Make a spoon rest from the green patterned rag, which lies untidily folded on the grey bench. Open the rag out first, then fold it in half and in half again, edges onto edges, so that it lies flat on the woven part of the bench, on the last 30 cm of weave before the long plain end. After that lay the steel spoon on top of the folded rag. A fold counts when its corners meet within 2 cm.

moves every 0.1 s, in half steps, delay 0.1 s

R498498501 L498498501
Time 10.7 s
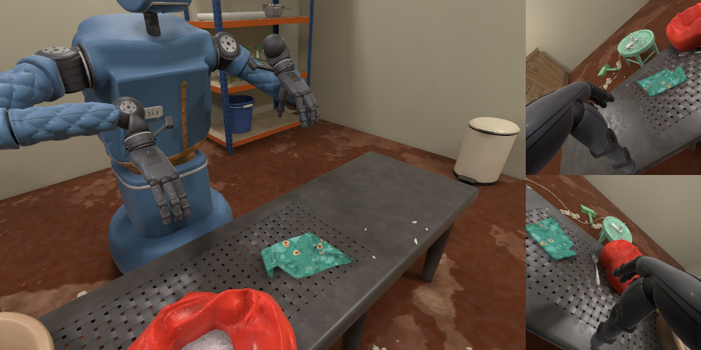C529 R441595391500600500563500422096t517487622i529606624m506607625r482607621e354540375 L520571466500600500437500578096t517513622i529394623m506393625r482393621e528574538

hold
Rr501490501
Rr504458495
Rr505437468
Rr504449448
Rr501477454
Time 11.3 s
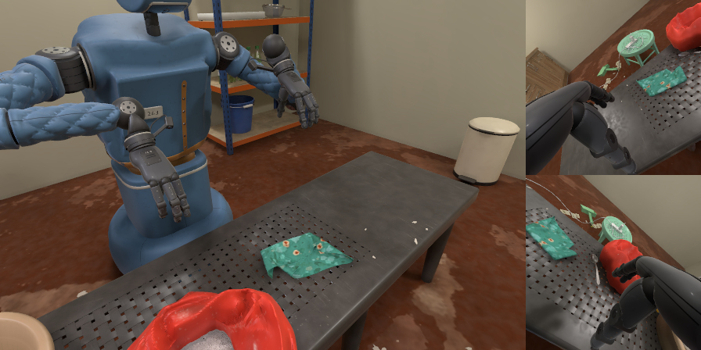C529 R441595391500600500563500422096t517487622i529606624m506607625r487551603e354540375 L520571466500600500437500578096t517513622i529394623m506393625r482393621e528574538

hold
Rr500500492
hold
hold
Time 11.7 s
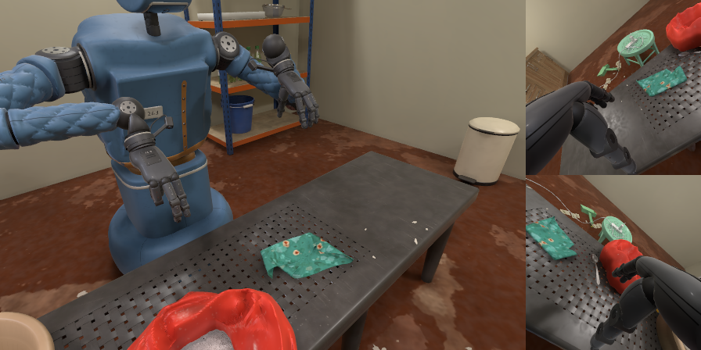C529 R441595391500600500563500422096t517487622i529606624m506607625r487540567e354540375 L520571466500600500437500578096t517513622i529394623m506393625r482393621e528574538

Lr501511502
Lr504542495
Lr505563468
Lr504551450
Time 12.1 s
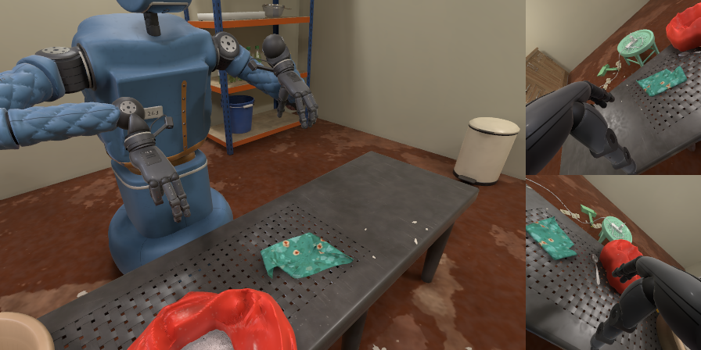C529 R441595391500600500563500422096t517487622i529606624m506607625r487540567e354540375 L520571466500600500437500578096t517513622i529394623m506393625r485422620e528574538

Lr501524457
hold
Lr500501493
Rt500501500 Lm500501500r500499494
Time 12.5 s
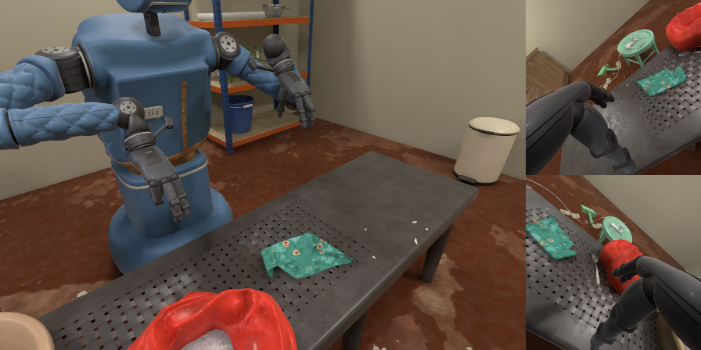C529 R441595391500600500563500422096t517487622i529606624m506607625r487540567e354540375 L520571466500600500437500578096t517513622i529394623m506393625r487461572e528574538

R507498501499496498500t500506502i499494501m500494500 L500500491500502500500t500494502i499506501m500506500e503496501
R517502499497490497500t500511502i499489501m500488500 L502508475500504500500t500489502i499511501m500512500e509488500
R529506496493484494500t500514502i499489501m500488500 L505518458500508500500t500488502i499511501m500512500e514480496
R537508494492480492500t500511500i499488500m500488500 L508524444500510500500t500489500i499512500m500512500e512484488
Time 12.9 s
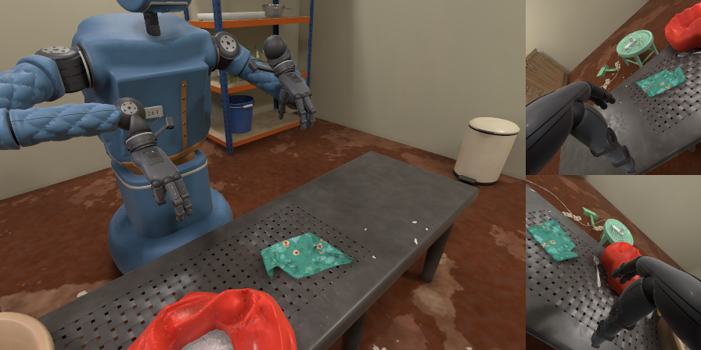C529 R444595391501600498567498426086t517495624i528597625m506598625r487540567e356541375 L520573462500600501439499579086t517505624i528403625m506402625r487460566e530571538

R545510493491476491500t500509499i499488500m500488500 L510528434497512499500t500491499i499512500m500512500e501498473
R551512492491472489500t500508499i499489500m500488500 L510532425497514499500t500491500i499511500m500512500
R553514492491470489500t500512500i499489500m500488500 L512536418498514501500t500489500i499511500m500512500
R551514491492470486500t500512500i499488500m500488500 L511536416498514501500t500488500i499511500m500512500
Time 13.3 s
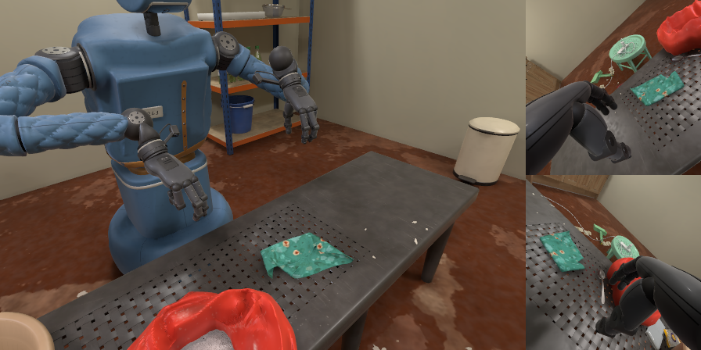C529 R455598388509599493580488441059t517508623i527583625m506584625r487540567e359543375 L523580446500600501447499585060t517493624i527417625m506417625r487460566e530572530

R551514491492472486500t500511500i499489500m500488500 L512540418499516498500t500490500i500505500m500505500
R551516491493472485500t500509500i499494500m500495500 L514544419497514499500t500492500i500505500m500505500
R548520490493474484500t500498500i500499500 L515548421497514499500t500495499i500505499m500504499e475522450
R545520489495476483500t500506499i500495499m500496499r500500499 L516552423497514499500t499500500i500502500m500502500
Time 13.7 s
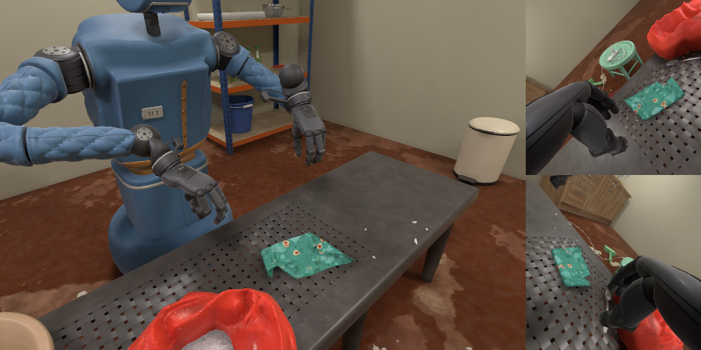C529 R467602386521597490589477460035t517520624i526571625m506572625r487540567e362547376 L526590428500600501456499590039t517481624i526426625m506426625r487460566e526576519

R543520488495476485500t500501500i500498500m500498500r500500501 L517556425497514499500t500498500i500502500m500502500
R540520487495478485500i500499500m500499500r500500501 L518556426497512499500t501490498i500505499m500505499r500500498
R541522488495478485500t500507499i500497499m500496499r500500499e517532510 L518554426499512498500t500499500i500499500m500499500r500500501
R541522488497478484500t500502500i500501500m500499500r500500499e521538513 L518554426500512500500r500500501
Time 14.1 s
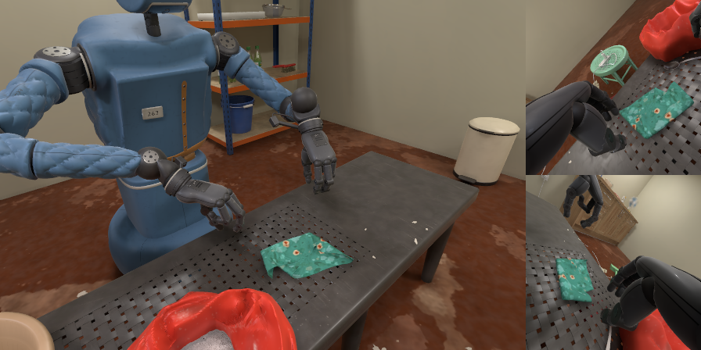C529 R477608383534594492591465478032t517522624i526569625m506570624r487540567e365552377 L530603412500600500466500594028t517475623i526431624m506430624r487460566e521577507

R536520488498480486500t500504500i500499500m500498500e521534513 L516550434498512501500m500497501
R530516489499482487500t500498501i500502501m500502501r500500501e522528510 L512544442497510499500i500499500
R525510493500486489500i500501500 L510532454497508499500
R519508494499490492500 L506524464497506499500
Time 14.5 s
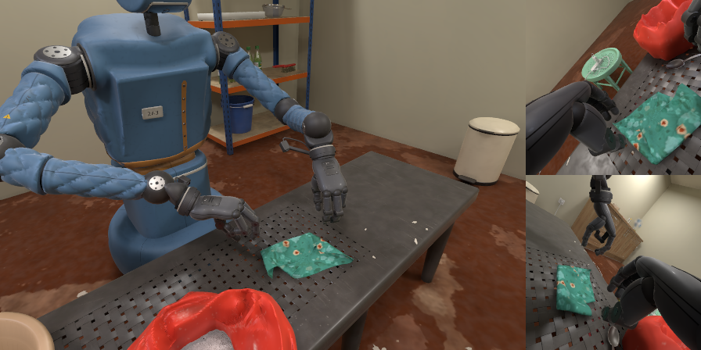C529 R485612380544590496589456492028t517525624i526569625m506569625r487540566e369557379 L534614397500600501473499596036t517479624i526427625m506427625r487460567e517575496

R512502497499494494500t500499500 L504512479497504499500
R504500500
hold
hold
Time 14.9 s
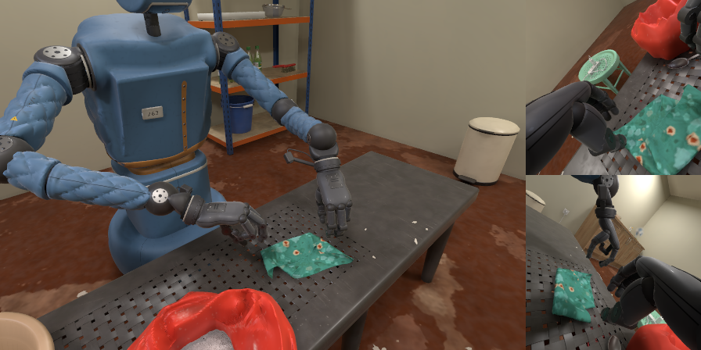C529 R488614380547588498588453495030t517523624i526570624m506570625r487540567e371558379 L535617393500600500476500597036t517479624i526427625m506427625r487460567e516574493

hold
hold
R498496501
R499494503 L497494503
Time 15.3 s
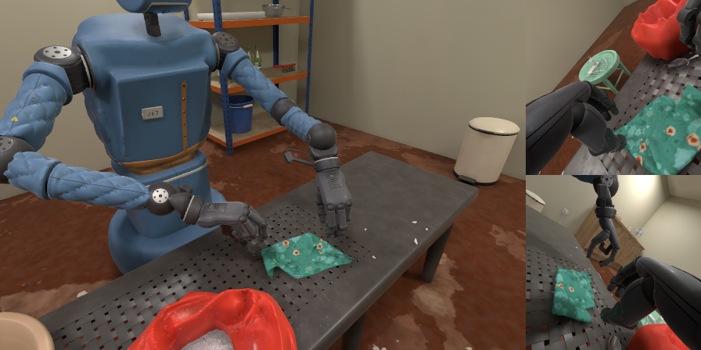C529 R488614380547588498588453495030t517523624i526570624m506570625r487540567e371558379 L535617393500600500476500597036t517479624i526427625m506427625r487460567e516574494

R499494503
hold
hold
hold
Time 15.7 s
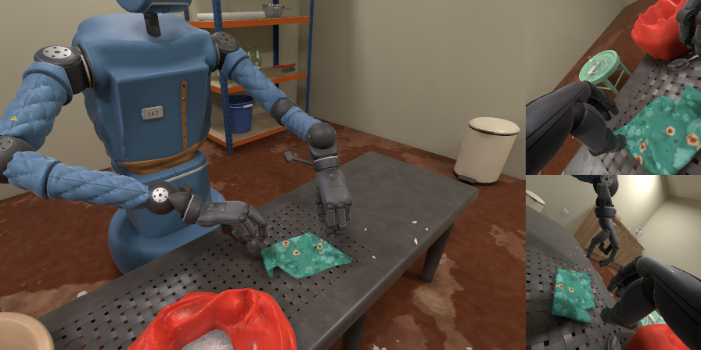C529 R488613380547588498588453495030t517523624i526570624m506570625r487540567e371557379 L535617394500600500476500597036t517479624i526427625m506427625r487460567e516574494

R499496503
R499496503503502501500
R498496505507504501500
R500496509513504499500
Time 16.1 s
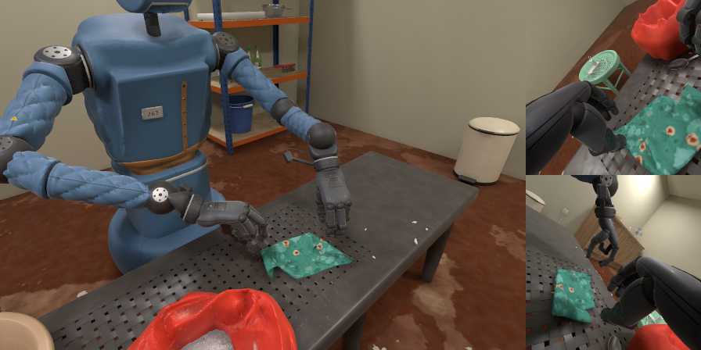C529 R488613380547588499588453493030t517523624i526570624m506570625r487540567e371557379 L535617394500600500476500597036t517479624i526427625m506427625r487460567e516574494

R500498509520506500500
R502498510526510499500
R503496512530512500500
R502496514536514502500
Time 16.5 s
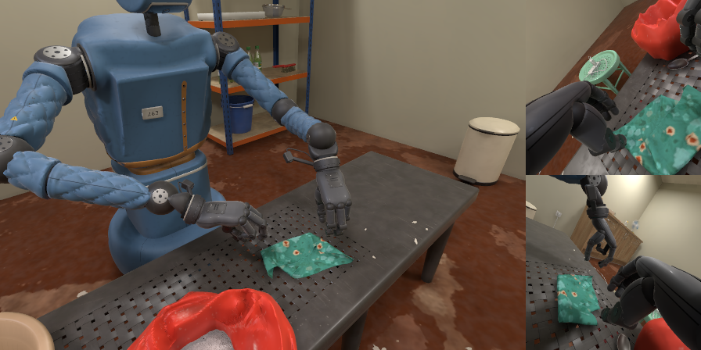C529 R488613382547587511587455480030t517523624i526570624m506570625r487540567e371558380 L535617394500600500476500597036t517479624i526427625m506427625r487460567e516574494

R502492514540516502500
R503492516547518501500
R505490517551520501500
R507490516555520500500
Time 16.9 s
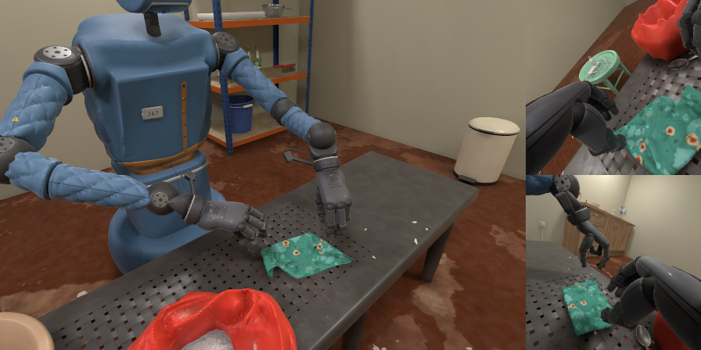C529 R489612386549581533584467456030t517523624i526570624m506570625r487540567e371558380 L535617394500600500476500597036t517479624i526427625m506427625r487460567e516574494

R508486514559524500500
R508484512564526502500
R509484509567528503500
R510482507570530504500
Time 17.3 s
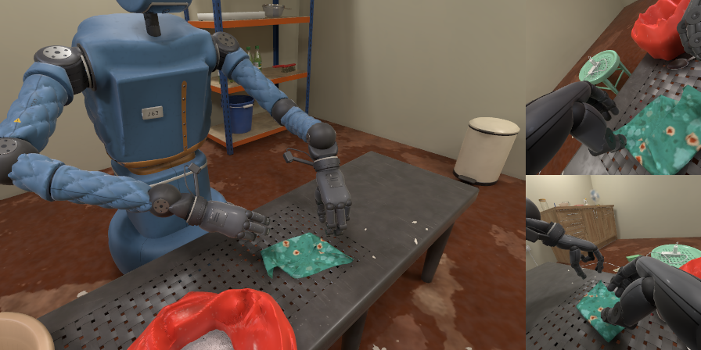C529 R491609389557560557573495432030t517523624i526570624m506570625r487540567e372559380 L535617394500600500476500597036t517479624i526427625m506427625r487460567e516574494

R510482507574532504500e513494501
R512482501578532503500e515492500
R512482497580534504500e513496501
R512484492581536505500e512500501
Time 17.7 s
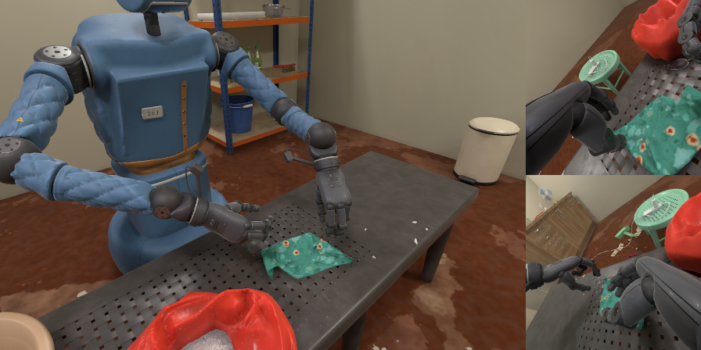C529 R495604389571524566555540426030t517523624i526570624m506570625r487540567e374558380 L535617394500600500476500597036t517479624i526427625m506427625r487460567e516574494

R511482491583538505500e510502502
R509486485588540505500e510504502
R507492482588540507500e509506505
R508494479588540507500e509508505
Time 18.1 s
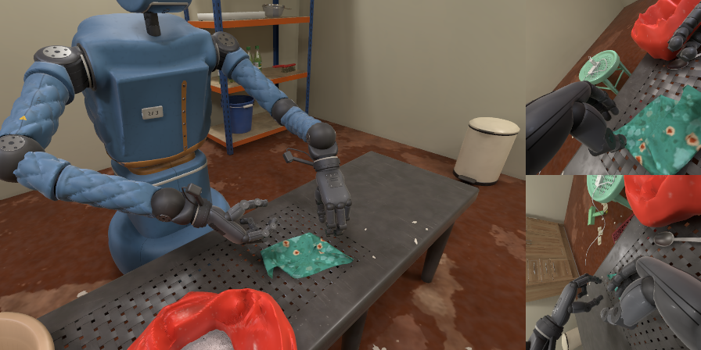C529 R498601384588489546534583455030t517523624i526570624m506570625r487540567e376557380 L535617394500600500476500597036t517479624i526427625m506427625r487460567e516574494

R505500478590540506500e509510505
R503506477590540506500
R501508478590542506500
R499514478591542508500
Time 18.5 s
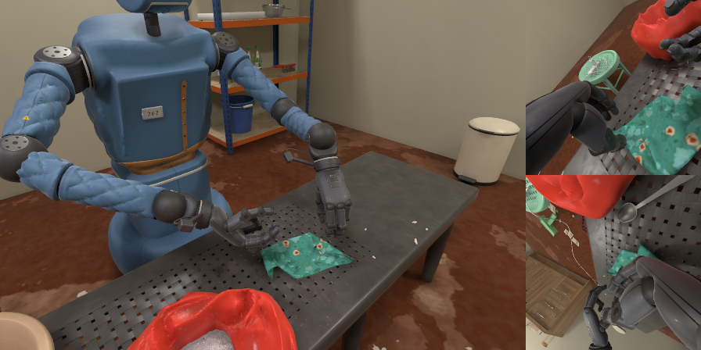C529 R499602377597476503524596511030t517523624i526570624m506570625r487540567e377557380 L535617394500600500476500597036t517479624i526427625m506427625r487460567e516574494

R498518481590542506500
R497520484590542506500
R494522487588540507500
R491522491586540506500
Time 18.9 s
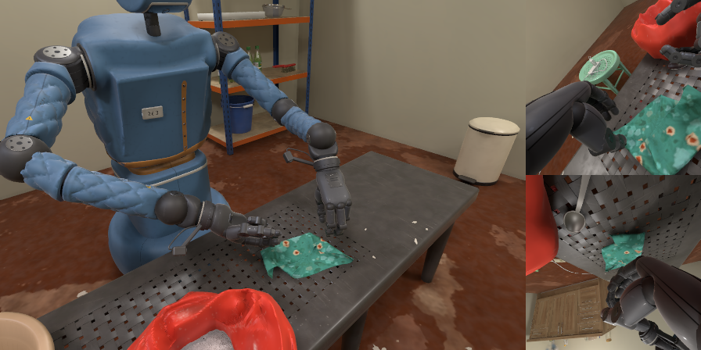C529 R499607371591494460532571563030t517523624i526570624m506570625r487540567e378558381 L535617394500600500476500597036t517479624i526427625m506427625r487460567e516574494

R492524497583540505500
R494524501581538505500
R493522503579538504500
R492520508577538505500
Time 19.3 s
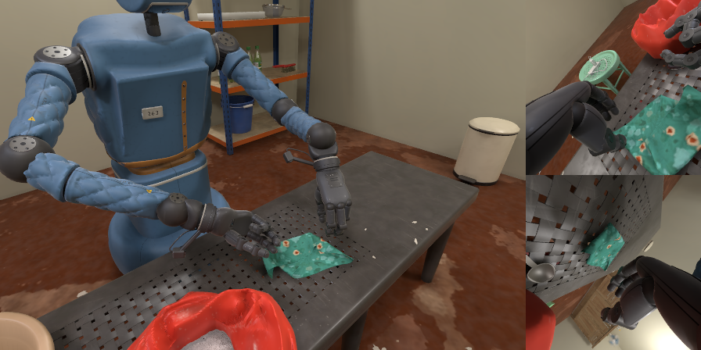C529 R497615369576530442553524581030t517523624i526570624m506570625r487540567e379558381 L535617394500600500476500597036t517479624i526427625m506427625r487460567e516574494

R493518510574536504500
R496514511570534504500
R495514513565532504500
R495510513561530504500
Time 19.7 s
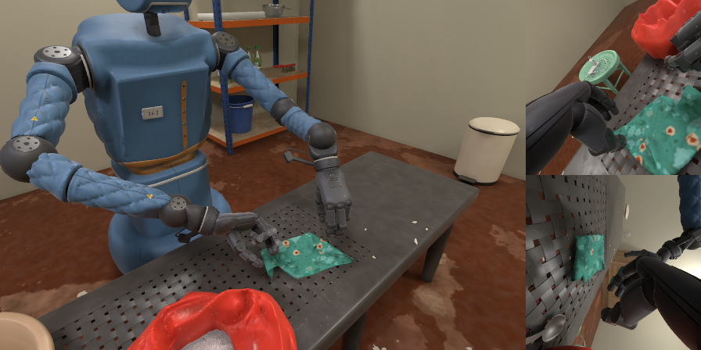C529 R495620372558564450574484566030t517523624i526570624m506570625r487540567e381558381 L535617394500600500476500597036t517479624i526427625m506427625r487460567e516574494

R495508513558528503500
R498504514554528502500
R499504513547526503500
R499502513543522503500
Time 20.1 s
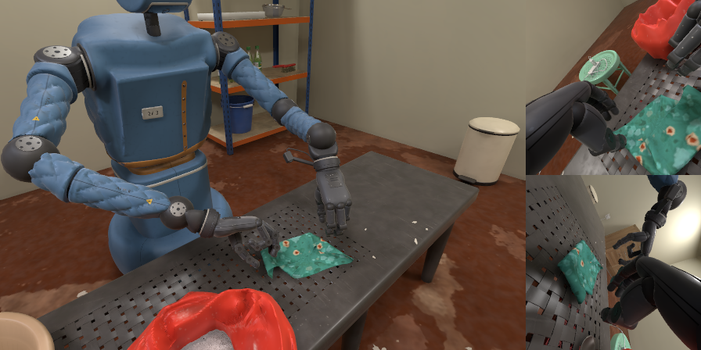C529 R494623375548583471586463536030t517523624i526570624m506570625r487540567e381559382 L535617394500600500476500597036t517479624i526427625m506427625r487460567e516574494

R499500512540520502500
R500500509536518502500
R500500509529514502500
R500498509522512501500
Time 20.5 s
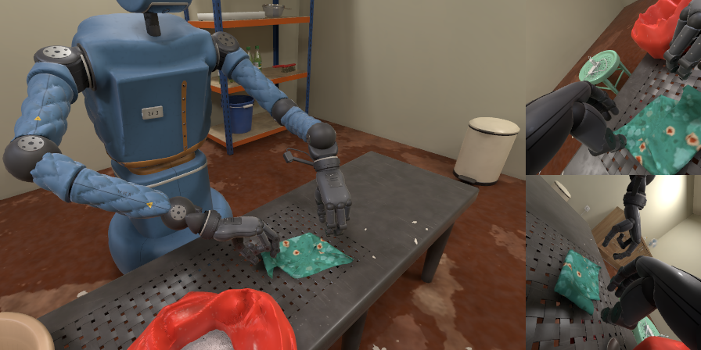C529 R494625378543590490590458511030t517523624i526570624m506570625r487540567e382558382 L535617394500600500476500597036t517479624i526427625m506427625r487460567e516574494

R499496507518510501500
R498498505513508501500
R499496503509504500500
hold
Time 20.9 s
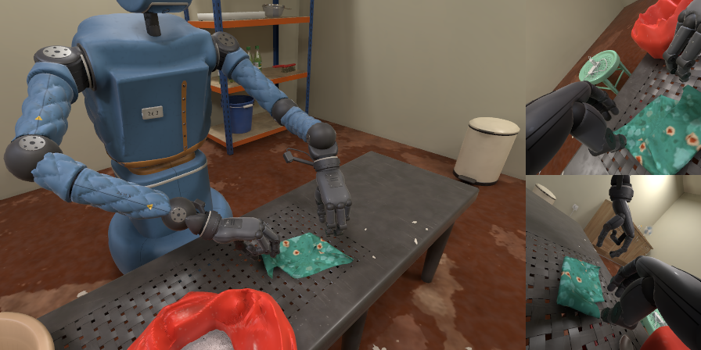C529 R494625379542591499591458499030t517523624i526570624m506570625r487540567e383558382 L535617394500600500476500597036t517479624i526427625m506427625r487460567e516574494

hold
hold
hold
hold
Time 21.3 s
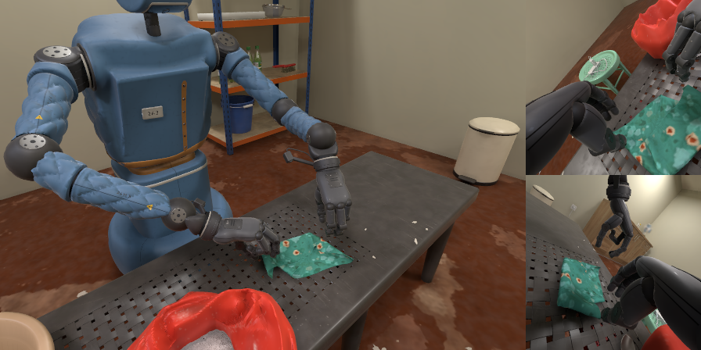C529 R494625379542591500591458499030t517523624i526570624m506570625r487540567e383558382 L535617394500600500476500597036t517479624i526427625m506427625r487460567e516574494

hold
R498498505
hold
hold
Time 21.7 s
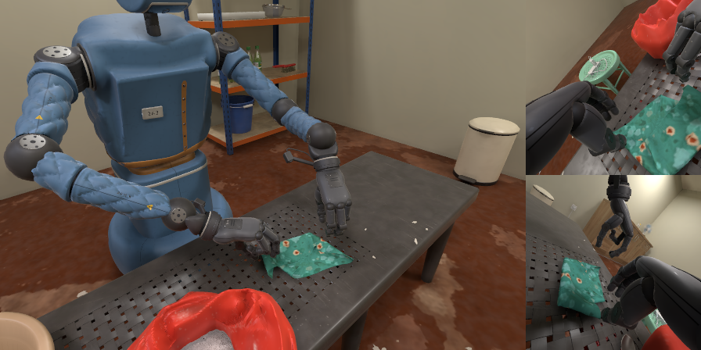C529 R494625379542591500591458499030t517523624i526570624m506570625r487540567e383558382 L535617394500600500476500597036t517479624i526427625m506427625r487460567e516574494

L500498500t500499500m500501500
R503504503 L497514493500496500500t500493500i499506500m500507500
R508512503499502498500 L495534485500494500500t500489500i499511500m500511500
R511522504 L496552480500492500500t501493499i500503500m500503499r500500499
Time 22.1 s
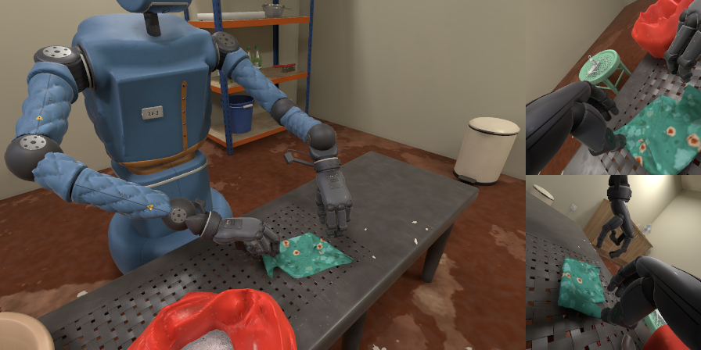C529 R495626379542591499591458498030t517523624i526570624m506570625r487540567e383560383 L535619392500600500474500597029t517476624i526430625m506431625r487460567e514574491

R512528503 L497560479500490500500t500499500i500501500m500502500r500501500
R510528502 L495558485500492500500t500497500i500504500m500503500
R506526504 L496550491t500493498i500506499m500505499r500500499
R504518505 L498534496499498498500t500499500i500502500m500502500r500499500
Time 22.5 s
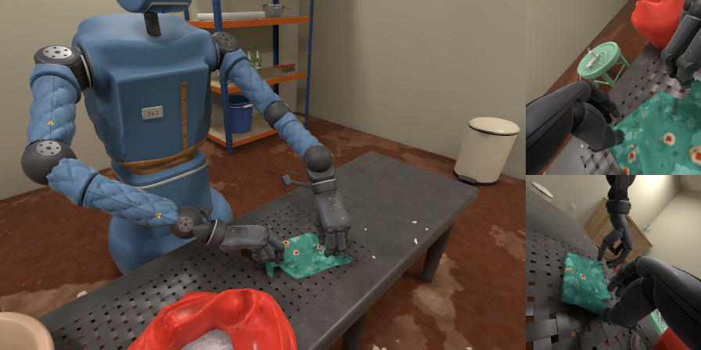C529 R497632379543590499590457498030t517523624i526570624m506570625r487540567e388563386 L534633388499600500469499595017t517470623i525436625m506436625r487460567e507575485

R502510505 L498520501t500498500i500501500m500502500
L496506502t501491498i500505499m500505498r500500498
L499500503t500501500i500501500m500501500r500501500
R499498503 Lt500503501r500500501
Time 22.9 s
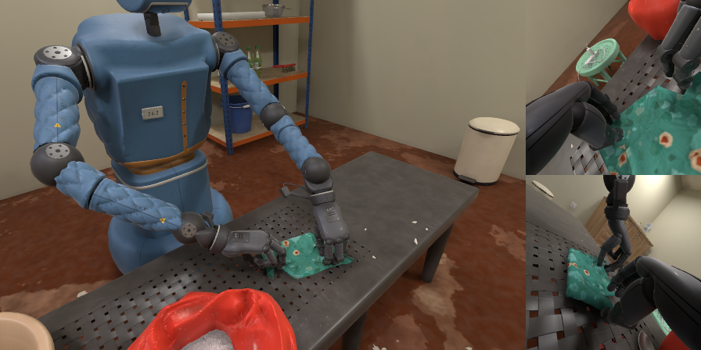C529 R498635380543590499590457498030t517523624i526570624m506570625r487540567e389565387 L534638387500600500468500595006t517463622i525440624m506441623r487460565e506575484

hold
hold
R497496503 Lm500499500
hold
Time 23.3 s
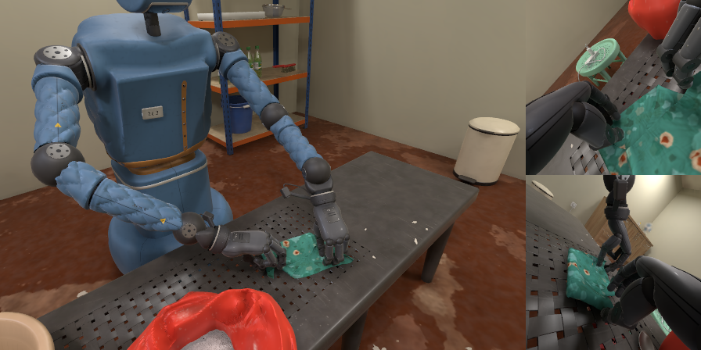C529 R498635380543590499590457498030t517523624i526570624m506570625r487540567e389565387 L534638387500600500468500595013t517468624i525438624m506439624r487459567e506575484

hold
hold
L497498503
L497500503
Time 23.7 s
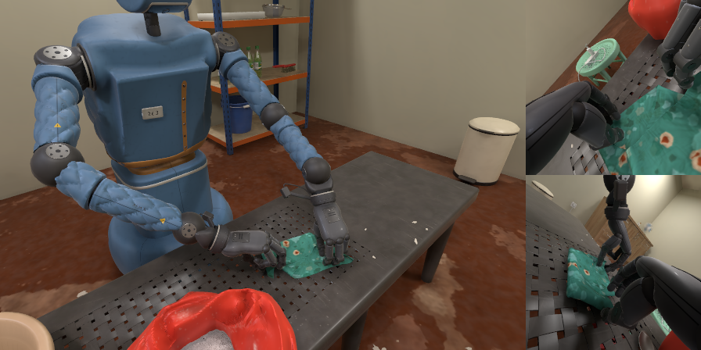C529 R498635380543590499590457498030t517523624i526570624m506570625r487540567e389565387 L534638387500600500468500595014t517469624i525438624m506438624r487459567e506575484

L497502503
hold
L497500503
L499502503
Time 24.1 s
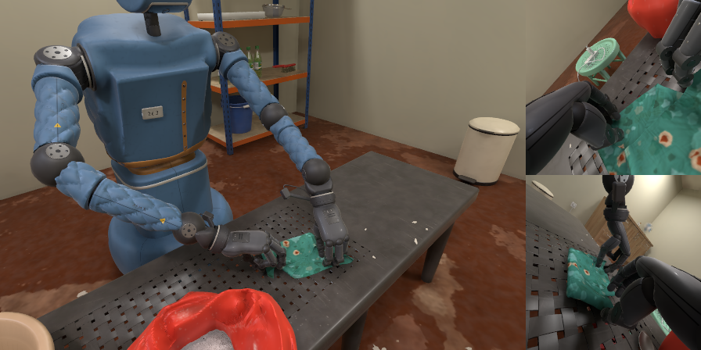C529 R498635380543590499590457498030t517523624i526570624m506570625r487540567e389565387 L534639387500600500468500595014t517469624i525438624m506438624r487459567e506575484

L499502503
L497502503
Lt500499500
hold
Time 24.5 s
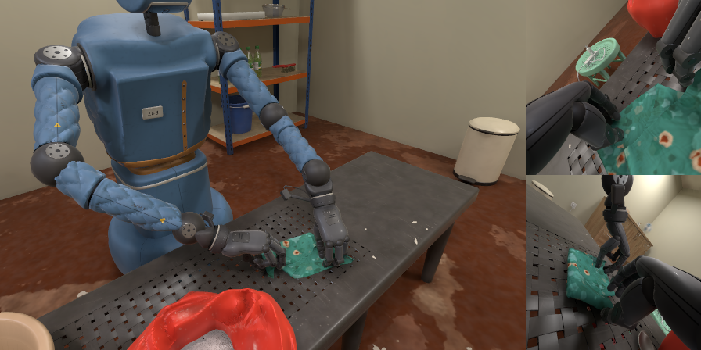C529 R498635380543590499590457498030t517523624i526570624m506570625r487540567e389565387 L534639387500600500468500595014t517469624i525439624m506438624r487459567e505575483

hold
R497500503
R497506503 Li500499501
R495508504
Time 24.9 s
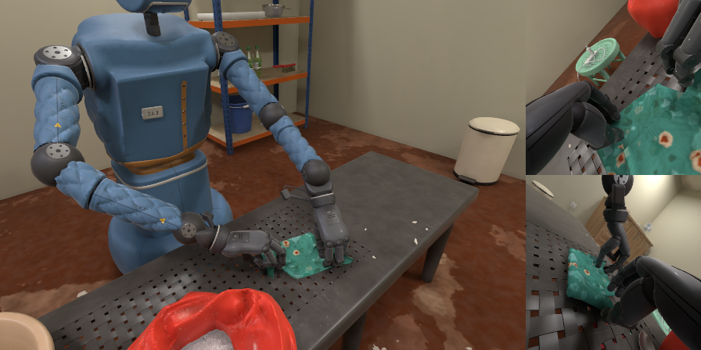C529 R498636380543590499590457498030t517523624i526570624m506570625r487540567e389565387 L534639387500600500468500595014t517469624i525439624m506438624r487459567e505575483

R495506504501500502500 Li500498501
hold
hold
Rt500502500i500498500m500497500
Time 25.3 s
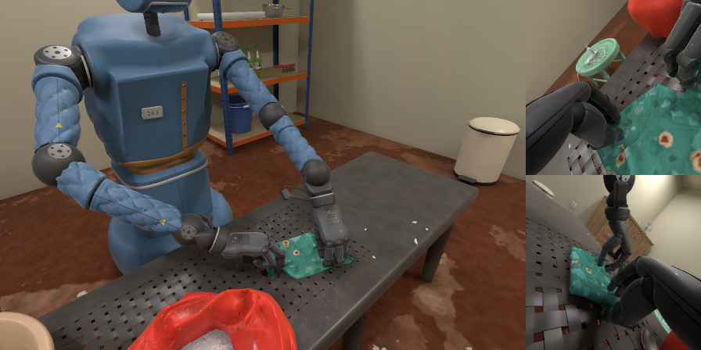C529 R497637380542591499591458498028t517525623i526570624m506570625r487540567e389565387 L534639387500600500468500595013t517468624i525440625m506438624r487459567e505575483

Rt500504500i500496500m500494500 Li500497500
Ri500496500
Rt500503500i500496500m500494499 Li500496501
R499500503t500503500i500496500m500494499 L498500505
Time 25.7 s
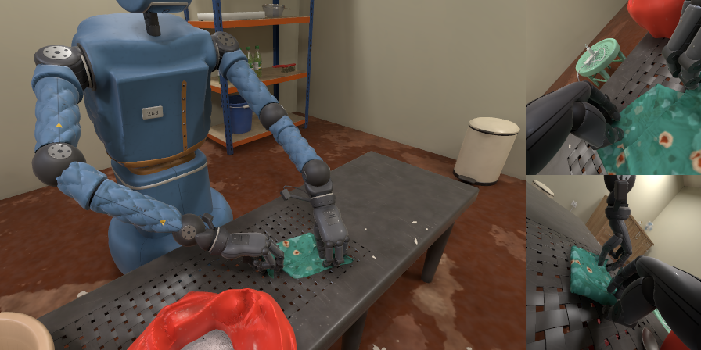C529 R497637380542591499591458498019t517529623i525566624m506564625r487540567e389565387 L534639387500600500468500595013t517468624i525438624m506438624r487459567e505575483

Ri500496500m500495500
Rt500503500i500495500m500496500
Rt500503500i500495500m500496500 L498502505
Ri500495500m500495500
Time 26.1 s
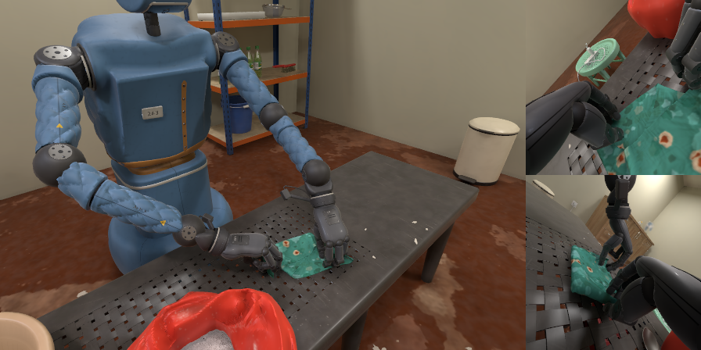C529 R497638380542591499591458498010t517533623i525561625m506558624r487540567e389565387 L534639387500600500468500595013t517468624i525438625m506438624r487459567e505575483

R499496503t500503500i500495500m500495500
Rt500503500i500495500m500495500
Rt500503500i500495500m500495500
Rt500503500i499494500m500495500
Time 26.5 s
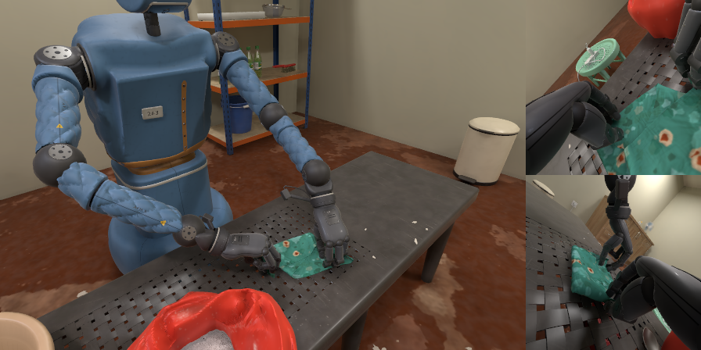C529 R497637380542591499591458498001t517536623i524555625m506552625r487540567e389565387 L534639387500600500468501595013t517468624i525438625m506438624r487459567e505575483

Rt500504500i499494499m500495500
Ri499494499
hold
Rt501512496i499492497m500494496r500500499
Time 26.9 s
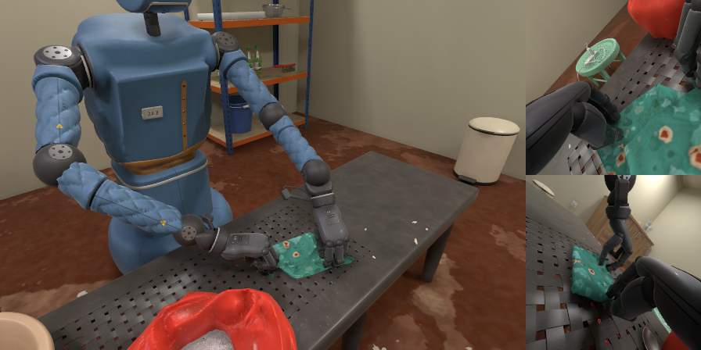C529 R497637380542591499591458498000t517536624i524552625m506549626r487540567e389565387 L534639387500600499468501595013t517468624i525438625m506438624r487459567e505575483

Rt503523491i499487495m500488493r500500497
Rt504531486i499483492m500485490
Rm500485491r500500497
R499496503r500500497
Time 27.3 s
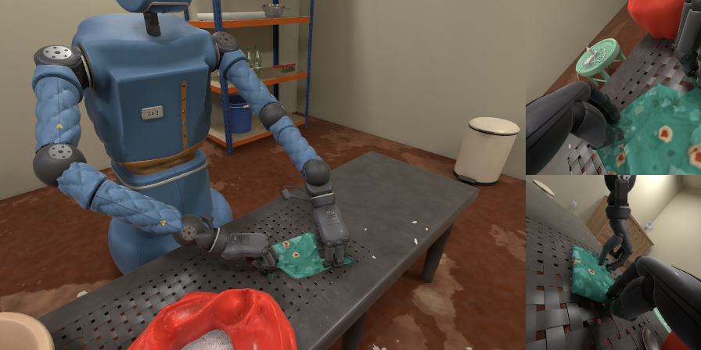C529 R497637380542591499591458498000t516537624i524551625m506548625r487540564e389565387 L534639387500600499468501595013t517468624i525438625m506438624r487459567e505575483

R497490503r500500497
R496482506t504529487r500500497
R495472509499498498500r500500497
R494462516
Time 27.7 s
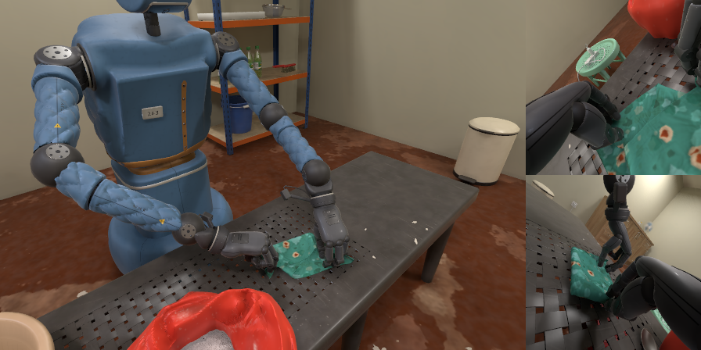C529 R497635381542591499591458498000t516538624i524551625m506548625r487540561e387564386 L534639387500600499468501595013t517468624i525438625m506438624r487459567e505575483

R490460522501498497500r500501497
R486464528500496496500
R487470525
R490478517499496498500r500501499
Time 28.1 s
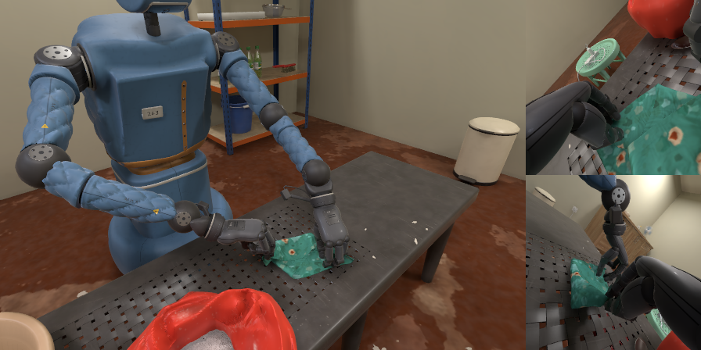C529 R495627385544590500590456500000t516538624i524551625m506548625r487541557e381565384 L534639387500600499468501595013t517468624i525438625m506438624r487459567e505575483

R496488511
Rr500502499
R499496503502500499500
hold
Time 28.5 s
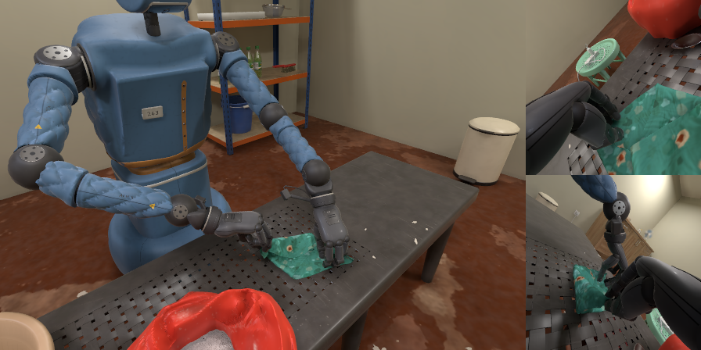C529 R494625387545589501589455501000t516538624i524551625m506548625r486543556e380564384 L534639387500600499468501595013t517468624i525438625m506438624r487459567e505575483

hold
R496496511499496498500
R489492520499492498500 L498504505
R483488530500486496500 Li500497500
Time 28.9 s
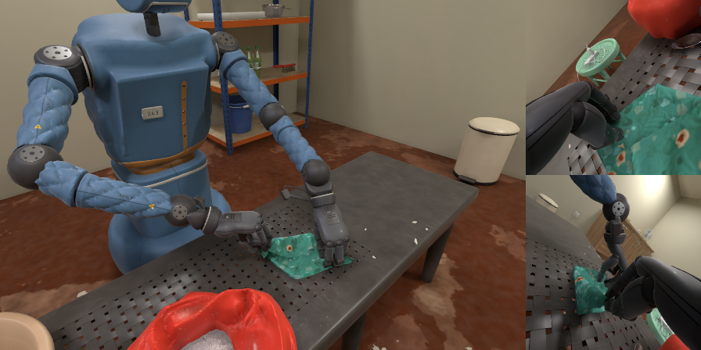C529 R494625388546589502589454503000t516538624i524551625m506548625r486543556e379564383 L534639387500600499468501595013t517468624i525439625m506438624r487459567e505575483

R480488538500482496500
R476494546500478496500
R477500552501476493500
R474510551502476495500 Lt500501500
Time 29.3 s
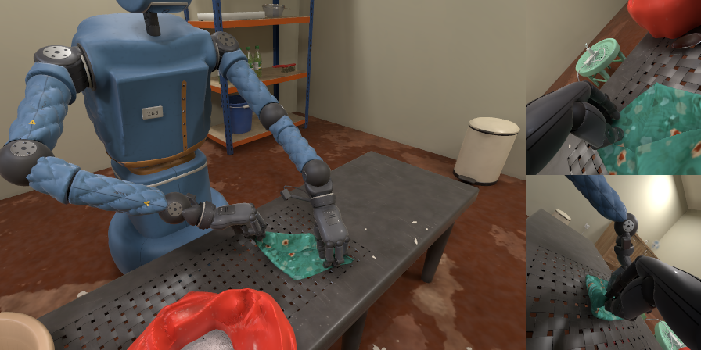C529 R489624397548587508586451516000t516538624i524551625m506548625r486543556e377560381 L534639387500600500468500595013t517468624i525437624m506438624r487459567e505575483

R475516548502476495500 Li500499501
R480522539500478496500
R483524531501480497500
R489518525502484499500
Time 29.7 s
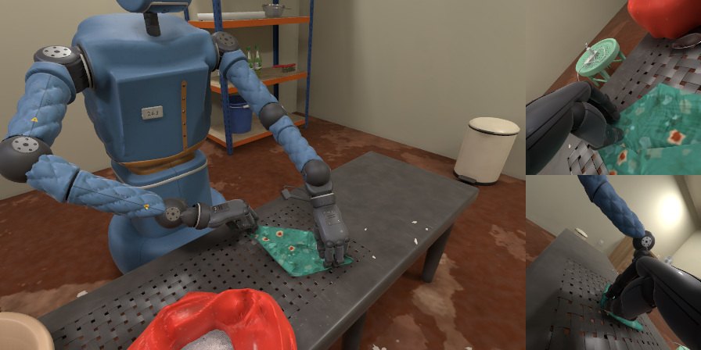C529 R485628406549585517580448530000t516538624i524551625m506548625r486543556e380558381 L534639387500600500468501595014t517468624i525438625m506438624r487459567e505575483

R492510517502490499500
R495502509 Lt499500500
R497500503
hold
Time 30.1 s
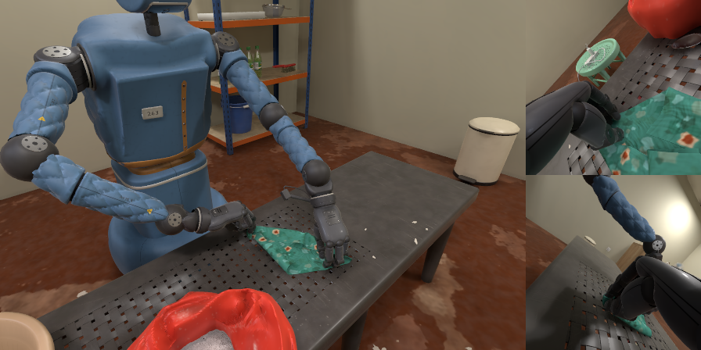C529 R483630409549585522577447534000t516538624i524551625m506548625r486543556e381558381 L534639387500600499468501595014t517468624i525438625m506438624r487459567e505575483

hold
hold
Li500499501
R501496502
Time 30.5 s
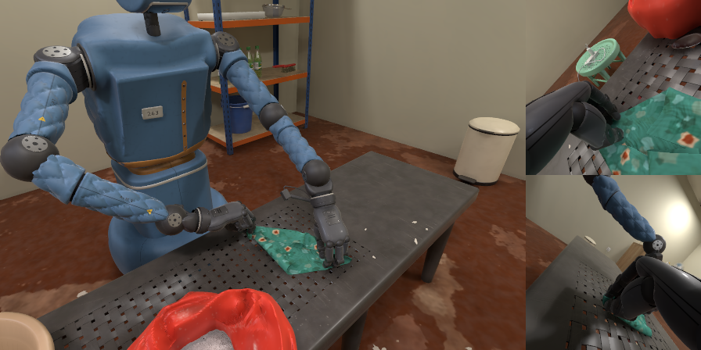C529 R483631409549585522577447534000t516538624i524551625m506548625r486543556e381558381 L534639387500600499468501595014t516468624i525438625m506438624r487459567e505575483

hold
hold
Lt501500500i500498500
hold
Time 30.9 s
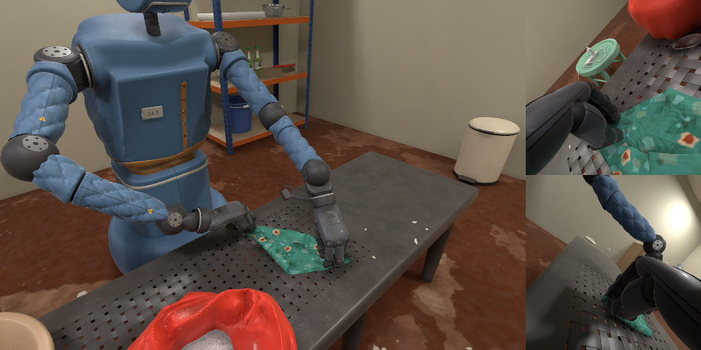C529 R484631409549585522577447534000t516538624i524551625m506548625r486543556e381558381 L534639387500600499468501595013t516468624i525439625m506438624r487459567e505575483

hold
R500498500498502501500 L495494509503504501500t500506500i501492500m500495500
R500498500497506503500 L495482509503508501500t500510500i501488500m500492500
R499498503499508503500 L492472508500514500500t500508500i501489500
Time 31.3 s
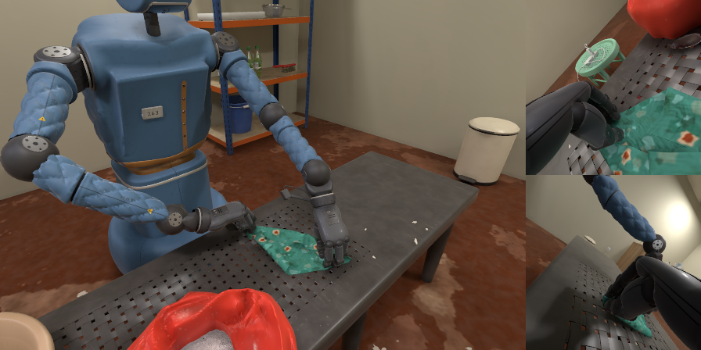C529 R484631409548585520578447533000t516538624i524551625m506548625r486543556e381558381 L534639388500600501470499595020t517471624i525434625m506436624r487459567e506575484

R498496505499508503500 L490466507500520500500t500504500i500497500
R494498507498510505500 L487470510500526500500i500502500
R490498511498514505500 L483474512500530500500
R483502516497518508500 L482482513500532500500
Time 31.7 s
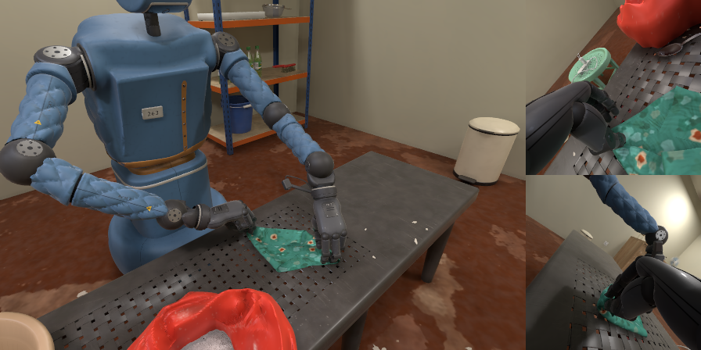C529 R483631409547587516582451528000t516538624i524551625m506548625r486543556e375563382 L532633389500600500486500599031t517477624i526429625m506430624r487459567e509575487

R480500518496522511500 L479486512500534500500
R479498516496520511500 L480488513500536500500
R482500513498518510500 L481490515501536502500
R484500514500518509500 L479490516501536502500
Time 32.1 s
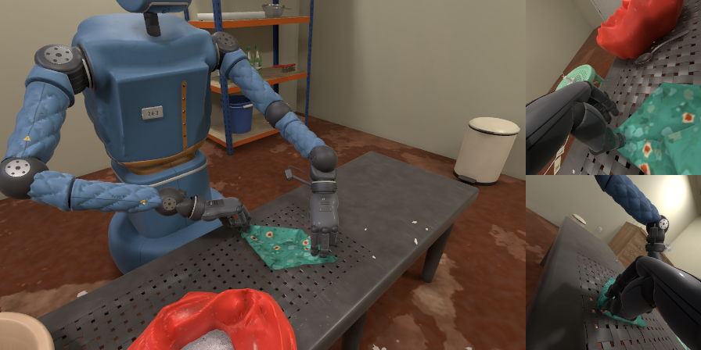C529 R479631412542591507589458516000t516538624i524551625m506548625r486543556e365575388 L528630391500600500513500599031t517477624i526430625m506430624r487459567e511574488

R483500516500518509500 L476492515500536500500
R481500515498518510500 L476492515500534500500
R481500515498518510500 L474494516500534500500
R481500517500518509500 L472496517500536500500
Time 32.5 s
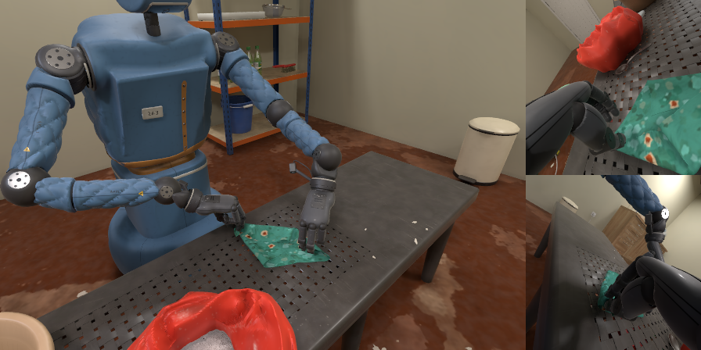C529 R475632415535594501593465504000t516538624i524551625m506548625r486543556e360583395 L523629394500600500539499592031t517477624i526430625m506430624r487459567e511573487

R481500517500518509500 L472496517500536500500
R483498516500518509500 L472496517500534500500
R485498515501518508500 L472496517500532500500
R484500514501514508500 L476496515500528500500
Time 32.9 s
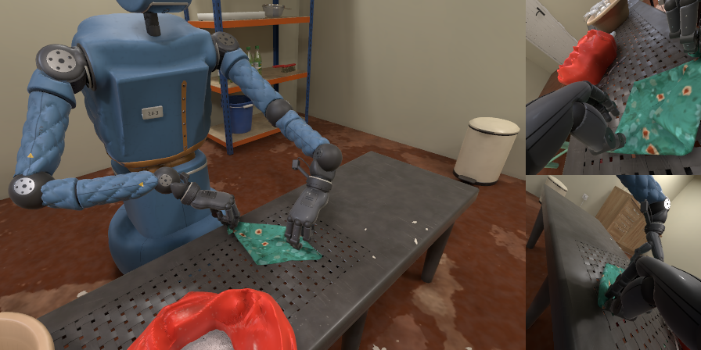C529 R471632418529596497595471490000t516538624i524551625m506548625r486543556e359589400 L517629397500600500562500578031t517477624i526430625m506430624r487459567e510572485

R485500511501512506500 L480496513502524499500
R491498509500510504500 L485496511502518499500
R494498507500506504500 L490496507500512500500
L494498505
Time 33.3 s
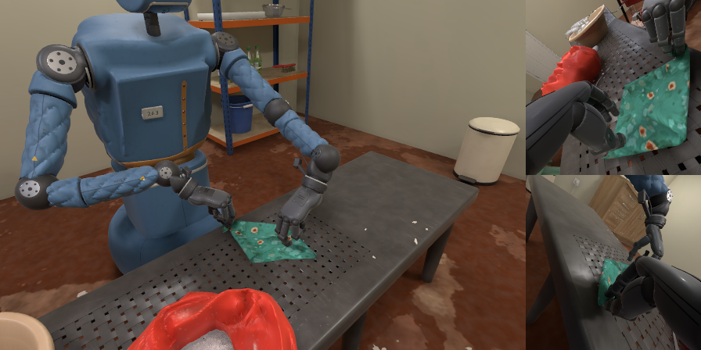C529 R468633420524597495595475482000t516538624i524551625m506548625r486543556e358591403 L513629399501600501574499567031t517477624i526430625m506430624r487459567e509571484

hold
L498498505500500500500
L499496503
L499496503
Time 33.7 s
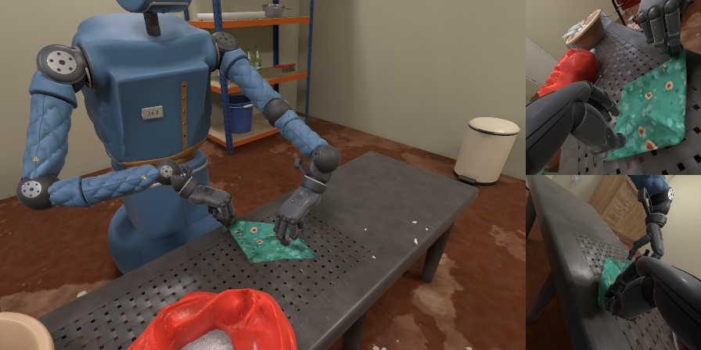C529 R468633420523597495595476481000t516538624i524551625m506548625r486543556e358591403 L513629400501600500575499566031t517477624i526430625m506430624r487459567e509572484

L496498502t500498500
L486510498500498500500t500499500i500501500
L474520492501496502500
L473530493499496503500
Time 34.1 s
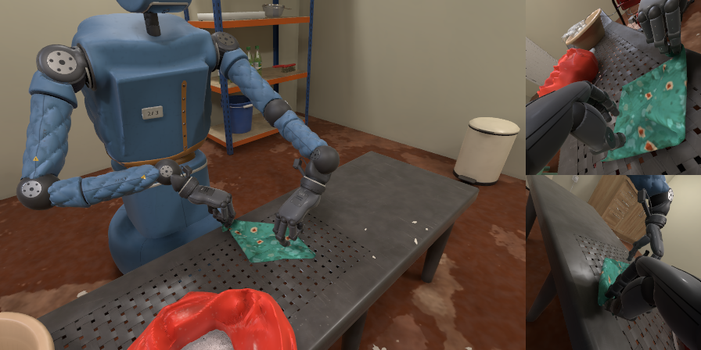C529 R468633420523597495595476481000t516538624i524551625m506548625r486543556e358591403 L511631399500600501575499566029t517476624i526430625m506430624r487459567e507572483

L478536495
L486530498500498500500
L492518501
L497506503
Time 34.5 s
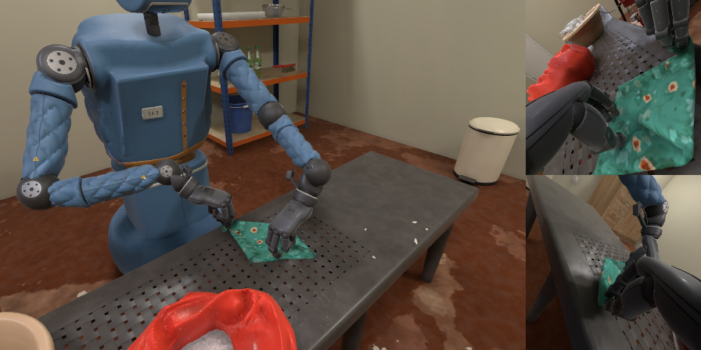C529 R468633420523597495595476481000t516538624i524551625m506548625r486543556e358591403 L507639397499600501573500568029t517476624i526431625m506430624r487459567e504573481

hold
hold
hold
hold
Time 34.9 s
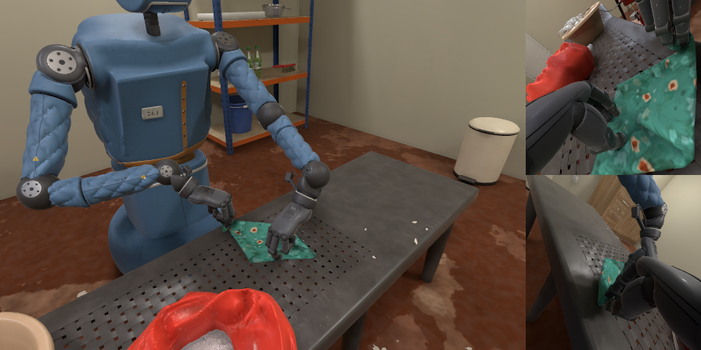C529 R468633420523597495595476481000t516538624i524551625m506548625r486543556e358591403 L507639397500600501573500568029t517476624i526431625m506431624r487459567e503573480

L497502503i500499500
Lm500500501
Lt500499500
hold
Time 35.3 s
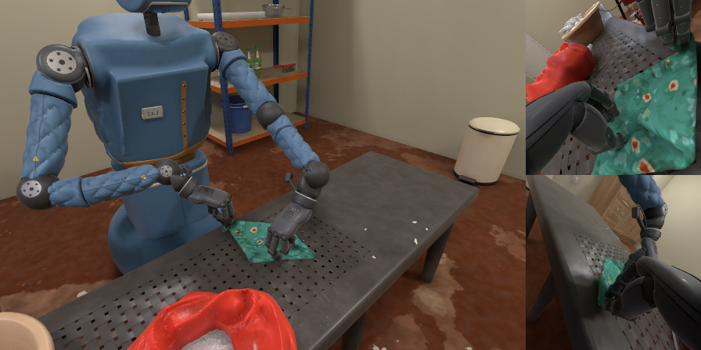C529 R468633420523597495595476481000t516538624i524551625m506548625r486543556e358591403 L507639397500600500573500568030t517477624i526430625m506431624r487459567e503573480

hold
Lt500495500i500504500m500505500
hold
Lt500495500i500505500m500505500
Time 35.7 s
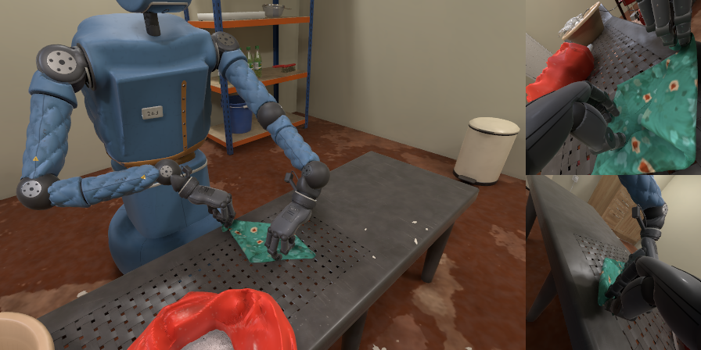C529 R468633420523597495595476481000t516538624i524551625m506548625r486543556e358591403 L507639397500600500573500568026t517475624i525432625m506434625r487459567e503573480

Lt500495500i500505500m500505500
Lt500495500i500505500m500505500
Lt500495500i500505500m500505500
Lt500495500i500505500m500505500
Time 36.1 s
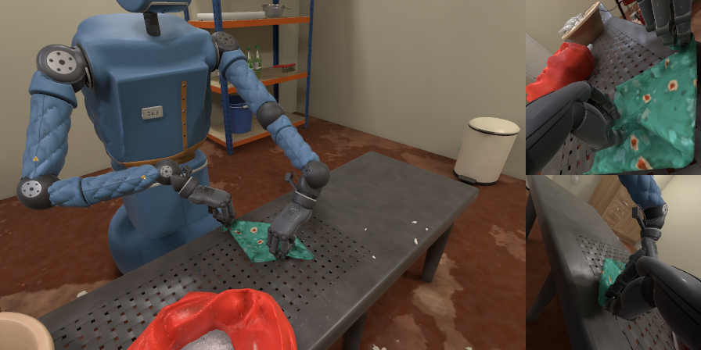C529 R468633420523597495595476481000t516538624i524551625m506548625r486543556e358591403 L507639397500600500573500568015t517470624i525438625m506440625r487459567e503573480

Lt500494500i500505500m500505500
Lt500494500i499505500m500505500
Lt500494500i499505500m500505500
Lt500494500i499506500m500505500
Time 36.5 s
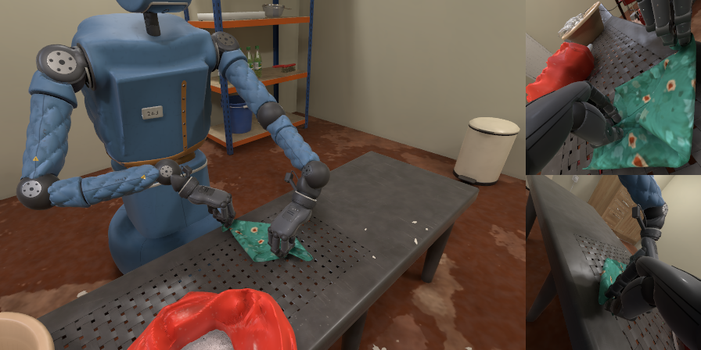C529 R468633420523597495595476481000t516538624i524551625m506548625r486543556e358591403 L507639397500600500573500568004t516465624i524444625m506446625r487459567e503573480

Lt501493500i499506500m500505500
Lt501493499i499507499m500505500
Lt501491497m500504498r500500499
Lt502479493i499511496m500509495r500500497
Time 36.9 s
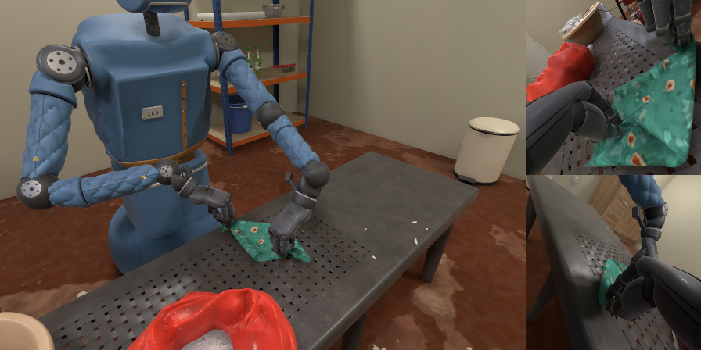C529 R468633420523597495595476481000t516538624i524551625m506548625r486543556e358591403 L507639397500600500573500568000t516463625i524449625m506450626r487459567e503573480

Lt504469487i499515494m500514492
Lt505465484i499517492m500515491r500500497
Lr500500497
L501498506t505466485r500500497
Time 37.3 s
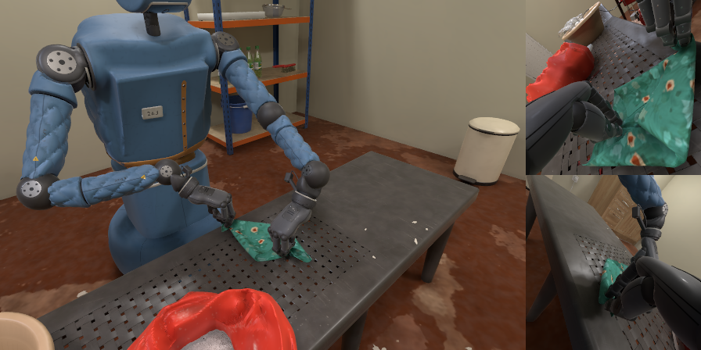C529 R468633420523597495595476481000t516538624i524551625m506548625r486543556e358591403 L507639397500600500573500568000t516462625i524450625m506450625r487459564e503573480

L501490508i499517493r500500497
L500472511499498498500r500500497
L500452511497498499500
L502450514498496501500r500499497
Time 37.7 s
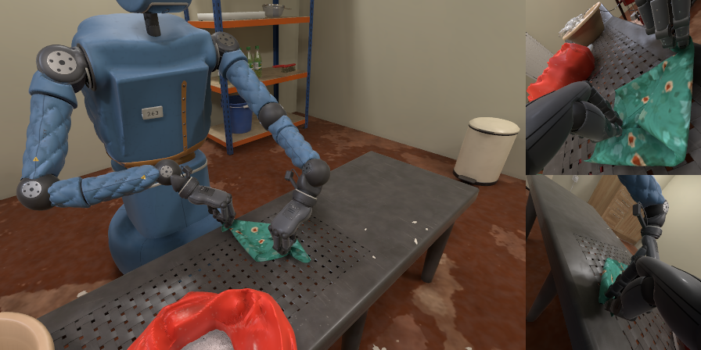C529 R468633420523597495595476481000t516538624i524551625m506548625r486543556e358591403 L507635398500600500573500568000t515462625i524450625m506450625r487459560e506575485

L501458513500494500500e522498519
L500472511
Lr500499499
hold
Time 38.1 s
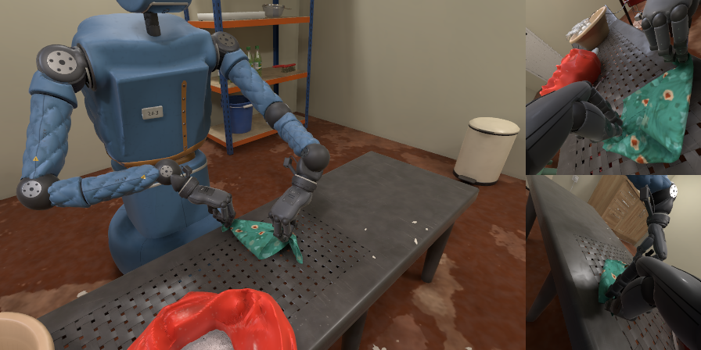C529 R468633420523597495595476481000t516538624i524551625m506548625r486543556e358591403 L508628400501600500571500571000t515462625i524450625m506450625r487458557e510575488

Lr500499499
hold
hold
hold
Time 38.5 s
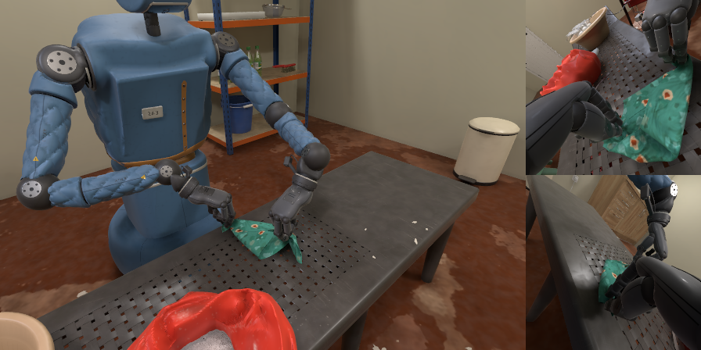C529 R468633420523597495595476481000t516538624i524551625m506548625r486543556e358591403 L508628400500600500571500570000t515462625i524450625m506450625r486457556e510575488

R495478504500502500500 L501480508500494500500
R492458508501506502500 L507462516500488500500
R492442508502508504500 L514446527500484500500
R493434510502510504500 L515438535500480500500
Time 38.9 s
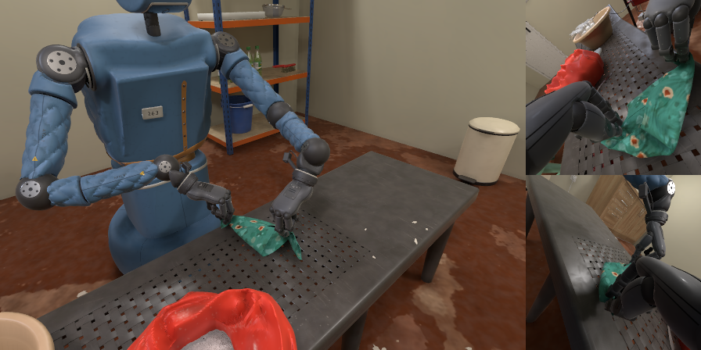C529 R467627421522597495595477478000t516538624i524551625m506548625r486543556e359590402 L509623402500600500567500575000t515462625i524450625m506450625r486457556e514576494

R494426511500514504500 L515434544500474500500
R498424514500516504500e539496494 L516434550501472502500
R500428515502518504500e549496496 L516436556501470502500
R504436514502518504500 L514442562500470500500
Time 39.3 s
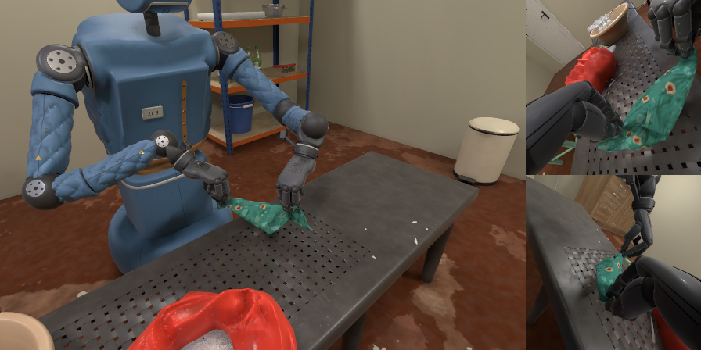C529 R466612423519598493593480468000t516538623i524551625m506548625r486543556e367590401 L513609412500600500551500586000t515462625i524450625m506450625r486457556e520577507

R508446512502518504500 L513448564500470500500
R509450509501518502500 L514450566501470502500
R512454508499518503500 L512456571501472502500
R516456506498518501500 L512460571500474500500
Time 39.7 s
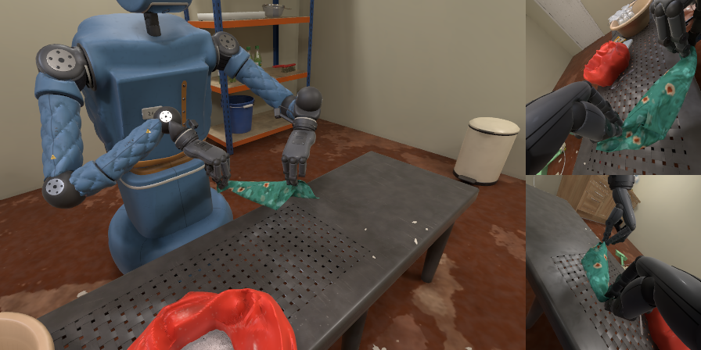C529 R467600426516598492588482455000t516538623i524551625m506548625r486543556e379590404 L516598426500600499529501596000t515462625i524450625m506450625r486457556e525577522

R518460505500518500500 L510470566500478500500
R517466503500518500500 L507476556500482500500
R513476501500514500500 L506482543503488501500
R509482500500508500500 L504486529503492501500
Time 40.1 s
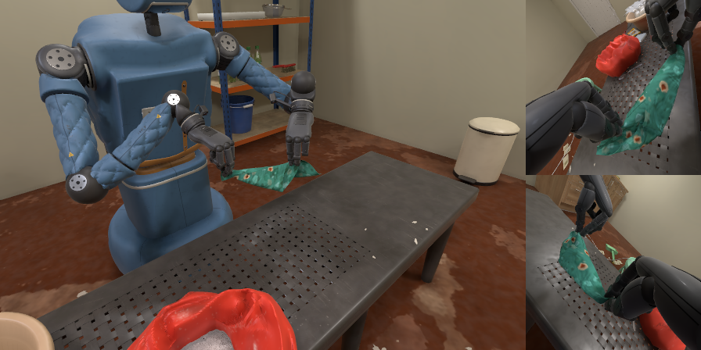C529 R471592427515598490581482444000t516538623i524551625m506548625r486543556e389589407 L518592440500600499514501599000t516462625i524451625m506450625r486457556e527576534

L500492515
L498496505500498500500
R498498501 L498498501
hold
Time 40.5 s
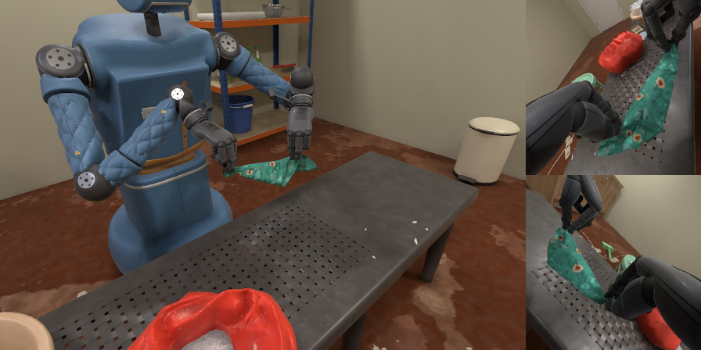C529 R472591426514598490580483442000t516538623i524551625m506548625r486543556e391588407 L519591443500600500510500599000t516462625i524451625m506450625r486457556e528576536

hold
hold
L497496499
R497498499
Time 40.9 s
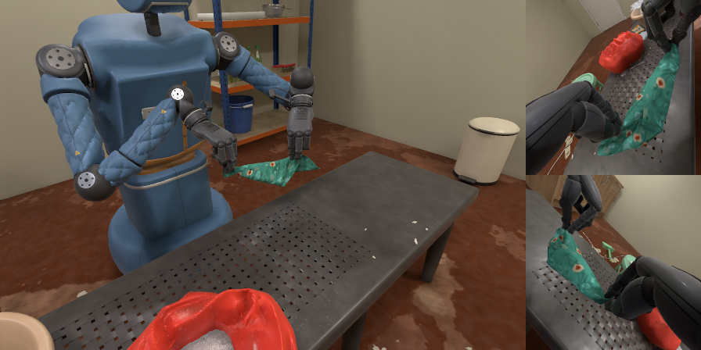C529 R472591427514598490580483442000t516538623i524551625m506548625r486543556e391588407 L519591443500600500511500599000t516462625i524451625m506450625r486457556e528576536

L497498499
hold
hold
hold
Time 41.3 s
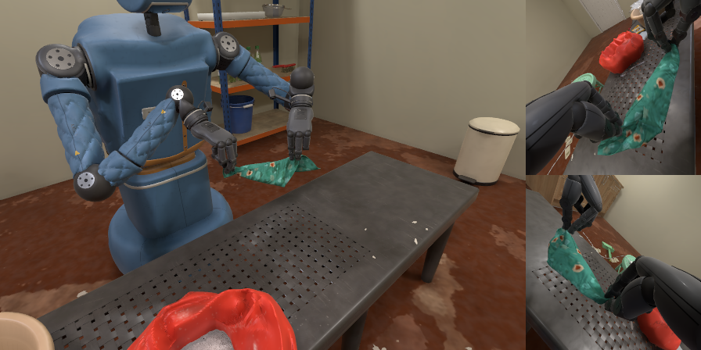C529 R472591426514598490580483442000t516538623i524551625m506548625r486543556e391589407 L519591442500600500511500599000t516462625i524451625m506450625r486457556e528576535

hold
hold
hold
hold
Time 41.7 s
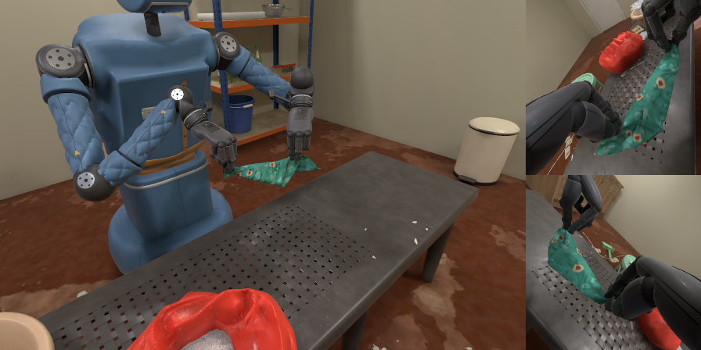C529 R472591426514598490580483442000t516538623i524551625m506548625r486543556e391589407 L519591442500600500511500599000t516462625i524451625m506450625r486457556e528576535

hold
hold
hold
hold
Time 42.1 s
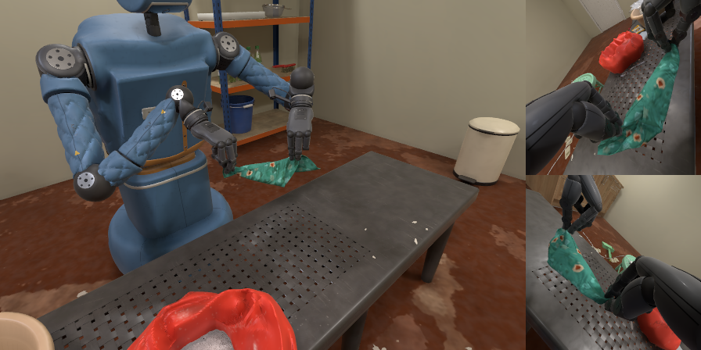C529 R472591426514598490580483442000t516538623i524551625m506548625r486543556e391589407 L519591442500600500511500599000t516462625i524451625m506450625r486457556e527576535

hold
hold
hold
hold
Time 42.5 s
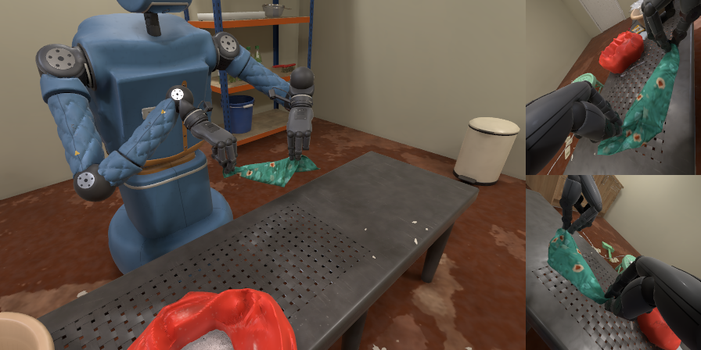C529 R472591426514598490580483442000t516538623i524551625m506548625r486543556e391588407 L519591442500600500511500599000t516462625i524451625m506450625r486457556e527576535

hold
hold
hold
hold
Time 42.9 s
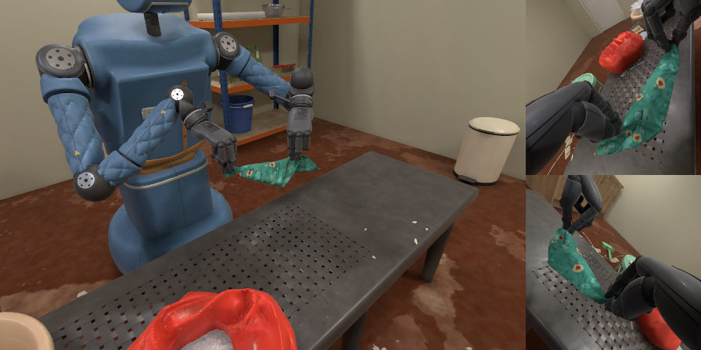C529 R472591426514598490580483442000t516538623i524551625m506548625r486543556e391588407 L519591442500600500511500599000t516462625i524451625m506450625r486457556e527576535

hold
hold
R503504497500494500500 L496484495497500499500
R508514492499486498500e477496484 L494472487493500499500
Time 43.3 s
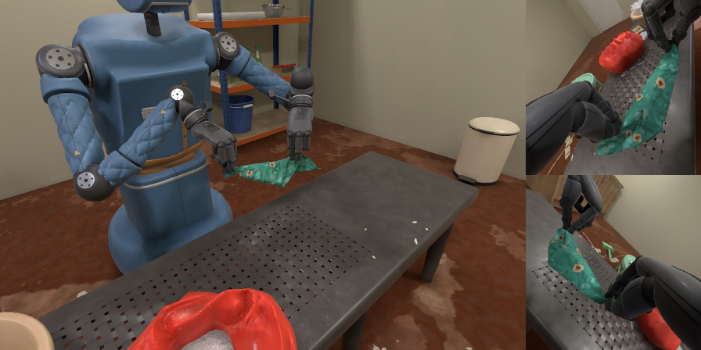C529 R472591426514598490580482443000t516538623i524551625m506548625r486543556e390588407 L519591442500600500511501599000t516462625i524451625m506450625r486457556e528575535

R512522488498480496500e467494480 L492462482489500500500
R518526487498474496500e465496481 L490456478487500501500
R525530487498470496500e470496481 L489450474487500501500
R531532486498470495500e474494481 L489448470486500502500
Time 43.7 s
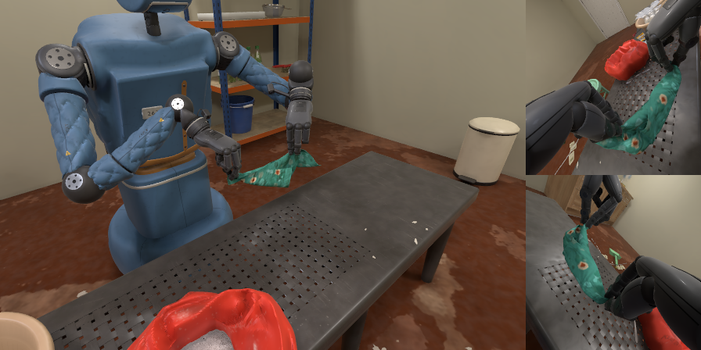C529 R476597424517598491588481457000t516538623i524551625m506548625r486543556e384587402 L517583437499600491511509599000t516462625i524451625m506450625r486457556e528575531

R537530486499470494500 L490444467483500501500
R540526487499470494500 L488442468483500501500
R540522487499474494500 L489450470486500502500
R537518490499478494500 L490460474489500500500
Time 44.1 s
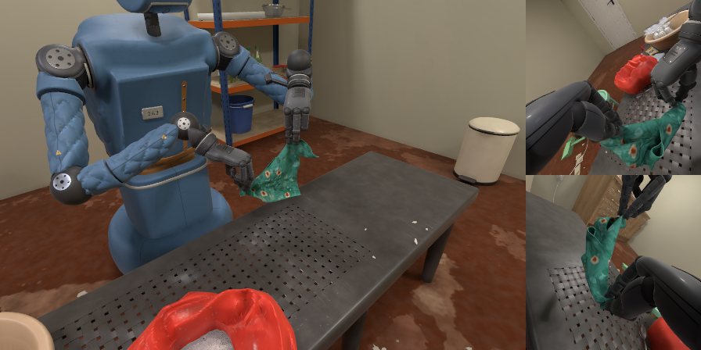C529 R485604420523597495595477478000t516538623i524551625m506548625r486543556e382585399 L515571430498598480510521597000t516462625i524451625m506450625r486457556e528573524

R529512496500484496500 L494472481492500501500
R519508498498490496500 L495480489494500501500
R510502498499494498500 L496488495
hold
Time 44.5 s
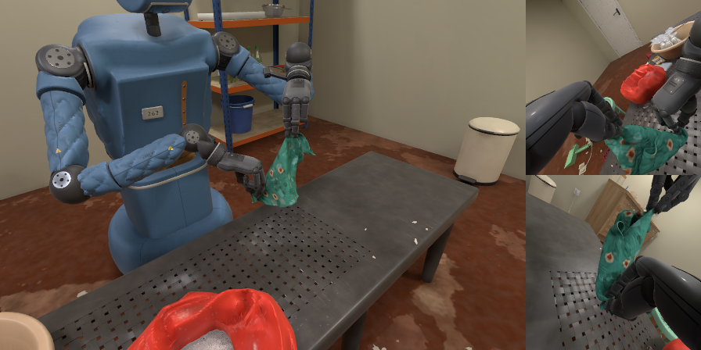C529 R491607419526597497596474489000t516538623i524551625m506548625r486543556e383584399 L514566426497597474510526596000t516462625i524451625m506450625r486457556e528573521

L498498501
hold
hold
hold
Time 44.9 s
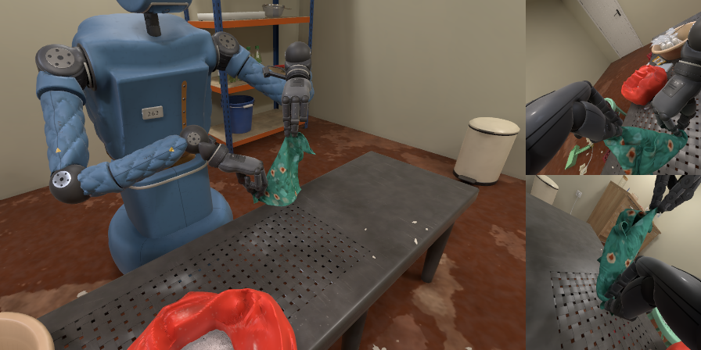C529 R491607419526597497596474489000t516538623i524551625m506548625r486543556e383584399 L514566426498597474510526596000t516462625i524451625m506450625r486457556e528573521

hold
hold
hold
hold
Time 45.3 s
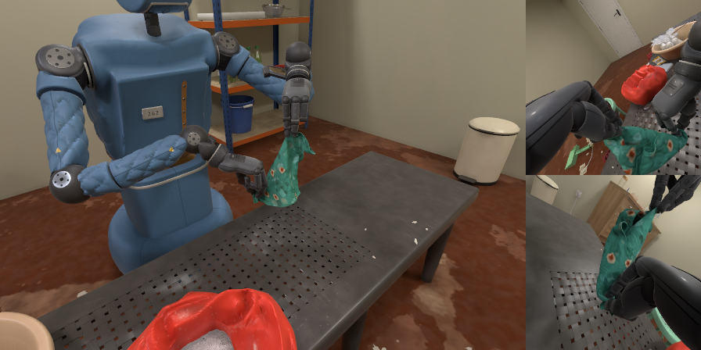C529 R491607419526597497596474489000t516538623i524551625m506548625r486543556e383584399 L514566426498597474510526596000t516462625i524451625m506450625r486457556e528573521

hold
hold
hold
hold
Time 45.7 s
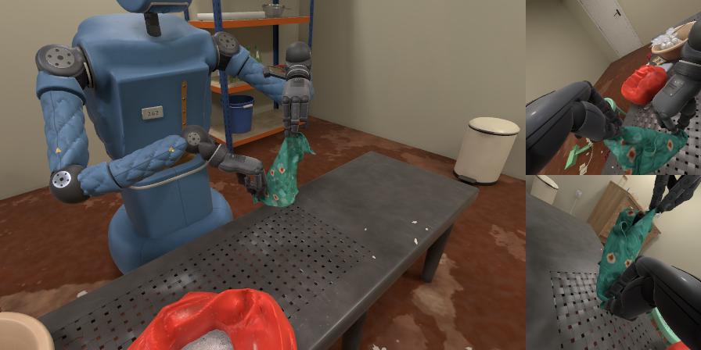C529 R491607419526597497596474489000t516538623i524551625m506548625r486543556e383584399 L514566426498597474510526596000t516462625i524451625m506450625r486457556e528573521

hold
hold
hold
hold
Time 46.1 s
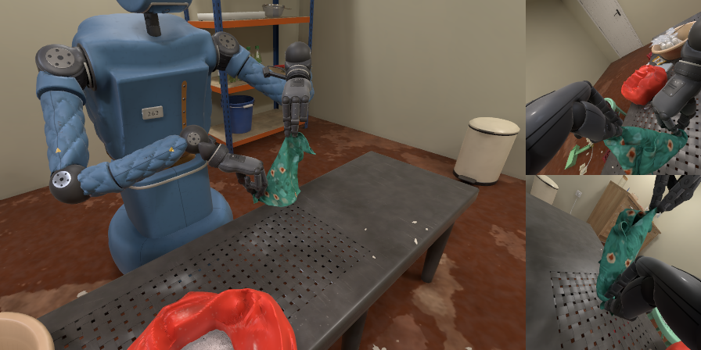C529 R491607419526597497596474489000t516538623i524551625m506548625r486543556e383584399 L514566426498597474510526596000t516462625i524451625m506450625r486457556e528573521

hold
hold
hold
hold
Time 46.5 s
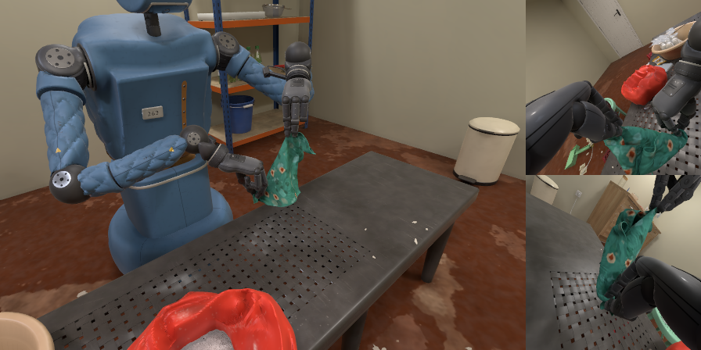C529 R491607419526597497596474489000t516538623i524551625m506548625r486543556e383584399 L514566426498597474510526596000t516462625i524451625m506450625r486457556e528573521

Rt504528487i499484493m500487491
Rt503517493i499493497m500496496r500499503
Rt501497499i501510501m500514501r500499505
Rt500481500i502518500m500524500r500498508
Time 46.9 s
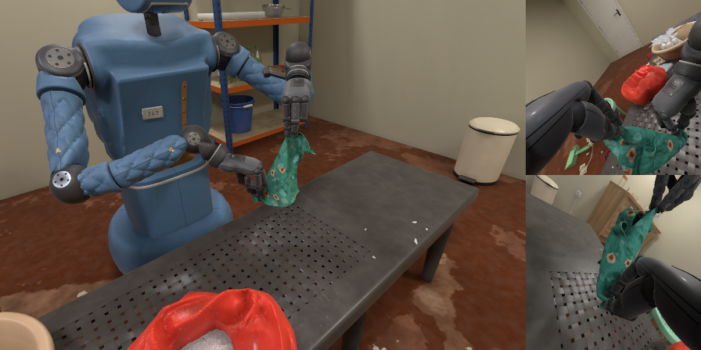C529 R491607419526597497596474489000t517539623i524552625m506549624r486543558e383584399 L514566426498597474510526596000t516462625i524451625m506450625r486457556e528573521

Rt500477501i502520500m500522500
Rt500482501i501514499m500517499r500499505
Rt500493500i501509499m500507500r500499503
Rt500499500
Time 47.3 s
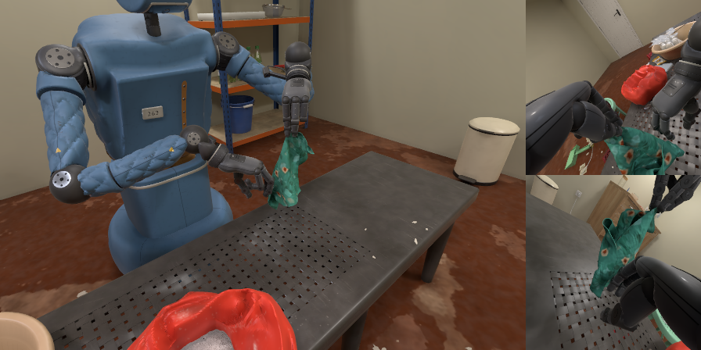C529 R491607419526597497596474489038t517518624i526572625m506574624r487541565e383584399 L514566426498597474510526596000t516462625i524451625m506450625r486457556e528573521

Ri500502500
hold
hold
R493496499504502498500
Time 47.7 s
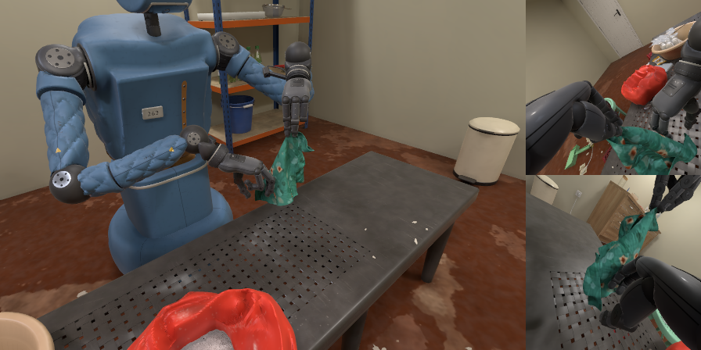C529 R491607419526597497596474489041t517518624i526575624m506575625r487540566e383584399 L514566426498597474510526596000t516462625i524451625m506450625r486457556e528573521

R485492496508504499500
R480490494513508501500
R476490491518512501500
R471490489522514499500
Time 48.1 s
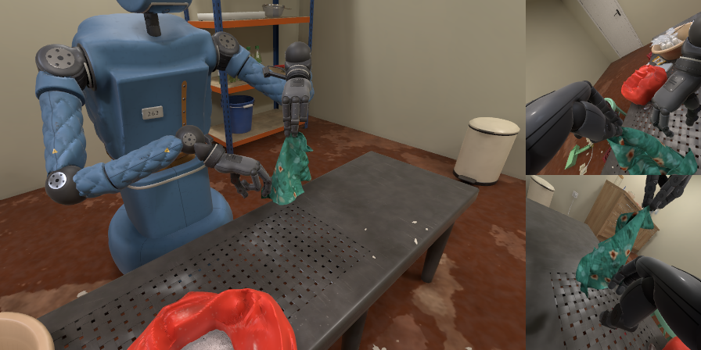C529 R488606418526597504595475483040t517518624i526575625m506575625r487540566e379585398 L514566426497597474510526596000t516462625i524451625m506450625r486457556e528573521

R466490489524518500500
R466492489526520499500
R469496490528520499500
R471498489527520497500
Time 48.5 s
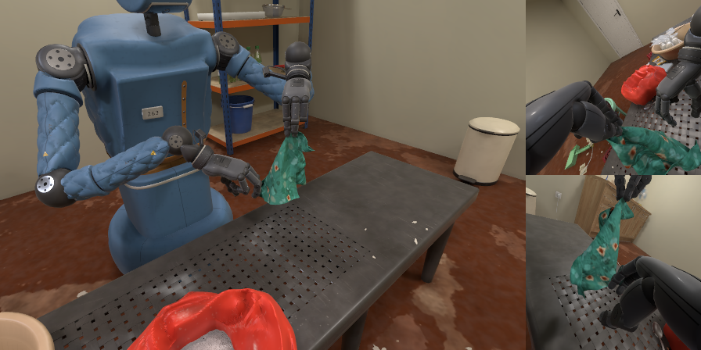C529 R481605416528594518592480465040t517518624i526575625m506575625r487540566e371587399 L514566426497597474510526596000t516462625i524451625m506450625r486457556e528573521

R472498491526520495500
R472500491526520495500
R473500493525520493500e462510513
R475500494521518493500
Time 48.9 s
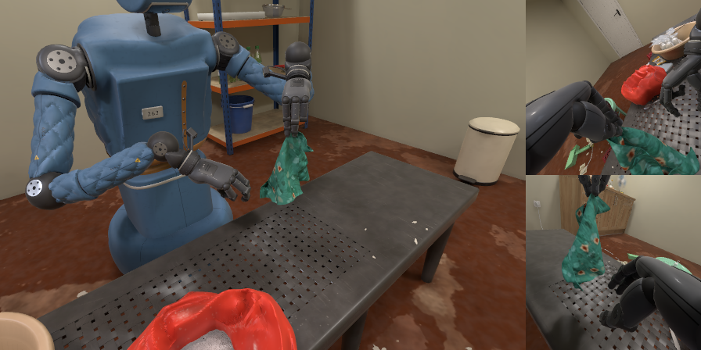C529 R476605414535588532584486448040t517518624i526575625m506575625r487540566e362590402 L514566426497597474510526596000t516462625i524451625m506450625r486457556e528573521

R481500496517514495500
R486500498512510497500
R490498498507508497500
hold
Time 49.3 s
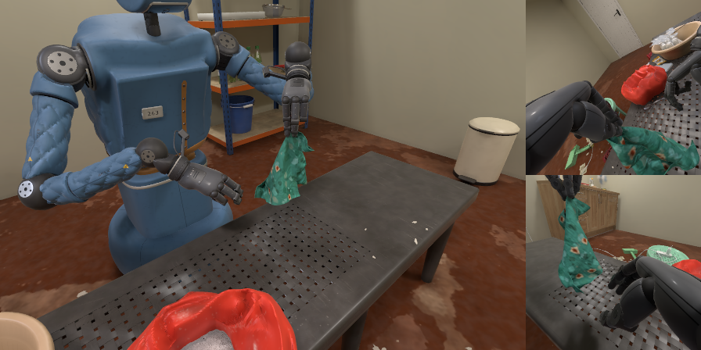C529 R472605413542582538578489438040t517518624i526575625m506575625r487540566e357592405 L514566426498597474510526596000t516462625i524451625m506450625r486457556e528573521

R498498501
R499498503500500500500
hold
hold
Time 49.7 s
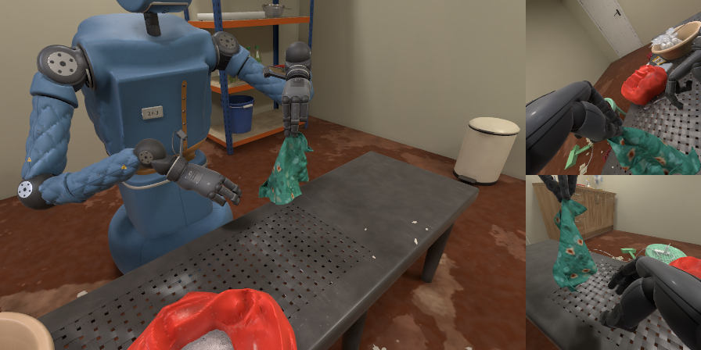C529 R472605413543582539577489437040t517518624i526575625m506575625r487540566e357592405 L514566426498597474510526596000t516462625i524451625m506450625r486457556e528573521

R500496500 L498496501500506500500
L498496501502514499500
L501496502502520499500
L501498502502526499500
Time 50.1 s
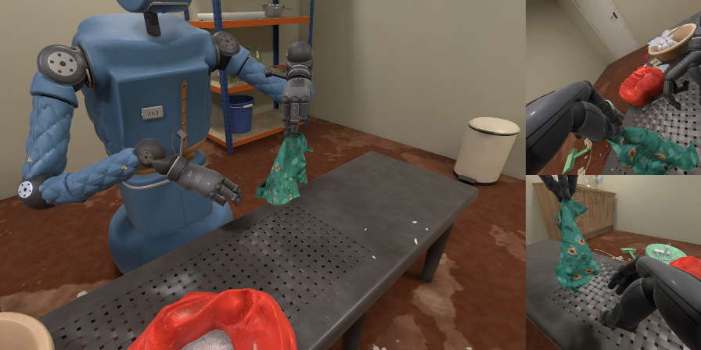C529 R472605413543582539577489437040t517518624i526575625m506575625r487540566e357592405 L514566426496597475517525595000t515462625i524451625m506450625r486457556e529572520

L501498502504530498500
L500496500504534498500
L500496500504534498500
L499496503504534498500
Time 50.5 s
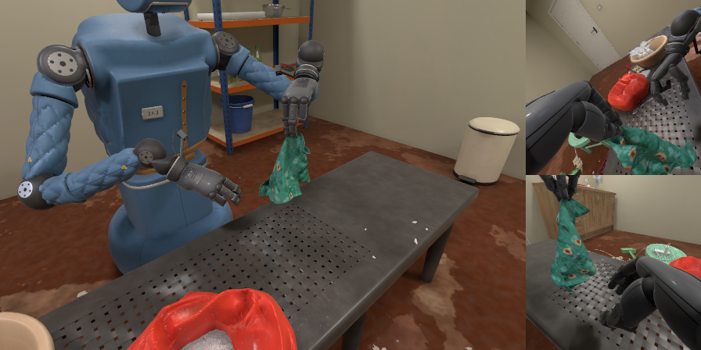C529 R472605413543582539577489437040t517518624i526575625m506575625r487540566e357592405 L514566426491597479540523589000t515462625i524451625m506450625r486457556e530569517

L499496503504534498500
L500496500504534498500
L500498500504534498500
L498496501503534497500
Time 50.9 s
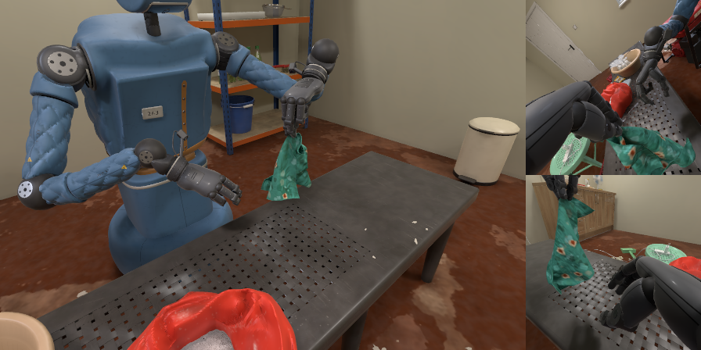C529 R472605413543582539577489437040t517518624i526575625m506575625r487540566e357592405 L514566426488598485562520576000t515462625i524451624m506450625r486457556e530565511

L499496503503534497500
L499498503503534497500
L498498501503534497500m500516491
L500496500503534497500
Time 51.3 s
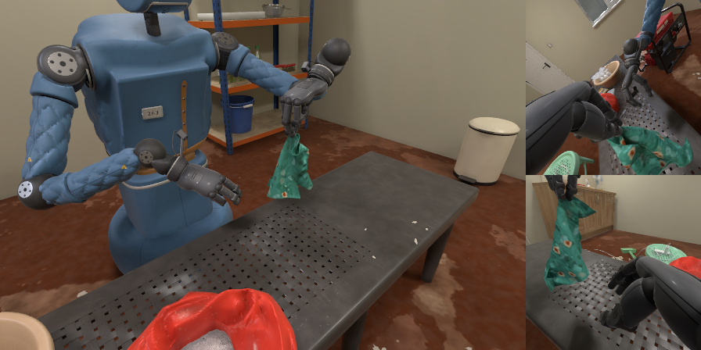C529 R472605413543582539577489437040t517518624i526575625m506575625r487540566e357592405 L514566426486599490580517557000t515462625i524451624m506450625r486457556e530561504

L498496501502534495500e499470468
L498496501502534495500e503462472
L499496503502534495500e502460475
L499498503503534497500e499460474
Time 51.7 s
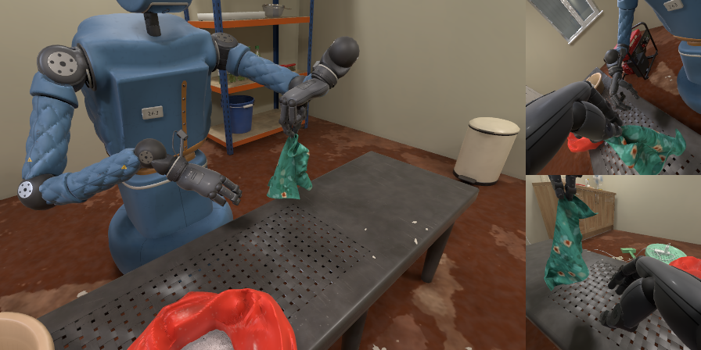C529 R472605413543582539577489437040t517518624i526575625m506575625r487540566e357592405 L514566426488599495593513534000t515463625i524451624m506450625r486457556e530554499

L499498503501534497500e499462472
L498496501500532496500e497464473
L498496501500528496500e496466476
L498496501500522496500e496470480
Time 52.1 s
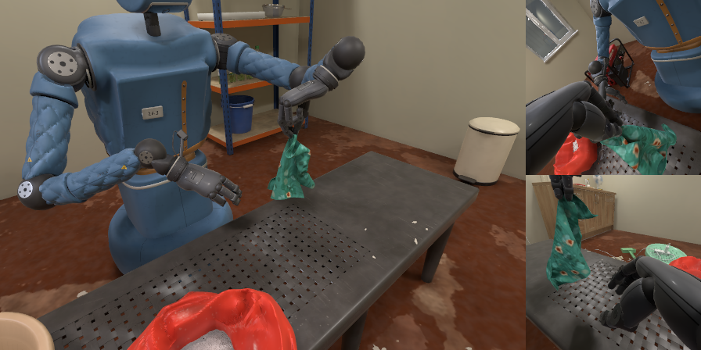C529 R472605413543582539577489437040t517518624i526575625m506575625r487540566e357592405 L514566426490599499599510510000t515463625i524452624m506450625r486457556e530546494

L499498503499516498500
L499498503499512498500e497484488
hold
L499496503500502500500
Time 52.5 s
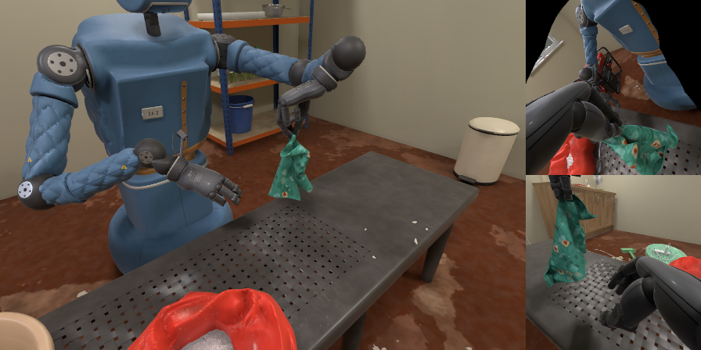C529 R472605413543582539577489437040t517518624i526575625m506575625r487540566e357592405 L515566427491600500600509498000t515463625i524452624m506450625r486457556e530542493

hold
hold
hold
hold
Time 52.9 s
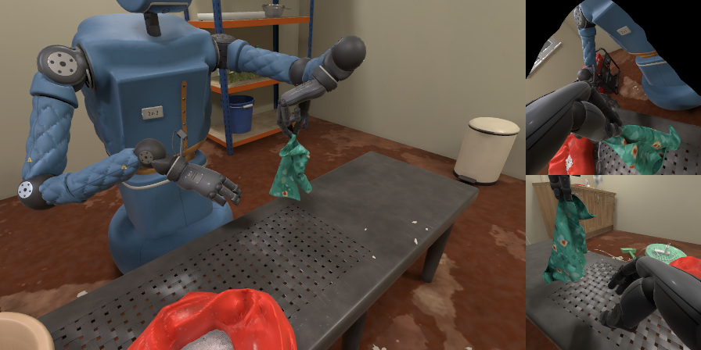C529 R472605413543582539577489437040t517518624i526575625m506575625r487540566e357592405 L515566427491600500600509498000t515463625i524452624m506450625r486457556e530542493

hold
hold
hold
hold
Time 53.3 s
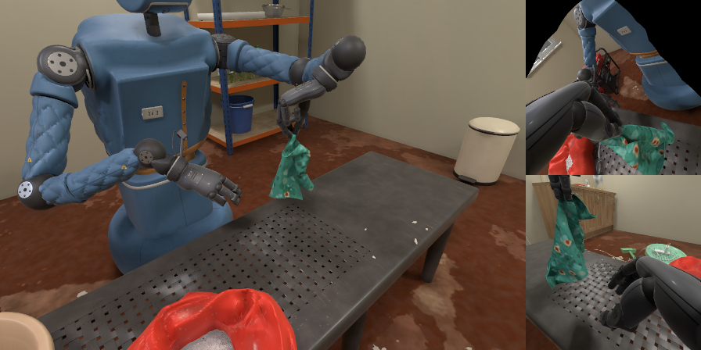C529 R472605413543582539577489437040t517518624i526575625m506575625r487540566e357592405 L515566427491600500600509498000t515463625i524452624m506450625r486457556e530542492

hold
hold
hold
hold
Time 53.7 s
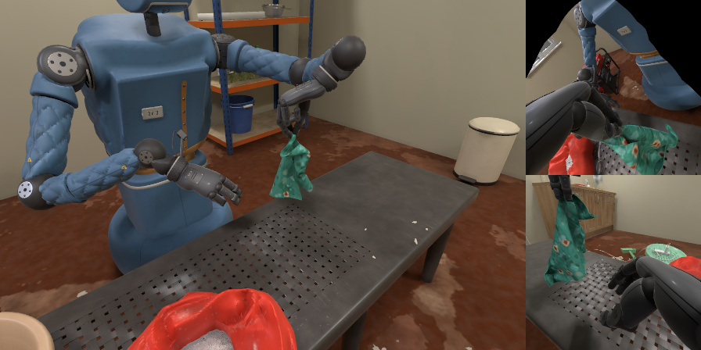C529 R472605413543582539577489437040t517518624i526575625m506575625r487540566e357592405 L515566427491600500600509498000t515463625i524452624m506450625r486457556e530542492

hold
hold
hold
hold
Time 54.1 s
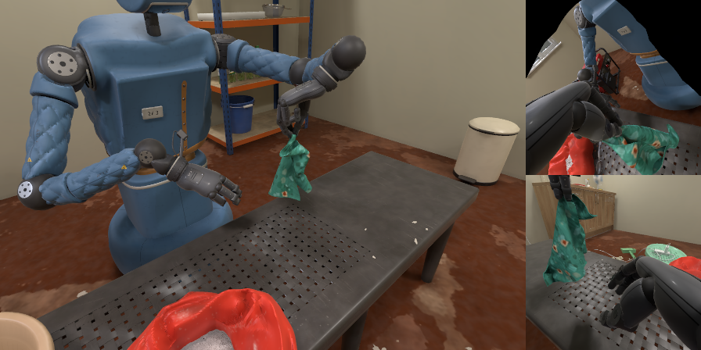C529 R472605413543582539577489437040t517518624i526575625m506575625r487540566e357592405 L515566427491600500600509498000t515463625i524452624m506450625r486457556e530542492

hold
hold
hold
hold
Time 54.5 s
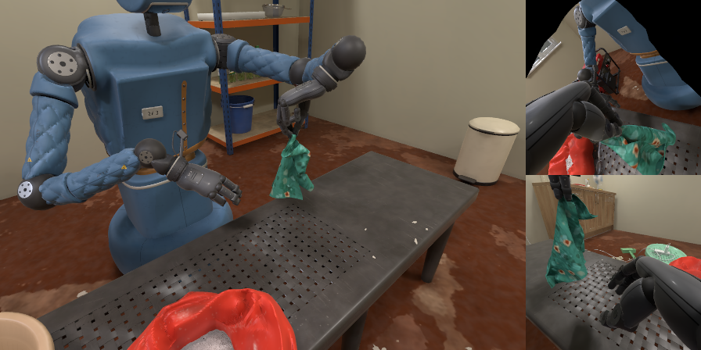C529 R472605413543582539577489437040t517518624i526575625m506575625r487540566e357592405 L515566427491600500600509498000t515463625i524452624m506450625r486457556e530542493

hold
hold
hold
hold
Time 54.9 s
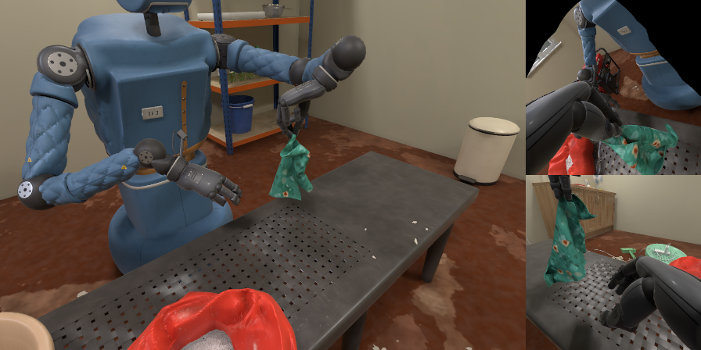C529 R472605413543582539577489437040t517518624i526575625m506575625r487540566e357592405 L515566427491600500600509498000t515463625i524452624m506450625r486457556e530542493

hold
R499498503502502499500t500501500 L499496503500492500500
R500498504505506498500t500505499i500498500m500498499r500500499 L499496503500484500500e508496514
R500498504506508495500t500502500m500498500r500500501 L499496503501478502500e514492522
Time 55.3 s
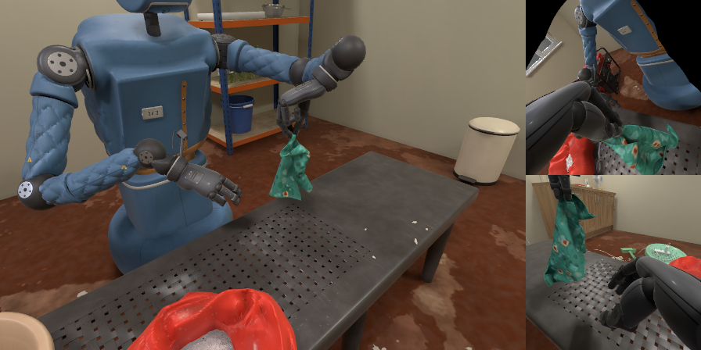C529 R472605413544581539576490436040t517519624i526575625m506575625r487540566e357593406 L515566427491600500600509502000t515463625i524452624m506450625r486457556e531542495

R500500504508510494500t500504500m500498500r500501500 L498494501499474503500
R501502506510512493500t500499500r500500501 L500496500499470503500
R501500508510514493500t500499500 L501496502499466503500
R501502508510514493500 L501494502499464503500
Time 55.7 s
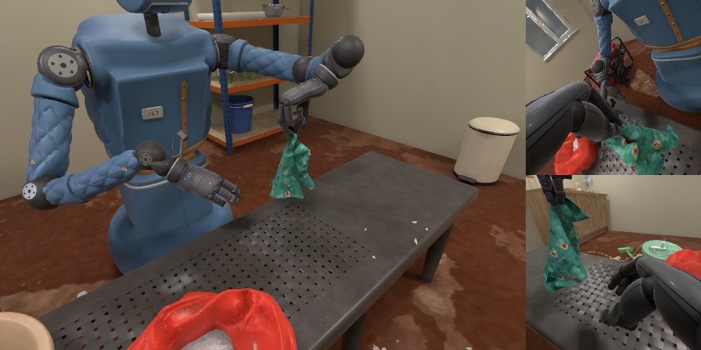C529 R472606414551576541570491429035t517521623i526573624m506573624r487541567e356596411 L515566426490599498597511523000t515463625i524452624m506450625r486457556e534543502

R501502508509514491500 L501496502499464503500
R501500506509514491500 L498496501499466503500
R501500506509514491500 L498496501496466502500
R501502506508514492500 L500494500496464502500
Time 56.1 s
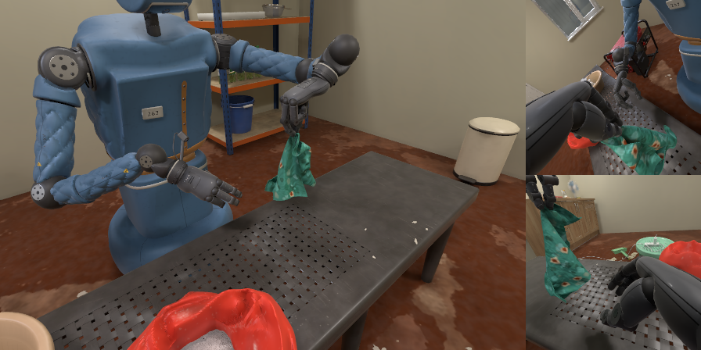C529 R473606416559570540562493422036t517521623i526573624m506573624r487540567e355601418 L515565426489599494587512548000t515463625i524452624m506450625r486457556e537546510

R500500509508514492500 L501496502499464503500
R500500509509514491500 L500496500499466503500
R501502508509514490500 L498494501497466503500
R501502506509516490500 L498494501496464502500
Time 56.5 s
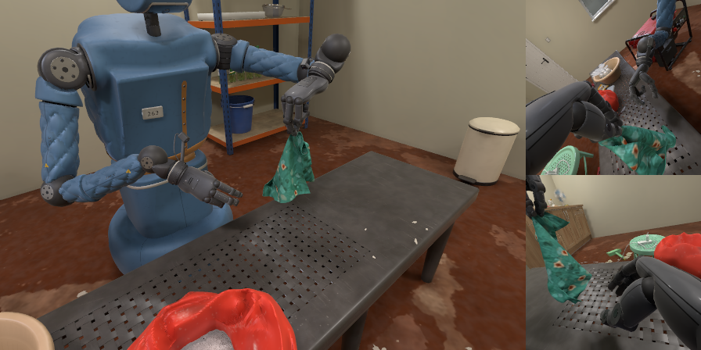C529 R474607417568563538553495415036t517521623i526573624m506573624r487540567e354605427 L515565426489599490571515569000t515462625i524452624m506450625r486457556e539547518

R501502508509516490500 L500496500498464501500
R501502508507514490500 L498496501498466501500
R501502506507514490500 L498496501498466501500
R500500509507514490500 L498494501498464501500
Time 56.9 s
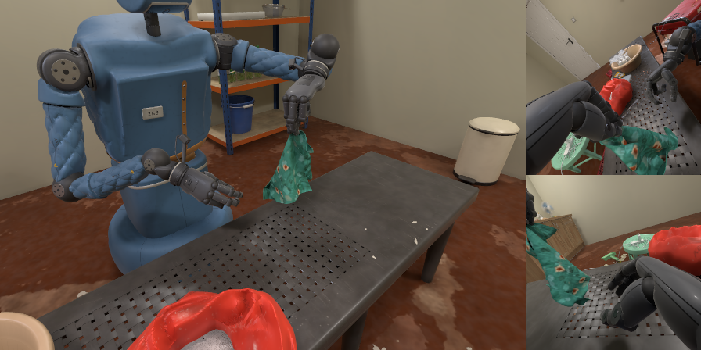C529 R475607418576555533542496409036t517521623i526573624m506573624r487540567e354608438 L516564426492599486549516585000t515462625i524452624m506451625r486457556e540547524

R500500509506514489500e502506543 L498496501498464501500
R501502506506516489500e500504535 L500496500498464501500
R501502508506516489500e501504528 L498496501496466502500
R501502508506514489500e501502526 L498494501496466502500
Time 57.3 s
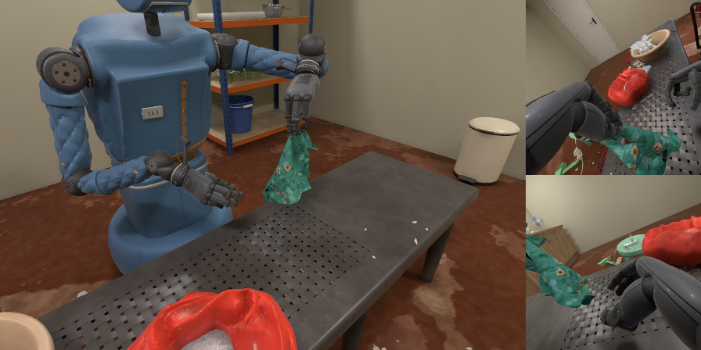C529 R475608420584547527531498405036t517521623i526573624m506573624r487540567e353609447 L516564425496598483524518595000t515462625i524452624m506451625r486457556e540546528

R501500508506512489500e502502525 L498494501498466501500
R500502509505512491500e502502525 L497494499497470499500
R501502506503510492500e503502523 L497496499497476499500
R500498504502508495500e504500514 L497496499498484501500
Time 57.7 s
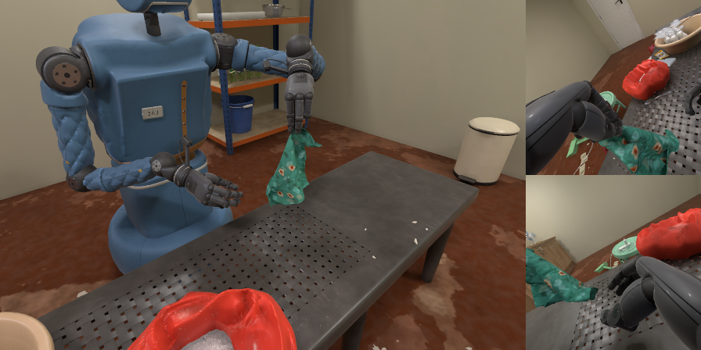C529 R476609421589540520522500402036t517521623i526573624m506573624r487540567e353609453 L516564425500598480501520598000t516462625i524452624m506451625r486457556e540546529

R499498503501506497500 L498498501500488500500
R499498503501502497500 L498498501
hold
hold
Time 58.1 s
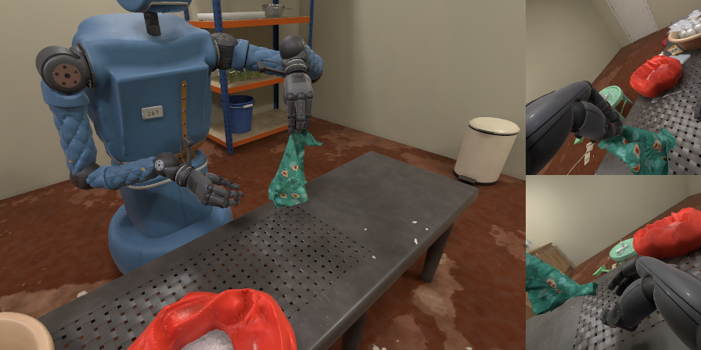C529 R476609422591537518519500402036t517521623i526573624m506573624r487540567e354609455 L516564425501598479493521598000t516462625i524452624m506451625r486457556e540546528

hold
hold
L498496501
hold
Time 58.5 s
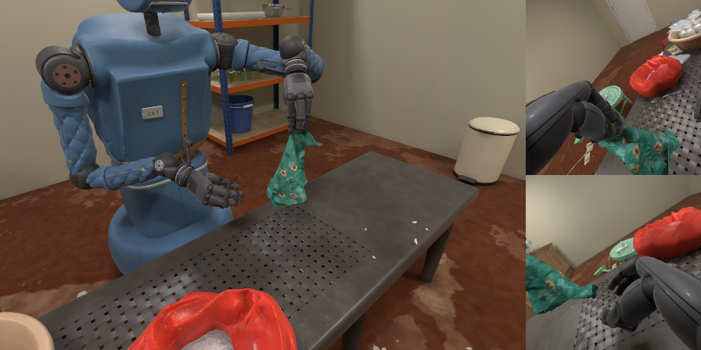C529 R476609422591537518519500402036t517521623i526573624m506573624r487540567e354609455 L516564425501598479494521598000t516462625i524452624m506451625r486457556e540546528

hold
hold
hold
hold
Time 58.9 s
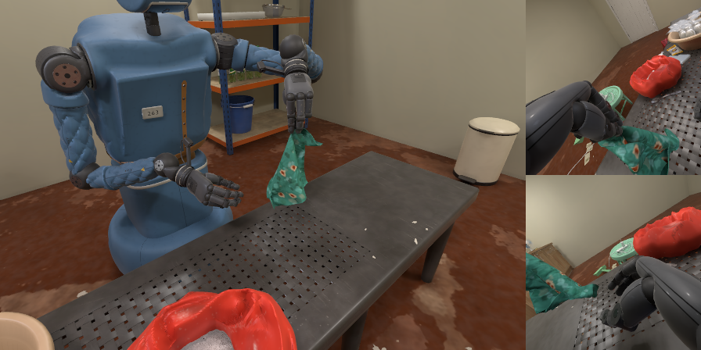C529 R476609422591537518519500402036t517521623i526573624m506573624r487540567e354609455 L516564425501598479494521598000t516462625i524452624m506451625r486457556e540546528

hold
hold
hold
hold
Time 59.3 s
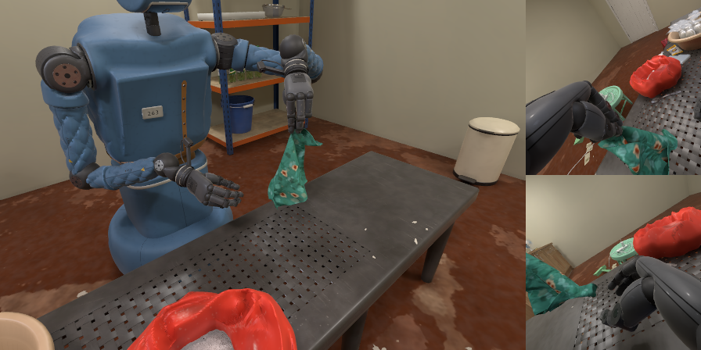C529 R476609422591537518519500402036t517521623i526573624m506573624r487540567e354609455 L516564425501598479494521598000t516462625i524452624m506451625r486457556e540546528

hold
hold
hold
hold
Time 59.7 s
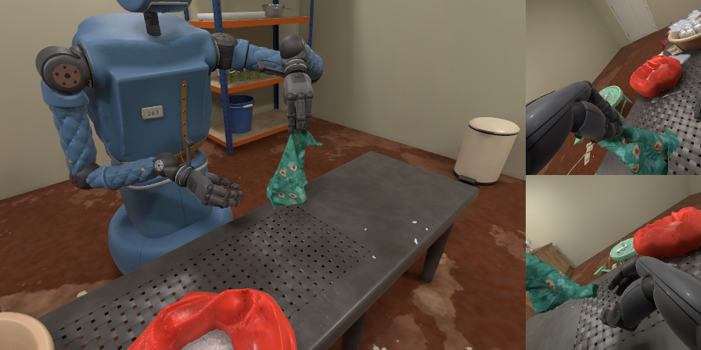C529 R476609422591537518519500402036t517521623i526573624m506573624r487540567e354609455 L516564425501598479494521598000t516462625i524452624m506451625r486457556e540546528

R503494497501494502500t500504500i500496500m500496500 L497498499500506500500
R508492494500486504500t500506500i500498500m500497500r500500499 L497498499500514500500
R511492491501480506500t500501500m500499500 L497496499500520500500
R511490491501476508500t500503500i500498500m500498500e503484394 L497496499500526500500
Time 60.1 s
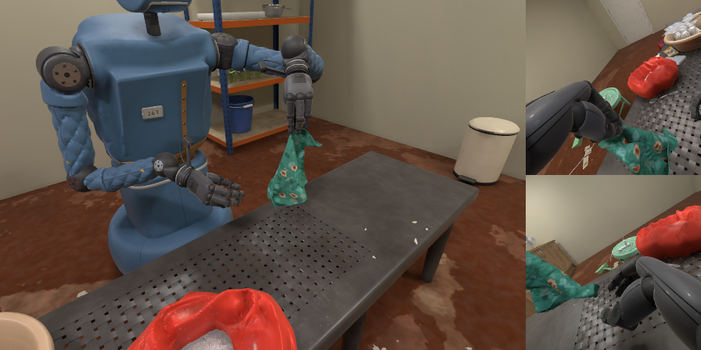C529 R478608421589539524526501403029t517525623i526571624m506570624r487540567e354608444 L516564425500598480501520598000t516462625i524452624m506451625r486457556e540546528

R514488487500472509500t501511498i499494499m500494499r500500498 L495496498500530500500
R516488486500468511500t500502500i500499500m500499500r500500501 L494496496500534500500
R517486488500466511500t500497500r500500501 L494496496500534500500
R517486488499466512500 L497496497500534500500e499498483
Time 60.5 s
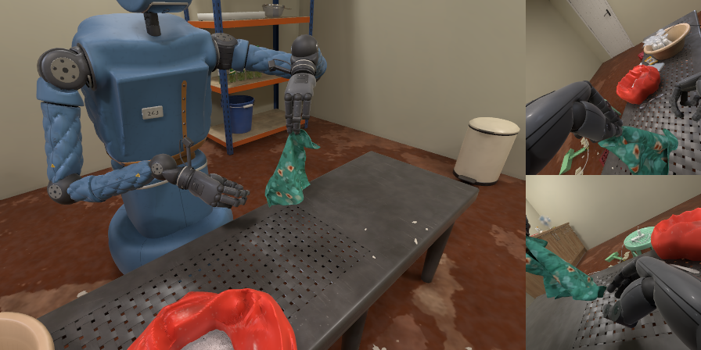C529 R481606419578545543546504411022t517529623i525568624m506567624r487540566e356601419 L515564424495598480524520595000t515462625i524452624m506451625r486457556e540547527

R518488487499466512500 L497496497498534501500
R518488486498468510500 L494496496497534499500
R516488486498470510500 L495498498499534498500
R515488489498470510500 L497496497502530499500
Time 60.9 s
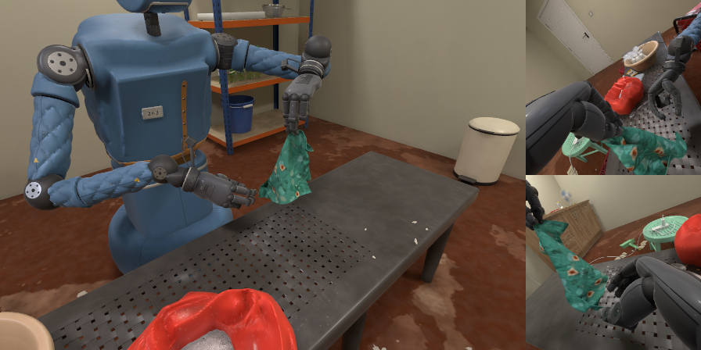C529 R484605417561552559566507425028t517524623i526569624m506569624r487540567e362588400 L514564423490598481548521585000t515462625i524452624m506451625r486457556e540547523

R512488492497474508500 L497496497500524500500
R510490493496480506500 L496498500500520500500
R507492497497488503500 L496498502500514500500
R504494500499492503500 L497496499500508500500
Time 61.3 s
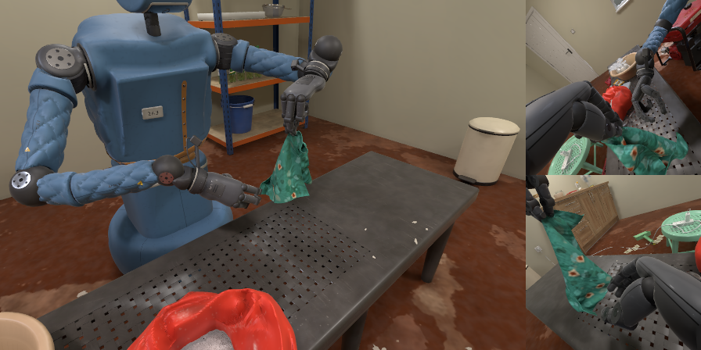C529 R487603415547557568578510438029t517524623i526569624m506569624r487540567e367579392 L514564423486598484562521576000t515462625i524453624m506451625r486457556e539547518

L498496501499504498500
R498496501
hold
hold
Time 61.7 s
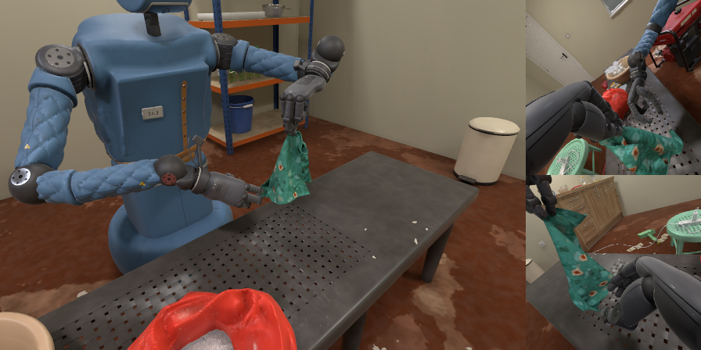C529 R487603415545557569579511440029t517524623i526569624m506569624r487540567e368578391 L514563423487598484564521574000t515462625i524453624m506451625r486457556e539547518

hold
hold
R499498503
R500498504
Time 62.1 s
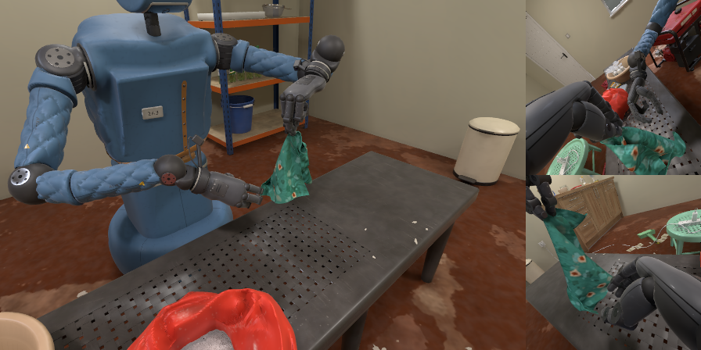C529 R487603415545557569579511440029t517524623i526569624m506569624r487540567e368579391 L514563423487598484564521574000t515462625i524453624m506451625r486457556e539547518

hold
hold
hold
hold
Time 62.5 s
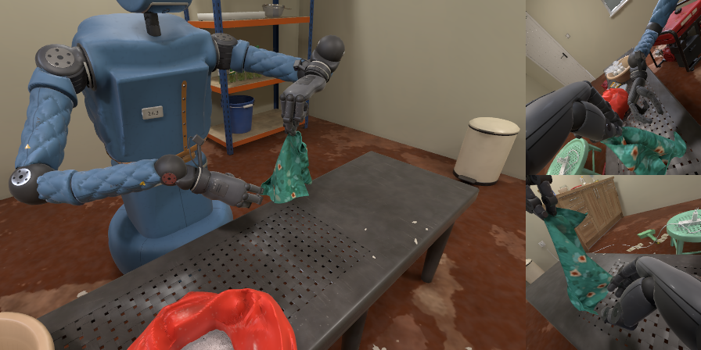C529 R487603415545557569579510440029t517524623i526569624m506569624r487540567e368579391 L514563423487598484564521574000t515462625i524453624m506451625r486457556e539547518

hold
hold
hold
hold
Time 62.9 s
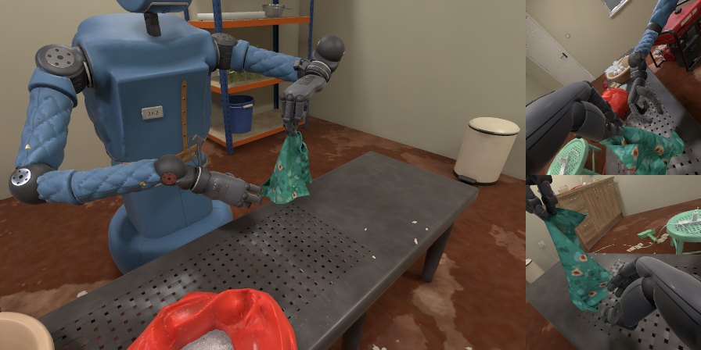C529 R487603415545557569579511440029t517524623i526569624m506569624r487540567e368579391 L514563423487598484564521574000t515462625i524453624m506451625r486457556e539547518

hold
hold
R501500513499502498500
R506504524498504496500t500505500i500498500m500498500r500500499e508514512
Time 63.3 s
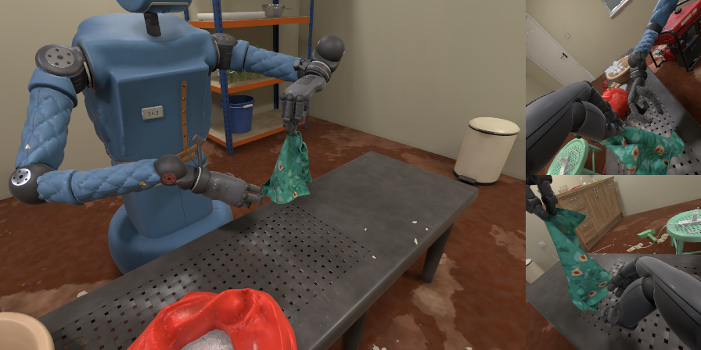C529 R487603415545557568579510439029t517524623i526569624m506569624r487540567e368579392 L514563423487598484564521574000t515462625i524453624m506451625r486457556e539547518

R510510537498508496500t500501500r500500501e512526523
R516516545497510497500t500503500r500500499
R520520544497506497500t501510498i500495499m500495499r500500498
R521520537t500501500i500499500m500499500r500500499
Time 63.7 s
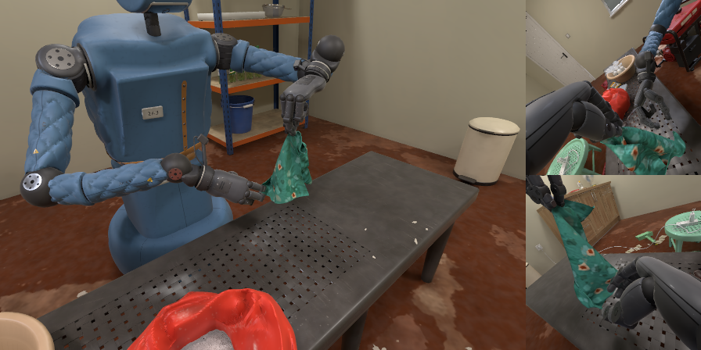C529 R491606423550557565576507435024t517527623i525567624m506567624r487540566e371586398 L514563423487598484564521574000t515462625i524453624m506451625r486457556e539547518

R516516526t500505499i500497499m500497499r500500499
R510510517t499495502i500502501m500502501r500500502
R503504507t499496501
Rr500500501
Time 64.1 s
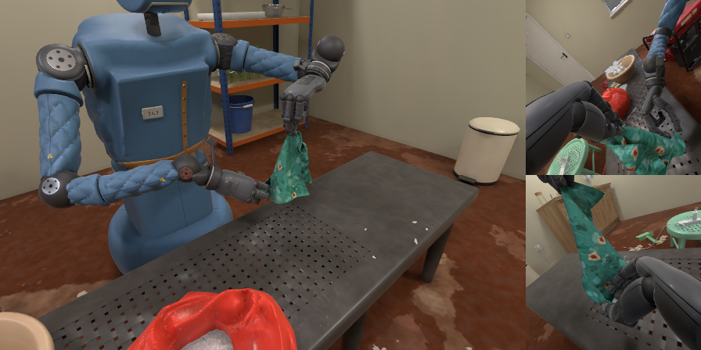C529 R494610428551557565576507435019t517530623i525566624m506565624r487540566e374589402 L514563423487598484564521574000t515462625i524453624m506451625r486457556e539547518

hold
hold
hold
hold
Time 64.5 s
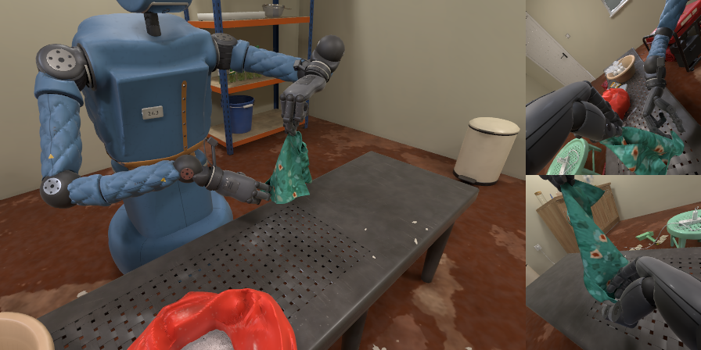C529 R494610428551557565576507435023t516527624i525567625m506567625r487540567e374589402 L514563423487598484564521574000t515462625i524453624m506451625r486457556e539547518

hold
hold
R501498502t500506500i499494500m500494500
R502500504
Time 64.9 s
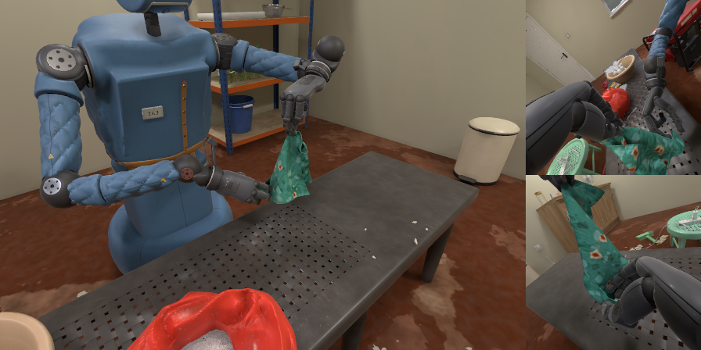C529 R494610428551557565576507435023t516527624i525567625m506566625r487540567e374589402 L514563423487598484564521574000t515462625i524453624m506451625r486457556e539547518

Ri499494500m500494500
Rt500505500i499493500m500494500
Rt500504500i499494500m500494500
Rt500504500i499493499m500494499
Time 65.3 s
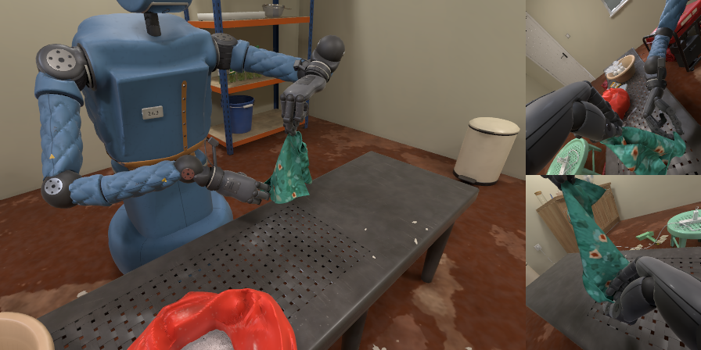C529 R494610428551557565576507435008t517534624i525558625m506558625r487540567e374589402 L514563423487598484564521574000t515462625i524453624m506451625r486457556e539547518

Rt500505500i499493499m500494499
Rt500505500i499494500m500495500
Rt500505500i500495500m500495500
Rt500506500i500495499m500495500
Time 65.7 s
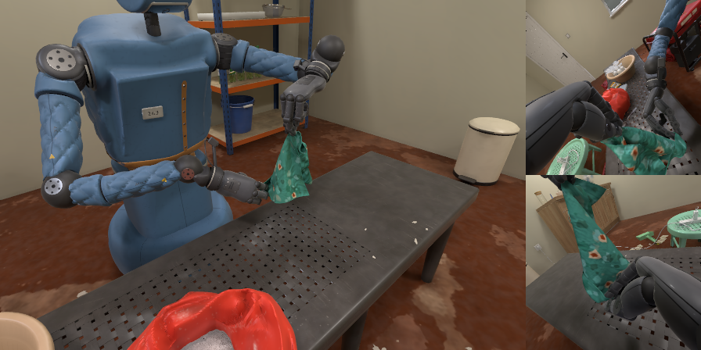C529 R494610428551557565576507435000t516538624i524552625m506552625r487540567e374589402 L514563423487598484564521574000t515462625i524453624m506451625r486457556e539547518

Rt501508500
Rt501510497i500495498m500496498
Rt503522492i499488496m500490495r500500498
Rt504531485i499483492m500485491r500500497
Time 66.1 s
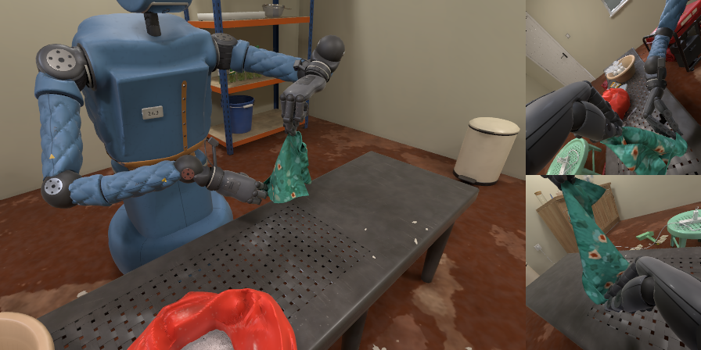C529 R494610428551557565576507435000t516539625i524552625m506550626r487540567e374589402 L514563423487598484564521574000t515462625i524453624m506451625r486457556e539547518

Rt505534484i498481492m500484491r500500497
Rr500500497
Rr500500497
Rr500500497
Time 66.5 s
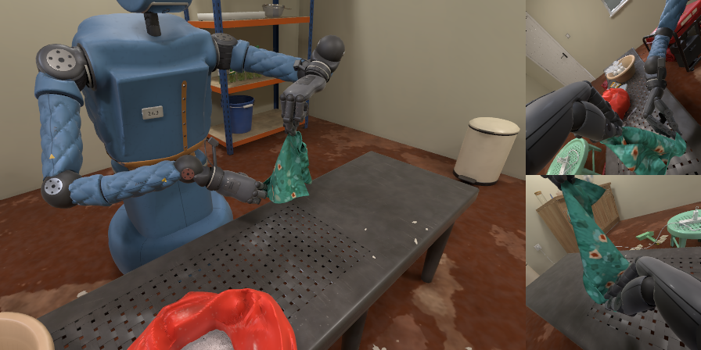C529 R494610428551557565576507435000t516540625i524550625m506548625r487540563e374589402 L514563423487598484564521574000t515462625i524453624m506451625r486457556e539547518

Rr500500497
Rr500500497
R498496501
R494488496496500500500r500501498 L503498503
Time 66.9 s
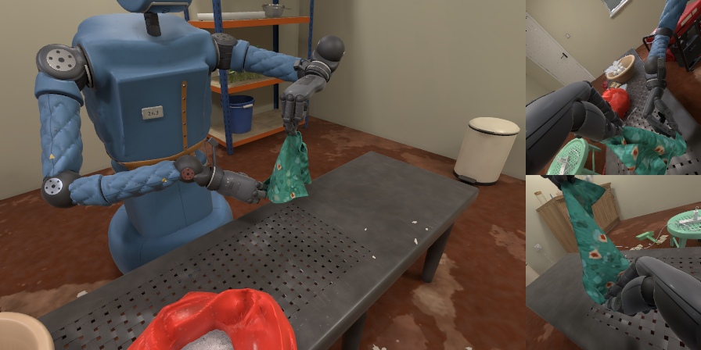C529 R494610428551557565576507435000t516539625i524550625m506548625r487540559e374589402 L514563423487598484564521574000t515462625i524453624m506451625r486457556e539547518

R490478491492498501500 L508500508500498500500
R485462485486498502500r500501499 L514504511500496500500
R479448478478496505500r500501499 L522506514500494500500
R477436473472494506500r500501499 L528510518500492500500
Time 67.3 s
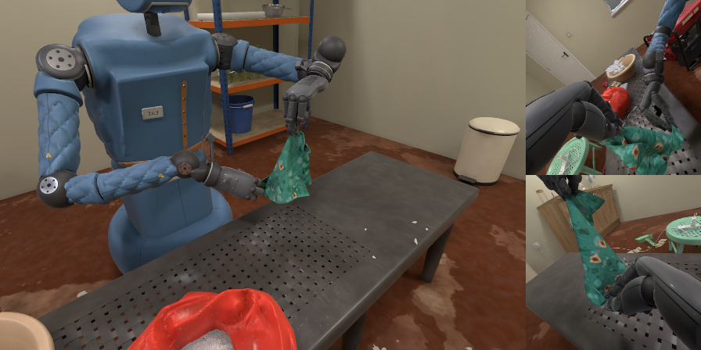C529 R492605426549563560576502435000t516540625i524550625m506548625r487541557e373585398 L516565424487598484563521575000t515462625i524453624m506451625r486457556e539548521

R478428470468494506500r500501499e506448454 L529514520500492500500
R483424471466496507500e514442457 L525518517502492499500
R490422474466496507500 L524522515502490499500
R498420477466496507500 L522524514500490500500
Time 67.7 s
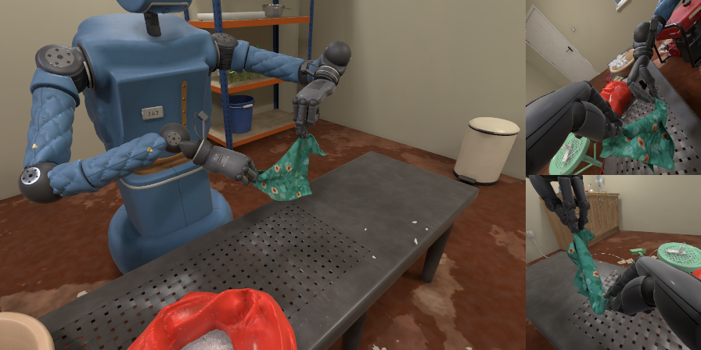C529 R488590418544579544579491439000t516540625i524550625m506548625r486543556e375574389 L523569428488598484558520579000t515462625i524453624m506451625r486457556e539549527

R504422479466498507500 L516530512500492500500
R509422481465500505500 L513532510500492500500
R512424484463500506500 L509534509500490500500e499510518
R520424491465502505500e556438488 L500536504500490500500e498510514
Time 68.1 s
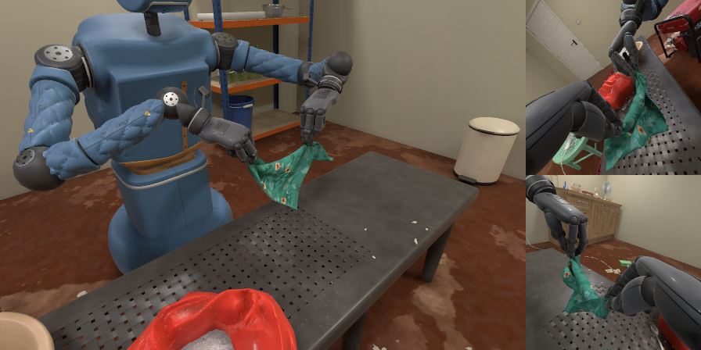C529 R489574413539589522580478444000t516540625i524550625m506548625r486543556e385562384 L527576431489598483552520583000t515462625i524452624m506451625r486457556e539552532

R525426498464502503500e557438496 L494538501500490500500
R527432501468502501500e556446503 L491536500499490498500
R526444504472504501500e552454508 L488534499499492498500
R521456504478504501500 L489526496500494500500
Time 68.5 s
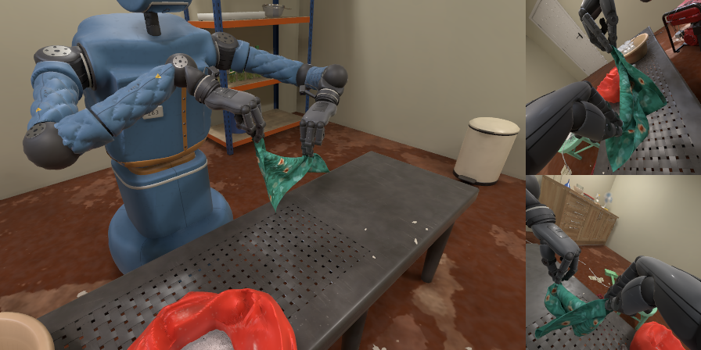C529 R495559411537593497580467450000t516540625i524550625m506548625r486543556e397549384 L526585431490598482545520587000t515462625i524452624m506451625r486457556e538554534

R515468504485502500500 L490516498
R508482503 L493508499500498500500
R501492502497500499500
hold
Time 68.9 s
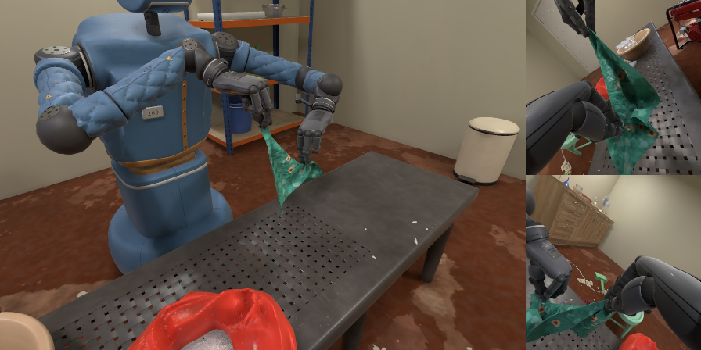C529 R498554411537592488579462452000t516540625i524550625m506548625r486543556e401545385 L525589430490598482543520588000t515462625i524452624m506451625r486457556e538555535

hold
hold
hold
hold
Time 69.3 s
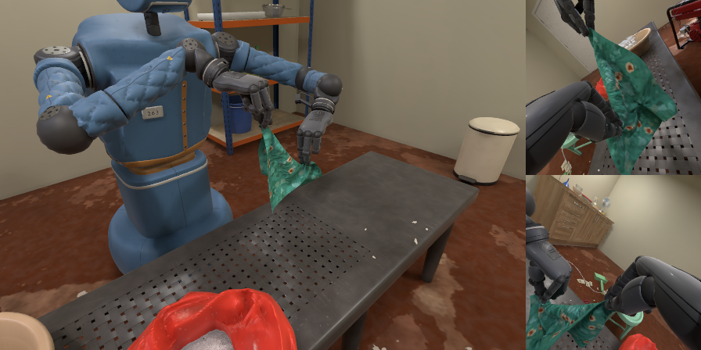C529 R498554411537592488579462452000t516540625i524550625m506548625r486543556e401545385 L525589430490598482543520588000t515462625i524452624m506451625r486457556e538555535

hold
L497496499
hold
L498496501
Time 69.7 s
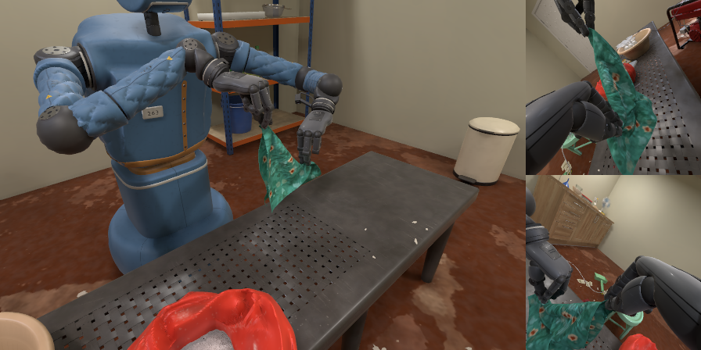C529 R498554411537592488579462452000t516540624i524550625m506547625r486543556e401545385 L525589430490598482543521588000t515462625i524452624m506451625r486457556e538555534

hold
L498496501
hold
hold
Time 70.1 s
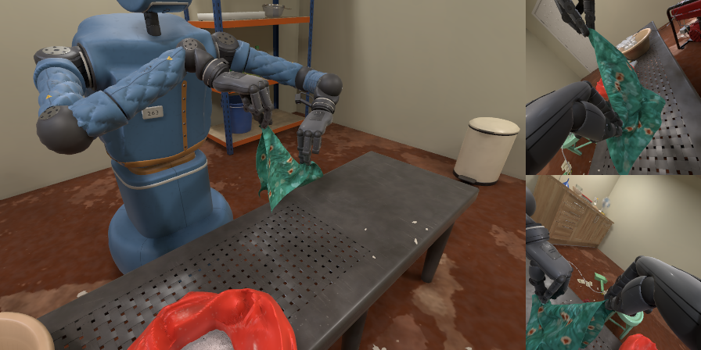C529 R498554411537592488579462452000t516540625i524550625m506547625r486543556e401545385 L525589430490598482543520588000t515462625i524452624m506451625r486457556e538555534

hold
hold
hold
hold
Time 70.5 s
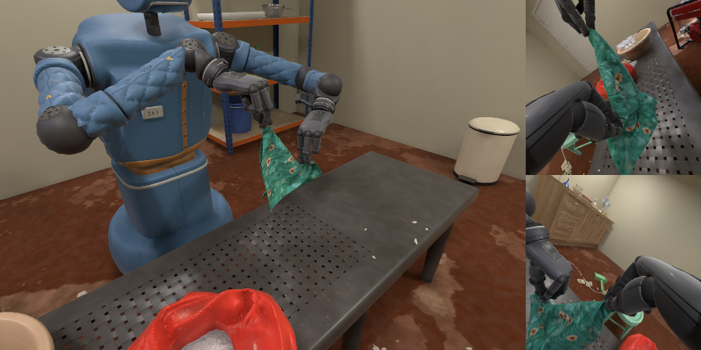C529 R498554411537592488579462452000t516540625i524550625m506546624r486543556e401545385 L525589430490598482543520588000t515462625i524452624m506451625r486457556e538555534

hold
hold
hold
hold
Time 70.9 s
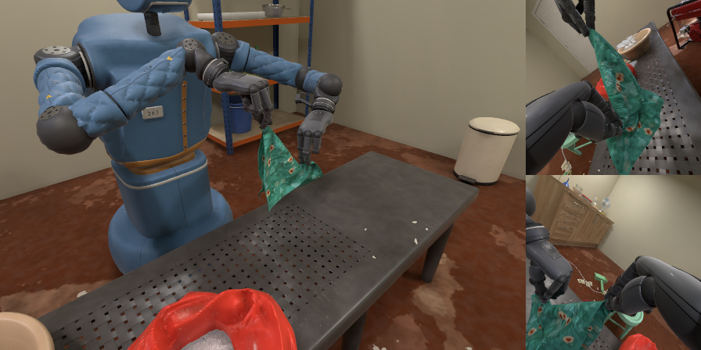C529 R498554411537592488579462452000t516540625i524550625m506546624r486543556e401545385 L525589430490598482543520588000t515462625i524452624m506451625r486457556e538555534

hold
hold
hold
hold
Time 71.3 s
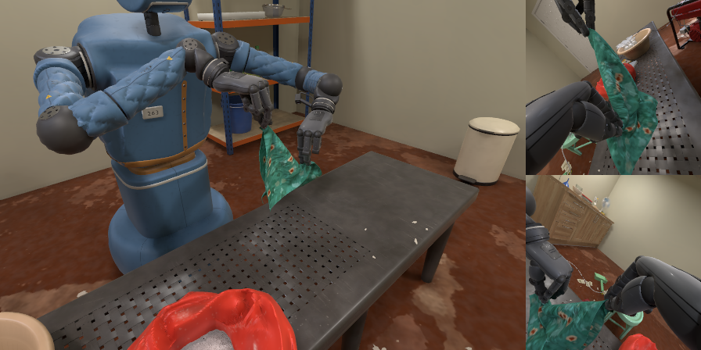C529 R498554411537592488579462452000t516540625i524550625m506547625r486543556e401545385 L525589430490598482543520588000t515462625i524452624m506451625r486457556e538555534

hold
hold
hold
hold
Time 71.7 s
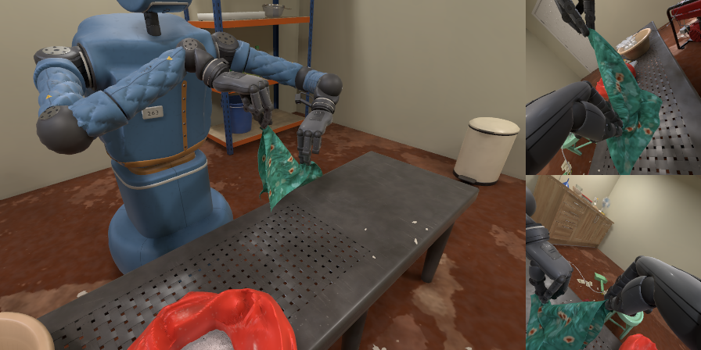C529 R498554411537592488579462452000t516540624i524550625m506547625r486543556e401545385 L525589430490598482543520588000t515462625i524452624m506451625r486457556e538555534

hold
hold
hold
hold
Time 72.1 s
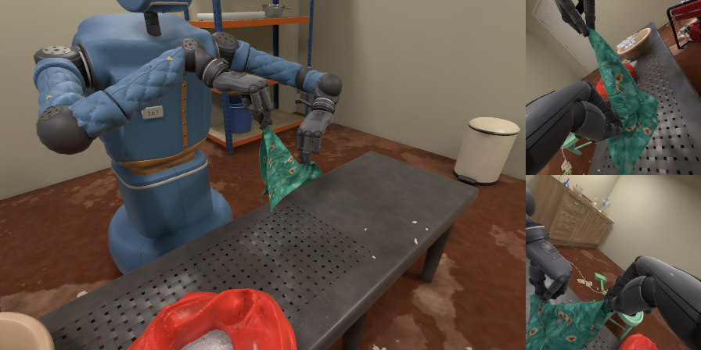C529 R498554411537592488579462452000t516540624i524550625m506547625r486543556e401545385 L525589430490598482543520588000t515462625i524452624m506451625r486457556e538555534

hold
hold
hold
hold
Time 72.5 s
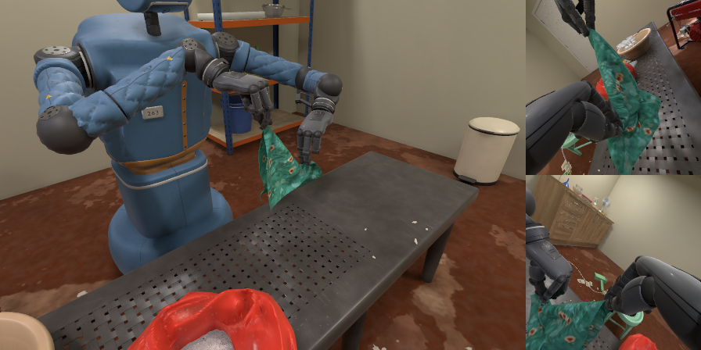C529 R498554411537592488579462452000t516540624i524550625m506547625r486543556e401545385 L525589430490598482543520588000t515462625i524452624m506451625r486457556e538555534

hold
hold
hold
hold
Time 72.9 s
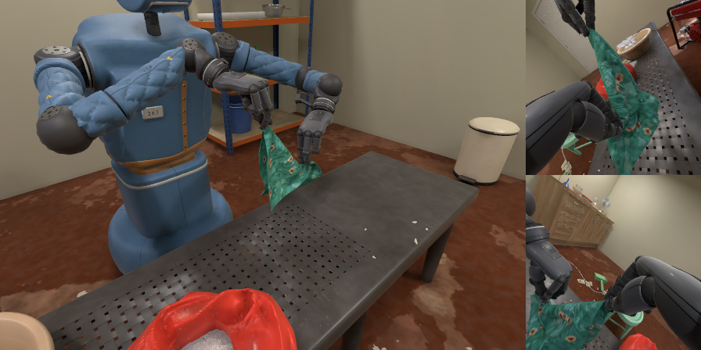C529 R498554411537592488579462452000t516540624i524550625m506547625r486543556e401545385 L525589430490598482543520588000t515462625i524452624m506451625r486457556e538555534

hold
hold
Lm500515491
Lt504475490i500505498m500508494r500501502
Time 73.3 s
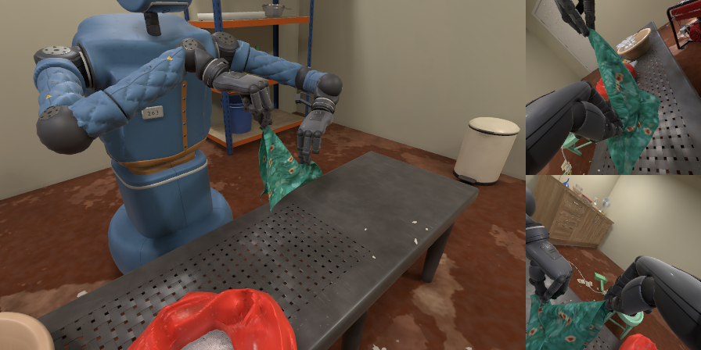C529 R498554411537592488579462452000t516540624i524550625m506547625r486543556e401545385 L525589430490598482543520588000t515462625i524452624m506451625r486457556e538555534

Lt502496497i501491501m500491499r500502506
Lt501513499i502479501m500482500
Lt501518499i502480500m500484499r500501506
Lm500485500r500501506
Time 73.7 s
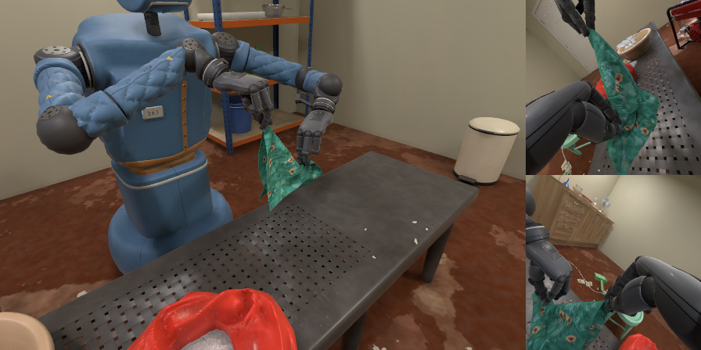C529 R498554411537592488579462452000t516540624i524550625m506547625r486543556e401545385 L525589430490598482543520588010t517466623i525440625m506439625r487459562e538555534

Lt500508500i501493500m500493500
Lt500502500
hold
hold
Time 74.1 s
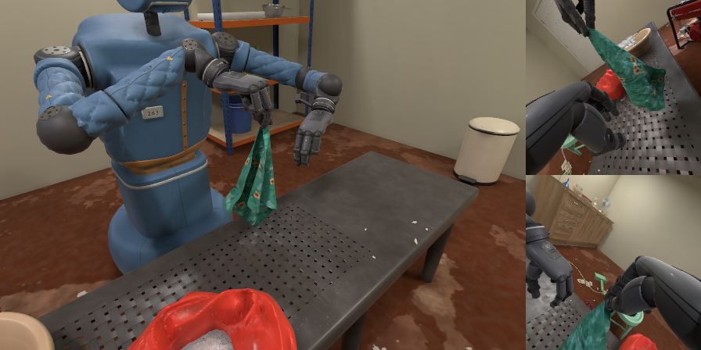C529 R498554411537592488579462452000t516540624i524550625m506547625r486543556e401545385 L525589430490598482543520588033t517478623i526429625m506429624r487460567e538555534

hold
L502496504501496502500
L503494507502492505500
L507492510506490508500
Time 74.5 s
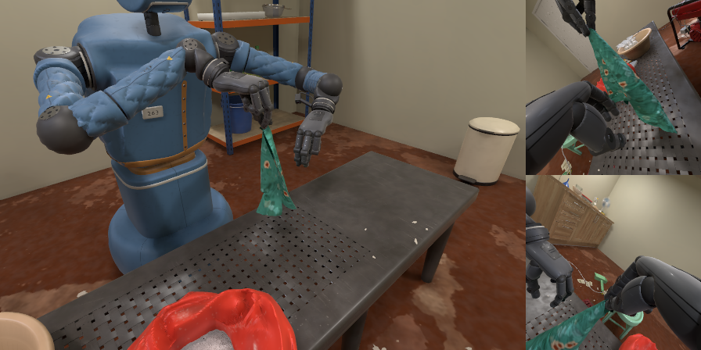C529 R498554411537592488579462452000t516540624i524550625m506547625r486543556e401545385 L525589430490598482541521589032t517478623i526429625m506429624r487460567e538555535

L510492513508486512500
L512494517509480516500
L510498517511476519500
L507500516512476521500
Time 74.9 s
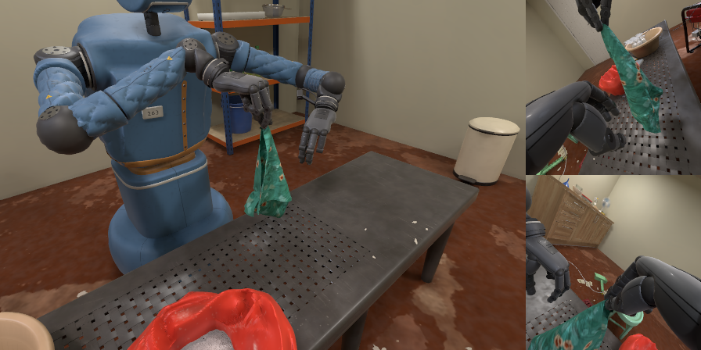C529 R498554411537592488579462452000t516540624i524550625m506547625r486543556e401545385 L527588434481597487527518594032t517478623i526429625m506429624r487460567e538554538

L507502516511476524500
L505504515509476525500
L502508514509476525500
L499510513507476525500
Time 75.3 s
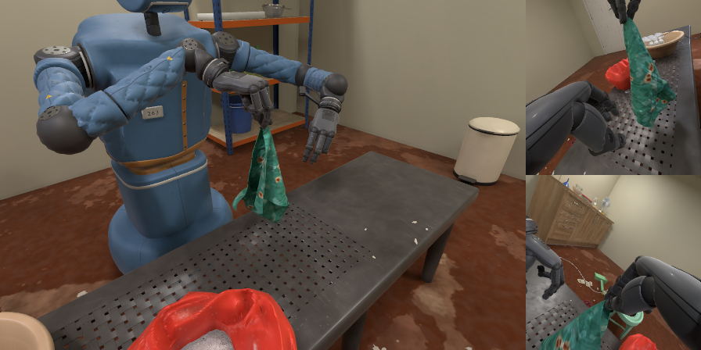C529 R498554411537592488579462452000t516540624i524550625m506547625r486543556e401545385 L529589437466593489506514599032t517478623i526429625m506429624r487460567e538554543

L499510512504476524500
L499510512504476524500
L499512512502476525500
L497514512501476526500
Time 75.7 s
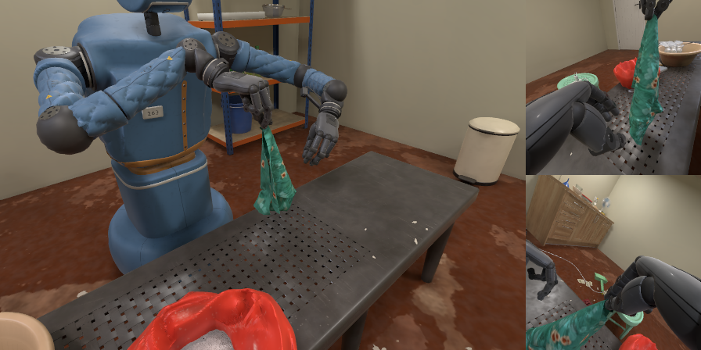C529 R498554411537592488579462452000t516540624i524550625m506547625r486543556e401545385 L528592439451586484485509598032t517478623i526429625m506429624r487460567e536556548

L498514514499474527500
L498512514498474525500
L497512512497476523500e495500524
L497512512495476524500
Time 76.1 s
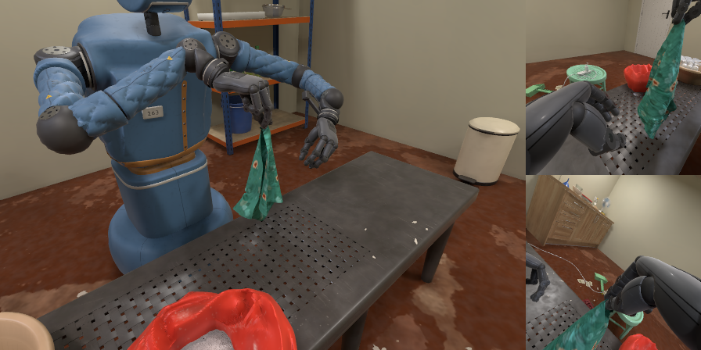C529 R498554411537592488579462452000t516540624i524550625m506547625r486543556e401546385 L528595442439574473465505594032t517478623i526429625m506429624r487460567e535556555

L495514513495476524500
L496510511496480519500
L495508509494482516500
L497506508495486513500
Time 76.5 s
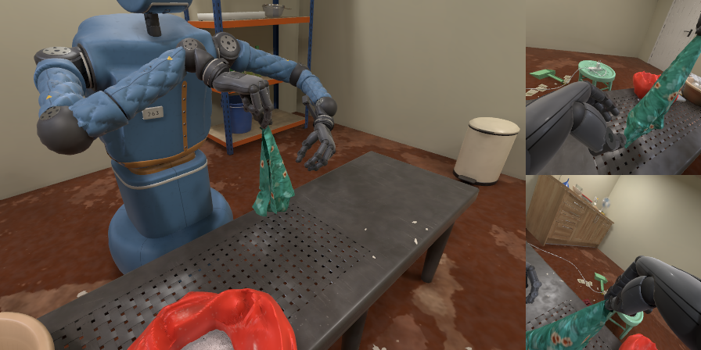C529 R498554411537592488579462452000t516540624i524550625m506547625r486543556e401546385 L527598444433562460449501586032t517478623i526429625m506429624r487460567e533556560

L498504505497492508500
L497500503500496504500
hold
L498496501
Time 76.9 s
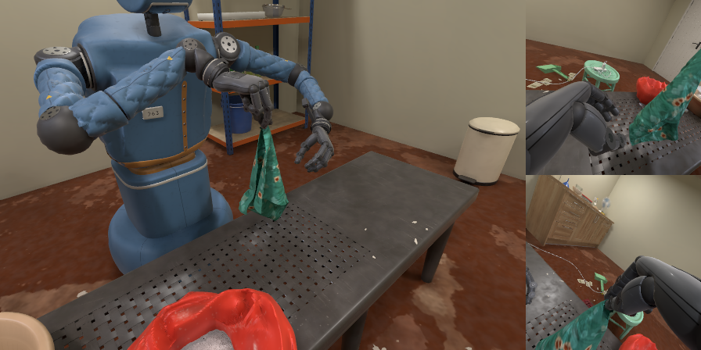C529 R498554411537592488579462452000t516540624i524550625m506547625r486543556e401546385 L527599445432557454444499583032t517478623i526429625m506429624r487460567e532556562

L497496499499500498500
hold
hold
hold
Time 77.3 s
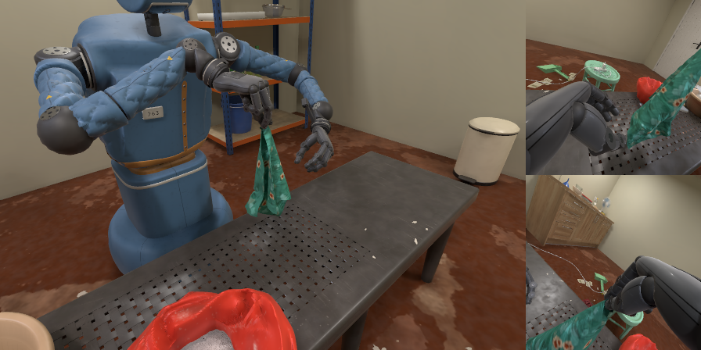C529 R498554411537592488579462452000t516540624i524550625m506547625r486543556e401546385 L527599445432558454444500583032t517478623i526429625m506429624r487460567e532556562

hold
hold
hold
hold
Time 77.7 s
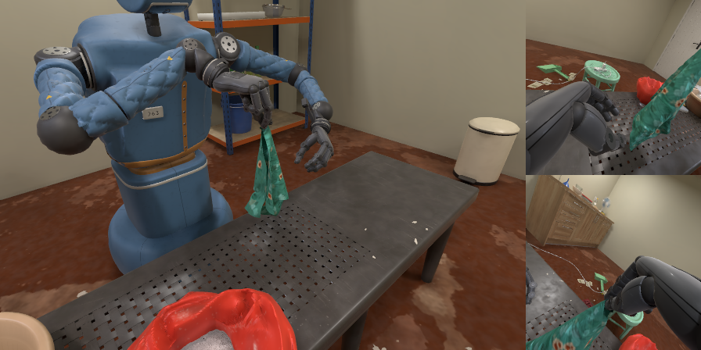C529 R498554411537592488579462452000t516540624i524550625m506547625r486543556e401546385 L527599445432558454444500583032t517478623i526429625m506429624r487460567e532556562

hold
hold
hold
hold
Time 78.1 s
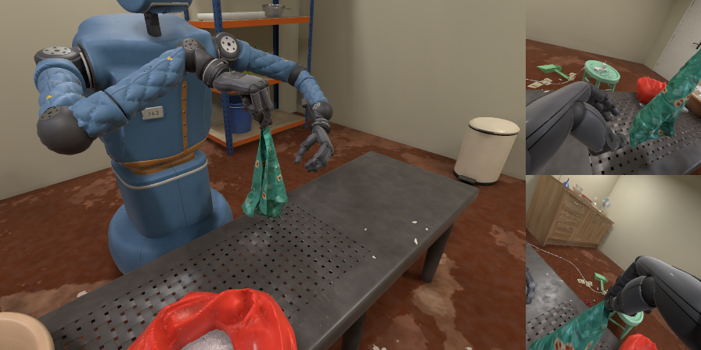C529 R498554411537592488579462452000t516540624i524550625m506547625r486543556e401546385 L527599445432558454444500583032t517478623i526429625m506429624r487460567e532556562

hold
hold
hold
hold
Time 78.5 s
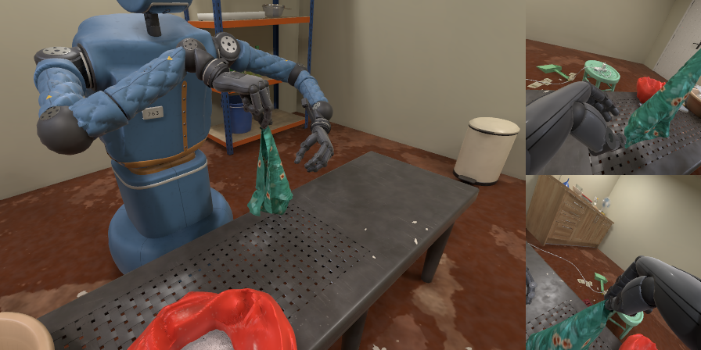C529 R498554411537592488579462452000t516540624i524550625m506547625r486543556e401546385 L527599445432558454444500583032t517478623i526429625m506429624r487460567e532556562

hold
hold
hold
hold
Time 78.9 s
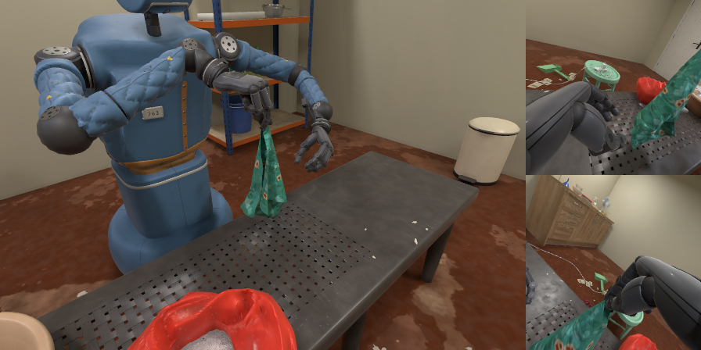C529 R498554411537592488579462452000t516540624i524550625m506547625r486543556e401546385 L527599445432558454444500583032t517478623i526429625m506429624r487460567e532556562

hold
hold
hold
hold
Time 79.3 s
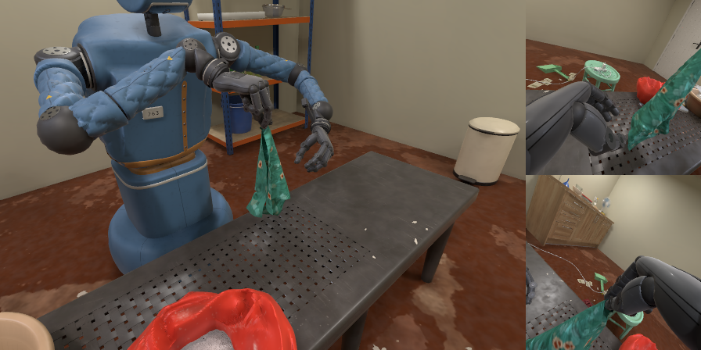C529 R498554411537592488579462452000t516540624i524550625m506547625r486543556e401546385 L527599445432558454444500583032t517478623i526429625m506429624r487460567e532556562

hold
hold
hold
hold
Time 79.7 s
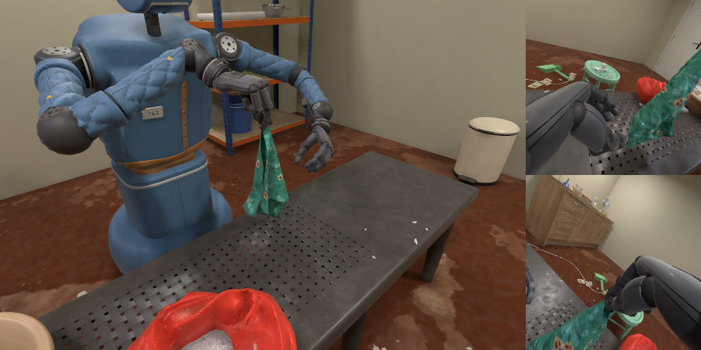C529 R498554411537592488579462452000t516540624i524550625m506547625r486543556e401546385 L527599445432558454444500583032t517478623i526429625m506429624r487460567e532556562

hold
hold
hold
hold
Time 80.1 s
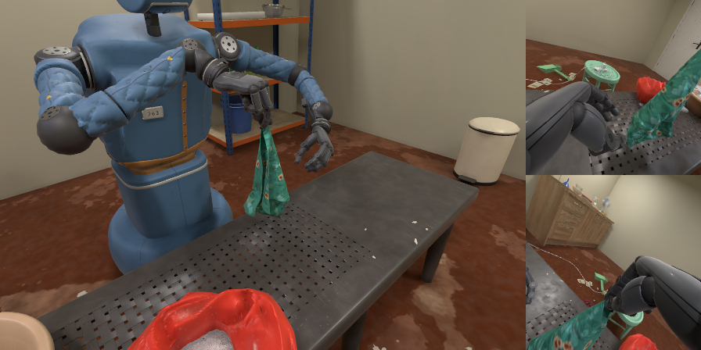C529 R498554411537592488579462452000t516540624i524550625m506547625r486543556e401546385 L527599445432558454444500583032t517478623i526429625m506429624r487460567e532556562

hold
hold
hold
hold
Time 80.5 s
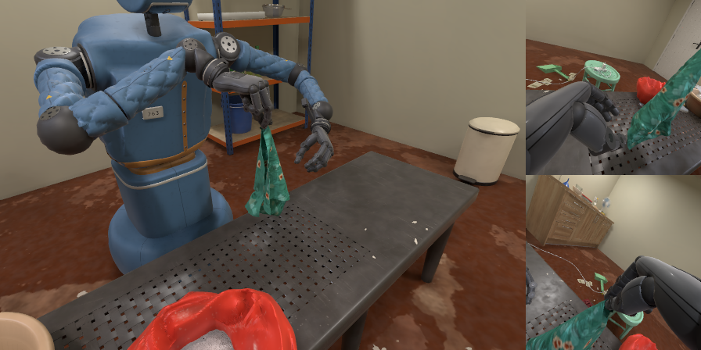C529 R498554411537592488579462452000t516540624i524550625m506547625r486543556e401546385 L527599445432558454444500583032t517478623i526429625m506429624r487460567e532556562

hold
hold
hold
hold
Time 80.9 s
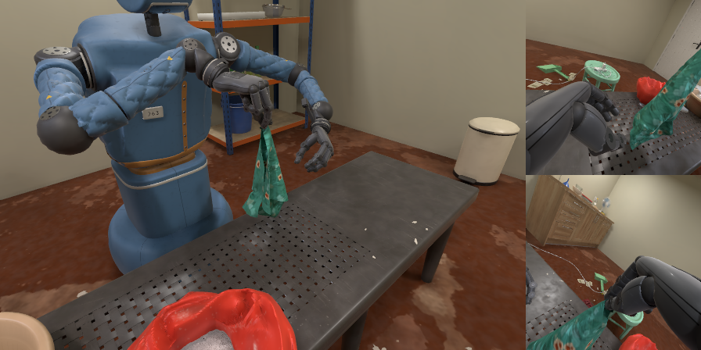C529 R498554411537592488579462452000t516540624i524550625m506547625r486543556e401546385 L527599445432558454444500583032t517478623i526429625m506429624r487460567e532556562

hold
hold
hold
hold
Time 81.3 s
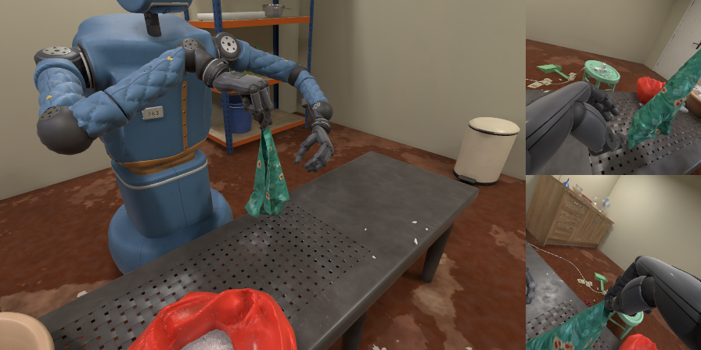C529 R498554411537592488579462452000t516540624i524550625m506547625r486543556e401546385 L527599445432558454444500583032t517478623i526429625m506429624r487460567e532556562

hold
hold
hold
hold
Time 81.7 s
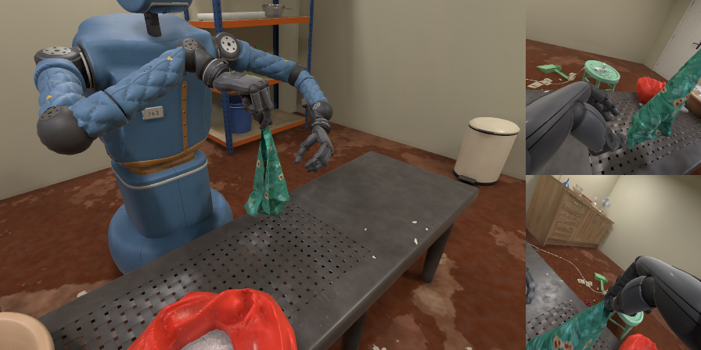C529 R498554411537592488579462452000t516540624i524550625m506547625r486543556e401546385 L527599445432558454444500583032t517478623i526429625m506429624r487460567e532556562

hold
hold
hold
R498496501500492500500 L499498498498500501500
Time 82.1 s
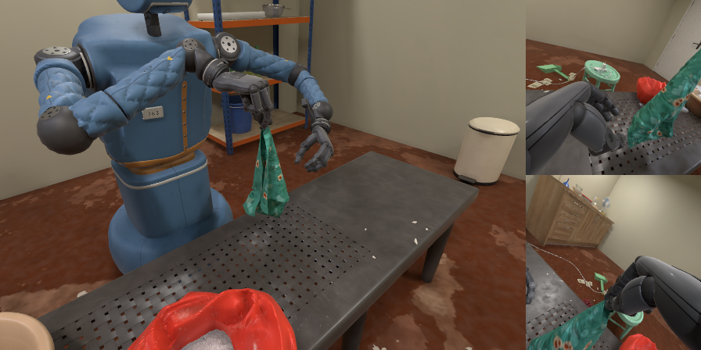C529 R498554411537592488579462452000t516540624i524550625m506547625r486543556e401546385 L527599445432558454444500583032t517478623i526429625m506429624r487460567e532556562

R496496502500486500500 L499498498499500503500
R496496500500480500500 L499500498499498503500
R496496502498474501500 L499500498497498503500
R496496502498470501500 L500502496497498503500
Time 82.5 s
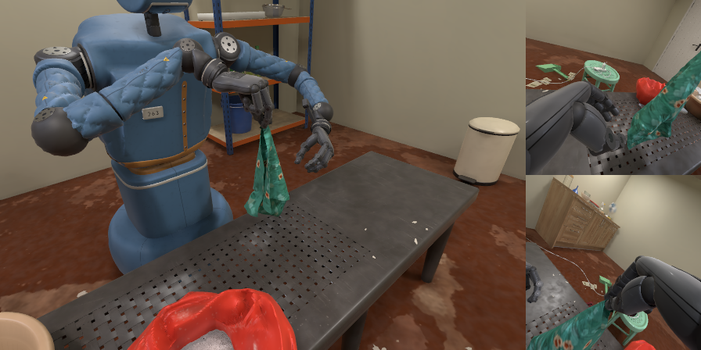C529 R498553412538592492584462462000t515540624i524550625m506547625r486543556e397546383 L527599444432556453444500583032t517478623i526429625m506429624r487460567e532558561

R496496502498466501500 L500504496497498503500
R495494502498464501500e473492488 L500502496497498503500
R495494502500466500500 L500502496497498503500
R496494502500466500500 L498502496496498506500
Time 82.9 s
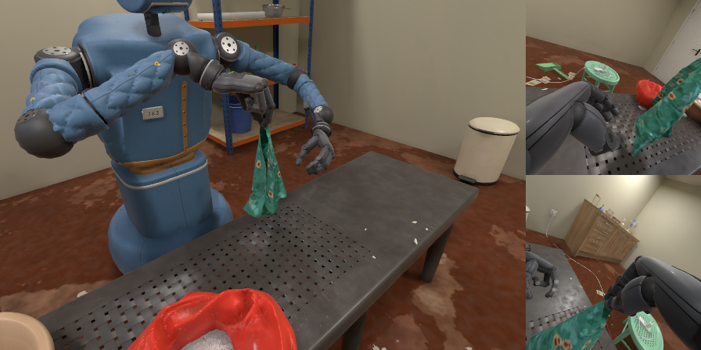C529 R497553412538593500592463486000t516540624i524550625m506547624r486543556e391544380 L527600443431553451442500582032t517478623i526429625m506429624r487460567e531560561

R496496502498466501500 L498504496
R496494502497466499500 L500504496497498503500
R496494502499466498500 L500502496497496503500
R496494502499466498500 L500502496495498504500
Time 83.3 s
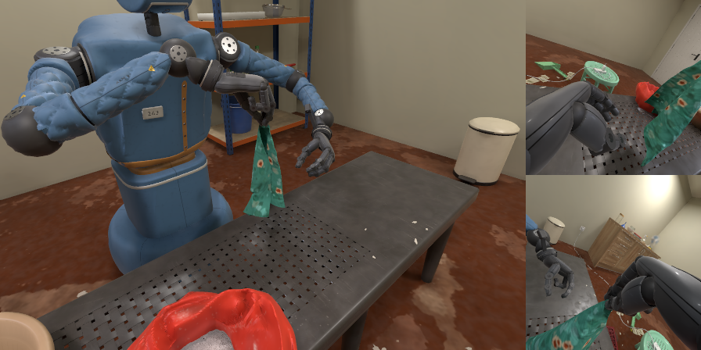C529 R497553413536593509592463510000t515540624i524549625m506547624r486543556e389543379 L528602442429549449441500581032t517478623i526429625m506429624r487460567e530563560

R497494503497464499500 L500502496495498504500
R497496503497464499500 L498504496498498505500
R497494503497466499500 L500502496497498503500
R495496502497466499500 L500502496497498503500
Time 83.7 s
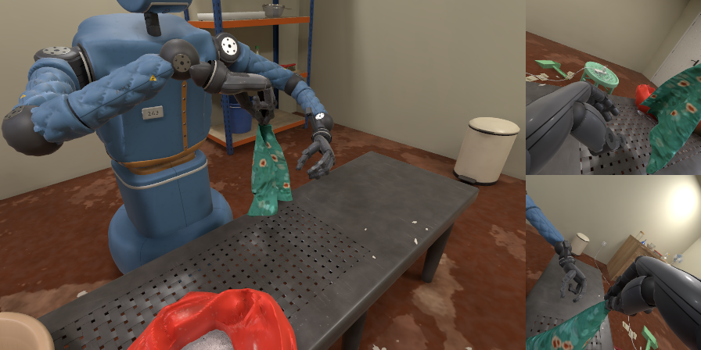C529 R497552414533593517586462535000t515540624i524549624m506547625r486543556e391544380 L528603441429545446440500580032t517478623i526429625m506429624r487460567e528566559

R497496503497466499500 L498502496497498503500
R497496503498466501500e530500513 L500502496495498504500
R497494503499464498500 L500502496495498504500
R497494503499466498500 L498504496497498503500
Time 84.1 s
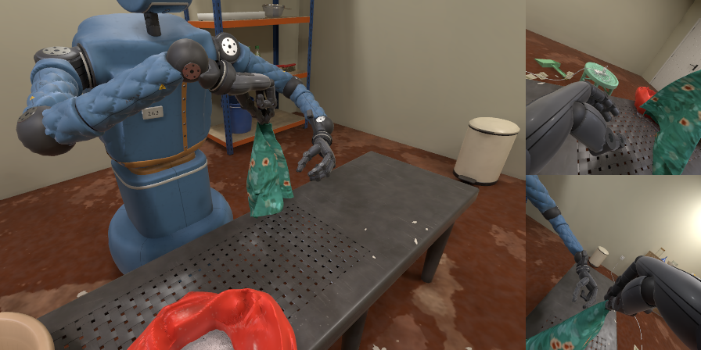C529 R496552414528593524574463556000t515540624i524549624m506548625r486543556e397544383 L528604439428541444439500579032t517478623i526429625m506429624r487460567e527570558

R497496503499470498500 L500502496497498503500
R497496503497474499500 L500500496497498503500
R496496502497480499500 L499500498499498503500
R496496502499486498500 L497500499
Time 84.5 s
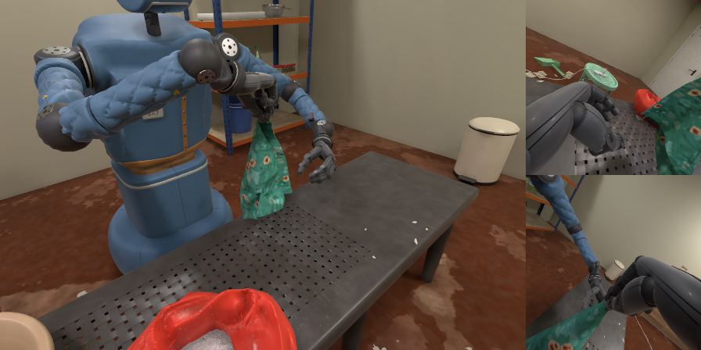C529 R496551415523593529559463571000t515540624i524549624m506548625r486543556e403543386 L529605438428538442438500578032t517478623i526429625m506429624r487460567e526572557

R496496502500490500500
L498498501498500501500
L500496500
hold
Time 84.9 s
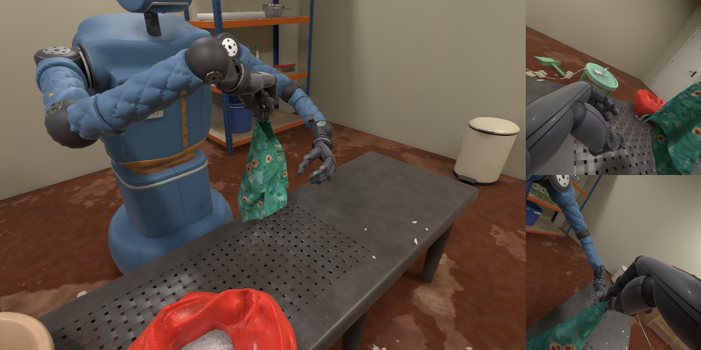C529 R496551415521593531555462575000t515540624i524549624m506548625r486543556e405543386 L529606438427537442437500578032t517478623i526429625m506429624r487460567e525573557

hold
hold
hold
hold
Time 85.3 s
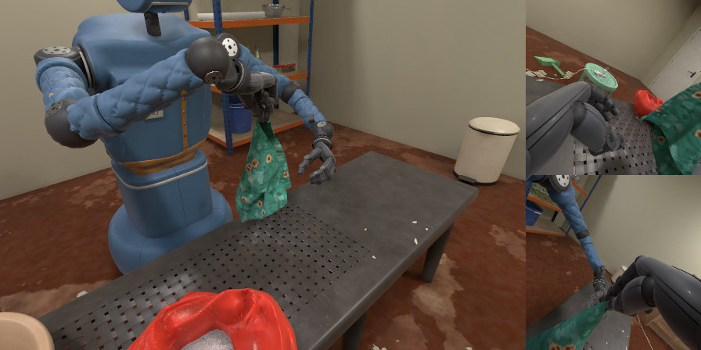C529 R496551415522593531555463575000t515540624i524549624m506548625r486543556e405543386 L529605438427537442437500578032t517478623i526429625m506429624r487460567e525573557

hold
hold
hold
hold
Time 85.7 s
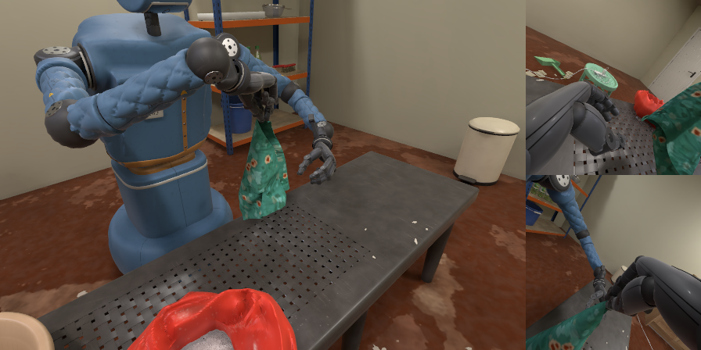C529 R496551415522593531555463575000t515540624i524549624m506548625r486543556e405543386 L529605438428537442437500578032t517478623i526429625m506429624r487460567e525573557

hold
hold
hold
hold
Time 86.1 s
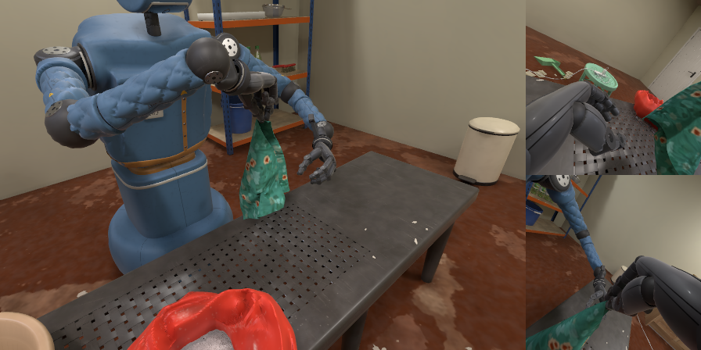C529 R496551415522593531555463575000t515540624i524549624m506548625r486543556e405543386 L529605438428537442437500578032t517478623i526429625m506429624r487460567e525573557

hold
hold
hold
hold
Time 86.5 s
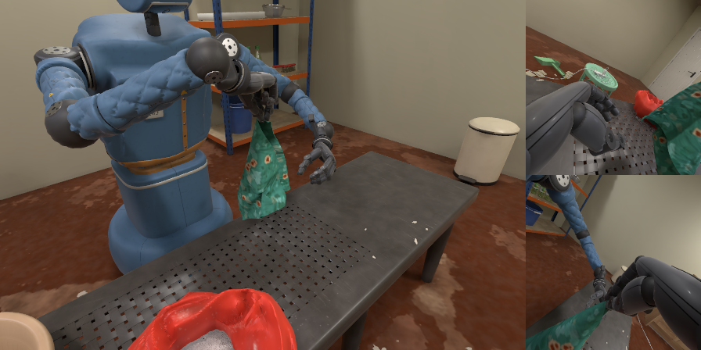C529 R496551415522593531555463575000t515540624i524549624m506548625r486543556e405543386 L529605438428537442437500578032t517478623i526429625m506429624r487460567e525573557

hold
hold
hold
hold
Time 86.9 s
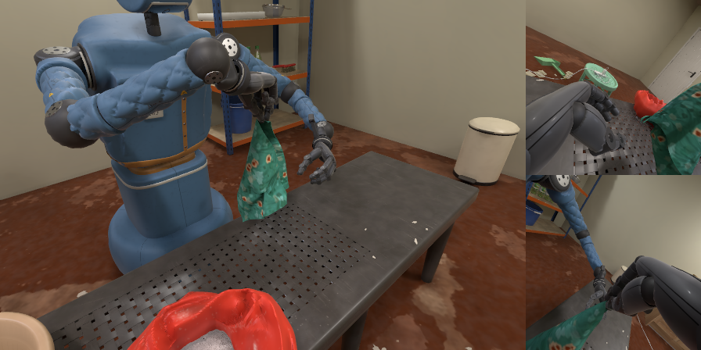C529 R496551415522593531555463575000t515540624i524549624m506548625r486543556e405543386 L529605438428537442437500578032t517478623i526429625m506429624r487460567e525573557

hold
hold
hold
hold
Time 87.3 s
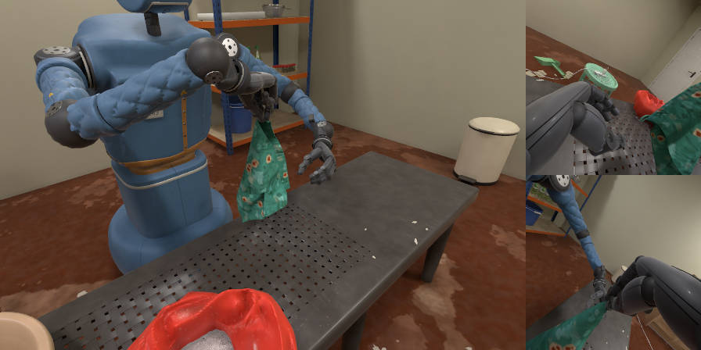C529 R496551415522593531555463575000t515540624i524549624m506548625r486543556e405543386 L529605438428537442437500578032t517478623i526429625m506429624r487460567e525573557

hold
hold
hold
hold
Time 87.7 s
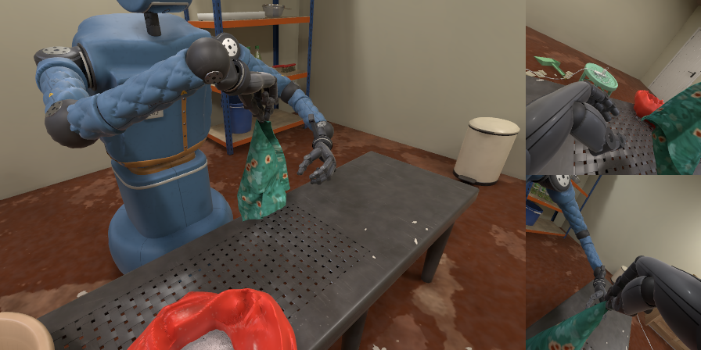C529 R496551415522593531555463575000t515540624i524549624m506548625r486543556e405543386 L529605438428537442437500578032t517478623i526429625m506429624r487460567e525573557

hold
hold
hold
hold
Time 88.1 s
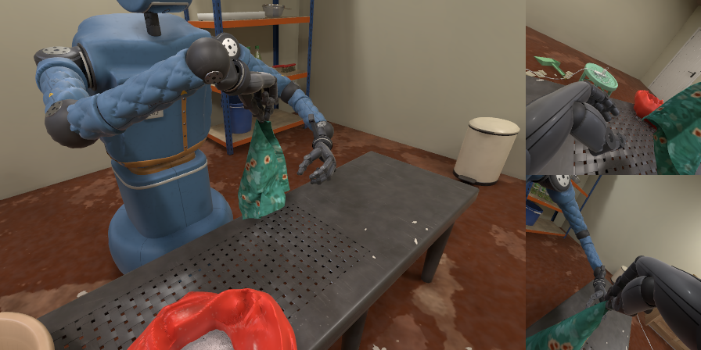C529 R496551415522593531555463575000t515540624i524549624m506548625r486543556e405543386 L529605438428537442437500578032t517478623i526429625m506429624r487460567e525573557

hold
hold
R498494501 L495500498499500503500
R498488501499500498500 L493504494496500506500
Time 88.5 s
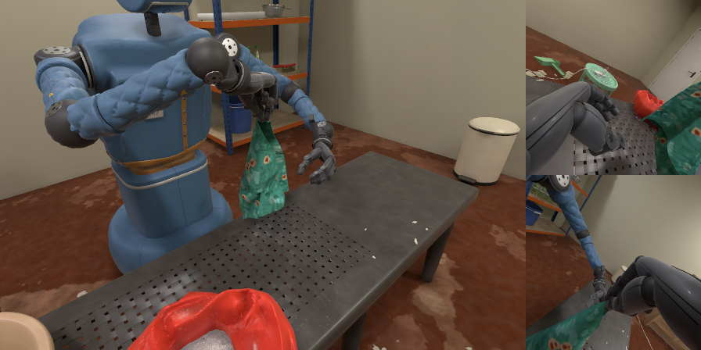C529 R496551415522593531555463575000t515540624i524549624m506548625r486543556e405543386 L529605438427537442437500578032t517478623i526429625m506429624r487460567e525573557

R497482499 L492508488491500510500
R496476500501500497500 L491512484489500514500
R496472502 L487516482486500517500
R496468502504500498500 L486518478484498518500
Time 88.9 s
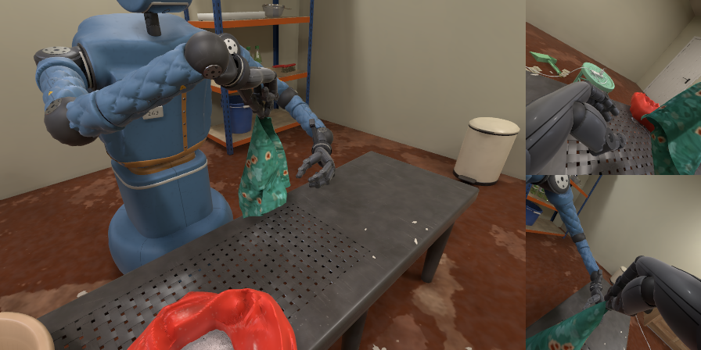C529 R496547415523592531554462575000t515540624i524548624m506548625r486543556e405541386 L527608435425526440437500578032t517478623i526429625m506429624r487460567e519582552

R498470501 L487516480486498517500
R497476499501500497500e502486499 L488512483489500514500
R496482502 L492508488491500510500
R496488500 L494504492494500507500
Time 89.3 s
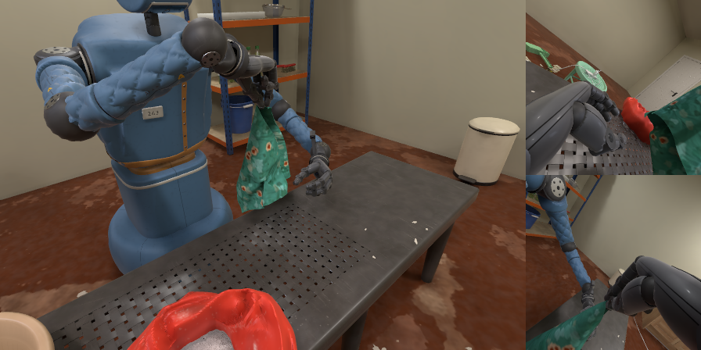C529 R496542415524592532554460574000t515540624i524548624m506548625r486543556e405538386 L525611431423510438437500578032t517478623i526429625m506429624r487460567e512591546

hold
L497498499
hold
hold
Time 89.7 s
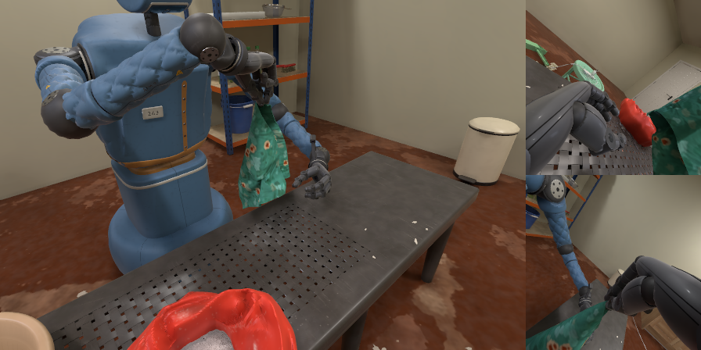C529 R496541415524592532554460574000t515540624i524548624m506548625r486543556e405538386 L524612430422507437437500578032t517478623i526429625m506429624r487460567e512591545

hold
hold
hold
L500492489497504497500t500499500i500501500m500501500
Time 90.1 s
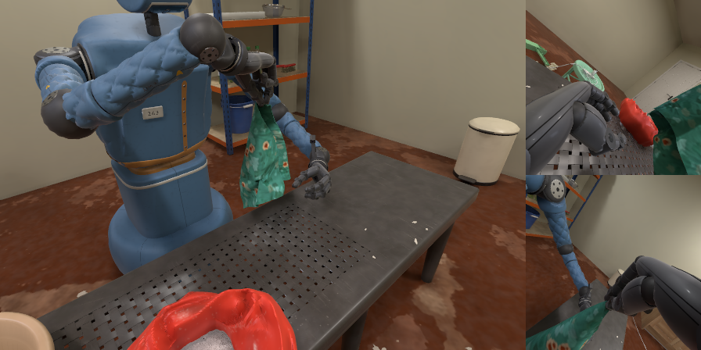C529 R496541415524592532554460574000t515540624i524548624m506548625r486543556e405538386 L524612430422507437437500578032t517478623i526429625m506429624r487460567e512591545

L502488475491508495500
L503488462486510493500
L501484453484514489500e505498419
L494480448484516488500e508490411
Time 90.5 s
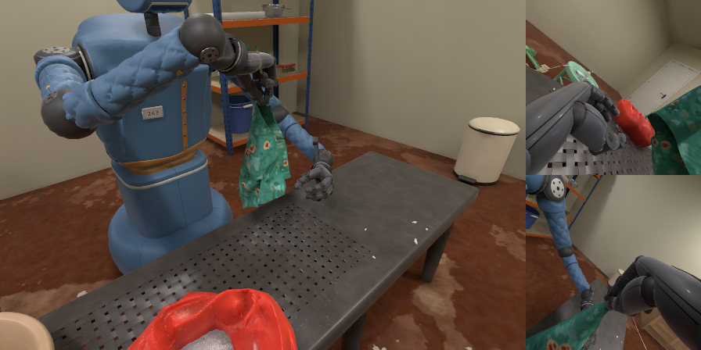C529 R496541415524592532554460574000t515540624i524548624m506548625r486543556e405538386 L525610423419506442443509581031t517477623i526430625m506430624r487460567e512592532

L490478448484516489500
L486482454487514490500
L488482464490510491500
L489486474491506495500
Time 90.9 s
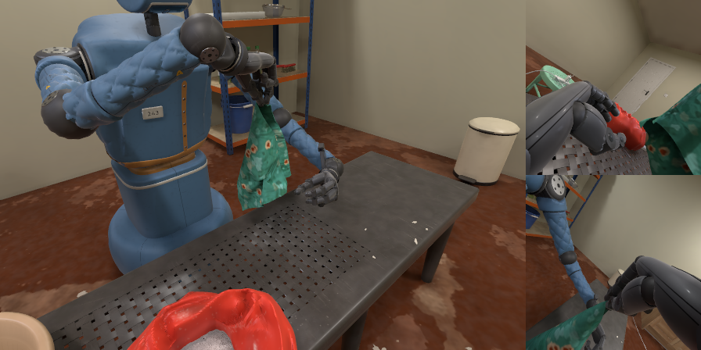C529 R496541415524592532554460574000t515540624i524548624m506548625r486543556e405538386 L523607413413506451454522586031t517477623i526430625m506430624r487460567e513589516

L491490484494504496500
L495494494
hold
hold
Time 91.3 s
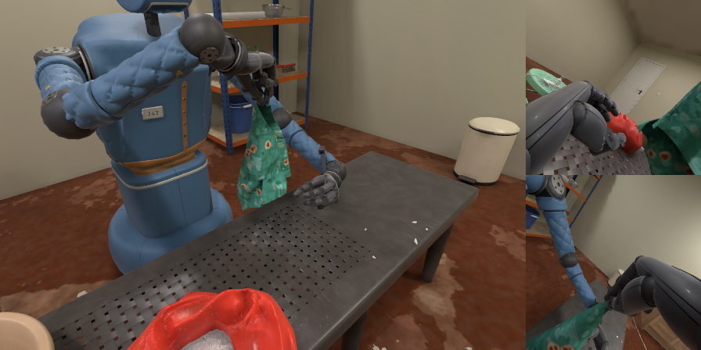C529 R496541415524592532554460574000t515540624i524548624m506548625r486543556e405538386 L522606410412507453456526586031t517477623i526430625m506430624r487460567e512588513

hold
hold
hold
hold
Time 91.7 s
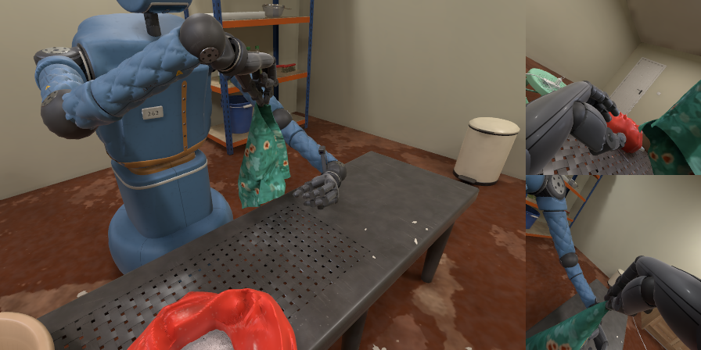C529 R496541415524592532554460574000t515540624i524548624m506548625r486543556e405538386 L522606410412507453456526586031t517477623i526430625m506430624r487460567e512589513

hold
hold
hold
L495492502497498499500t500499500i500501500m500501500
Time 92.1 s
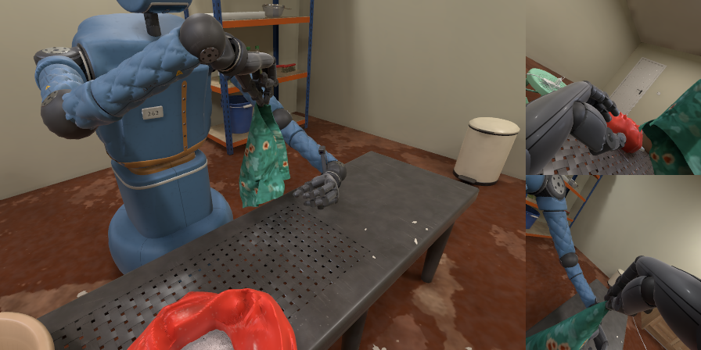C529 R496541415524592532554460574000t515540624i524548624m506548625r486543556e405538386 L522606410412507453456526586031t517477623i526430625m506430624r487460567e512589513

L492488506495496498500t500497500i500503500r500500499
L486484508490494498500t500493499i500505499m500503499r500500497
L480480509488492497500t500499500i500500499m500501500r500499500
L470474507485490496500t500502500i500498500r500500501
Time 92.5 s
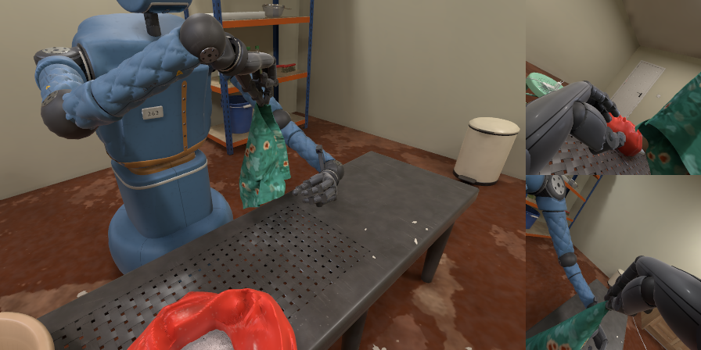C529 R496541415524592532554460574000t515540624i524548624m506548625r486543556e405538386 L520604411414505450454531583024t517473623i525433624m506432624r487460565e510592517

L463472501484490494500m500499501
L460476494489492494500
L461482487492496497500
L472488486
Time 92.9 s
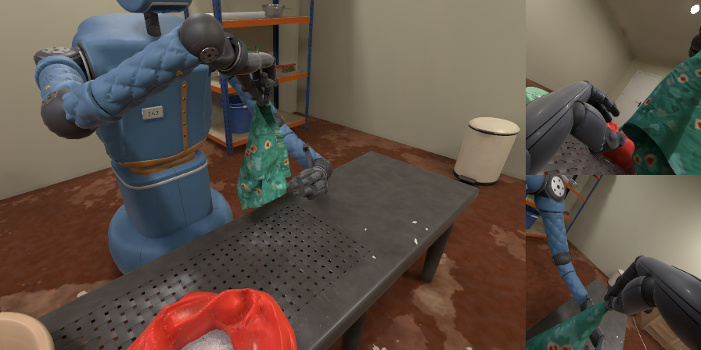C529 R496541415524592532554460574000t515540624i524548624m506548625r486543556e405538386 L512599410417504444450541576029t517476623i526431625m506431625r487460567e504596520

L481492491497498499500
L488494497
L496496500500500500500
hold
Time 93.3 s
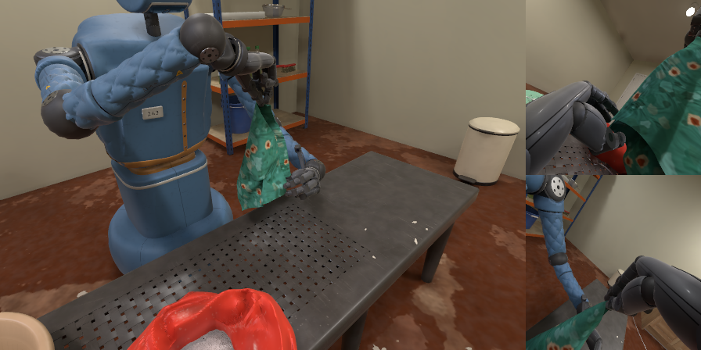C529 R496541415524592532554460574000t515540624i524548624m506548625r486543556e405538386 L509598408418503443449542575029t517476623i526431625m506431625r487460567e503597520

hold
hold
hold
hold
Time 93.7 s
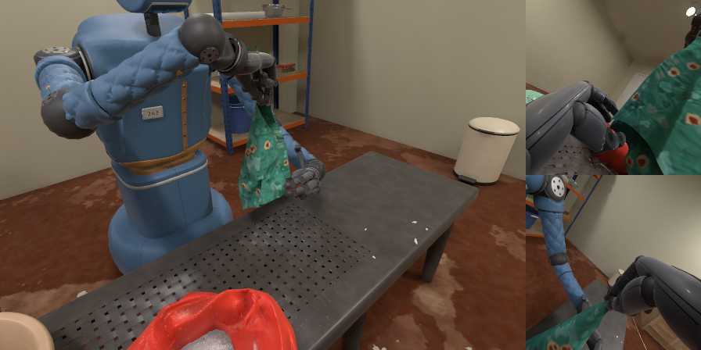C529 R496541415524592532554460574000t515540624i524548624m506548625r486543556e405538386 L509598408418503443449542575029t517476623i526431625m506431625r487460567e503597520

hold
hold
hold
hold
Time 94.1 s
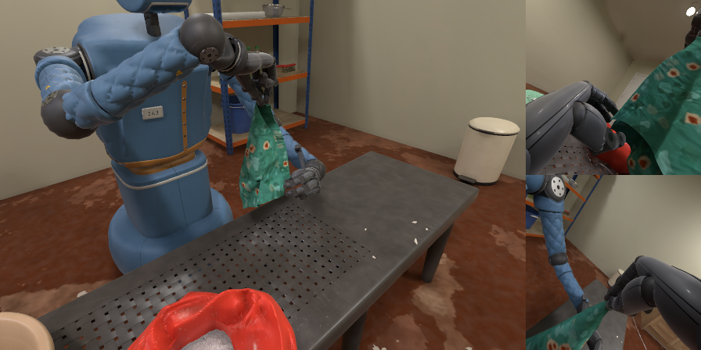C529 R496541415524592532554460574000t515540624i524548624m506548625r486543556e405538386 L509598408418503443449542575029t517476623i526431625m506431625r487460567e503597520

hold
hold
Lt500498501i500502500m500503500
Lt500496501i500505500m500506500
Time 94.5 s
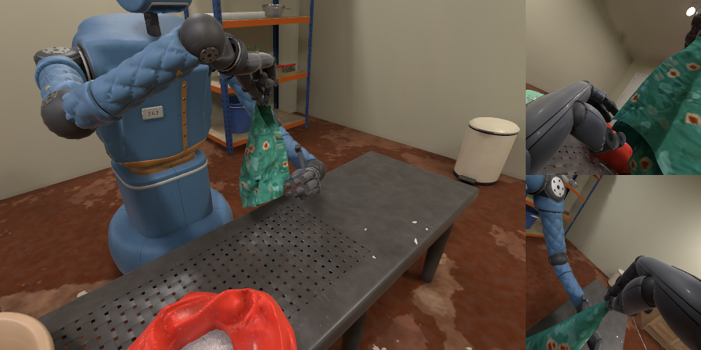C529 R496541415524592532554460574000t515540624i524548624m506548625r486543556e405538386 L509598408418503443449542575029t517476623i526431625m506431625r487460567e503597520

Lt500495500i500505500
Lt500494500i499505500m500506500
Lt500494500i499505500m500506500
Lt500495500i499505500m500506500
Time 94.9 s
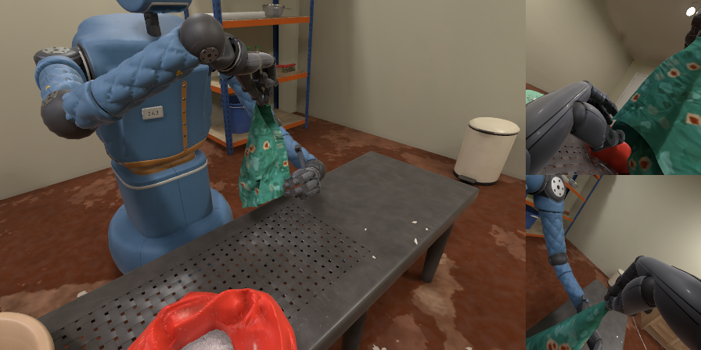C529 R496541415524592532554460574000t515540624i524548624m506548625r486543556e405538386 L509598408418503443449542575016t517470624i525436625m506438625r487460567e503597520

Lt500495500i499506500m500506500
Lt500495500i499506500m500506500
Lt500495500i499506500m500506500
Lt500494500i499506500m500506500
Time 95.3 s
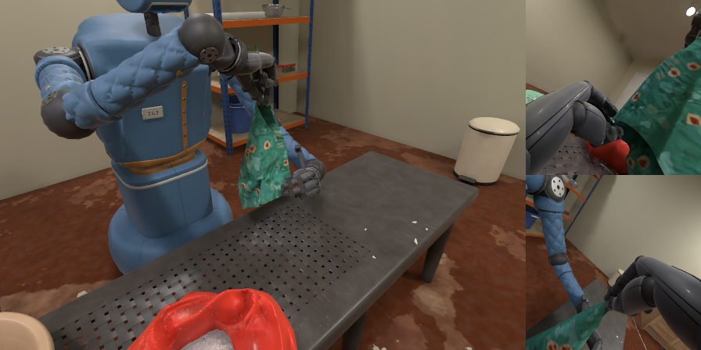C529 R496541415524592532554460574000t515540624i524548624m506548625r486543556e405538386 L509598408418503443449542575003t517464624i524443625m506446625r487460567e503597520

Lt500494499i499506499m500506499
Lt500494499i499507498m500505499
Li500504499m500503499
Lt501486495i499507497m500507496r500500499
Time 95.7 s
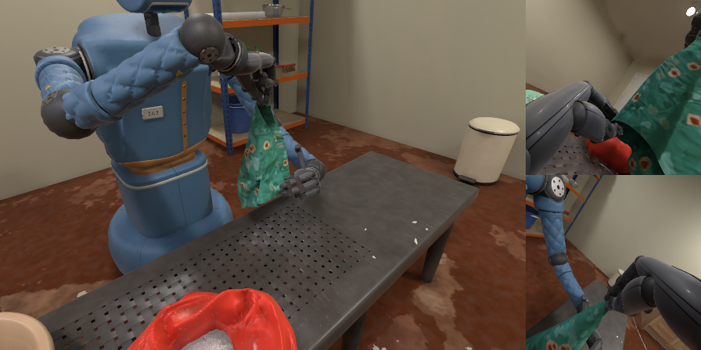C529 R496541415524592532554460574000t515540624i524548624m506548625r486543556e405538386 L509598408418503443449542575000t517462625i524448625m506449626r487460567e503597520

Lt503476490i499513495m500512493r500500497
Lt504468485i499517493m500516490
Lr500500497
Lr500500497
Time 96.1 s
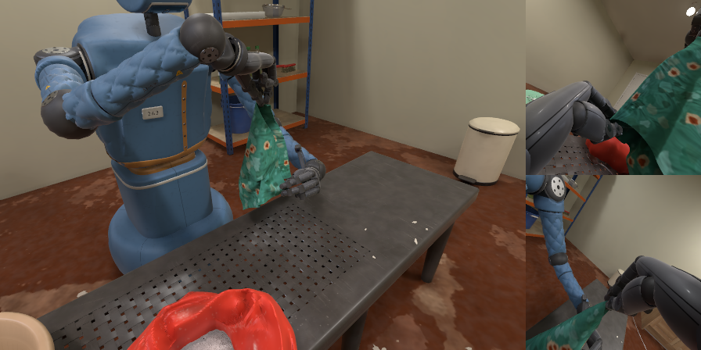C529 R496541415524592532554460574000t515540624i524548624m506548625r486543556e405538386 L509598408418503443449542575000t516461624i524448625m506450625r487460564e503597520

Lr500500497
L501494502502500499500r500500497e510494498
L503494501503500497500r500500497e513492499
L504492500505498496500e513492499
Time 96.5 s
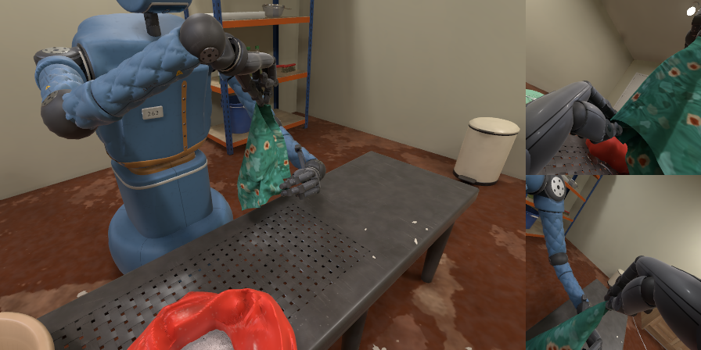C529 R496541415524592532554460574000t515540624i524548624m506548625r486543556e405538386 L510598408418504443449542576000t516461624i524449625m506450625r487460560e504596521

L504492500506498495500r500499498
L504492500505498496500r500499498
L503494501503500497500
Lr500499499
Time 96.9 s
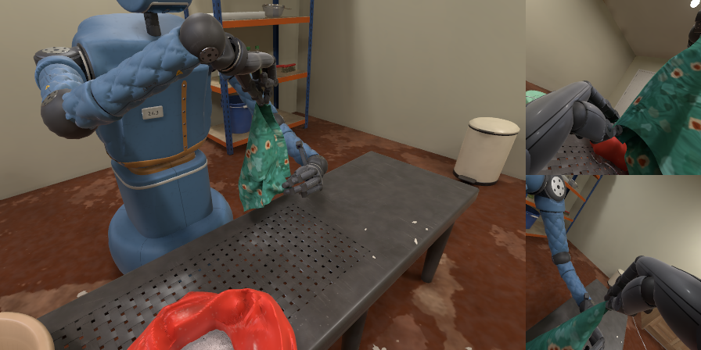C529 R496541415524592532554460574000t515540624i524548624m506548625r486543556e405538386 L511597408419509442450540577000t516461624i524449625m506450625r487459558e506595522

hold
L498496501r500498499
hold
hold
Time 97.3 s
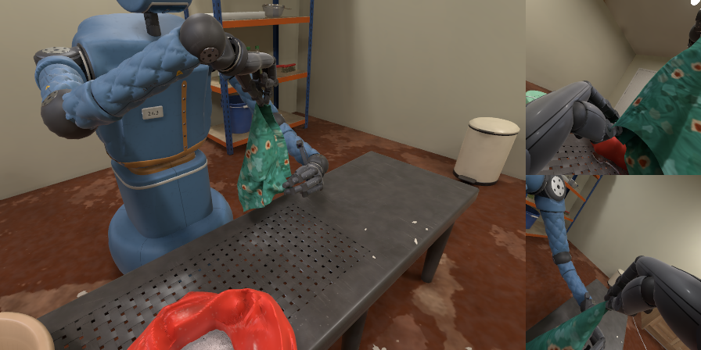C529 R496541415524592532554460574000t515540624i524548624m506548625r486543556e405538386 L511597408419509443450540577000t516461624i524449625m506450625r486457556e507595522

hold
hold
hold
hold
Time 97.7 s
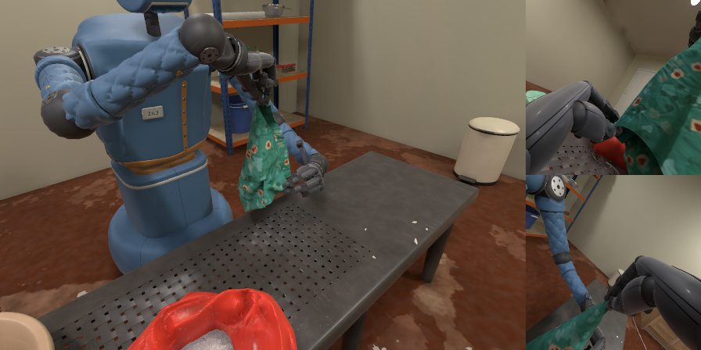C529 R496541415524592532554460574000t515540624i524548624m506548625r486543556e405538386 L511597408419509443450541577000t517461624i524449625m506451625r486457556e507595522

hold
hold
hold
hold
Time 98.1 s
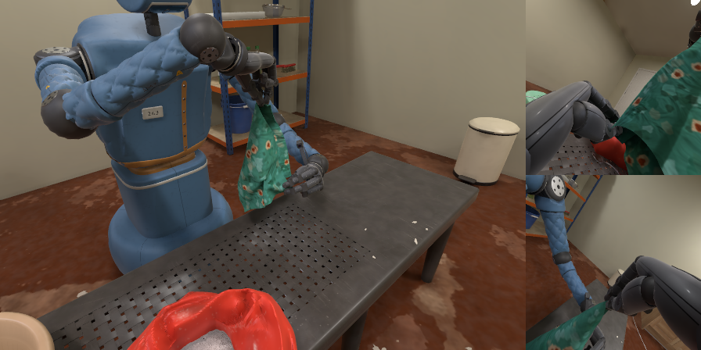C529 R496541415524592532554460574000t515540624i524548624m506548625r486543556e405538386 L511597408419509443450541577000t517461624i524449625m506451625r486457556e507595522

hold
hold
hold
hold
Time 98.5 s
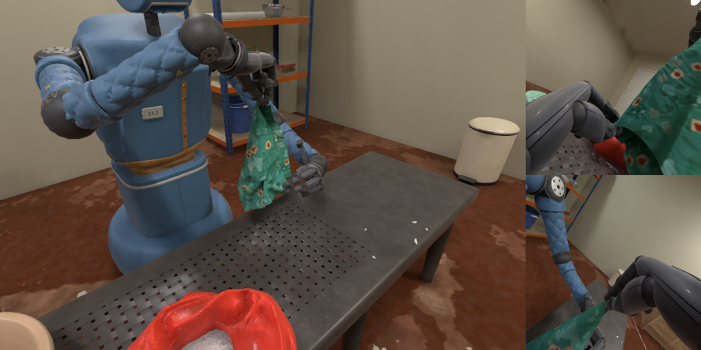C529 R496541415524592532554460574000t515540624i524548624m506548625r486543556e405538386 L511597408419509443450541577000t517461624i524449625m506451625r486457556e507595522

hold
hold
hold
hold
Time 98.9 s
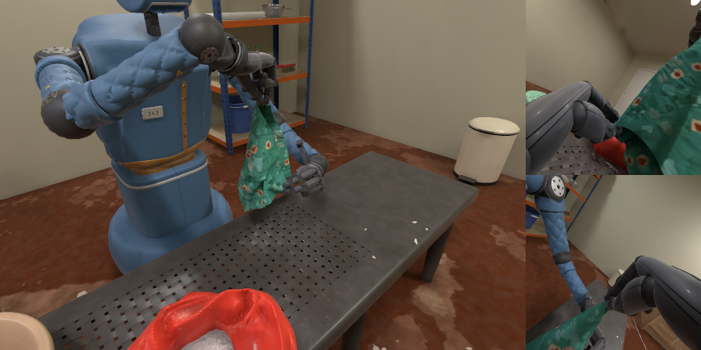C529 R496541415524592532554460574000t515540624i524548624m506548625r486543556e405538386 L511597408419509443450541577000t517461624i524449625m506451625r486457556e507595522

hold
hold
hold
hold
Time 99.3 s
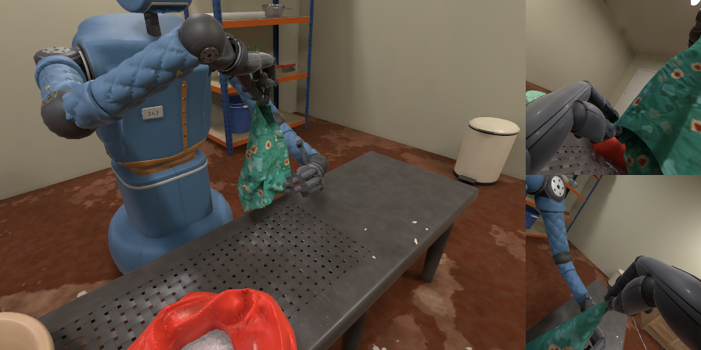C529 R496541415524592532554460574000t515540624i524548624m506548625r486543556e405538386 L511597408419509443450541577000t516461624i524448625m506451625r486457556e507595522

hold
hold
hold
hold
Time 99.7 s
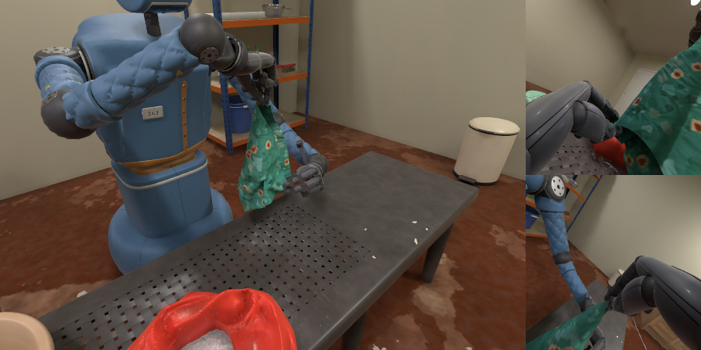C529 R496541415524592532554460574000t515540624i524548624m506548625r486543556e405538386 L511597408419509443450541577000t517461624i524448625m506451625r486457556e507595522

hold
hold
hold
hold
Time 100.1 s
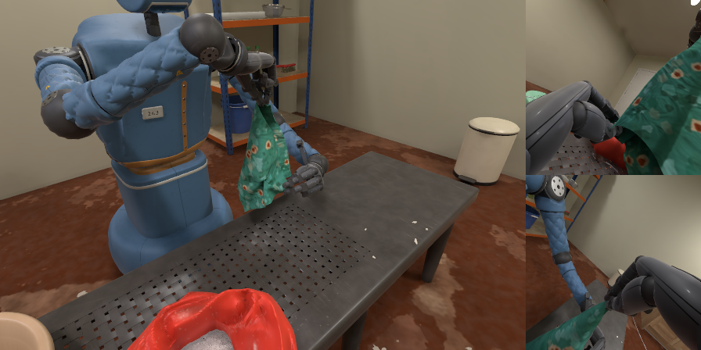C529 R496541415524592532554460574000t515540624i524548624m506548625r486543556e405538386 L511597408419509443450541577000t517461624i524448625m506451625r486457556e507595522

hold
hold
hold
hold
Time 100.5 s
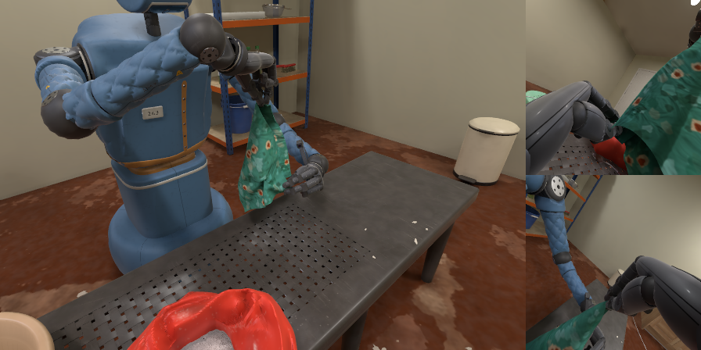C529 R496541415524592532554460574000t515540624i524548624m506548625r486543556e405538386 L511597408419509443450541577000t517461624i524448625m506451625r486457556e507595522

hold
hold
hold
hold
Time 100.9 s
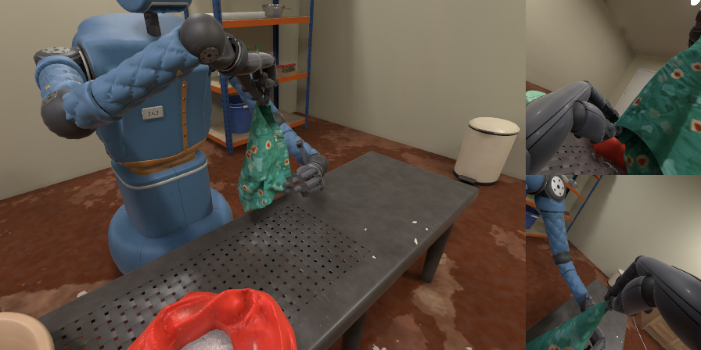C529 R496541415524592532554460574000t515540624i524548624m506548625r486543556e405538386 L511597408419509443450541577000t517461624i524448625m506451625r486457556e507595522

hold
R493502503 L502492499505498496500
R486506504502498499500 L505488498509498491500
R480510504 L512482497512498488500
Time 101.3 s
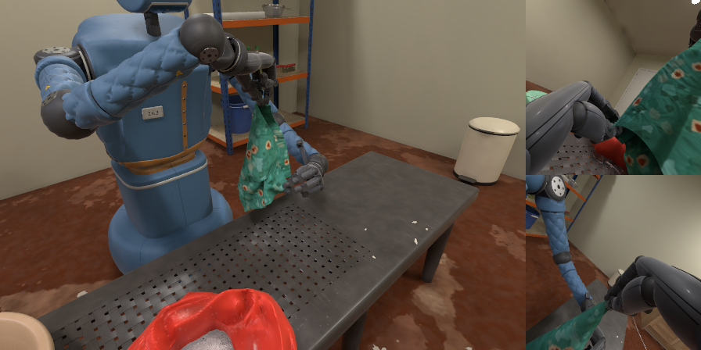C529 R495542415524592532554460574000t515540624i524548624m506548625r486543556e404539386 L511596407419512442451540577000t517461624i524448625m506451625r486457556e509594523

R476514506500496500500 L515480495517498484500
R472520506500496500500 L515474495522500479500
R469524505500496500500 L516470497523500477500
R470526502 L514466498521500473500
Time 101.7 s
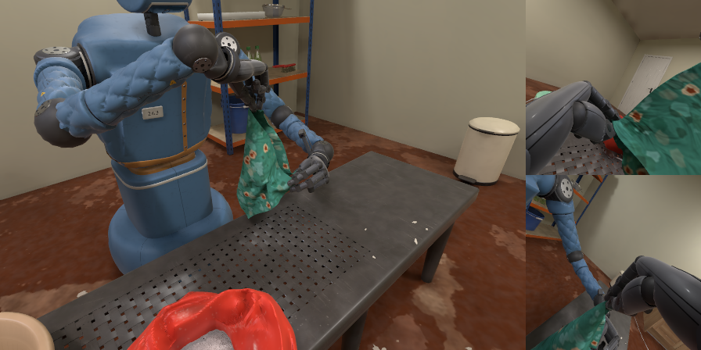C529 R490546416523591534552459575000t515540624i524548624m506548625r486543556e399544384 L515593406422531445455535582000t517461624i524448625m506451625r486457556e520584526

R473526503501498502500 L513466499523500472500
R477526502499498503500 L512466501523500472500e556420499
R479524503498498501500 L508466503520502471500e549420496
R483518501498498501500 L506466504518502472500
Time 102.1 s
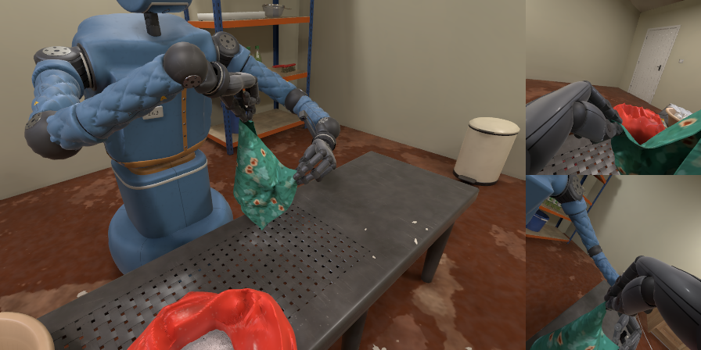C529 R485553417522592533551460576000t515540624i524548624m506548625r486543556e395548383 L518587406431555452462529588000t517461624i524448625m506451624r486457556e533567527

R487516499 L505466502518502472500
R489516500 L505466502519504470500
R489516500498500501500 L503466503519504470500
R489516500 L503466503517504469500
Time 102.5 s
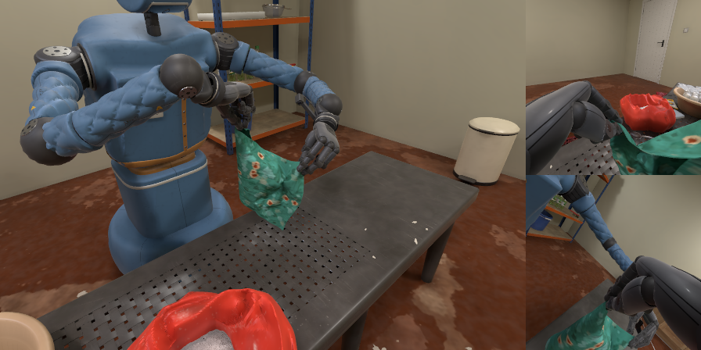C529 R482557417521592533550461577000t515540624i524548624m506548625r486543556e392551382 L521581407445575463470524592000t517461624i524448625m506451624r486457556e538553525

R489516500498502501500 L502468504515506469500
R491518500 L502468504515506469500
R492516501498502501500 L500468504514506467500
R492516501498504501500e490504498 L500468504512506468500e503460477
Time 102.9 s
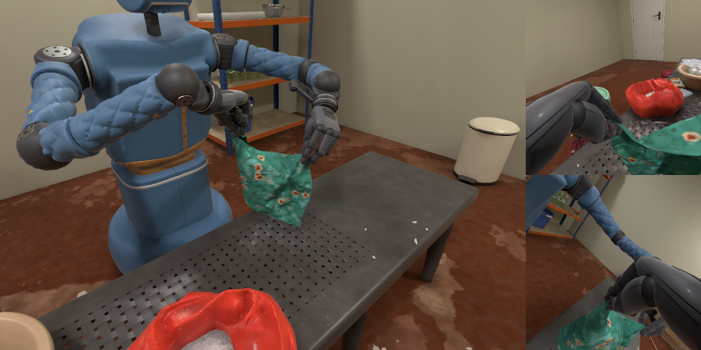C529 R481562416521593532552462577000t515540624i524548624m506548625r486543556e390553382 L522575408463589474479519596000t517461624i524448625m506452624r486457556e540544521

R492518501498504501500 L498470505512506468500
R494518501498504501500 L498468505510508467500
R496518502498504501500 L496470506510508467500
R495518502496504502500 L496470506510508467500
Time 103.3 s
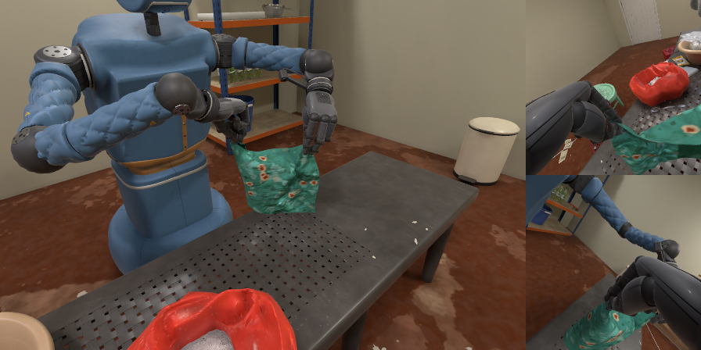C529 R480566416521593530554464576000t515540624i524548624m506548625r486543556e387555382 L523569409486598483488515598000t517461624i524448625m506452624r486457556e540536517

R495518502496504502500 L496470506508508468500
R497516503498506501500 L494472507508508468500
R498516505498506501500 L492472508507510466500
R497520503496506502500 L492472508505510467500
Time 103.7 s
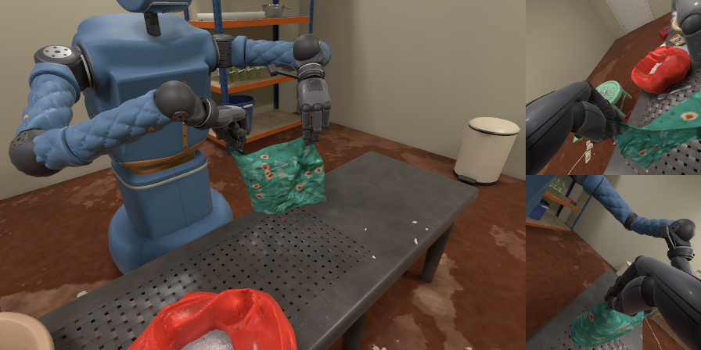C529 R479571417521594527558466574000t515540624i524549624m506548625r486543556e385556382 L524564411509599490498511599000t516461624i524448625m506452624r486457556e540530514

R499522503497508503500 L492474508505508467500
R500522504499510503500 L492474508502510466500e496474486
R502520504498510501500 L492474506502510466500
R502520504496508502500 L492476508502510466500
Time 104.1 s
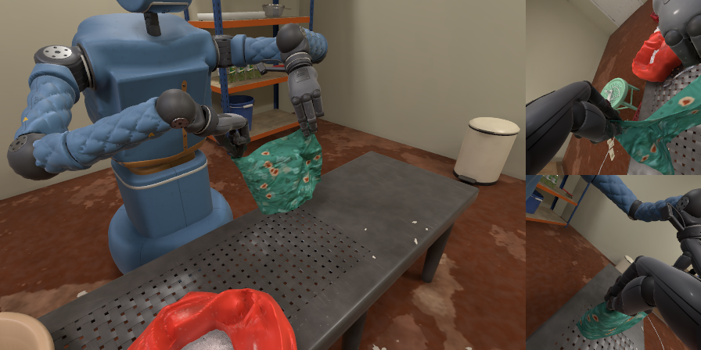C529 R479576417521595524563468571000t515540624i524549624m506548625r486543556e383559382 L523558412534594491507507599000t516461624i524448625m506452624r486457556e539524512

R502520505496510502500 L490478507501510467500m500513493
R504518505496510502500 L490480507499510468500
R504516505497510503500 L490480507499512468500
R505518506499510503500e500500500 L490480507499512468500
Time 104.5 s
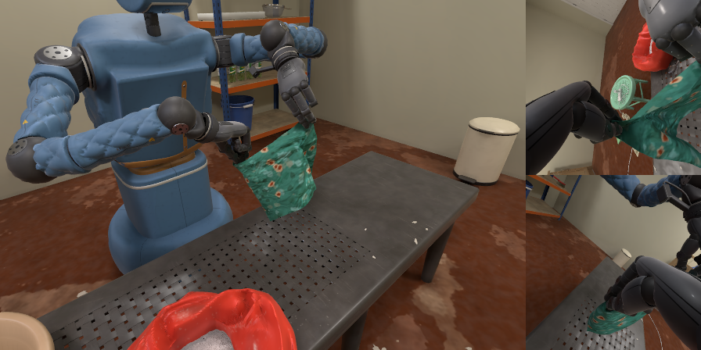C529 R480581417521596520568471567000t515541624i524549624m506548625r486543556e382560382 L522554413555582487516504599000t517461624i524448625m506452624r486457556e539521510

R507516506498510501500e500502500 L490482507497510469500
R503512503496510502500 L491484504496510471500
R502510504499508503500 L494486505498508475500
R502508504499506503500 L495488504498506481500
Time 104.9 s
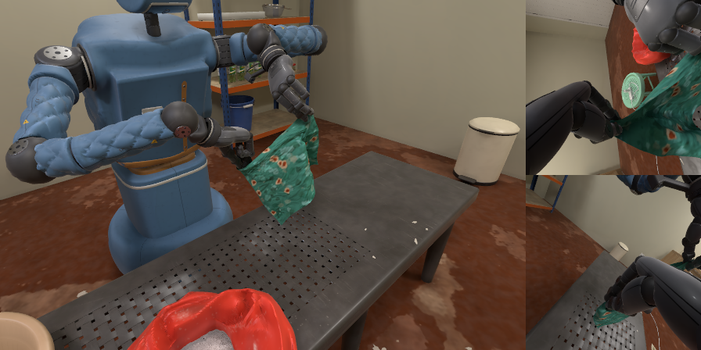C529 R482584418521596517573473562000t515541624i524549624m506548625r486543556e382560382 L521550414571567481525501597000t517461624i524448625m506452624r486457556e538520510

R502508504498504501500 L496490502499504487500
L499492503499502494500
L501494502
R496502502
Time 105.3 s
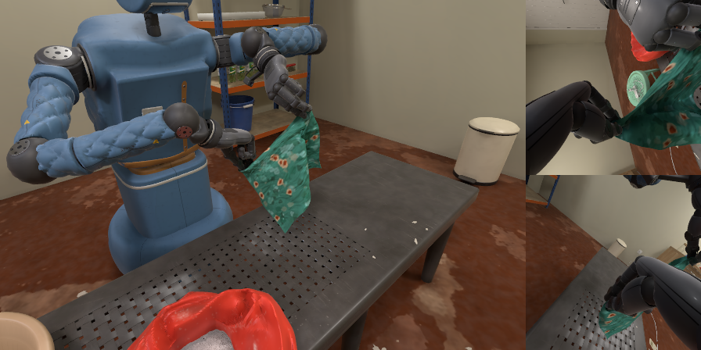C529 R483585419521596516575473561000t515541624i524549624m506548625r486543556e382560382 L520549414576561478528500596000t517461624i524448625m506452624r486457556e538519509

hold
hold
hold
hold
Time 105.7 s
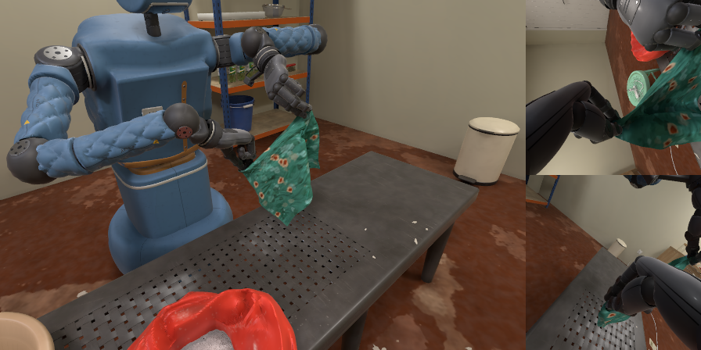C529 R483586419521596516575473561000t515541624i524549624m506548625r486543556e382560382 L520549414576561478528500596000t517461624i524448625m506452624r486457556e538519509

hold
hold
hold
hold
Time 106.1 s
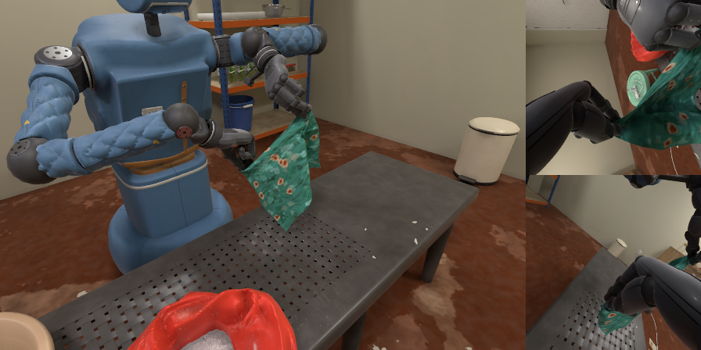C529 R483586419521596516575473561000t515541624i524549624m506548625r486543556e382560382 L520549414576561478528500596000t517461624i524448625m506452624r486457556e538519509

hold
hold
hold
hold
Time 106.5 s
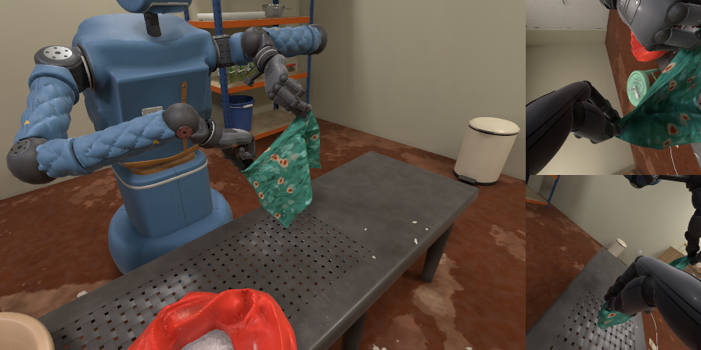C529 R483586419521596516575473561000t515541624i524549624m506548625r486543556e382560382 L520549414576561478528500596000t517461624i524448625m506452624r486457556e538519509

hold
hold
hold
hold
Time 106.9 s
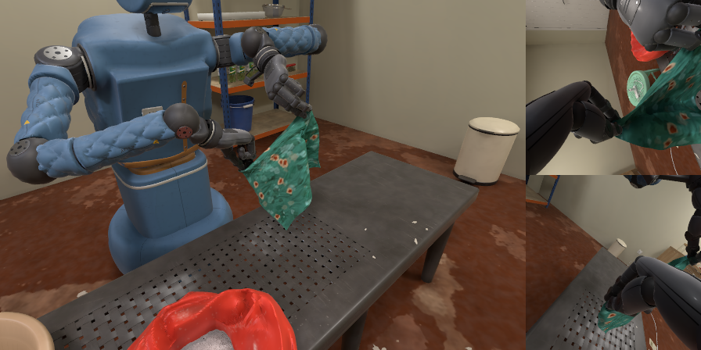C529 R483586419521596516575473561000t515541624i524549624m506548625r486543556e382560382 L520549414576561478528500596000t517461624i524448625m506452624r486457556e538519509

hold
hold
hold
hold
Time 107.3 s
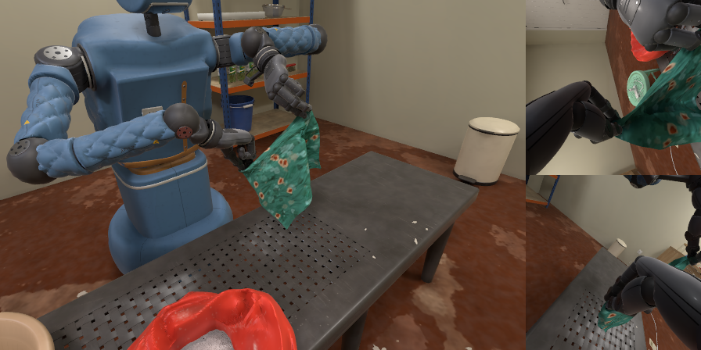C529 R483586419521596516575473561000t515541624i524549624m506548625r486543556e382560382 L520549414576561478528500596000t517461624i524448625m506452624r486457556e538519509

hold
hold
hold
hold
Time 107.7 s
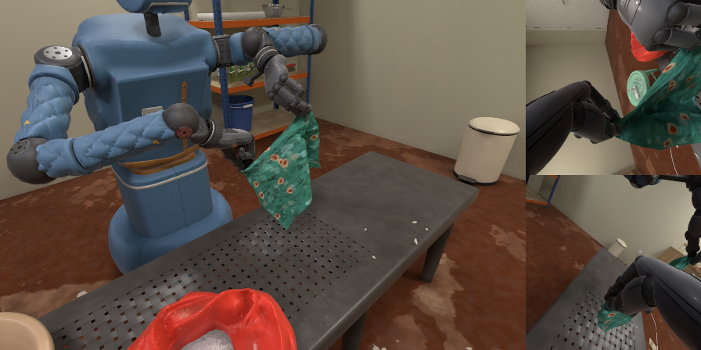C529 R483586419521596516575473561000t515541624i524549624m506548625r486543556e382560382 L520549414576561478528500596000t517461624i524448625m506452624r486457556e538519509

hold
hold
hold
hold
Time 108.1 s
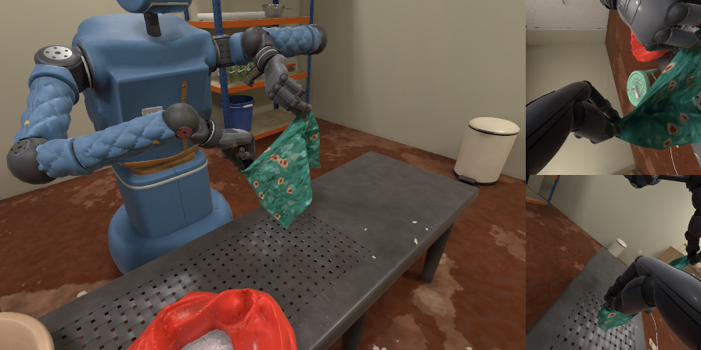C529 R483586419521596516575473561000t515541624i524549624m506548625r486543556e382560382 L520549414576561478528500596000t517461624i524448625m506452624r486457556e538519509

hold
hold
hold
hold
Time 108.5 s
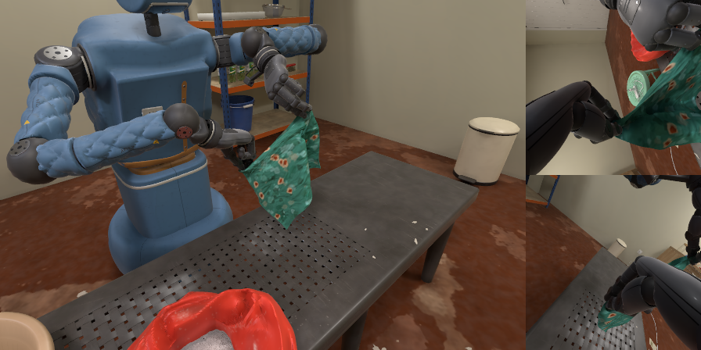C529 R483586419521596516575473561000t515541624i524549624m506548626r486543556e382560382 L520549414576561478528500596000t517461624i524448625m506452624r486457556e538519509

hold
hold
hold
hold
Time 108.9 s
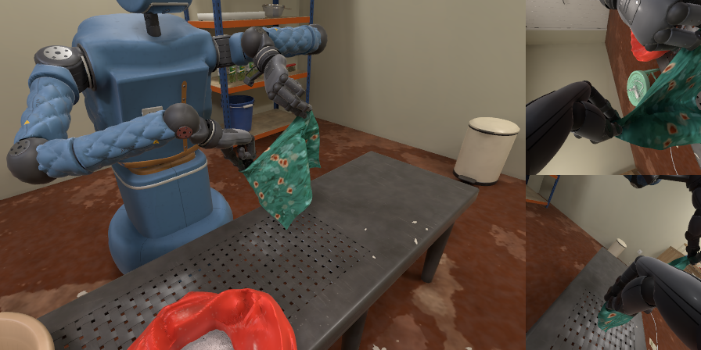C529 R483586419521596516575473561000t515541624i524549624m506548626r486543556e382560382 L520549414576561478528500596000t517461624i524448625m506452624r486457556e538519509

hold
R498496501500500500500
hold
hold
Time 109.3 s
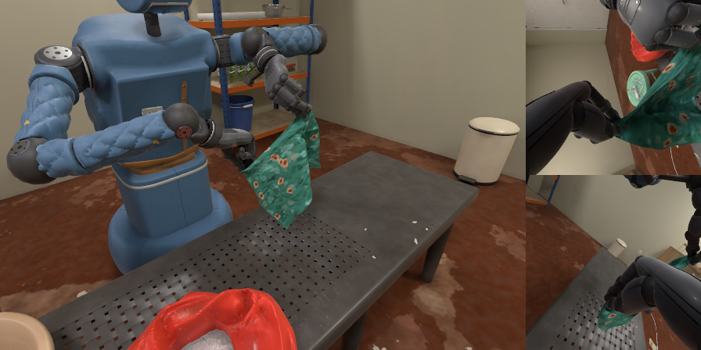C529 R483585419521596516575473561000t515541624i524549624m506548625r486543556e382560382 L520549414576561478528500596000t517461624i524448625m506452624r486457556e538519509

hold
Rt506531486i499484493m500486491
Rt504520491i500495498m500495496r500499502
Rt502498499i501508501m500509499r500499505
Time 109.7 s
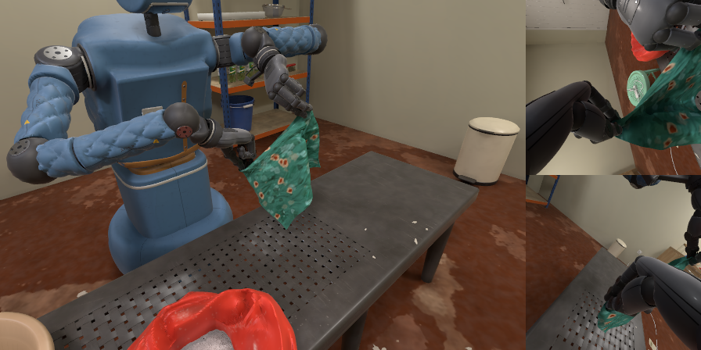C529 R483585419521596516575473561000t515541624i524549624m506549625r486543556e382560382 L520549414576561478528500596000t517461624i524448625m506452624r486457556e538519509

Rt502484500i502519501m500517500r500498509
Rt502481500i502520501m500516500r500499508
Rt502481500i502517499m500516500
Rt501493500i501508499m500508500
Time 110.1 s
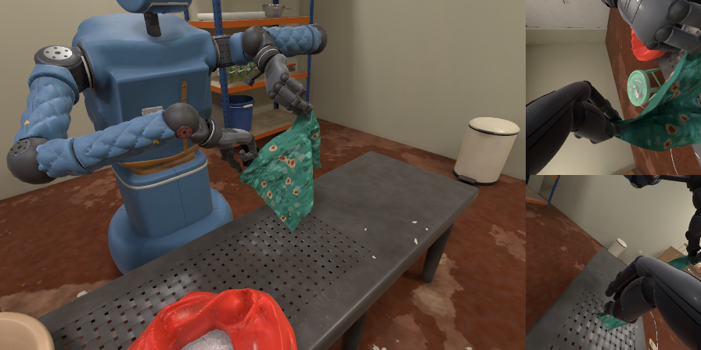C529 R483586419521596516575474561022t517527624i525566626m506565625r487540565e382560382 L521549414576561478528500596000t517461624i524448625m506452624r486457556e538519510

Rt500499500i500502499m500504500r500500501
hold
hold
R498498501
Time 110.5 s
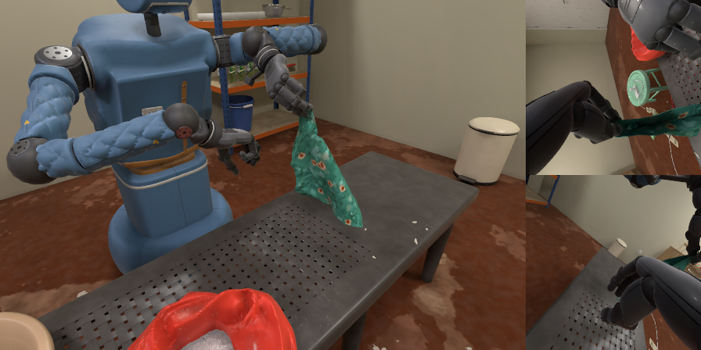C529 R483586419521596516575473561031t517523624i526570625m506571625r487541567e382560382 L521549414576561478528500596000t517461624i524448625m506452624r486457556e538519510

R493498503501506502500
R485498505504512505500
R478496505506518508500
R474494505507524510500
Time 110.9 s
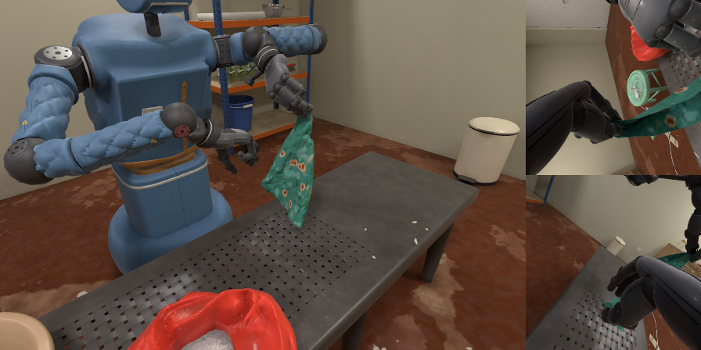C529 R480586419520597517579474555031t517523624i526570625m506571625r487541567e379560382 L521549414576562478528500596000t517461624i524448625m506452624r486457556e538519510

R474492505509528509500
R475494507511530510500
R476498506511532510500
R480500504513532510500
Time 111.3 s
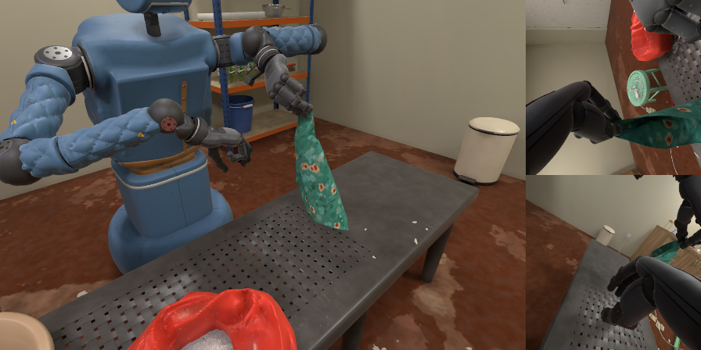C529 R475585420516597520591478535031t517523624i526570625m506571625r487541567e373560380 L521549414576562478528500596000t517461624i524448625m506452624r486457556e538519510

R486502504515530509500
R488504503515530509500
R488504503516532506500
R488504503516532506500
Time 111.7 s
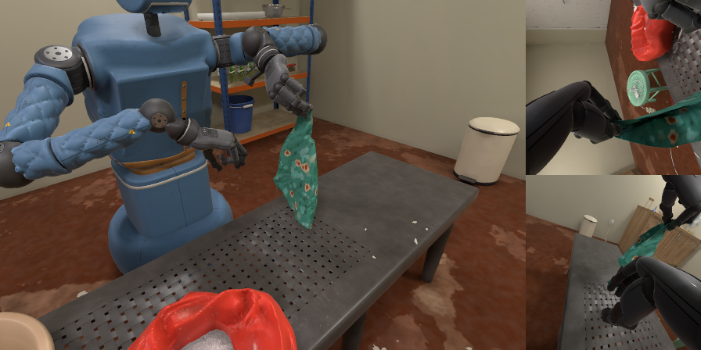C529 R472586421515595527598482510031t517523624i526570625m506571625r487541567e368562381 L521549414576562478528500596000t517461624i524448625m506452624r486457556e538519510

R491504504515530504500e485512505
R491506504517530503500
R491506504516530502500
R493506503516532502500
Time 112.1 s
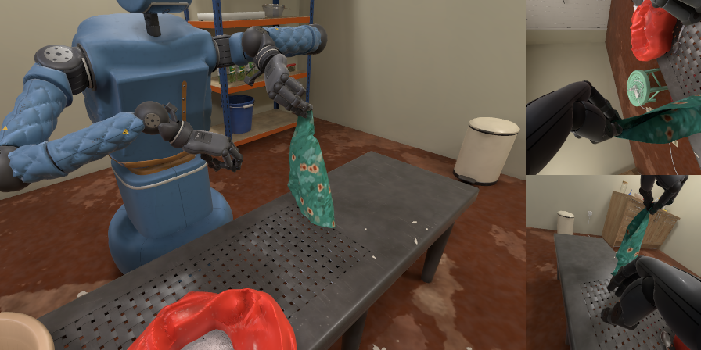C529 R470588421520592534598485484031t517523624i526570625m506571625r487541567e365566383 L520549414576562478528500596000t517461624i524448625m506452624r486457556e538519510

R493506503517532499500
R493508503516530497500
R495508502516530497500
R496508502516532497500
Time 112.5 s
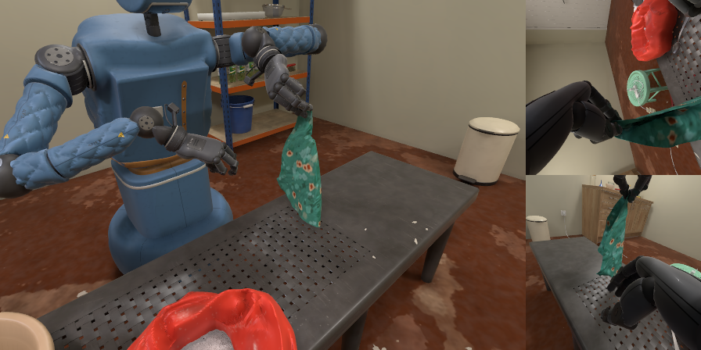C529 R469590422529587540591488460031t517523624i526570625m506571625r487541567e361573387 L520549414576562478528500596000t517461624i524448625m506452624r486457556e538519510

R496508502515532495500
R497508503515532493500
R498510505515530493500e494534527
R502510504513530494500e497534528
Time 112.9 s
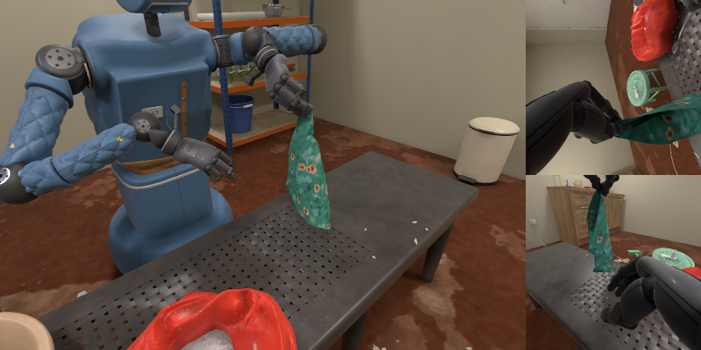C529 R469592422543580541578491437031t517523624i526570625m506571625r487541567e359580392 L520549414576562478528500596000t517461624i524448625m506452624r486457556e538519510

R503510503512532492500e500540535
R505510502511532491500
R508512503511532491500
R509510505510532489500
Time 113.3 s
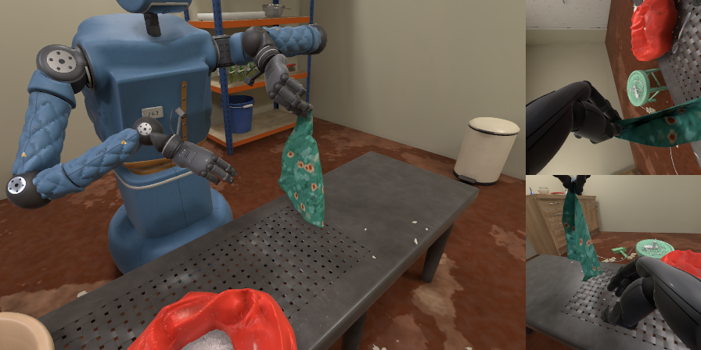C529 R471594422557574537560494420031t517523624i526570625m506571625r487541567e359590401 L521549414576562478528500596000t517461624i524448625m506452624r486457556e538519510

R508510503510532489500
R508512503508532488500
R511512504508532488500e512536556
R511512504508532488500e514532555
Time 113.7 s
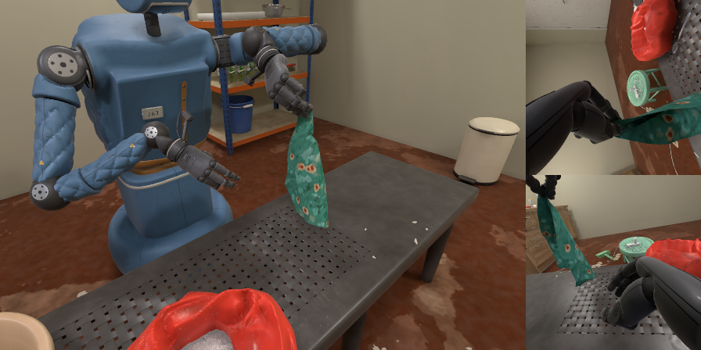C529 R473597423571565526538496408031t517523624i526570625m506571625r487541567e361599414 L521549414576562478528500596000t517461624i524448625m506452624r486457556e538519510

R509512505505532487500e513532560
R509512505505532487500
R510510502504532485500
R511510504502532486500
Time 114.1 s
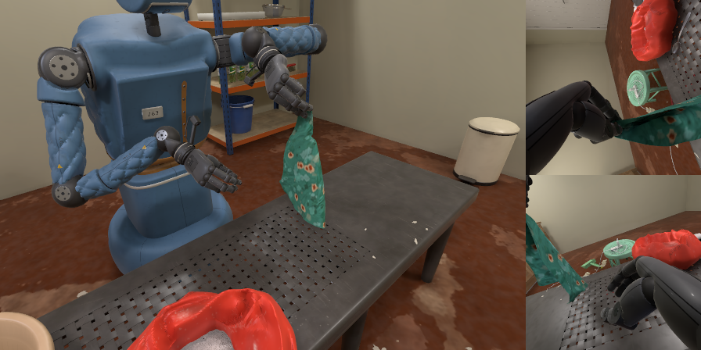C529 R476600423582557510514498401031t517523624i526570625m506571625r487541567e364605428 L521549414576562478528500596000t517461624i524448625m506452624r486457556e538519509

R509510505503528488500
R506508504501524488500e519510542
R505506502500520491500e515506528
R503502503499514494500
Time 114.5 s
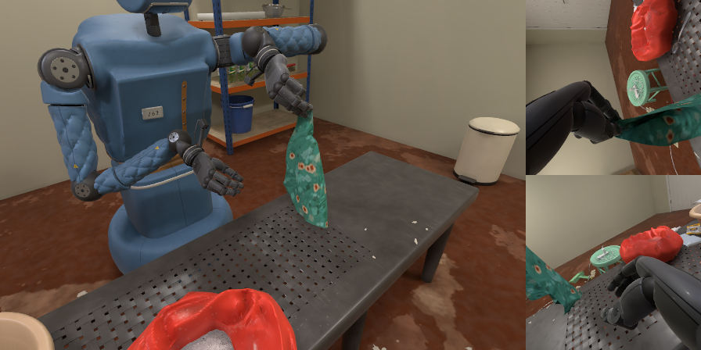C529 R478602423587549494493500400031t517523624i526570625m506571625r487541567e367608438 L521549414576562478528500596000t517461624i524448625m506452624r486457556e538519509

hold
hold
hold
R498498501
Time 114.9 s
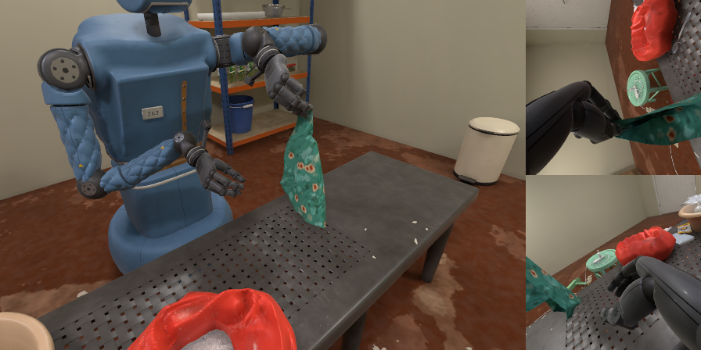C529 R478603423588547490489500401031t517523624i526570625m506571625r487541567e368609440 L521549414576562478528500596000t517461624i524448625m506452624r486457556e538519510

hold
R500500500502500499500
hold
hold
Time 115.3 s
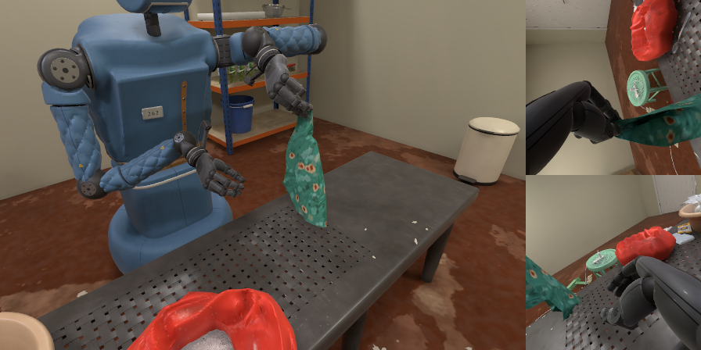C529 R479603423588547491489500401031t517523624i526570625m506571625r487541567e368609440 L521549414576562478528500596000t517461624i524448625m506452624r486457556e538519510

hold
hold
hold
hold
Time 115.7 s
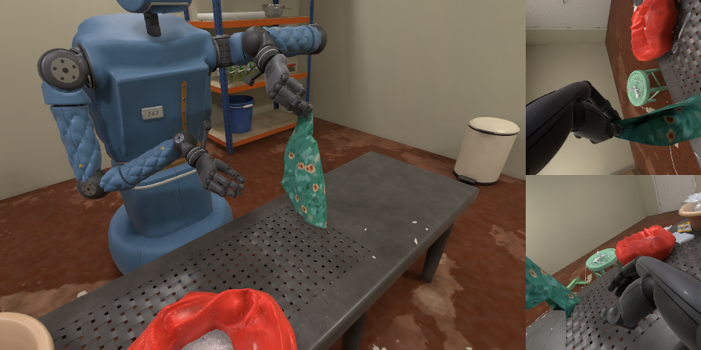C529 R479603423588547491489500401031t517523624i526570625m506571625r487541567e368609440 L521549414576562478528500596000t517461624i524448625m506452624r486457556e538519510

hold
hold
hold
hold
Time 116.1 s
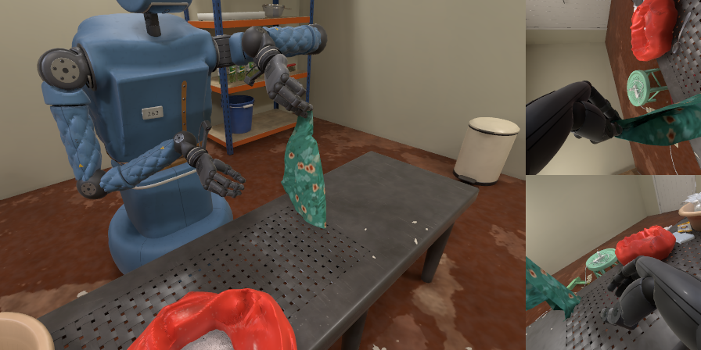C529 R479603423588547491489500401031t517523624i526570625m506571625r487541567e368609440 L521549414576562478528500596000t517461624i524448625m506452624r486457556e538519510

hold
hold
hold
R507498506500506500500
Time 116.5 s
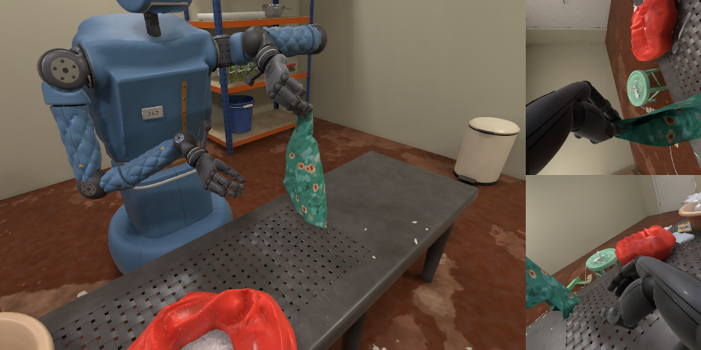C529 R479603423588547491489500401031t517523624i526570625m506571625r487541567e368609440 L521549414576562478528500596000t517461624i524448625m506452624r486457556e538519510

R518498512502512499500
R528498518505518496500
R536498521506522495500e561496543
R544498524506526495500e575490535
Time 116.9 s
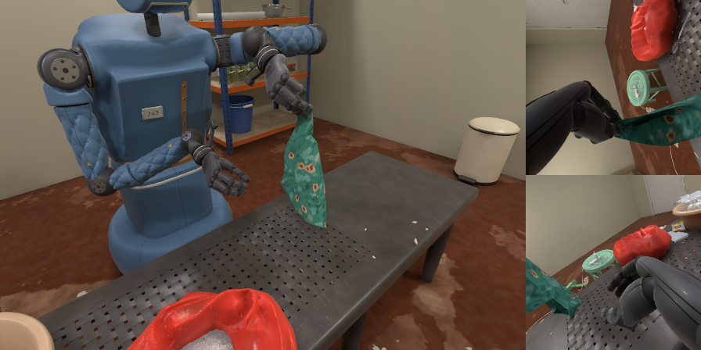C529 R483603425587546482479503402031t517523624i526570625m506571625r487541567e377609448 L521549414576562478528500596000t517461624i524448625m506452624r486457556e538519510

R549496526506530493500e586482525
R553498527508530492500e592472514
R556500523509528491500e595464506
R560504513510524493500e590458495
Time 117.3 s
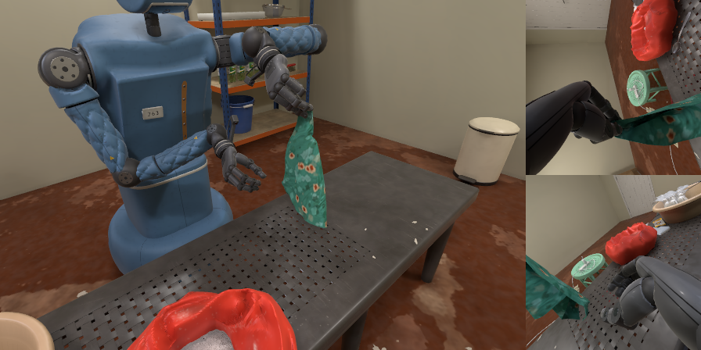C529 R495603430584543466458510410031t517523624i526570625m506571625r487541567e397603452 L521549415576562478528500596000t517461624i524448625m506452624r486457556e538519509

R563506498511516495500e581456486
R551506482507508497500e559462476
R534504474504504498500e538472468
R521502478e525480472
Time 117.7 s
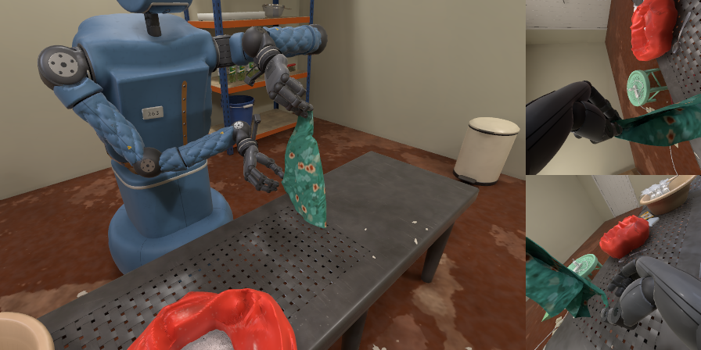C529 R507605428581542459449517416031t517523624i526570625m506571625r487541567e411595448 L521549415576562478528500596000t517461624i524448625m506452624r486457556e538519509

R512500484e513488481
R505498491e506494489
hold
hold
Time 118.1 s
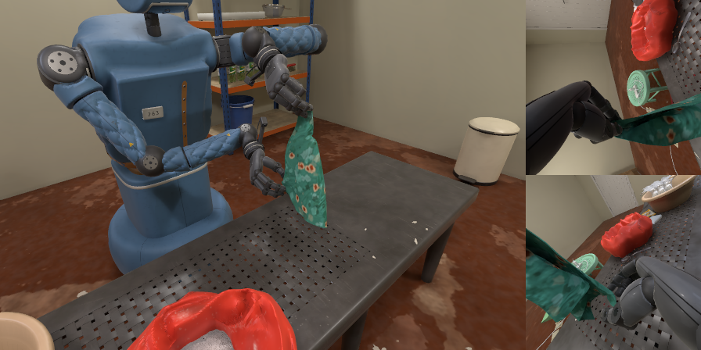C529 R510606425581542459448517416031t517523624i526570625m506571625r487541567e413593445 L521549415576562478528500596000t517461624i524448625m506452624r486457556e538519509

hold
hold
hold
hold
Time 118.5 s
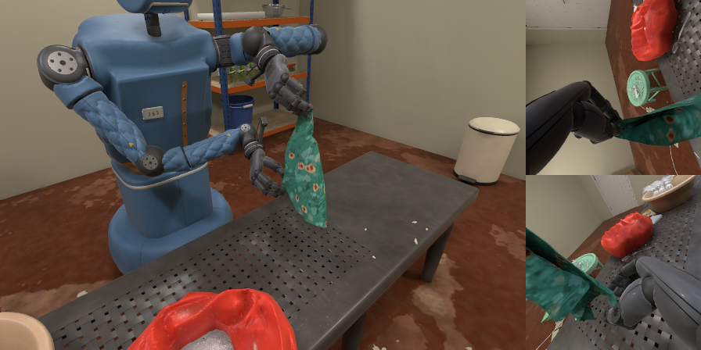C529 R510606425581542459449517416031t517523624i526570625m506571625r487541567e412593445 L521549415576562478528500596000t517461624i524448625m506452624r486457556e538519509

hold
Rt500507500i500495500m500495500
hold
Ri500495500m500495500
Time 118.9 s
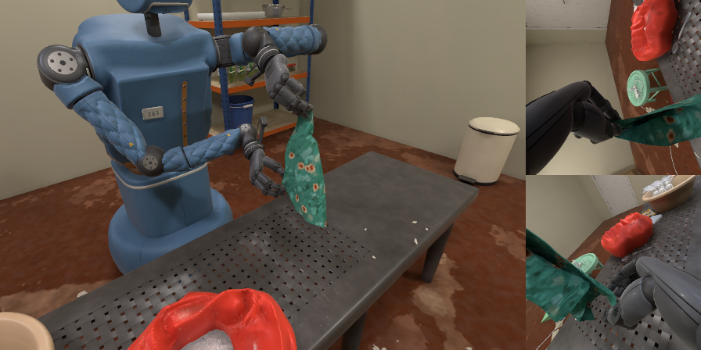C529 R510606425581542459449517416025t517526624i525568625m506568625r487541567e412593445 L521549415576562478528500596000t517461624i524448625m506452624r486457556e538519509

Rt500505500i500495500m500495500
Rt500505500i500495500m500495500
Rt500505500i500495500m500495500
Rt500505500i500495500m500494500
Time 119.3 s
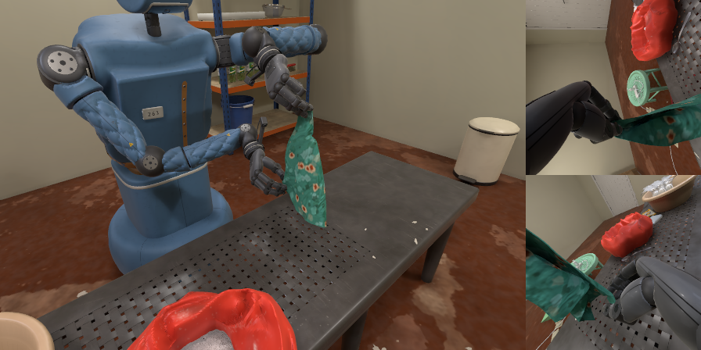C529 R510606425581542459449517416012t517533624i525561625m506562625r487541567e412593445 L521549415576562478528500596000t517461624i524448625m506452624r486457556e538519509

Rt500505500i500495500m500494500
Rt500505500i499495500m500494500
Rt500505500i499494500m500494500
Rt500505500i499494500m500494500
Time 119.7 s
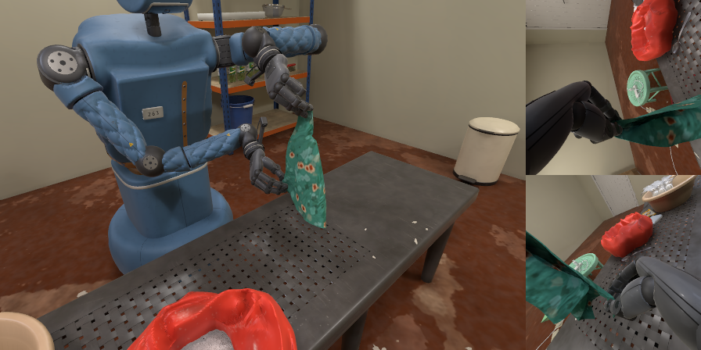C529 R510606425581542459449517416000t517539624i524556625m506555625r487541567e412593445 L521549415576562478528500596000t517461624i524448625m506452624r486457556e538519509

Rt500506499i499494499m500494499
Rt500507499m500497499
Rt502515495i499491497m500494497r500500499
Rt503525490i499486495m500489494r500500497
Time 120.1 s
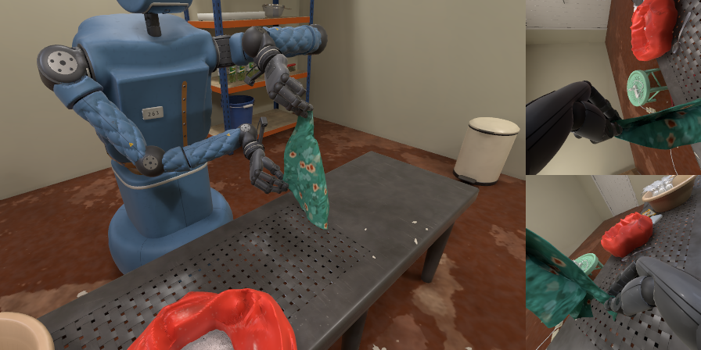C529 R510606425581542459449517416000t516539625i524554626m506551625r487541567e412593445 L521549415576562478528500596000t517461624i524448625m506452624r486457556e538519509

Rt505533484i498481492m500485491
Rr500500497
Rt505531485r500500497
R495494498500498500500r500500497 L500498500
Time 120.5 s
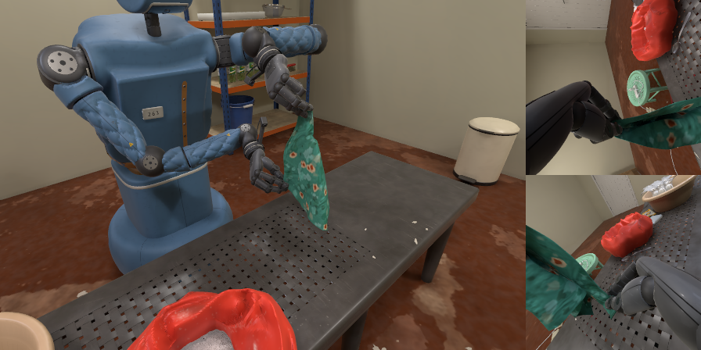C529 R510606425581542459449517416000t516541624i524553626m506550625r487541563e412593445 L521549415576562478528500596000t517461624i524448625m506452624r486457556e538519509

R493492494502494504500r500500497e496498480 L504498498499498503500
R490492491501490508500r500500497e493496464 L509502496500494504500
R485488487500488511500e491496449 L515504493501492506500
R482486480500482515500r500501498e486494438 L518506492500492509500
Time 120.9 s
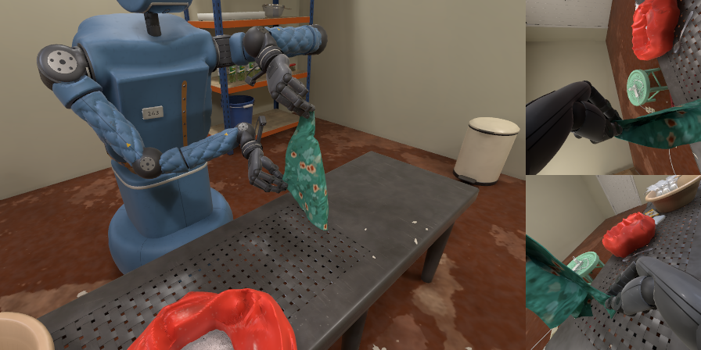C529 R509605424581546464453516413000t516541624i524553626m506550625r487541559e411593438 L523550414575563480525501597000t517461624i524448625m506452624r486457556e538520509

R480484476502478519500r500501498e483488429 L525506491498490510500
R479482472501476522500e483480422 L526508490499488512500
R480482470501474522500r500501499e483474422 L528512490499486513500
R482480469499474522500e482472429 L530512489498484514500
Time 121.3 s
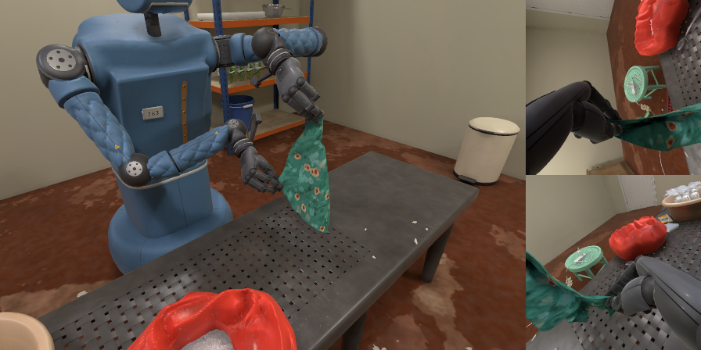C529 R504602419579558477466510407000t516542624i524553626m506550625r487542557e407589421 L528552412570570486516503599000t517461624i524448625m506453624r486457556e538522509

R484480468497476523500e484470435 L531512491497482517500
R486480464497476523500e487468440 L531514491496482519500
R488480464497474523500e485468447 L531516491496482519500
R490478463495474522500e486468454 L529516491495482518500
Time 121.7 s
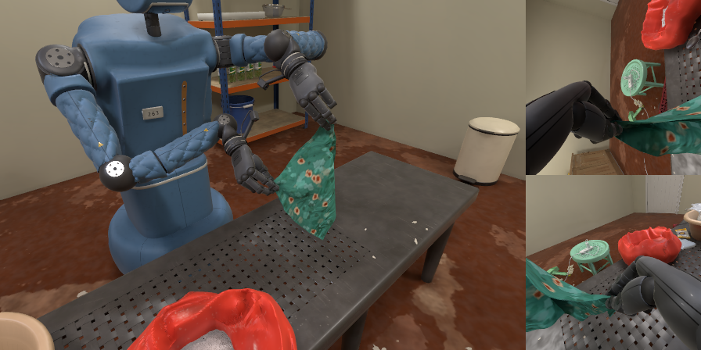C529 R501599412570571491483504402000t516542624i524553626m506551625r486542557e403582408 L535557410561579493502507600000t517461624i524448625m506453624r486457556e538525508

R492478462495476522500e488468457 L529516491493480518500
R494478461495476522500 L528518494494482520500
R496478460493476523500 L523518497493484518500
R497478460490476522500 L521514497492484517500
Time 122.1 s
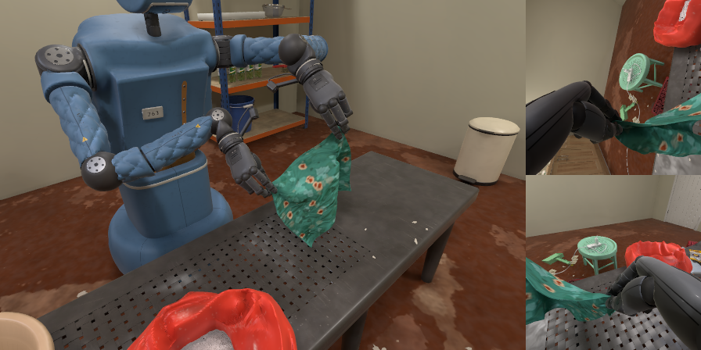C529 R499595403558582500502498400000t516542624i524554626m506551625r486542557e401575399 L542562408549587498487510599000t517461624i524448625m506453624r486457556e538528508

R502478460490476522500 L521516497492482517500
R504478459488476523500 L519518498492482517500
R505476458487476521500 L516520497492482517500
R507476457487478521500 L516520497489482516500
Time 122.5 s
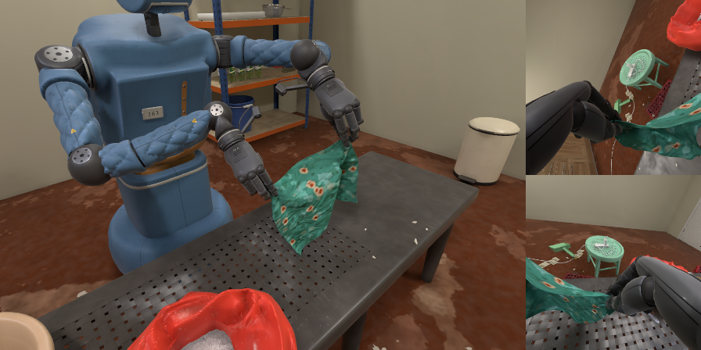C529 R500591394542591502521492403000t516542624i524553626m506551625r486542557e401567393 L546566408538593498472513595000t517460624i524448625m506453624r486457556e538532508

R510476458487478519500e509454481 L515522500488482516500
R514476459485476520500 L514526502488480516500
R515474456483476521500 L512526501486480517500
R518476457484478518500 L512528501486482517500
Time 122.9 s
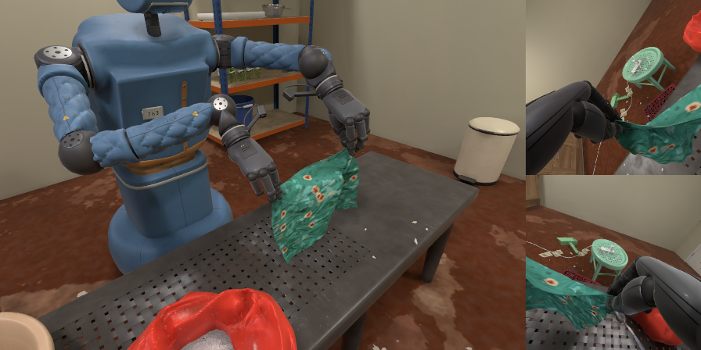C529 R502587384527596498540486409000t516543624i524553626m506551625r486542557e403557390 L549572407526596494457517588000t517460624i524448625m506453624r486457556e538537510

R518476457483478516500 L510526502487482515500m500512492
R515476460482480514500 L505522502488484512500
R511478466485482511500t505529486 L503518503489486509500
R509484476488486508500 L503514503491488509500e498510501
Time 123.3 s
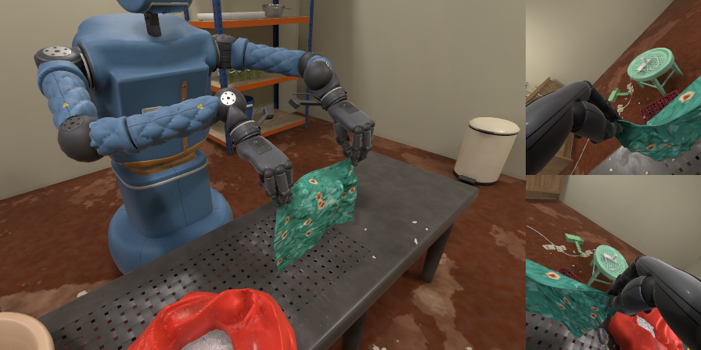C529 R506583375516598489556482419000t516543624i524553626m506551625r486542557e406550389 L551579407516598487444520580000t517460624i524448626m506453624r486457556e538542512

R506488484490492507500 L503508501494492505500
R502492490495496502500 L501502502496496502500
R498494496498498501500
L498498501
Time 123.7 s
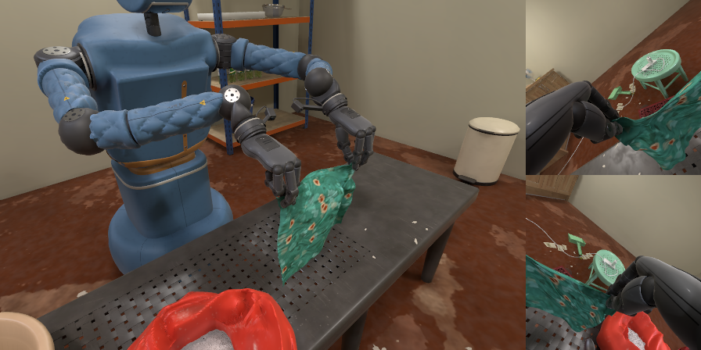C529 R507581371513598484561479424000t516543624i524554626m506551625r486542557e407548389 L552581407514598484439521576000t517460624i524447626m506453624r486457556e538542513

hold
hold
R498498501
hold
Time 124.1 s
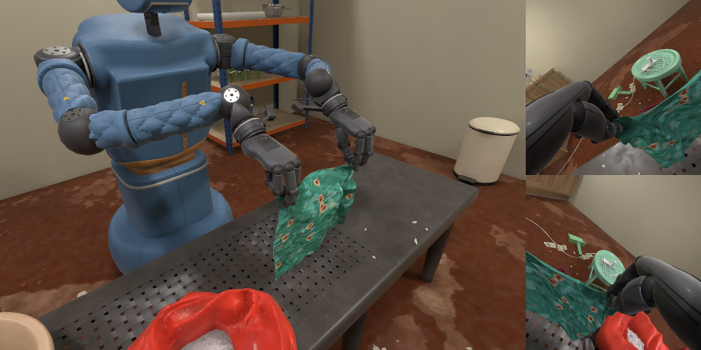C529 R507581371513598484561480424000t515543624i524554626m506551625r486542557e407548389 L552581407514598484439521576000t517460624i524447626m506453624r486457556e538542513

hold
hold
hold
hold
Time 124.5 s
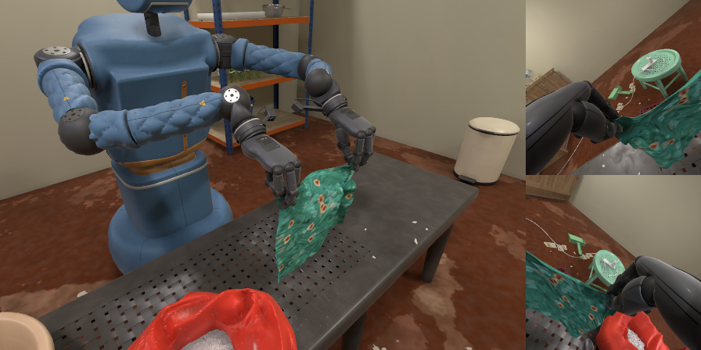C529 R507581371513598484561480424000t515543624i524554626m506551625r486542557e407548389 L552581407514598484439521576000t517460624i524447626m506453624r486457556e538542513

hold
hold
hold
hold
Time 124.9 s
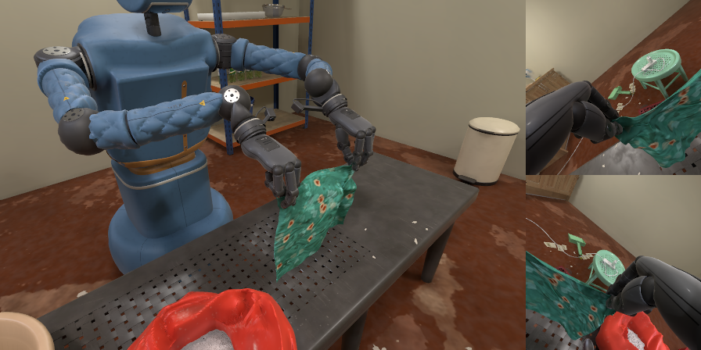C529 R507581371513598484561480424000t515543624i524554626m506551625r486542557e407548389 L552581407514598484439521576000t517460624i524447626m506453624r486457556e538542513

hold
hold
hold
hold
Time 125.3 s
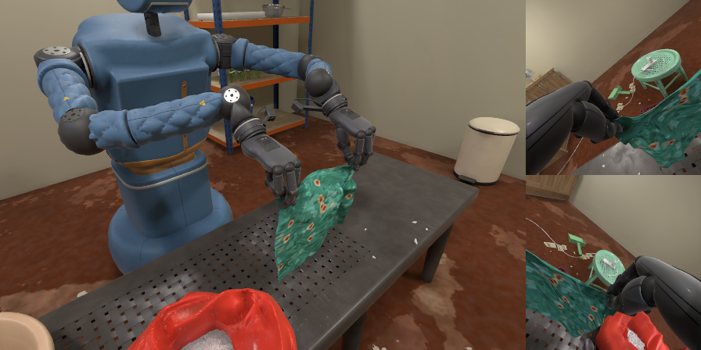C529 R507581371513598484561480424000t515543624i524554626m506551625r486542557e407548389 L552581407514598484439521576000t517460624i524447626m506453624r486457556e538542513

hold
hold
hold
hold
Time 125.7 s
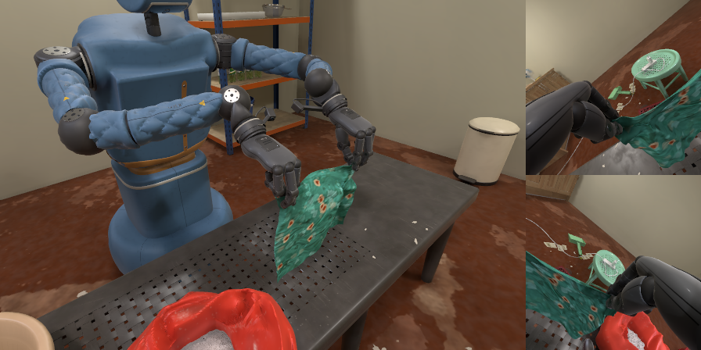C529 R507581371513598484561480424000t515543624i524554626m506551625r486542557e407548389 L552581407514598484439521576000t517460624i524447626m506453624r486457556e538542513

hold
hold
hold
hold
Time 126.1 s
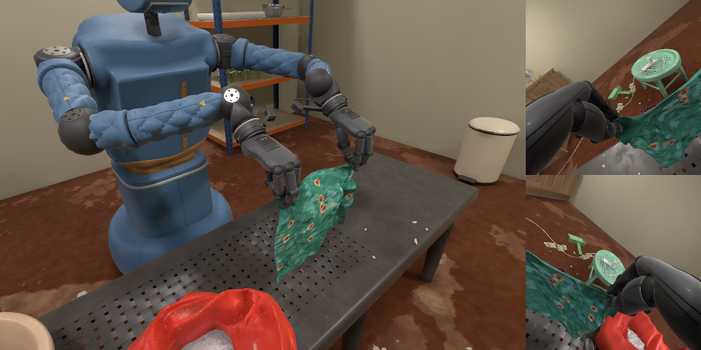C529 R507581371513598484561480424000t515543624i524554626m506551625r486542557e407548389 L552581407514598484439521576000t517460624i524447626m506453624r486457556e538542513

hold
hold
hold
hold
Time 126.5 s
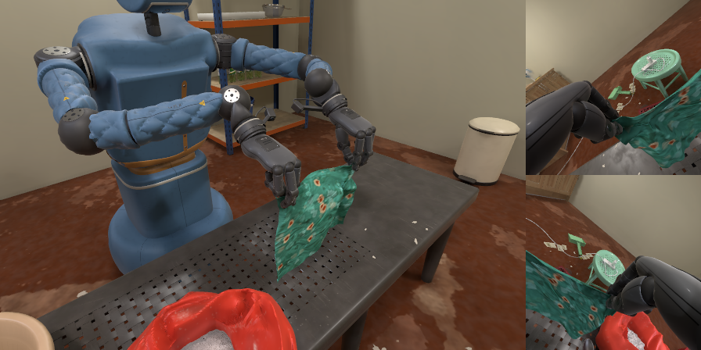C529 R507581371513598484561480424000t515543624i524554626m506551625r486542557e407548389 L552581407514598484439521576000t517460624i524447626m506453624r486457556e538542513

hold
hold
hold
hold
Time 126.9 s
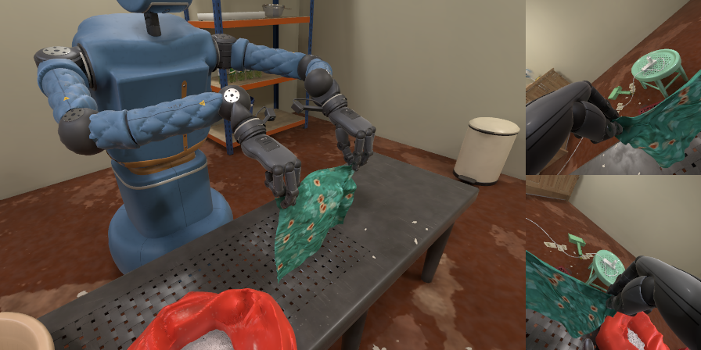C529 R507581371513598484561480424000t515543624i524554626m506551625r486542557e407548389 L552581407514598484439521576000t517460624i524447626m506453624r486457556e538542513

hold
hold
hold
hold
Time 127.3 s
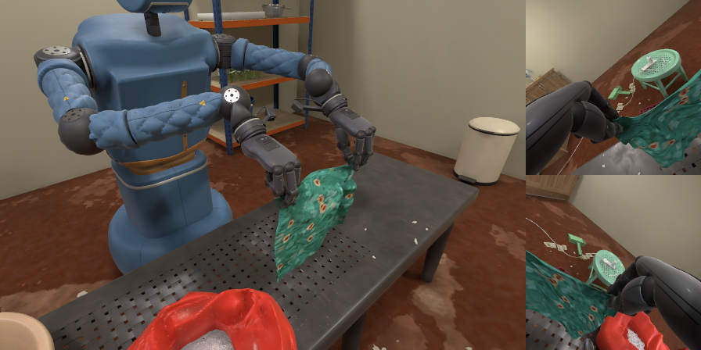C529 R507581371513598484561480424000t516542624i524554626m506551625r486542557e407548389 L552581407514598484439521576000t517460624i524447626m506453624r486457556e538542513

hold
hold
hold
hold
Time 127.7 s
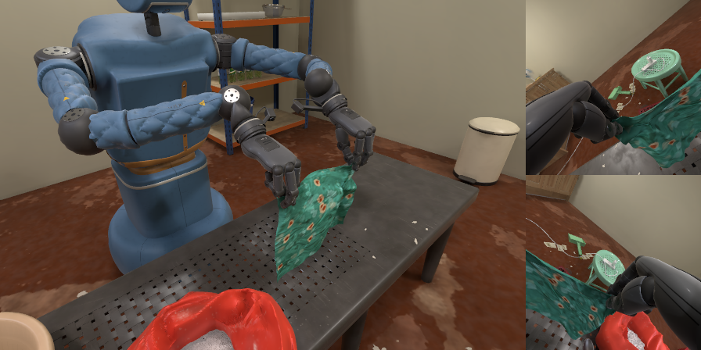C529 R507581371513598484561480424000t516543624i524554626m506550625r486542557e407548389 L552581407514598484439521576000t517460624i524447626m506453624r486457556e538542513

hold
hold
hold
hold
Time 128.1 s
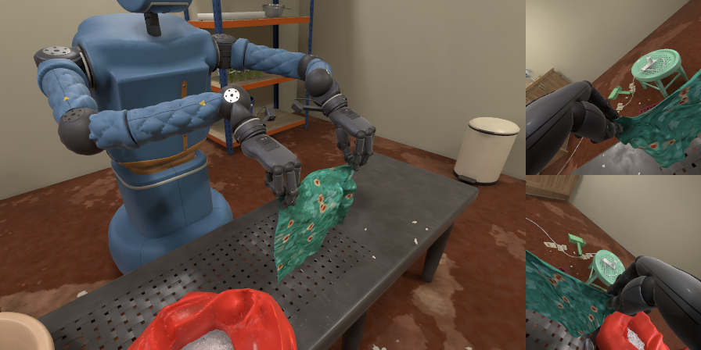C529 R507581371513598484561480424000t516542624i524554626m506551625r486542557e407548389 L552581407514598484439521576000t517460624i524447626m506453624r486457556e538542513

hold
hold
hold
hold
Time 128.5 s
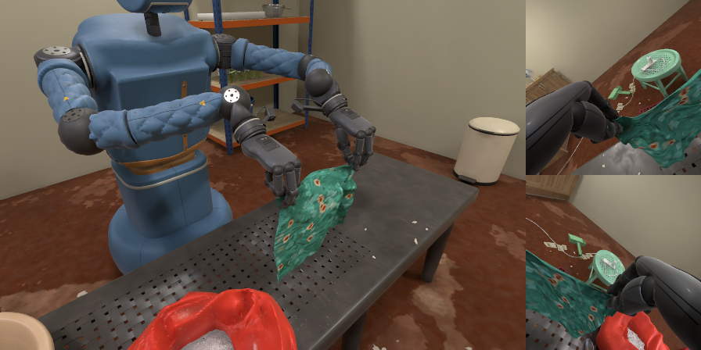C529 R507581371513598484561480424000t516543624i524554626m506551625r486542557e407548389 L552581407514598484439521576000t517460624i524447626m506453624r486457556e538542513

hold
hold
hold
hold
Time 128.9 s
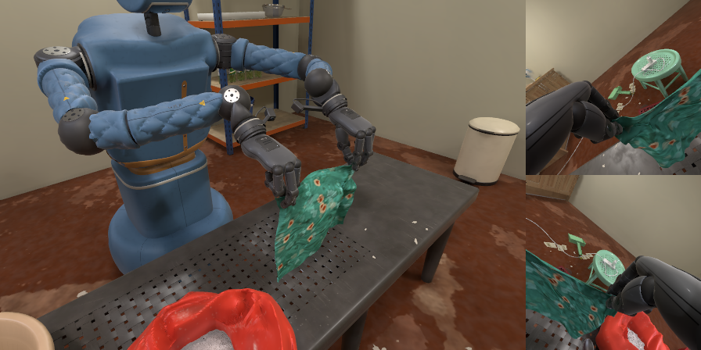C529 R507581371513598484561480424000t516542624i524554626m506551625r486542557e407548389 L552581407514598484439521576000t517460624i524447626m506453624r486457556e538542513

hold
hold
hold
hold
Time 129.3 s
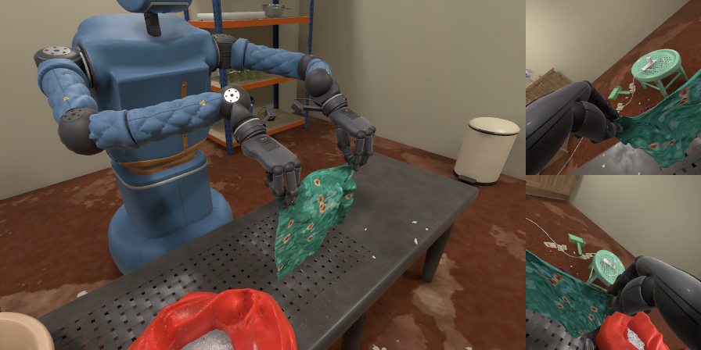C529 R507581371513598484561480424000t515543624i524554626m506551625r486542557e407548389 L552581407514598484439521576000t517460624i524447626m506453624r486457556e538542513

hold
hold
hold
hold
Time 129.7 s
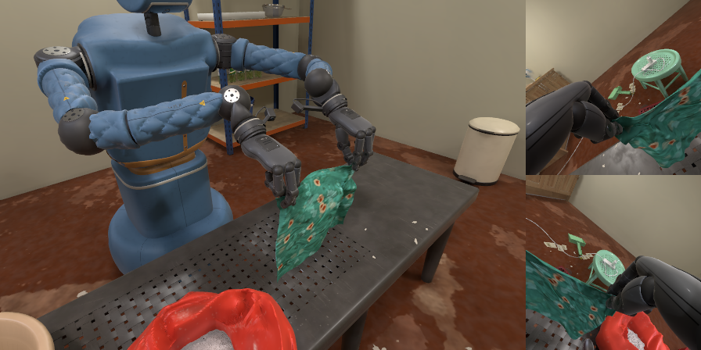C529 R507581371513598484561480424000t515543624i524554626m506551625r486542557e407548389 L552581407514598484439521576000t517460624i524447626m506453624r486457556e538542513

hold
hold
hold
hold
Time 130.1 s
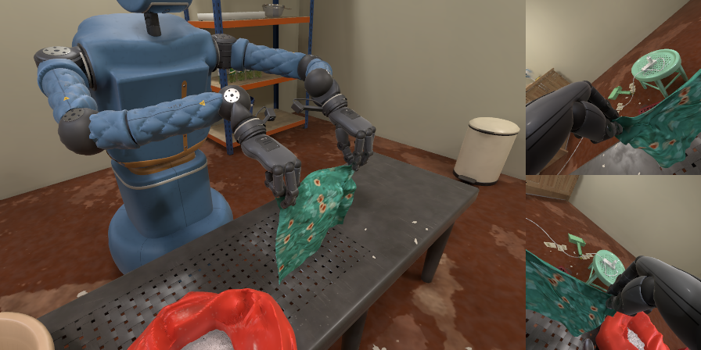C529 R507581371513598484561480424000t515543624i524554626m506551625r486542557e407548389 L552581407514598484439521576000t517460624i524447626m506453624r486457556e538542513

hold
hold
hold
hold
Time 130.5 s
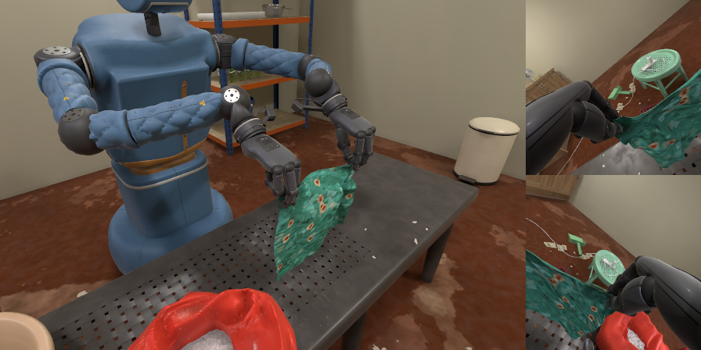C529 R507581371513598484561480424000t515543624i524554626m506550625r486542557e407548389 L552581407514598484439521576000t517460624i524447626m506453624r486457556e538542513

hold
hold
hold
hold
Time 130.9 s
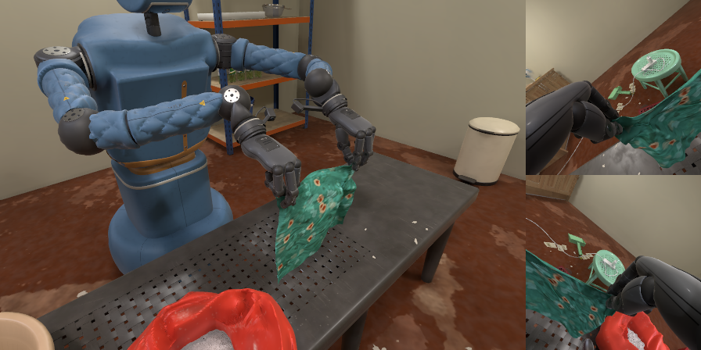C529 R507581371513598484561480424000t516542624i524553626m506550625r486542557e407548389 L552581407514598484439521576000t517460624i524447626m506453624r486457556e538542513

hold
hold
hold
R497510508499500498500 L496510506497500499500
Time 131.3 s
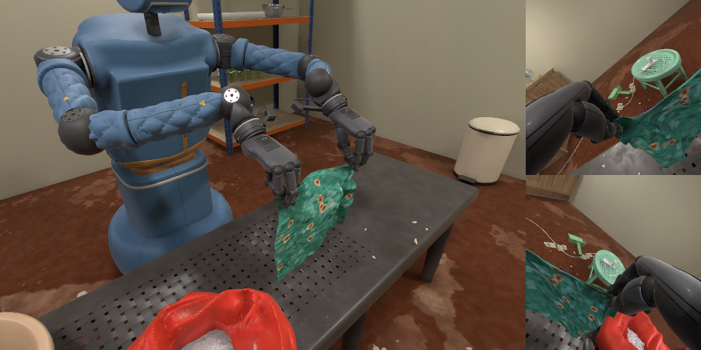C529 R507581371513598484561480424000t515542624i524553626m506550625r486542557e407548389 L552581407514598484439521576000t517460624i524447626m506453624r486457556e538542513

R494526516496500495500 L493524514
R490544522493500494500e489530500 L491542524494500496500
R484554529492500492500e486536502 L484552529491500495500
R477560537490500491500e478546505 L479560536490500493500
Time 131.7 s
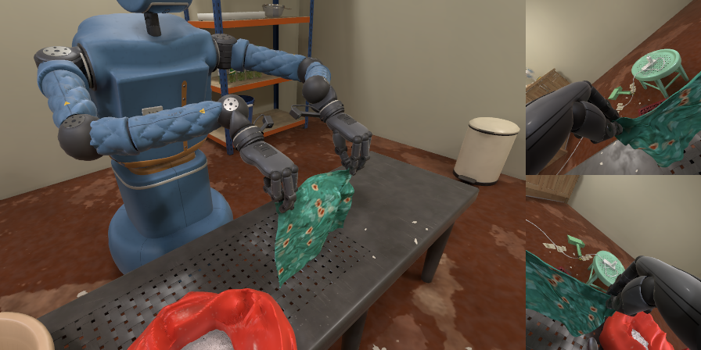C529 R506588375516597481561475425000t516542624i524553626m506550625r486542557e404554389 L550589411516597481439525575000t517460624i524447626m506453624r486457556e539548519

R470562540490500491500e475550507 L472560541490500491500
R465564544490500491500e473552508 L466564546490500491500
R463562545490500491500e474550510 L463562545489500490500
R461560546487500490500e473548514 L461560546489500490500
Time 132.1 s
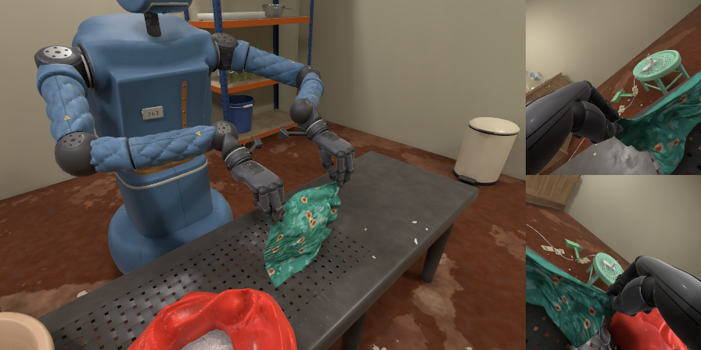C529 R500603384522594473559465427000t515542624i524553626m506550625r486542557e398565391 L544603419521594473441535573000t517460624i524448626m506453624r486457556e537557528

R461558546487500490500e475548518 L461558546487500490500
R460558548489500490500e476548520 L462556548487500490500
R459556551490500491500e479546522 L458556549489500490500
R459554551488500492500e480544524 L459554551489500490500
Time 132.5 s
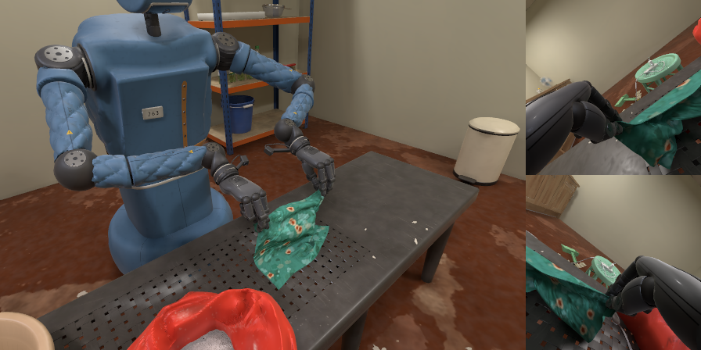C529 R492616394529589465556454431000t516542624i524553626m506550625r486542557e392575394 L536616429528589464444546569000t517460624i524447626m506453624r486457556e533566537

R457552552487500490500e482544528 L460552553487500490500
R456550553489500490500e480542529 L456548553487500490500
R455546555490500491500e483538530 L454544553490500491500
R454540558490500491500e483536531 L453540556490500491500
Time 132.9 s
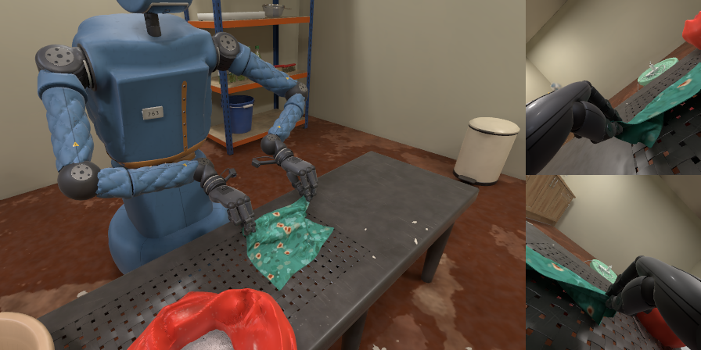C529 R482628405536583457552444435000t515543624i524553626m506550625r486542557e388584401 L527628441534583456448556565000t517460624i524447626m506453624r486457556e528573546

R454536558490500493500e485536531 L454536558491500491500
R457530552493500494500e486530528 L458528554492500492500
R463522545494500496500e489524525 L463522545494500496500
R471514533496500495500e493516518 L471514533497500497500
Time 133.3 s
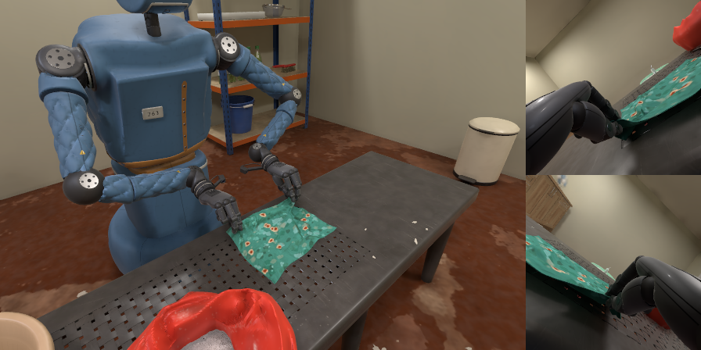C529 R473635417540578452549437439000t515543624i524553626m506550625r486542557e384591407 L518635453539578451451562561000t517460624i524447626m506453624r486457556e524578552

R481510522 L481510522498500496500
R491504510 L491504510
hold
R498498501498500501500 L498496501
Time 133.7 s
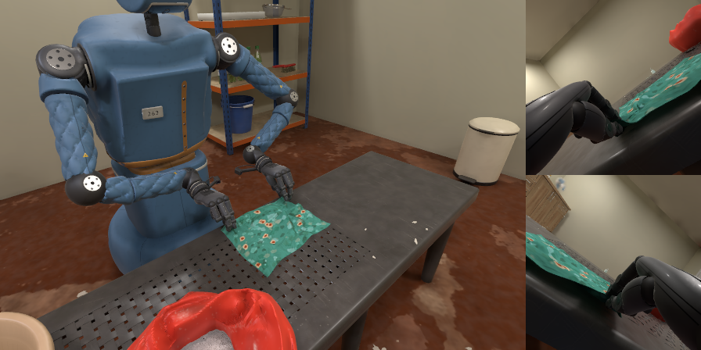C529 R470637421541577451548436440000t515542624i524553626m506551625r486542557e383592408 L514637457540577450452564560000t517460624i524447626m506453624r486457556e522579553

hold
hold
hold
hold
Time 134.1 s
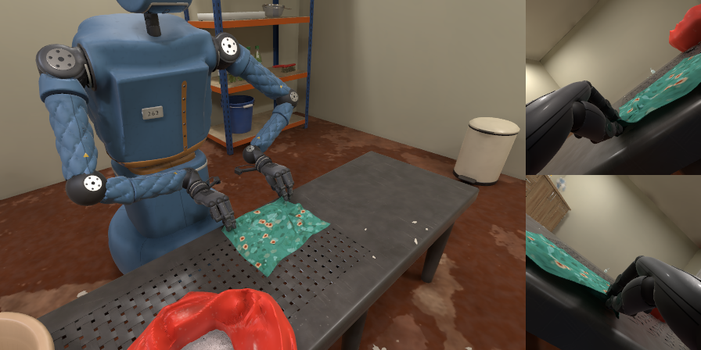C529 R470637421541576450548435441000t515542624i524553626m506551625r486542557e384593409 L514637457540577450452564560000t517460624i524447626m506453624r486457556e522579553

hold
hold
hold
hold
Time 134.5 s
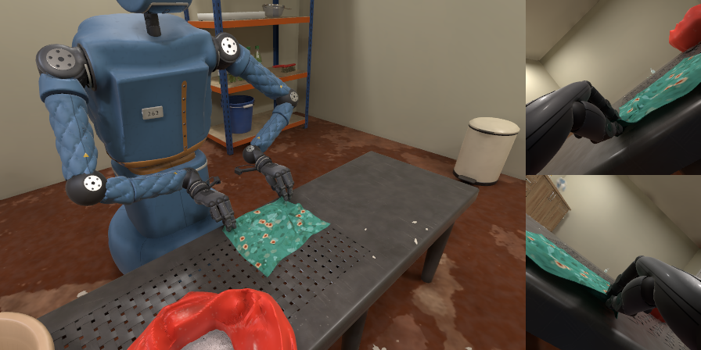C529 R470637421541576450548435441000t515542624i524553626m506551625r486542557e384593409 L514637457540577450452564560000t517460624i524447626m506453624r486457556e522579553

hold
hold
hold
hold
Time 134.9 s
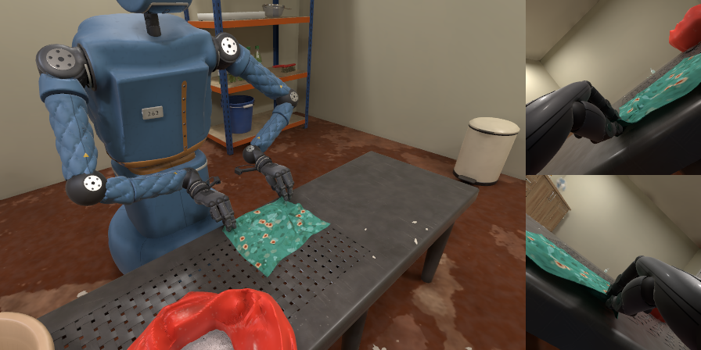C529 R470637421541576450548435441000t515542624i524553626m506551625r486542557e384593409 L514637457540577450452564560000t517460624i524447626m506453624r486457556e522579553

hold
hold
hold
hold
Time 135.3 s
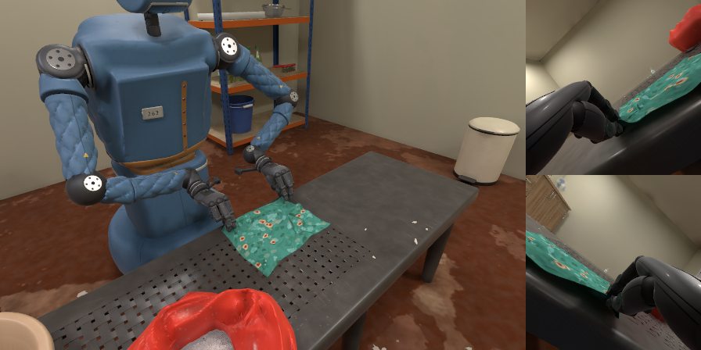C529 R470637421541576450548435441000t515542624i524553626m506551625r486542557e384593409 L514637457540577450452564560000t517460624i524447626m506453624r486457556e522579553

hold
hold
hold
hold
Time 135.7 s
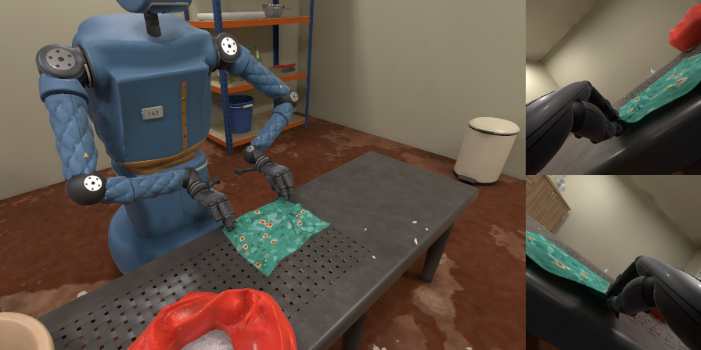C529 R470637421541576450548436441000t515542624i524553626m506551625r486542557e384593409 L514637457540577450452564560000t517460624i524447626m506453624r486457556e522579553

hold
hold
hold
hold
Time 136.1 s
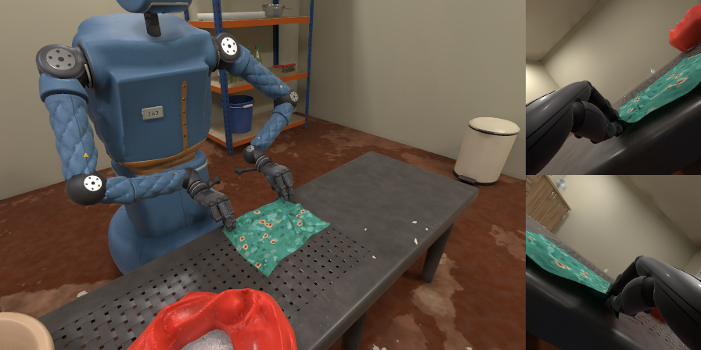C529 R470637421541576450548435441000t515542624i524553626m506551625r486542557e384593409 L514637457540577450452564560000t517460624i524447626m506453624r486457556e522579553

hold
hold
hold
hold
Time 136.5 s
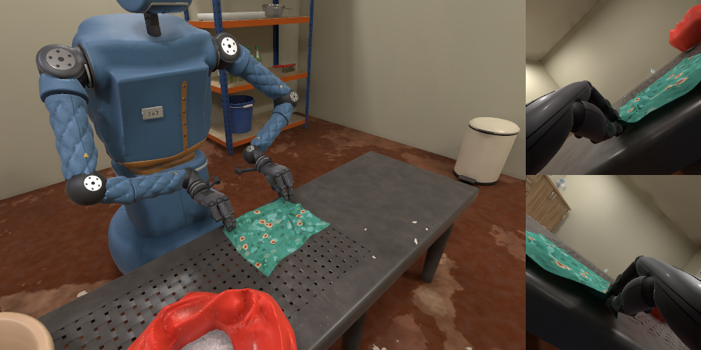C529 R470637421541576450548435441000t515542624i524553626m506551625r486542557e384593409 L514637457540577450452564560000t517460624i524447626m506453624r486457556e522579553

hold
hold
hold
hold
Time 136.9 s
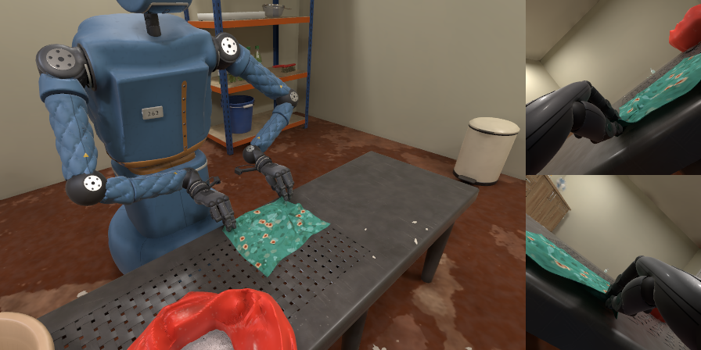C529 R470637421541576450548435441000t515542624i524553626m506551625r486542557e384593409 L514637457540577450452564560000t517460624i524447626m506453624r486457556e522579553

hold
hold
hold
hold
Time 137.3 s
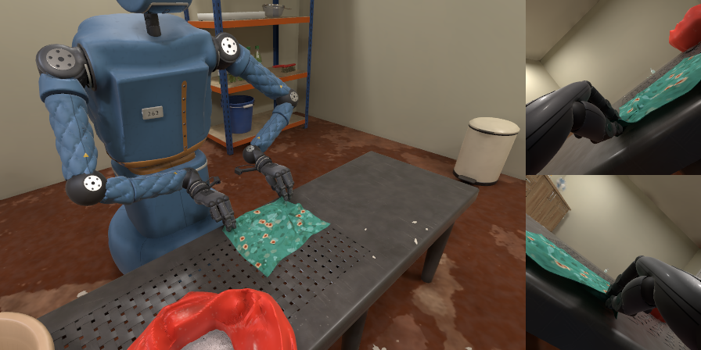C529 R470637421541576450548435441000t515542624i524553626m506551625r486542557e384593409 L514637457540577450452564560000t517460624i524447626m506453624r486457556e522579553

hold
hold
R502488495506500504500 L503490497503500503500
R506476489510502509500 L508480492508498508500
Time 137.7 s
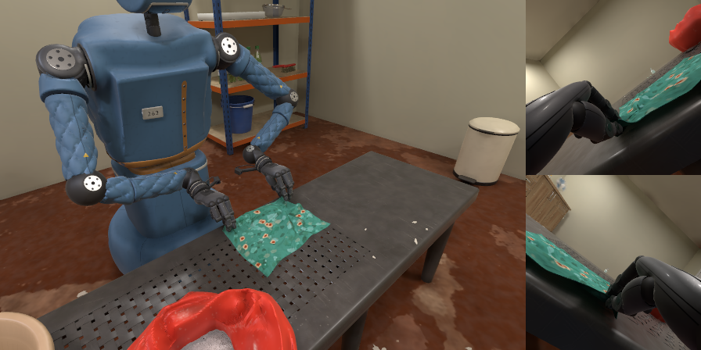C529 R470637421540577450549436440000t515542624i524553626m506551625r486542557e383592408 L514637457540577451452563560000t517460624i524447626m506453624r486457556e523578553

R512464482515502513500 L513466485515498513500
R516458477521500517500 L515460480521500517500
R522452471524500520500 L519454474524500520500e532460479
R527452466525500522500 L524454470527500521500e535458471
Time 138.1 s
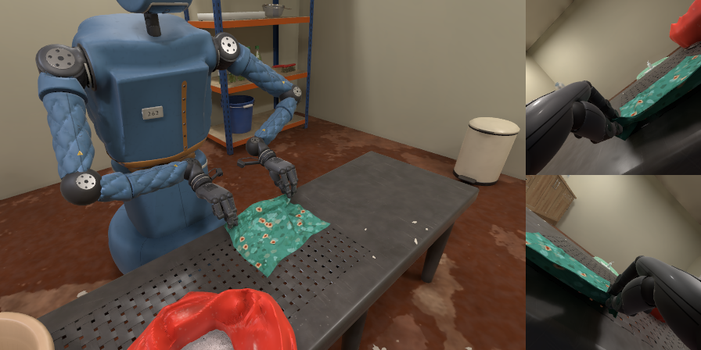C529 R473630417531587461554451432000t515543624i524553626m506551625r486542557e384587402 L517631453531587461445550567000t517460624i524447626m506453624r486457556e528572551

R530454460527500521500e522458466 L527456466527500521500e531460466
R531456458527500521500e524456470 L529460463528500523500
R534462454527500521500e527458477 L532464459528500523500
R540472452527500521500e531462482 L534474459528500523500
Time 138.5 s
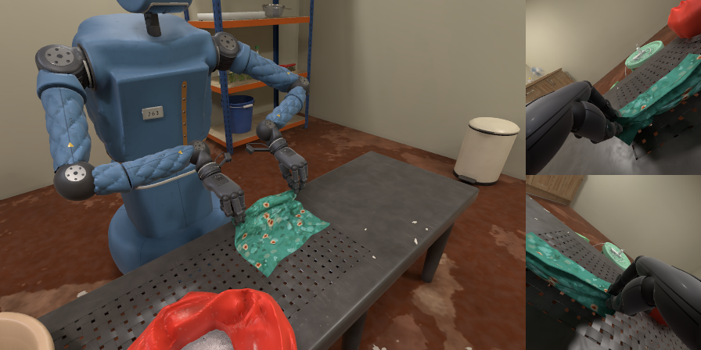C529 R479621408515597480561475425000t515543624i524553626m506551625r486542557e390578396 L523622446516597480439526575000t517460624i524447626m506453624r486457556e534563543

R542486446527500521500e536466488 L537488455528500523500
R543498444527500521500e540468496 L538498452527500521500
R543512444526500519500 L537510451524500520500
R541526445523500518500 L536524453523500518500
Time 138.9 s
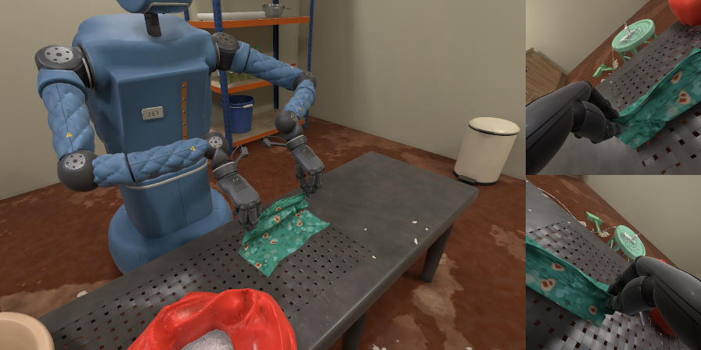C529 R489620397499600500563501422000t515543624i524553626m506551625r486542557e398571394 L532621436500600501437500578000t517460624i524447626m506453624r486457556e537559529

R535538451520500515500 L532536459521500517500
R531544458516500512500 L530540465517500514500
R524546465513500510500 L525540472513498510500
R517544475508500508500 L517538479510498507500
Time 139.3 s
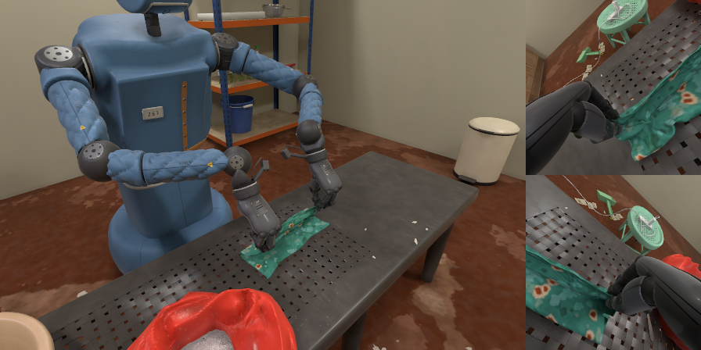C529 R496629387487598516561520424000t515543624i524553626m506551625r486542557e409568400 L539630428487598516438480576000t517460624i524447626m506453624r486457556e534561515

R510534483504500505500 L510530489506500504500
R504520489503500503500 L506518493503500503500
R500508496 L501506497
hold
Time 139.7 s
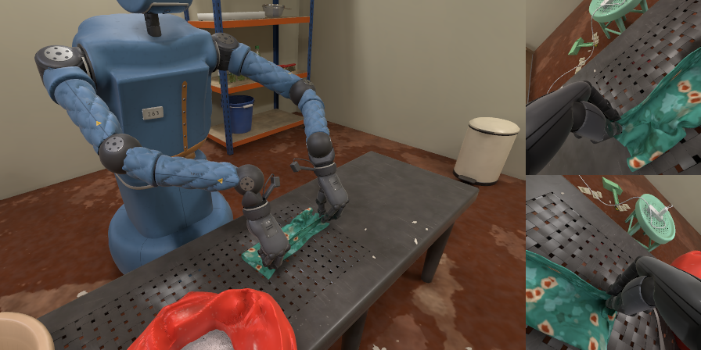C529 R499636384483597520561526425000t515543624i524553626m506551625r486542557e415567405 L541636425483597520439474575000t517460624i524447626m506452624r486457556e532563511

hold
hold
hold
hold
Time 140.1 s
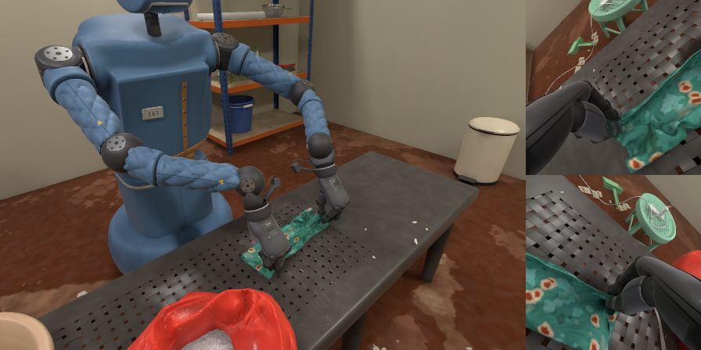C529 R499636384484597520561526425000t516543624i524553626m506551625r486542557e415567405 L541636425484597520439474575000t517460624i524447626m506453624r486457556e532563511

hold
hold
hold
hold
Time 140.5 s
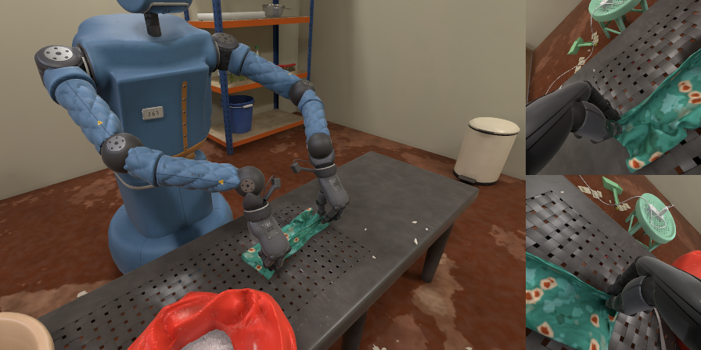C529 R499636384484597520561526425000t515543624i524553626m506551625r486542557e415567405 L541636425484597520439474575000t517460624i524447626m506453624r486457556e532563511

hold
hold
hold
hold
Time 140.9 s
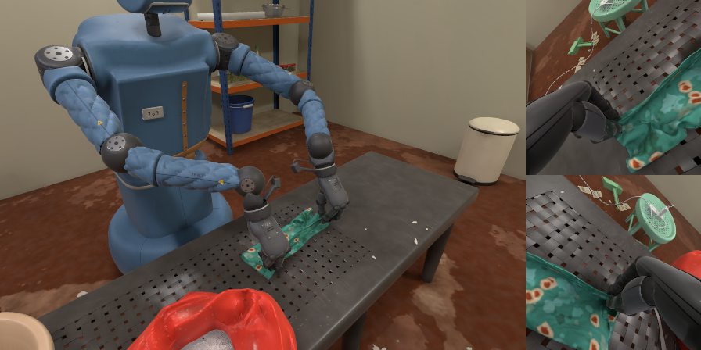C529 R499636384484597520561526425000t516543624i524553626m506551625r486542557e415567405 L541636425484597520439474575000t517460624i524447626m506453624r486457556e532563511

L500496500
R499498498503500503500 L502498499503500503500
R500500496507500506500e531478517 L503500497510502507500
R503498492510500507500 L504502494510502509500
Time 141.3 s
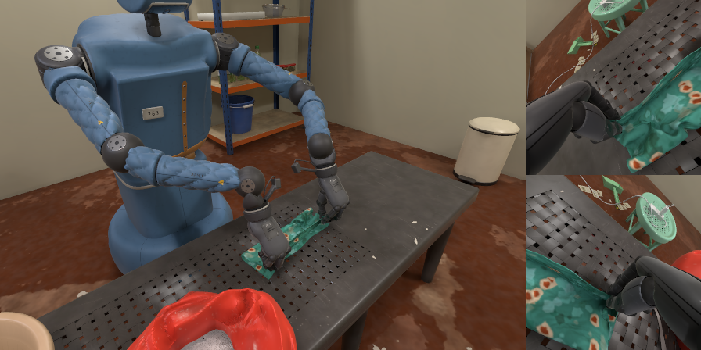C529 R499637383482596522560528425000t516543624i524553626m506551625r486542557e417565406 L541636425482596522439472574000t517460624i524447626m506452624r486457556e531562508

R502498490510500507500 L504500494510500509500
R500500496510500507500 L503500497512500508500
L503500497512500508500
R492496501501500502500 L503500497510500509500
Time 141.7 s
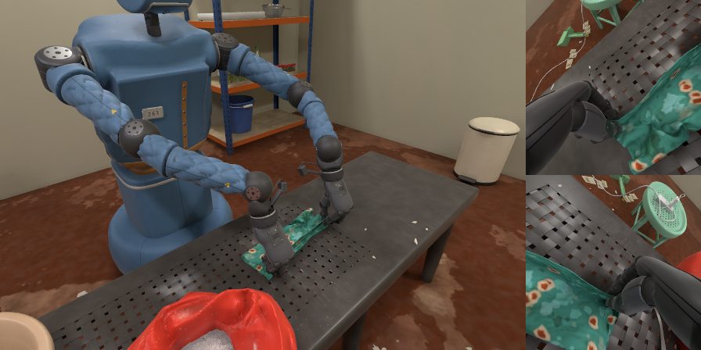C529 R501637382477593528559536428000t516543624i524553626m506551625r486542557e427559414 L542637424476592530442461572000t517460624i524447626m506452624r486457556e528562502

L501498497507500506500
hold
R491494504
hold
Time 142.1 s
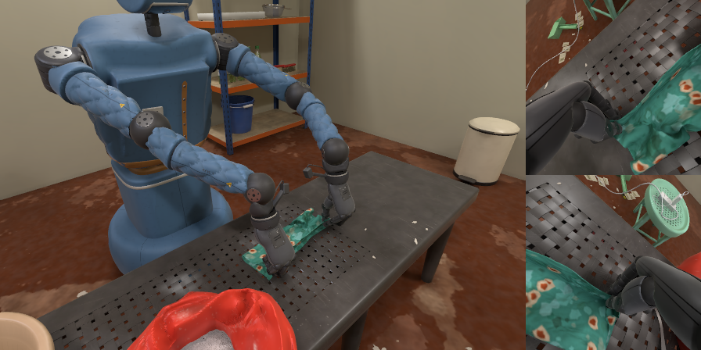C529 R501637381477593528558537428000t515543624i524553626m506551625r486542557e429558416 L543637423473590534444456570000t517460624i524447626m506452624r486457556e527562499

L499498503
R492492501t505528487 Lt503471487
R493490499496500495500t504517492i499491496m500494495r500499502 L498496501496500495500t502482492i499509496m500504496r500501503
R491490500490500491500t502497498i501506500m500507498r500499505 L500494500490500491500t500501498i501494500m500489500r500501505
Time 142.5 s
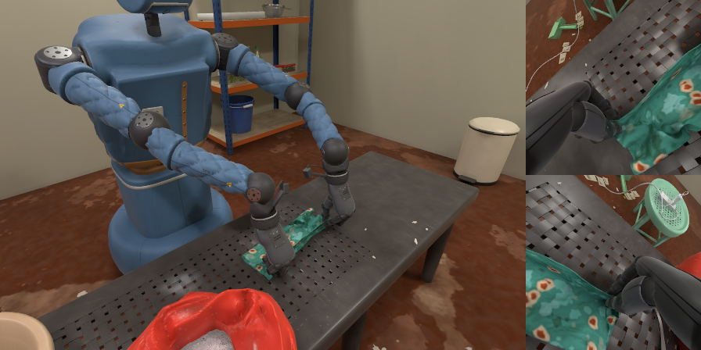C529 R501637381477593528559536427000t515543624i524553626m506551625r486542557e426560413 L543638423473590534443457570000t517460624i524447626m506452624r486457556e527562500

R486496498486502489500t501484500i501508499m500514500r500499505e443526446 L502494499485500487500t499513500i501487499m500486500r500502509e511500524
R489496496482502484500t501482501i501514500m500516501r500499506e452514456 L504494500479500483500t498516501i501487499m500481501r500501506
R493494490478500481500t500485501i501512499m500512501r500499505 L509492496476500480500t499514501i501490499r500501505
R495494485478500481500t500494500i501506499m500504500r500499504 L514494492474500481500t500506500i500496499m500494500
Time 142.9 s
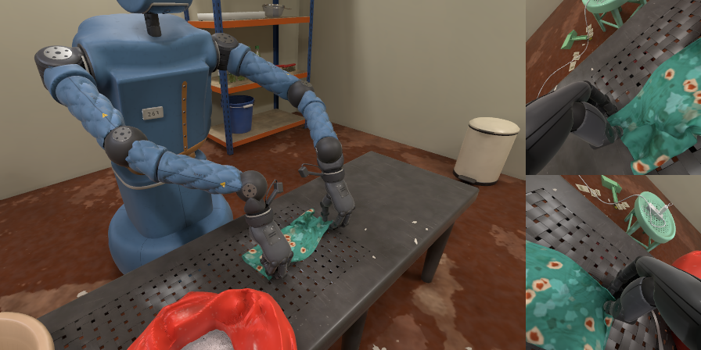C529 R500637379487598516561520423020t517529624i525564625m506565625r487541563e414564402 L544637422484596521439473575019t517471624i525434625m506435624r487459565e531562507

R497488477478500481500t500499500 L521488488474502481500t500501500
R498480475479498483500t500501500i500499500r500500501 L523478488477506484500i500501500m500501500
R499462487486500489500 L513460490484510489500
R500450500493500494500 L503450497492512492500
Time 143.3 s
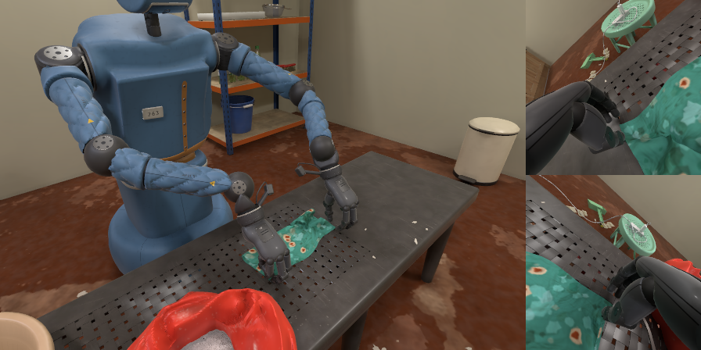C529 R500634374500600500563500422025t517526623i525567624m506567625r487540566e407565397 L549634419497600504440494580025t517474624i525433624m506432624r487459566e532562513

R502444504496500495500 L499444498496512495500
R502450504497500497500 L499450498497512497500e512476503
R501460502 L500460500497510499500
R499472503499500498500 L500472500498506501500
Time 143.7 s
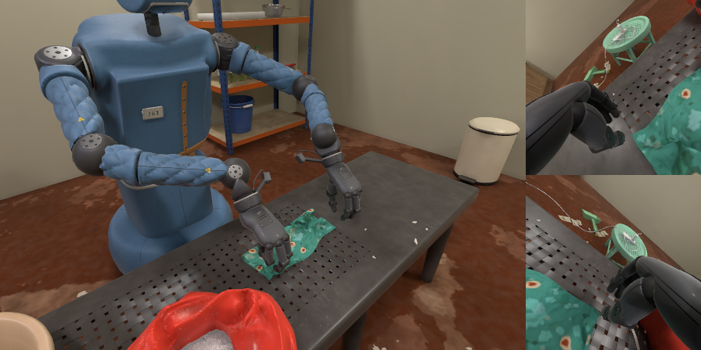C529 R501623374503600496562496422024t517526623i525567624m506567625r487540567e405562394 L550624418500600501447499585024t517474624i525433624m506433624r487459566e535557516

R499484503 L497484499
Re507492501
L498496501
hold
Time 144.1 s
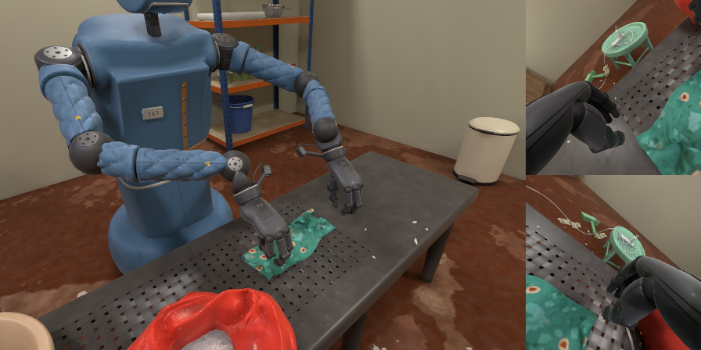C529 R501621375503600496562495422024t517526623i525567624m506567625r487540567e405561393 L550621418500600500449500586024t517474624i525433624m506433624r487459566e536557517

R494496501 L497498503t500503500i500496500m500497500
R485488500500496500500 L486500513499498498500
R474476501497492499500 L469502525499494498500t500503500m500497500
R463464501497488497500 L453506536500492500500
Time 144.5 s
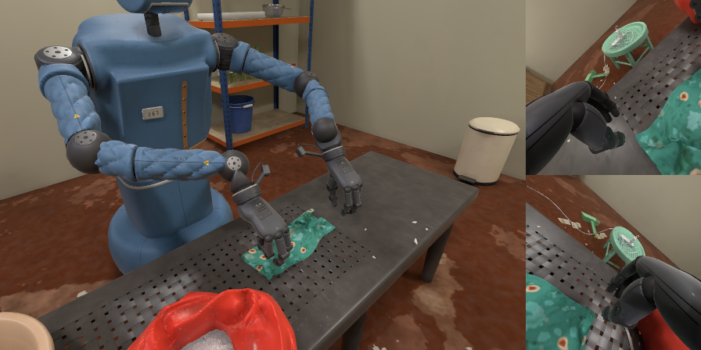C529 R499619374503600496564495423024t517526623i525567624m506567625r487540567e402560390 L548622420500600500448500585029t517476624i526430624m506430624r487459566e536557519

R452458501496484495500 L445510544500490500500
R435454501495482494500 L445514544500488500500
R419454499495480494500 L450518540500490500500
R408464499493480494500e398482467 L460522529502492499500e495514509
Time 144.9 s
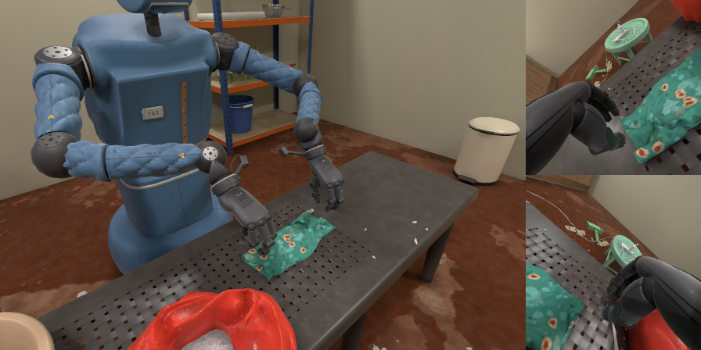C529 R487610374508599492572489432024t517526623i525567624m506567625r487540567e384558382 L537625429500600499441501581031t516477624i526429624m506429625r487459566e535561527

R404474501495484494500 L474526520502494499500
R404482501498486495500 L482528513
R410486505499486498500 L488530508500498500500
R424492506500490500500 L494526505
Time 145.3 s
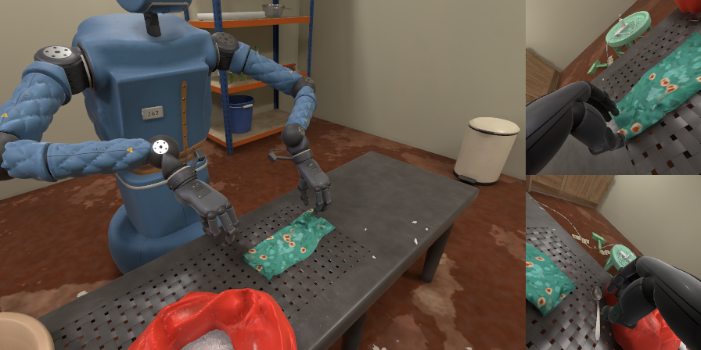C529 R467605374514599490580483442024t517526623i525567624m506567625r487540567e360554378 L532631433501600500438500578031t516477624i526429624m506429625r487459566e534565527

R439496505500494500500 L497522503
R459500505500496500500 L498516501
R476498504 L498510501
R488498503
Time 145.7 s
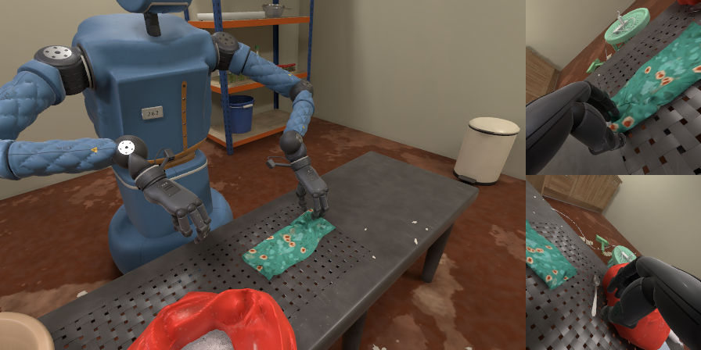C529 R455605375515598490582482446024t517526623i525567624m506567625r487540567e350553379 L531636433501600500438500578031t516477624i526429624m506429625r487459566e533567527

hold
L500496500
hold
hold
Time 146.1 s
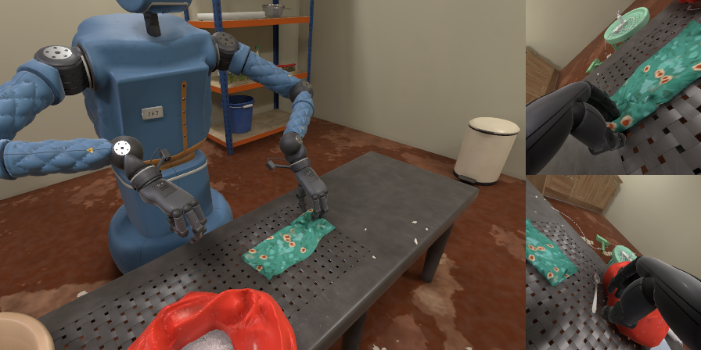C529 R454605375515598491582483446024t517526623i525567624m506567625r487540567e350553379 L531637433501600500438500578031t516477624i526429624m506429625r487459566e533567527

hold
hold
R501496502
hold
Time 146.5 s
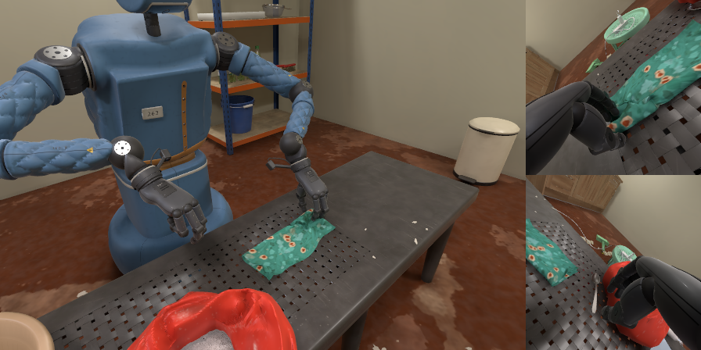C529 R454605375514599491582483446024t517526623i525567624m506567625r487540567e350553379 L531637433501600500438500578031t516477624i526429624m506429625r487459566e533567527

hold
Lt500498500
Lt500493500i500504500m500505500
Lt500494500
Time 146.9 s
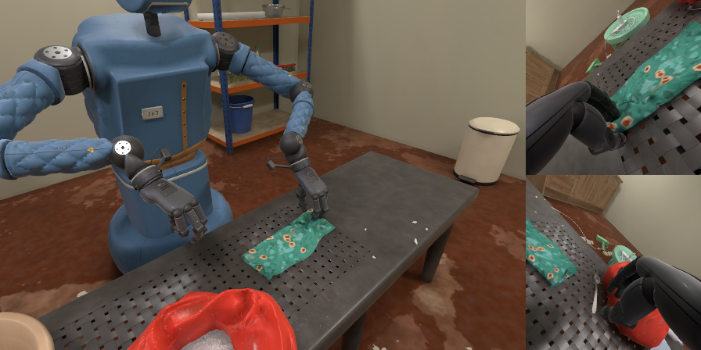C529 R455605375514599491582483446024t517526623i525567624m506567625r487540567e350553379 L531637433501600500438501578030t517476624i526429624m506429625r487459566e533567527

Lt500495500i500504500m500505500
Lt500495500i500504500m500505500
Li500504500m500505500
Lt500495500i500504500m500505500
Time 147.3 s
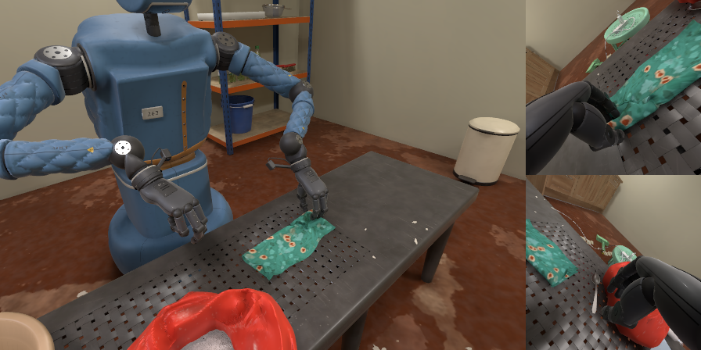C529 R455605375514599491582483446024t517526623i525567624m506567625r487540567e350553379 L531637433501600500438501578017t517469624i525435624m506436625r487459566e533567527

Lt500495500i500504500m500505500
Lt500495500i500504500m500505500
Lt500495500i500504500m500505500
Lt500495500i500504500m500505500
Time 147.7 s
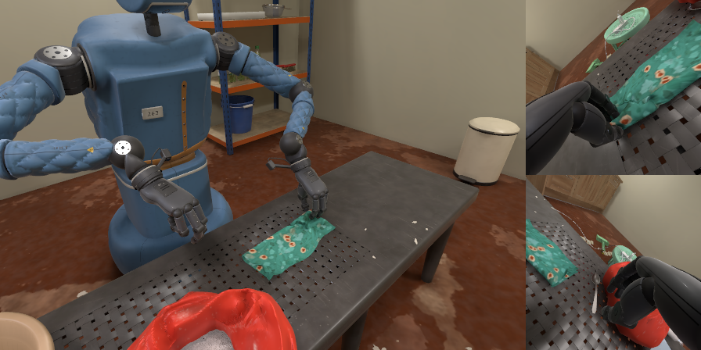C529 R455605375514599491582483446024t517526623i525567624m506567625r487540567e350553379 L531637433501600500438500578006t517463624i525440624m506442625r487459566e533567527

Lt500495500i500504500m500505500
Lt500495500i500505500m500505500
Lt500494499i500505500m500506499
Lt500493499i500505500m500507499
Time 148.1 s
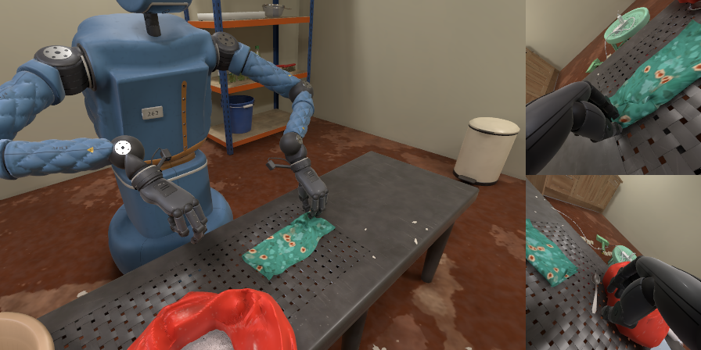C529 R455605375514599491582483446024t517526623i525567624m506567625r487540567e350553379 L531637433501600500438500578000t516460625i524444625m506447626r487459566e533567527

Lt500496499i499506500
Li499507499m500503499
Lt501489497i500505498m500506497
Lt502480494i499508497m500509495r500500498
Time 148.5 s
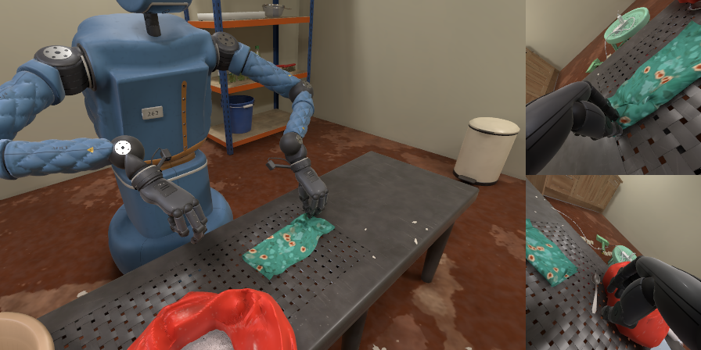C529 R455605375514599491582483446024t517526623i525567624m506567625r487540567e350553379 L531637433501600500438501578000t516462625i524448626m506449626r487459566e533567527

Lt503473490i499510495m500513493r500500497
Lt503471490i499511495m500513493
Lr500500497
Lr500500497
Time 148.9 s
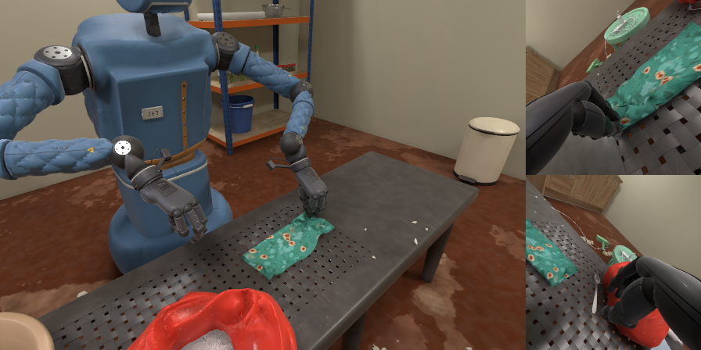C529 R455605375514599491582483446024t517526623i525567624m506567625r487540567e350553379 L531637433501600500438501578000t516461625i524448625m506449626r487459564e533567527

L499498503497500499500i499512495
L496498506493500494500m500514492r500500497
L493498510486500489500
L492498512478498486500r500499497
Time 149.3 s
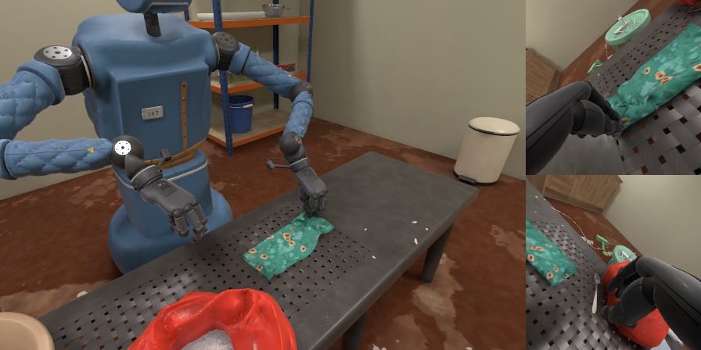C529 R455605375514599491582483446024t517526623i525567624m506567625r487540567e350553379 L531637434504600496438505578000t516461625i524448625m506449627r487459560e532568530

L491500515474498481500e490522531
L489500516473500479500r500499498
L487500515473500479500r500499499
Re505494498 L489502516473500479500r500499499
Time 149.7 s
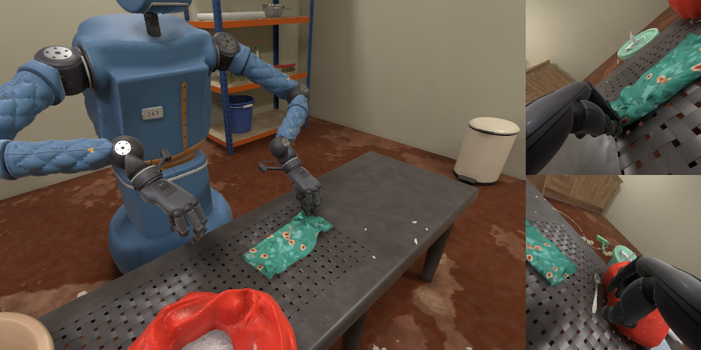C529 R454605375514599491582483446024t517526623i525567624m506567625r487540567e350553379 L529637436518596478440529574000t516461625i524448625m506449626r487458557e529573538

L490502513478500481500
L493500510485500487500
L495498504490500493500
hold
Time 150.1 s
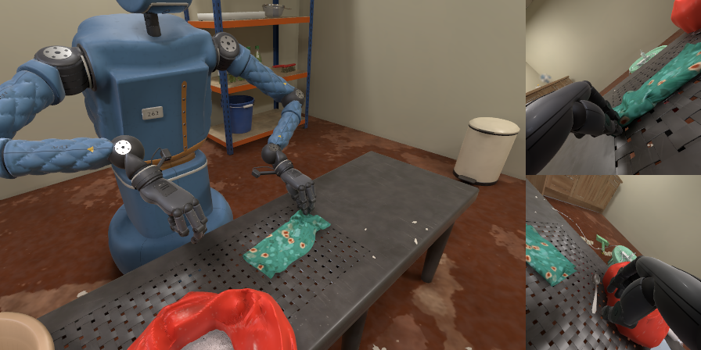C529 R455605375514598491582483446024t517526623i525567624m506567625r487540567e350552378 L528637438529589464444546569000t516461625i524448625m506449626r486457557e526577542

hold
hold
hold
R498498501500498500500 L497490503503502501500i499511496m500513493
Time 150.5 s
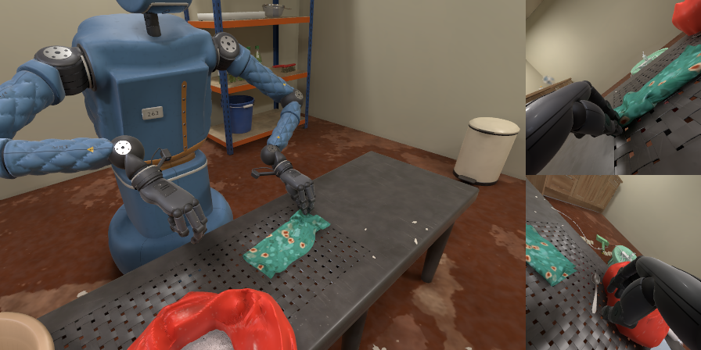C529 R455605375514599491582483446024t517526623i525567624m506567625r487540567e350552378 L528637438529588463444547569000t516461625i524448625m506449626r486457557e526577542

L496480506505504502500t502485495i500502499m500503496r500501502
L496472506506508504500t501507499i501486501m500486500r500502506
R501496502 L497470503510514507500t501520499i502480500m500480499r500501506
L499468498512520508500t501520498i502479498m500482499r500501506
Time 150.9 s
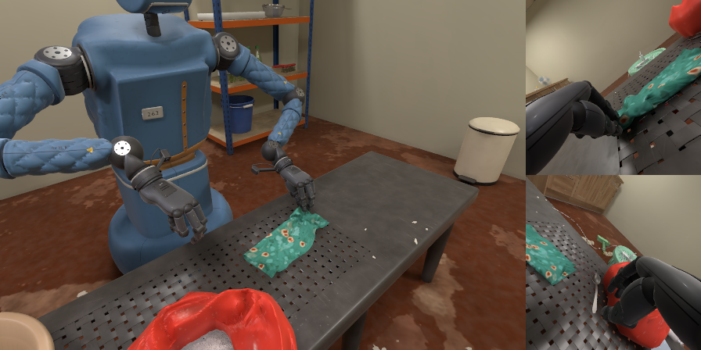C529 R454605375514599491583483446024t517526623i525567624m506567625r487540567e350552378 L527634439525591466447542573003t516462625i524443626m506442626r487459560e529573543

L500468496515524509500t500515499i501487499m500488499r500501505
L500470491515528509500
L501474488515530509500i500499500e526450484
L502478490516530506500e524450480
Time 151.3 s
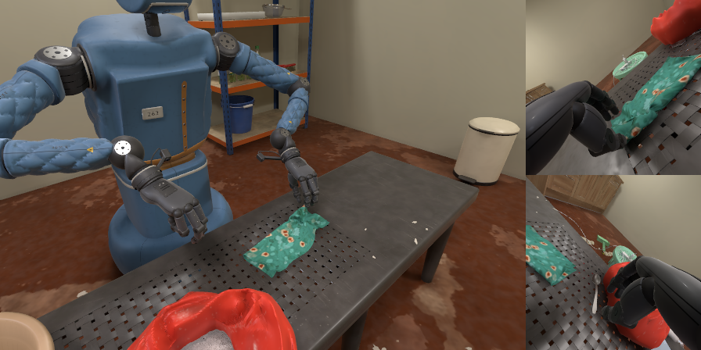C529 R455605375514599491583483446024t517526623i525567624m506567625r487540567e350552378 L527628437513595473460530586038t517480624i526426625m506426625r487460566e535562543

R498498501 L503480488513530505500e520454476
L502484486512530503500
L502488484512532503500
L499490483510532502500
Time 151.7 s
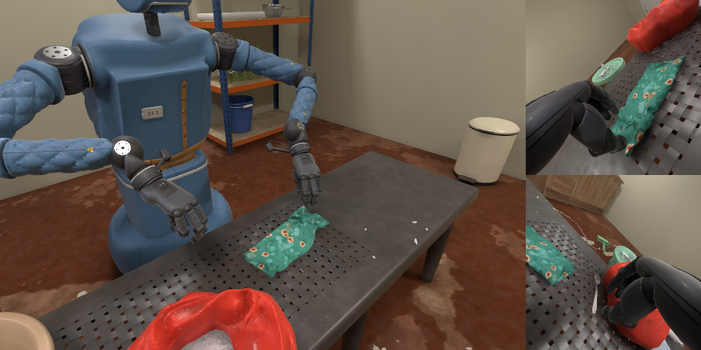C529 R455605375514599491583483446024t517526623i525567624m506567625r487540567e350552379 L527625435505598481480520596039t517481624i526426625m506426625r487460566e539552537

L499492483509532500500
L498496481509534500500
L498496481507532501500
L499496487507526501500
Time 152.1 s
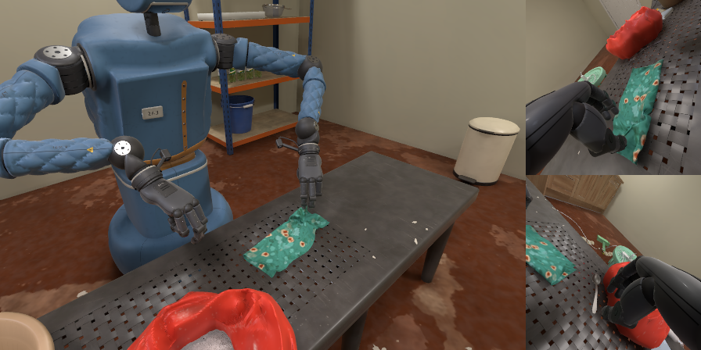C529 R455605375514599491583483446024t517526623i525567624m506567625r487540567e350552379 L527624430500599487505513599039t517481624i526426625m506426625r487460566e541541526

L502496490506520499500e499452444
L502496490504516498500e496476460
L498498490504518498500e495502474
L496494486505524498500e493532485
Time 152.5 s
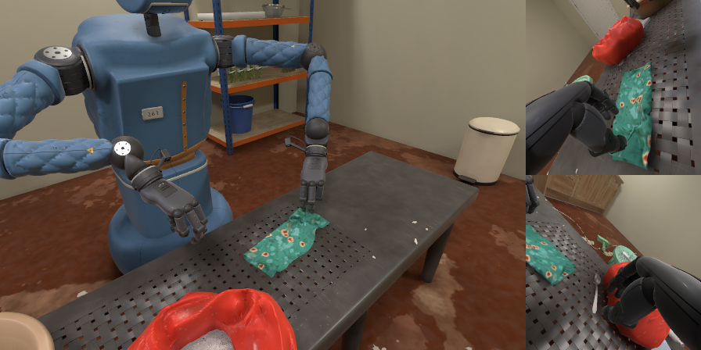C529 R455605375514599491583483446024t517526623i525567624m506567625r487540567e350552378 L528624428498600491520509597039t517481624i526426625m506426625r487460566e541534518

L493498484508532499500e492552486
L495498483508534499500e489548476
L497498484505532498500e488536468
L498496486503528497500
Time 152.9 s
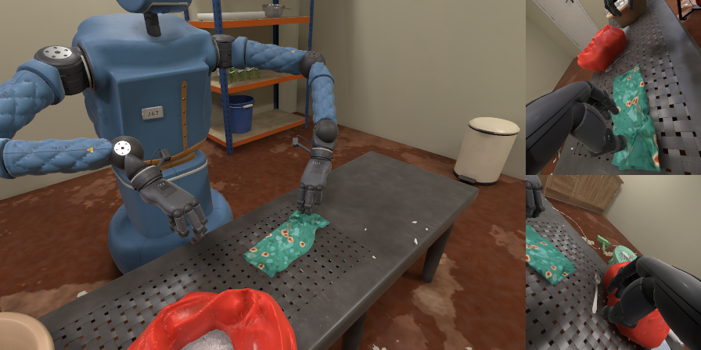C529 R455605375514599491583483446024t517526623i525567624m506567625r487540567e350552378 L528624424498600497542504590039t517481624i526426625m506426625r487460566e539542514

L497496488503524497500
L499496492504518498500
L498496495504512498500
L499496498
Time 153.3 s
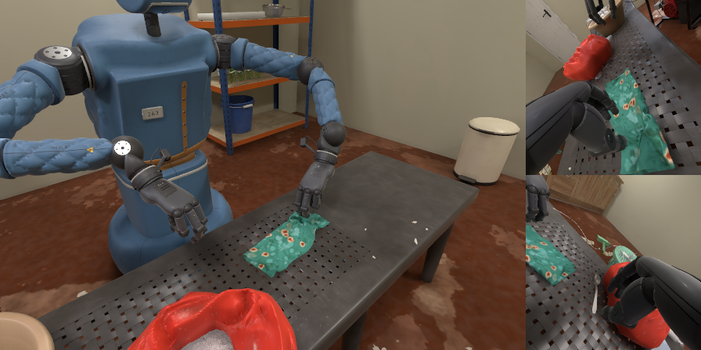C529 R455605375514599491583483446024t517526623i525567624m506567625r487540567e350552378 L528624422499600499557501582039t517481624i526426625m506426625r487460566e537544509

hold
hold
hold
hold
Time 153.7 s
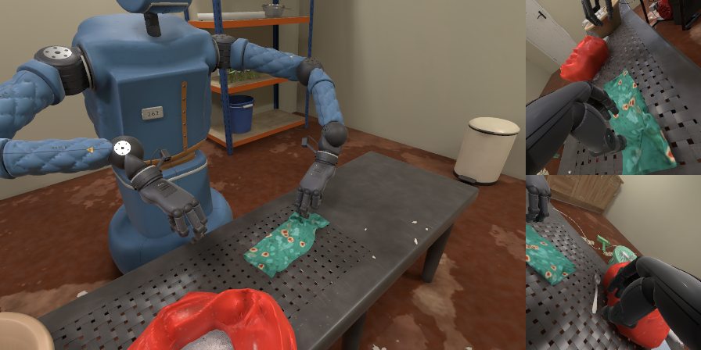C529 R455605375514599491583483446024t517526623i525567624m506567625r487540567e350552378 L528624421500600500558500582039t517481624i526426625m506426625r487460566e537544509

L501498502
hold
hold
hold
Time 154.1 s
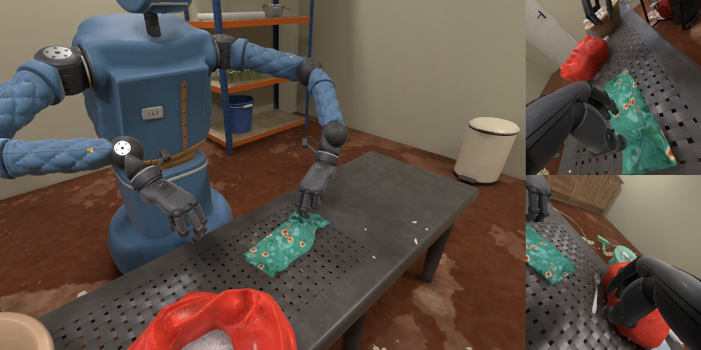C529 R455605375514599491583483446024t517526623i525567624m506567625r487540567e350552378 L528624421500600500558500582039t517481624i526426625m506426625r487460566e537545509

L498498516500504500500t500495500i500504500m500504500
L496502530500510500500t500489500i499510500m500510500
L494504546500516500500t500491500
L495508557500518500500t501494499i500503499m500503499
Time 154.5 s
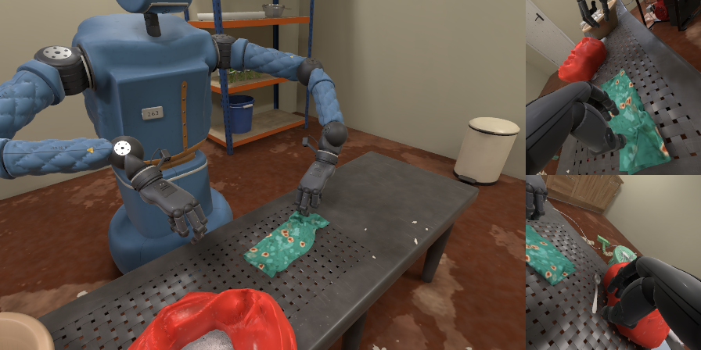C529 R455605375514599491583483446024t517526623i525567624m506567625r487540567e350552378 L527625426500600500562500578026t517474624i525432625m506432625r487460566e538545514

L494518555500518500500t501500500i500502500m500502500
L493528547500514500500t500499500
L492528532500508500500t500494499i500504500m500504499r500500499e499514507
L495522518t499499500i500502500m500502500r500500501
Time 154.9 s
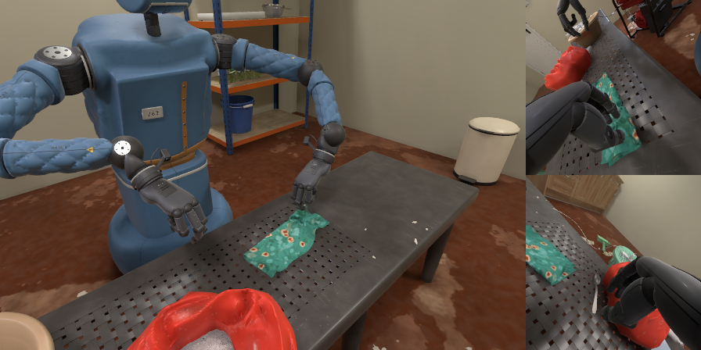C529 R455605375514599491583483446024t517526623i525567624m506567625r487540567e350552378 L526630437500600500571500571019t517471624i525435625m506435625r487460566e539548520

L494516507t500499500i500502500m500502500r500500501
L496514506t501493498i500504499m500504499r500499499
L497512503t500499500i500501500m500501500r500499500
L495512504t500494499i500503499m500503499r500500498
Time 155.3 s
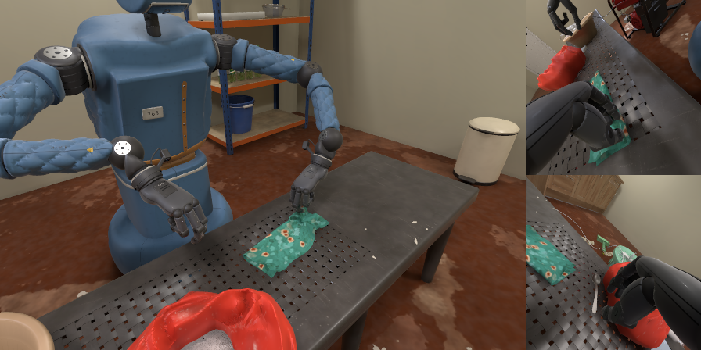C529 R455605375514599491583483446024t517526623i525567624m506567625r487540567e350552378 L526634438500600500571500570010t517466622i525439624m506439624r487459566e539550520

L495512504t499503502i500499501m500499501r500500501
L495512504t500501500i500501500m500501500
L495512504t500503501i500498501m500498501r500500501
L496510506t500502500i500499500m500499500
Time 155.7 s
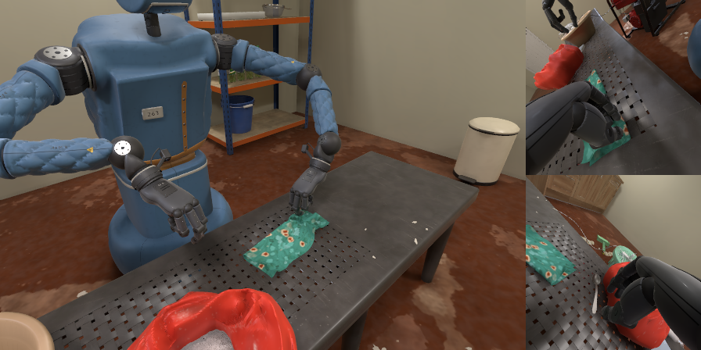C529 R455605375514599491583483446024t517526623i525567624m506567625r487540567e350552378 L525637439500600500571500570010t517466623i525439625m506440624r487459567e538552520

L496506506
L494500507
L493498510
L495498509
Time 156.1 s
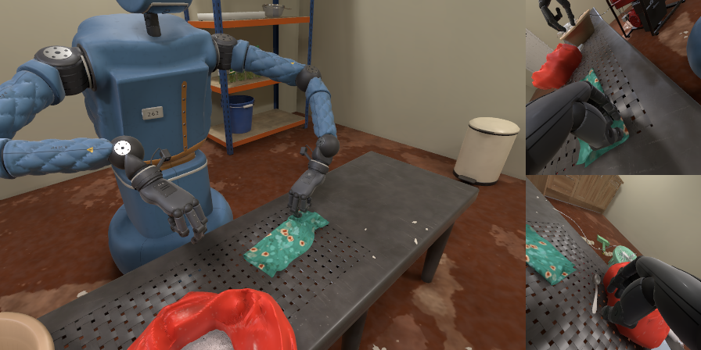C529 R455605375514599491583483446024t517526623i525567624m506567625r487540567e350552378 L524639440500600500571500570013t517468623i525439625m506439624r487459567e538552521

L494498507
L494498507
L495498504t500501501
hold
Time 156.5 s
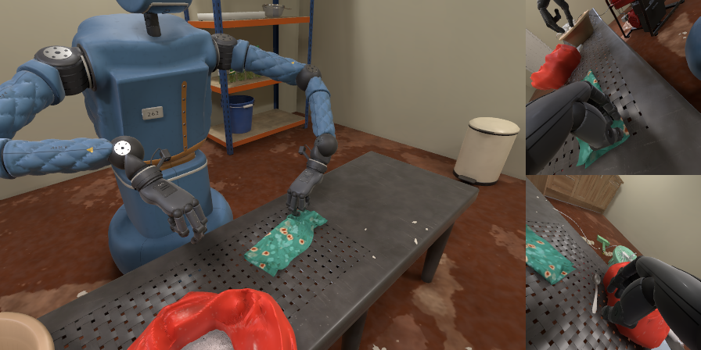C529 R455605375514599491583483446024t517526623i525567624m506567625r487540567e350552378 L523639441500600500571500570013t517468623i525439625m506439624r487459567e538552522

hold
hold
R517502503501502502500t500502500i500498500m500497500
R536508506502504504500t500504500i500496500m500495500
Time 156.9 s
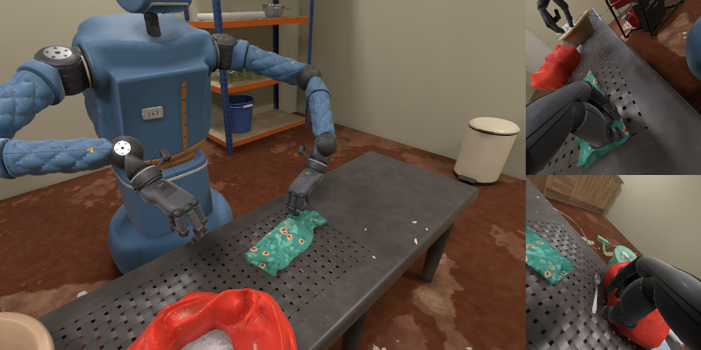C529 R455605375514599491583483446024t517526623i525567624m506567625r487540567e352553378 L523639441500600500571500570013t516468624i525439625m506439624r487459567e538552522

R552512508502506504500t500504500i500496500 L499500503t501501500
R563514509502508505500i500499500m500499500
R576518512505508506500t501509498i500496499m500496498r500500498
R584522513505508506500t500501500i500499500m500499500r500500501e604514513
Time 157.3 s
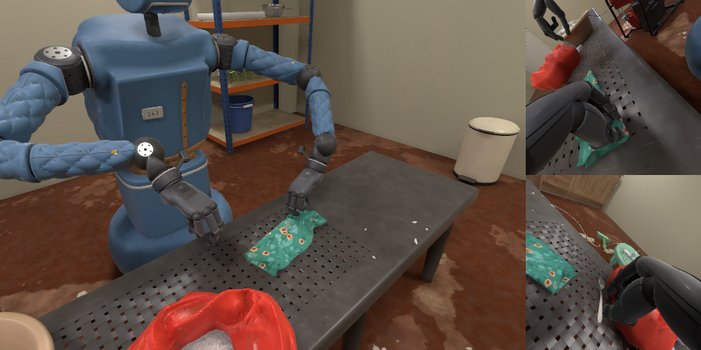C529 R467609377510599493580488442016t517531623i525563624m506563625r487540566e368557379 L523639441500600500571500570013t517468624i525438625m506439624r487459567e538552522

R588528516503510507500t500505499i500497500m500496499r500500499e606514523
R586532516502510505500t499497501i500501501m500501501r500500501e604518532 Lt501502500
R581540519504508505500e599522539
R577546520504508505500i500501500e593522546
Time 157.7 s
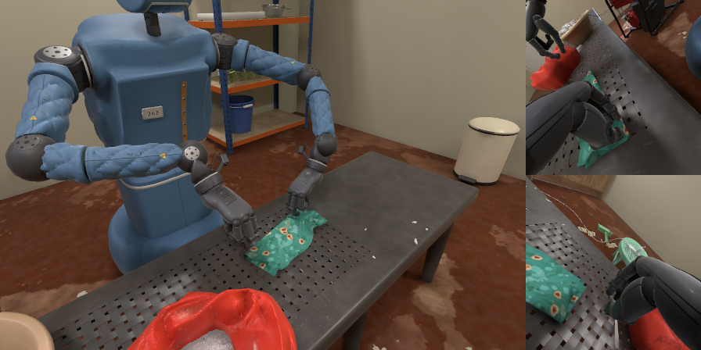C529 R487616380504600496577494436011t517534623i525562625m506561624r487540566e391560385 L523639441500600500571500570013t517468624i525438625m506439624r487459567e538552522

R568552520504508505500
R558552518504506505500
R538552512
R520548506500502500500
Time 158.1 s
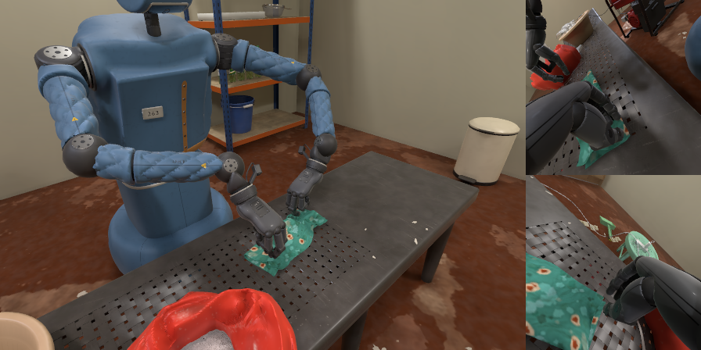C529 R501628385499600500573500432014t517532624i525562625m506562625r487540567e406564396 L523639441500600500571500570013t517468623i525438625m506439624r487459567e538552522

R505538502 Lt500501500
R498526501
R497514499
R498508501
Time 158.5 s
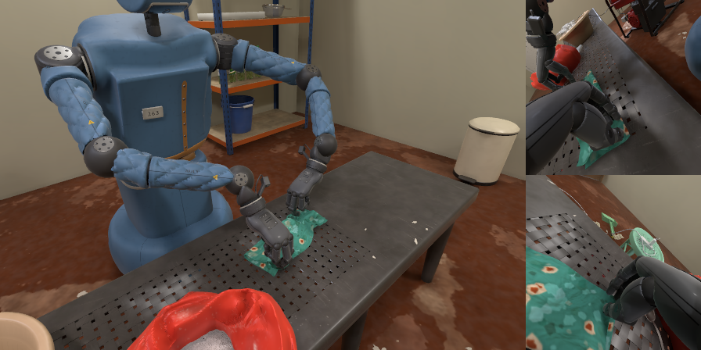C529 R503636385499600499573500431014t517532624i525562625m506562625r487540567e408567399 L523639442500600500571500570013t517468623i525438625m506439624r487459567e538552522

R498506501 Lt500501501
R498508501
R498506501
R496506502
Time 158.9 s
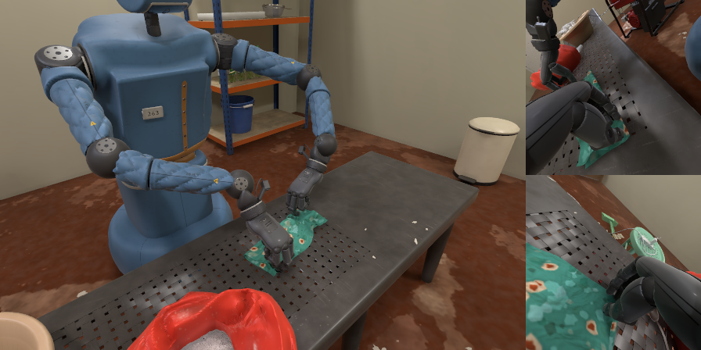C529 R503638385499600500573500432014t517532624i525562625m506562625r487540567e409568400 L523639442500600500571500570013t517468624i525438625m506439624r487459567e538552522

R493502499
R490500498
R489500496m500501500 Lt500502500
R488500497
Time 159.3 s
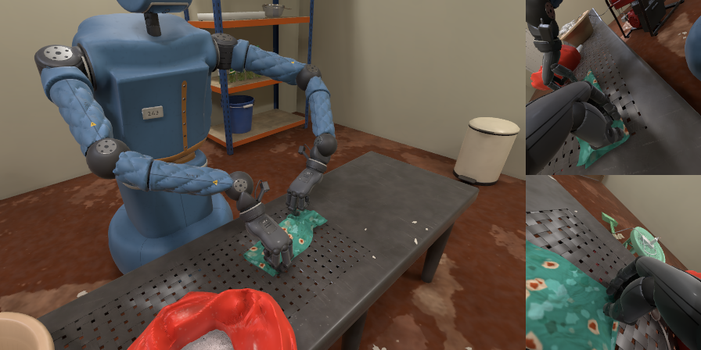C529 R502639385500600499573500432013t517532623i525562624m506561624r487540567e408569400 L523639442500600500571500570013t517468624i525438625m506439624r487459567e538552522

R488500497t500499500
R487498495
R489492496e499494492
R495480498
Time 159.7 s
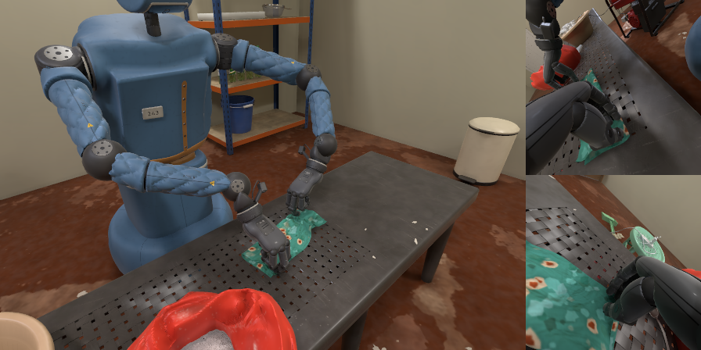C529 R500639384500600499573500432014t517532623i525562624m506562624r487540567e406568398 L523639441500600500571500570013t517468623i525438625m506439624r487459567e538552522

R495460498
R488446499
R471436493498496496500 Lt499502501
R453430488498494495500
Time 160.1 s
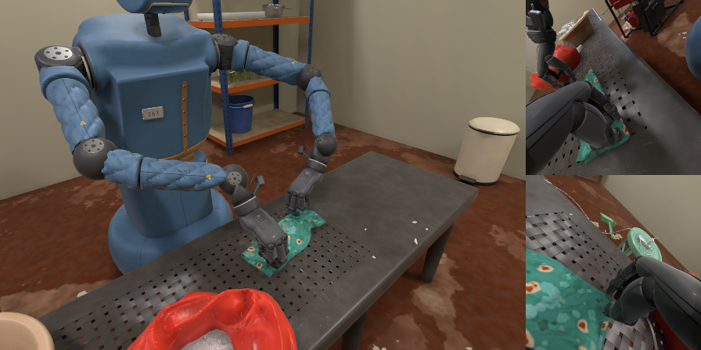C529 R498630383500600499573499432014t517531623i525562624m506562624r487540567e401565392 L523639441500600500571500570013t517468623i525438625m506439624r487459567e538552522

R435430483496492495500e428472451
R426434481495490494500e418468453 L498500501
R421438480495490494500e411472458
R418442482495490494500e408476466
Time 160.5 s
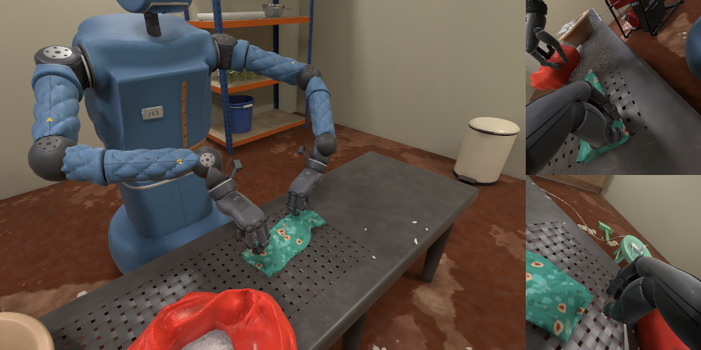C529 R484615379505600495577493437014t517531623i525562624m506562624r487540567e383558382 L523639441500600500571500570013t516468624i525438625m506439624r487459567e538552522

R413456486495490494500e402480476 Lt500501500
R408468491495492494500e399482486
R414478494495492494500
R429484497498494495500
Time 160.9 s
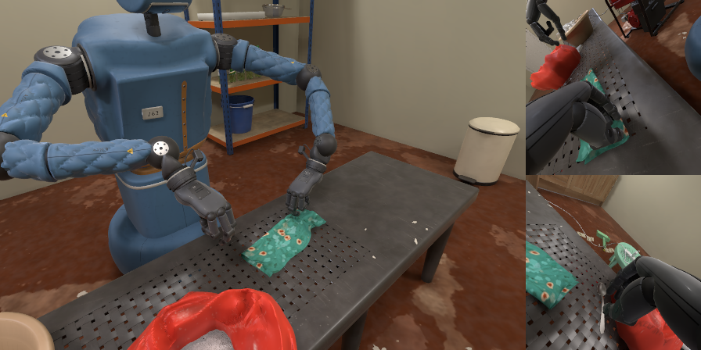C529 R465607376511599491581486443014t517531623i525562624m506562624r487540567e360554378 L523639441500600500571500570013t516468624i525438625m506439624r487459567e538552522

R446488498498496496500
R462492499499496498500
R478496501 Lt501501500
hold
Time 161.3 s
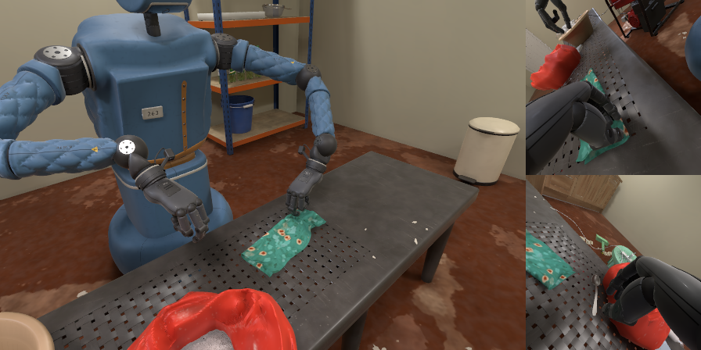C529 R455605375514599490582483446014t517531623i525562624m506562624r487540567e350552379 L523639441500600500571500570013t516468624i525438625m506439624r487459567e538552522

hold
hold
L498488501500498500500m500499500
L500478500500494500500
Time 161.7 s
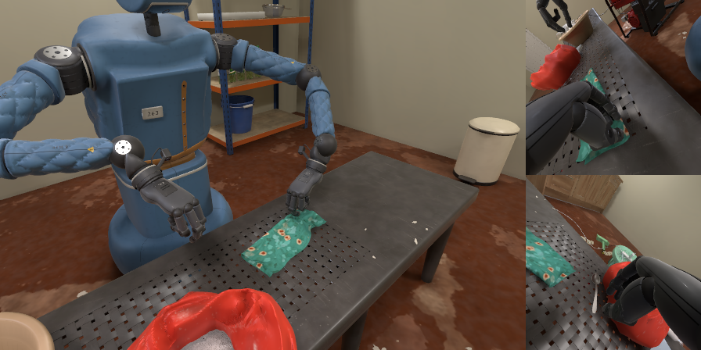C529 R455605375514599491582483446014t517531623i525562624m506562624r487540567e350552379 L523639441500600500571500570014t517469624i525438625m506439624r487459567e538551522

L504466498500488500500
L505462498500482500500t499500500e507472506
L506466493498476501500e508472503
L509472491500470500500
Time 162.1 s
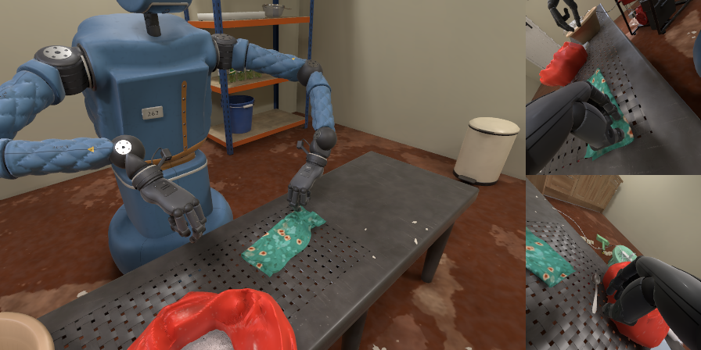C529 R455605375514599491582483446014t517531623i525562624m506562624r487540567e350552379 L524632441500600500563500578015t517469624i525438625m506438624r487459567e540545524

L511480491500468500500
L513482490500468500500
L514488492500468500500
L513488490500466500500
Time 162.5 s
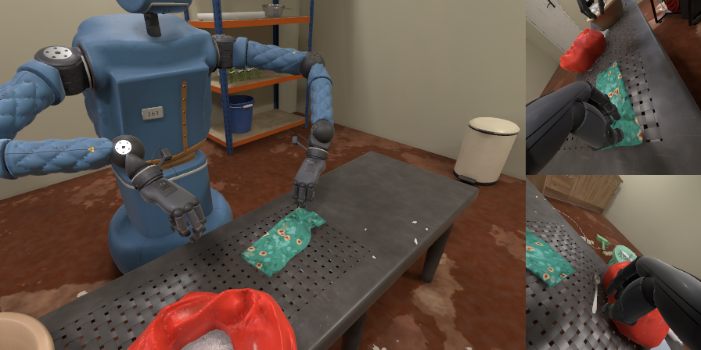C529 R455605375514599491582483446014t517531623i525562624m506562624r487540567e350552378 L527629438500600500542500591015t516469624i525438625m506438624r487459567e541540525

L511488491500466500500
L511488491500468500500e500486489
L511488491500468500500e499502498
L512490492500466500500e499514503
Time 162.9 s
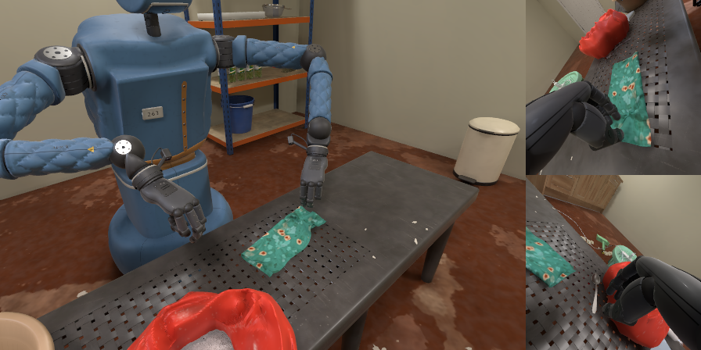C529 R455605375514599491582483446014t517531623i525562624m506562624r487540567e350552379 L530627436500600500519500598015t516469624i525438625m506438624r487459567e542536524

L511490491500466500500e499518503
L511490491500468500500
L513488490500470500500
L510490493500476500500
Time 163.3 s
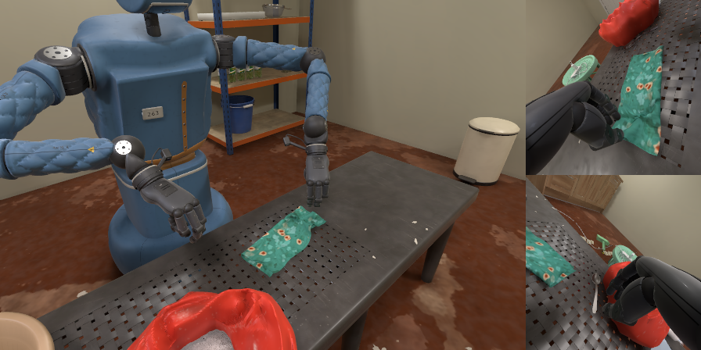C529 R455605375514599491582483446014t517531623i525562624m506562624r487540567e350553379 L533625434500600500494500600015t516469624i525438625m506438624r487459567e541539526

L505494496499482498500
L503494497499488498500
L502496499500494500500
hold
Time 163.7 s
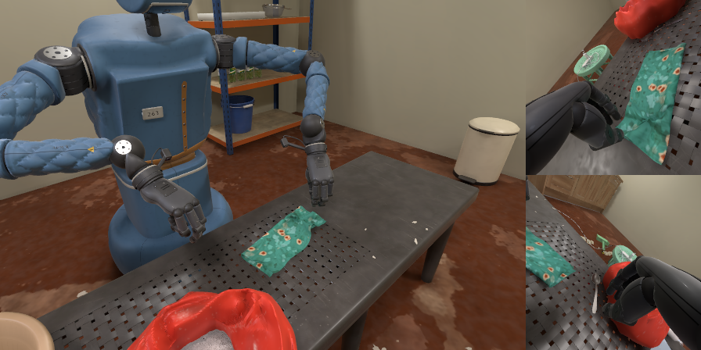C529 R455605375514599491582483446014t517531623i525562624m506562624r487540567e350552379 L535624433500600500482500598015t516469624i525438625m506438624r487459567e541541526

hold
hold
hold
hold
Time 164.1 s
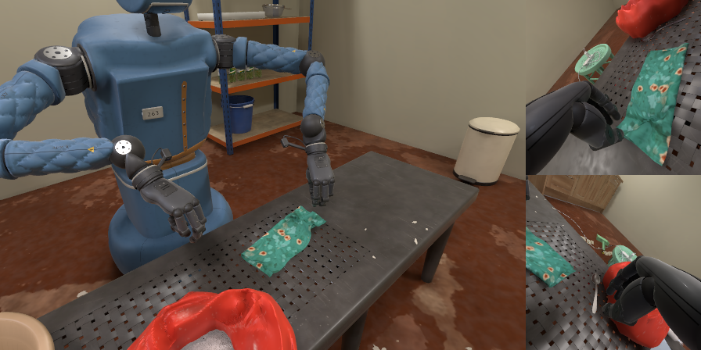C529 R455605375514599491582483446014t517531623i525562624m506562624r487540567e350552379 L535624433500600500481500598015t516469624i525438625m506438624r487459567e541541526

hold
L496498502
hold
hold
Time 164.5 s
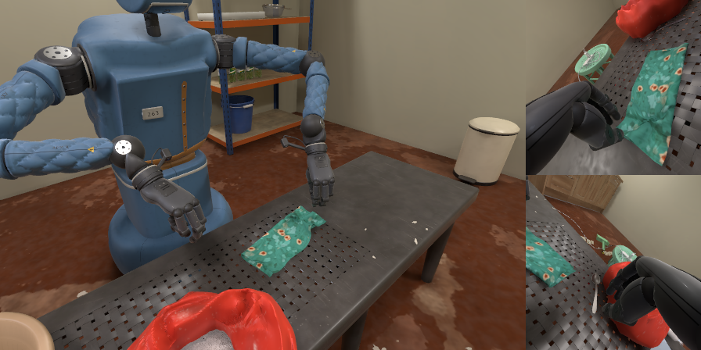C529 R455605375514599491582483446014t517531623i525562624m506562624r487540567e350552379 L534624433500600500481500598015t516469624i525438625m506438624r487459567e541541526

hold
L496506502t500505500i501494500m500494500
L494518501498498501500t500507500i501492500m500492500
L491526500i501493500
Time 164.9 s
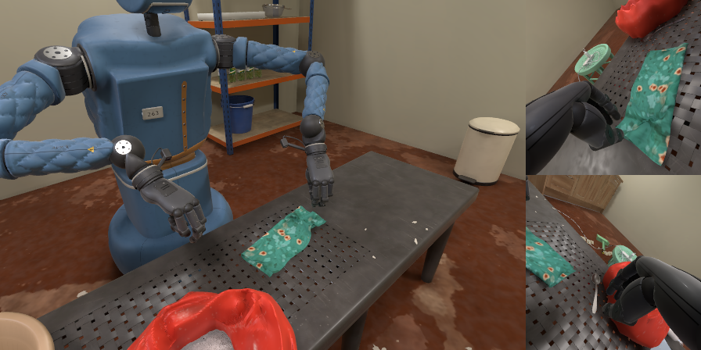C529 R455605375514599491582483446014t517531623i525562624m506562624r487540567e350552379 L534626433500600500481500598020t516471624i525436625m506435624r487459567e541543526

L489532500500498500500
L491534500
L494534501500498500500
L496526502
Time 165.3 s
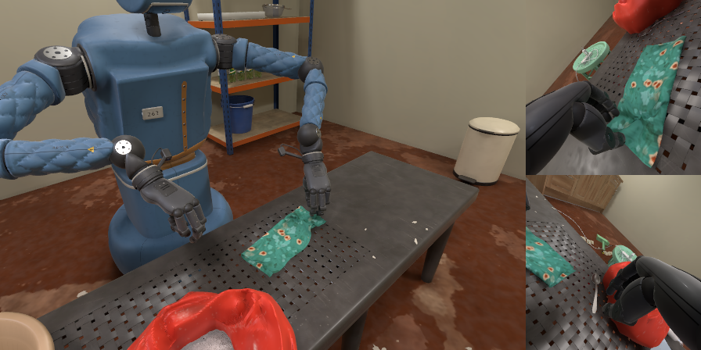C529 R455605375514599491582483446014t517531623i525562624m506562624r487540567e350553379 L532633432500600500480500598029t516476624i526430625m506430624r487459567e540548524

L496518502
L498508501
hold
hold
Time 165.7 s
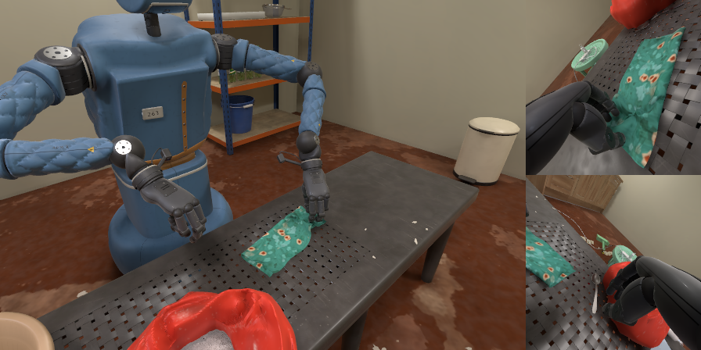C529 R455605375514599491582483446014t517531623i525562624m506562624r487540567e350552379 L532637432500600500479500598029t516476624i526430625m506430624r487459567e539550523

hold
L497498503t500494500i500505500m500504500
L497500503499500498500
Lt500494500i500505500m500504500
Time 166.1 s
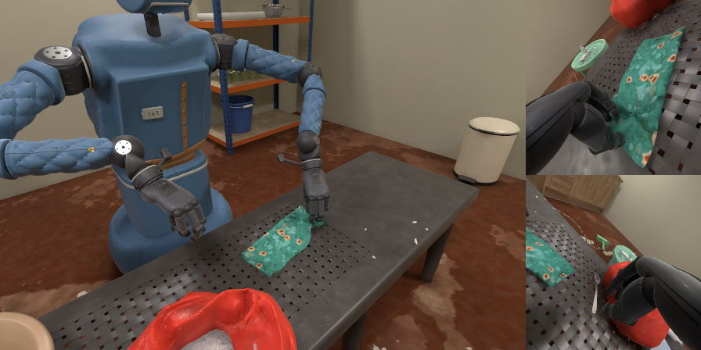C529 R455605375514599491582483446014t517531623i525562624m506562624r487540567e350552379 L532637433500600500479500598025t516473624i525433625m506432624r487459567e539550524

Lt500495500i500505500m500505500
Lt500496500i500505500
Lt500496500i500505500m500505500
Lt500495500i499505500m500505500
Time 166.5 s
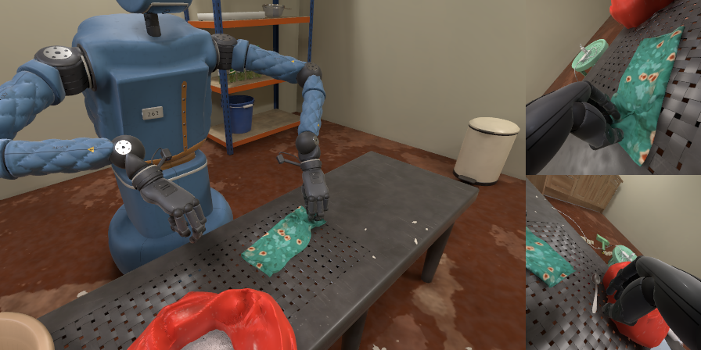C529 R455605375514599491582483446014t517531623i525562624m506562624r487540567e350552379 L532638433500600500479500598013t516467624i525439625m506437624r487459567e539550524

Lt500495500i499505500m500505500
Lt500495500i499506500m500505500
Lt500495500i499506500m500505500
Lt500495500i499506500m500505500
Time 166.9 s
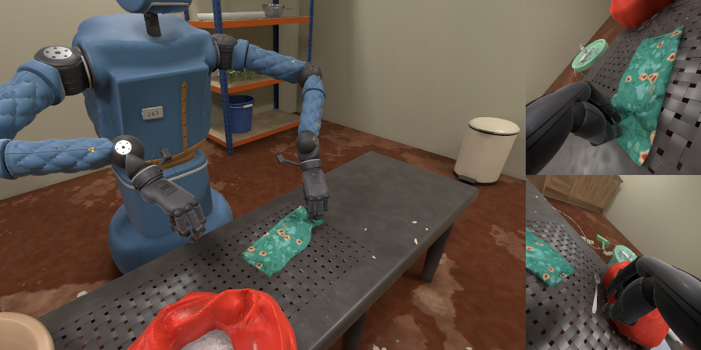C529 R455605375514599491582483446014t517531623i525562624m506562624r487540567e350552379 L532638433500600500479500598001t516462624i524445625m506443625r487459567e539550524

Lt500495500i499506499m500505500
Lt500494500m500505500
Lt501493499m500506499
Lt501492498i500503499m500504498
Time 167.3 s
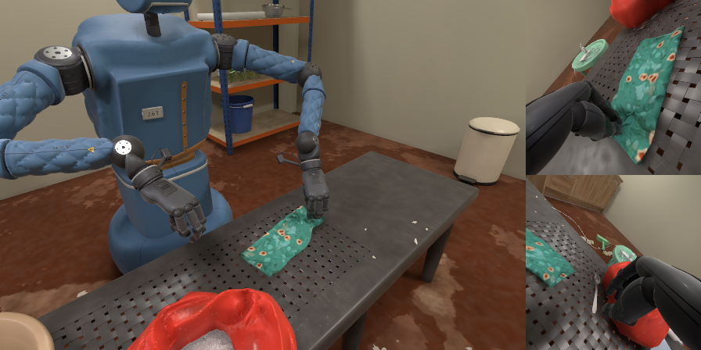C529 R455605375514599491582483446014t517531623i525562624m506562624r487540567e350552379 L532638433500600500479500598000t516460625i524449625m506447626r487459567e539550524

Lt503481493i499509496m500509495r500500498
Lt504470488i499515494m500514492r500500497
Lt505466485i499516493m500516491
Lr500500497
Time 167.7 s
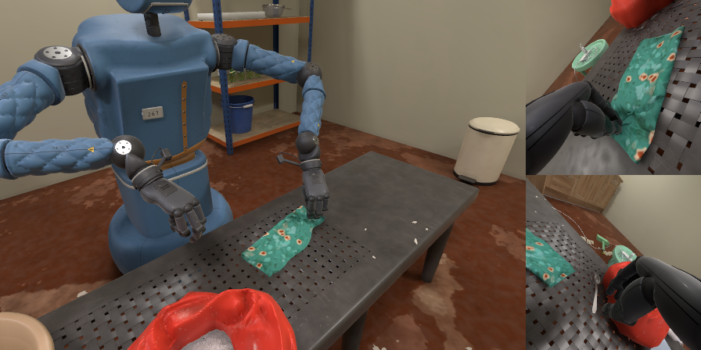C529 R455605375514599491582483446014t517531623i525562624m506562624r487540567e350552379 L532638433500600500479500598000t515459625i524451624m506447626r487459565e539550524

Lt506467485r500500497
hold
Lt505470486i499513494m500515491r500500498
L499494503t503486494i500502498m500505495r500500501
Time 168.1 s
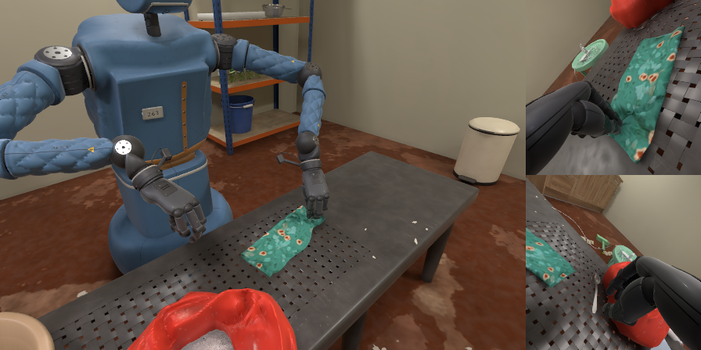C529 R455605375514599491582483446014t517531623i525562624m506562624r487540567e350552379 L532638433500600500479500598000t515458625i524452624m506447626r487459561e539550524

L499488503501502502500t502509499i501485502m500488499r500500504
L498478501501506502500t502517499i502475500m500484499r500500506e504478489
L497468499500510500500t502520500m500482500e505470491
L495462498499516498500t500517500m500487500r500500502e506466489
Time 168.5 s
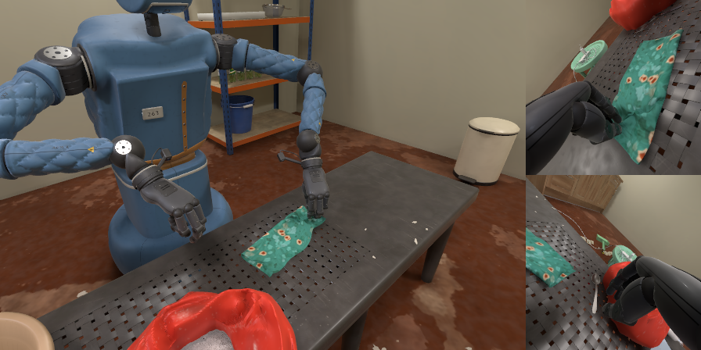C529 R455605375514599491582483446014t517531623i525562624m506562624r487540567e350552379 L532635433500600500483500598017t517468624i525435625m506435624r487460566e540546524

L491462495500524500500m500494500e505460482
L488470492503530501500
L486476489500534500500
L485482487500536500500e496478467
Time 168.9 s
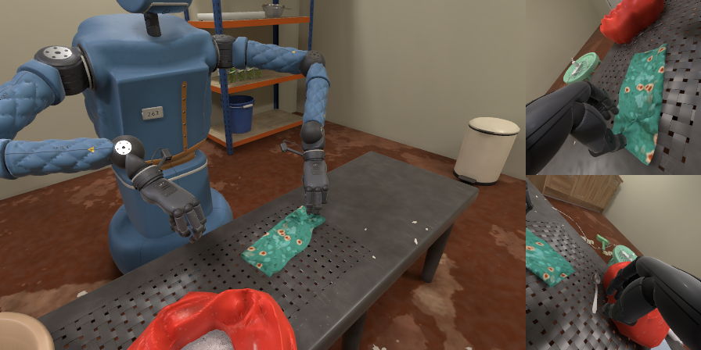C529 R455605375514599491582483446014t517531623i525562625m506562624r487540567e350552379 L530628431500600500502500600038t517480624i526426624m506426624r487460567e541537519

L487486486500534500500e495502474
L485488485500534500500
L484488488500536500500
L482490488500536500500
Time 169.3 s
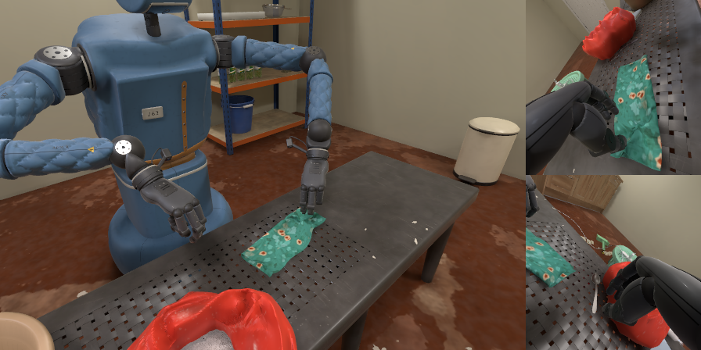C529 R455605375514599491582483446014t517531623i525562624m506562624r487540567e350552379 L527625427500600500528500596038t517481624i526426624m506426624r487460567e540539516

L482490488500534500500
L484490489500532500500
L490492491498526501500
L490492493498518501500
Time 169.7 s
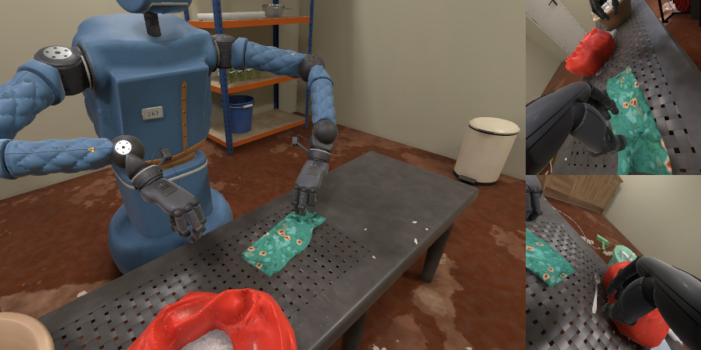C529 R455605375514599491582483446014t517531623i525562624m506562624r487540567e350552379 L524624425500600500551500586038t517481624i526426624m506426624r487460567e538544513

L494494496499512498500
hold
L498496501500502500500
hold
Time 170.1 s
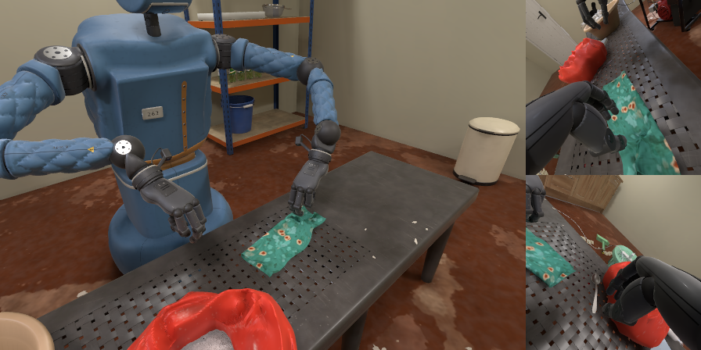C529 R455605375514599491582483446014t517531623i525562624m506562624r487540567e350552379 L523623424500600500557500582038t517481624i526426624m506426624r487460567e538545512

hold
L489504490500502500500
L477510477500504500500e486508464
L466516467501506497500
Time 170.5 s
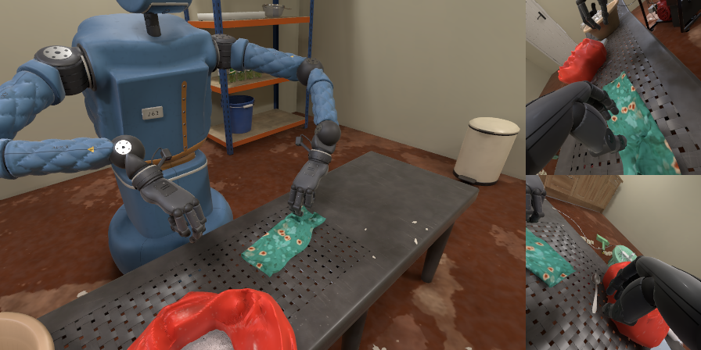C529 R455605375514599491582483446014t517531623i525562624m506562624r487540567e350552379 L522624422499600500559500581038t517481624i526426624m506426624r487460567e537546509

L460518459499506498500
L457528458500508500500
L462532460498508501500
L472538471
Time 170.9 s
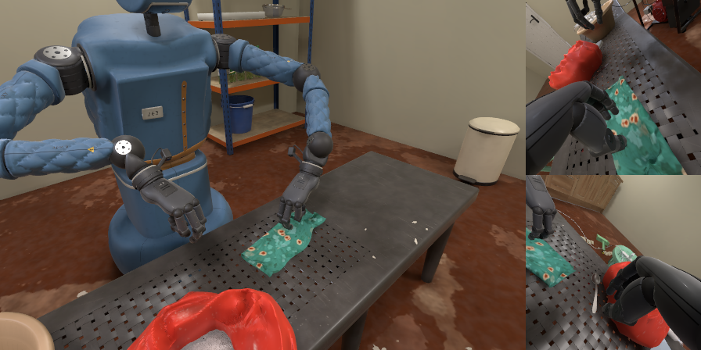C529 R455605375514599491582483446014t517531623i525562624m506562624r487540567e350552379 L513630413500600500563500578038t517481624i526426624m506426624r487460567e531551498

L483542486498502501500
L493534494
L498522501
L499508503497500499500
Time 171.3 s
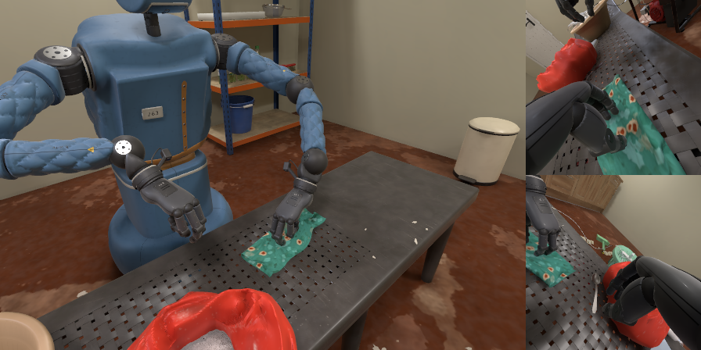C529 R455605375514599491582483446014t517531623i525562624m506562624r487540567e350552379 L510639409499600500564501577038t517481624i526426624m506426624r487460567e527557495

hold
Lt500499500
hold
Lt500496500i500502500m500502500
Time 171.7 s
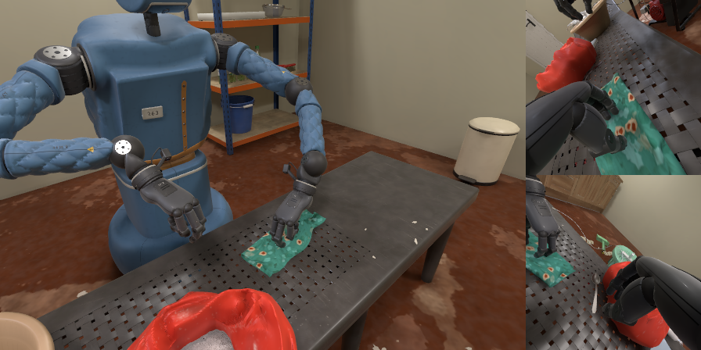C529 R455605375514599491582483446014t517531623i525562624m506562624r487540567e350552379 L510639409499600499564501577039t517481623i526426624m506426624r487460567e527557495

Lt500495500i500504500m500504500
Lm500504500
Lt500495500i500504500m500504500
Li500504500m500504500
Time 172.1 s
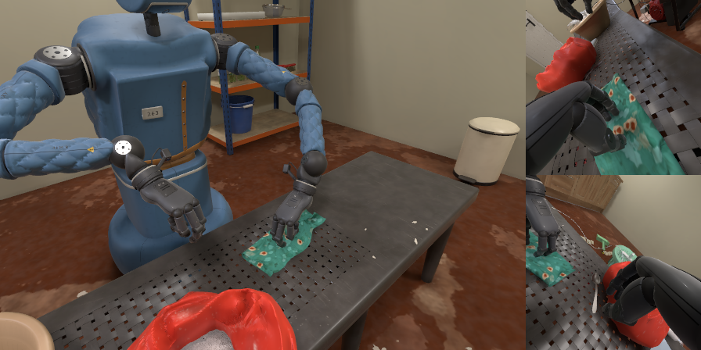C529 R455605375514599491582483446014t517531623i525562624m506562624r487540567e350552379 L510639409500600499564501577032t517478623i526430624m506430624r487460567e527557495

Lt500496500i500504500m500504500
Lt500496500i500504500m500504500
Lt500495500i500504500m500504500
Li500504500m500504500
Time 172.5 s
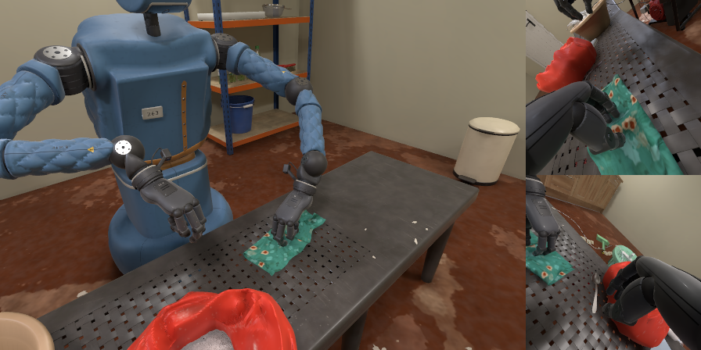C529 R455605375514599491582483446014t517531623i525562624m506562624r487540567e350552379 L510639409500600499564501577024t516475624i525434624m506434624r487460567e527557495

Lt501495500i500504500m500504500
Lt501495500i500505500m500504500
Lt501495500i500505500m500504500
Lt500495500i500505500m500504500
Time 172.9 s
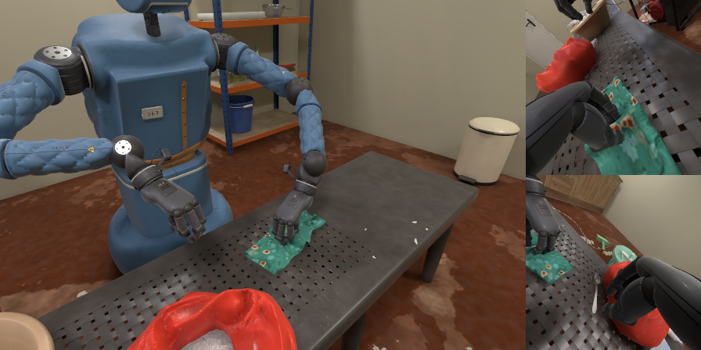C529 R455605375514599491582483446014t517531623i525562624m506562624r487540567e350552379 L510639409500600499564501577015t517470624i525439625m506439624r487460567e527557495

Lt500495500i500505500m500504500
Lt500495500i500505500m500504500
Lt500495500i499505500m500505500
Lt500494500i499506500m500505500
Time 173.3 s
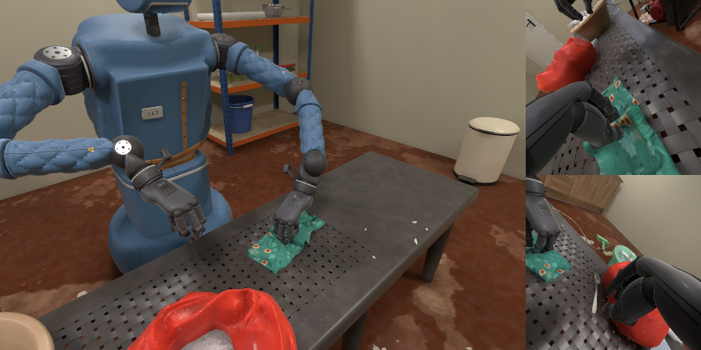C529 R455605375514599491582483446014t517531623i525562624m506562624r487540567e350552379 L510639409499600499564501577004t516465624i524445625m506444624r487460567e527557495

Lt500494500i499506499m500505500
Li499506499m500505500
Lt501497499i500503499m500506500
Lt502484495i499509497m500506497r500500499
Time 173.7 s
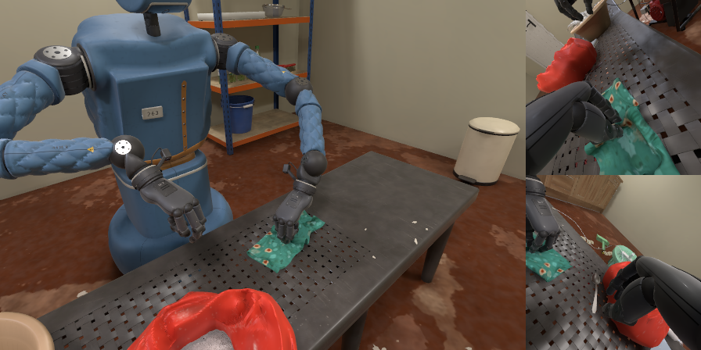C529 R455605375514599491582483446014t517531623i525562624m506562624r487540567e350552379 L510639409499600498564502577000t516465625i524448626m506448626r487460567e527557495

Lt503472489i499514494m500511493r500500497
Lt505464484i499518492m500514491
Lr500500497
L500502504r500500497
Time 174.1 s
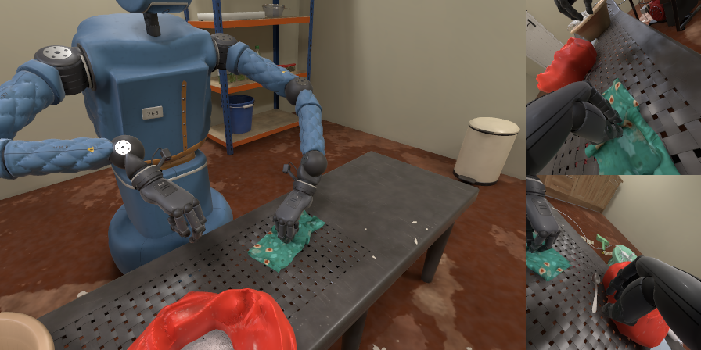C529 R455605375514599491582483446014t517531623i525562624m506562624r487540567e350552379 L510639409499600498564502577000t516464625i524448625m506449625r487459564e527557495

L500494504r500500497
L500484504r500500497e502488495
L499464503502500499500t505466485r500500497
L498446501
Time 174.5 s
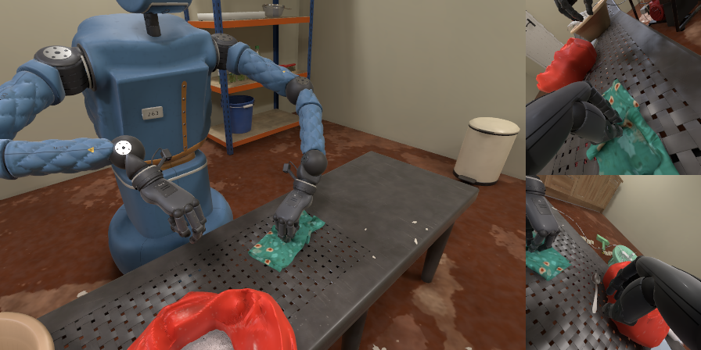C529 R455605375514599491582483446014t517531623i525562624m506562624r487540567e350552379 L510637409499600499564501577000t516464625i524448625m506450625r487459560e528554495

L496434502r500499497
L495426502502502499500
L491422500502504499500
L489422496500504500500r500499499e507458497
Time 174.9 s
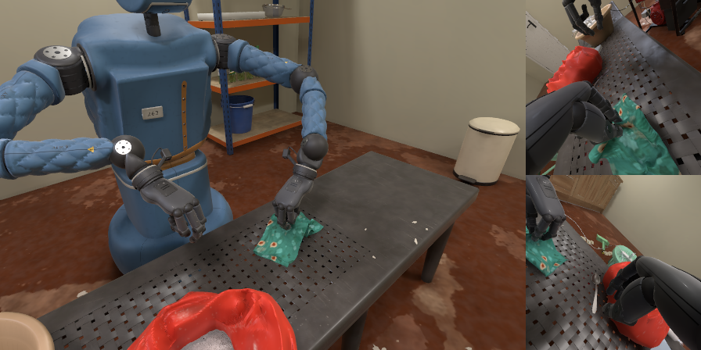C529 R455605375514599491582483446014t517531623i525562624m506562624r487540567e350552379 L510622409500600500565500576000t516464625i524448625m506449625r487459557e532545497

L484424494500506500500e502458490
L473428488500506500500
L459440481500508500500r500499500
L450452472500512500500
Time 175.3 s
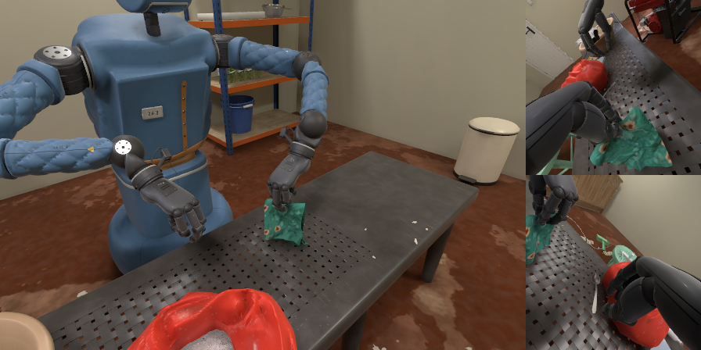C529 R455605375514599491582483446014t517531623i525562624m506562624r487540567e350552379 L505607407500600500568500573000t516464625i524448625m506449625r486458556e532536495

L441464467500514500500
L439474466500512500500e468496448
L444484468500510500500e467498451
L452492471500510500500e465506456
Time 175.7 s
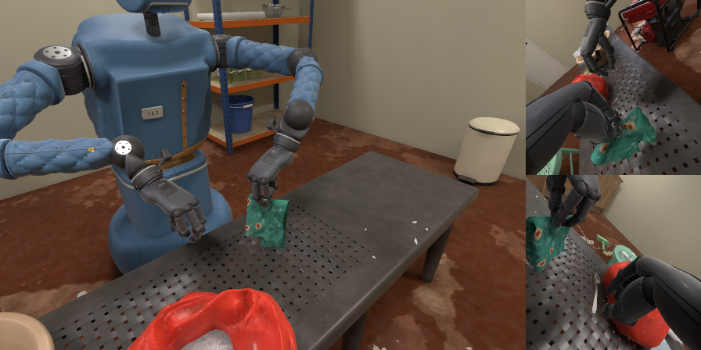C529 R455605375514599491582483446014t517531623i525562624m506562624r487540567e350553378 L493600399500600500575500566000t516463625i524448625m506449625r486457557e526534485

L464496479
L476496486498504501500
L489498494
hold
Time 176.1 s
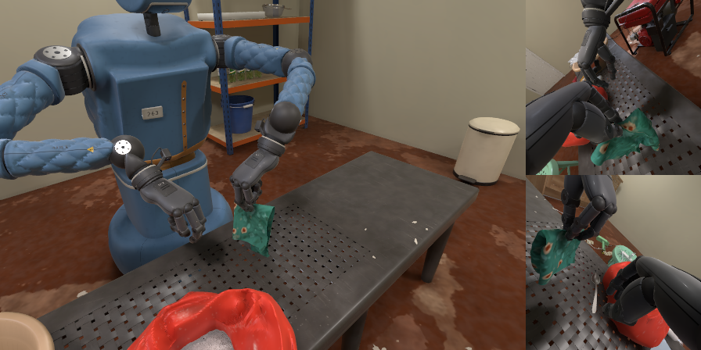C529 R455605375514599491582483446014t517531623i525562624m506562624r487540567e350552379 L486600394500600500578500563000t516463625i524448625m506449625r486457557e522535480

hold
hold
hold
hold
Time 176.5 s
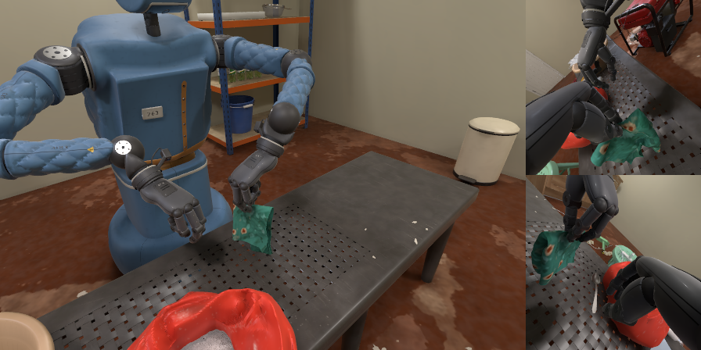C529 R455605375514599491582483446014t517531623i525562624m506562624r487540567e350552379 L486600394500600500578500563000t516463625i524448625m506449625r486457557e522535480

L502496504
hold
hold
hold
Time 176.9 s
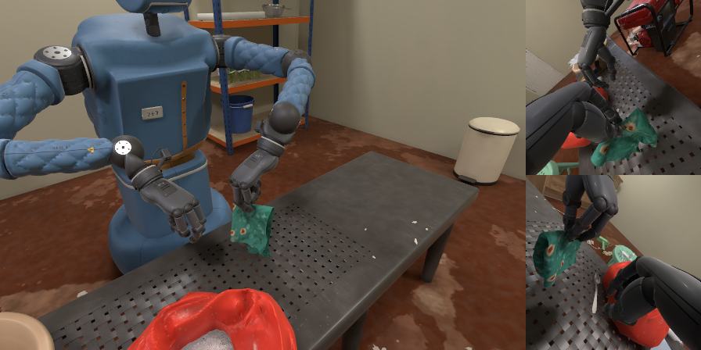C529 R455605375514599491582483446014t517531623i525562624m506562624r487540567e350552379 L486600395500600500578500563000t516463625i524448625m506449625r486457557e522535481

hold
hold
hold
hold
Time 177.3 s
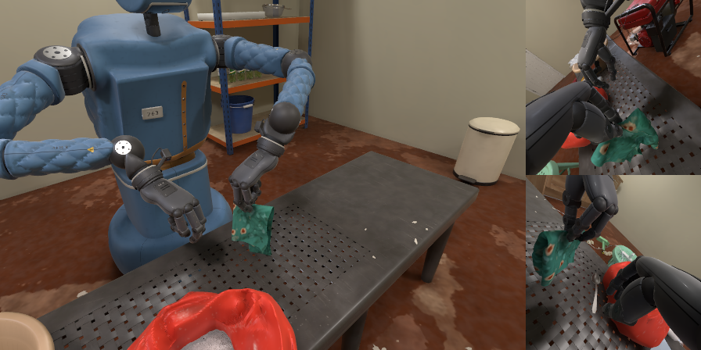C529 R455605375514599491582483446014t517531623i525562624m506562624r487540567e350552379 L486600395500600500578500563000t516463625i524448625m506449625r486457557e522535481

hold
hold
hold
hold
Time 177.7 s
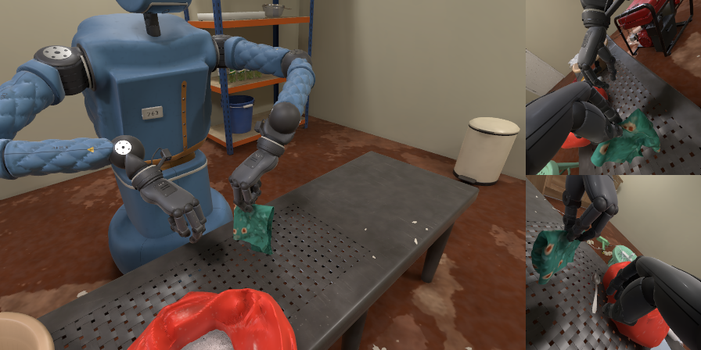C529 R455605375514599491582483446014t517531623i525562624m506562624r487540567e350552379 L486600395500600500578500563000t516463625i524448625m506449625r486457557e522535481

hold
hold
hold
hold
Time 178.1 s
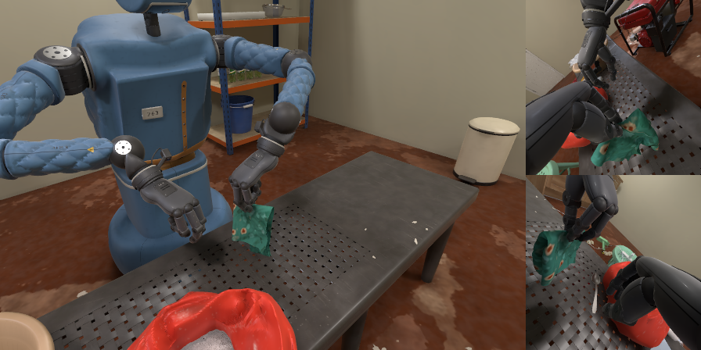C529 R455605375514599491582483446014t517531623i525562624m506562624r487540567e350552379 L486600395500600500578500563000t516463625i524448625m506449625r486457557e522535481

hold
hold
hold
hold
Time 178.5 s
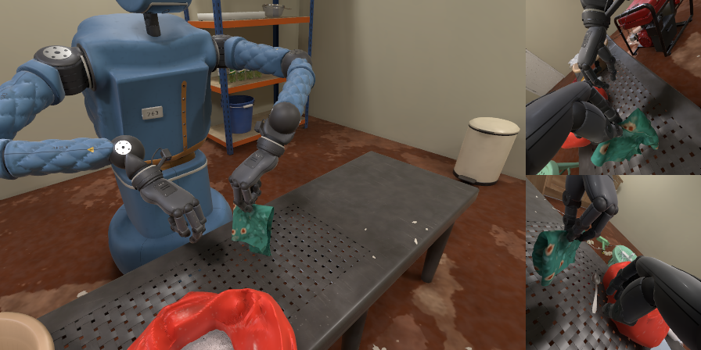C529 R455605375514599491582483446014t517531623i525562624m506562624r487540567e350552379 L486600395500600500578500563000t516463625i524448625m506449625r486457557e522535481

hold
hold
hold
hold
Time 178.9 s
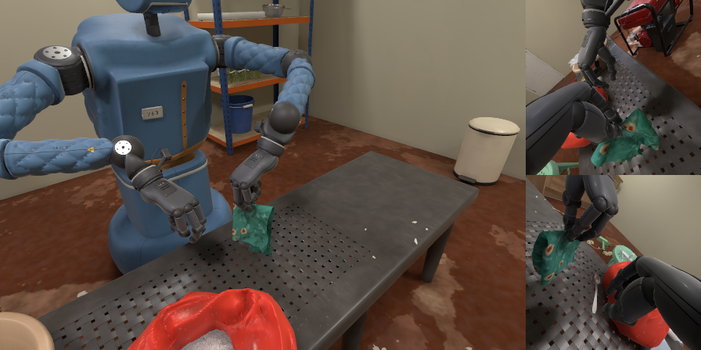C529 R455605375514599491582483446014t517531623i525562624m506562624r487540567e350552379 L486600395500600500578500563000t516463625i524448625m506449625r486457557e522535481

hold
hold
hold
L501498502
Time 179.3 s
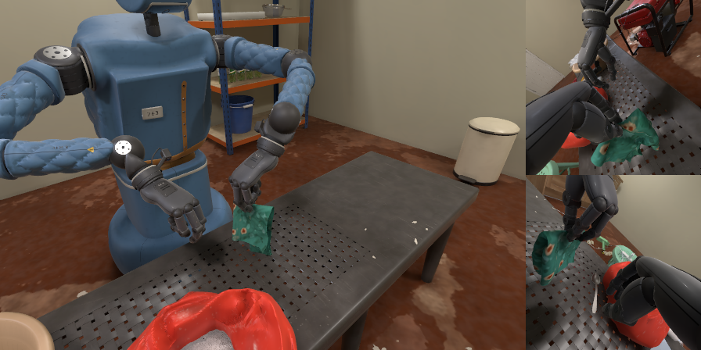C529 R455605375514599491582483446014t517531623i525562624m506562624r487540567e350552379 L486600395500600500578500563000t516463625i524448625m506449625r486457557e522535481

L506500499500494500500
L513502494500488500500
L524508489498482501500
L533514490497476503500
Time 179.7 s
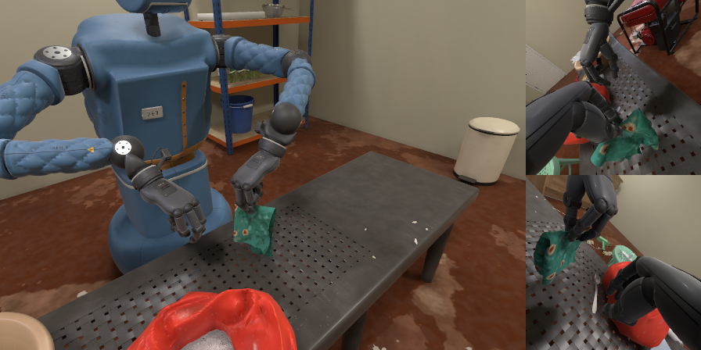C529 R455605375514599491582483446014t517531623i525562624m506562624r487540567e350552379 L488601393500600500574500568000t516463625i524448625m506449625r486457557e523535481

L541526504492478508500
L546534519487482510500
L545540532483490512500e531548554
L540540541481496515500e528558562
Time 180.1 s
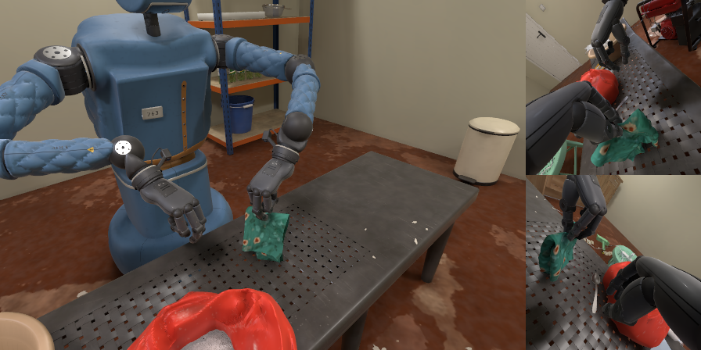C529 R455605375514599491582483446014t517531623i525562624m506562624r487540567e350552379 L497608395494600493562510578000t516463625i524448625m506449625r486457557e528542490

L536540547480498518500
L537540549477500517500
L537540549479500516500
L538538551479500516500
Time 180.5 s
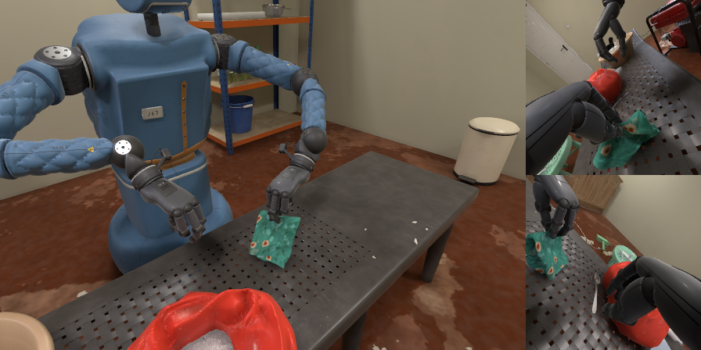C529 R455605375514599491582483446014t517531623i525562624m506562624r487540567e350552379 L505617404482595477559530575000t516463625i524448625m506449625r486457557e532558506

L538536551479500516500
L538538551479500516500
L537538549479500516500
L537536549479500516500
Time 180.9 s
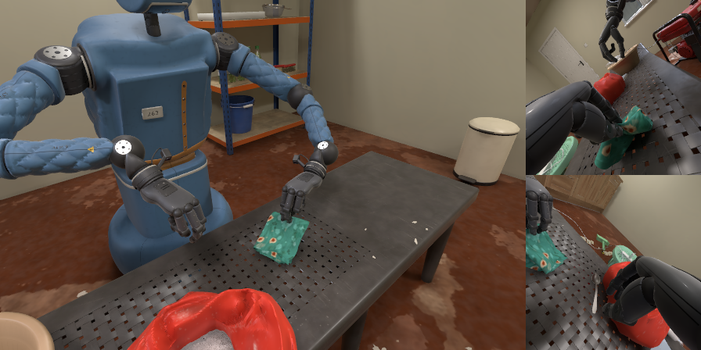C529 R455605375514599491582483446014t517531623i525562624m506562624r487540567e350552379 L514626414470588462554548569000t516463625i524448625m506449625r486457557e529572519

L537534549479502516500e463556514
L535534550481502515500e459554501
L532530547484500514500e465540491
L529518540487500510500
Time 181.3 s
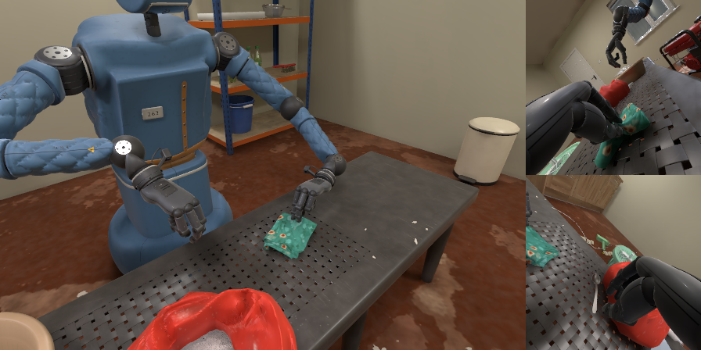C529 R455605375514599491582483446014t517531623i525562624m506562624r487540567e350552379 L522634425460576449547565560000t516463624i524448625m506449625r486457557e521582522

L519510529492500506500
L512504517495500502500
L504500509
hold
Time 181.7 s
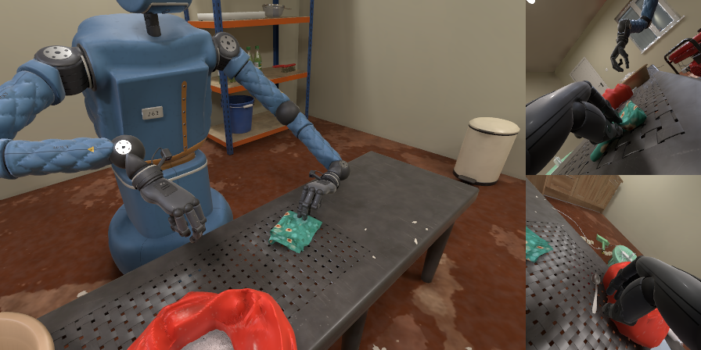C529 R455605375514599491582483446014t517531623i525562624m506562624r487540567e350552379 L526636430457571445544570556000t516463624i524448625m506449625r486457557e520584521

L499496503500500500500
hold
hold
hold
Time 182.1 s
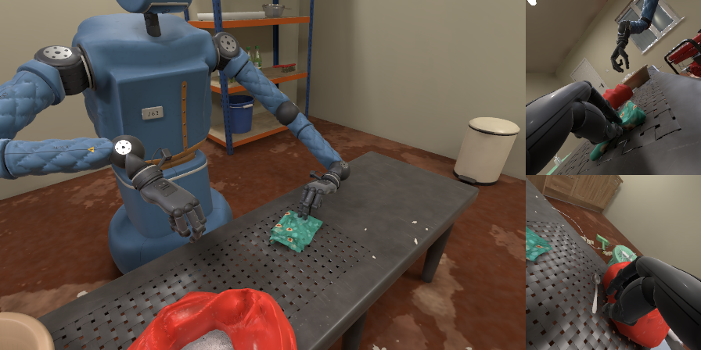C529 R455605375514599491582483446014t517531623i525562624m506562624r487540567e350552379 L526636430457571445544570556000t516463624i524448625m506449625r486457557e520584521

hold
L497494499
hold
hold
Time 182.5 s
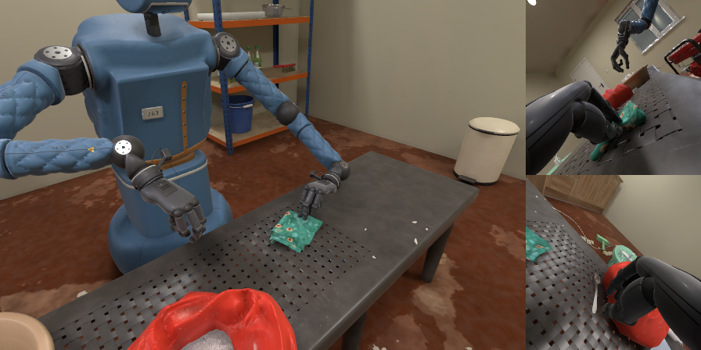C529 R455605375514599491582483446014t517531623i525562624m506562624r487540567e350552379 L526636430457571445544570556000t516463624i524448625m506449625r486457557e520584521

hold
L497494499505500496500
L496494500512500492500
L496494500517500488500
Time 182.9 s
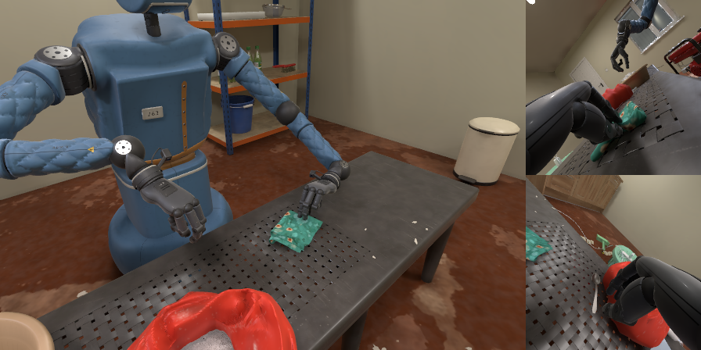C529 R455605375514599491582483446014t517531623i525562624m506562624r487540567e350552379 L526636430458573447546568558000t516463624i524448625m506449625r486457557e521583523

L496494500519500483500
L497492497522500481500
L497492497526500480500
L497492497526500480500
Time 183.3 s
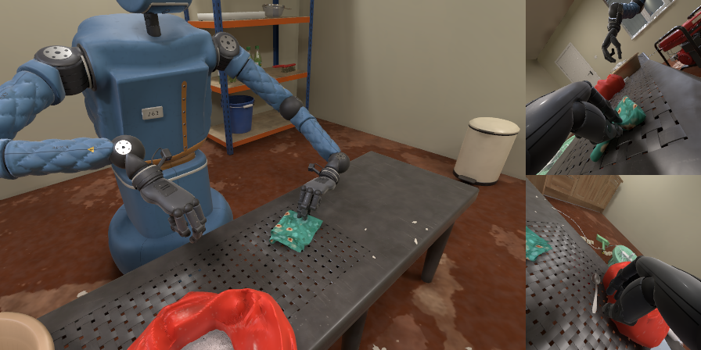C529 R455605375514599491582483446014t517531623i525562624m506562624r487540567e350552379 L525636430468586460553551567000t516463624i524448625m506449625r486457557e526578526

L494492496524500480500
L494494496524500480500
L494494496526500480500
L497494497526500480500
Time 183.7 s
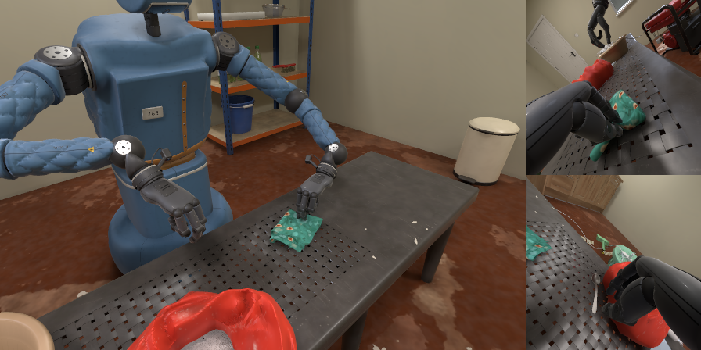C529 R455605375514599491582483446014t517531623i525562624m506562624r487540567e350552379 L525636429482596478559529575000t516463624i524448625m506449625r486457557e530571525

L497494497526500480500
L494494496524500480500
L494494496524500480500
L497496497522498481500
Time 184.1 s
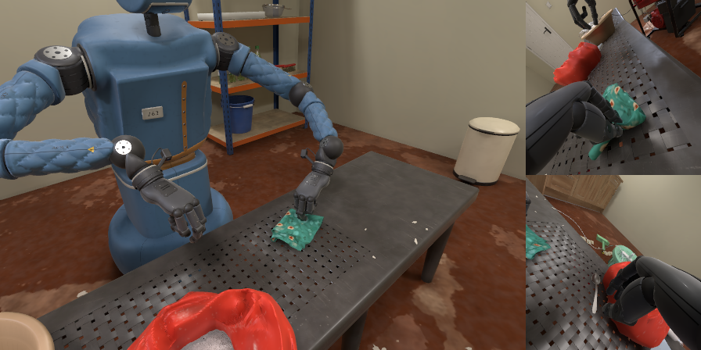C529 R455605375514599491582483446014t517531623i525562624m506562624r487540567e350552379 L525635429497600497562504578000t516463624i524448625m506449625r486457557e533564519

L497496497518498486500
L495496498513500490500
L497496499509500491500
L498496501505500496500
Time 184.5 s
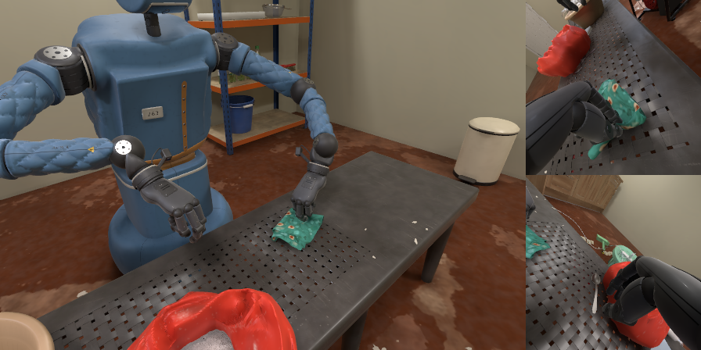C529 R455605375514599491582483446014t517531623i525562624m506562624r487540567e350552379 L525635429507599509561488578000t516463624i524449625m506449625r486457557e533561514

hold
hold
hold
L495492498495500504500
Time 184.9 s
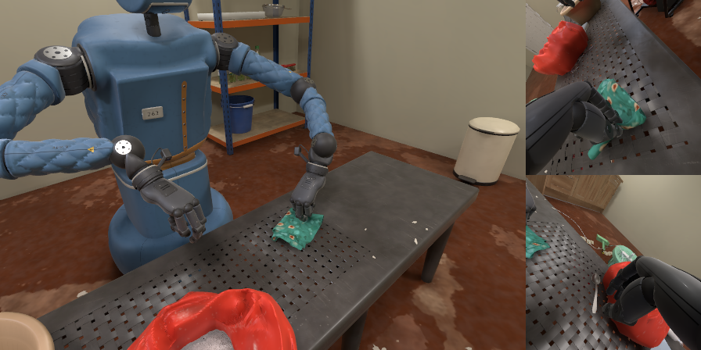C529 R455605375514599491582483446014t517531623i525562624m506562624r487540567e350552379 L525635429509599511561486578000t516463624i524449625m506449625r486457557e533561514

L493488494489500509500
L492486492484502514500
L491484491482502514500e498510510
L490486491483500512500
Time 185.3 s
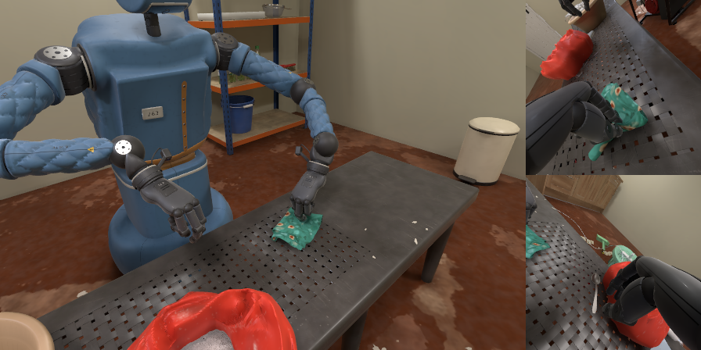C529 R455605375514599491582483446014t517531623i525562624m506562624r487540567e350553379 L523633427501600502562498578000t516463624i524448625m506449625r486457557e533563516

L491488489485500511500
L490490491487500510500
L491492491489500509500
L496494495
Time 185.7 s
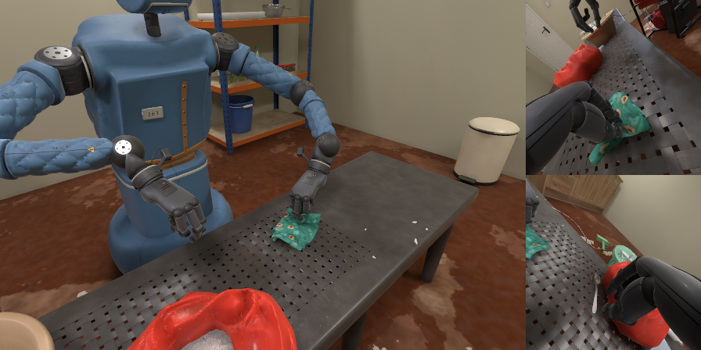C529 R455605375514599491582483446014t517531623i525562624m506562624r487540567e350553378 L521631424493599491562512578000t516463624i524448625m506449625r486457557e532566518

L497496499498500501500
hold
hold
L490488493504500498500
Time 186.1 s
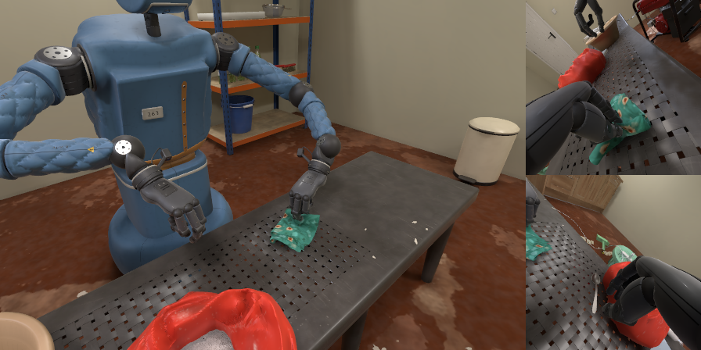C529 R455605375514599491582483446014t517531623i525562624m506562624r487540567e350553378 L521631423491599489562514578000t516463624i524448625m506449625r486457557e532566518

L482476484505500496500
L475462474506500493500
L472454467509500491500
L467450460511500491500
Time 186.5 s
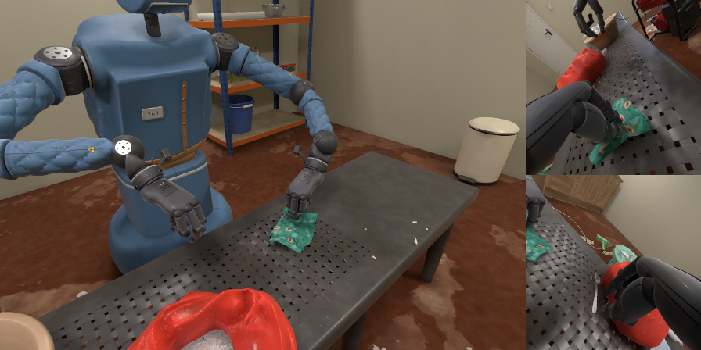C529 R455605375514599491582483446014t517531623i525562624m506562624r487540567e350553379 L517626419495600493562508578000t516463624i524448625m506449625r486457557e533562512

L463448457509498491500
L462446458510498493500e489464441
L463448457508500494500e486464438
L463450455506500495500
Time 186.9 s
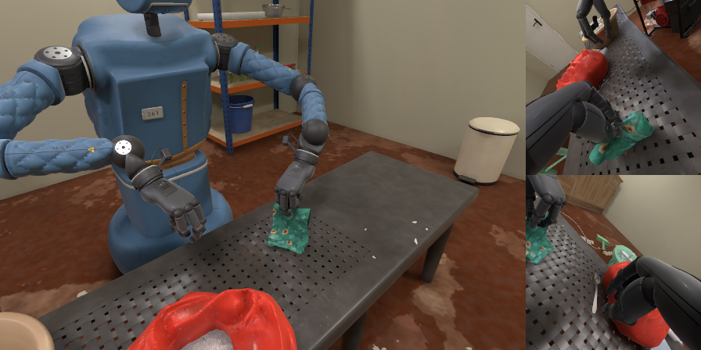C529 R455605375514599491582483446014t517531623i525562624m506562624r487540567e350552379 L509615410501600501561498579000t516463624i524448625m506449625r486457557e531554500

L463454457506500495500
L466460458505500496500
L468470464503500497500
L475482474501500497500
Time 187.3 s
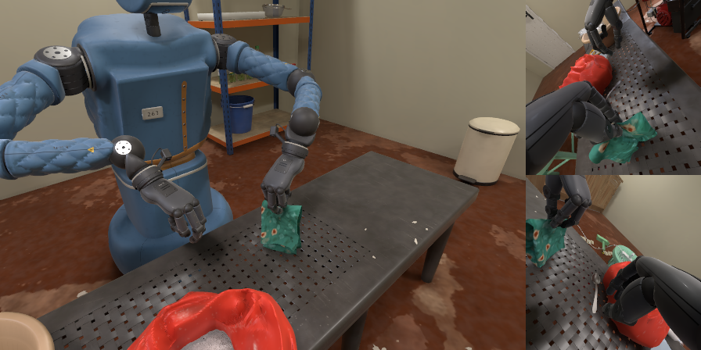C529 R455605375514599491582483446014t517531623i525562624m506562624r487540567e350552379 L502606400504600506561493579000t516463624i524449625m506449625r486457557e526549489

L485490485501500497500
L497500499
L507510510
L516522521
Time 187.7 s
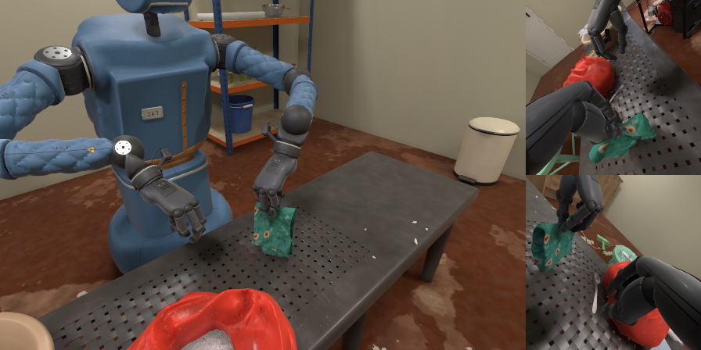C529 R455605375514599491582483446014t517531623i525562624m506562624r487540567e350552379 L500605397506600507561491579000t516463624i524449625m506449625r486457557e525549487

L519528527
L521532532
L523532531
L524532533e507514521
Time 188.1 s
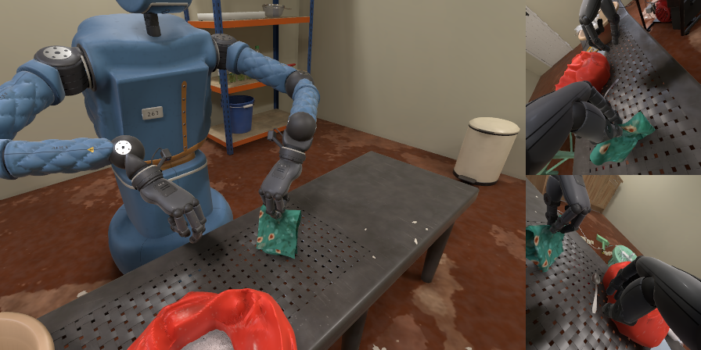C529 R455605375514599491582483446014t517531623i525562624m506562624r487540567e350552379 L504612403506600507561491579000t516463624i524449625m506449625r486457557e528553493

L523532531e507512521
L523532531
L524534533
L524532533
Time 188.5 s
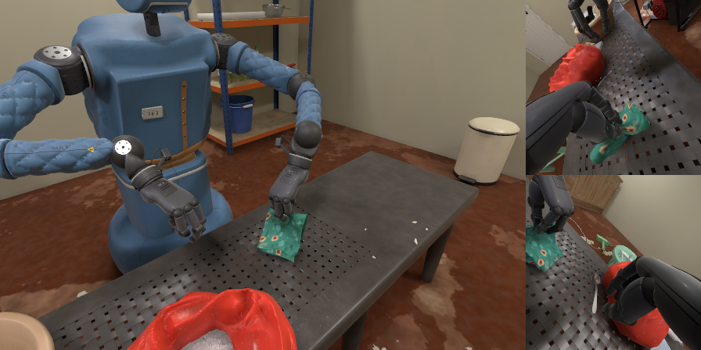C529 R455605375514599491582483446014t517531623i525562624m506562624r487540567e350552379 L509620410506600507561491579000t516463624i524449625m506449625r486457557e530556499

L523532531
L522530530
L521528528
L516520521
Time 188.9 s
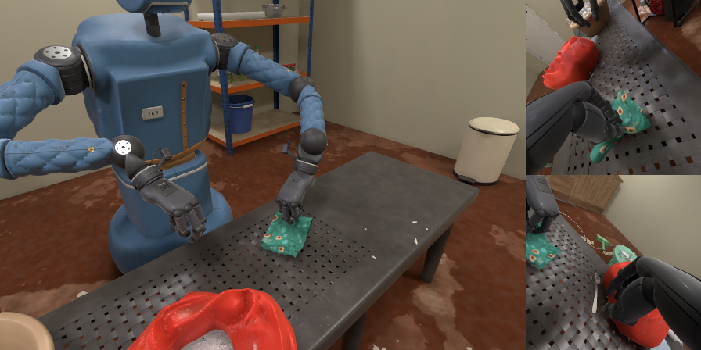C529 R455605375514599491582483446014t517531623i525562624m506562624r487540567e350552379 L515628416506600507561491579000t516463624i524449625m506449625r486457557e531559505

L509512516
hold
L499498503
hold
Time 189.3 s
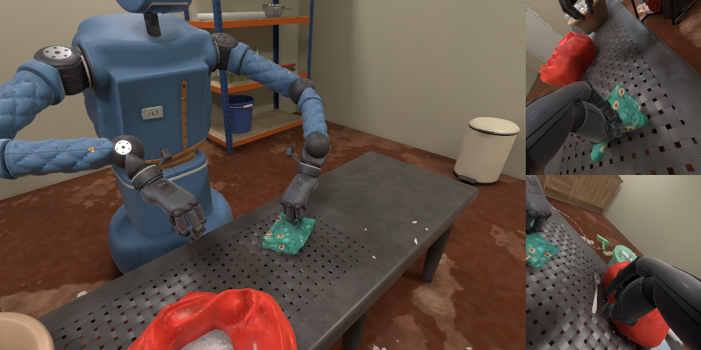C529 R455605375514599491582483446014t517531623i525562625m506562624r487540567e350552379 L517631419506600507561491579000t516463624i524449625m506449625r486457557e531560507

hold
R513502505496496495500 L500498504495500504500
R527510507493490490500 L502500505489500509500
R542516510491486484500 L503502507482500514500
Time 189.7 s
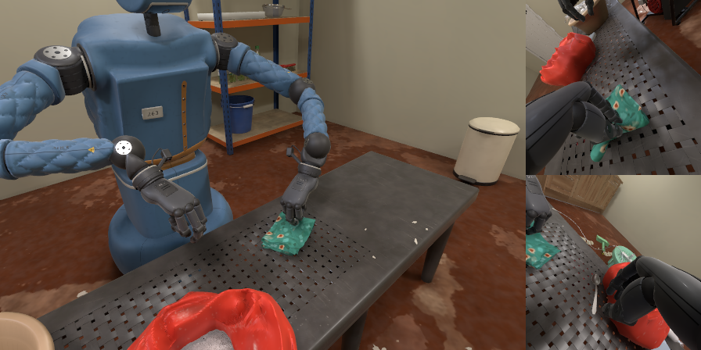C529 R457606376517598489583480448014t517531623i525562624m506562624r487540567e351554379 L517631419503600504561495579000t516463624i524448625m506449625r486457557e531562509

R550518513489484481500e527530506 L503502507479500516500
R558520513488482479500 L506504508476502520500
R563524514488480477500 L507504510474502520500
R567526512489480474500 L505504511474500520500
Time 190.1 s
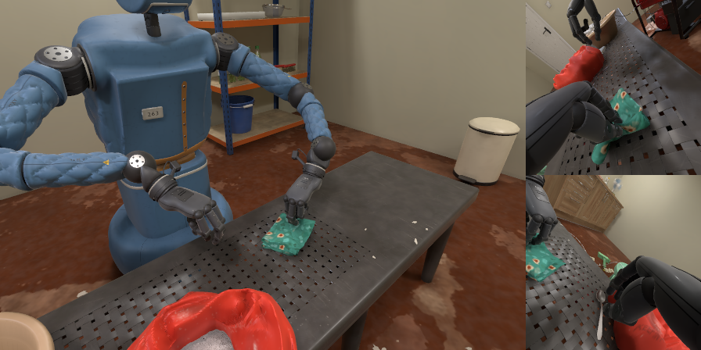C529 R469610378532593485585464461014t517531623i525562625m506562624r487540567e357562381 L517632420490599488561516577000t516463624i524448625m506449625r486457557e530569516

R568528509490480474500 L506506508474500520500
R569530507493480475500 L506506508472500521500e476538511
R569532502493482475500 L504506509472500521500
R572534499493482475500 L504506509474500520500
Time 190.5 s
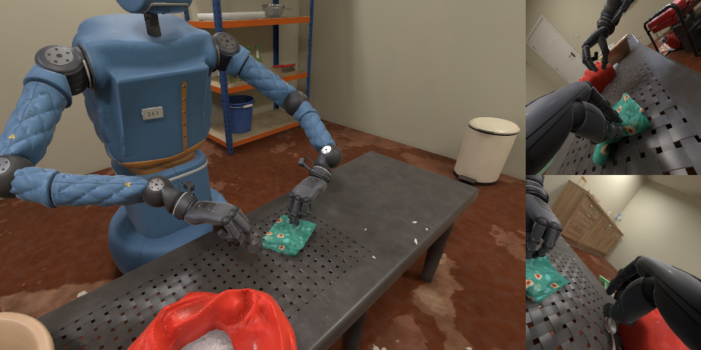C529 R485617380551585486581447477014t517531623i525562625m506562624r487540567e366575388 L518634421474591468556541572000t516463624i524448625m506449625r486457557e526577521

R571536497494482476500 L503508507476500520500
R562530496496484480500 L503506507477500517500
R551524497496488482500 L501504506481500515500
R539518498498492486500 L500502504485500511500
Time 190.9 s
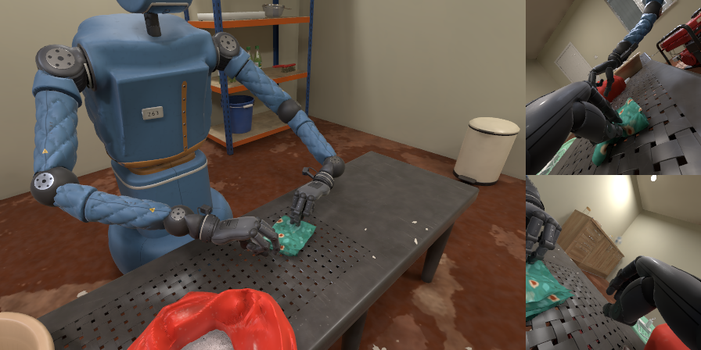C529 R501625379566575490574433490014t517531623i525562625m506562624r487540567e380587400 L519635422462579452549561562000t516463624i524448625m506449625r486457557e520584520

R524512500499494492500 L499500503490500507500
R511502500
R503498501499500498500
L498496501
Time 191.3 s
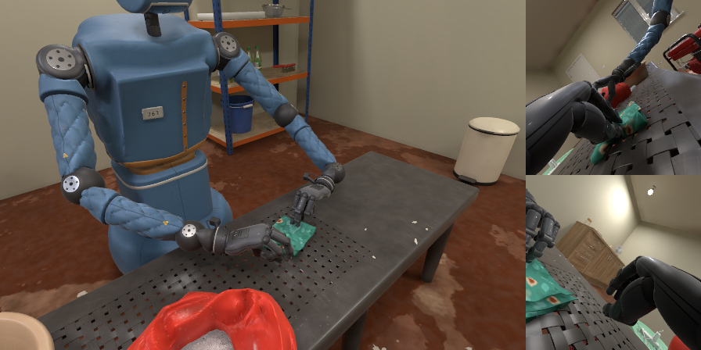C529 R506627379570571492570429493014t517531623i525562625m506562624r487540567e385589405 L519636422458574447546567558000t516463624i524448625m506449625r486457557e518585518

R498496501
hold
hold
hold
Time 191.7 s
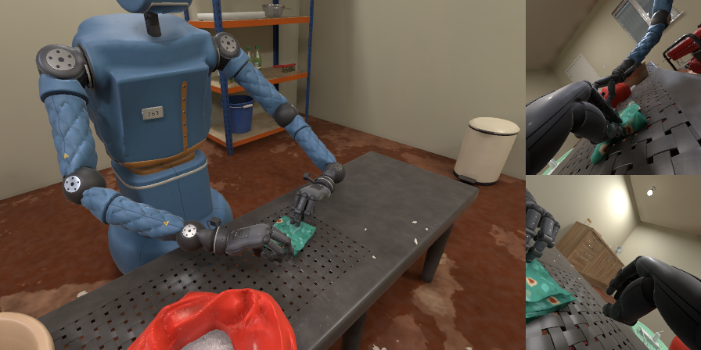C529 R506627379570571492570429493014t517531623i525562625m506562624r487540567e385589405 L519636422459574448546567558000t516463624i524448625m506449625r486457557e518585518

R496494500
hold
hold
hold
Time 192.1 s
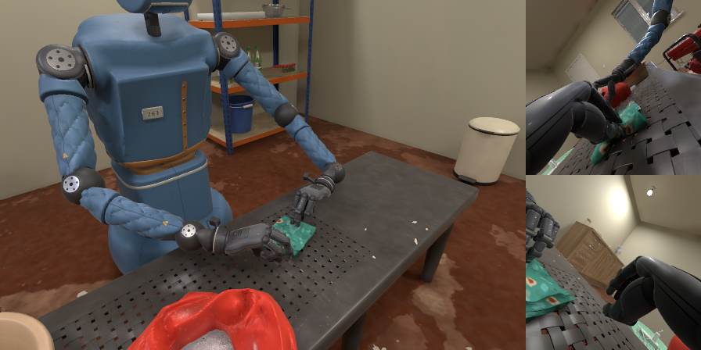C529 R506627379570571492570429493014t517531623i525562625m506562624r487540567e384589404 L519636422459574448546567558000t516463624i524448625m506449625r486457557e518585518

Lt505470487i499516493m500511493r500501501
Lt503484494i500501499m500502497r500502504
Lt501501498i501492499m500491499r500501505
Lt501508499i501488499m500487500r500502507
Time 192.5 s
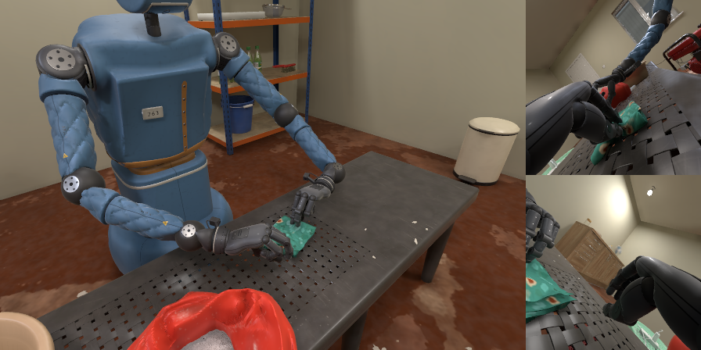C529 R506627379570571492570429493014t517531623i525562625m506562624r487540567e384589404 L519636422459574448546567558000t516462624i524447626m506447624r487458559e518585518

Lt501510499i501488499m500488500r500501507
Lt500508501i501492500m500493501
Li500498500m500498500
Lt500500501m500501500
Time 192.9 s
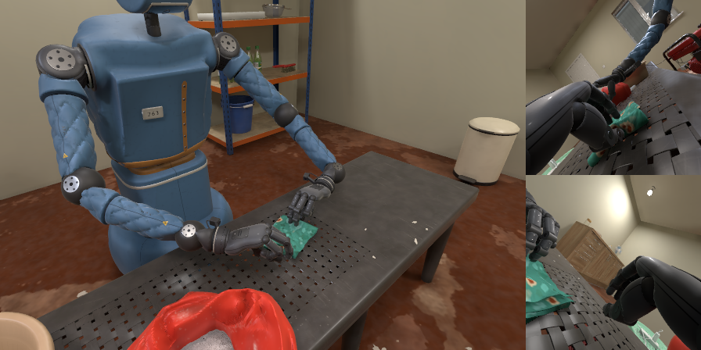C529 R506627379570571492570429493014t517531623i525562625m506562624r487540567e384589404 L519636422459574448546567558020t517471623i525434624m506435624r487460567e518585518

L500492504t500499500m500501500
L503488507
L507484510
L508482512
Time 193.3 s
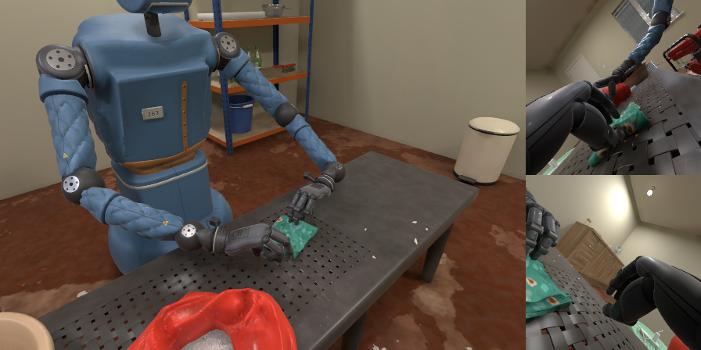C529 R506627379570571492570429493014t517531623i525562625m506562624r487540567e385589404 L520635423459574448546567558018t517470624i525435624m506436624r487460567e519584520

L509476516502500499500
L514466522505500496500
L522454530508500492500e532470536
L528444538511500491500
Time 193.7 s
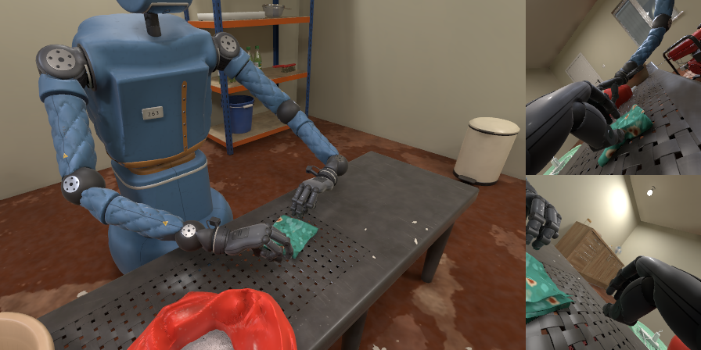C529 R506627379570571492570429493014t517531623i525562625m506562624r487540567e385589404 L523629427460577449547564560018t517470624i525435624m506436624r487460567e524580527

L529440542515500489500
L529442542517500488500
L526450534517500488500
L519462527513500490500
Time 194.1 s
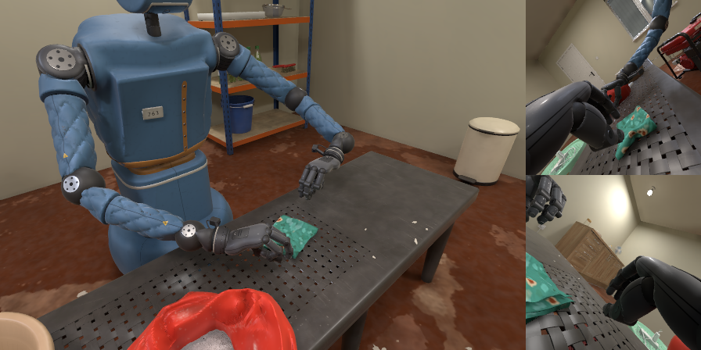C529 R506627379570571492570429493014t517531623i525562625m506562624r487540567e385589404 L530617436467585459552553567018t517470624i525435624m506436624r487460567e531570537

L510474517508500492500
L503488507
hold
hold
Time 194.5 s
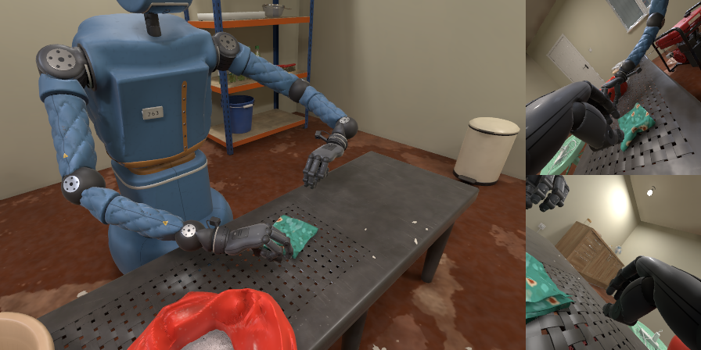C529 R506627379570571492570429493014t517531623i525562625m506562624r487540567e385589404 L533614439471588463554547570018t517470624i525435624m506436624r487460567e533567540

L498496501
R500494500495500498500
R503490497486498498500
R505486496477494497500
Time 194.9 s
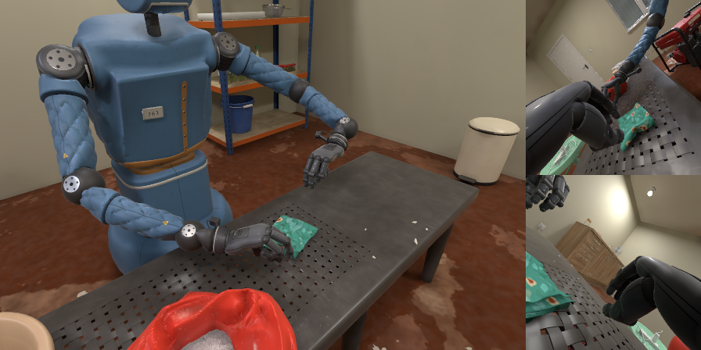C529 R506627379571570490570429495014t517531623i525562625m506562624r487540567e385589405 L533614439471588463554547570018t517470624i525435624m506436624r487460567e533567540

R506482493470492496500
R506482493467492495500
R506482493465492496500
R506482495465492496500
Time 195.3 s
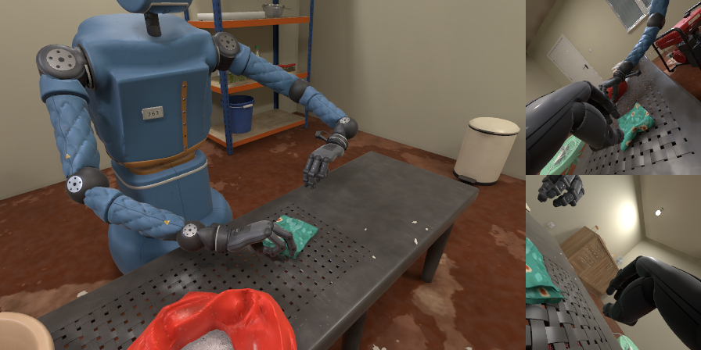C529 R508624377574564479567428516014t517531623i525562625m506562624r487540567e387590406 L533614439471588463554547570018t517470624i525435624m506436624r487460567e533567540

R508480492465492496500
R508482492465492496500
R506482493467492495500
R506482493467492495500
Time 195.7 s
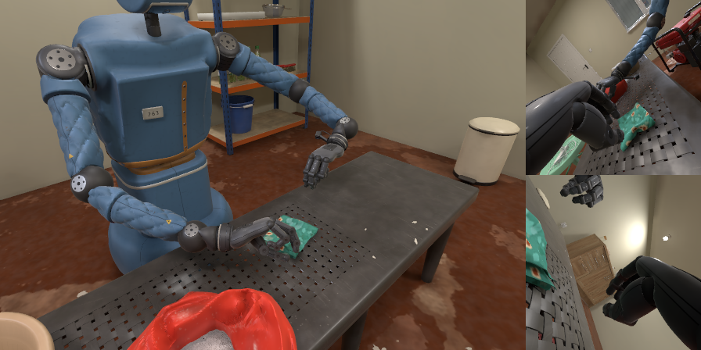C529 R510620375577554468563433539014t517531623i525562625m506562624r487540567e390589407 L533614439471588463554547570018t517470624i525435624m506436624r487460567e533567540

R508480492465492496500
R508480492465492496500
R505482491466492498500
R505482491466492498500
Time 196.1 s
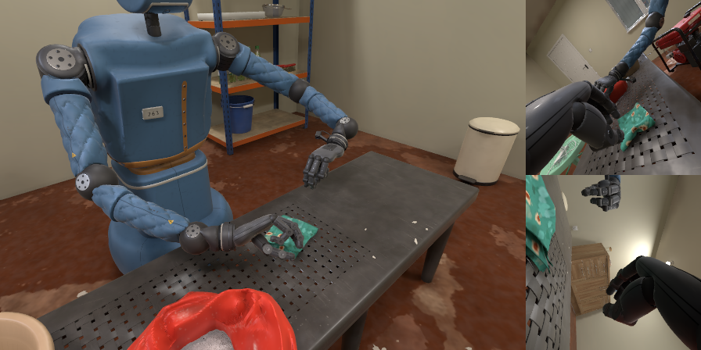C529 R512616373581542460558444559014t517531623i525562625m506562624r487540567e393588407 L533614439471588463554547570018t517470624i525435624m506436624r487460567e533567540

R507482490467492495500
R508482492467492495500
R506484493468494497500
R504486494472494497500
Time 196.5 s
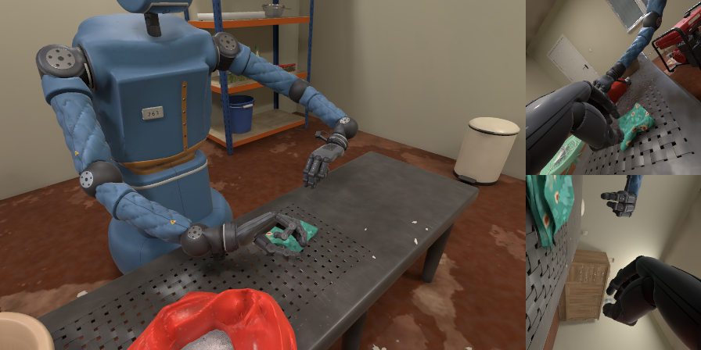C529 R514613370585529456553460575014t517531623i525562625m506562624r487540567e396585406 L533614439471588463554547570018t517470624i525435624m506436624r487460567e533567540

R502488495479494496500
R501488497488496497500
R497494499496500500500
hold
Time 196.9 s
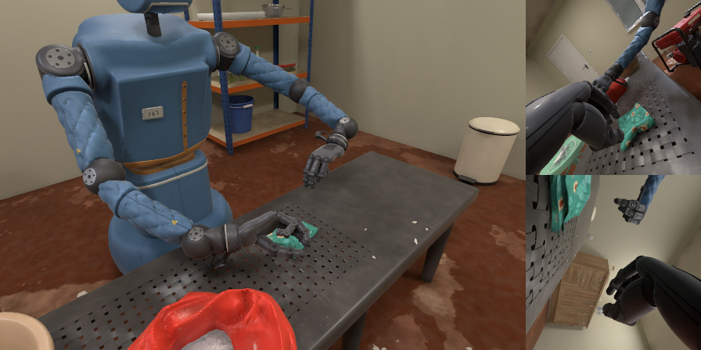C529 R515611369587521455549470582014t517531623i525562625m506562624r487540567e398584406 L533614439471588463554547570018t517470624i525435624m506436624r487460567e533567540

R496496502500500500500
hold
hold
R493494503506508499500t500497500i500503500m500503500 L491506489506500495500
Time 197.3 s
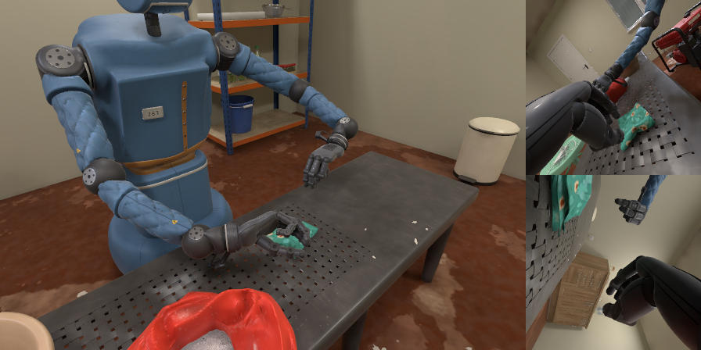C529 R515611369587521455550470582014t517531623i525562625m506562624r487540567e398584406 L533614439471588463554547570018t517470624i525435624m506436624r487460567e533567540

R487494506512516497500 L481516478513500490500
R481496506518522496500 L473522468519500485500e506490456
R479494507522526495500 L470528463522500481500
R479494507522528495500 L470532461524500480500
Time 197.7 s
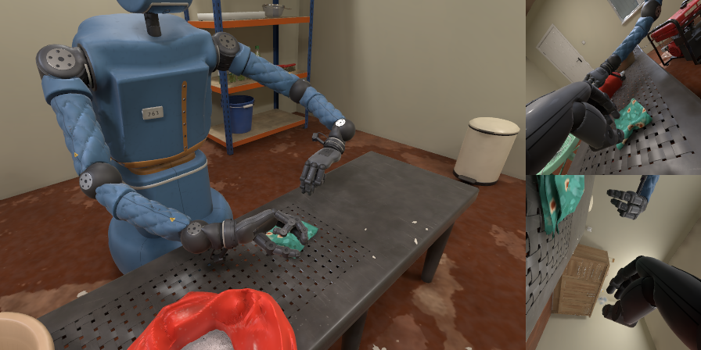C529 R513611370581525447559461571020t517528623i525565625m506565624r487540567e391590410 L529619434479594474558534574018t517470624i525435624m506436624r487460567e534565532

R479496507523528497500 L471536465526500480500
R479492507523528497500 L476534471522500481500
R481492506522528495500 L480530476519500485500
R481494506524528494500 L486524482514500487500
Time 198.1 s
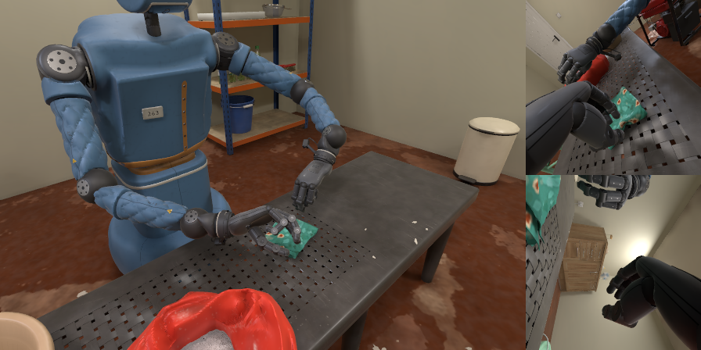C529 R508611371569533435571449549020t517528623i525565625m506565624r487540567e386597417 L524627427492599491561512578018t517470624i525435624m506436624r487460567e533564520

R481494506524528494500 L489516490509500491500
R481494506522528495500 L494512496505500496500
R483494505522528495500 L497510499503500497500
R482494504523528497500e514514546 L498512501
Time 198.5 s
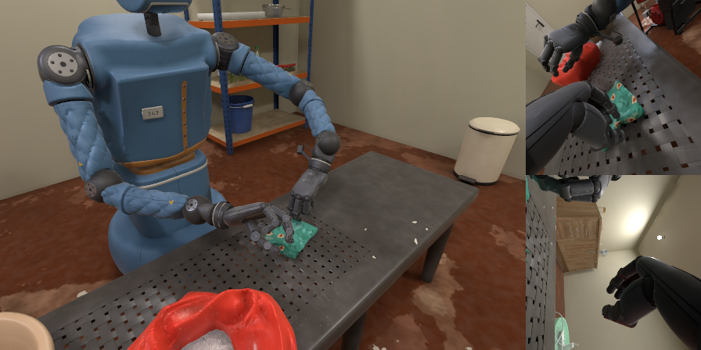C529 R504611372556543429576439523020t517528623i525565625m506565624r487540567e386602428 L523632425498600498562503579018t517470624i525435624m506436624r487460567e532565516

R481494502523528497500e515510544 L496512500
R483494501522528495500e519508542 L496514500502500499500
R484496503522528495500e518504531 L498512501
R483496501523528497500e514500518 L498510501501500497500
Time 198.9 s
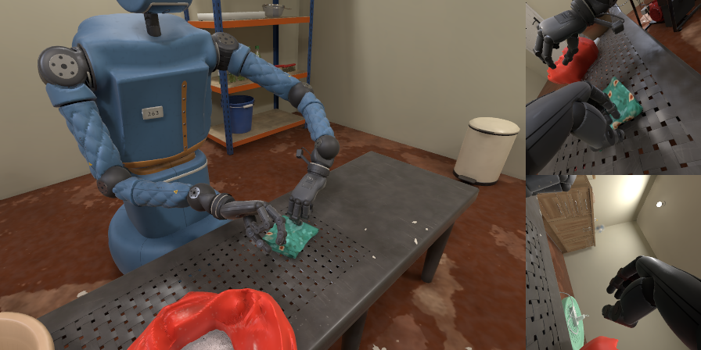C529 R499611372542554427576435495020t517528623i525565625m506565624r487540567e388604436 L522635425499600499562501579018t517470624i525435624m506436624r487460567e531566515

R482494499523528497500e514496507 L498508501501500497500
R484496498523528497500e514494498 L498504501
R486496498522528495500e516492491 L498496501
R486498498522528495500e515490485 L500480504498500501500
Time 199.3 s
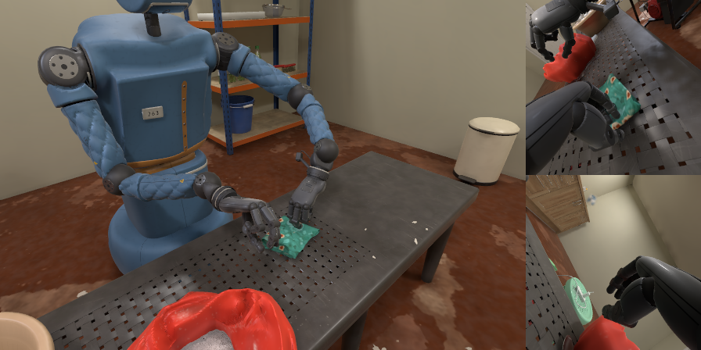C529 R496611372528566430570436468020t517528623i525565625m506565624r487540567e391603436 L522637425500600500562500579018t517470624i525435624m506436624r487460567e531567515

R483498497523528497500e518488481 L506464508495500504500
R485498496523528497500e519486478 L512452517491500509500
R484498494523526497500e520484476 L515444524487500510500
R486500493524526496500e521482473 L525440537483500512500
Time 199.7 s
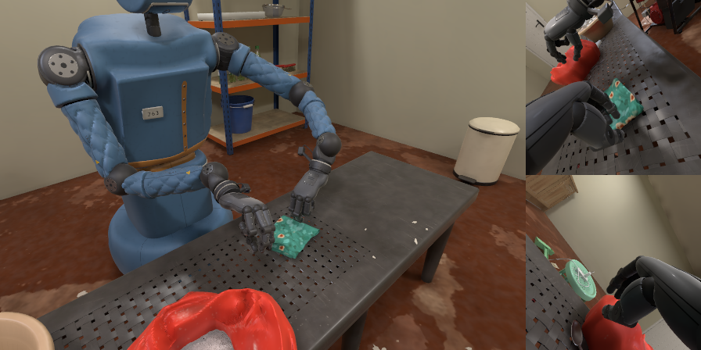C529 R492612371516577438558442443020t517528623i525565625m506565624r487540567e394601432 L524630427495600495562507578018t517470624i525435624m506436624r487460567e533564522

R486500493524528496500e524480470 L534440546481500515500
R485500491523528497500e524478470 L539446553480500518500
R484500489523528497500e523476468 L539448553480500518500
R484500489523528497500e523472468 L535454550481500515500
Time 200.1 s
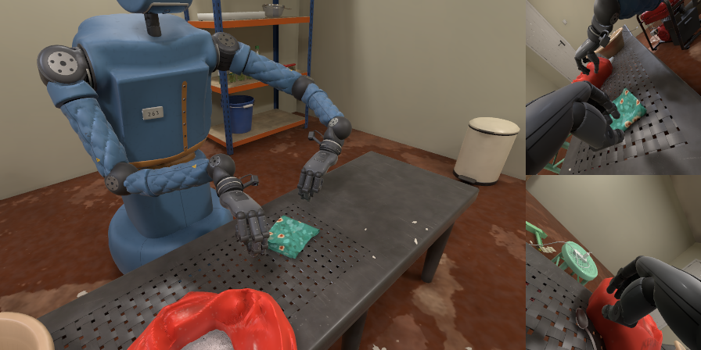C529 R489613370507586450542452423020t517528623i525565625m506565624r487540567e398596426 L532617437484597480560526576018t517470624i525435624m506436624r487460567e535562536

R485502491523528497500e523472468 L533460544482500514500
R484502489524528496500e523470468 L527468536485500511500
R484502489524528496500e521470469 L519476527491500509500
R486500489523528497500e521468469 L508484514495500504500
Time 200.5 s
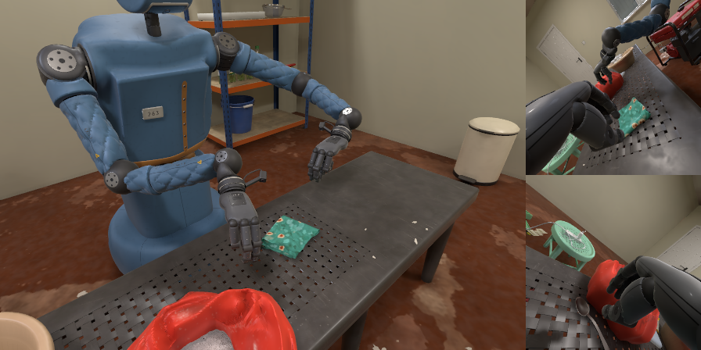C529 R485614368501594466522466409020t517528623i525565625m506565624r487540567e402590419 L538610445475591468556541572018t517470624i525435624m506436624r487460567e535561544

R486502489523526497500e519466470
R485502487524526496500e517466470 L498498501
R484502488524528494500e518468477
R484504488523528497500e517470479
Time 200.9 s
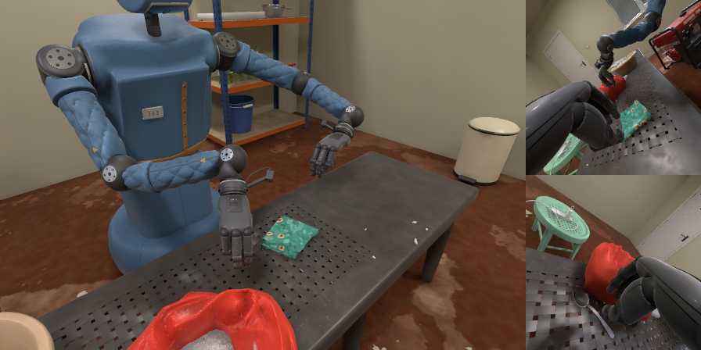C529 R483616366498599483502483401020t517528623i525565625m506565624r487540567e406584412 L539609447474591467556542571018t517470624i525435624m506436624r487460567e535561545

R485502487523526497500e519472485
R487502490518522496500e516480493
R491500495512516497500e512482492
R494498496506508499500
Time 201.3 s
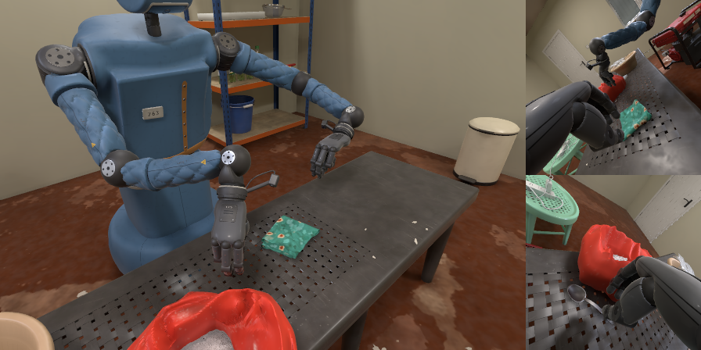C529 R480617364499600498483498401020t517528623i525565625m506565624r487540567e408579410 L539609447474591467556542571018t517470624i525435624m506436624r487460567e535561545

hold
hold
hold
R496514500497500499500
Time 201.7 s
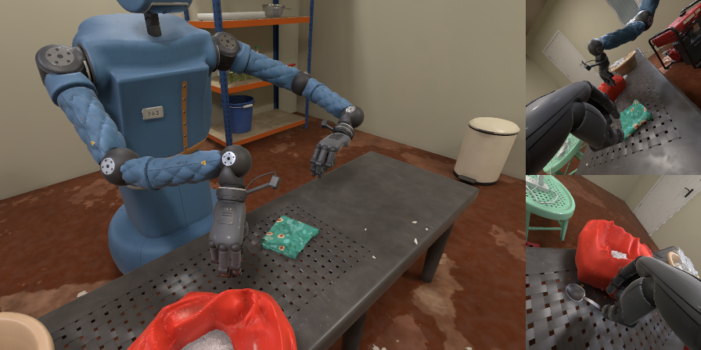C529 R480617363499600500481500402020t517528623i525565625m506565624r487540567e409579409 L539609447474591467556542571018t517470624i525435624m506436624r487460567e535561545

R493530499494502501500
R488542499492502501500
R488546499491502500500
R489542496491502500500
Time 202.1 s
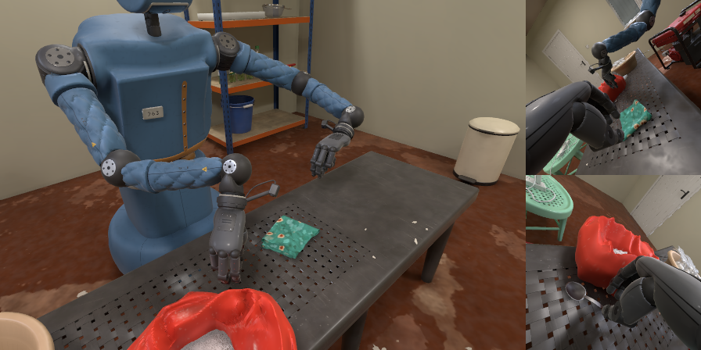C529 R478625363499600496480495402020t517528623i525565625m506565624r487540567e407582411 L539609447474591467556542571018t517470624i525435624m506436624r487460567e535561545

R492530497494502501500
R493524499
R495524498
R496526495
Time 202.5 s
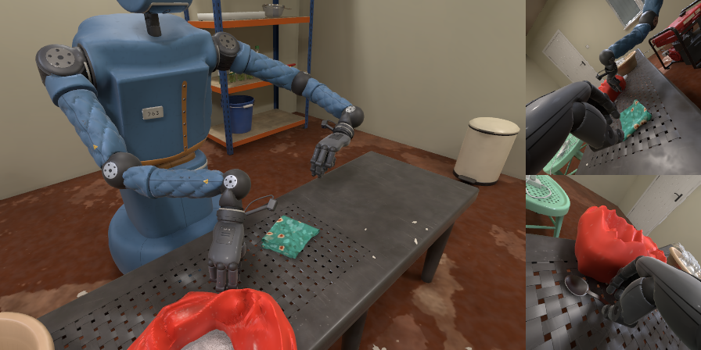C529 R477632362498600492478492403020t517528623i525565625m506565624r487540567e407584413 L539609447474591467556542571018t517470624i525435624m506436624r487460567e535561545

R496526495e505492496
R497522497e505490491
R495514498e506492495
R496508502e506494499
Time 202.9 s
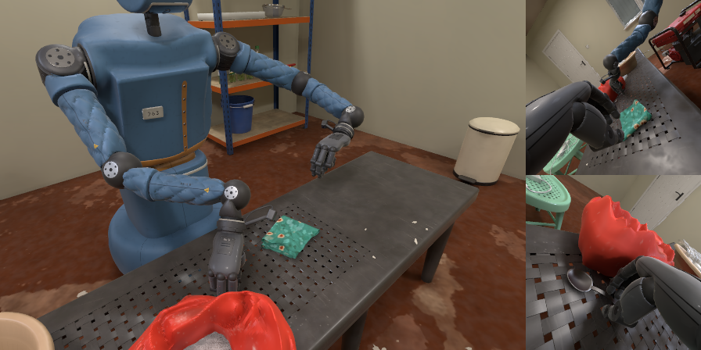C529 R477638361498600492478492403020t517528623i525565625m506565624r487540567e407583412 L539609447474591467556542571018t517470624i525435624m506436624r487460567e535561545

hold
hold
hold
hold
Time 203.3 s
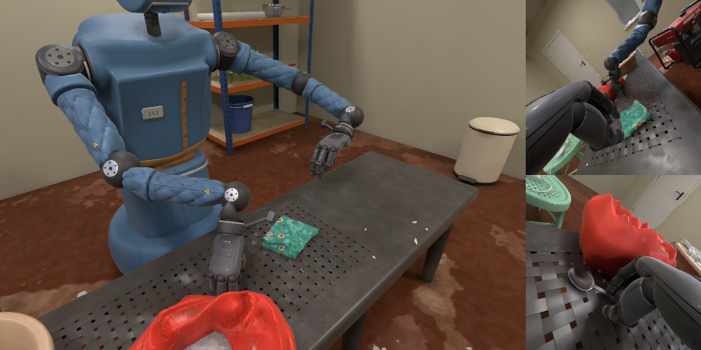C529 R477639361499600492478492403020t516529623i525565625m506565624r487540567e407582412 L539609447474591467556542571018t517470624i525435624m506436624r487460567e535561544

hold
hold
Rt501502500i500498500m500498500
Rt500504500i500495500m500495500
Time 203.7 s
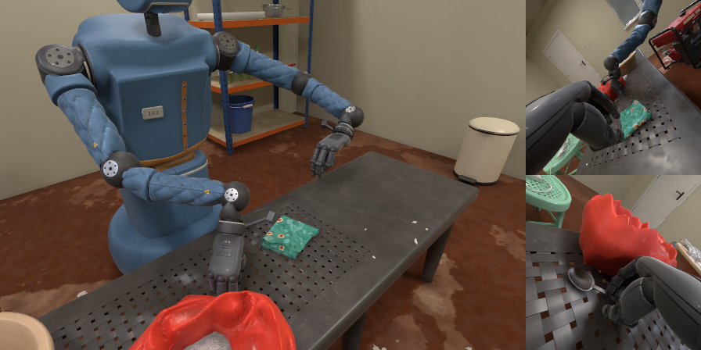C529 R477639361499600492478492403020t516529623i525565625m506565624r487540567e407582412 L539609447474591467556542571018t517470624i525435624m506436624r487460567e535561544

hold
Rt500504500i500495500m500495500
R496500500498502501500t500504500i500495500m500495500
Rt501504500i500495500m500495500
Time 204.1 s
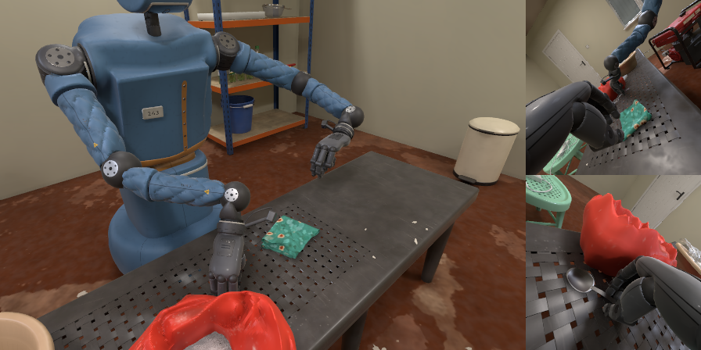C529 R477639361499600492478492403011t516532623i525559625m506560625r487540567e407582412 L539609447474591467556542571018t517470624i525435624m506436624r487460567e535561544

R496500502500500500500t500504500i500495500m500495500
Rt501500500i499495500m500495500
Rt501503499i500498499m500499499
Rt501510497i500496498m500497498r500500498
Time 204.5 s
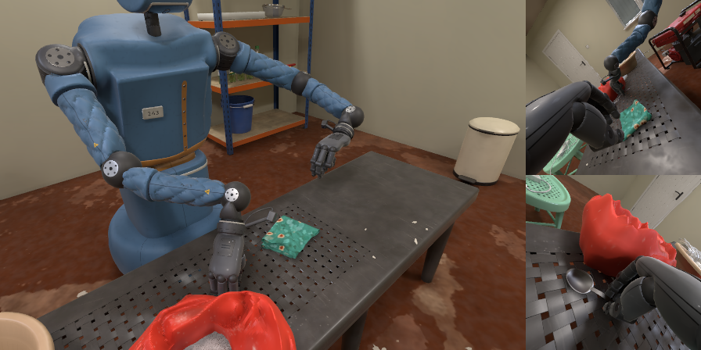C529 R477638361499600491478491403006t516533624i524555625m506555625r487540567e407582412 L539609447474591467556542571018t517470624i525435624m506436624r487460567e535561544

R496502502t502516495i500494497m500495496r500500497 L498496501
Rt502516495m500494497
Ri499492497m500493497r500500497
R496494502t502515495r500500497
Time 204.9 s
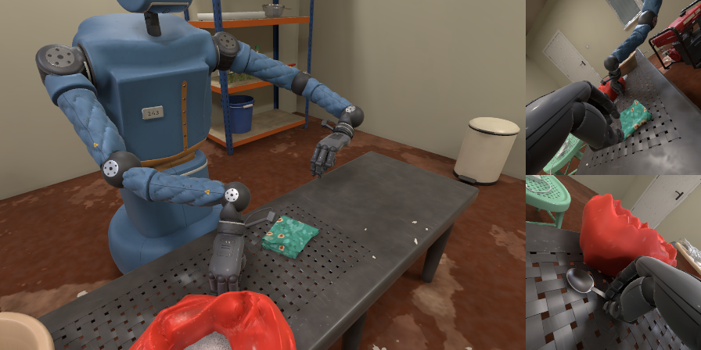C529 R477639361499600491478491403004t516535623i524555625m506556624r487540564e407582412 L539609447474591467556542571018t517470624i525435624m506436624r487460567e535561545

R496488502r500500497
R496480502r500500497
R499474503
R499476503r500501497
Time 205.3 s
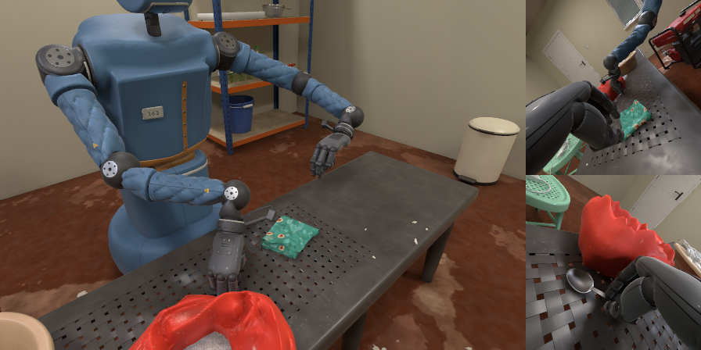C529 R477636361498600491478491403004t516535623i524555625m506555624r487540560e406582411 L539609447474591467556542571018t517470624i525435624m506436624r487460567e535561545

R499476503
R503474507500494500500
R512468517500486500500r500501499
R517468523500480500500
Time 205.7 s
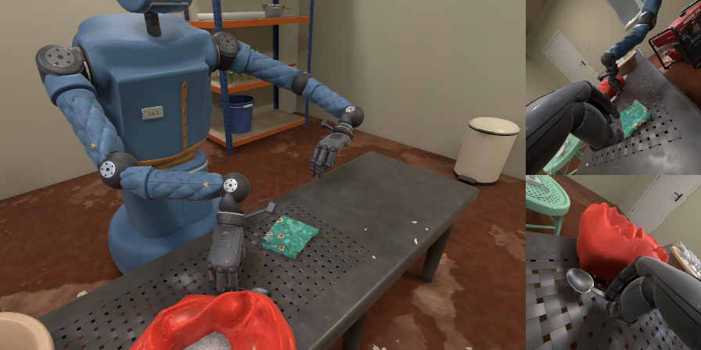C529 R478631362499600491481491402004t516535623i524555625m506555624r487541558e405582410 L539609447474591467556542571018t517470624i525435624m506436624r487460567e535561545

R519468527500476500500
R519472529500470500500
R523476531500466500500
R523482531500466500500
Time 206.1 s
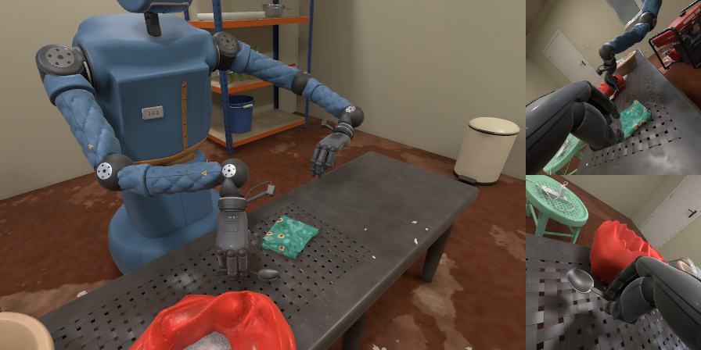C529 R483625368500600491502491400004t516535623i524555625m506555624r487542557e403583409 L539609447474591467556542571018t517470624i525435624m506436624r487460567e535561545

R522484530500466500500
R521488528500466500500e491498489
R523490527501466497500
R522490525501466497500
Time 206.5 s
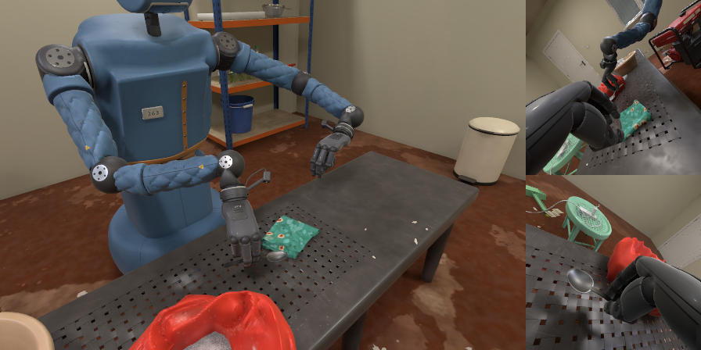C529 R488623375502600491528491404004t516535623i524555625m506555624r487542557e400584407 L539609447474591467556542571018t517470624i525435624m506436624r487460567e535561545

R521492528500466500500
R521494528500466500500
R520494526502466499500
R519494527501466497500
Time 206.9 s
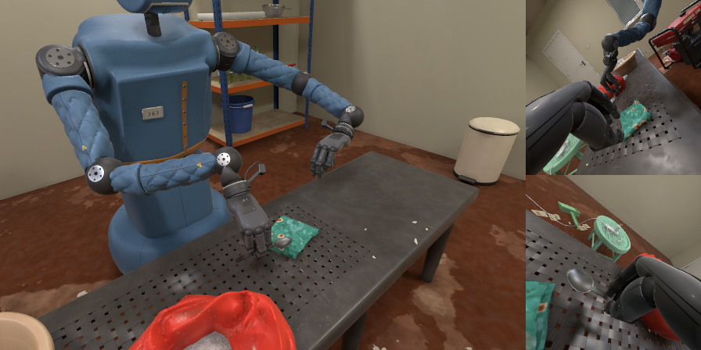C529 R493622381504600493552491415004t516535623i524555625m506555624r487542557e399584406 L539609447474591467556542571018t517470624i525435624m506436624r487460567e535561545

R519496527501466497500
R519500527502466499500
R520498526502466499500
R520500524501466497500e501488488
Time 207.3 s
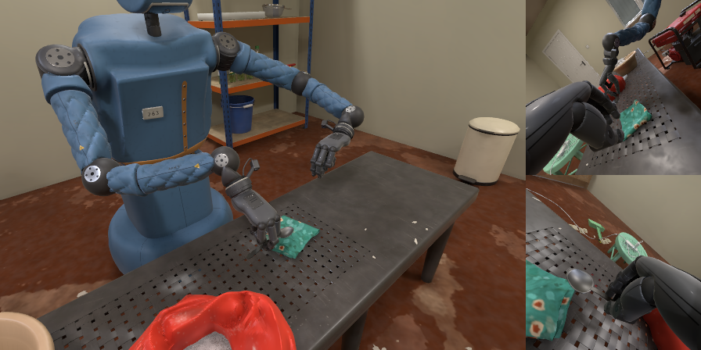C529 R498622387507600495572492431004t516535623i524555625m506555624r487542557e398583405 L539609447474591467556542571018t517470624i525435624m506436624r487460567e535561545

R518502525501466497500
R517502523502466499500
R518504525502466499500
R518504525501466497500
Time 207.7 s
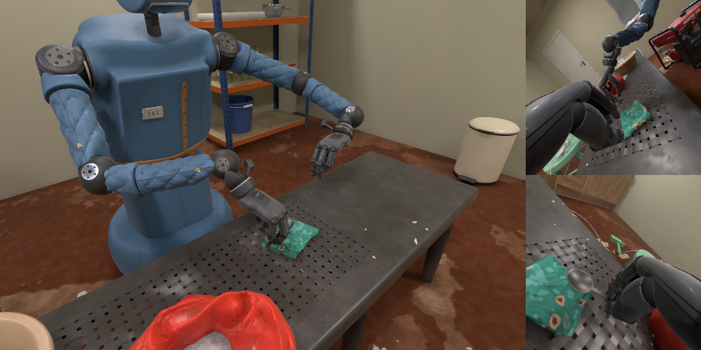C529 R503623392508600498588492452004t516535623i524555625m506555624r487542557e399581403 L539609447474591467556542571018t517470624i525435624m506436624r487460567e535561545

R518506525502466499500
R518506525502466499500
R519506527502466499500
R518506525504466498500
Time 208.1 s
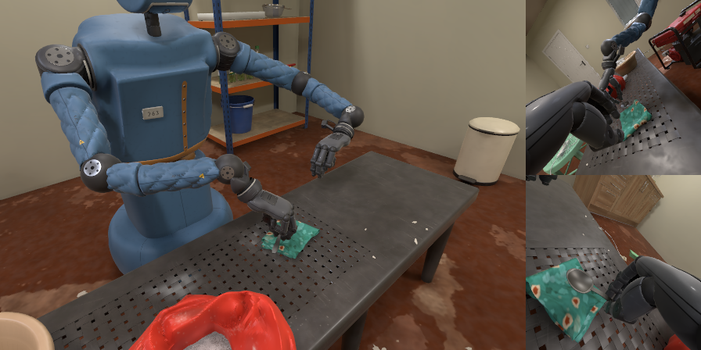C529 R507625398509600501597492477004t516535623i524555625m506555624r487542557e402578403 L539609447474591467556542571018t517470624i525435624m506436624r487460567e535561545

R518506525504466498500
R516504521502470499500
R515502519502472499500
R510502517502476499500
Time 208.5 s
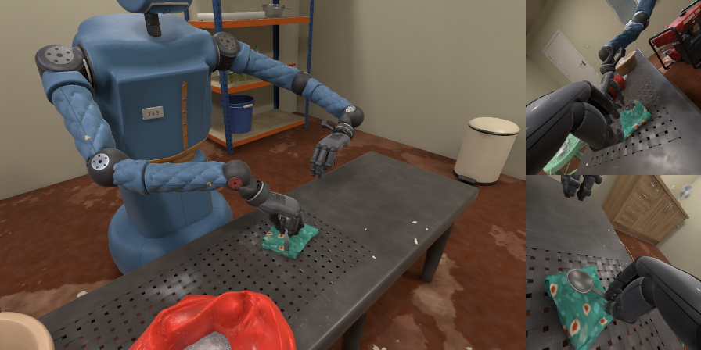C529 R512627403509599505600491501004t516535623i524555625m506555624r487542557e407575404 L539609447474591467556542571018t517470624i525435624m506436624r487460567e535561545

R508500514500482500500
R503498507500490500500
Rt501514496r500501499
hold
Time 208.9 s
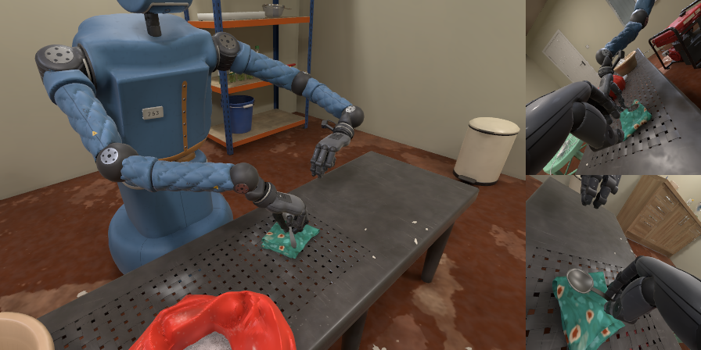C529 R513628405508599507599491512004t516535623i524555625m506555624r487542557e410574405 L539609447474591467556542571018t517470624i525435624m506436624r487460567e535561545

hold
hold
R500504504
R499510507498500501500
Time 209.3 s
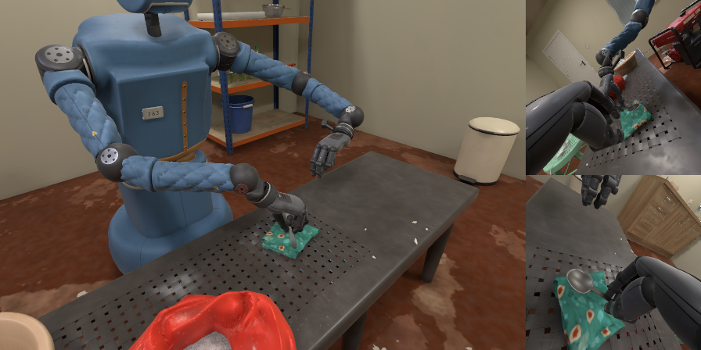C529 R513628405508599507599491512004t516535623i524555625m506555625r486543556e410574406 L539609447474591467556542571018t517470624i525435624m506436624r487460567e535561545

R500514509
R501514508
R499516507501500502500
R498516505
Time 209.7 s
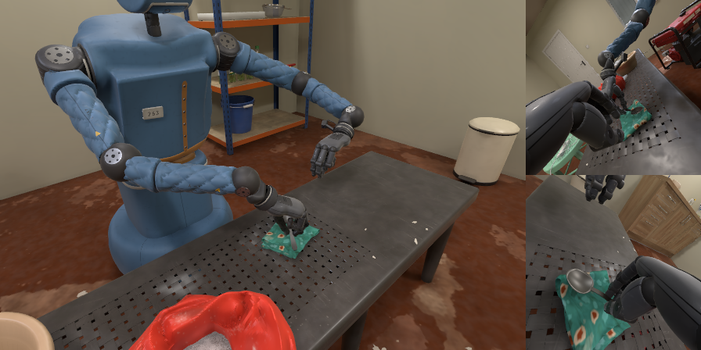C529 R514632407507600506599492512004t516535623i524555625m506555625r486543556e411575408 L539609447474591467556542571018t517470624i525435624m506436624r487460567e535561545

R499514503e511494506
R498508501e510492502
R496502500t502516495i499491497m500492497e506494504
Rm500496498e504498505
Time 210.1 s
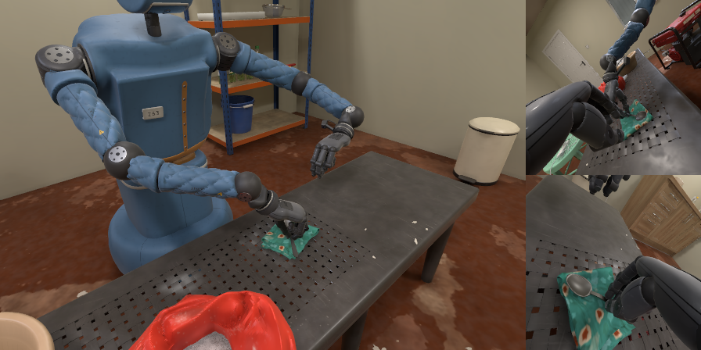C529 R514636407506600506599493512000t516542622i524552623m506551623r486543556e412574408 L539609447474591467556542571018t517470624i525435624m506436624r487460567e535561545

hold
Ri499494498
Rm500496499
hold
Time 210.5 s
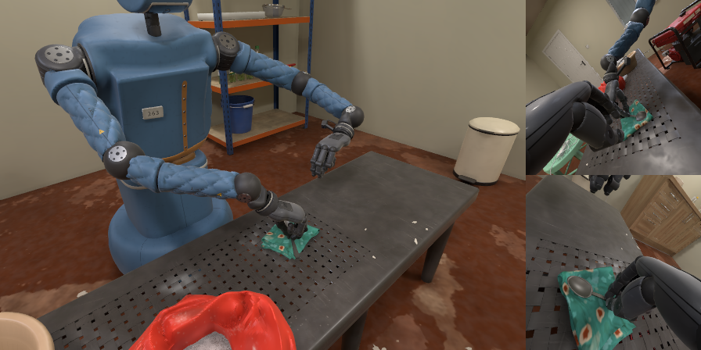C529 R514636407506600507599493512000t516542622i524552624m506550622r486543556e412574408 L539609447474591467556542571018t517470624i525435624m506436624r487460567e535561545

Rm500497499r500500501
Rt501502499i500500499m500503500r500499503
Rt501492501i501508500m500511501r500498507
Rt500487502i501511501m500514502r500499507
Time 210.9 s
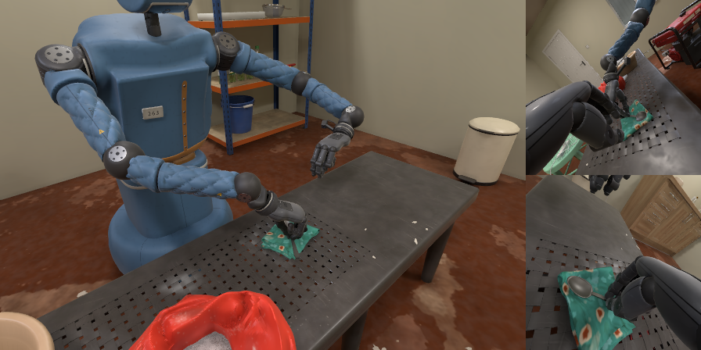C529 R514636407506600506599493512000t516541622i524553624m506551623r487542558e412574408 L539609447474591467556542571018t517470624i525435624m506436624r487460567e535561545

Rt500487502i501510501m500512502r500499506
Rt500492501i501508501r500499504
Rr500499503
hold
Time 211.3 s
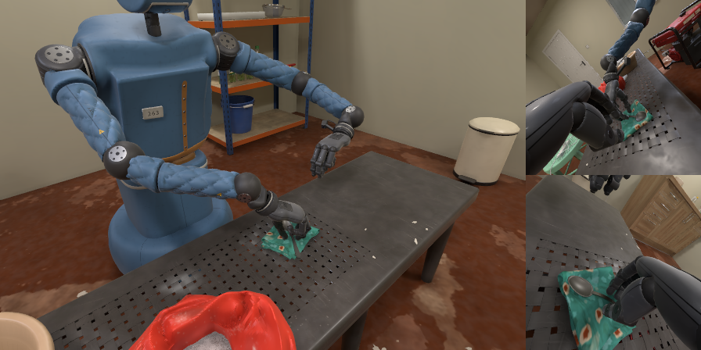C529 R514636407506600506599493512020t517529624i525564625m506565625r487540566e412574408 L539609447474591467556542571018t517470624i525435624m506436624r487460567e535561545

hold
hold
R496494502
R496486502
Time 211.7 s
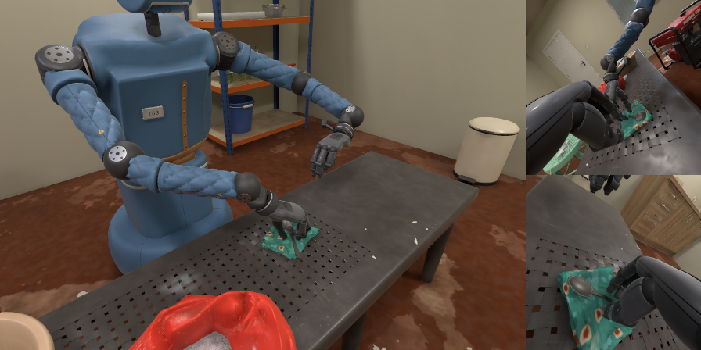C529 R514636407506600507599493512021t517528624i525566625m506565625r487540567e412574408 L539609447474591467556542571018t517470624i525435624m506436624r487460567e535561545

R498478501
R497470499
R495466498499500498500
R486462493498502495500
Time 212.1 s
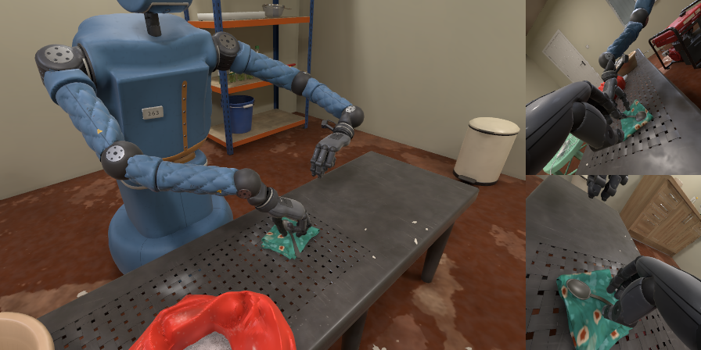C529 R514631407507600506599493512021t517528624i525566625m506565625r487540567e411573406 L539609447474591467556542571018t517470624i525435624m506436624r487460567e535561545

R476458486496504491500
R466452478495506485500
R459450468497508479500
R451454458500510476500
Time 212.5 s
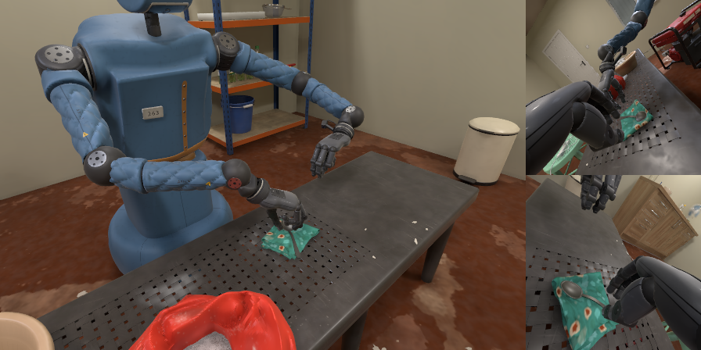C529 R509622403516599503598484509021t517528624i525566625m506565625r487540567e398575398 L539609447474591467556542571018t517470624i525435624m506436624r487460567e535561545

R444460453499512474500
R442470449499512472500
R444476448500510471500
R451480454500510476500e432506489
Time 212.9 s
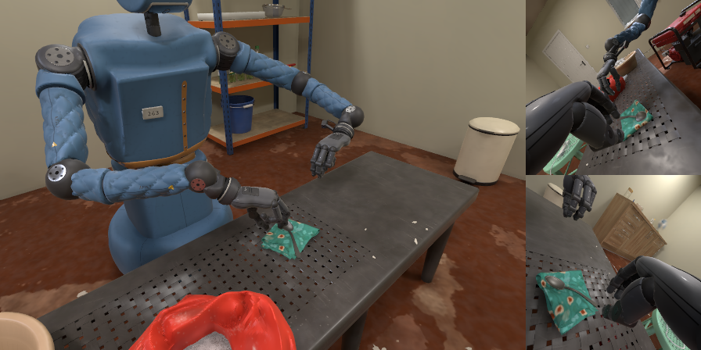C529 R498614392536593500593464501021t517528624i525566625m506565625r487540567e379580394 L539609447474591467556542571018t517470624i525435624m506436624r487460567e535561545

R460484463500508480500e447502493
R470488472500506485500
R478492479500504489500
R490494491499502494500
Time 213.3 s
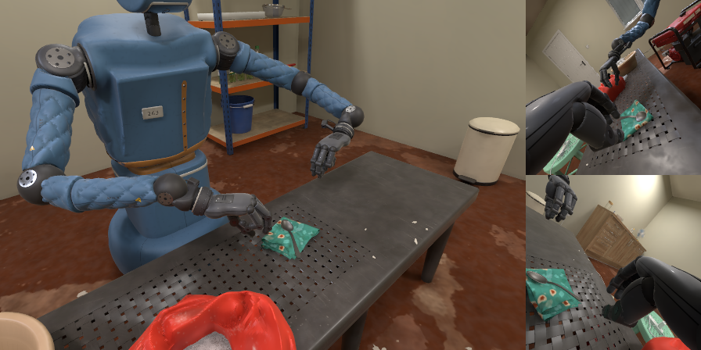C529 R490611384548587497587451496021t517528624i525566625m506565625r487540567e369581393 L539609447474591467556542571018t517470624i525435624m506436624r487460567e535561544

hold
hold
R498498501
hold
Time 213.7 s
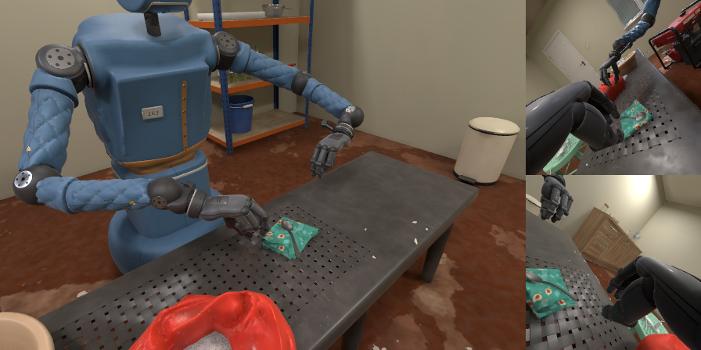C529 R490611383550587497586450495021t517528624i525566625m506565625r487540567e368581393 L539609446474591467556542571018t517470624i525435624m506436624r487460567e535561544

R498496501
hold
hold
hold
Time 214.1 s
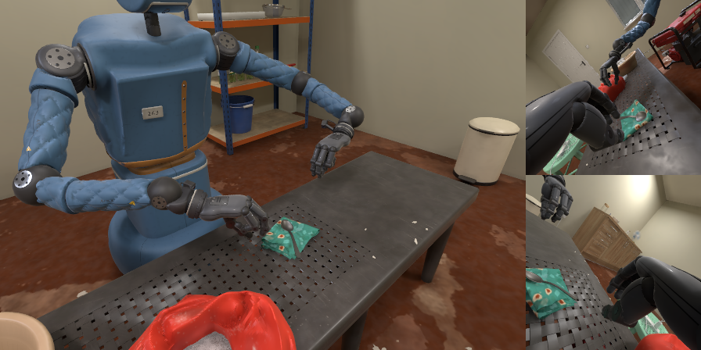C529 R490611383550587497586450495021t517528624i525566625m506565625r487540567e368581393 L539609447474591467556542571018t517470624i525435624m506436624r487460567e535561544

hold
hold
hold
hold
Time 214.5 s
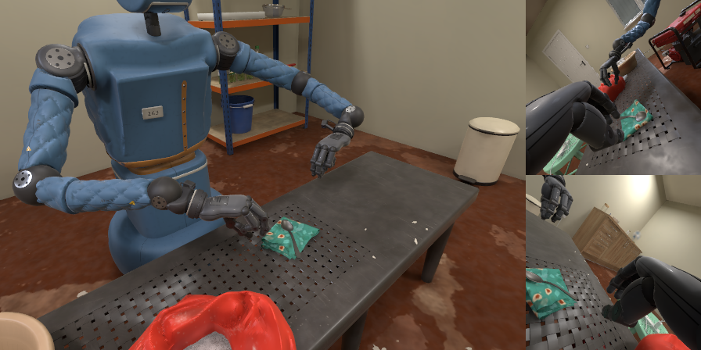C529 R490611383550587497586450495021t517528624i525566625m506565625r487540567e368581393 L539609447474591467556542571018t517470624i525435624m506436624r487460567e535561544

hold
hold
hold
hold
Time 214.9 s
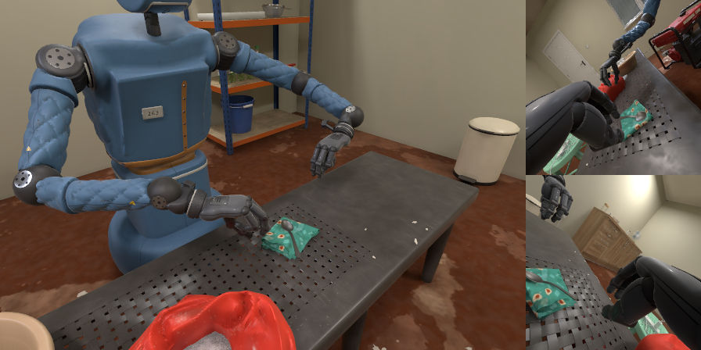C529 R490611383550587497586450495021t517528624i525566625m506565625r487540567e368581393 L539609447474591467556542571018t517470624i525435624m506436624r487460567e535561544

done
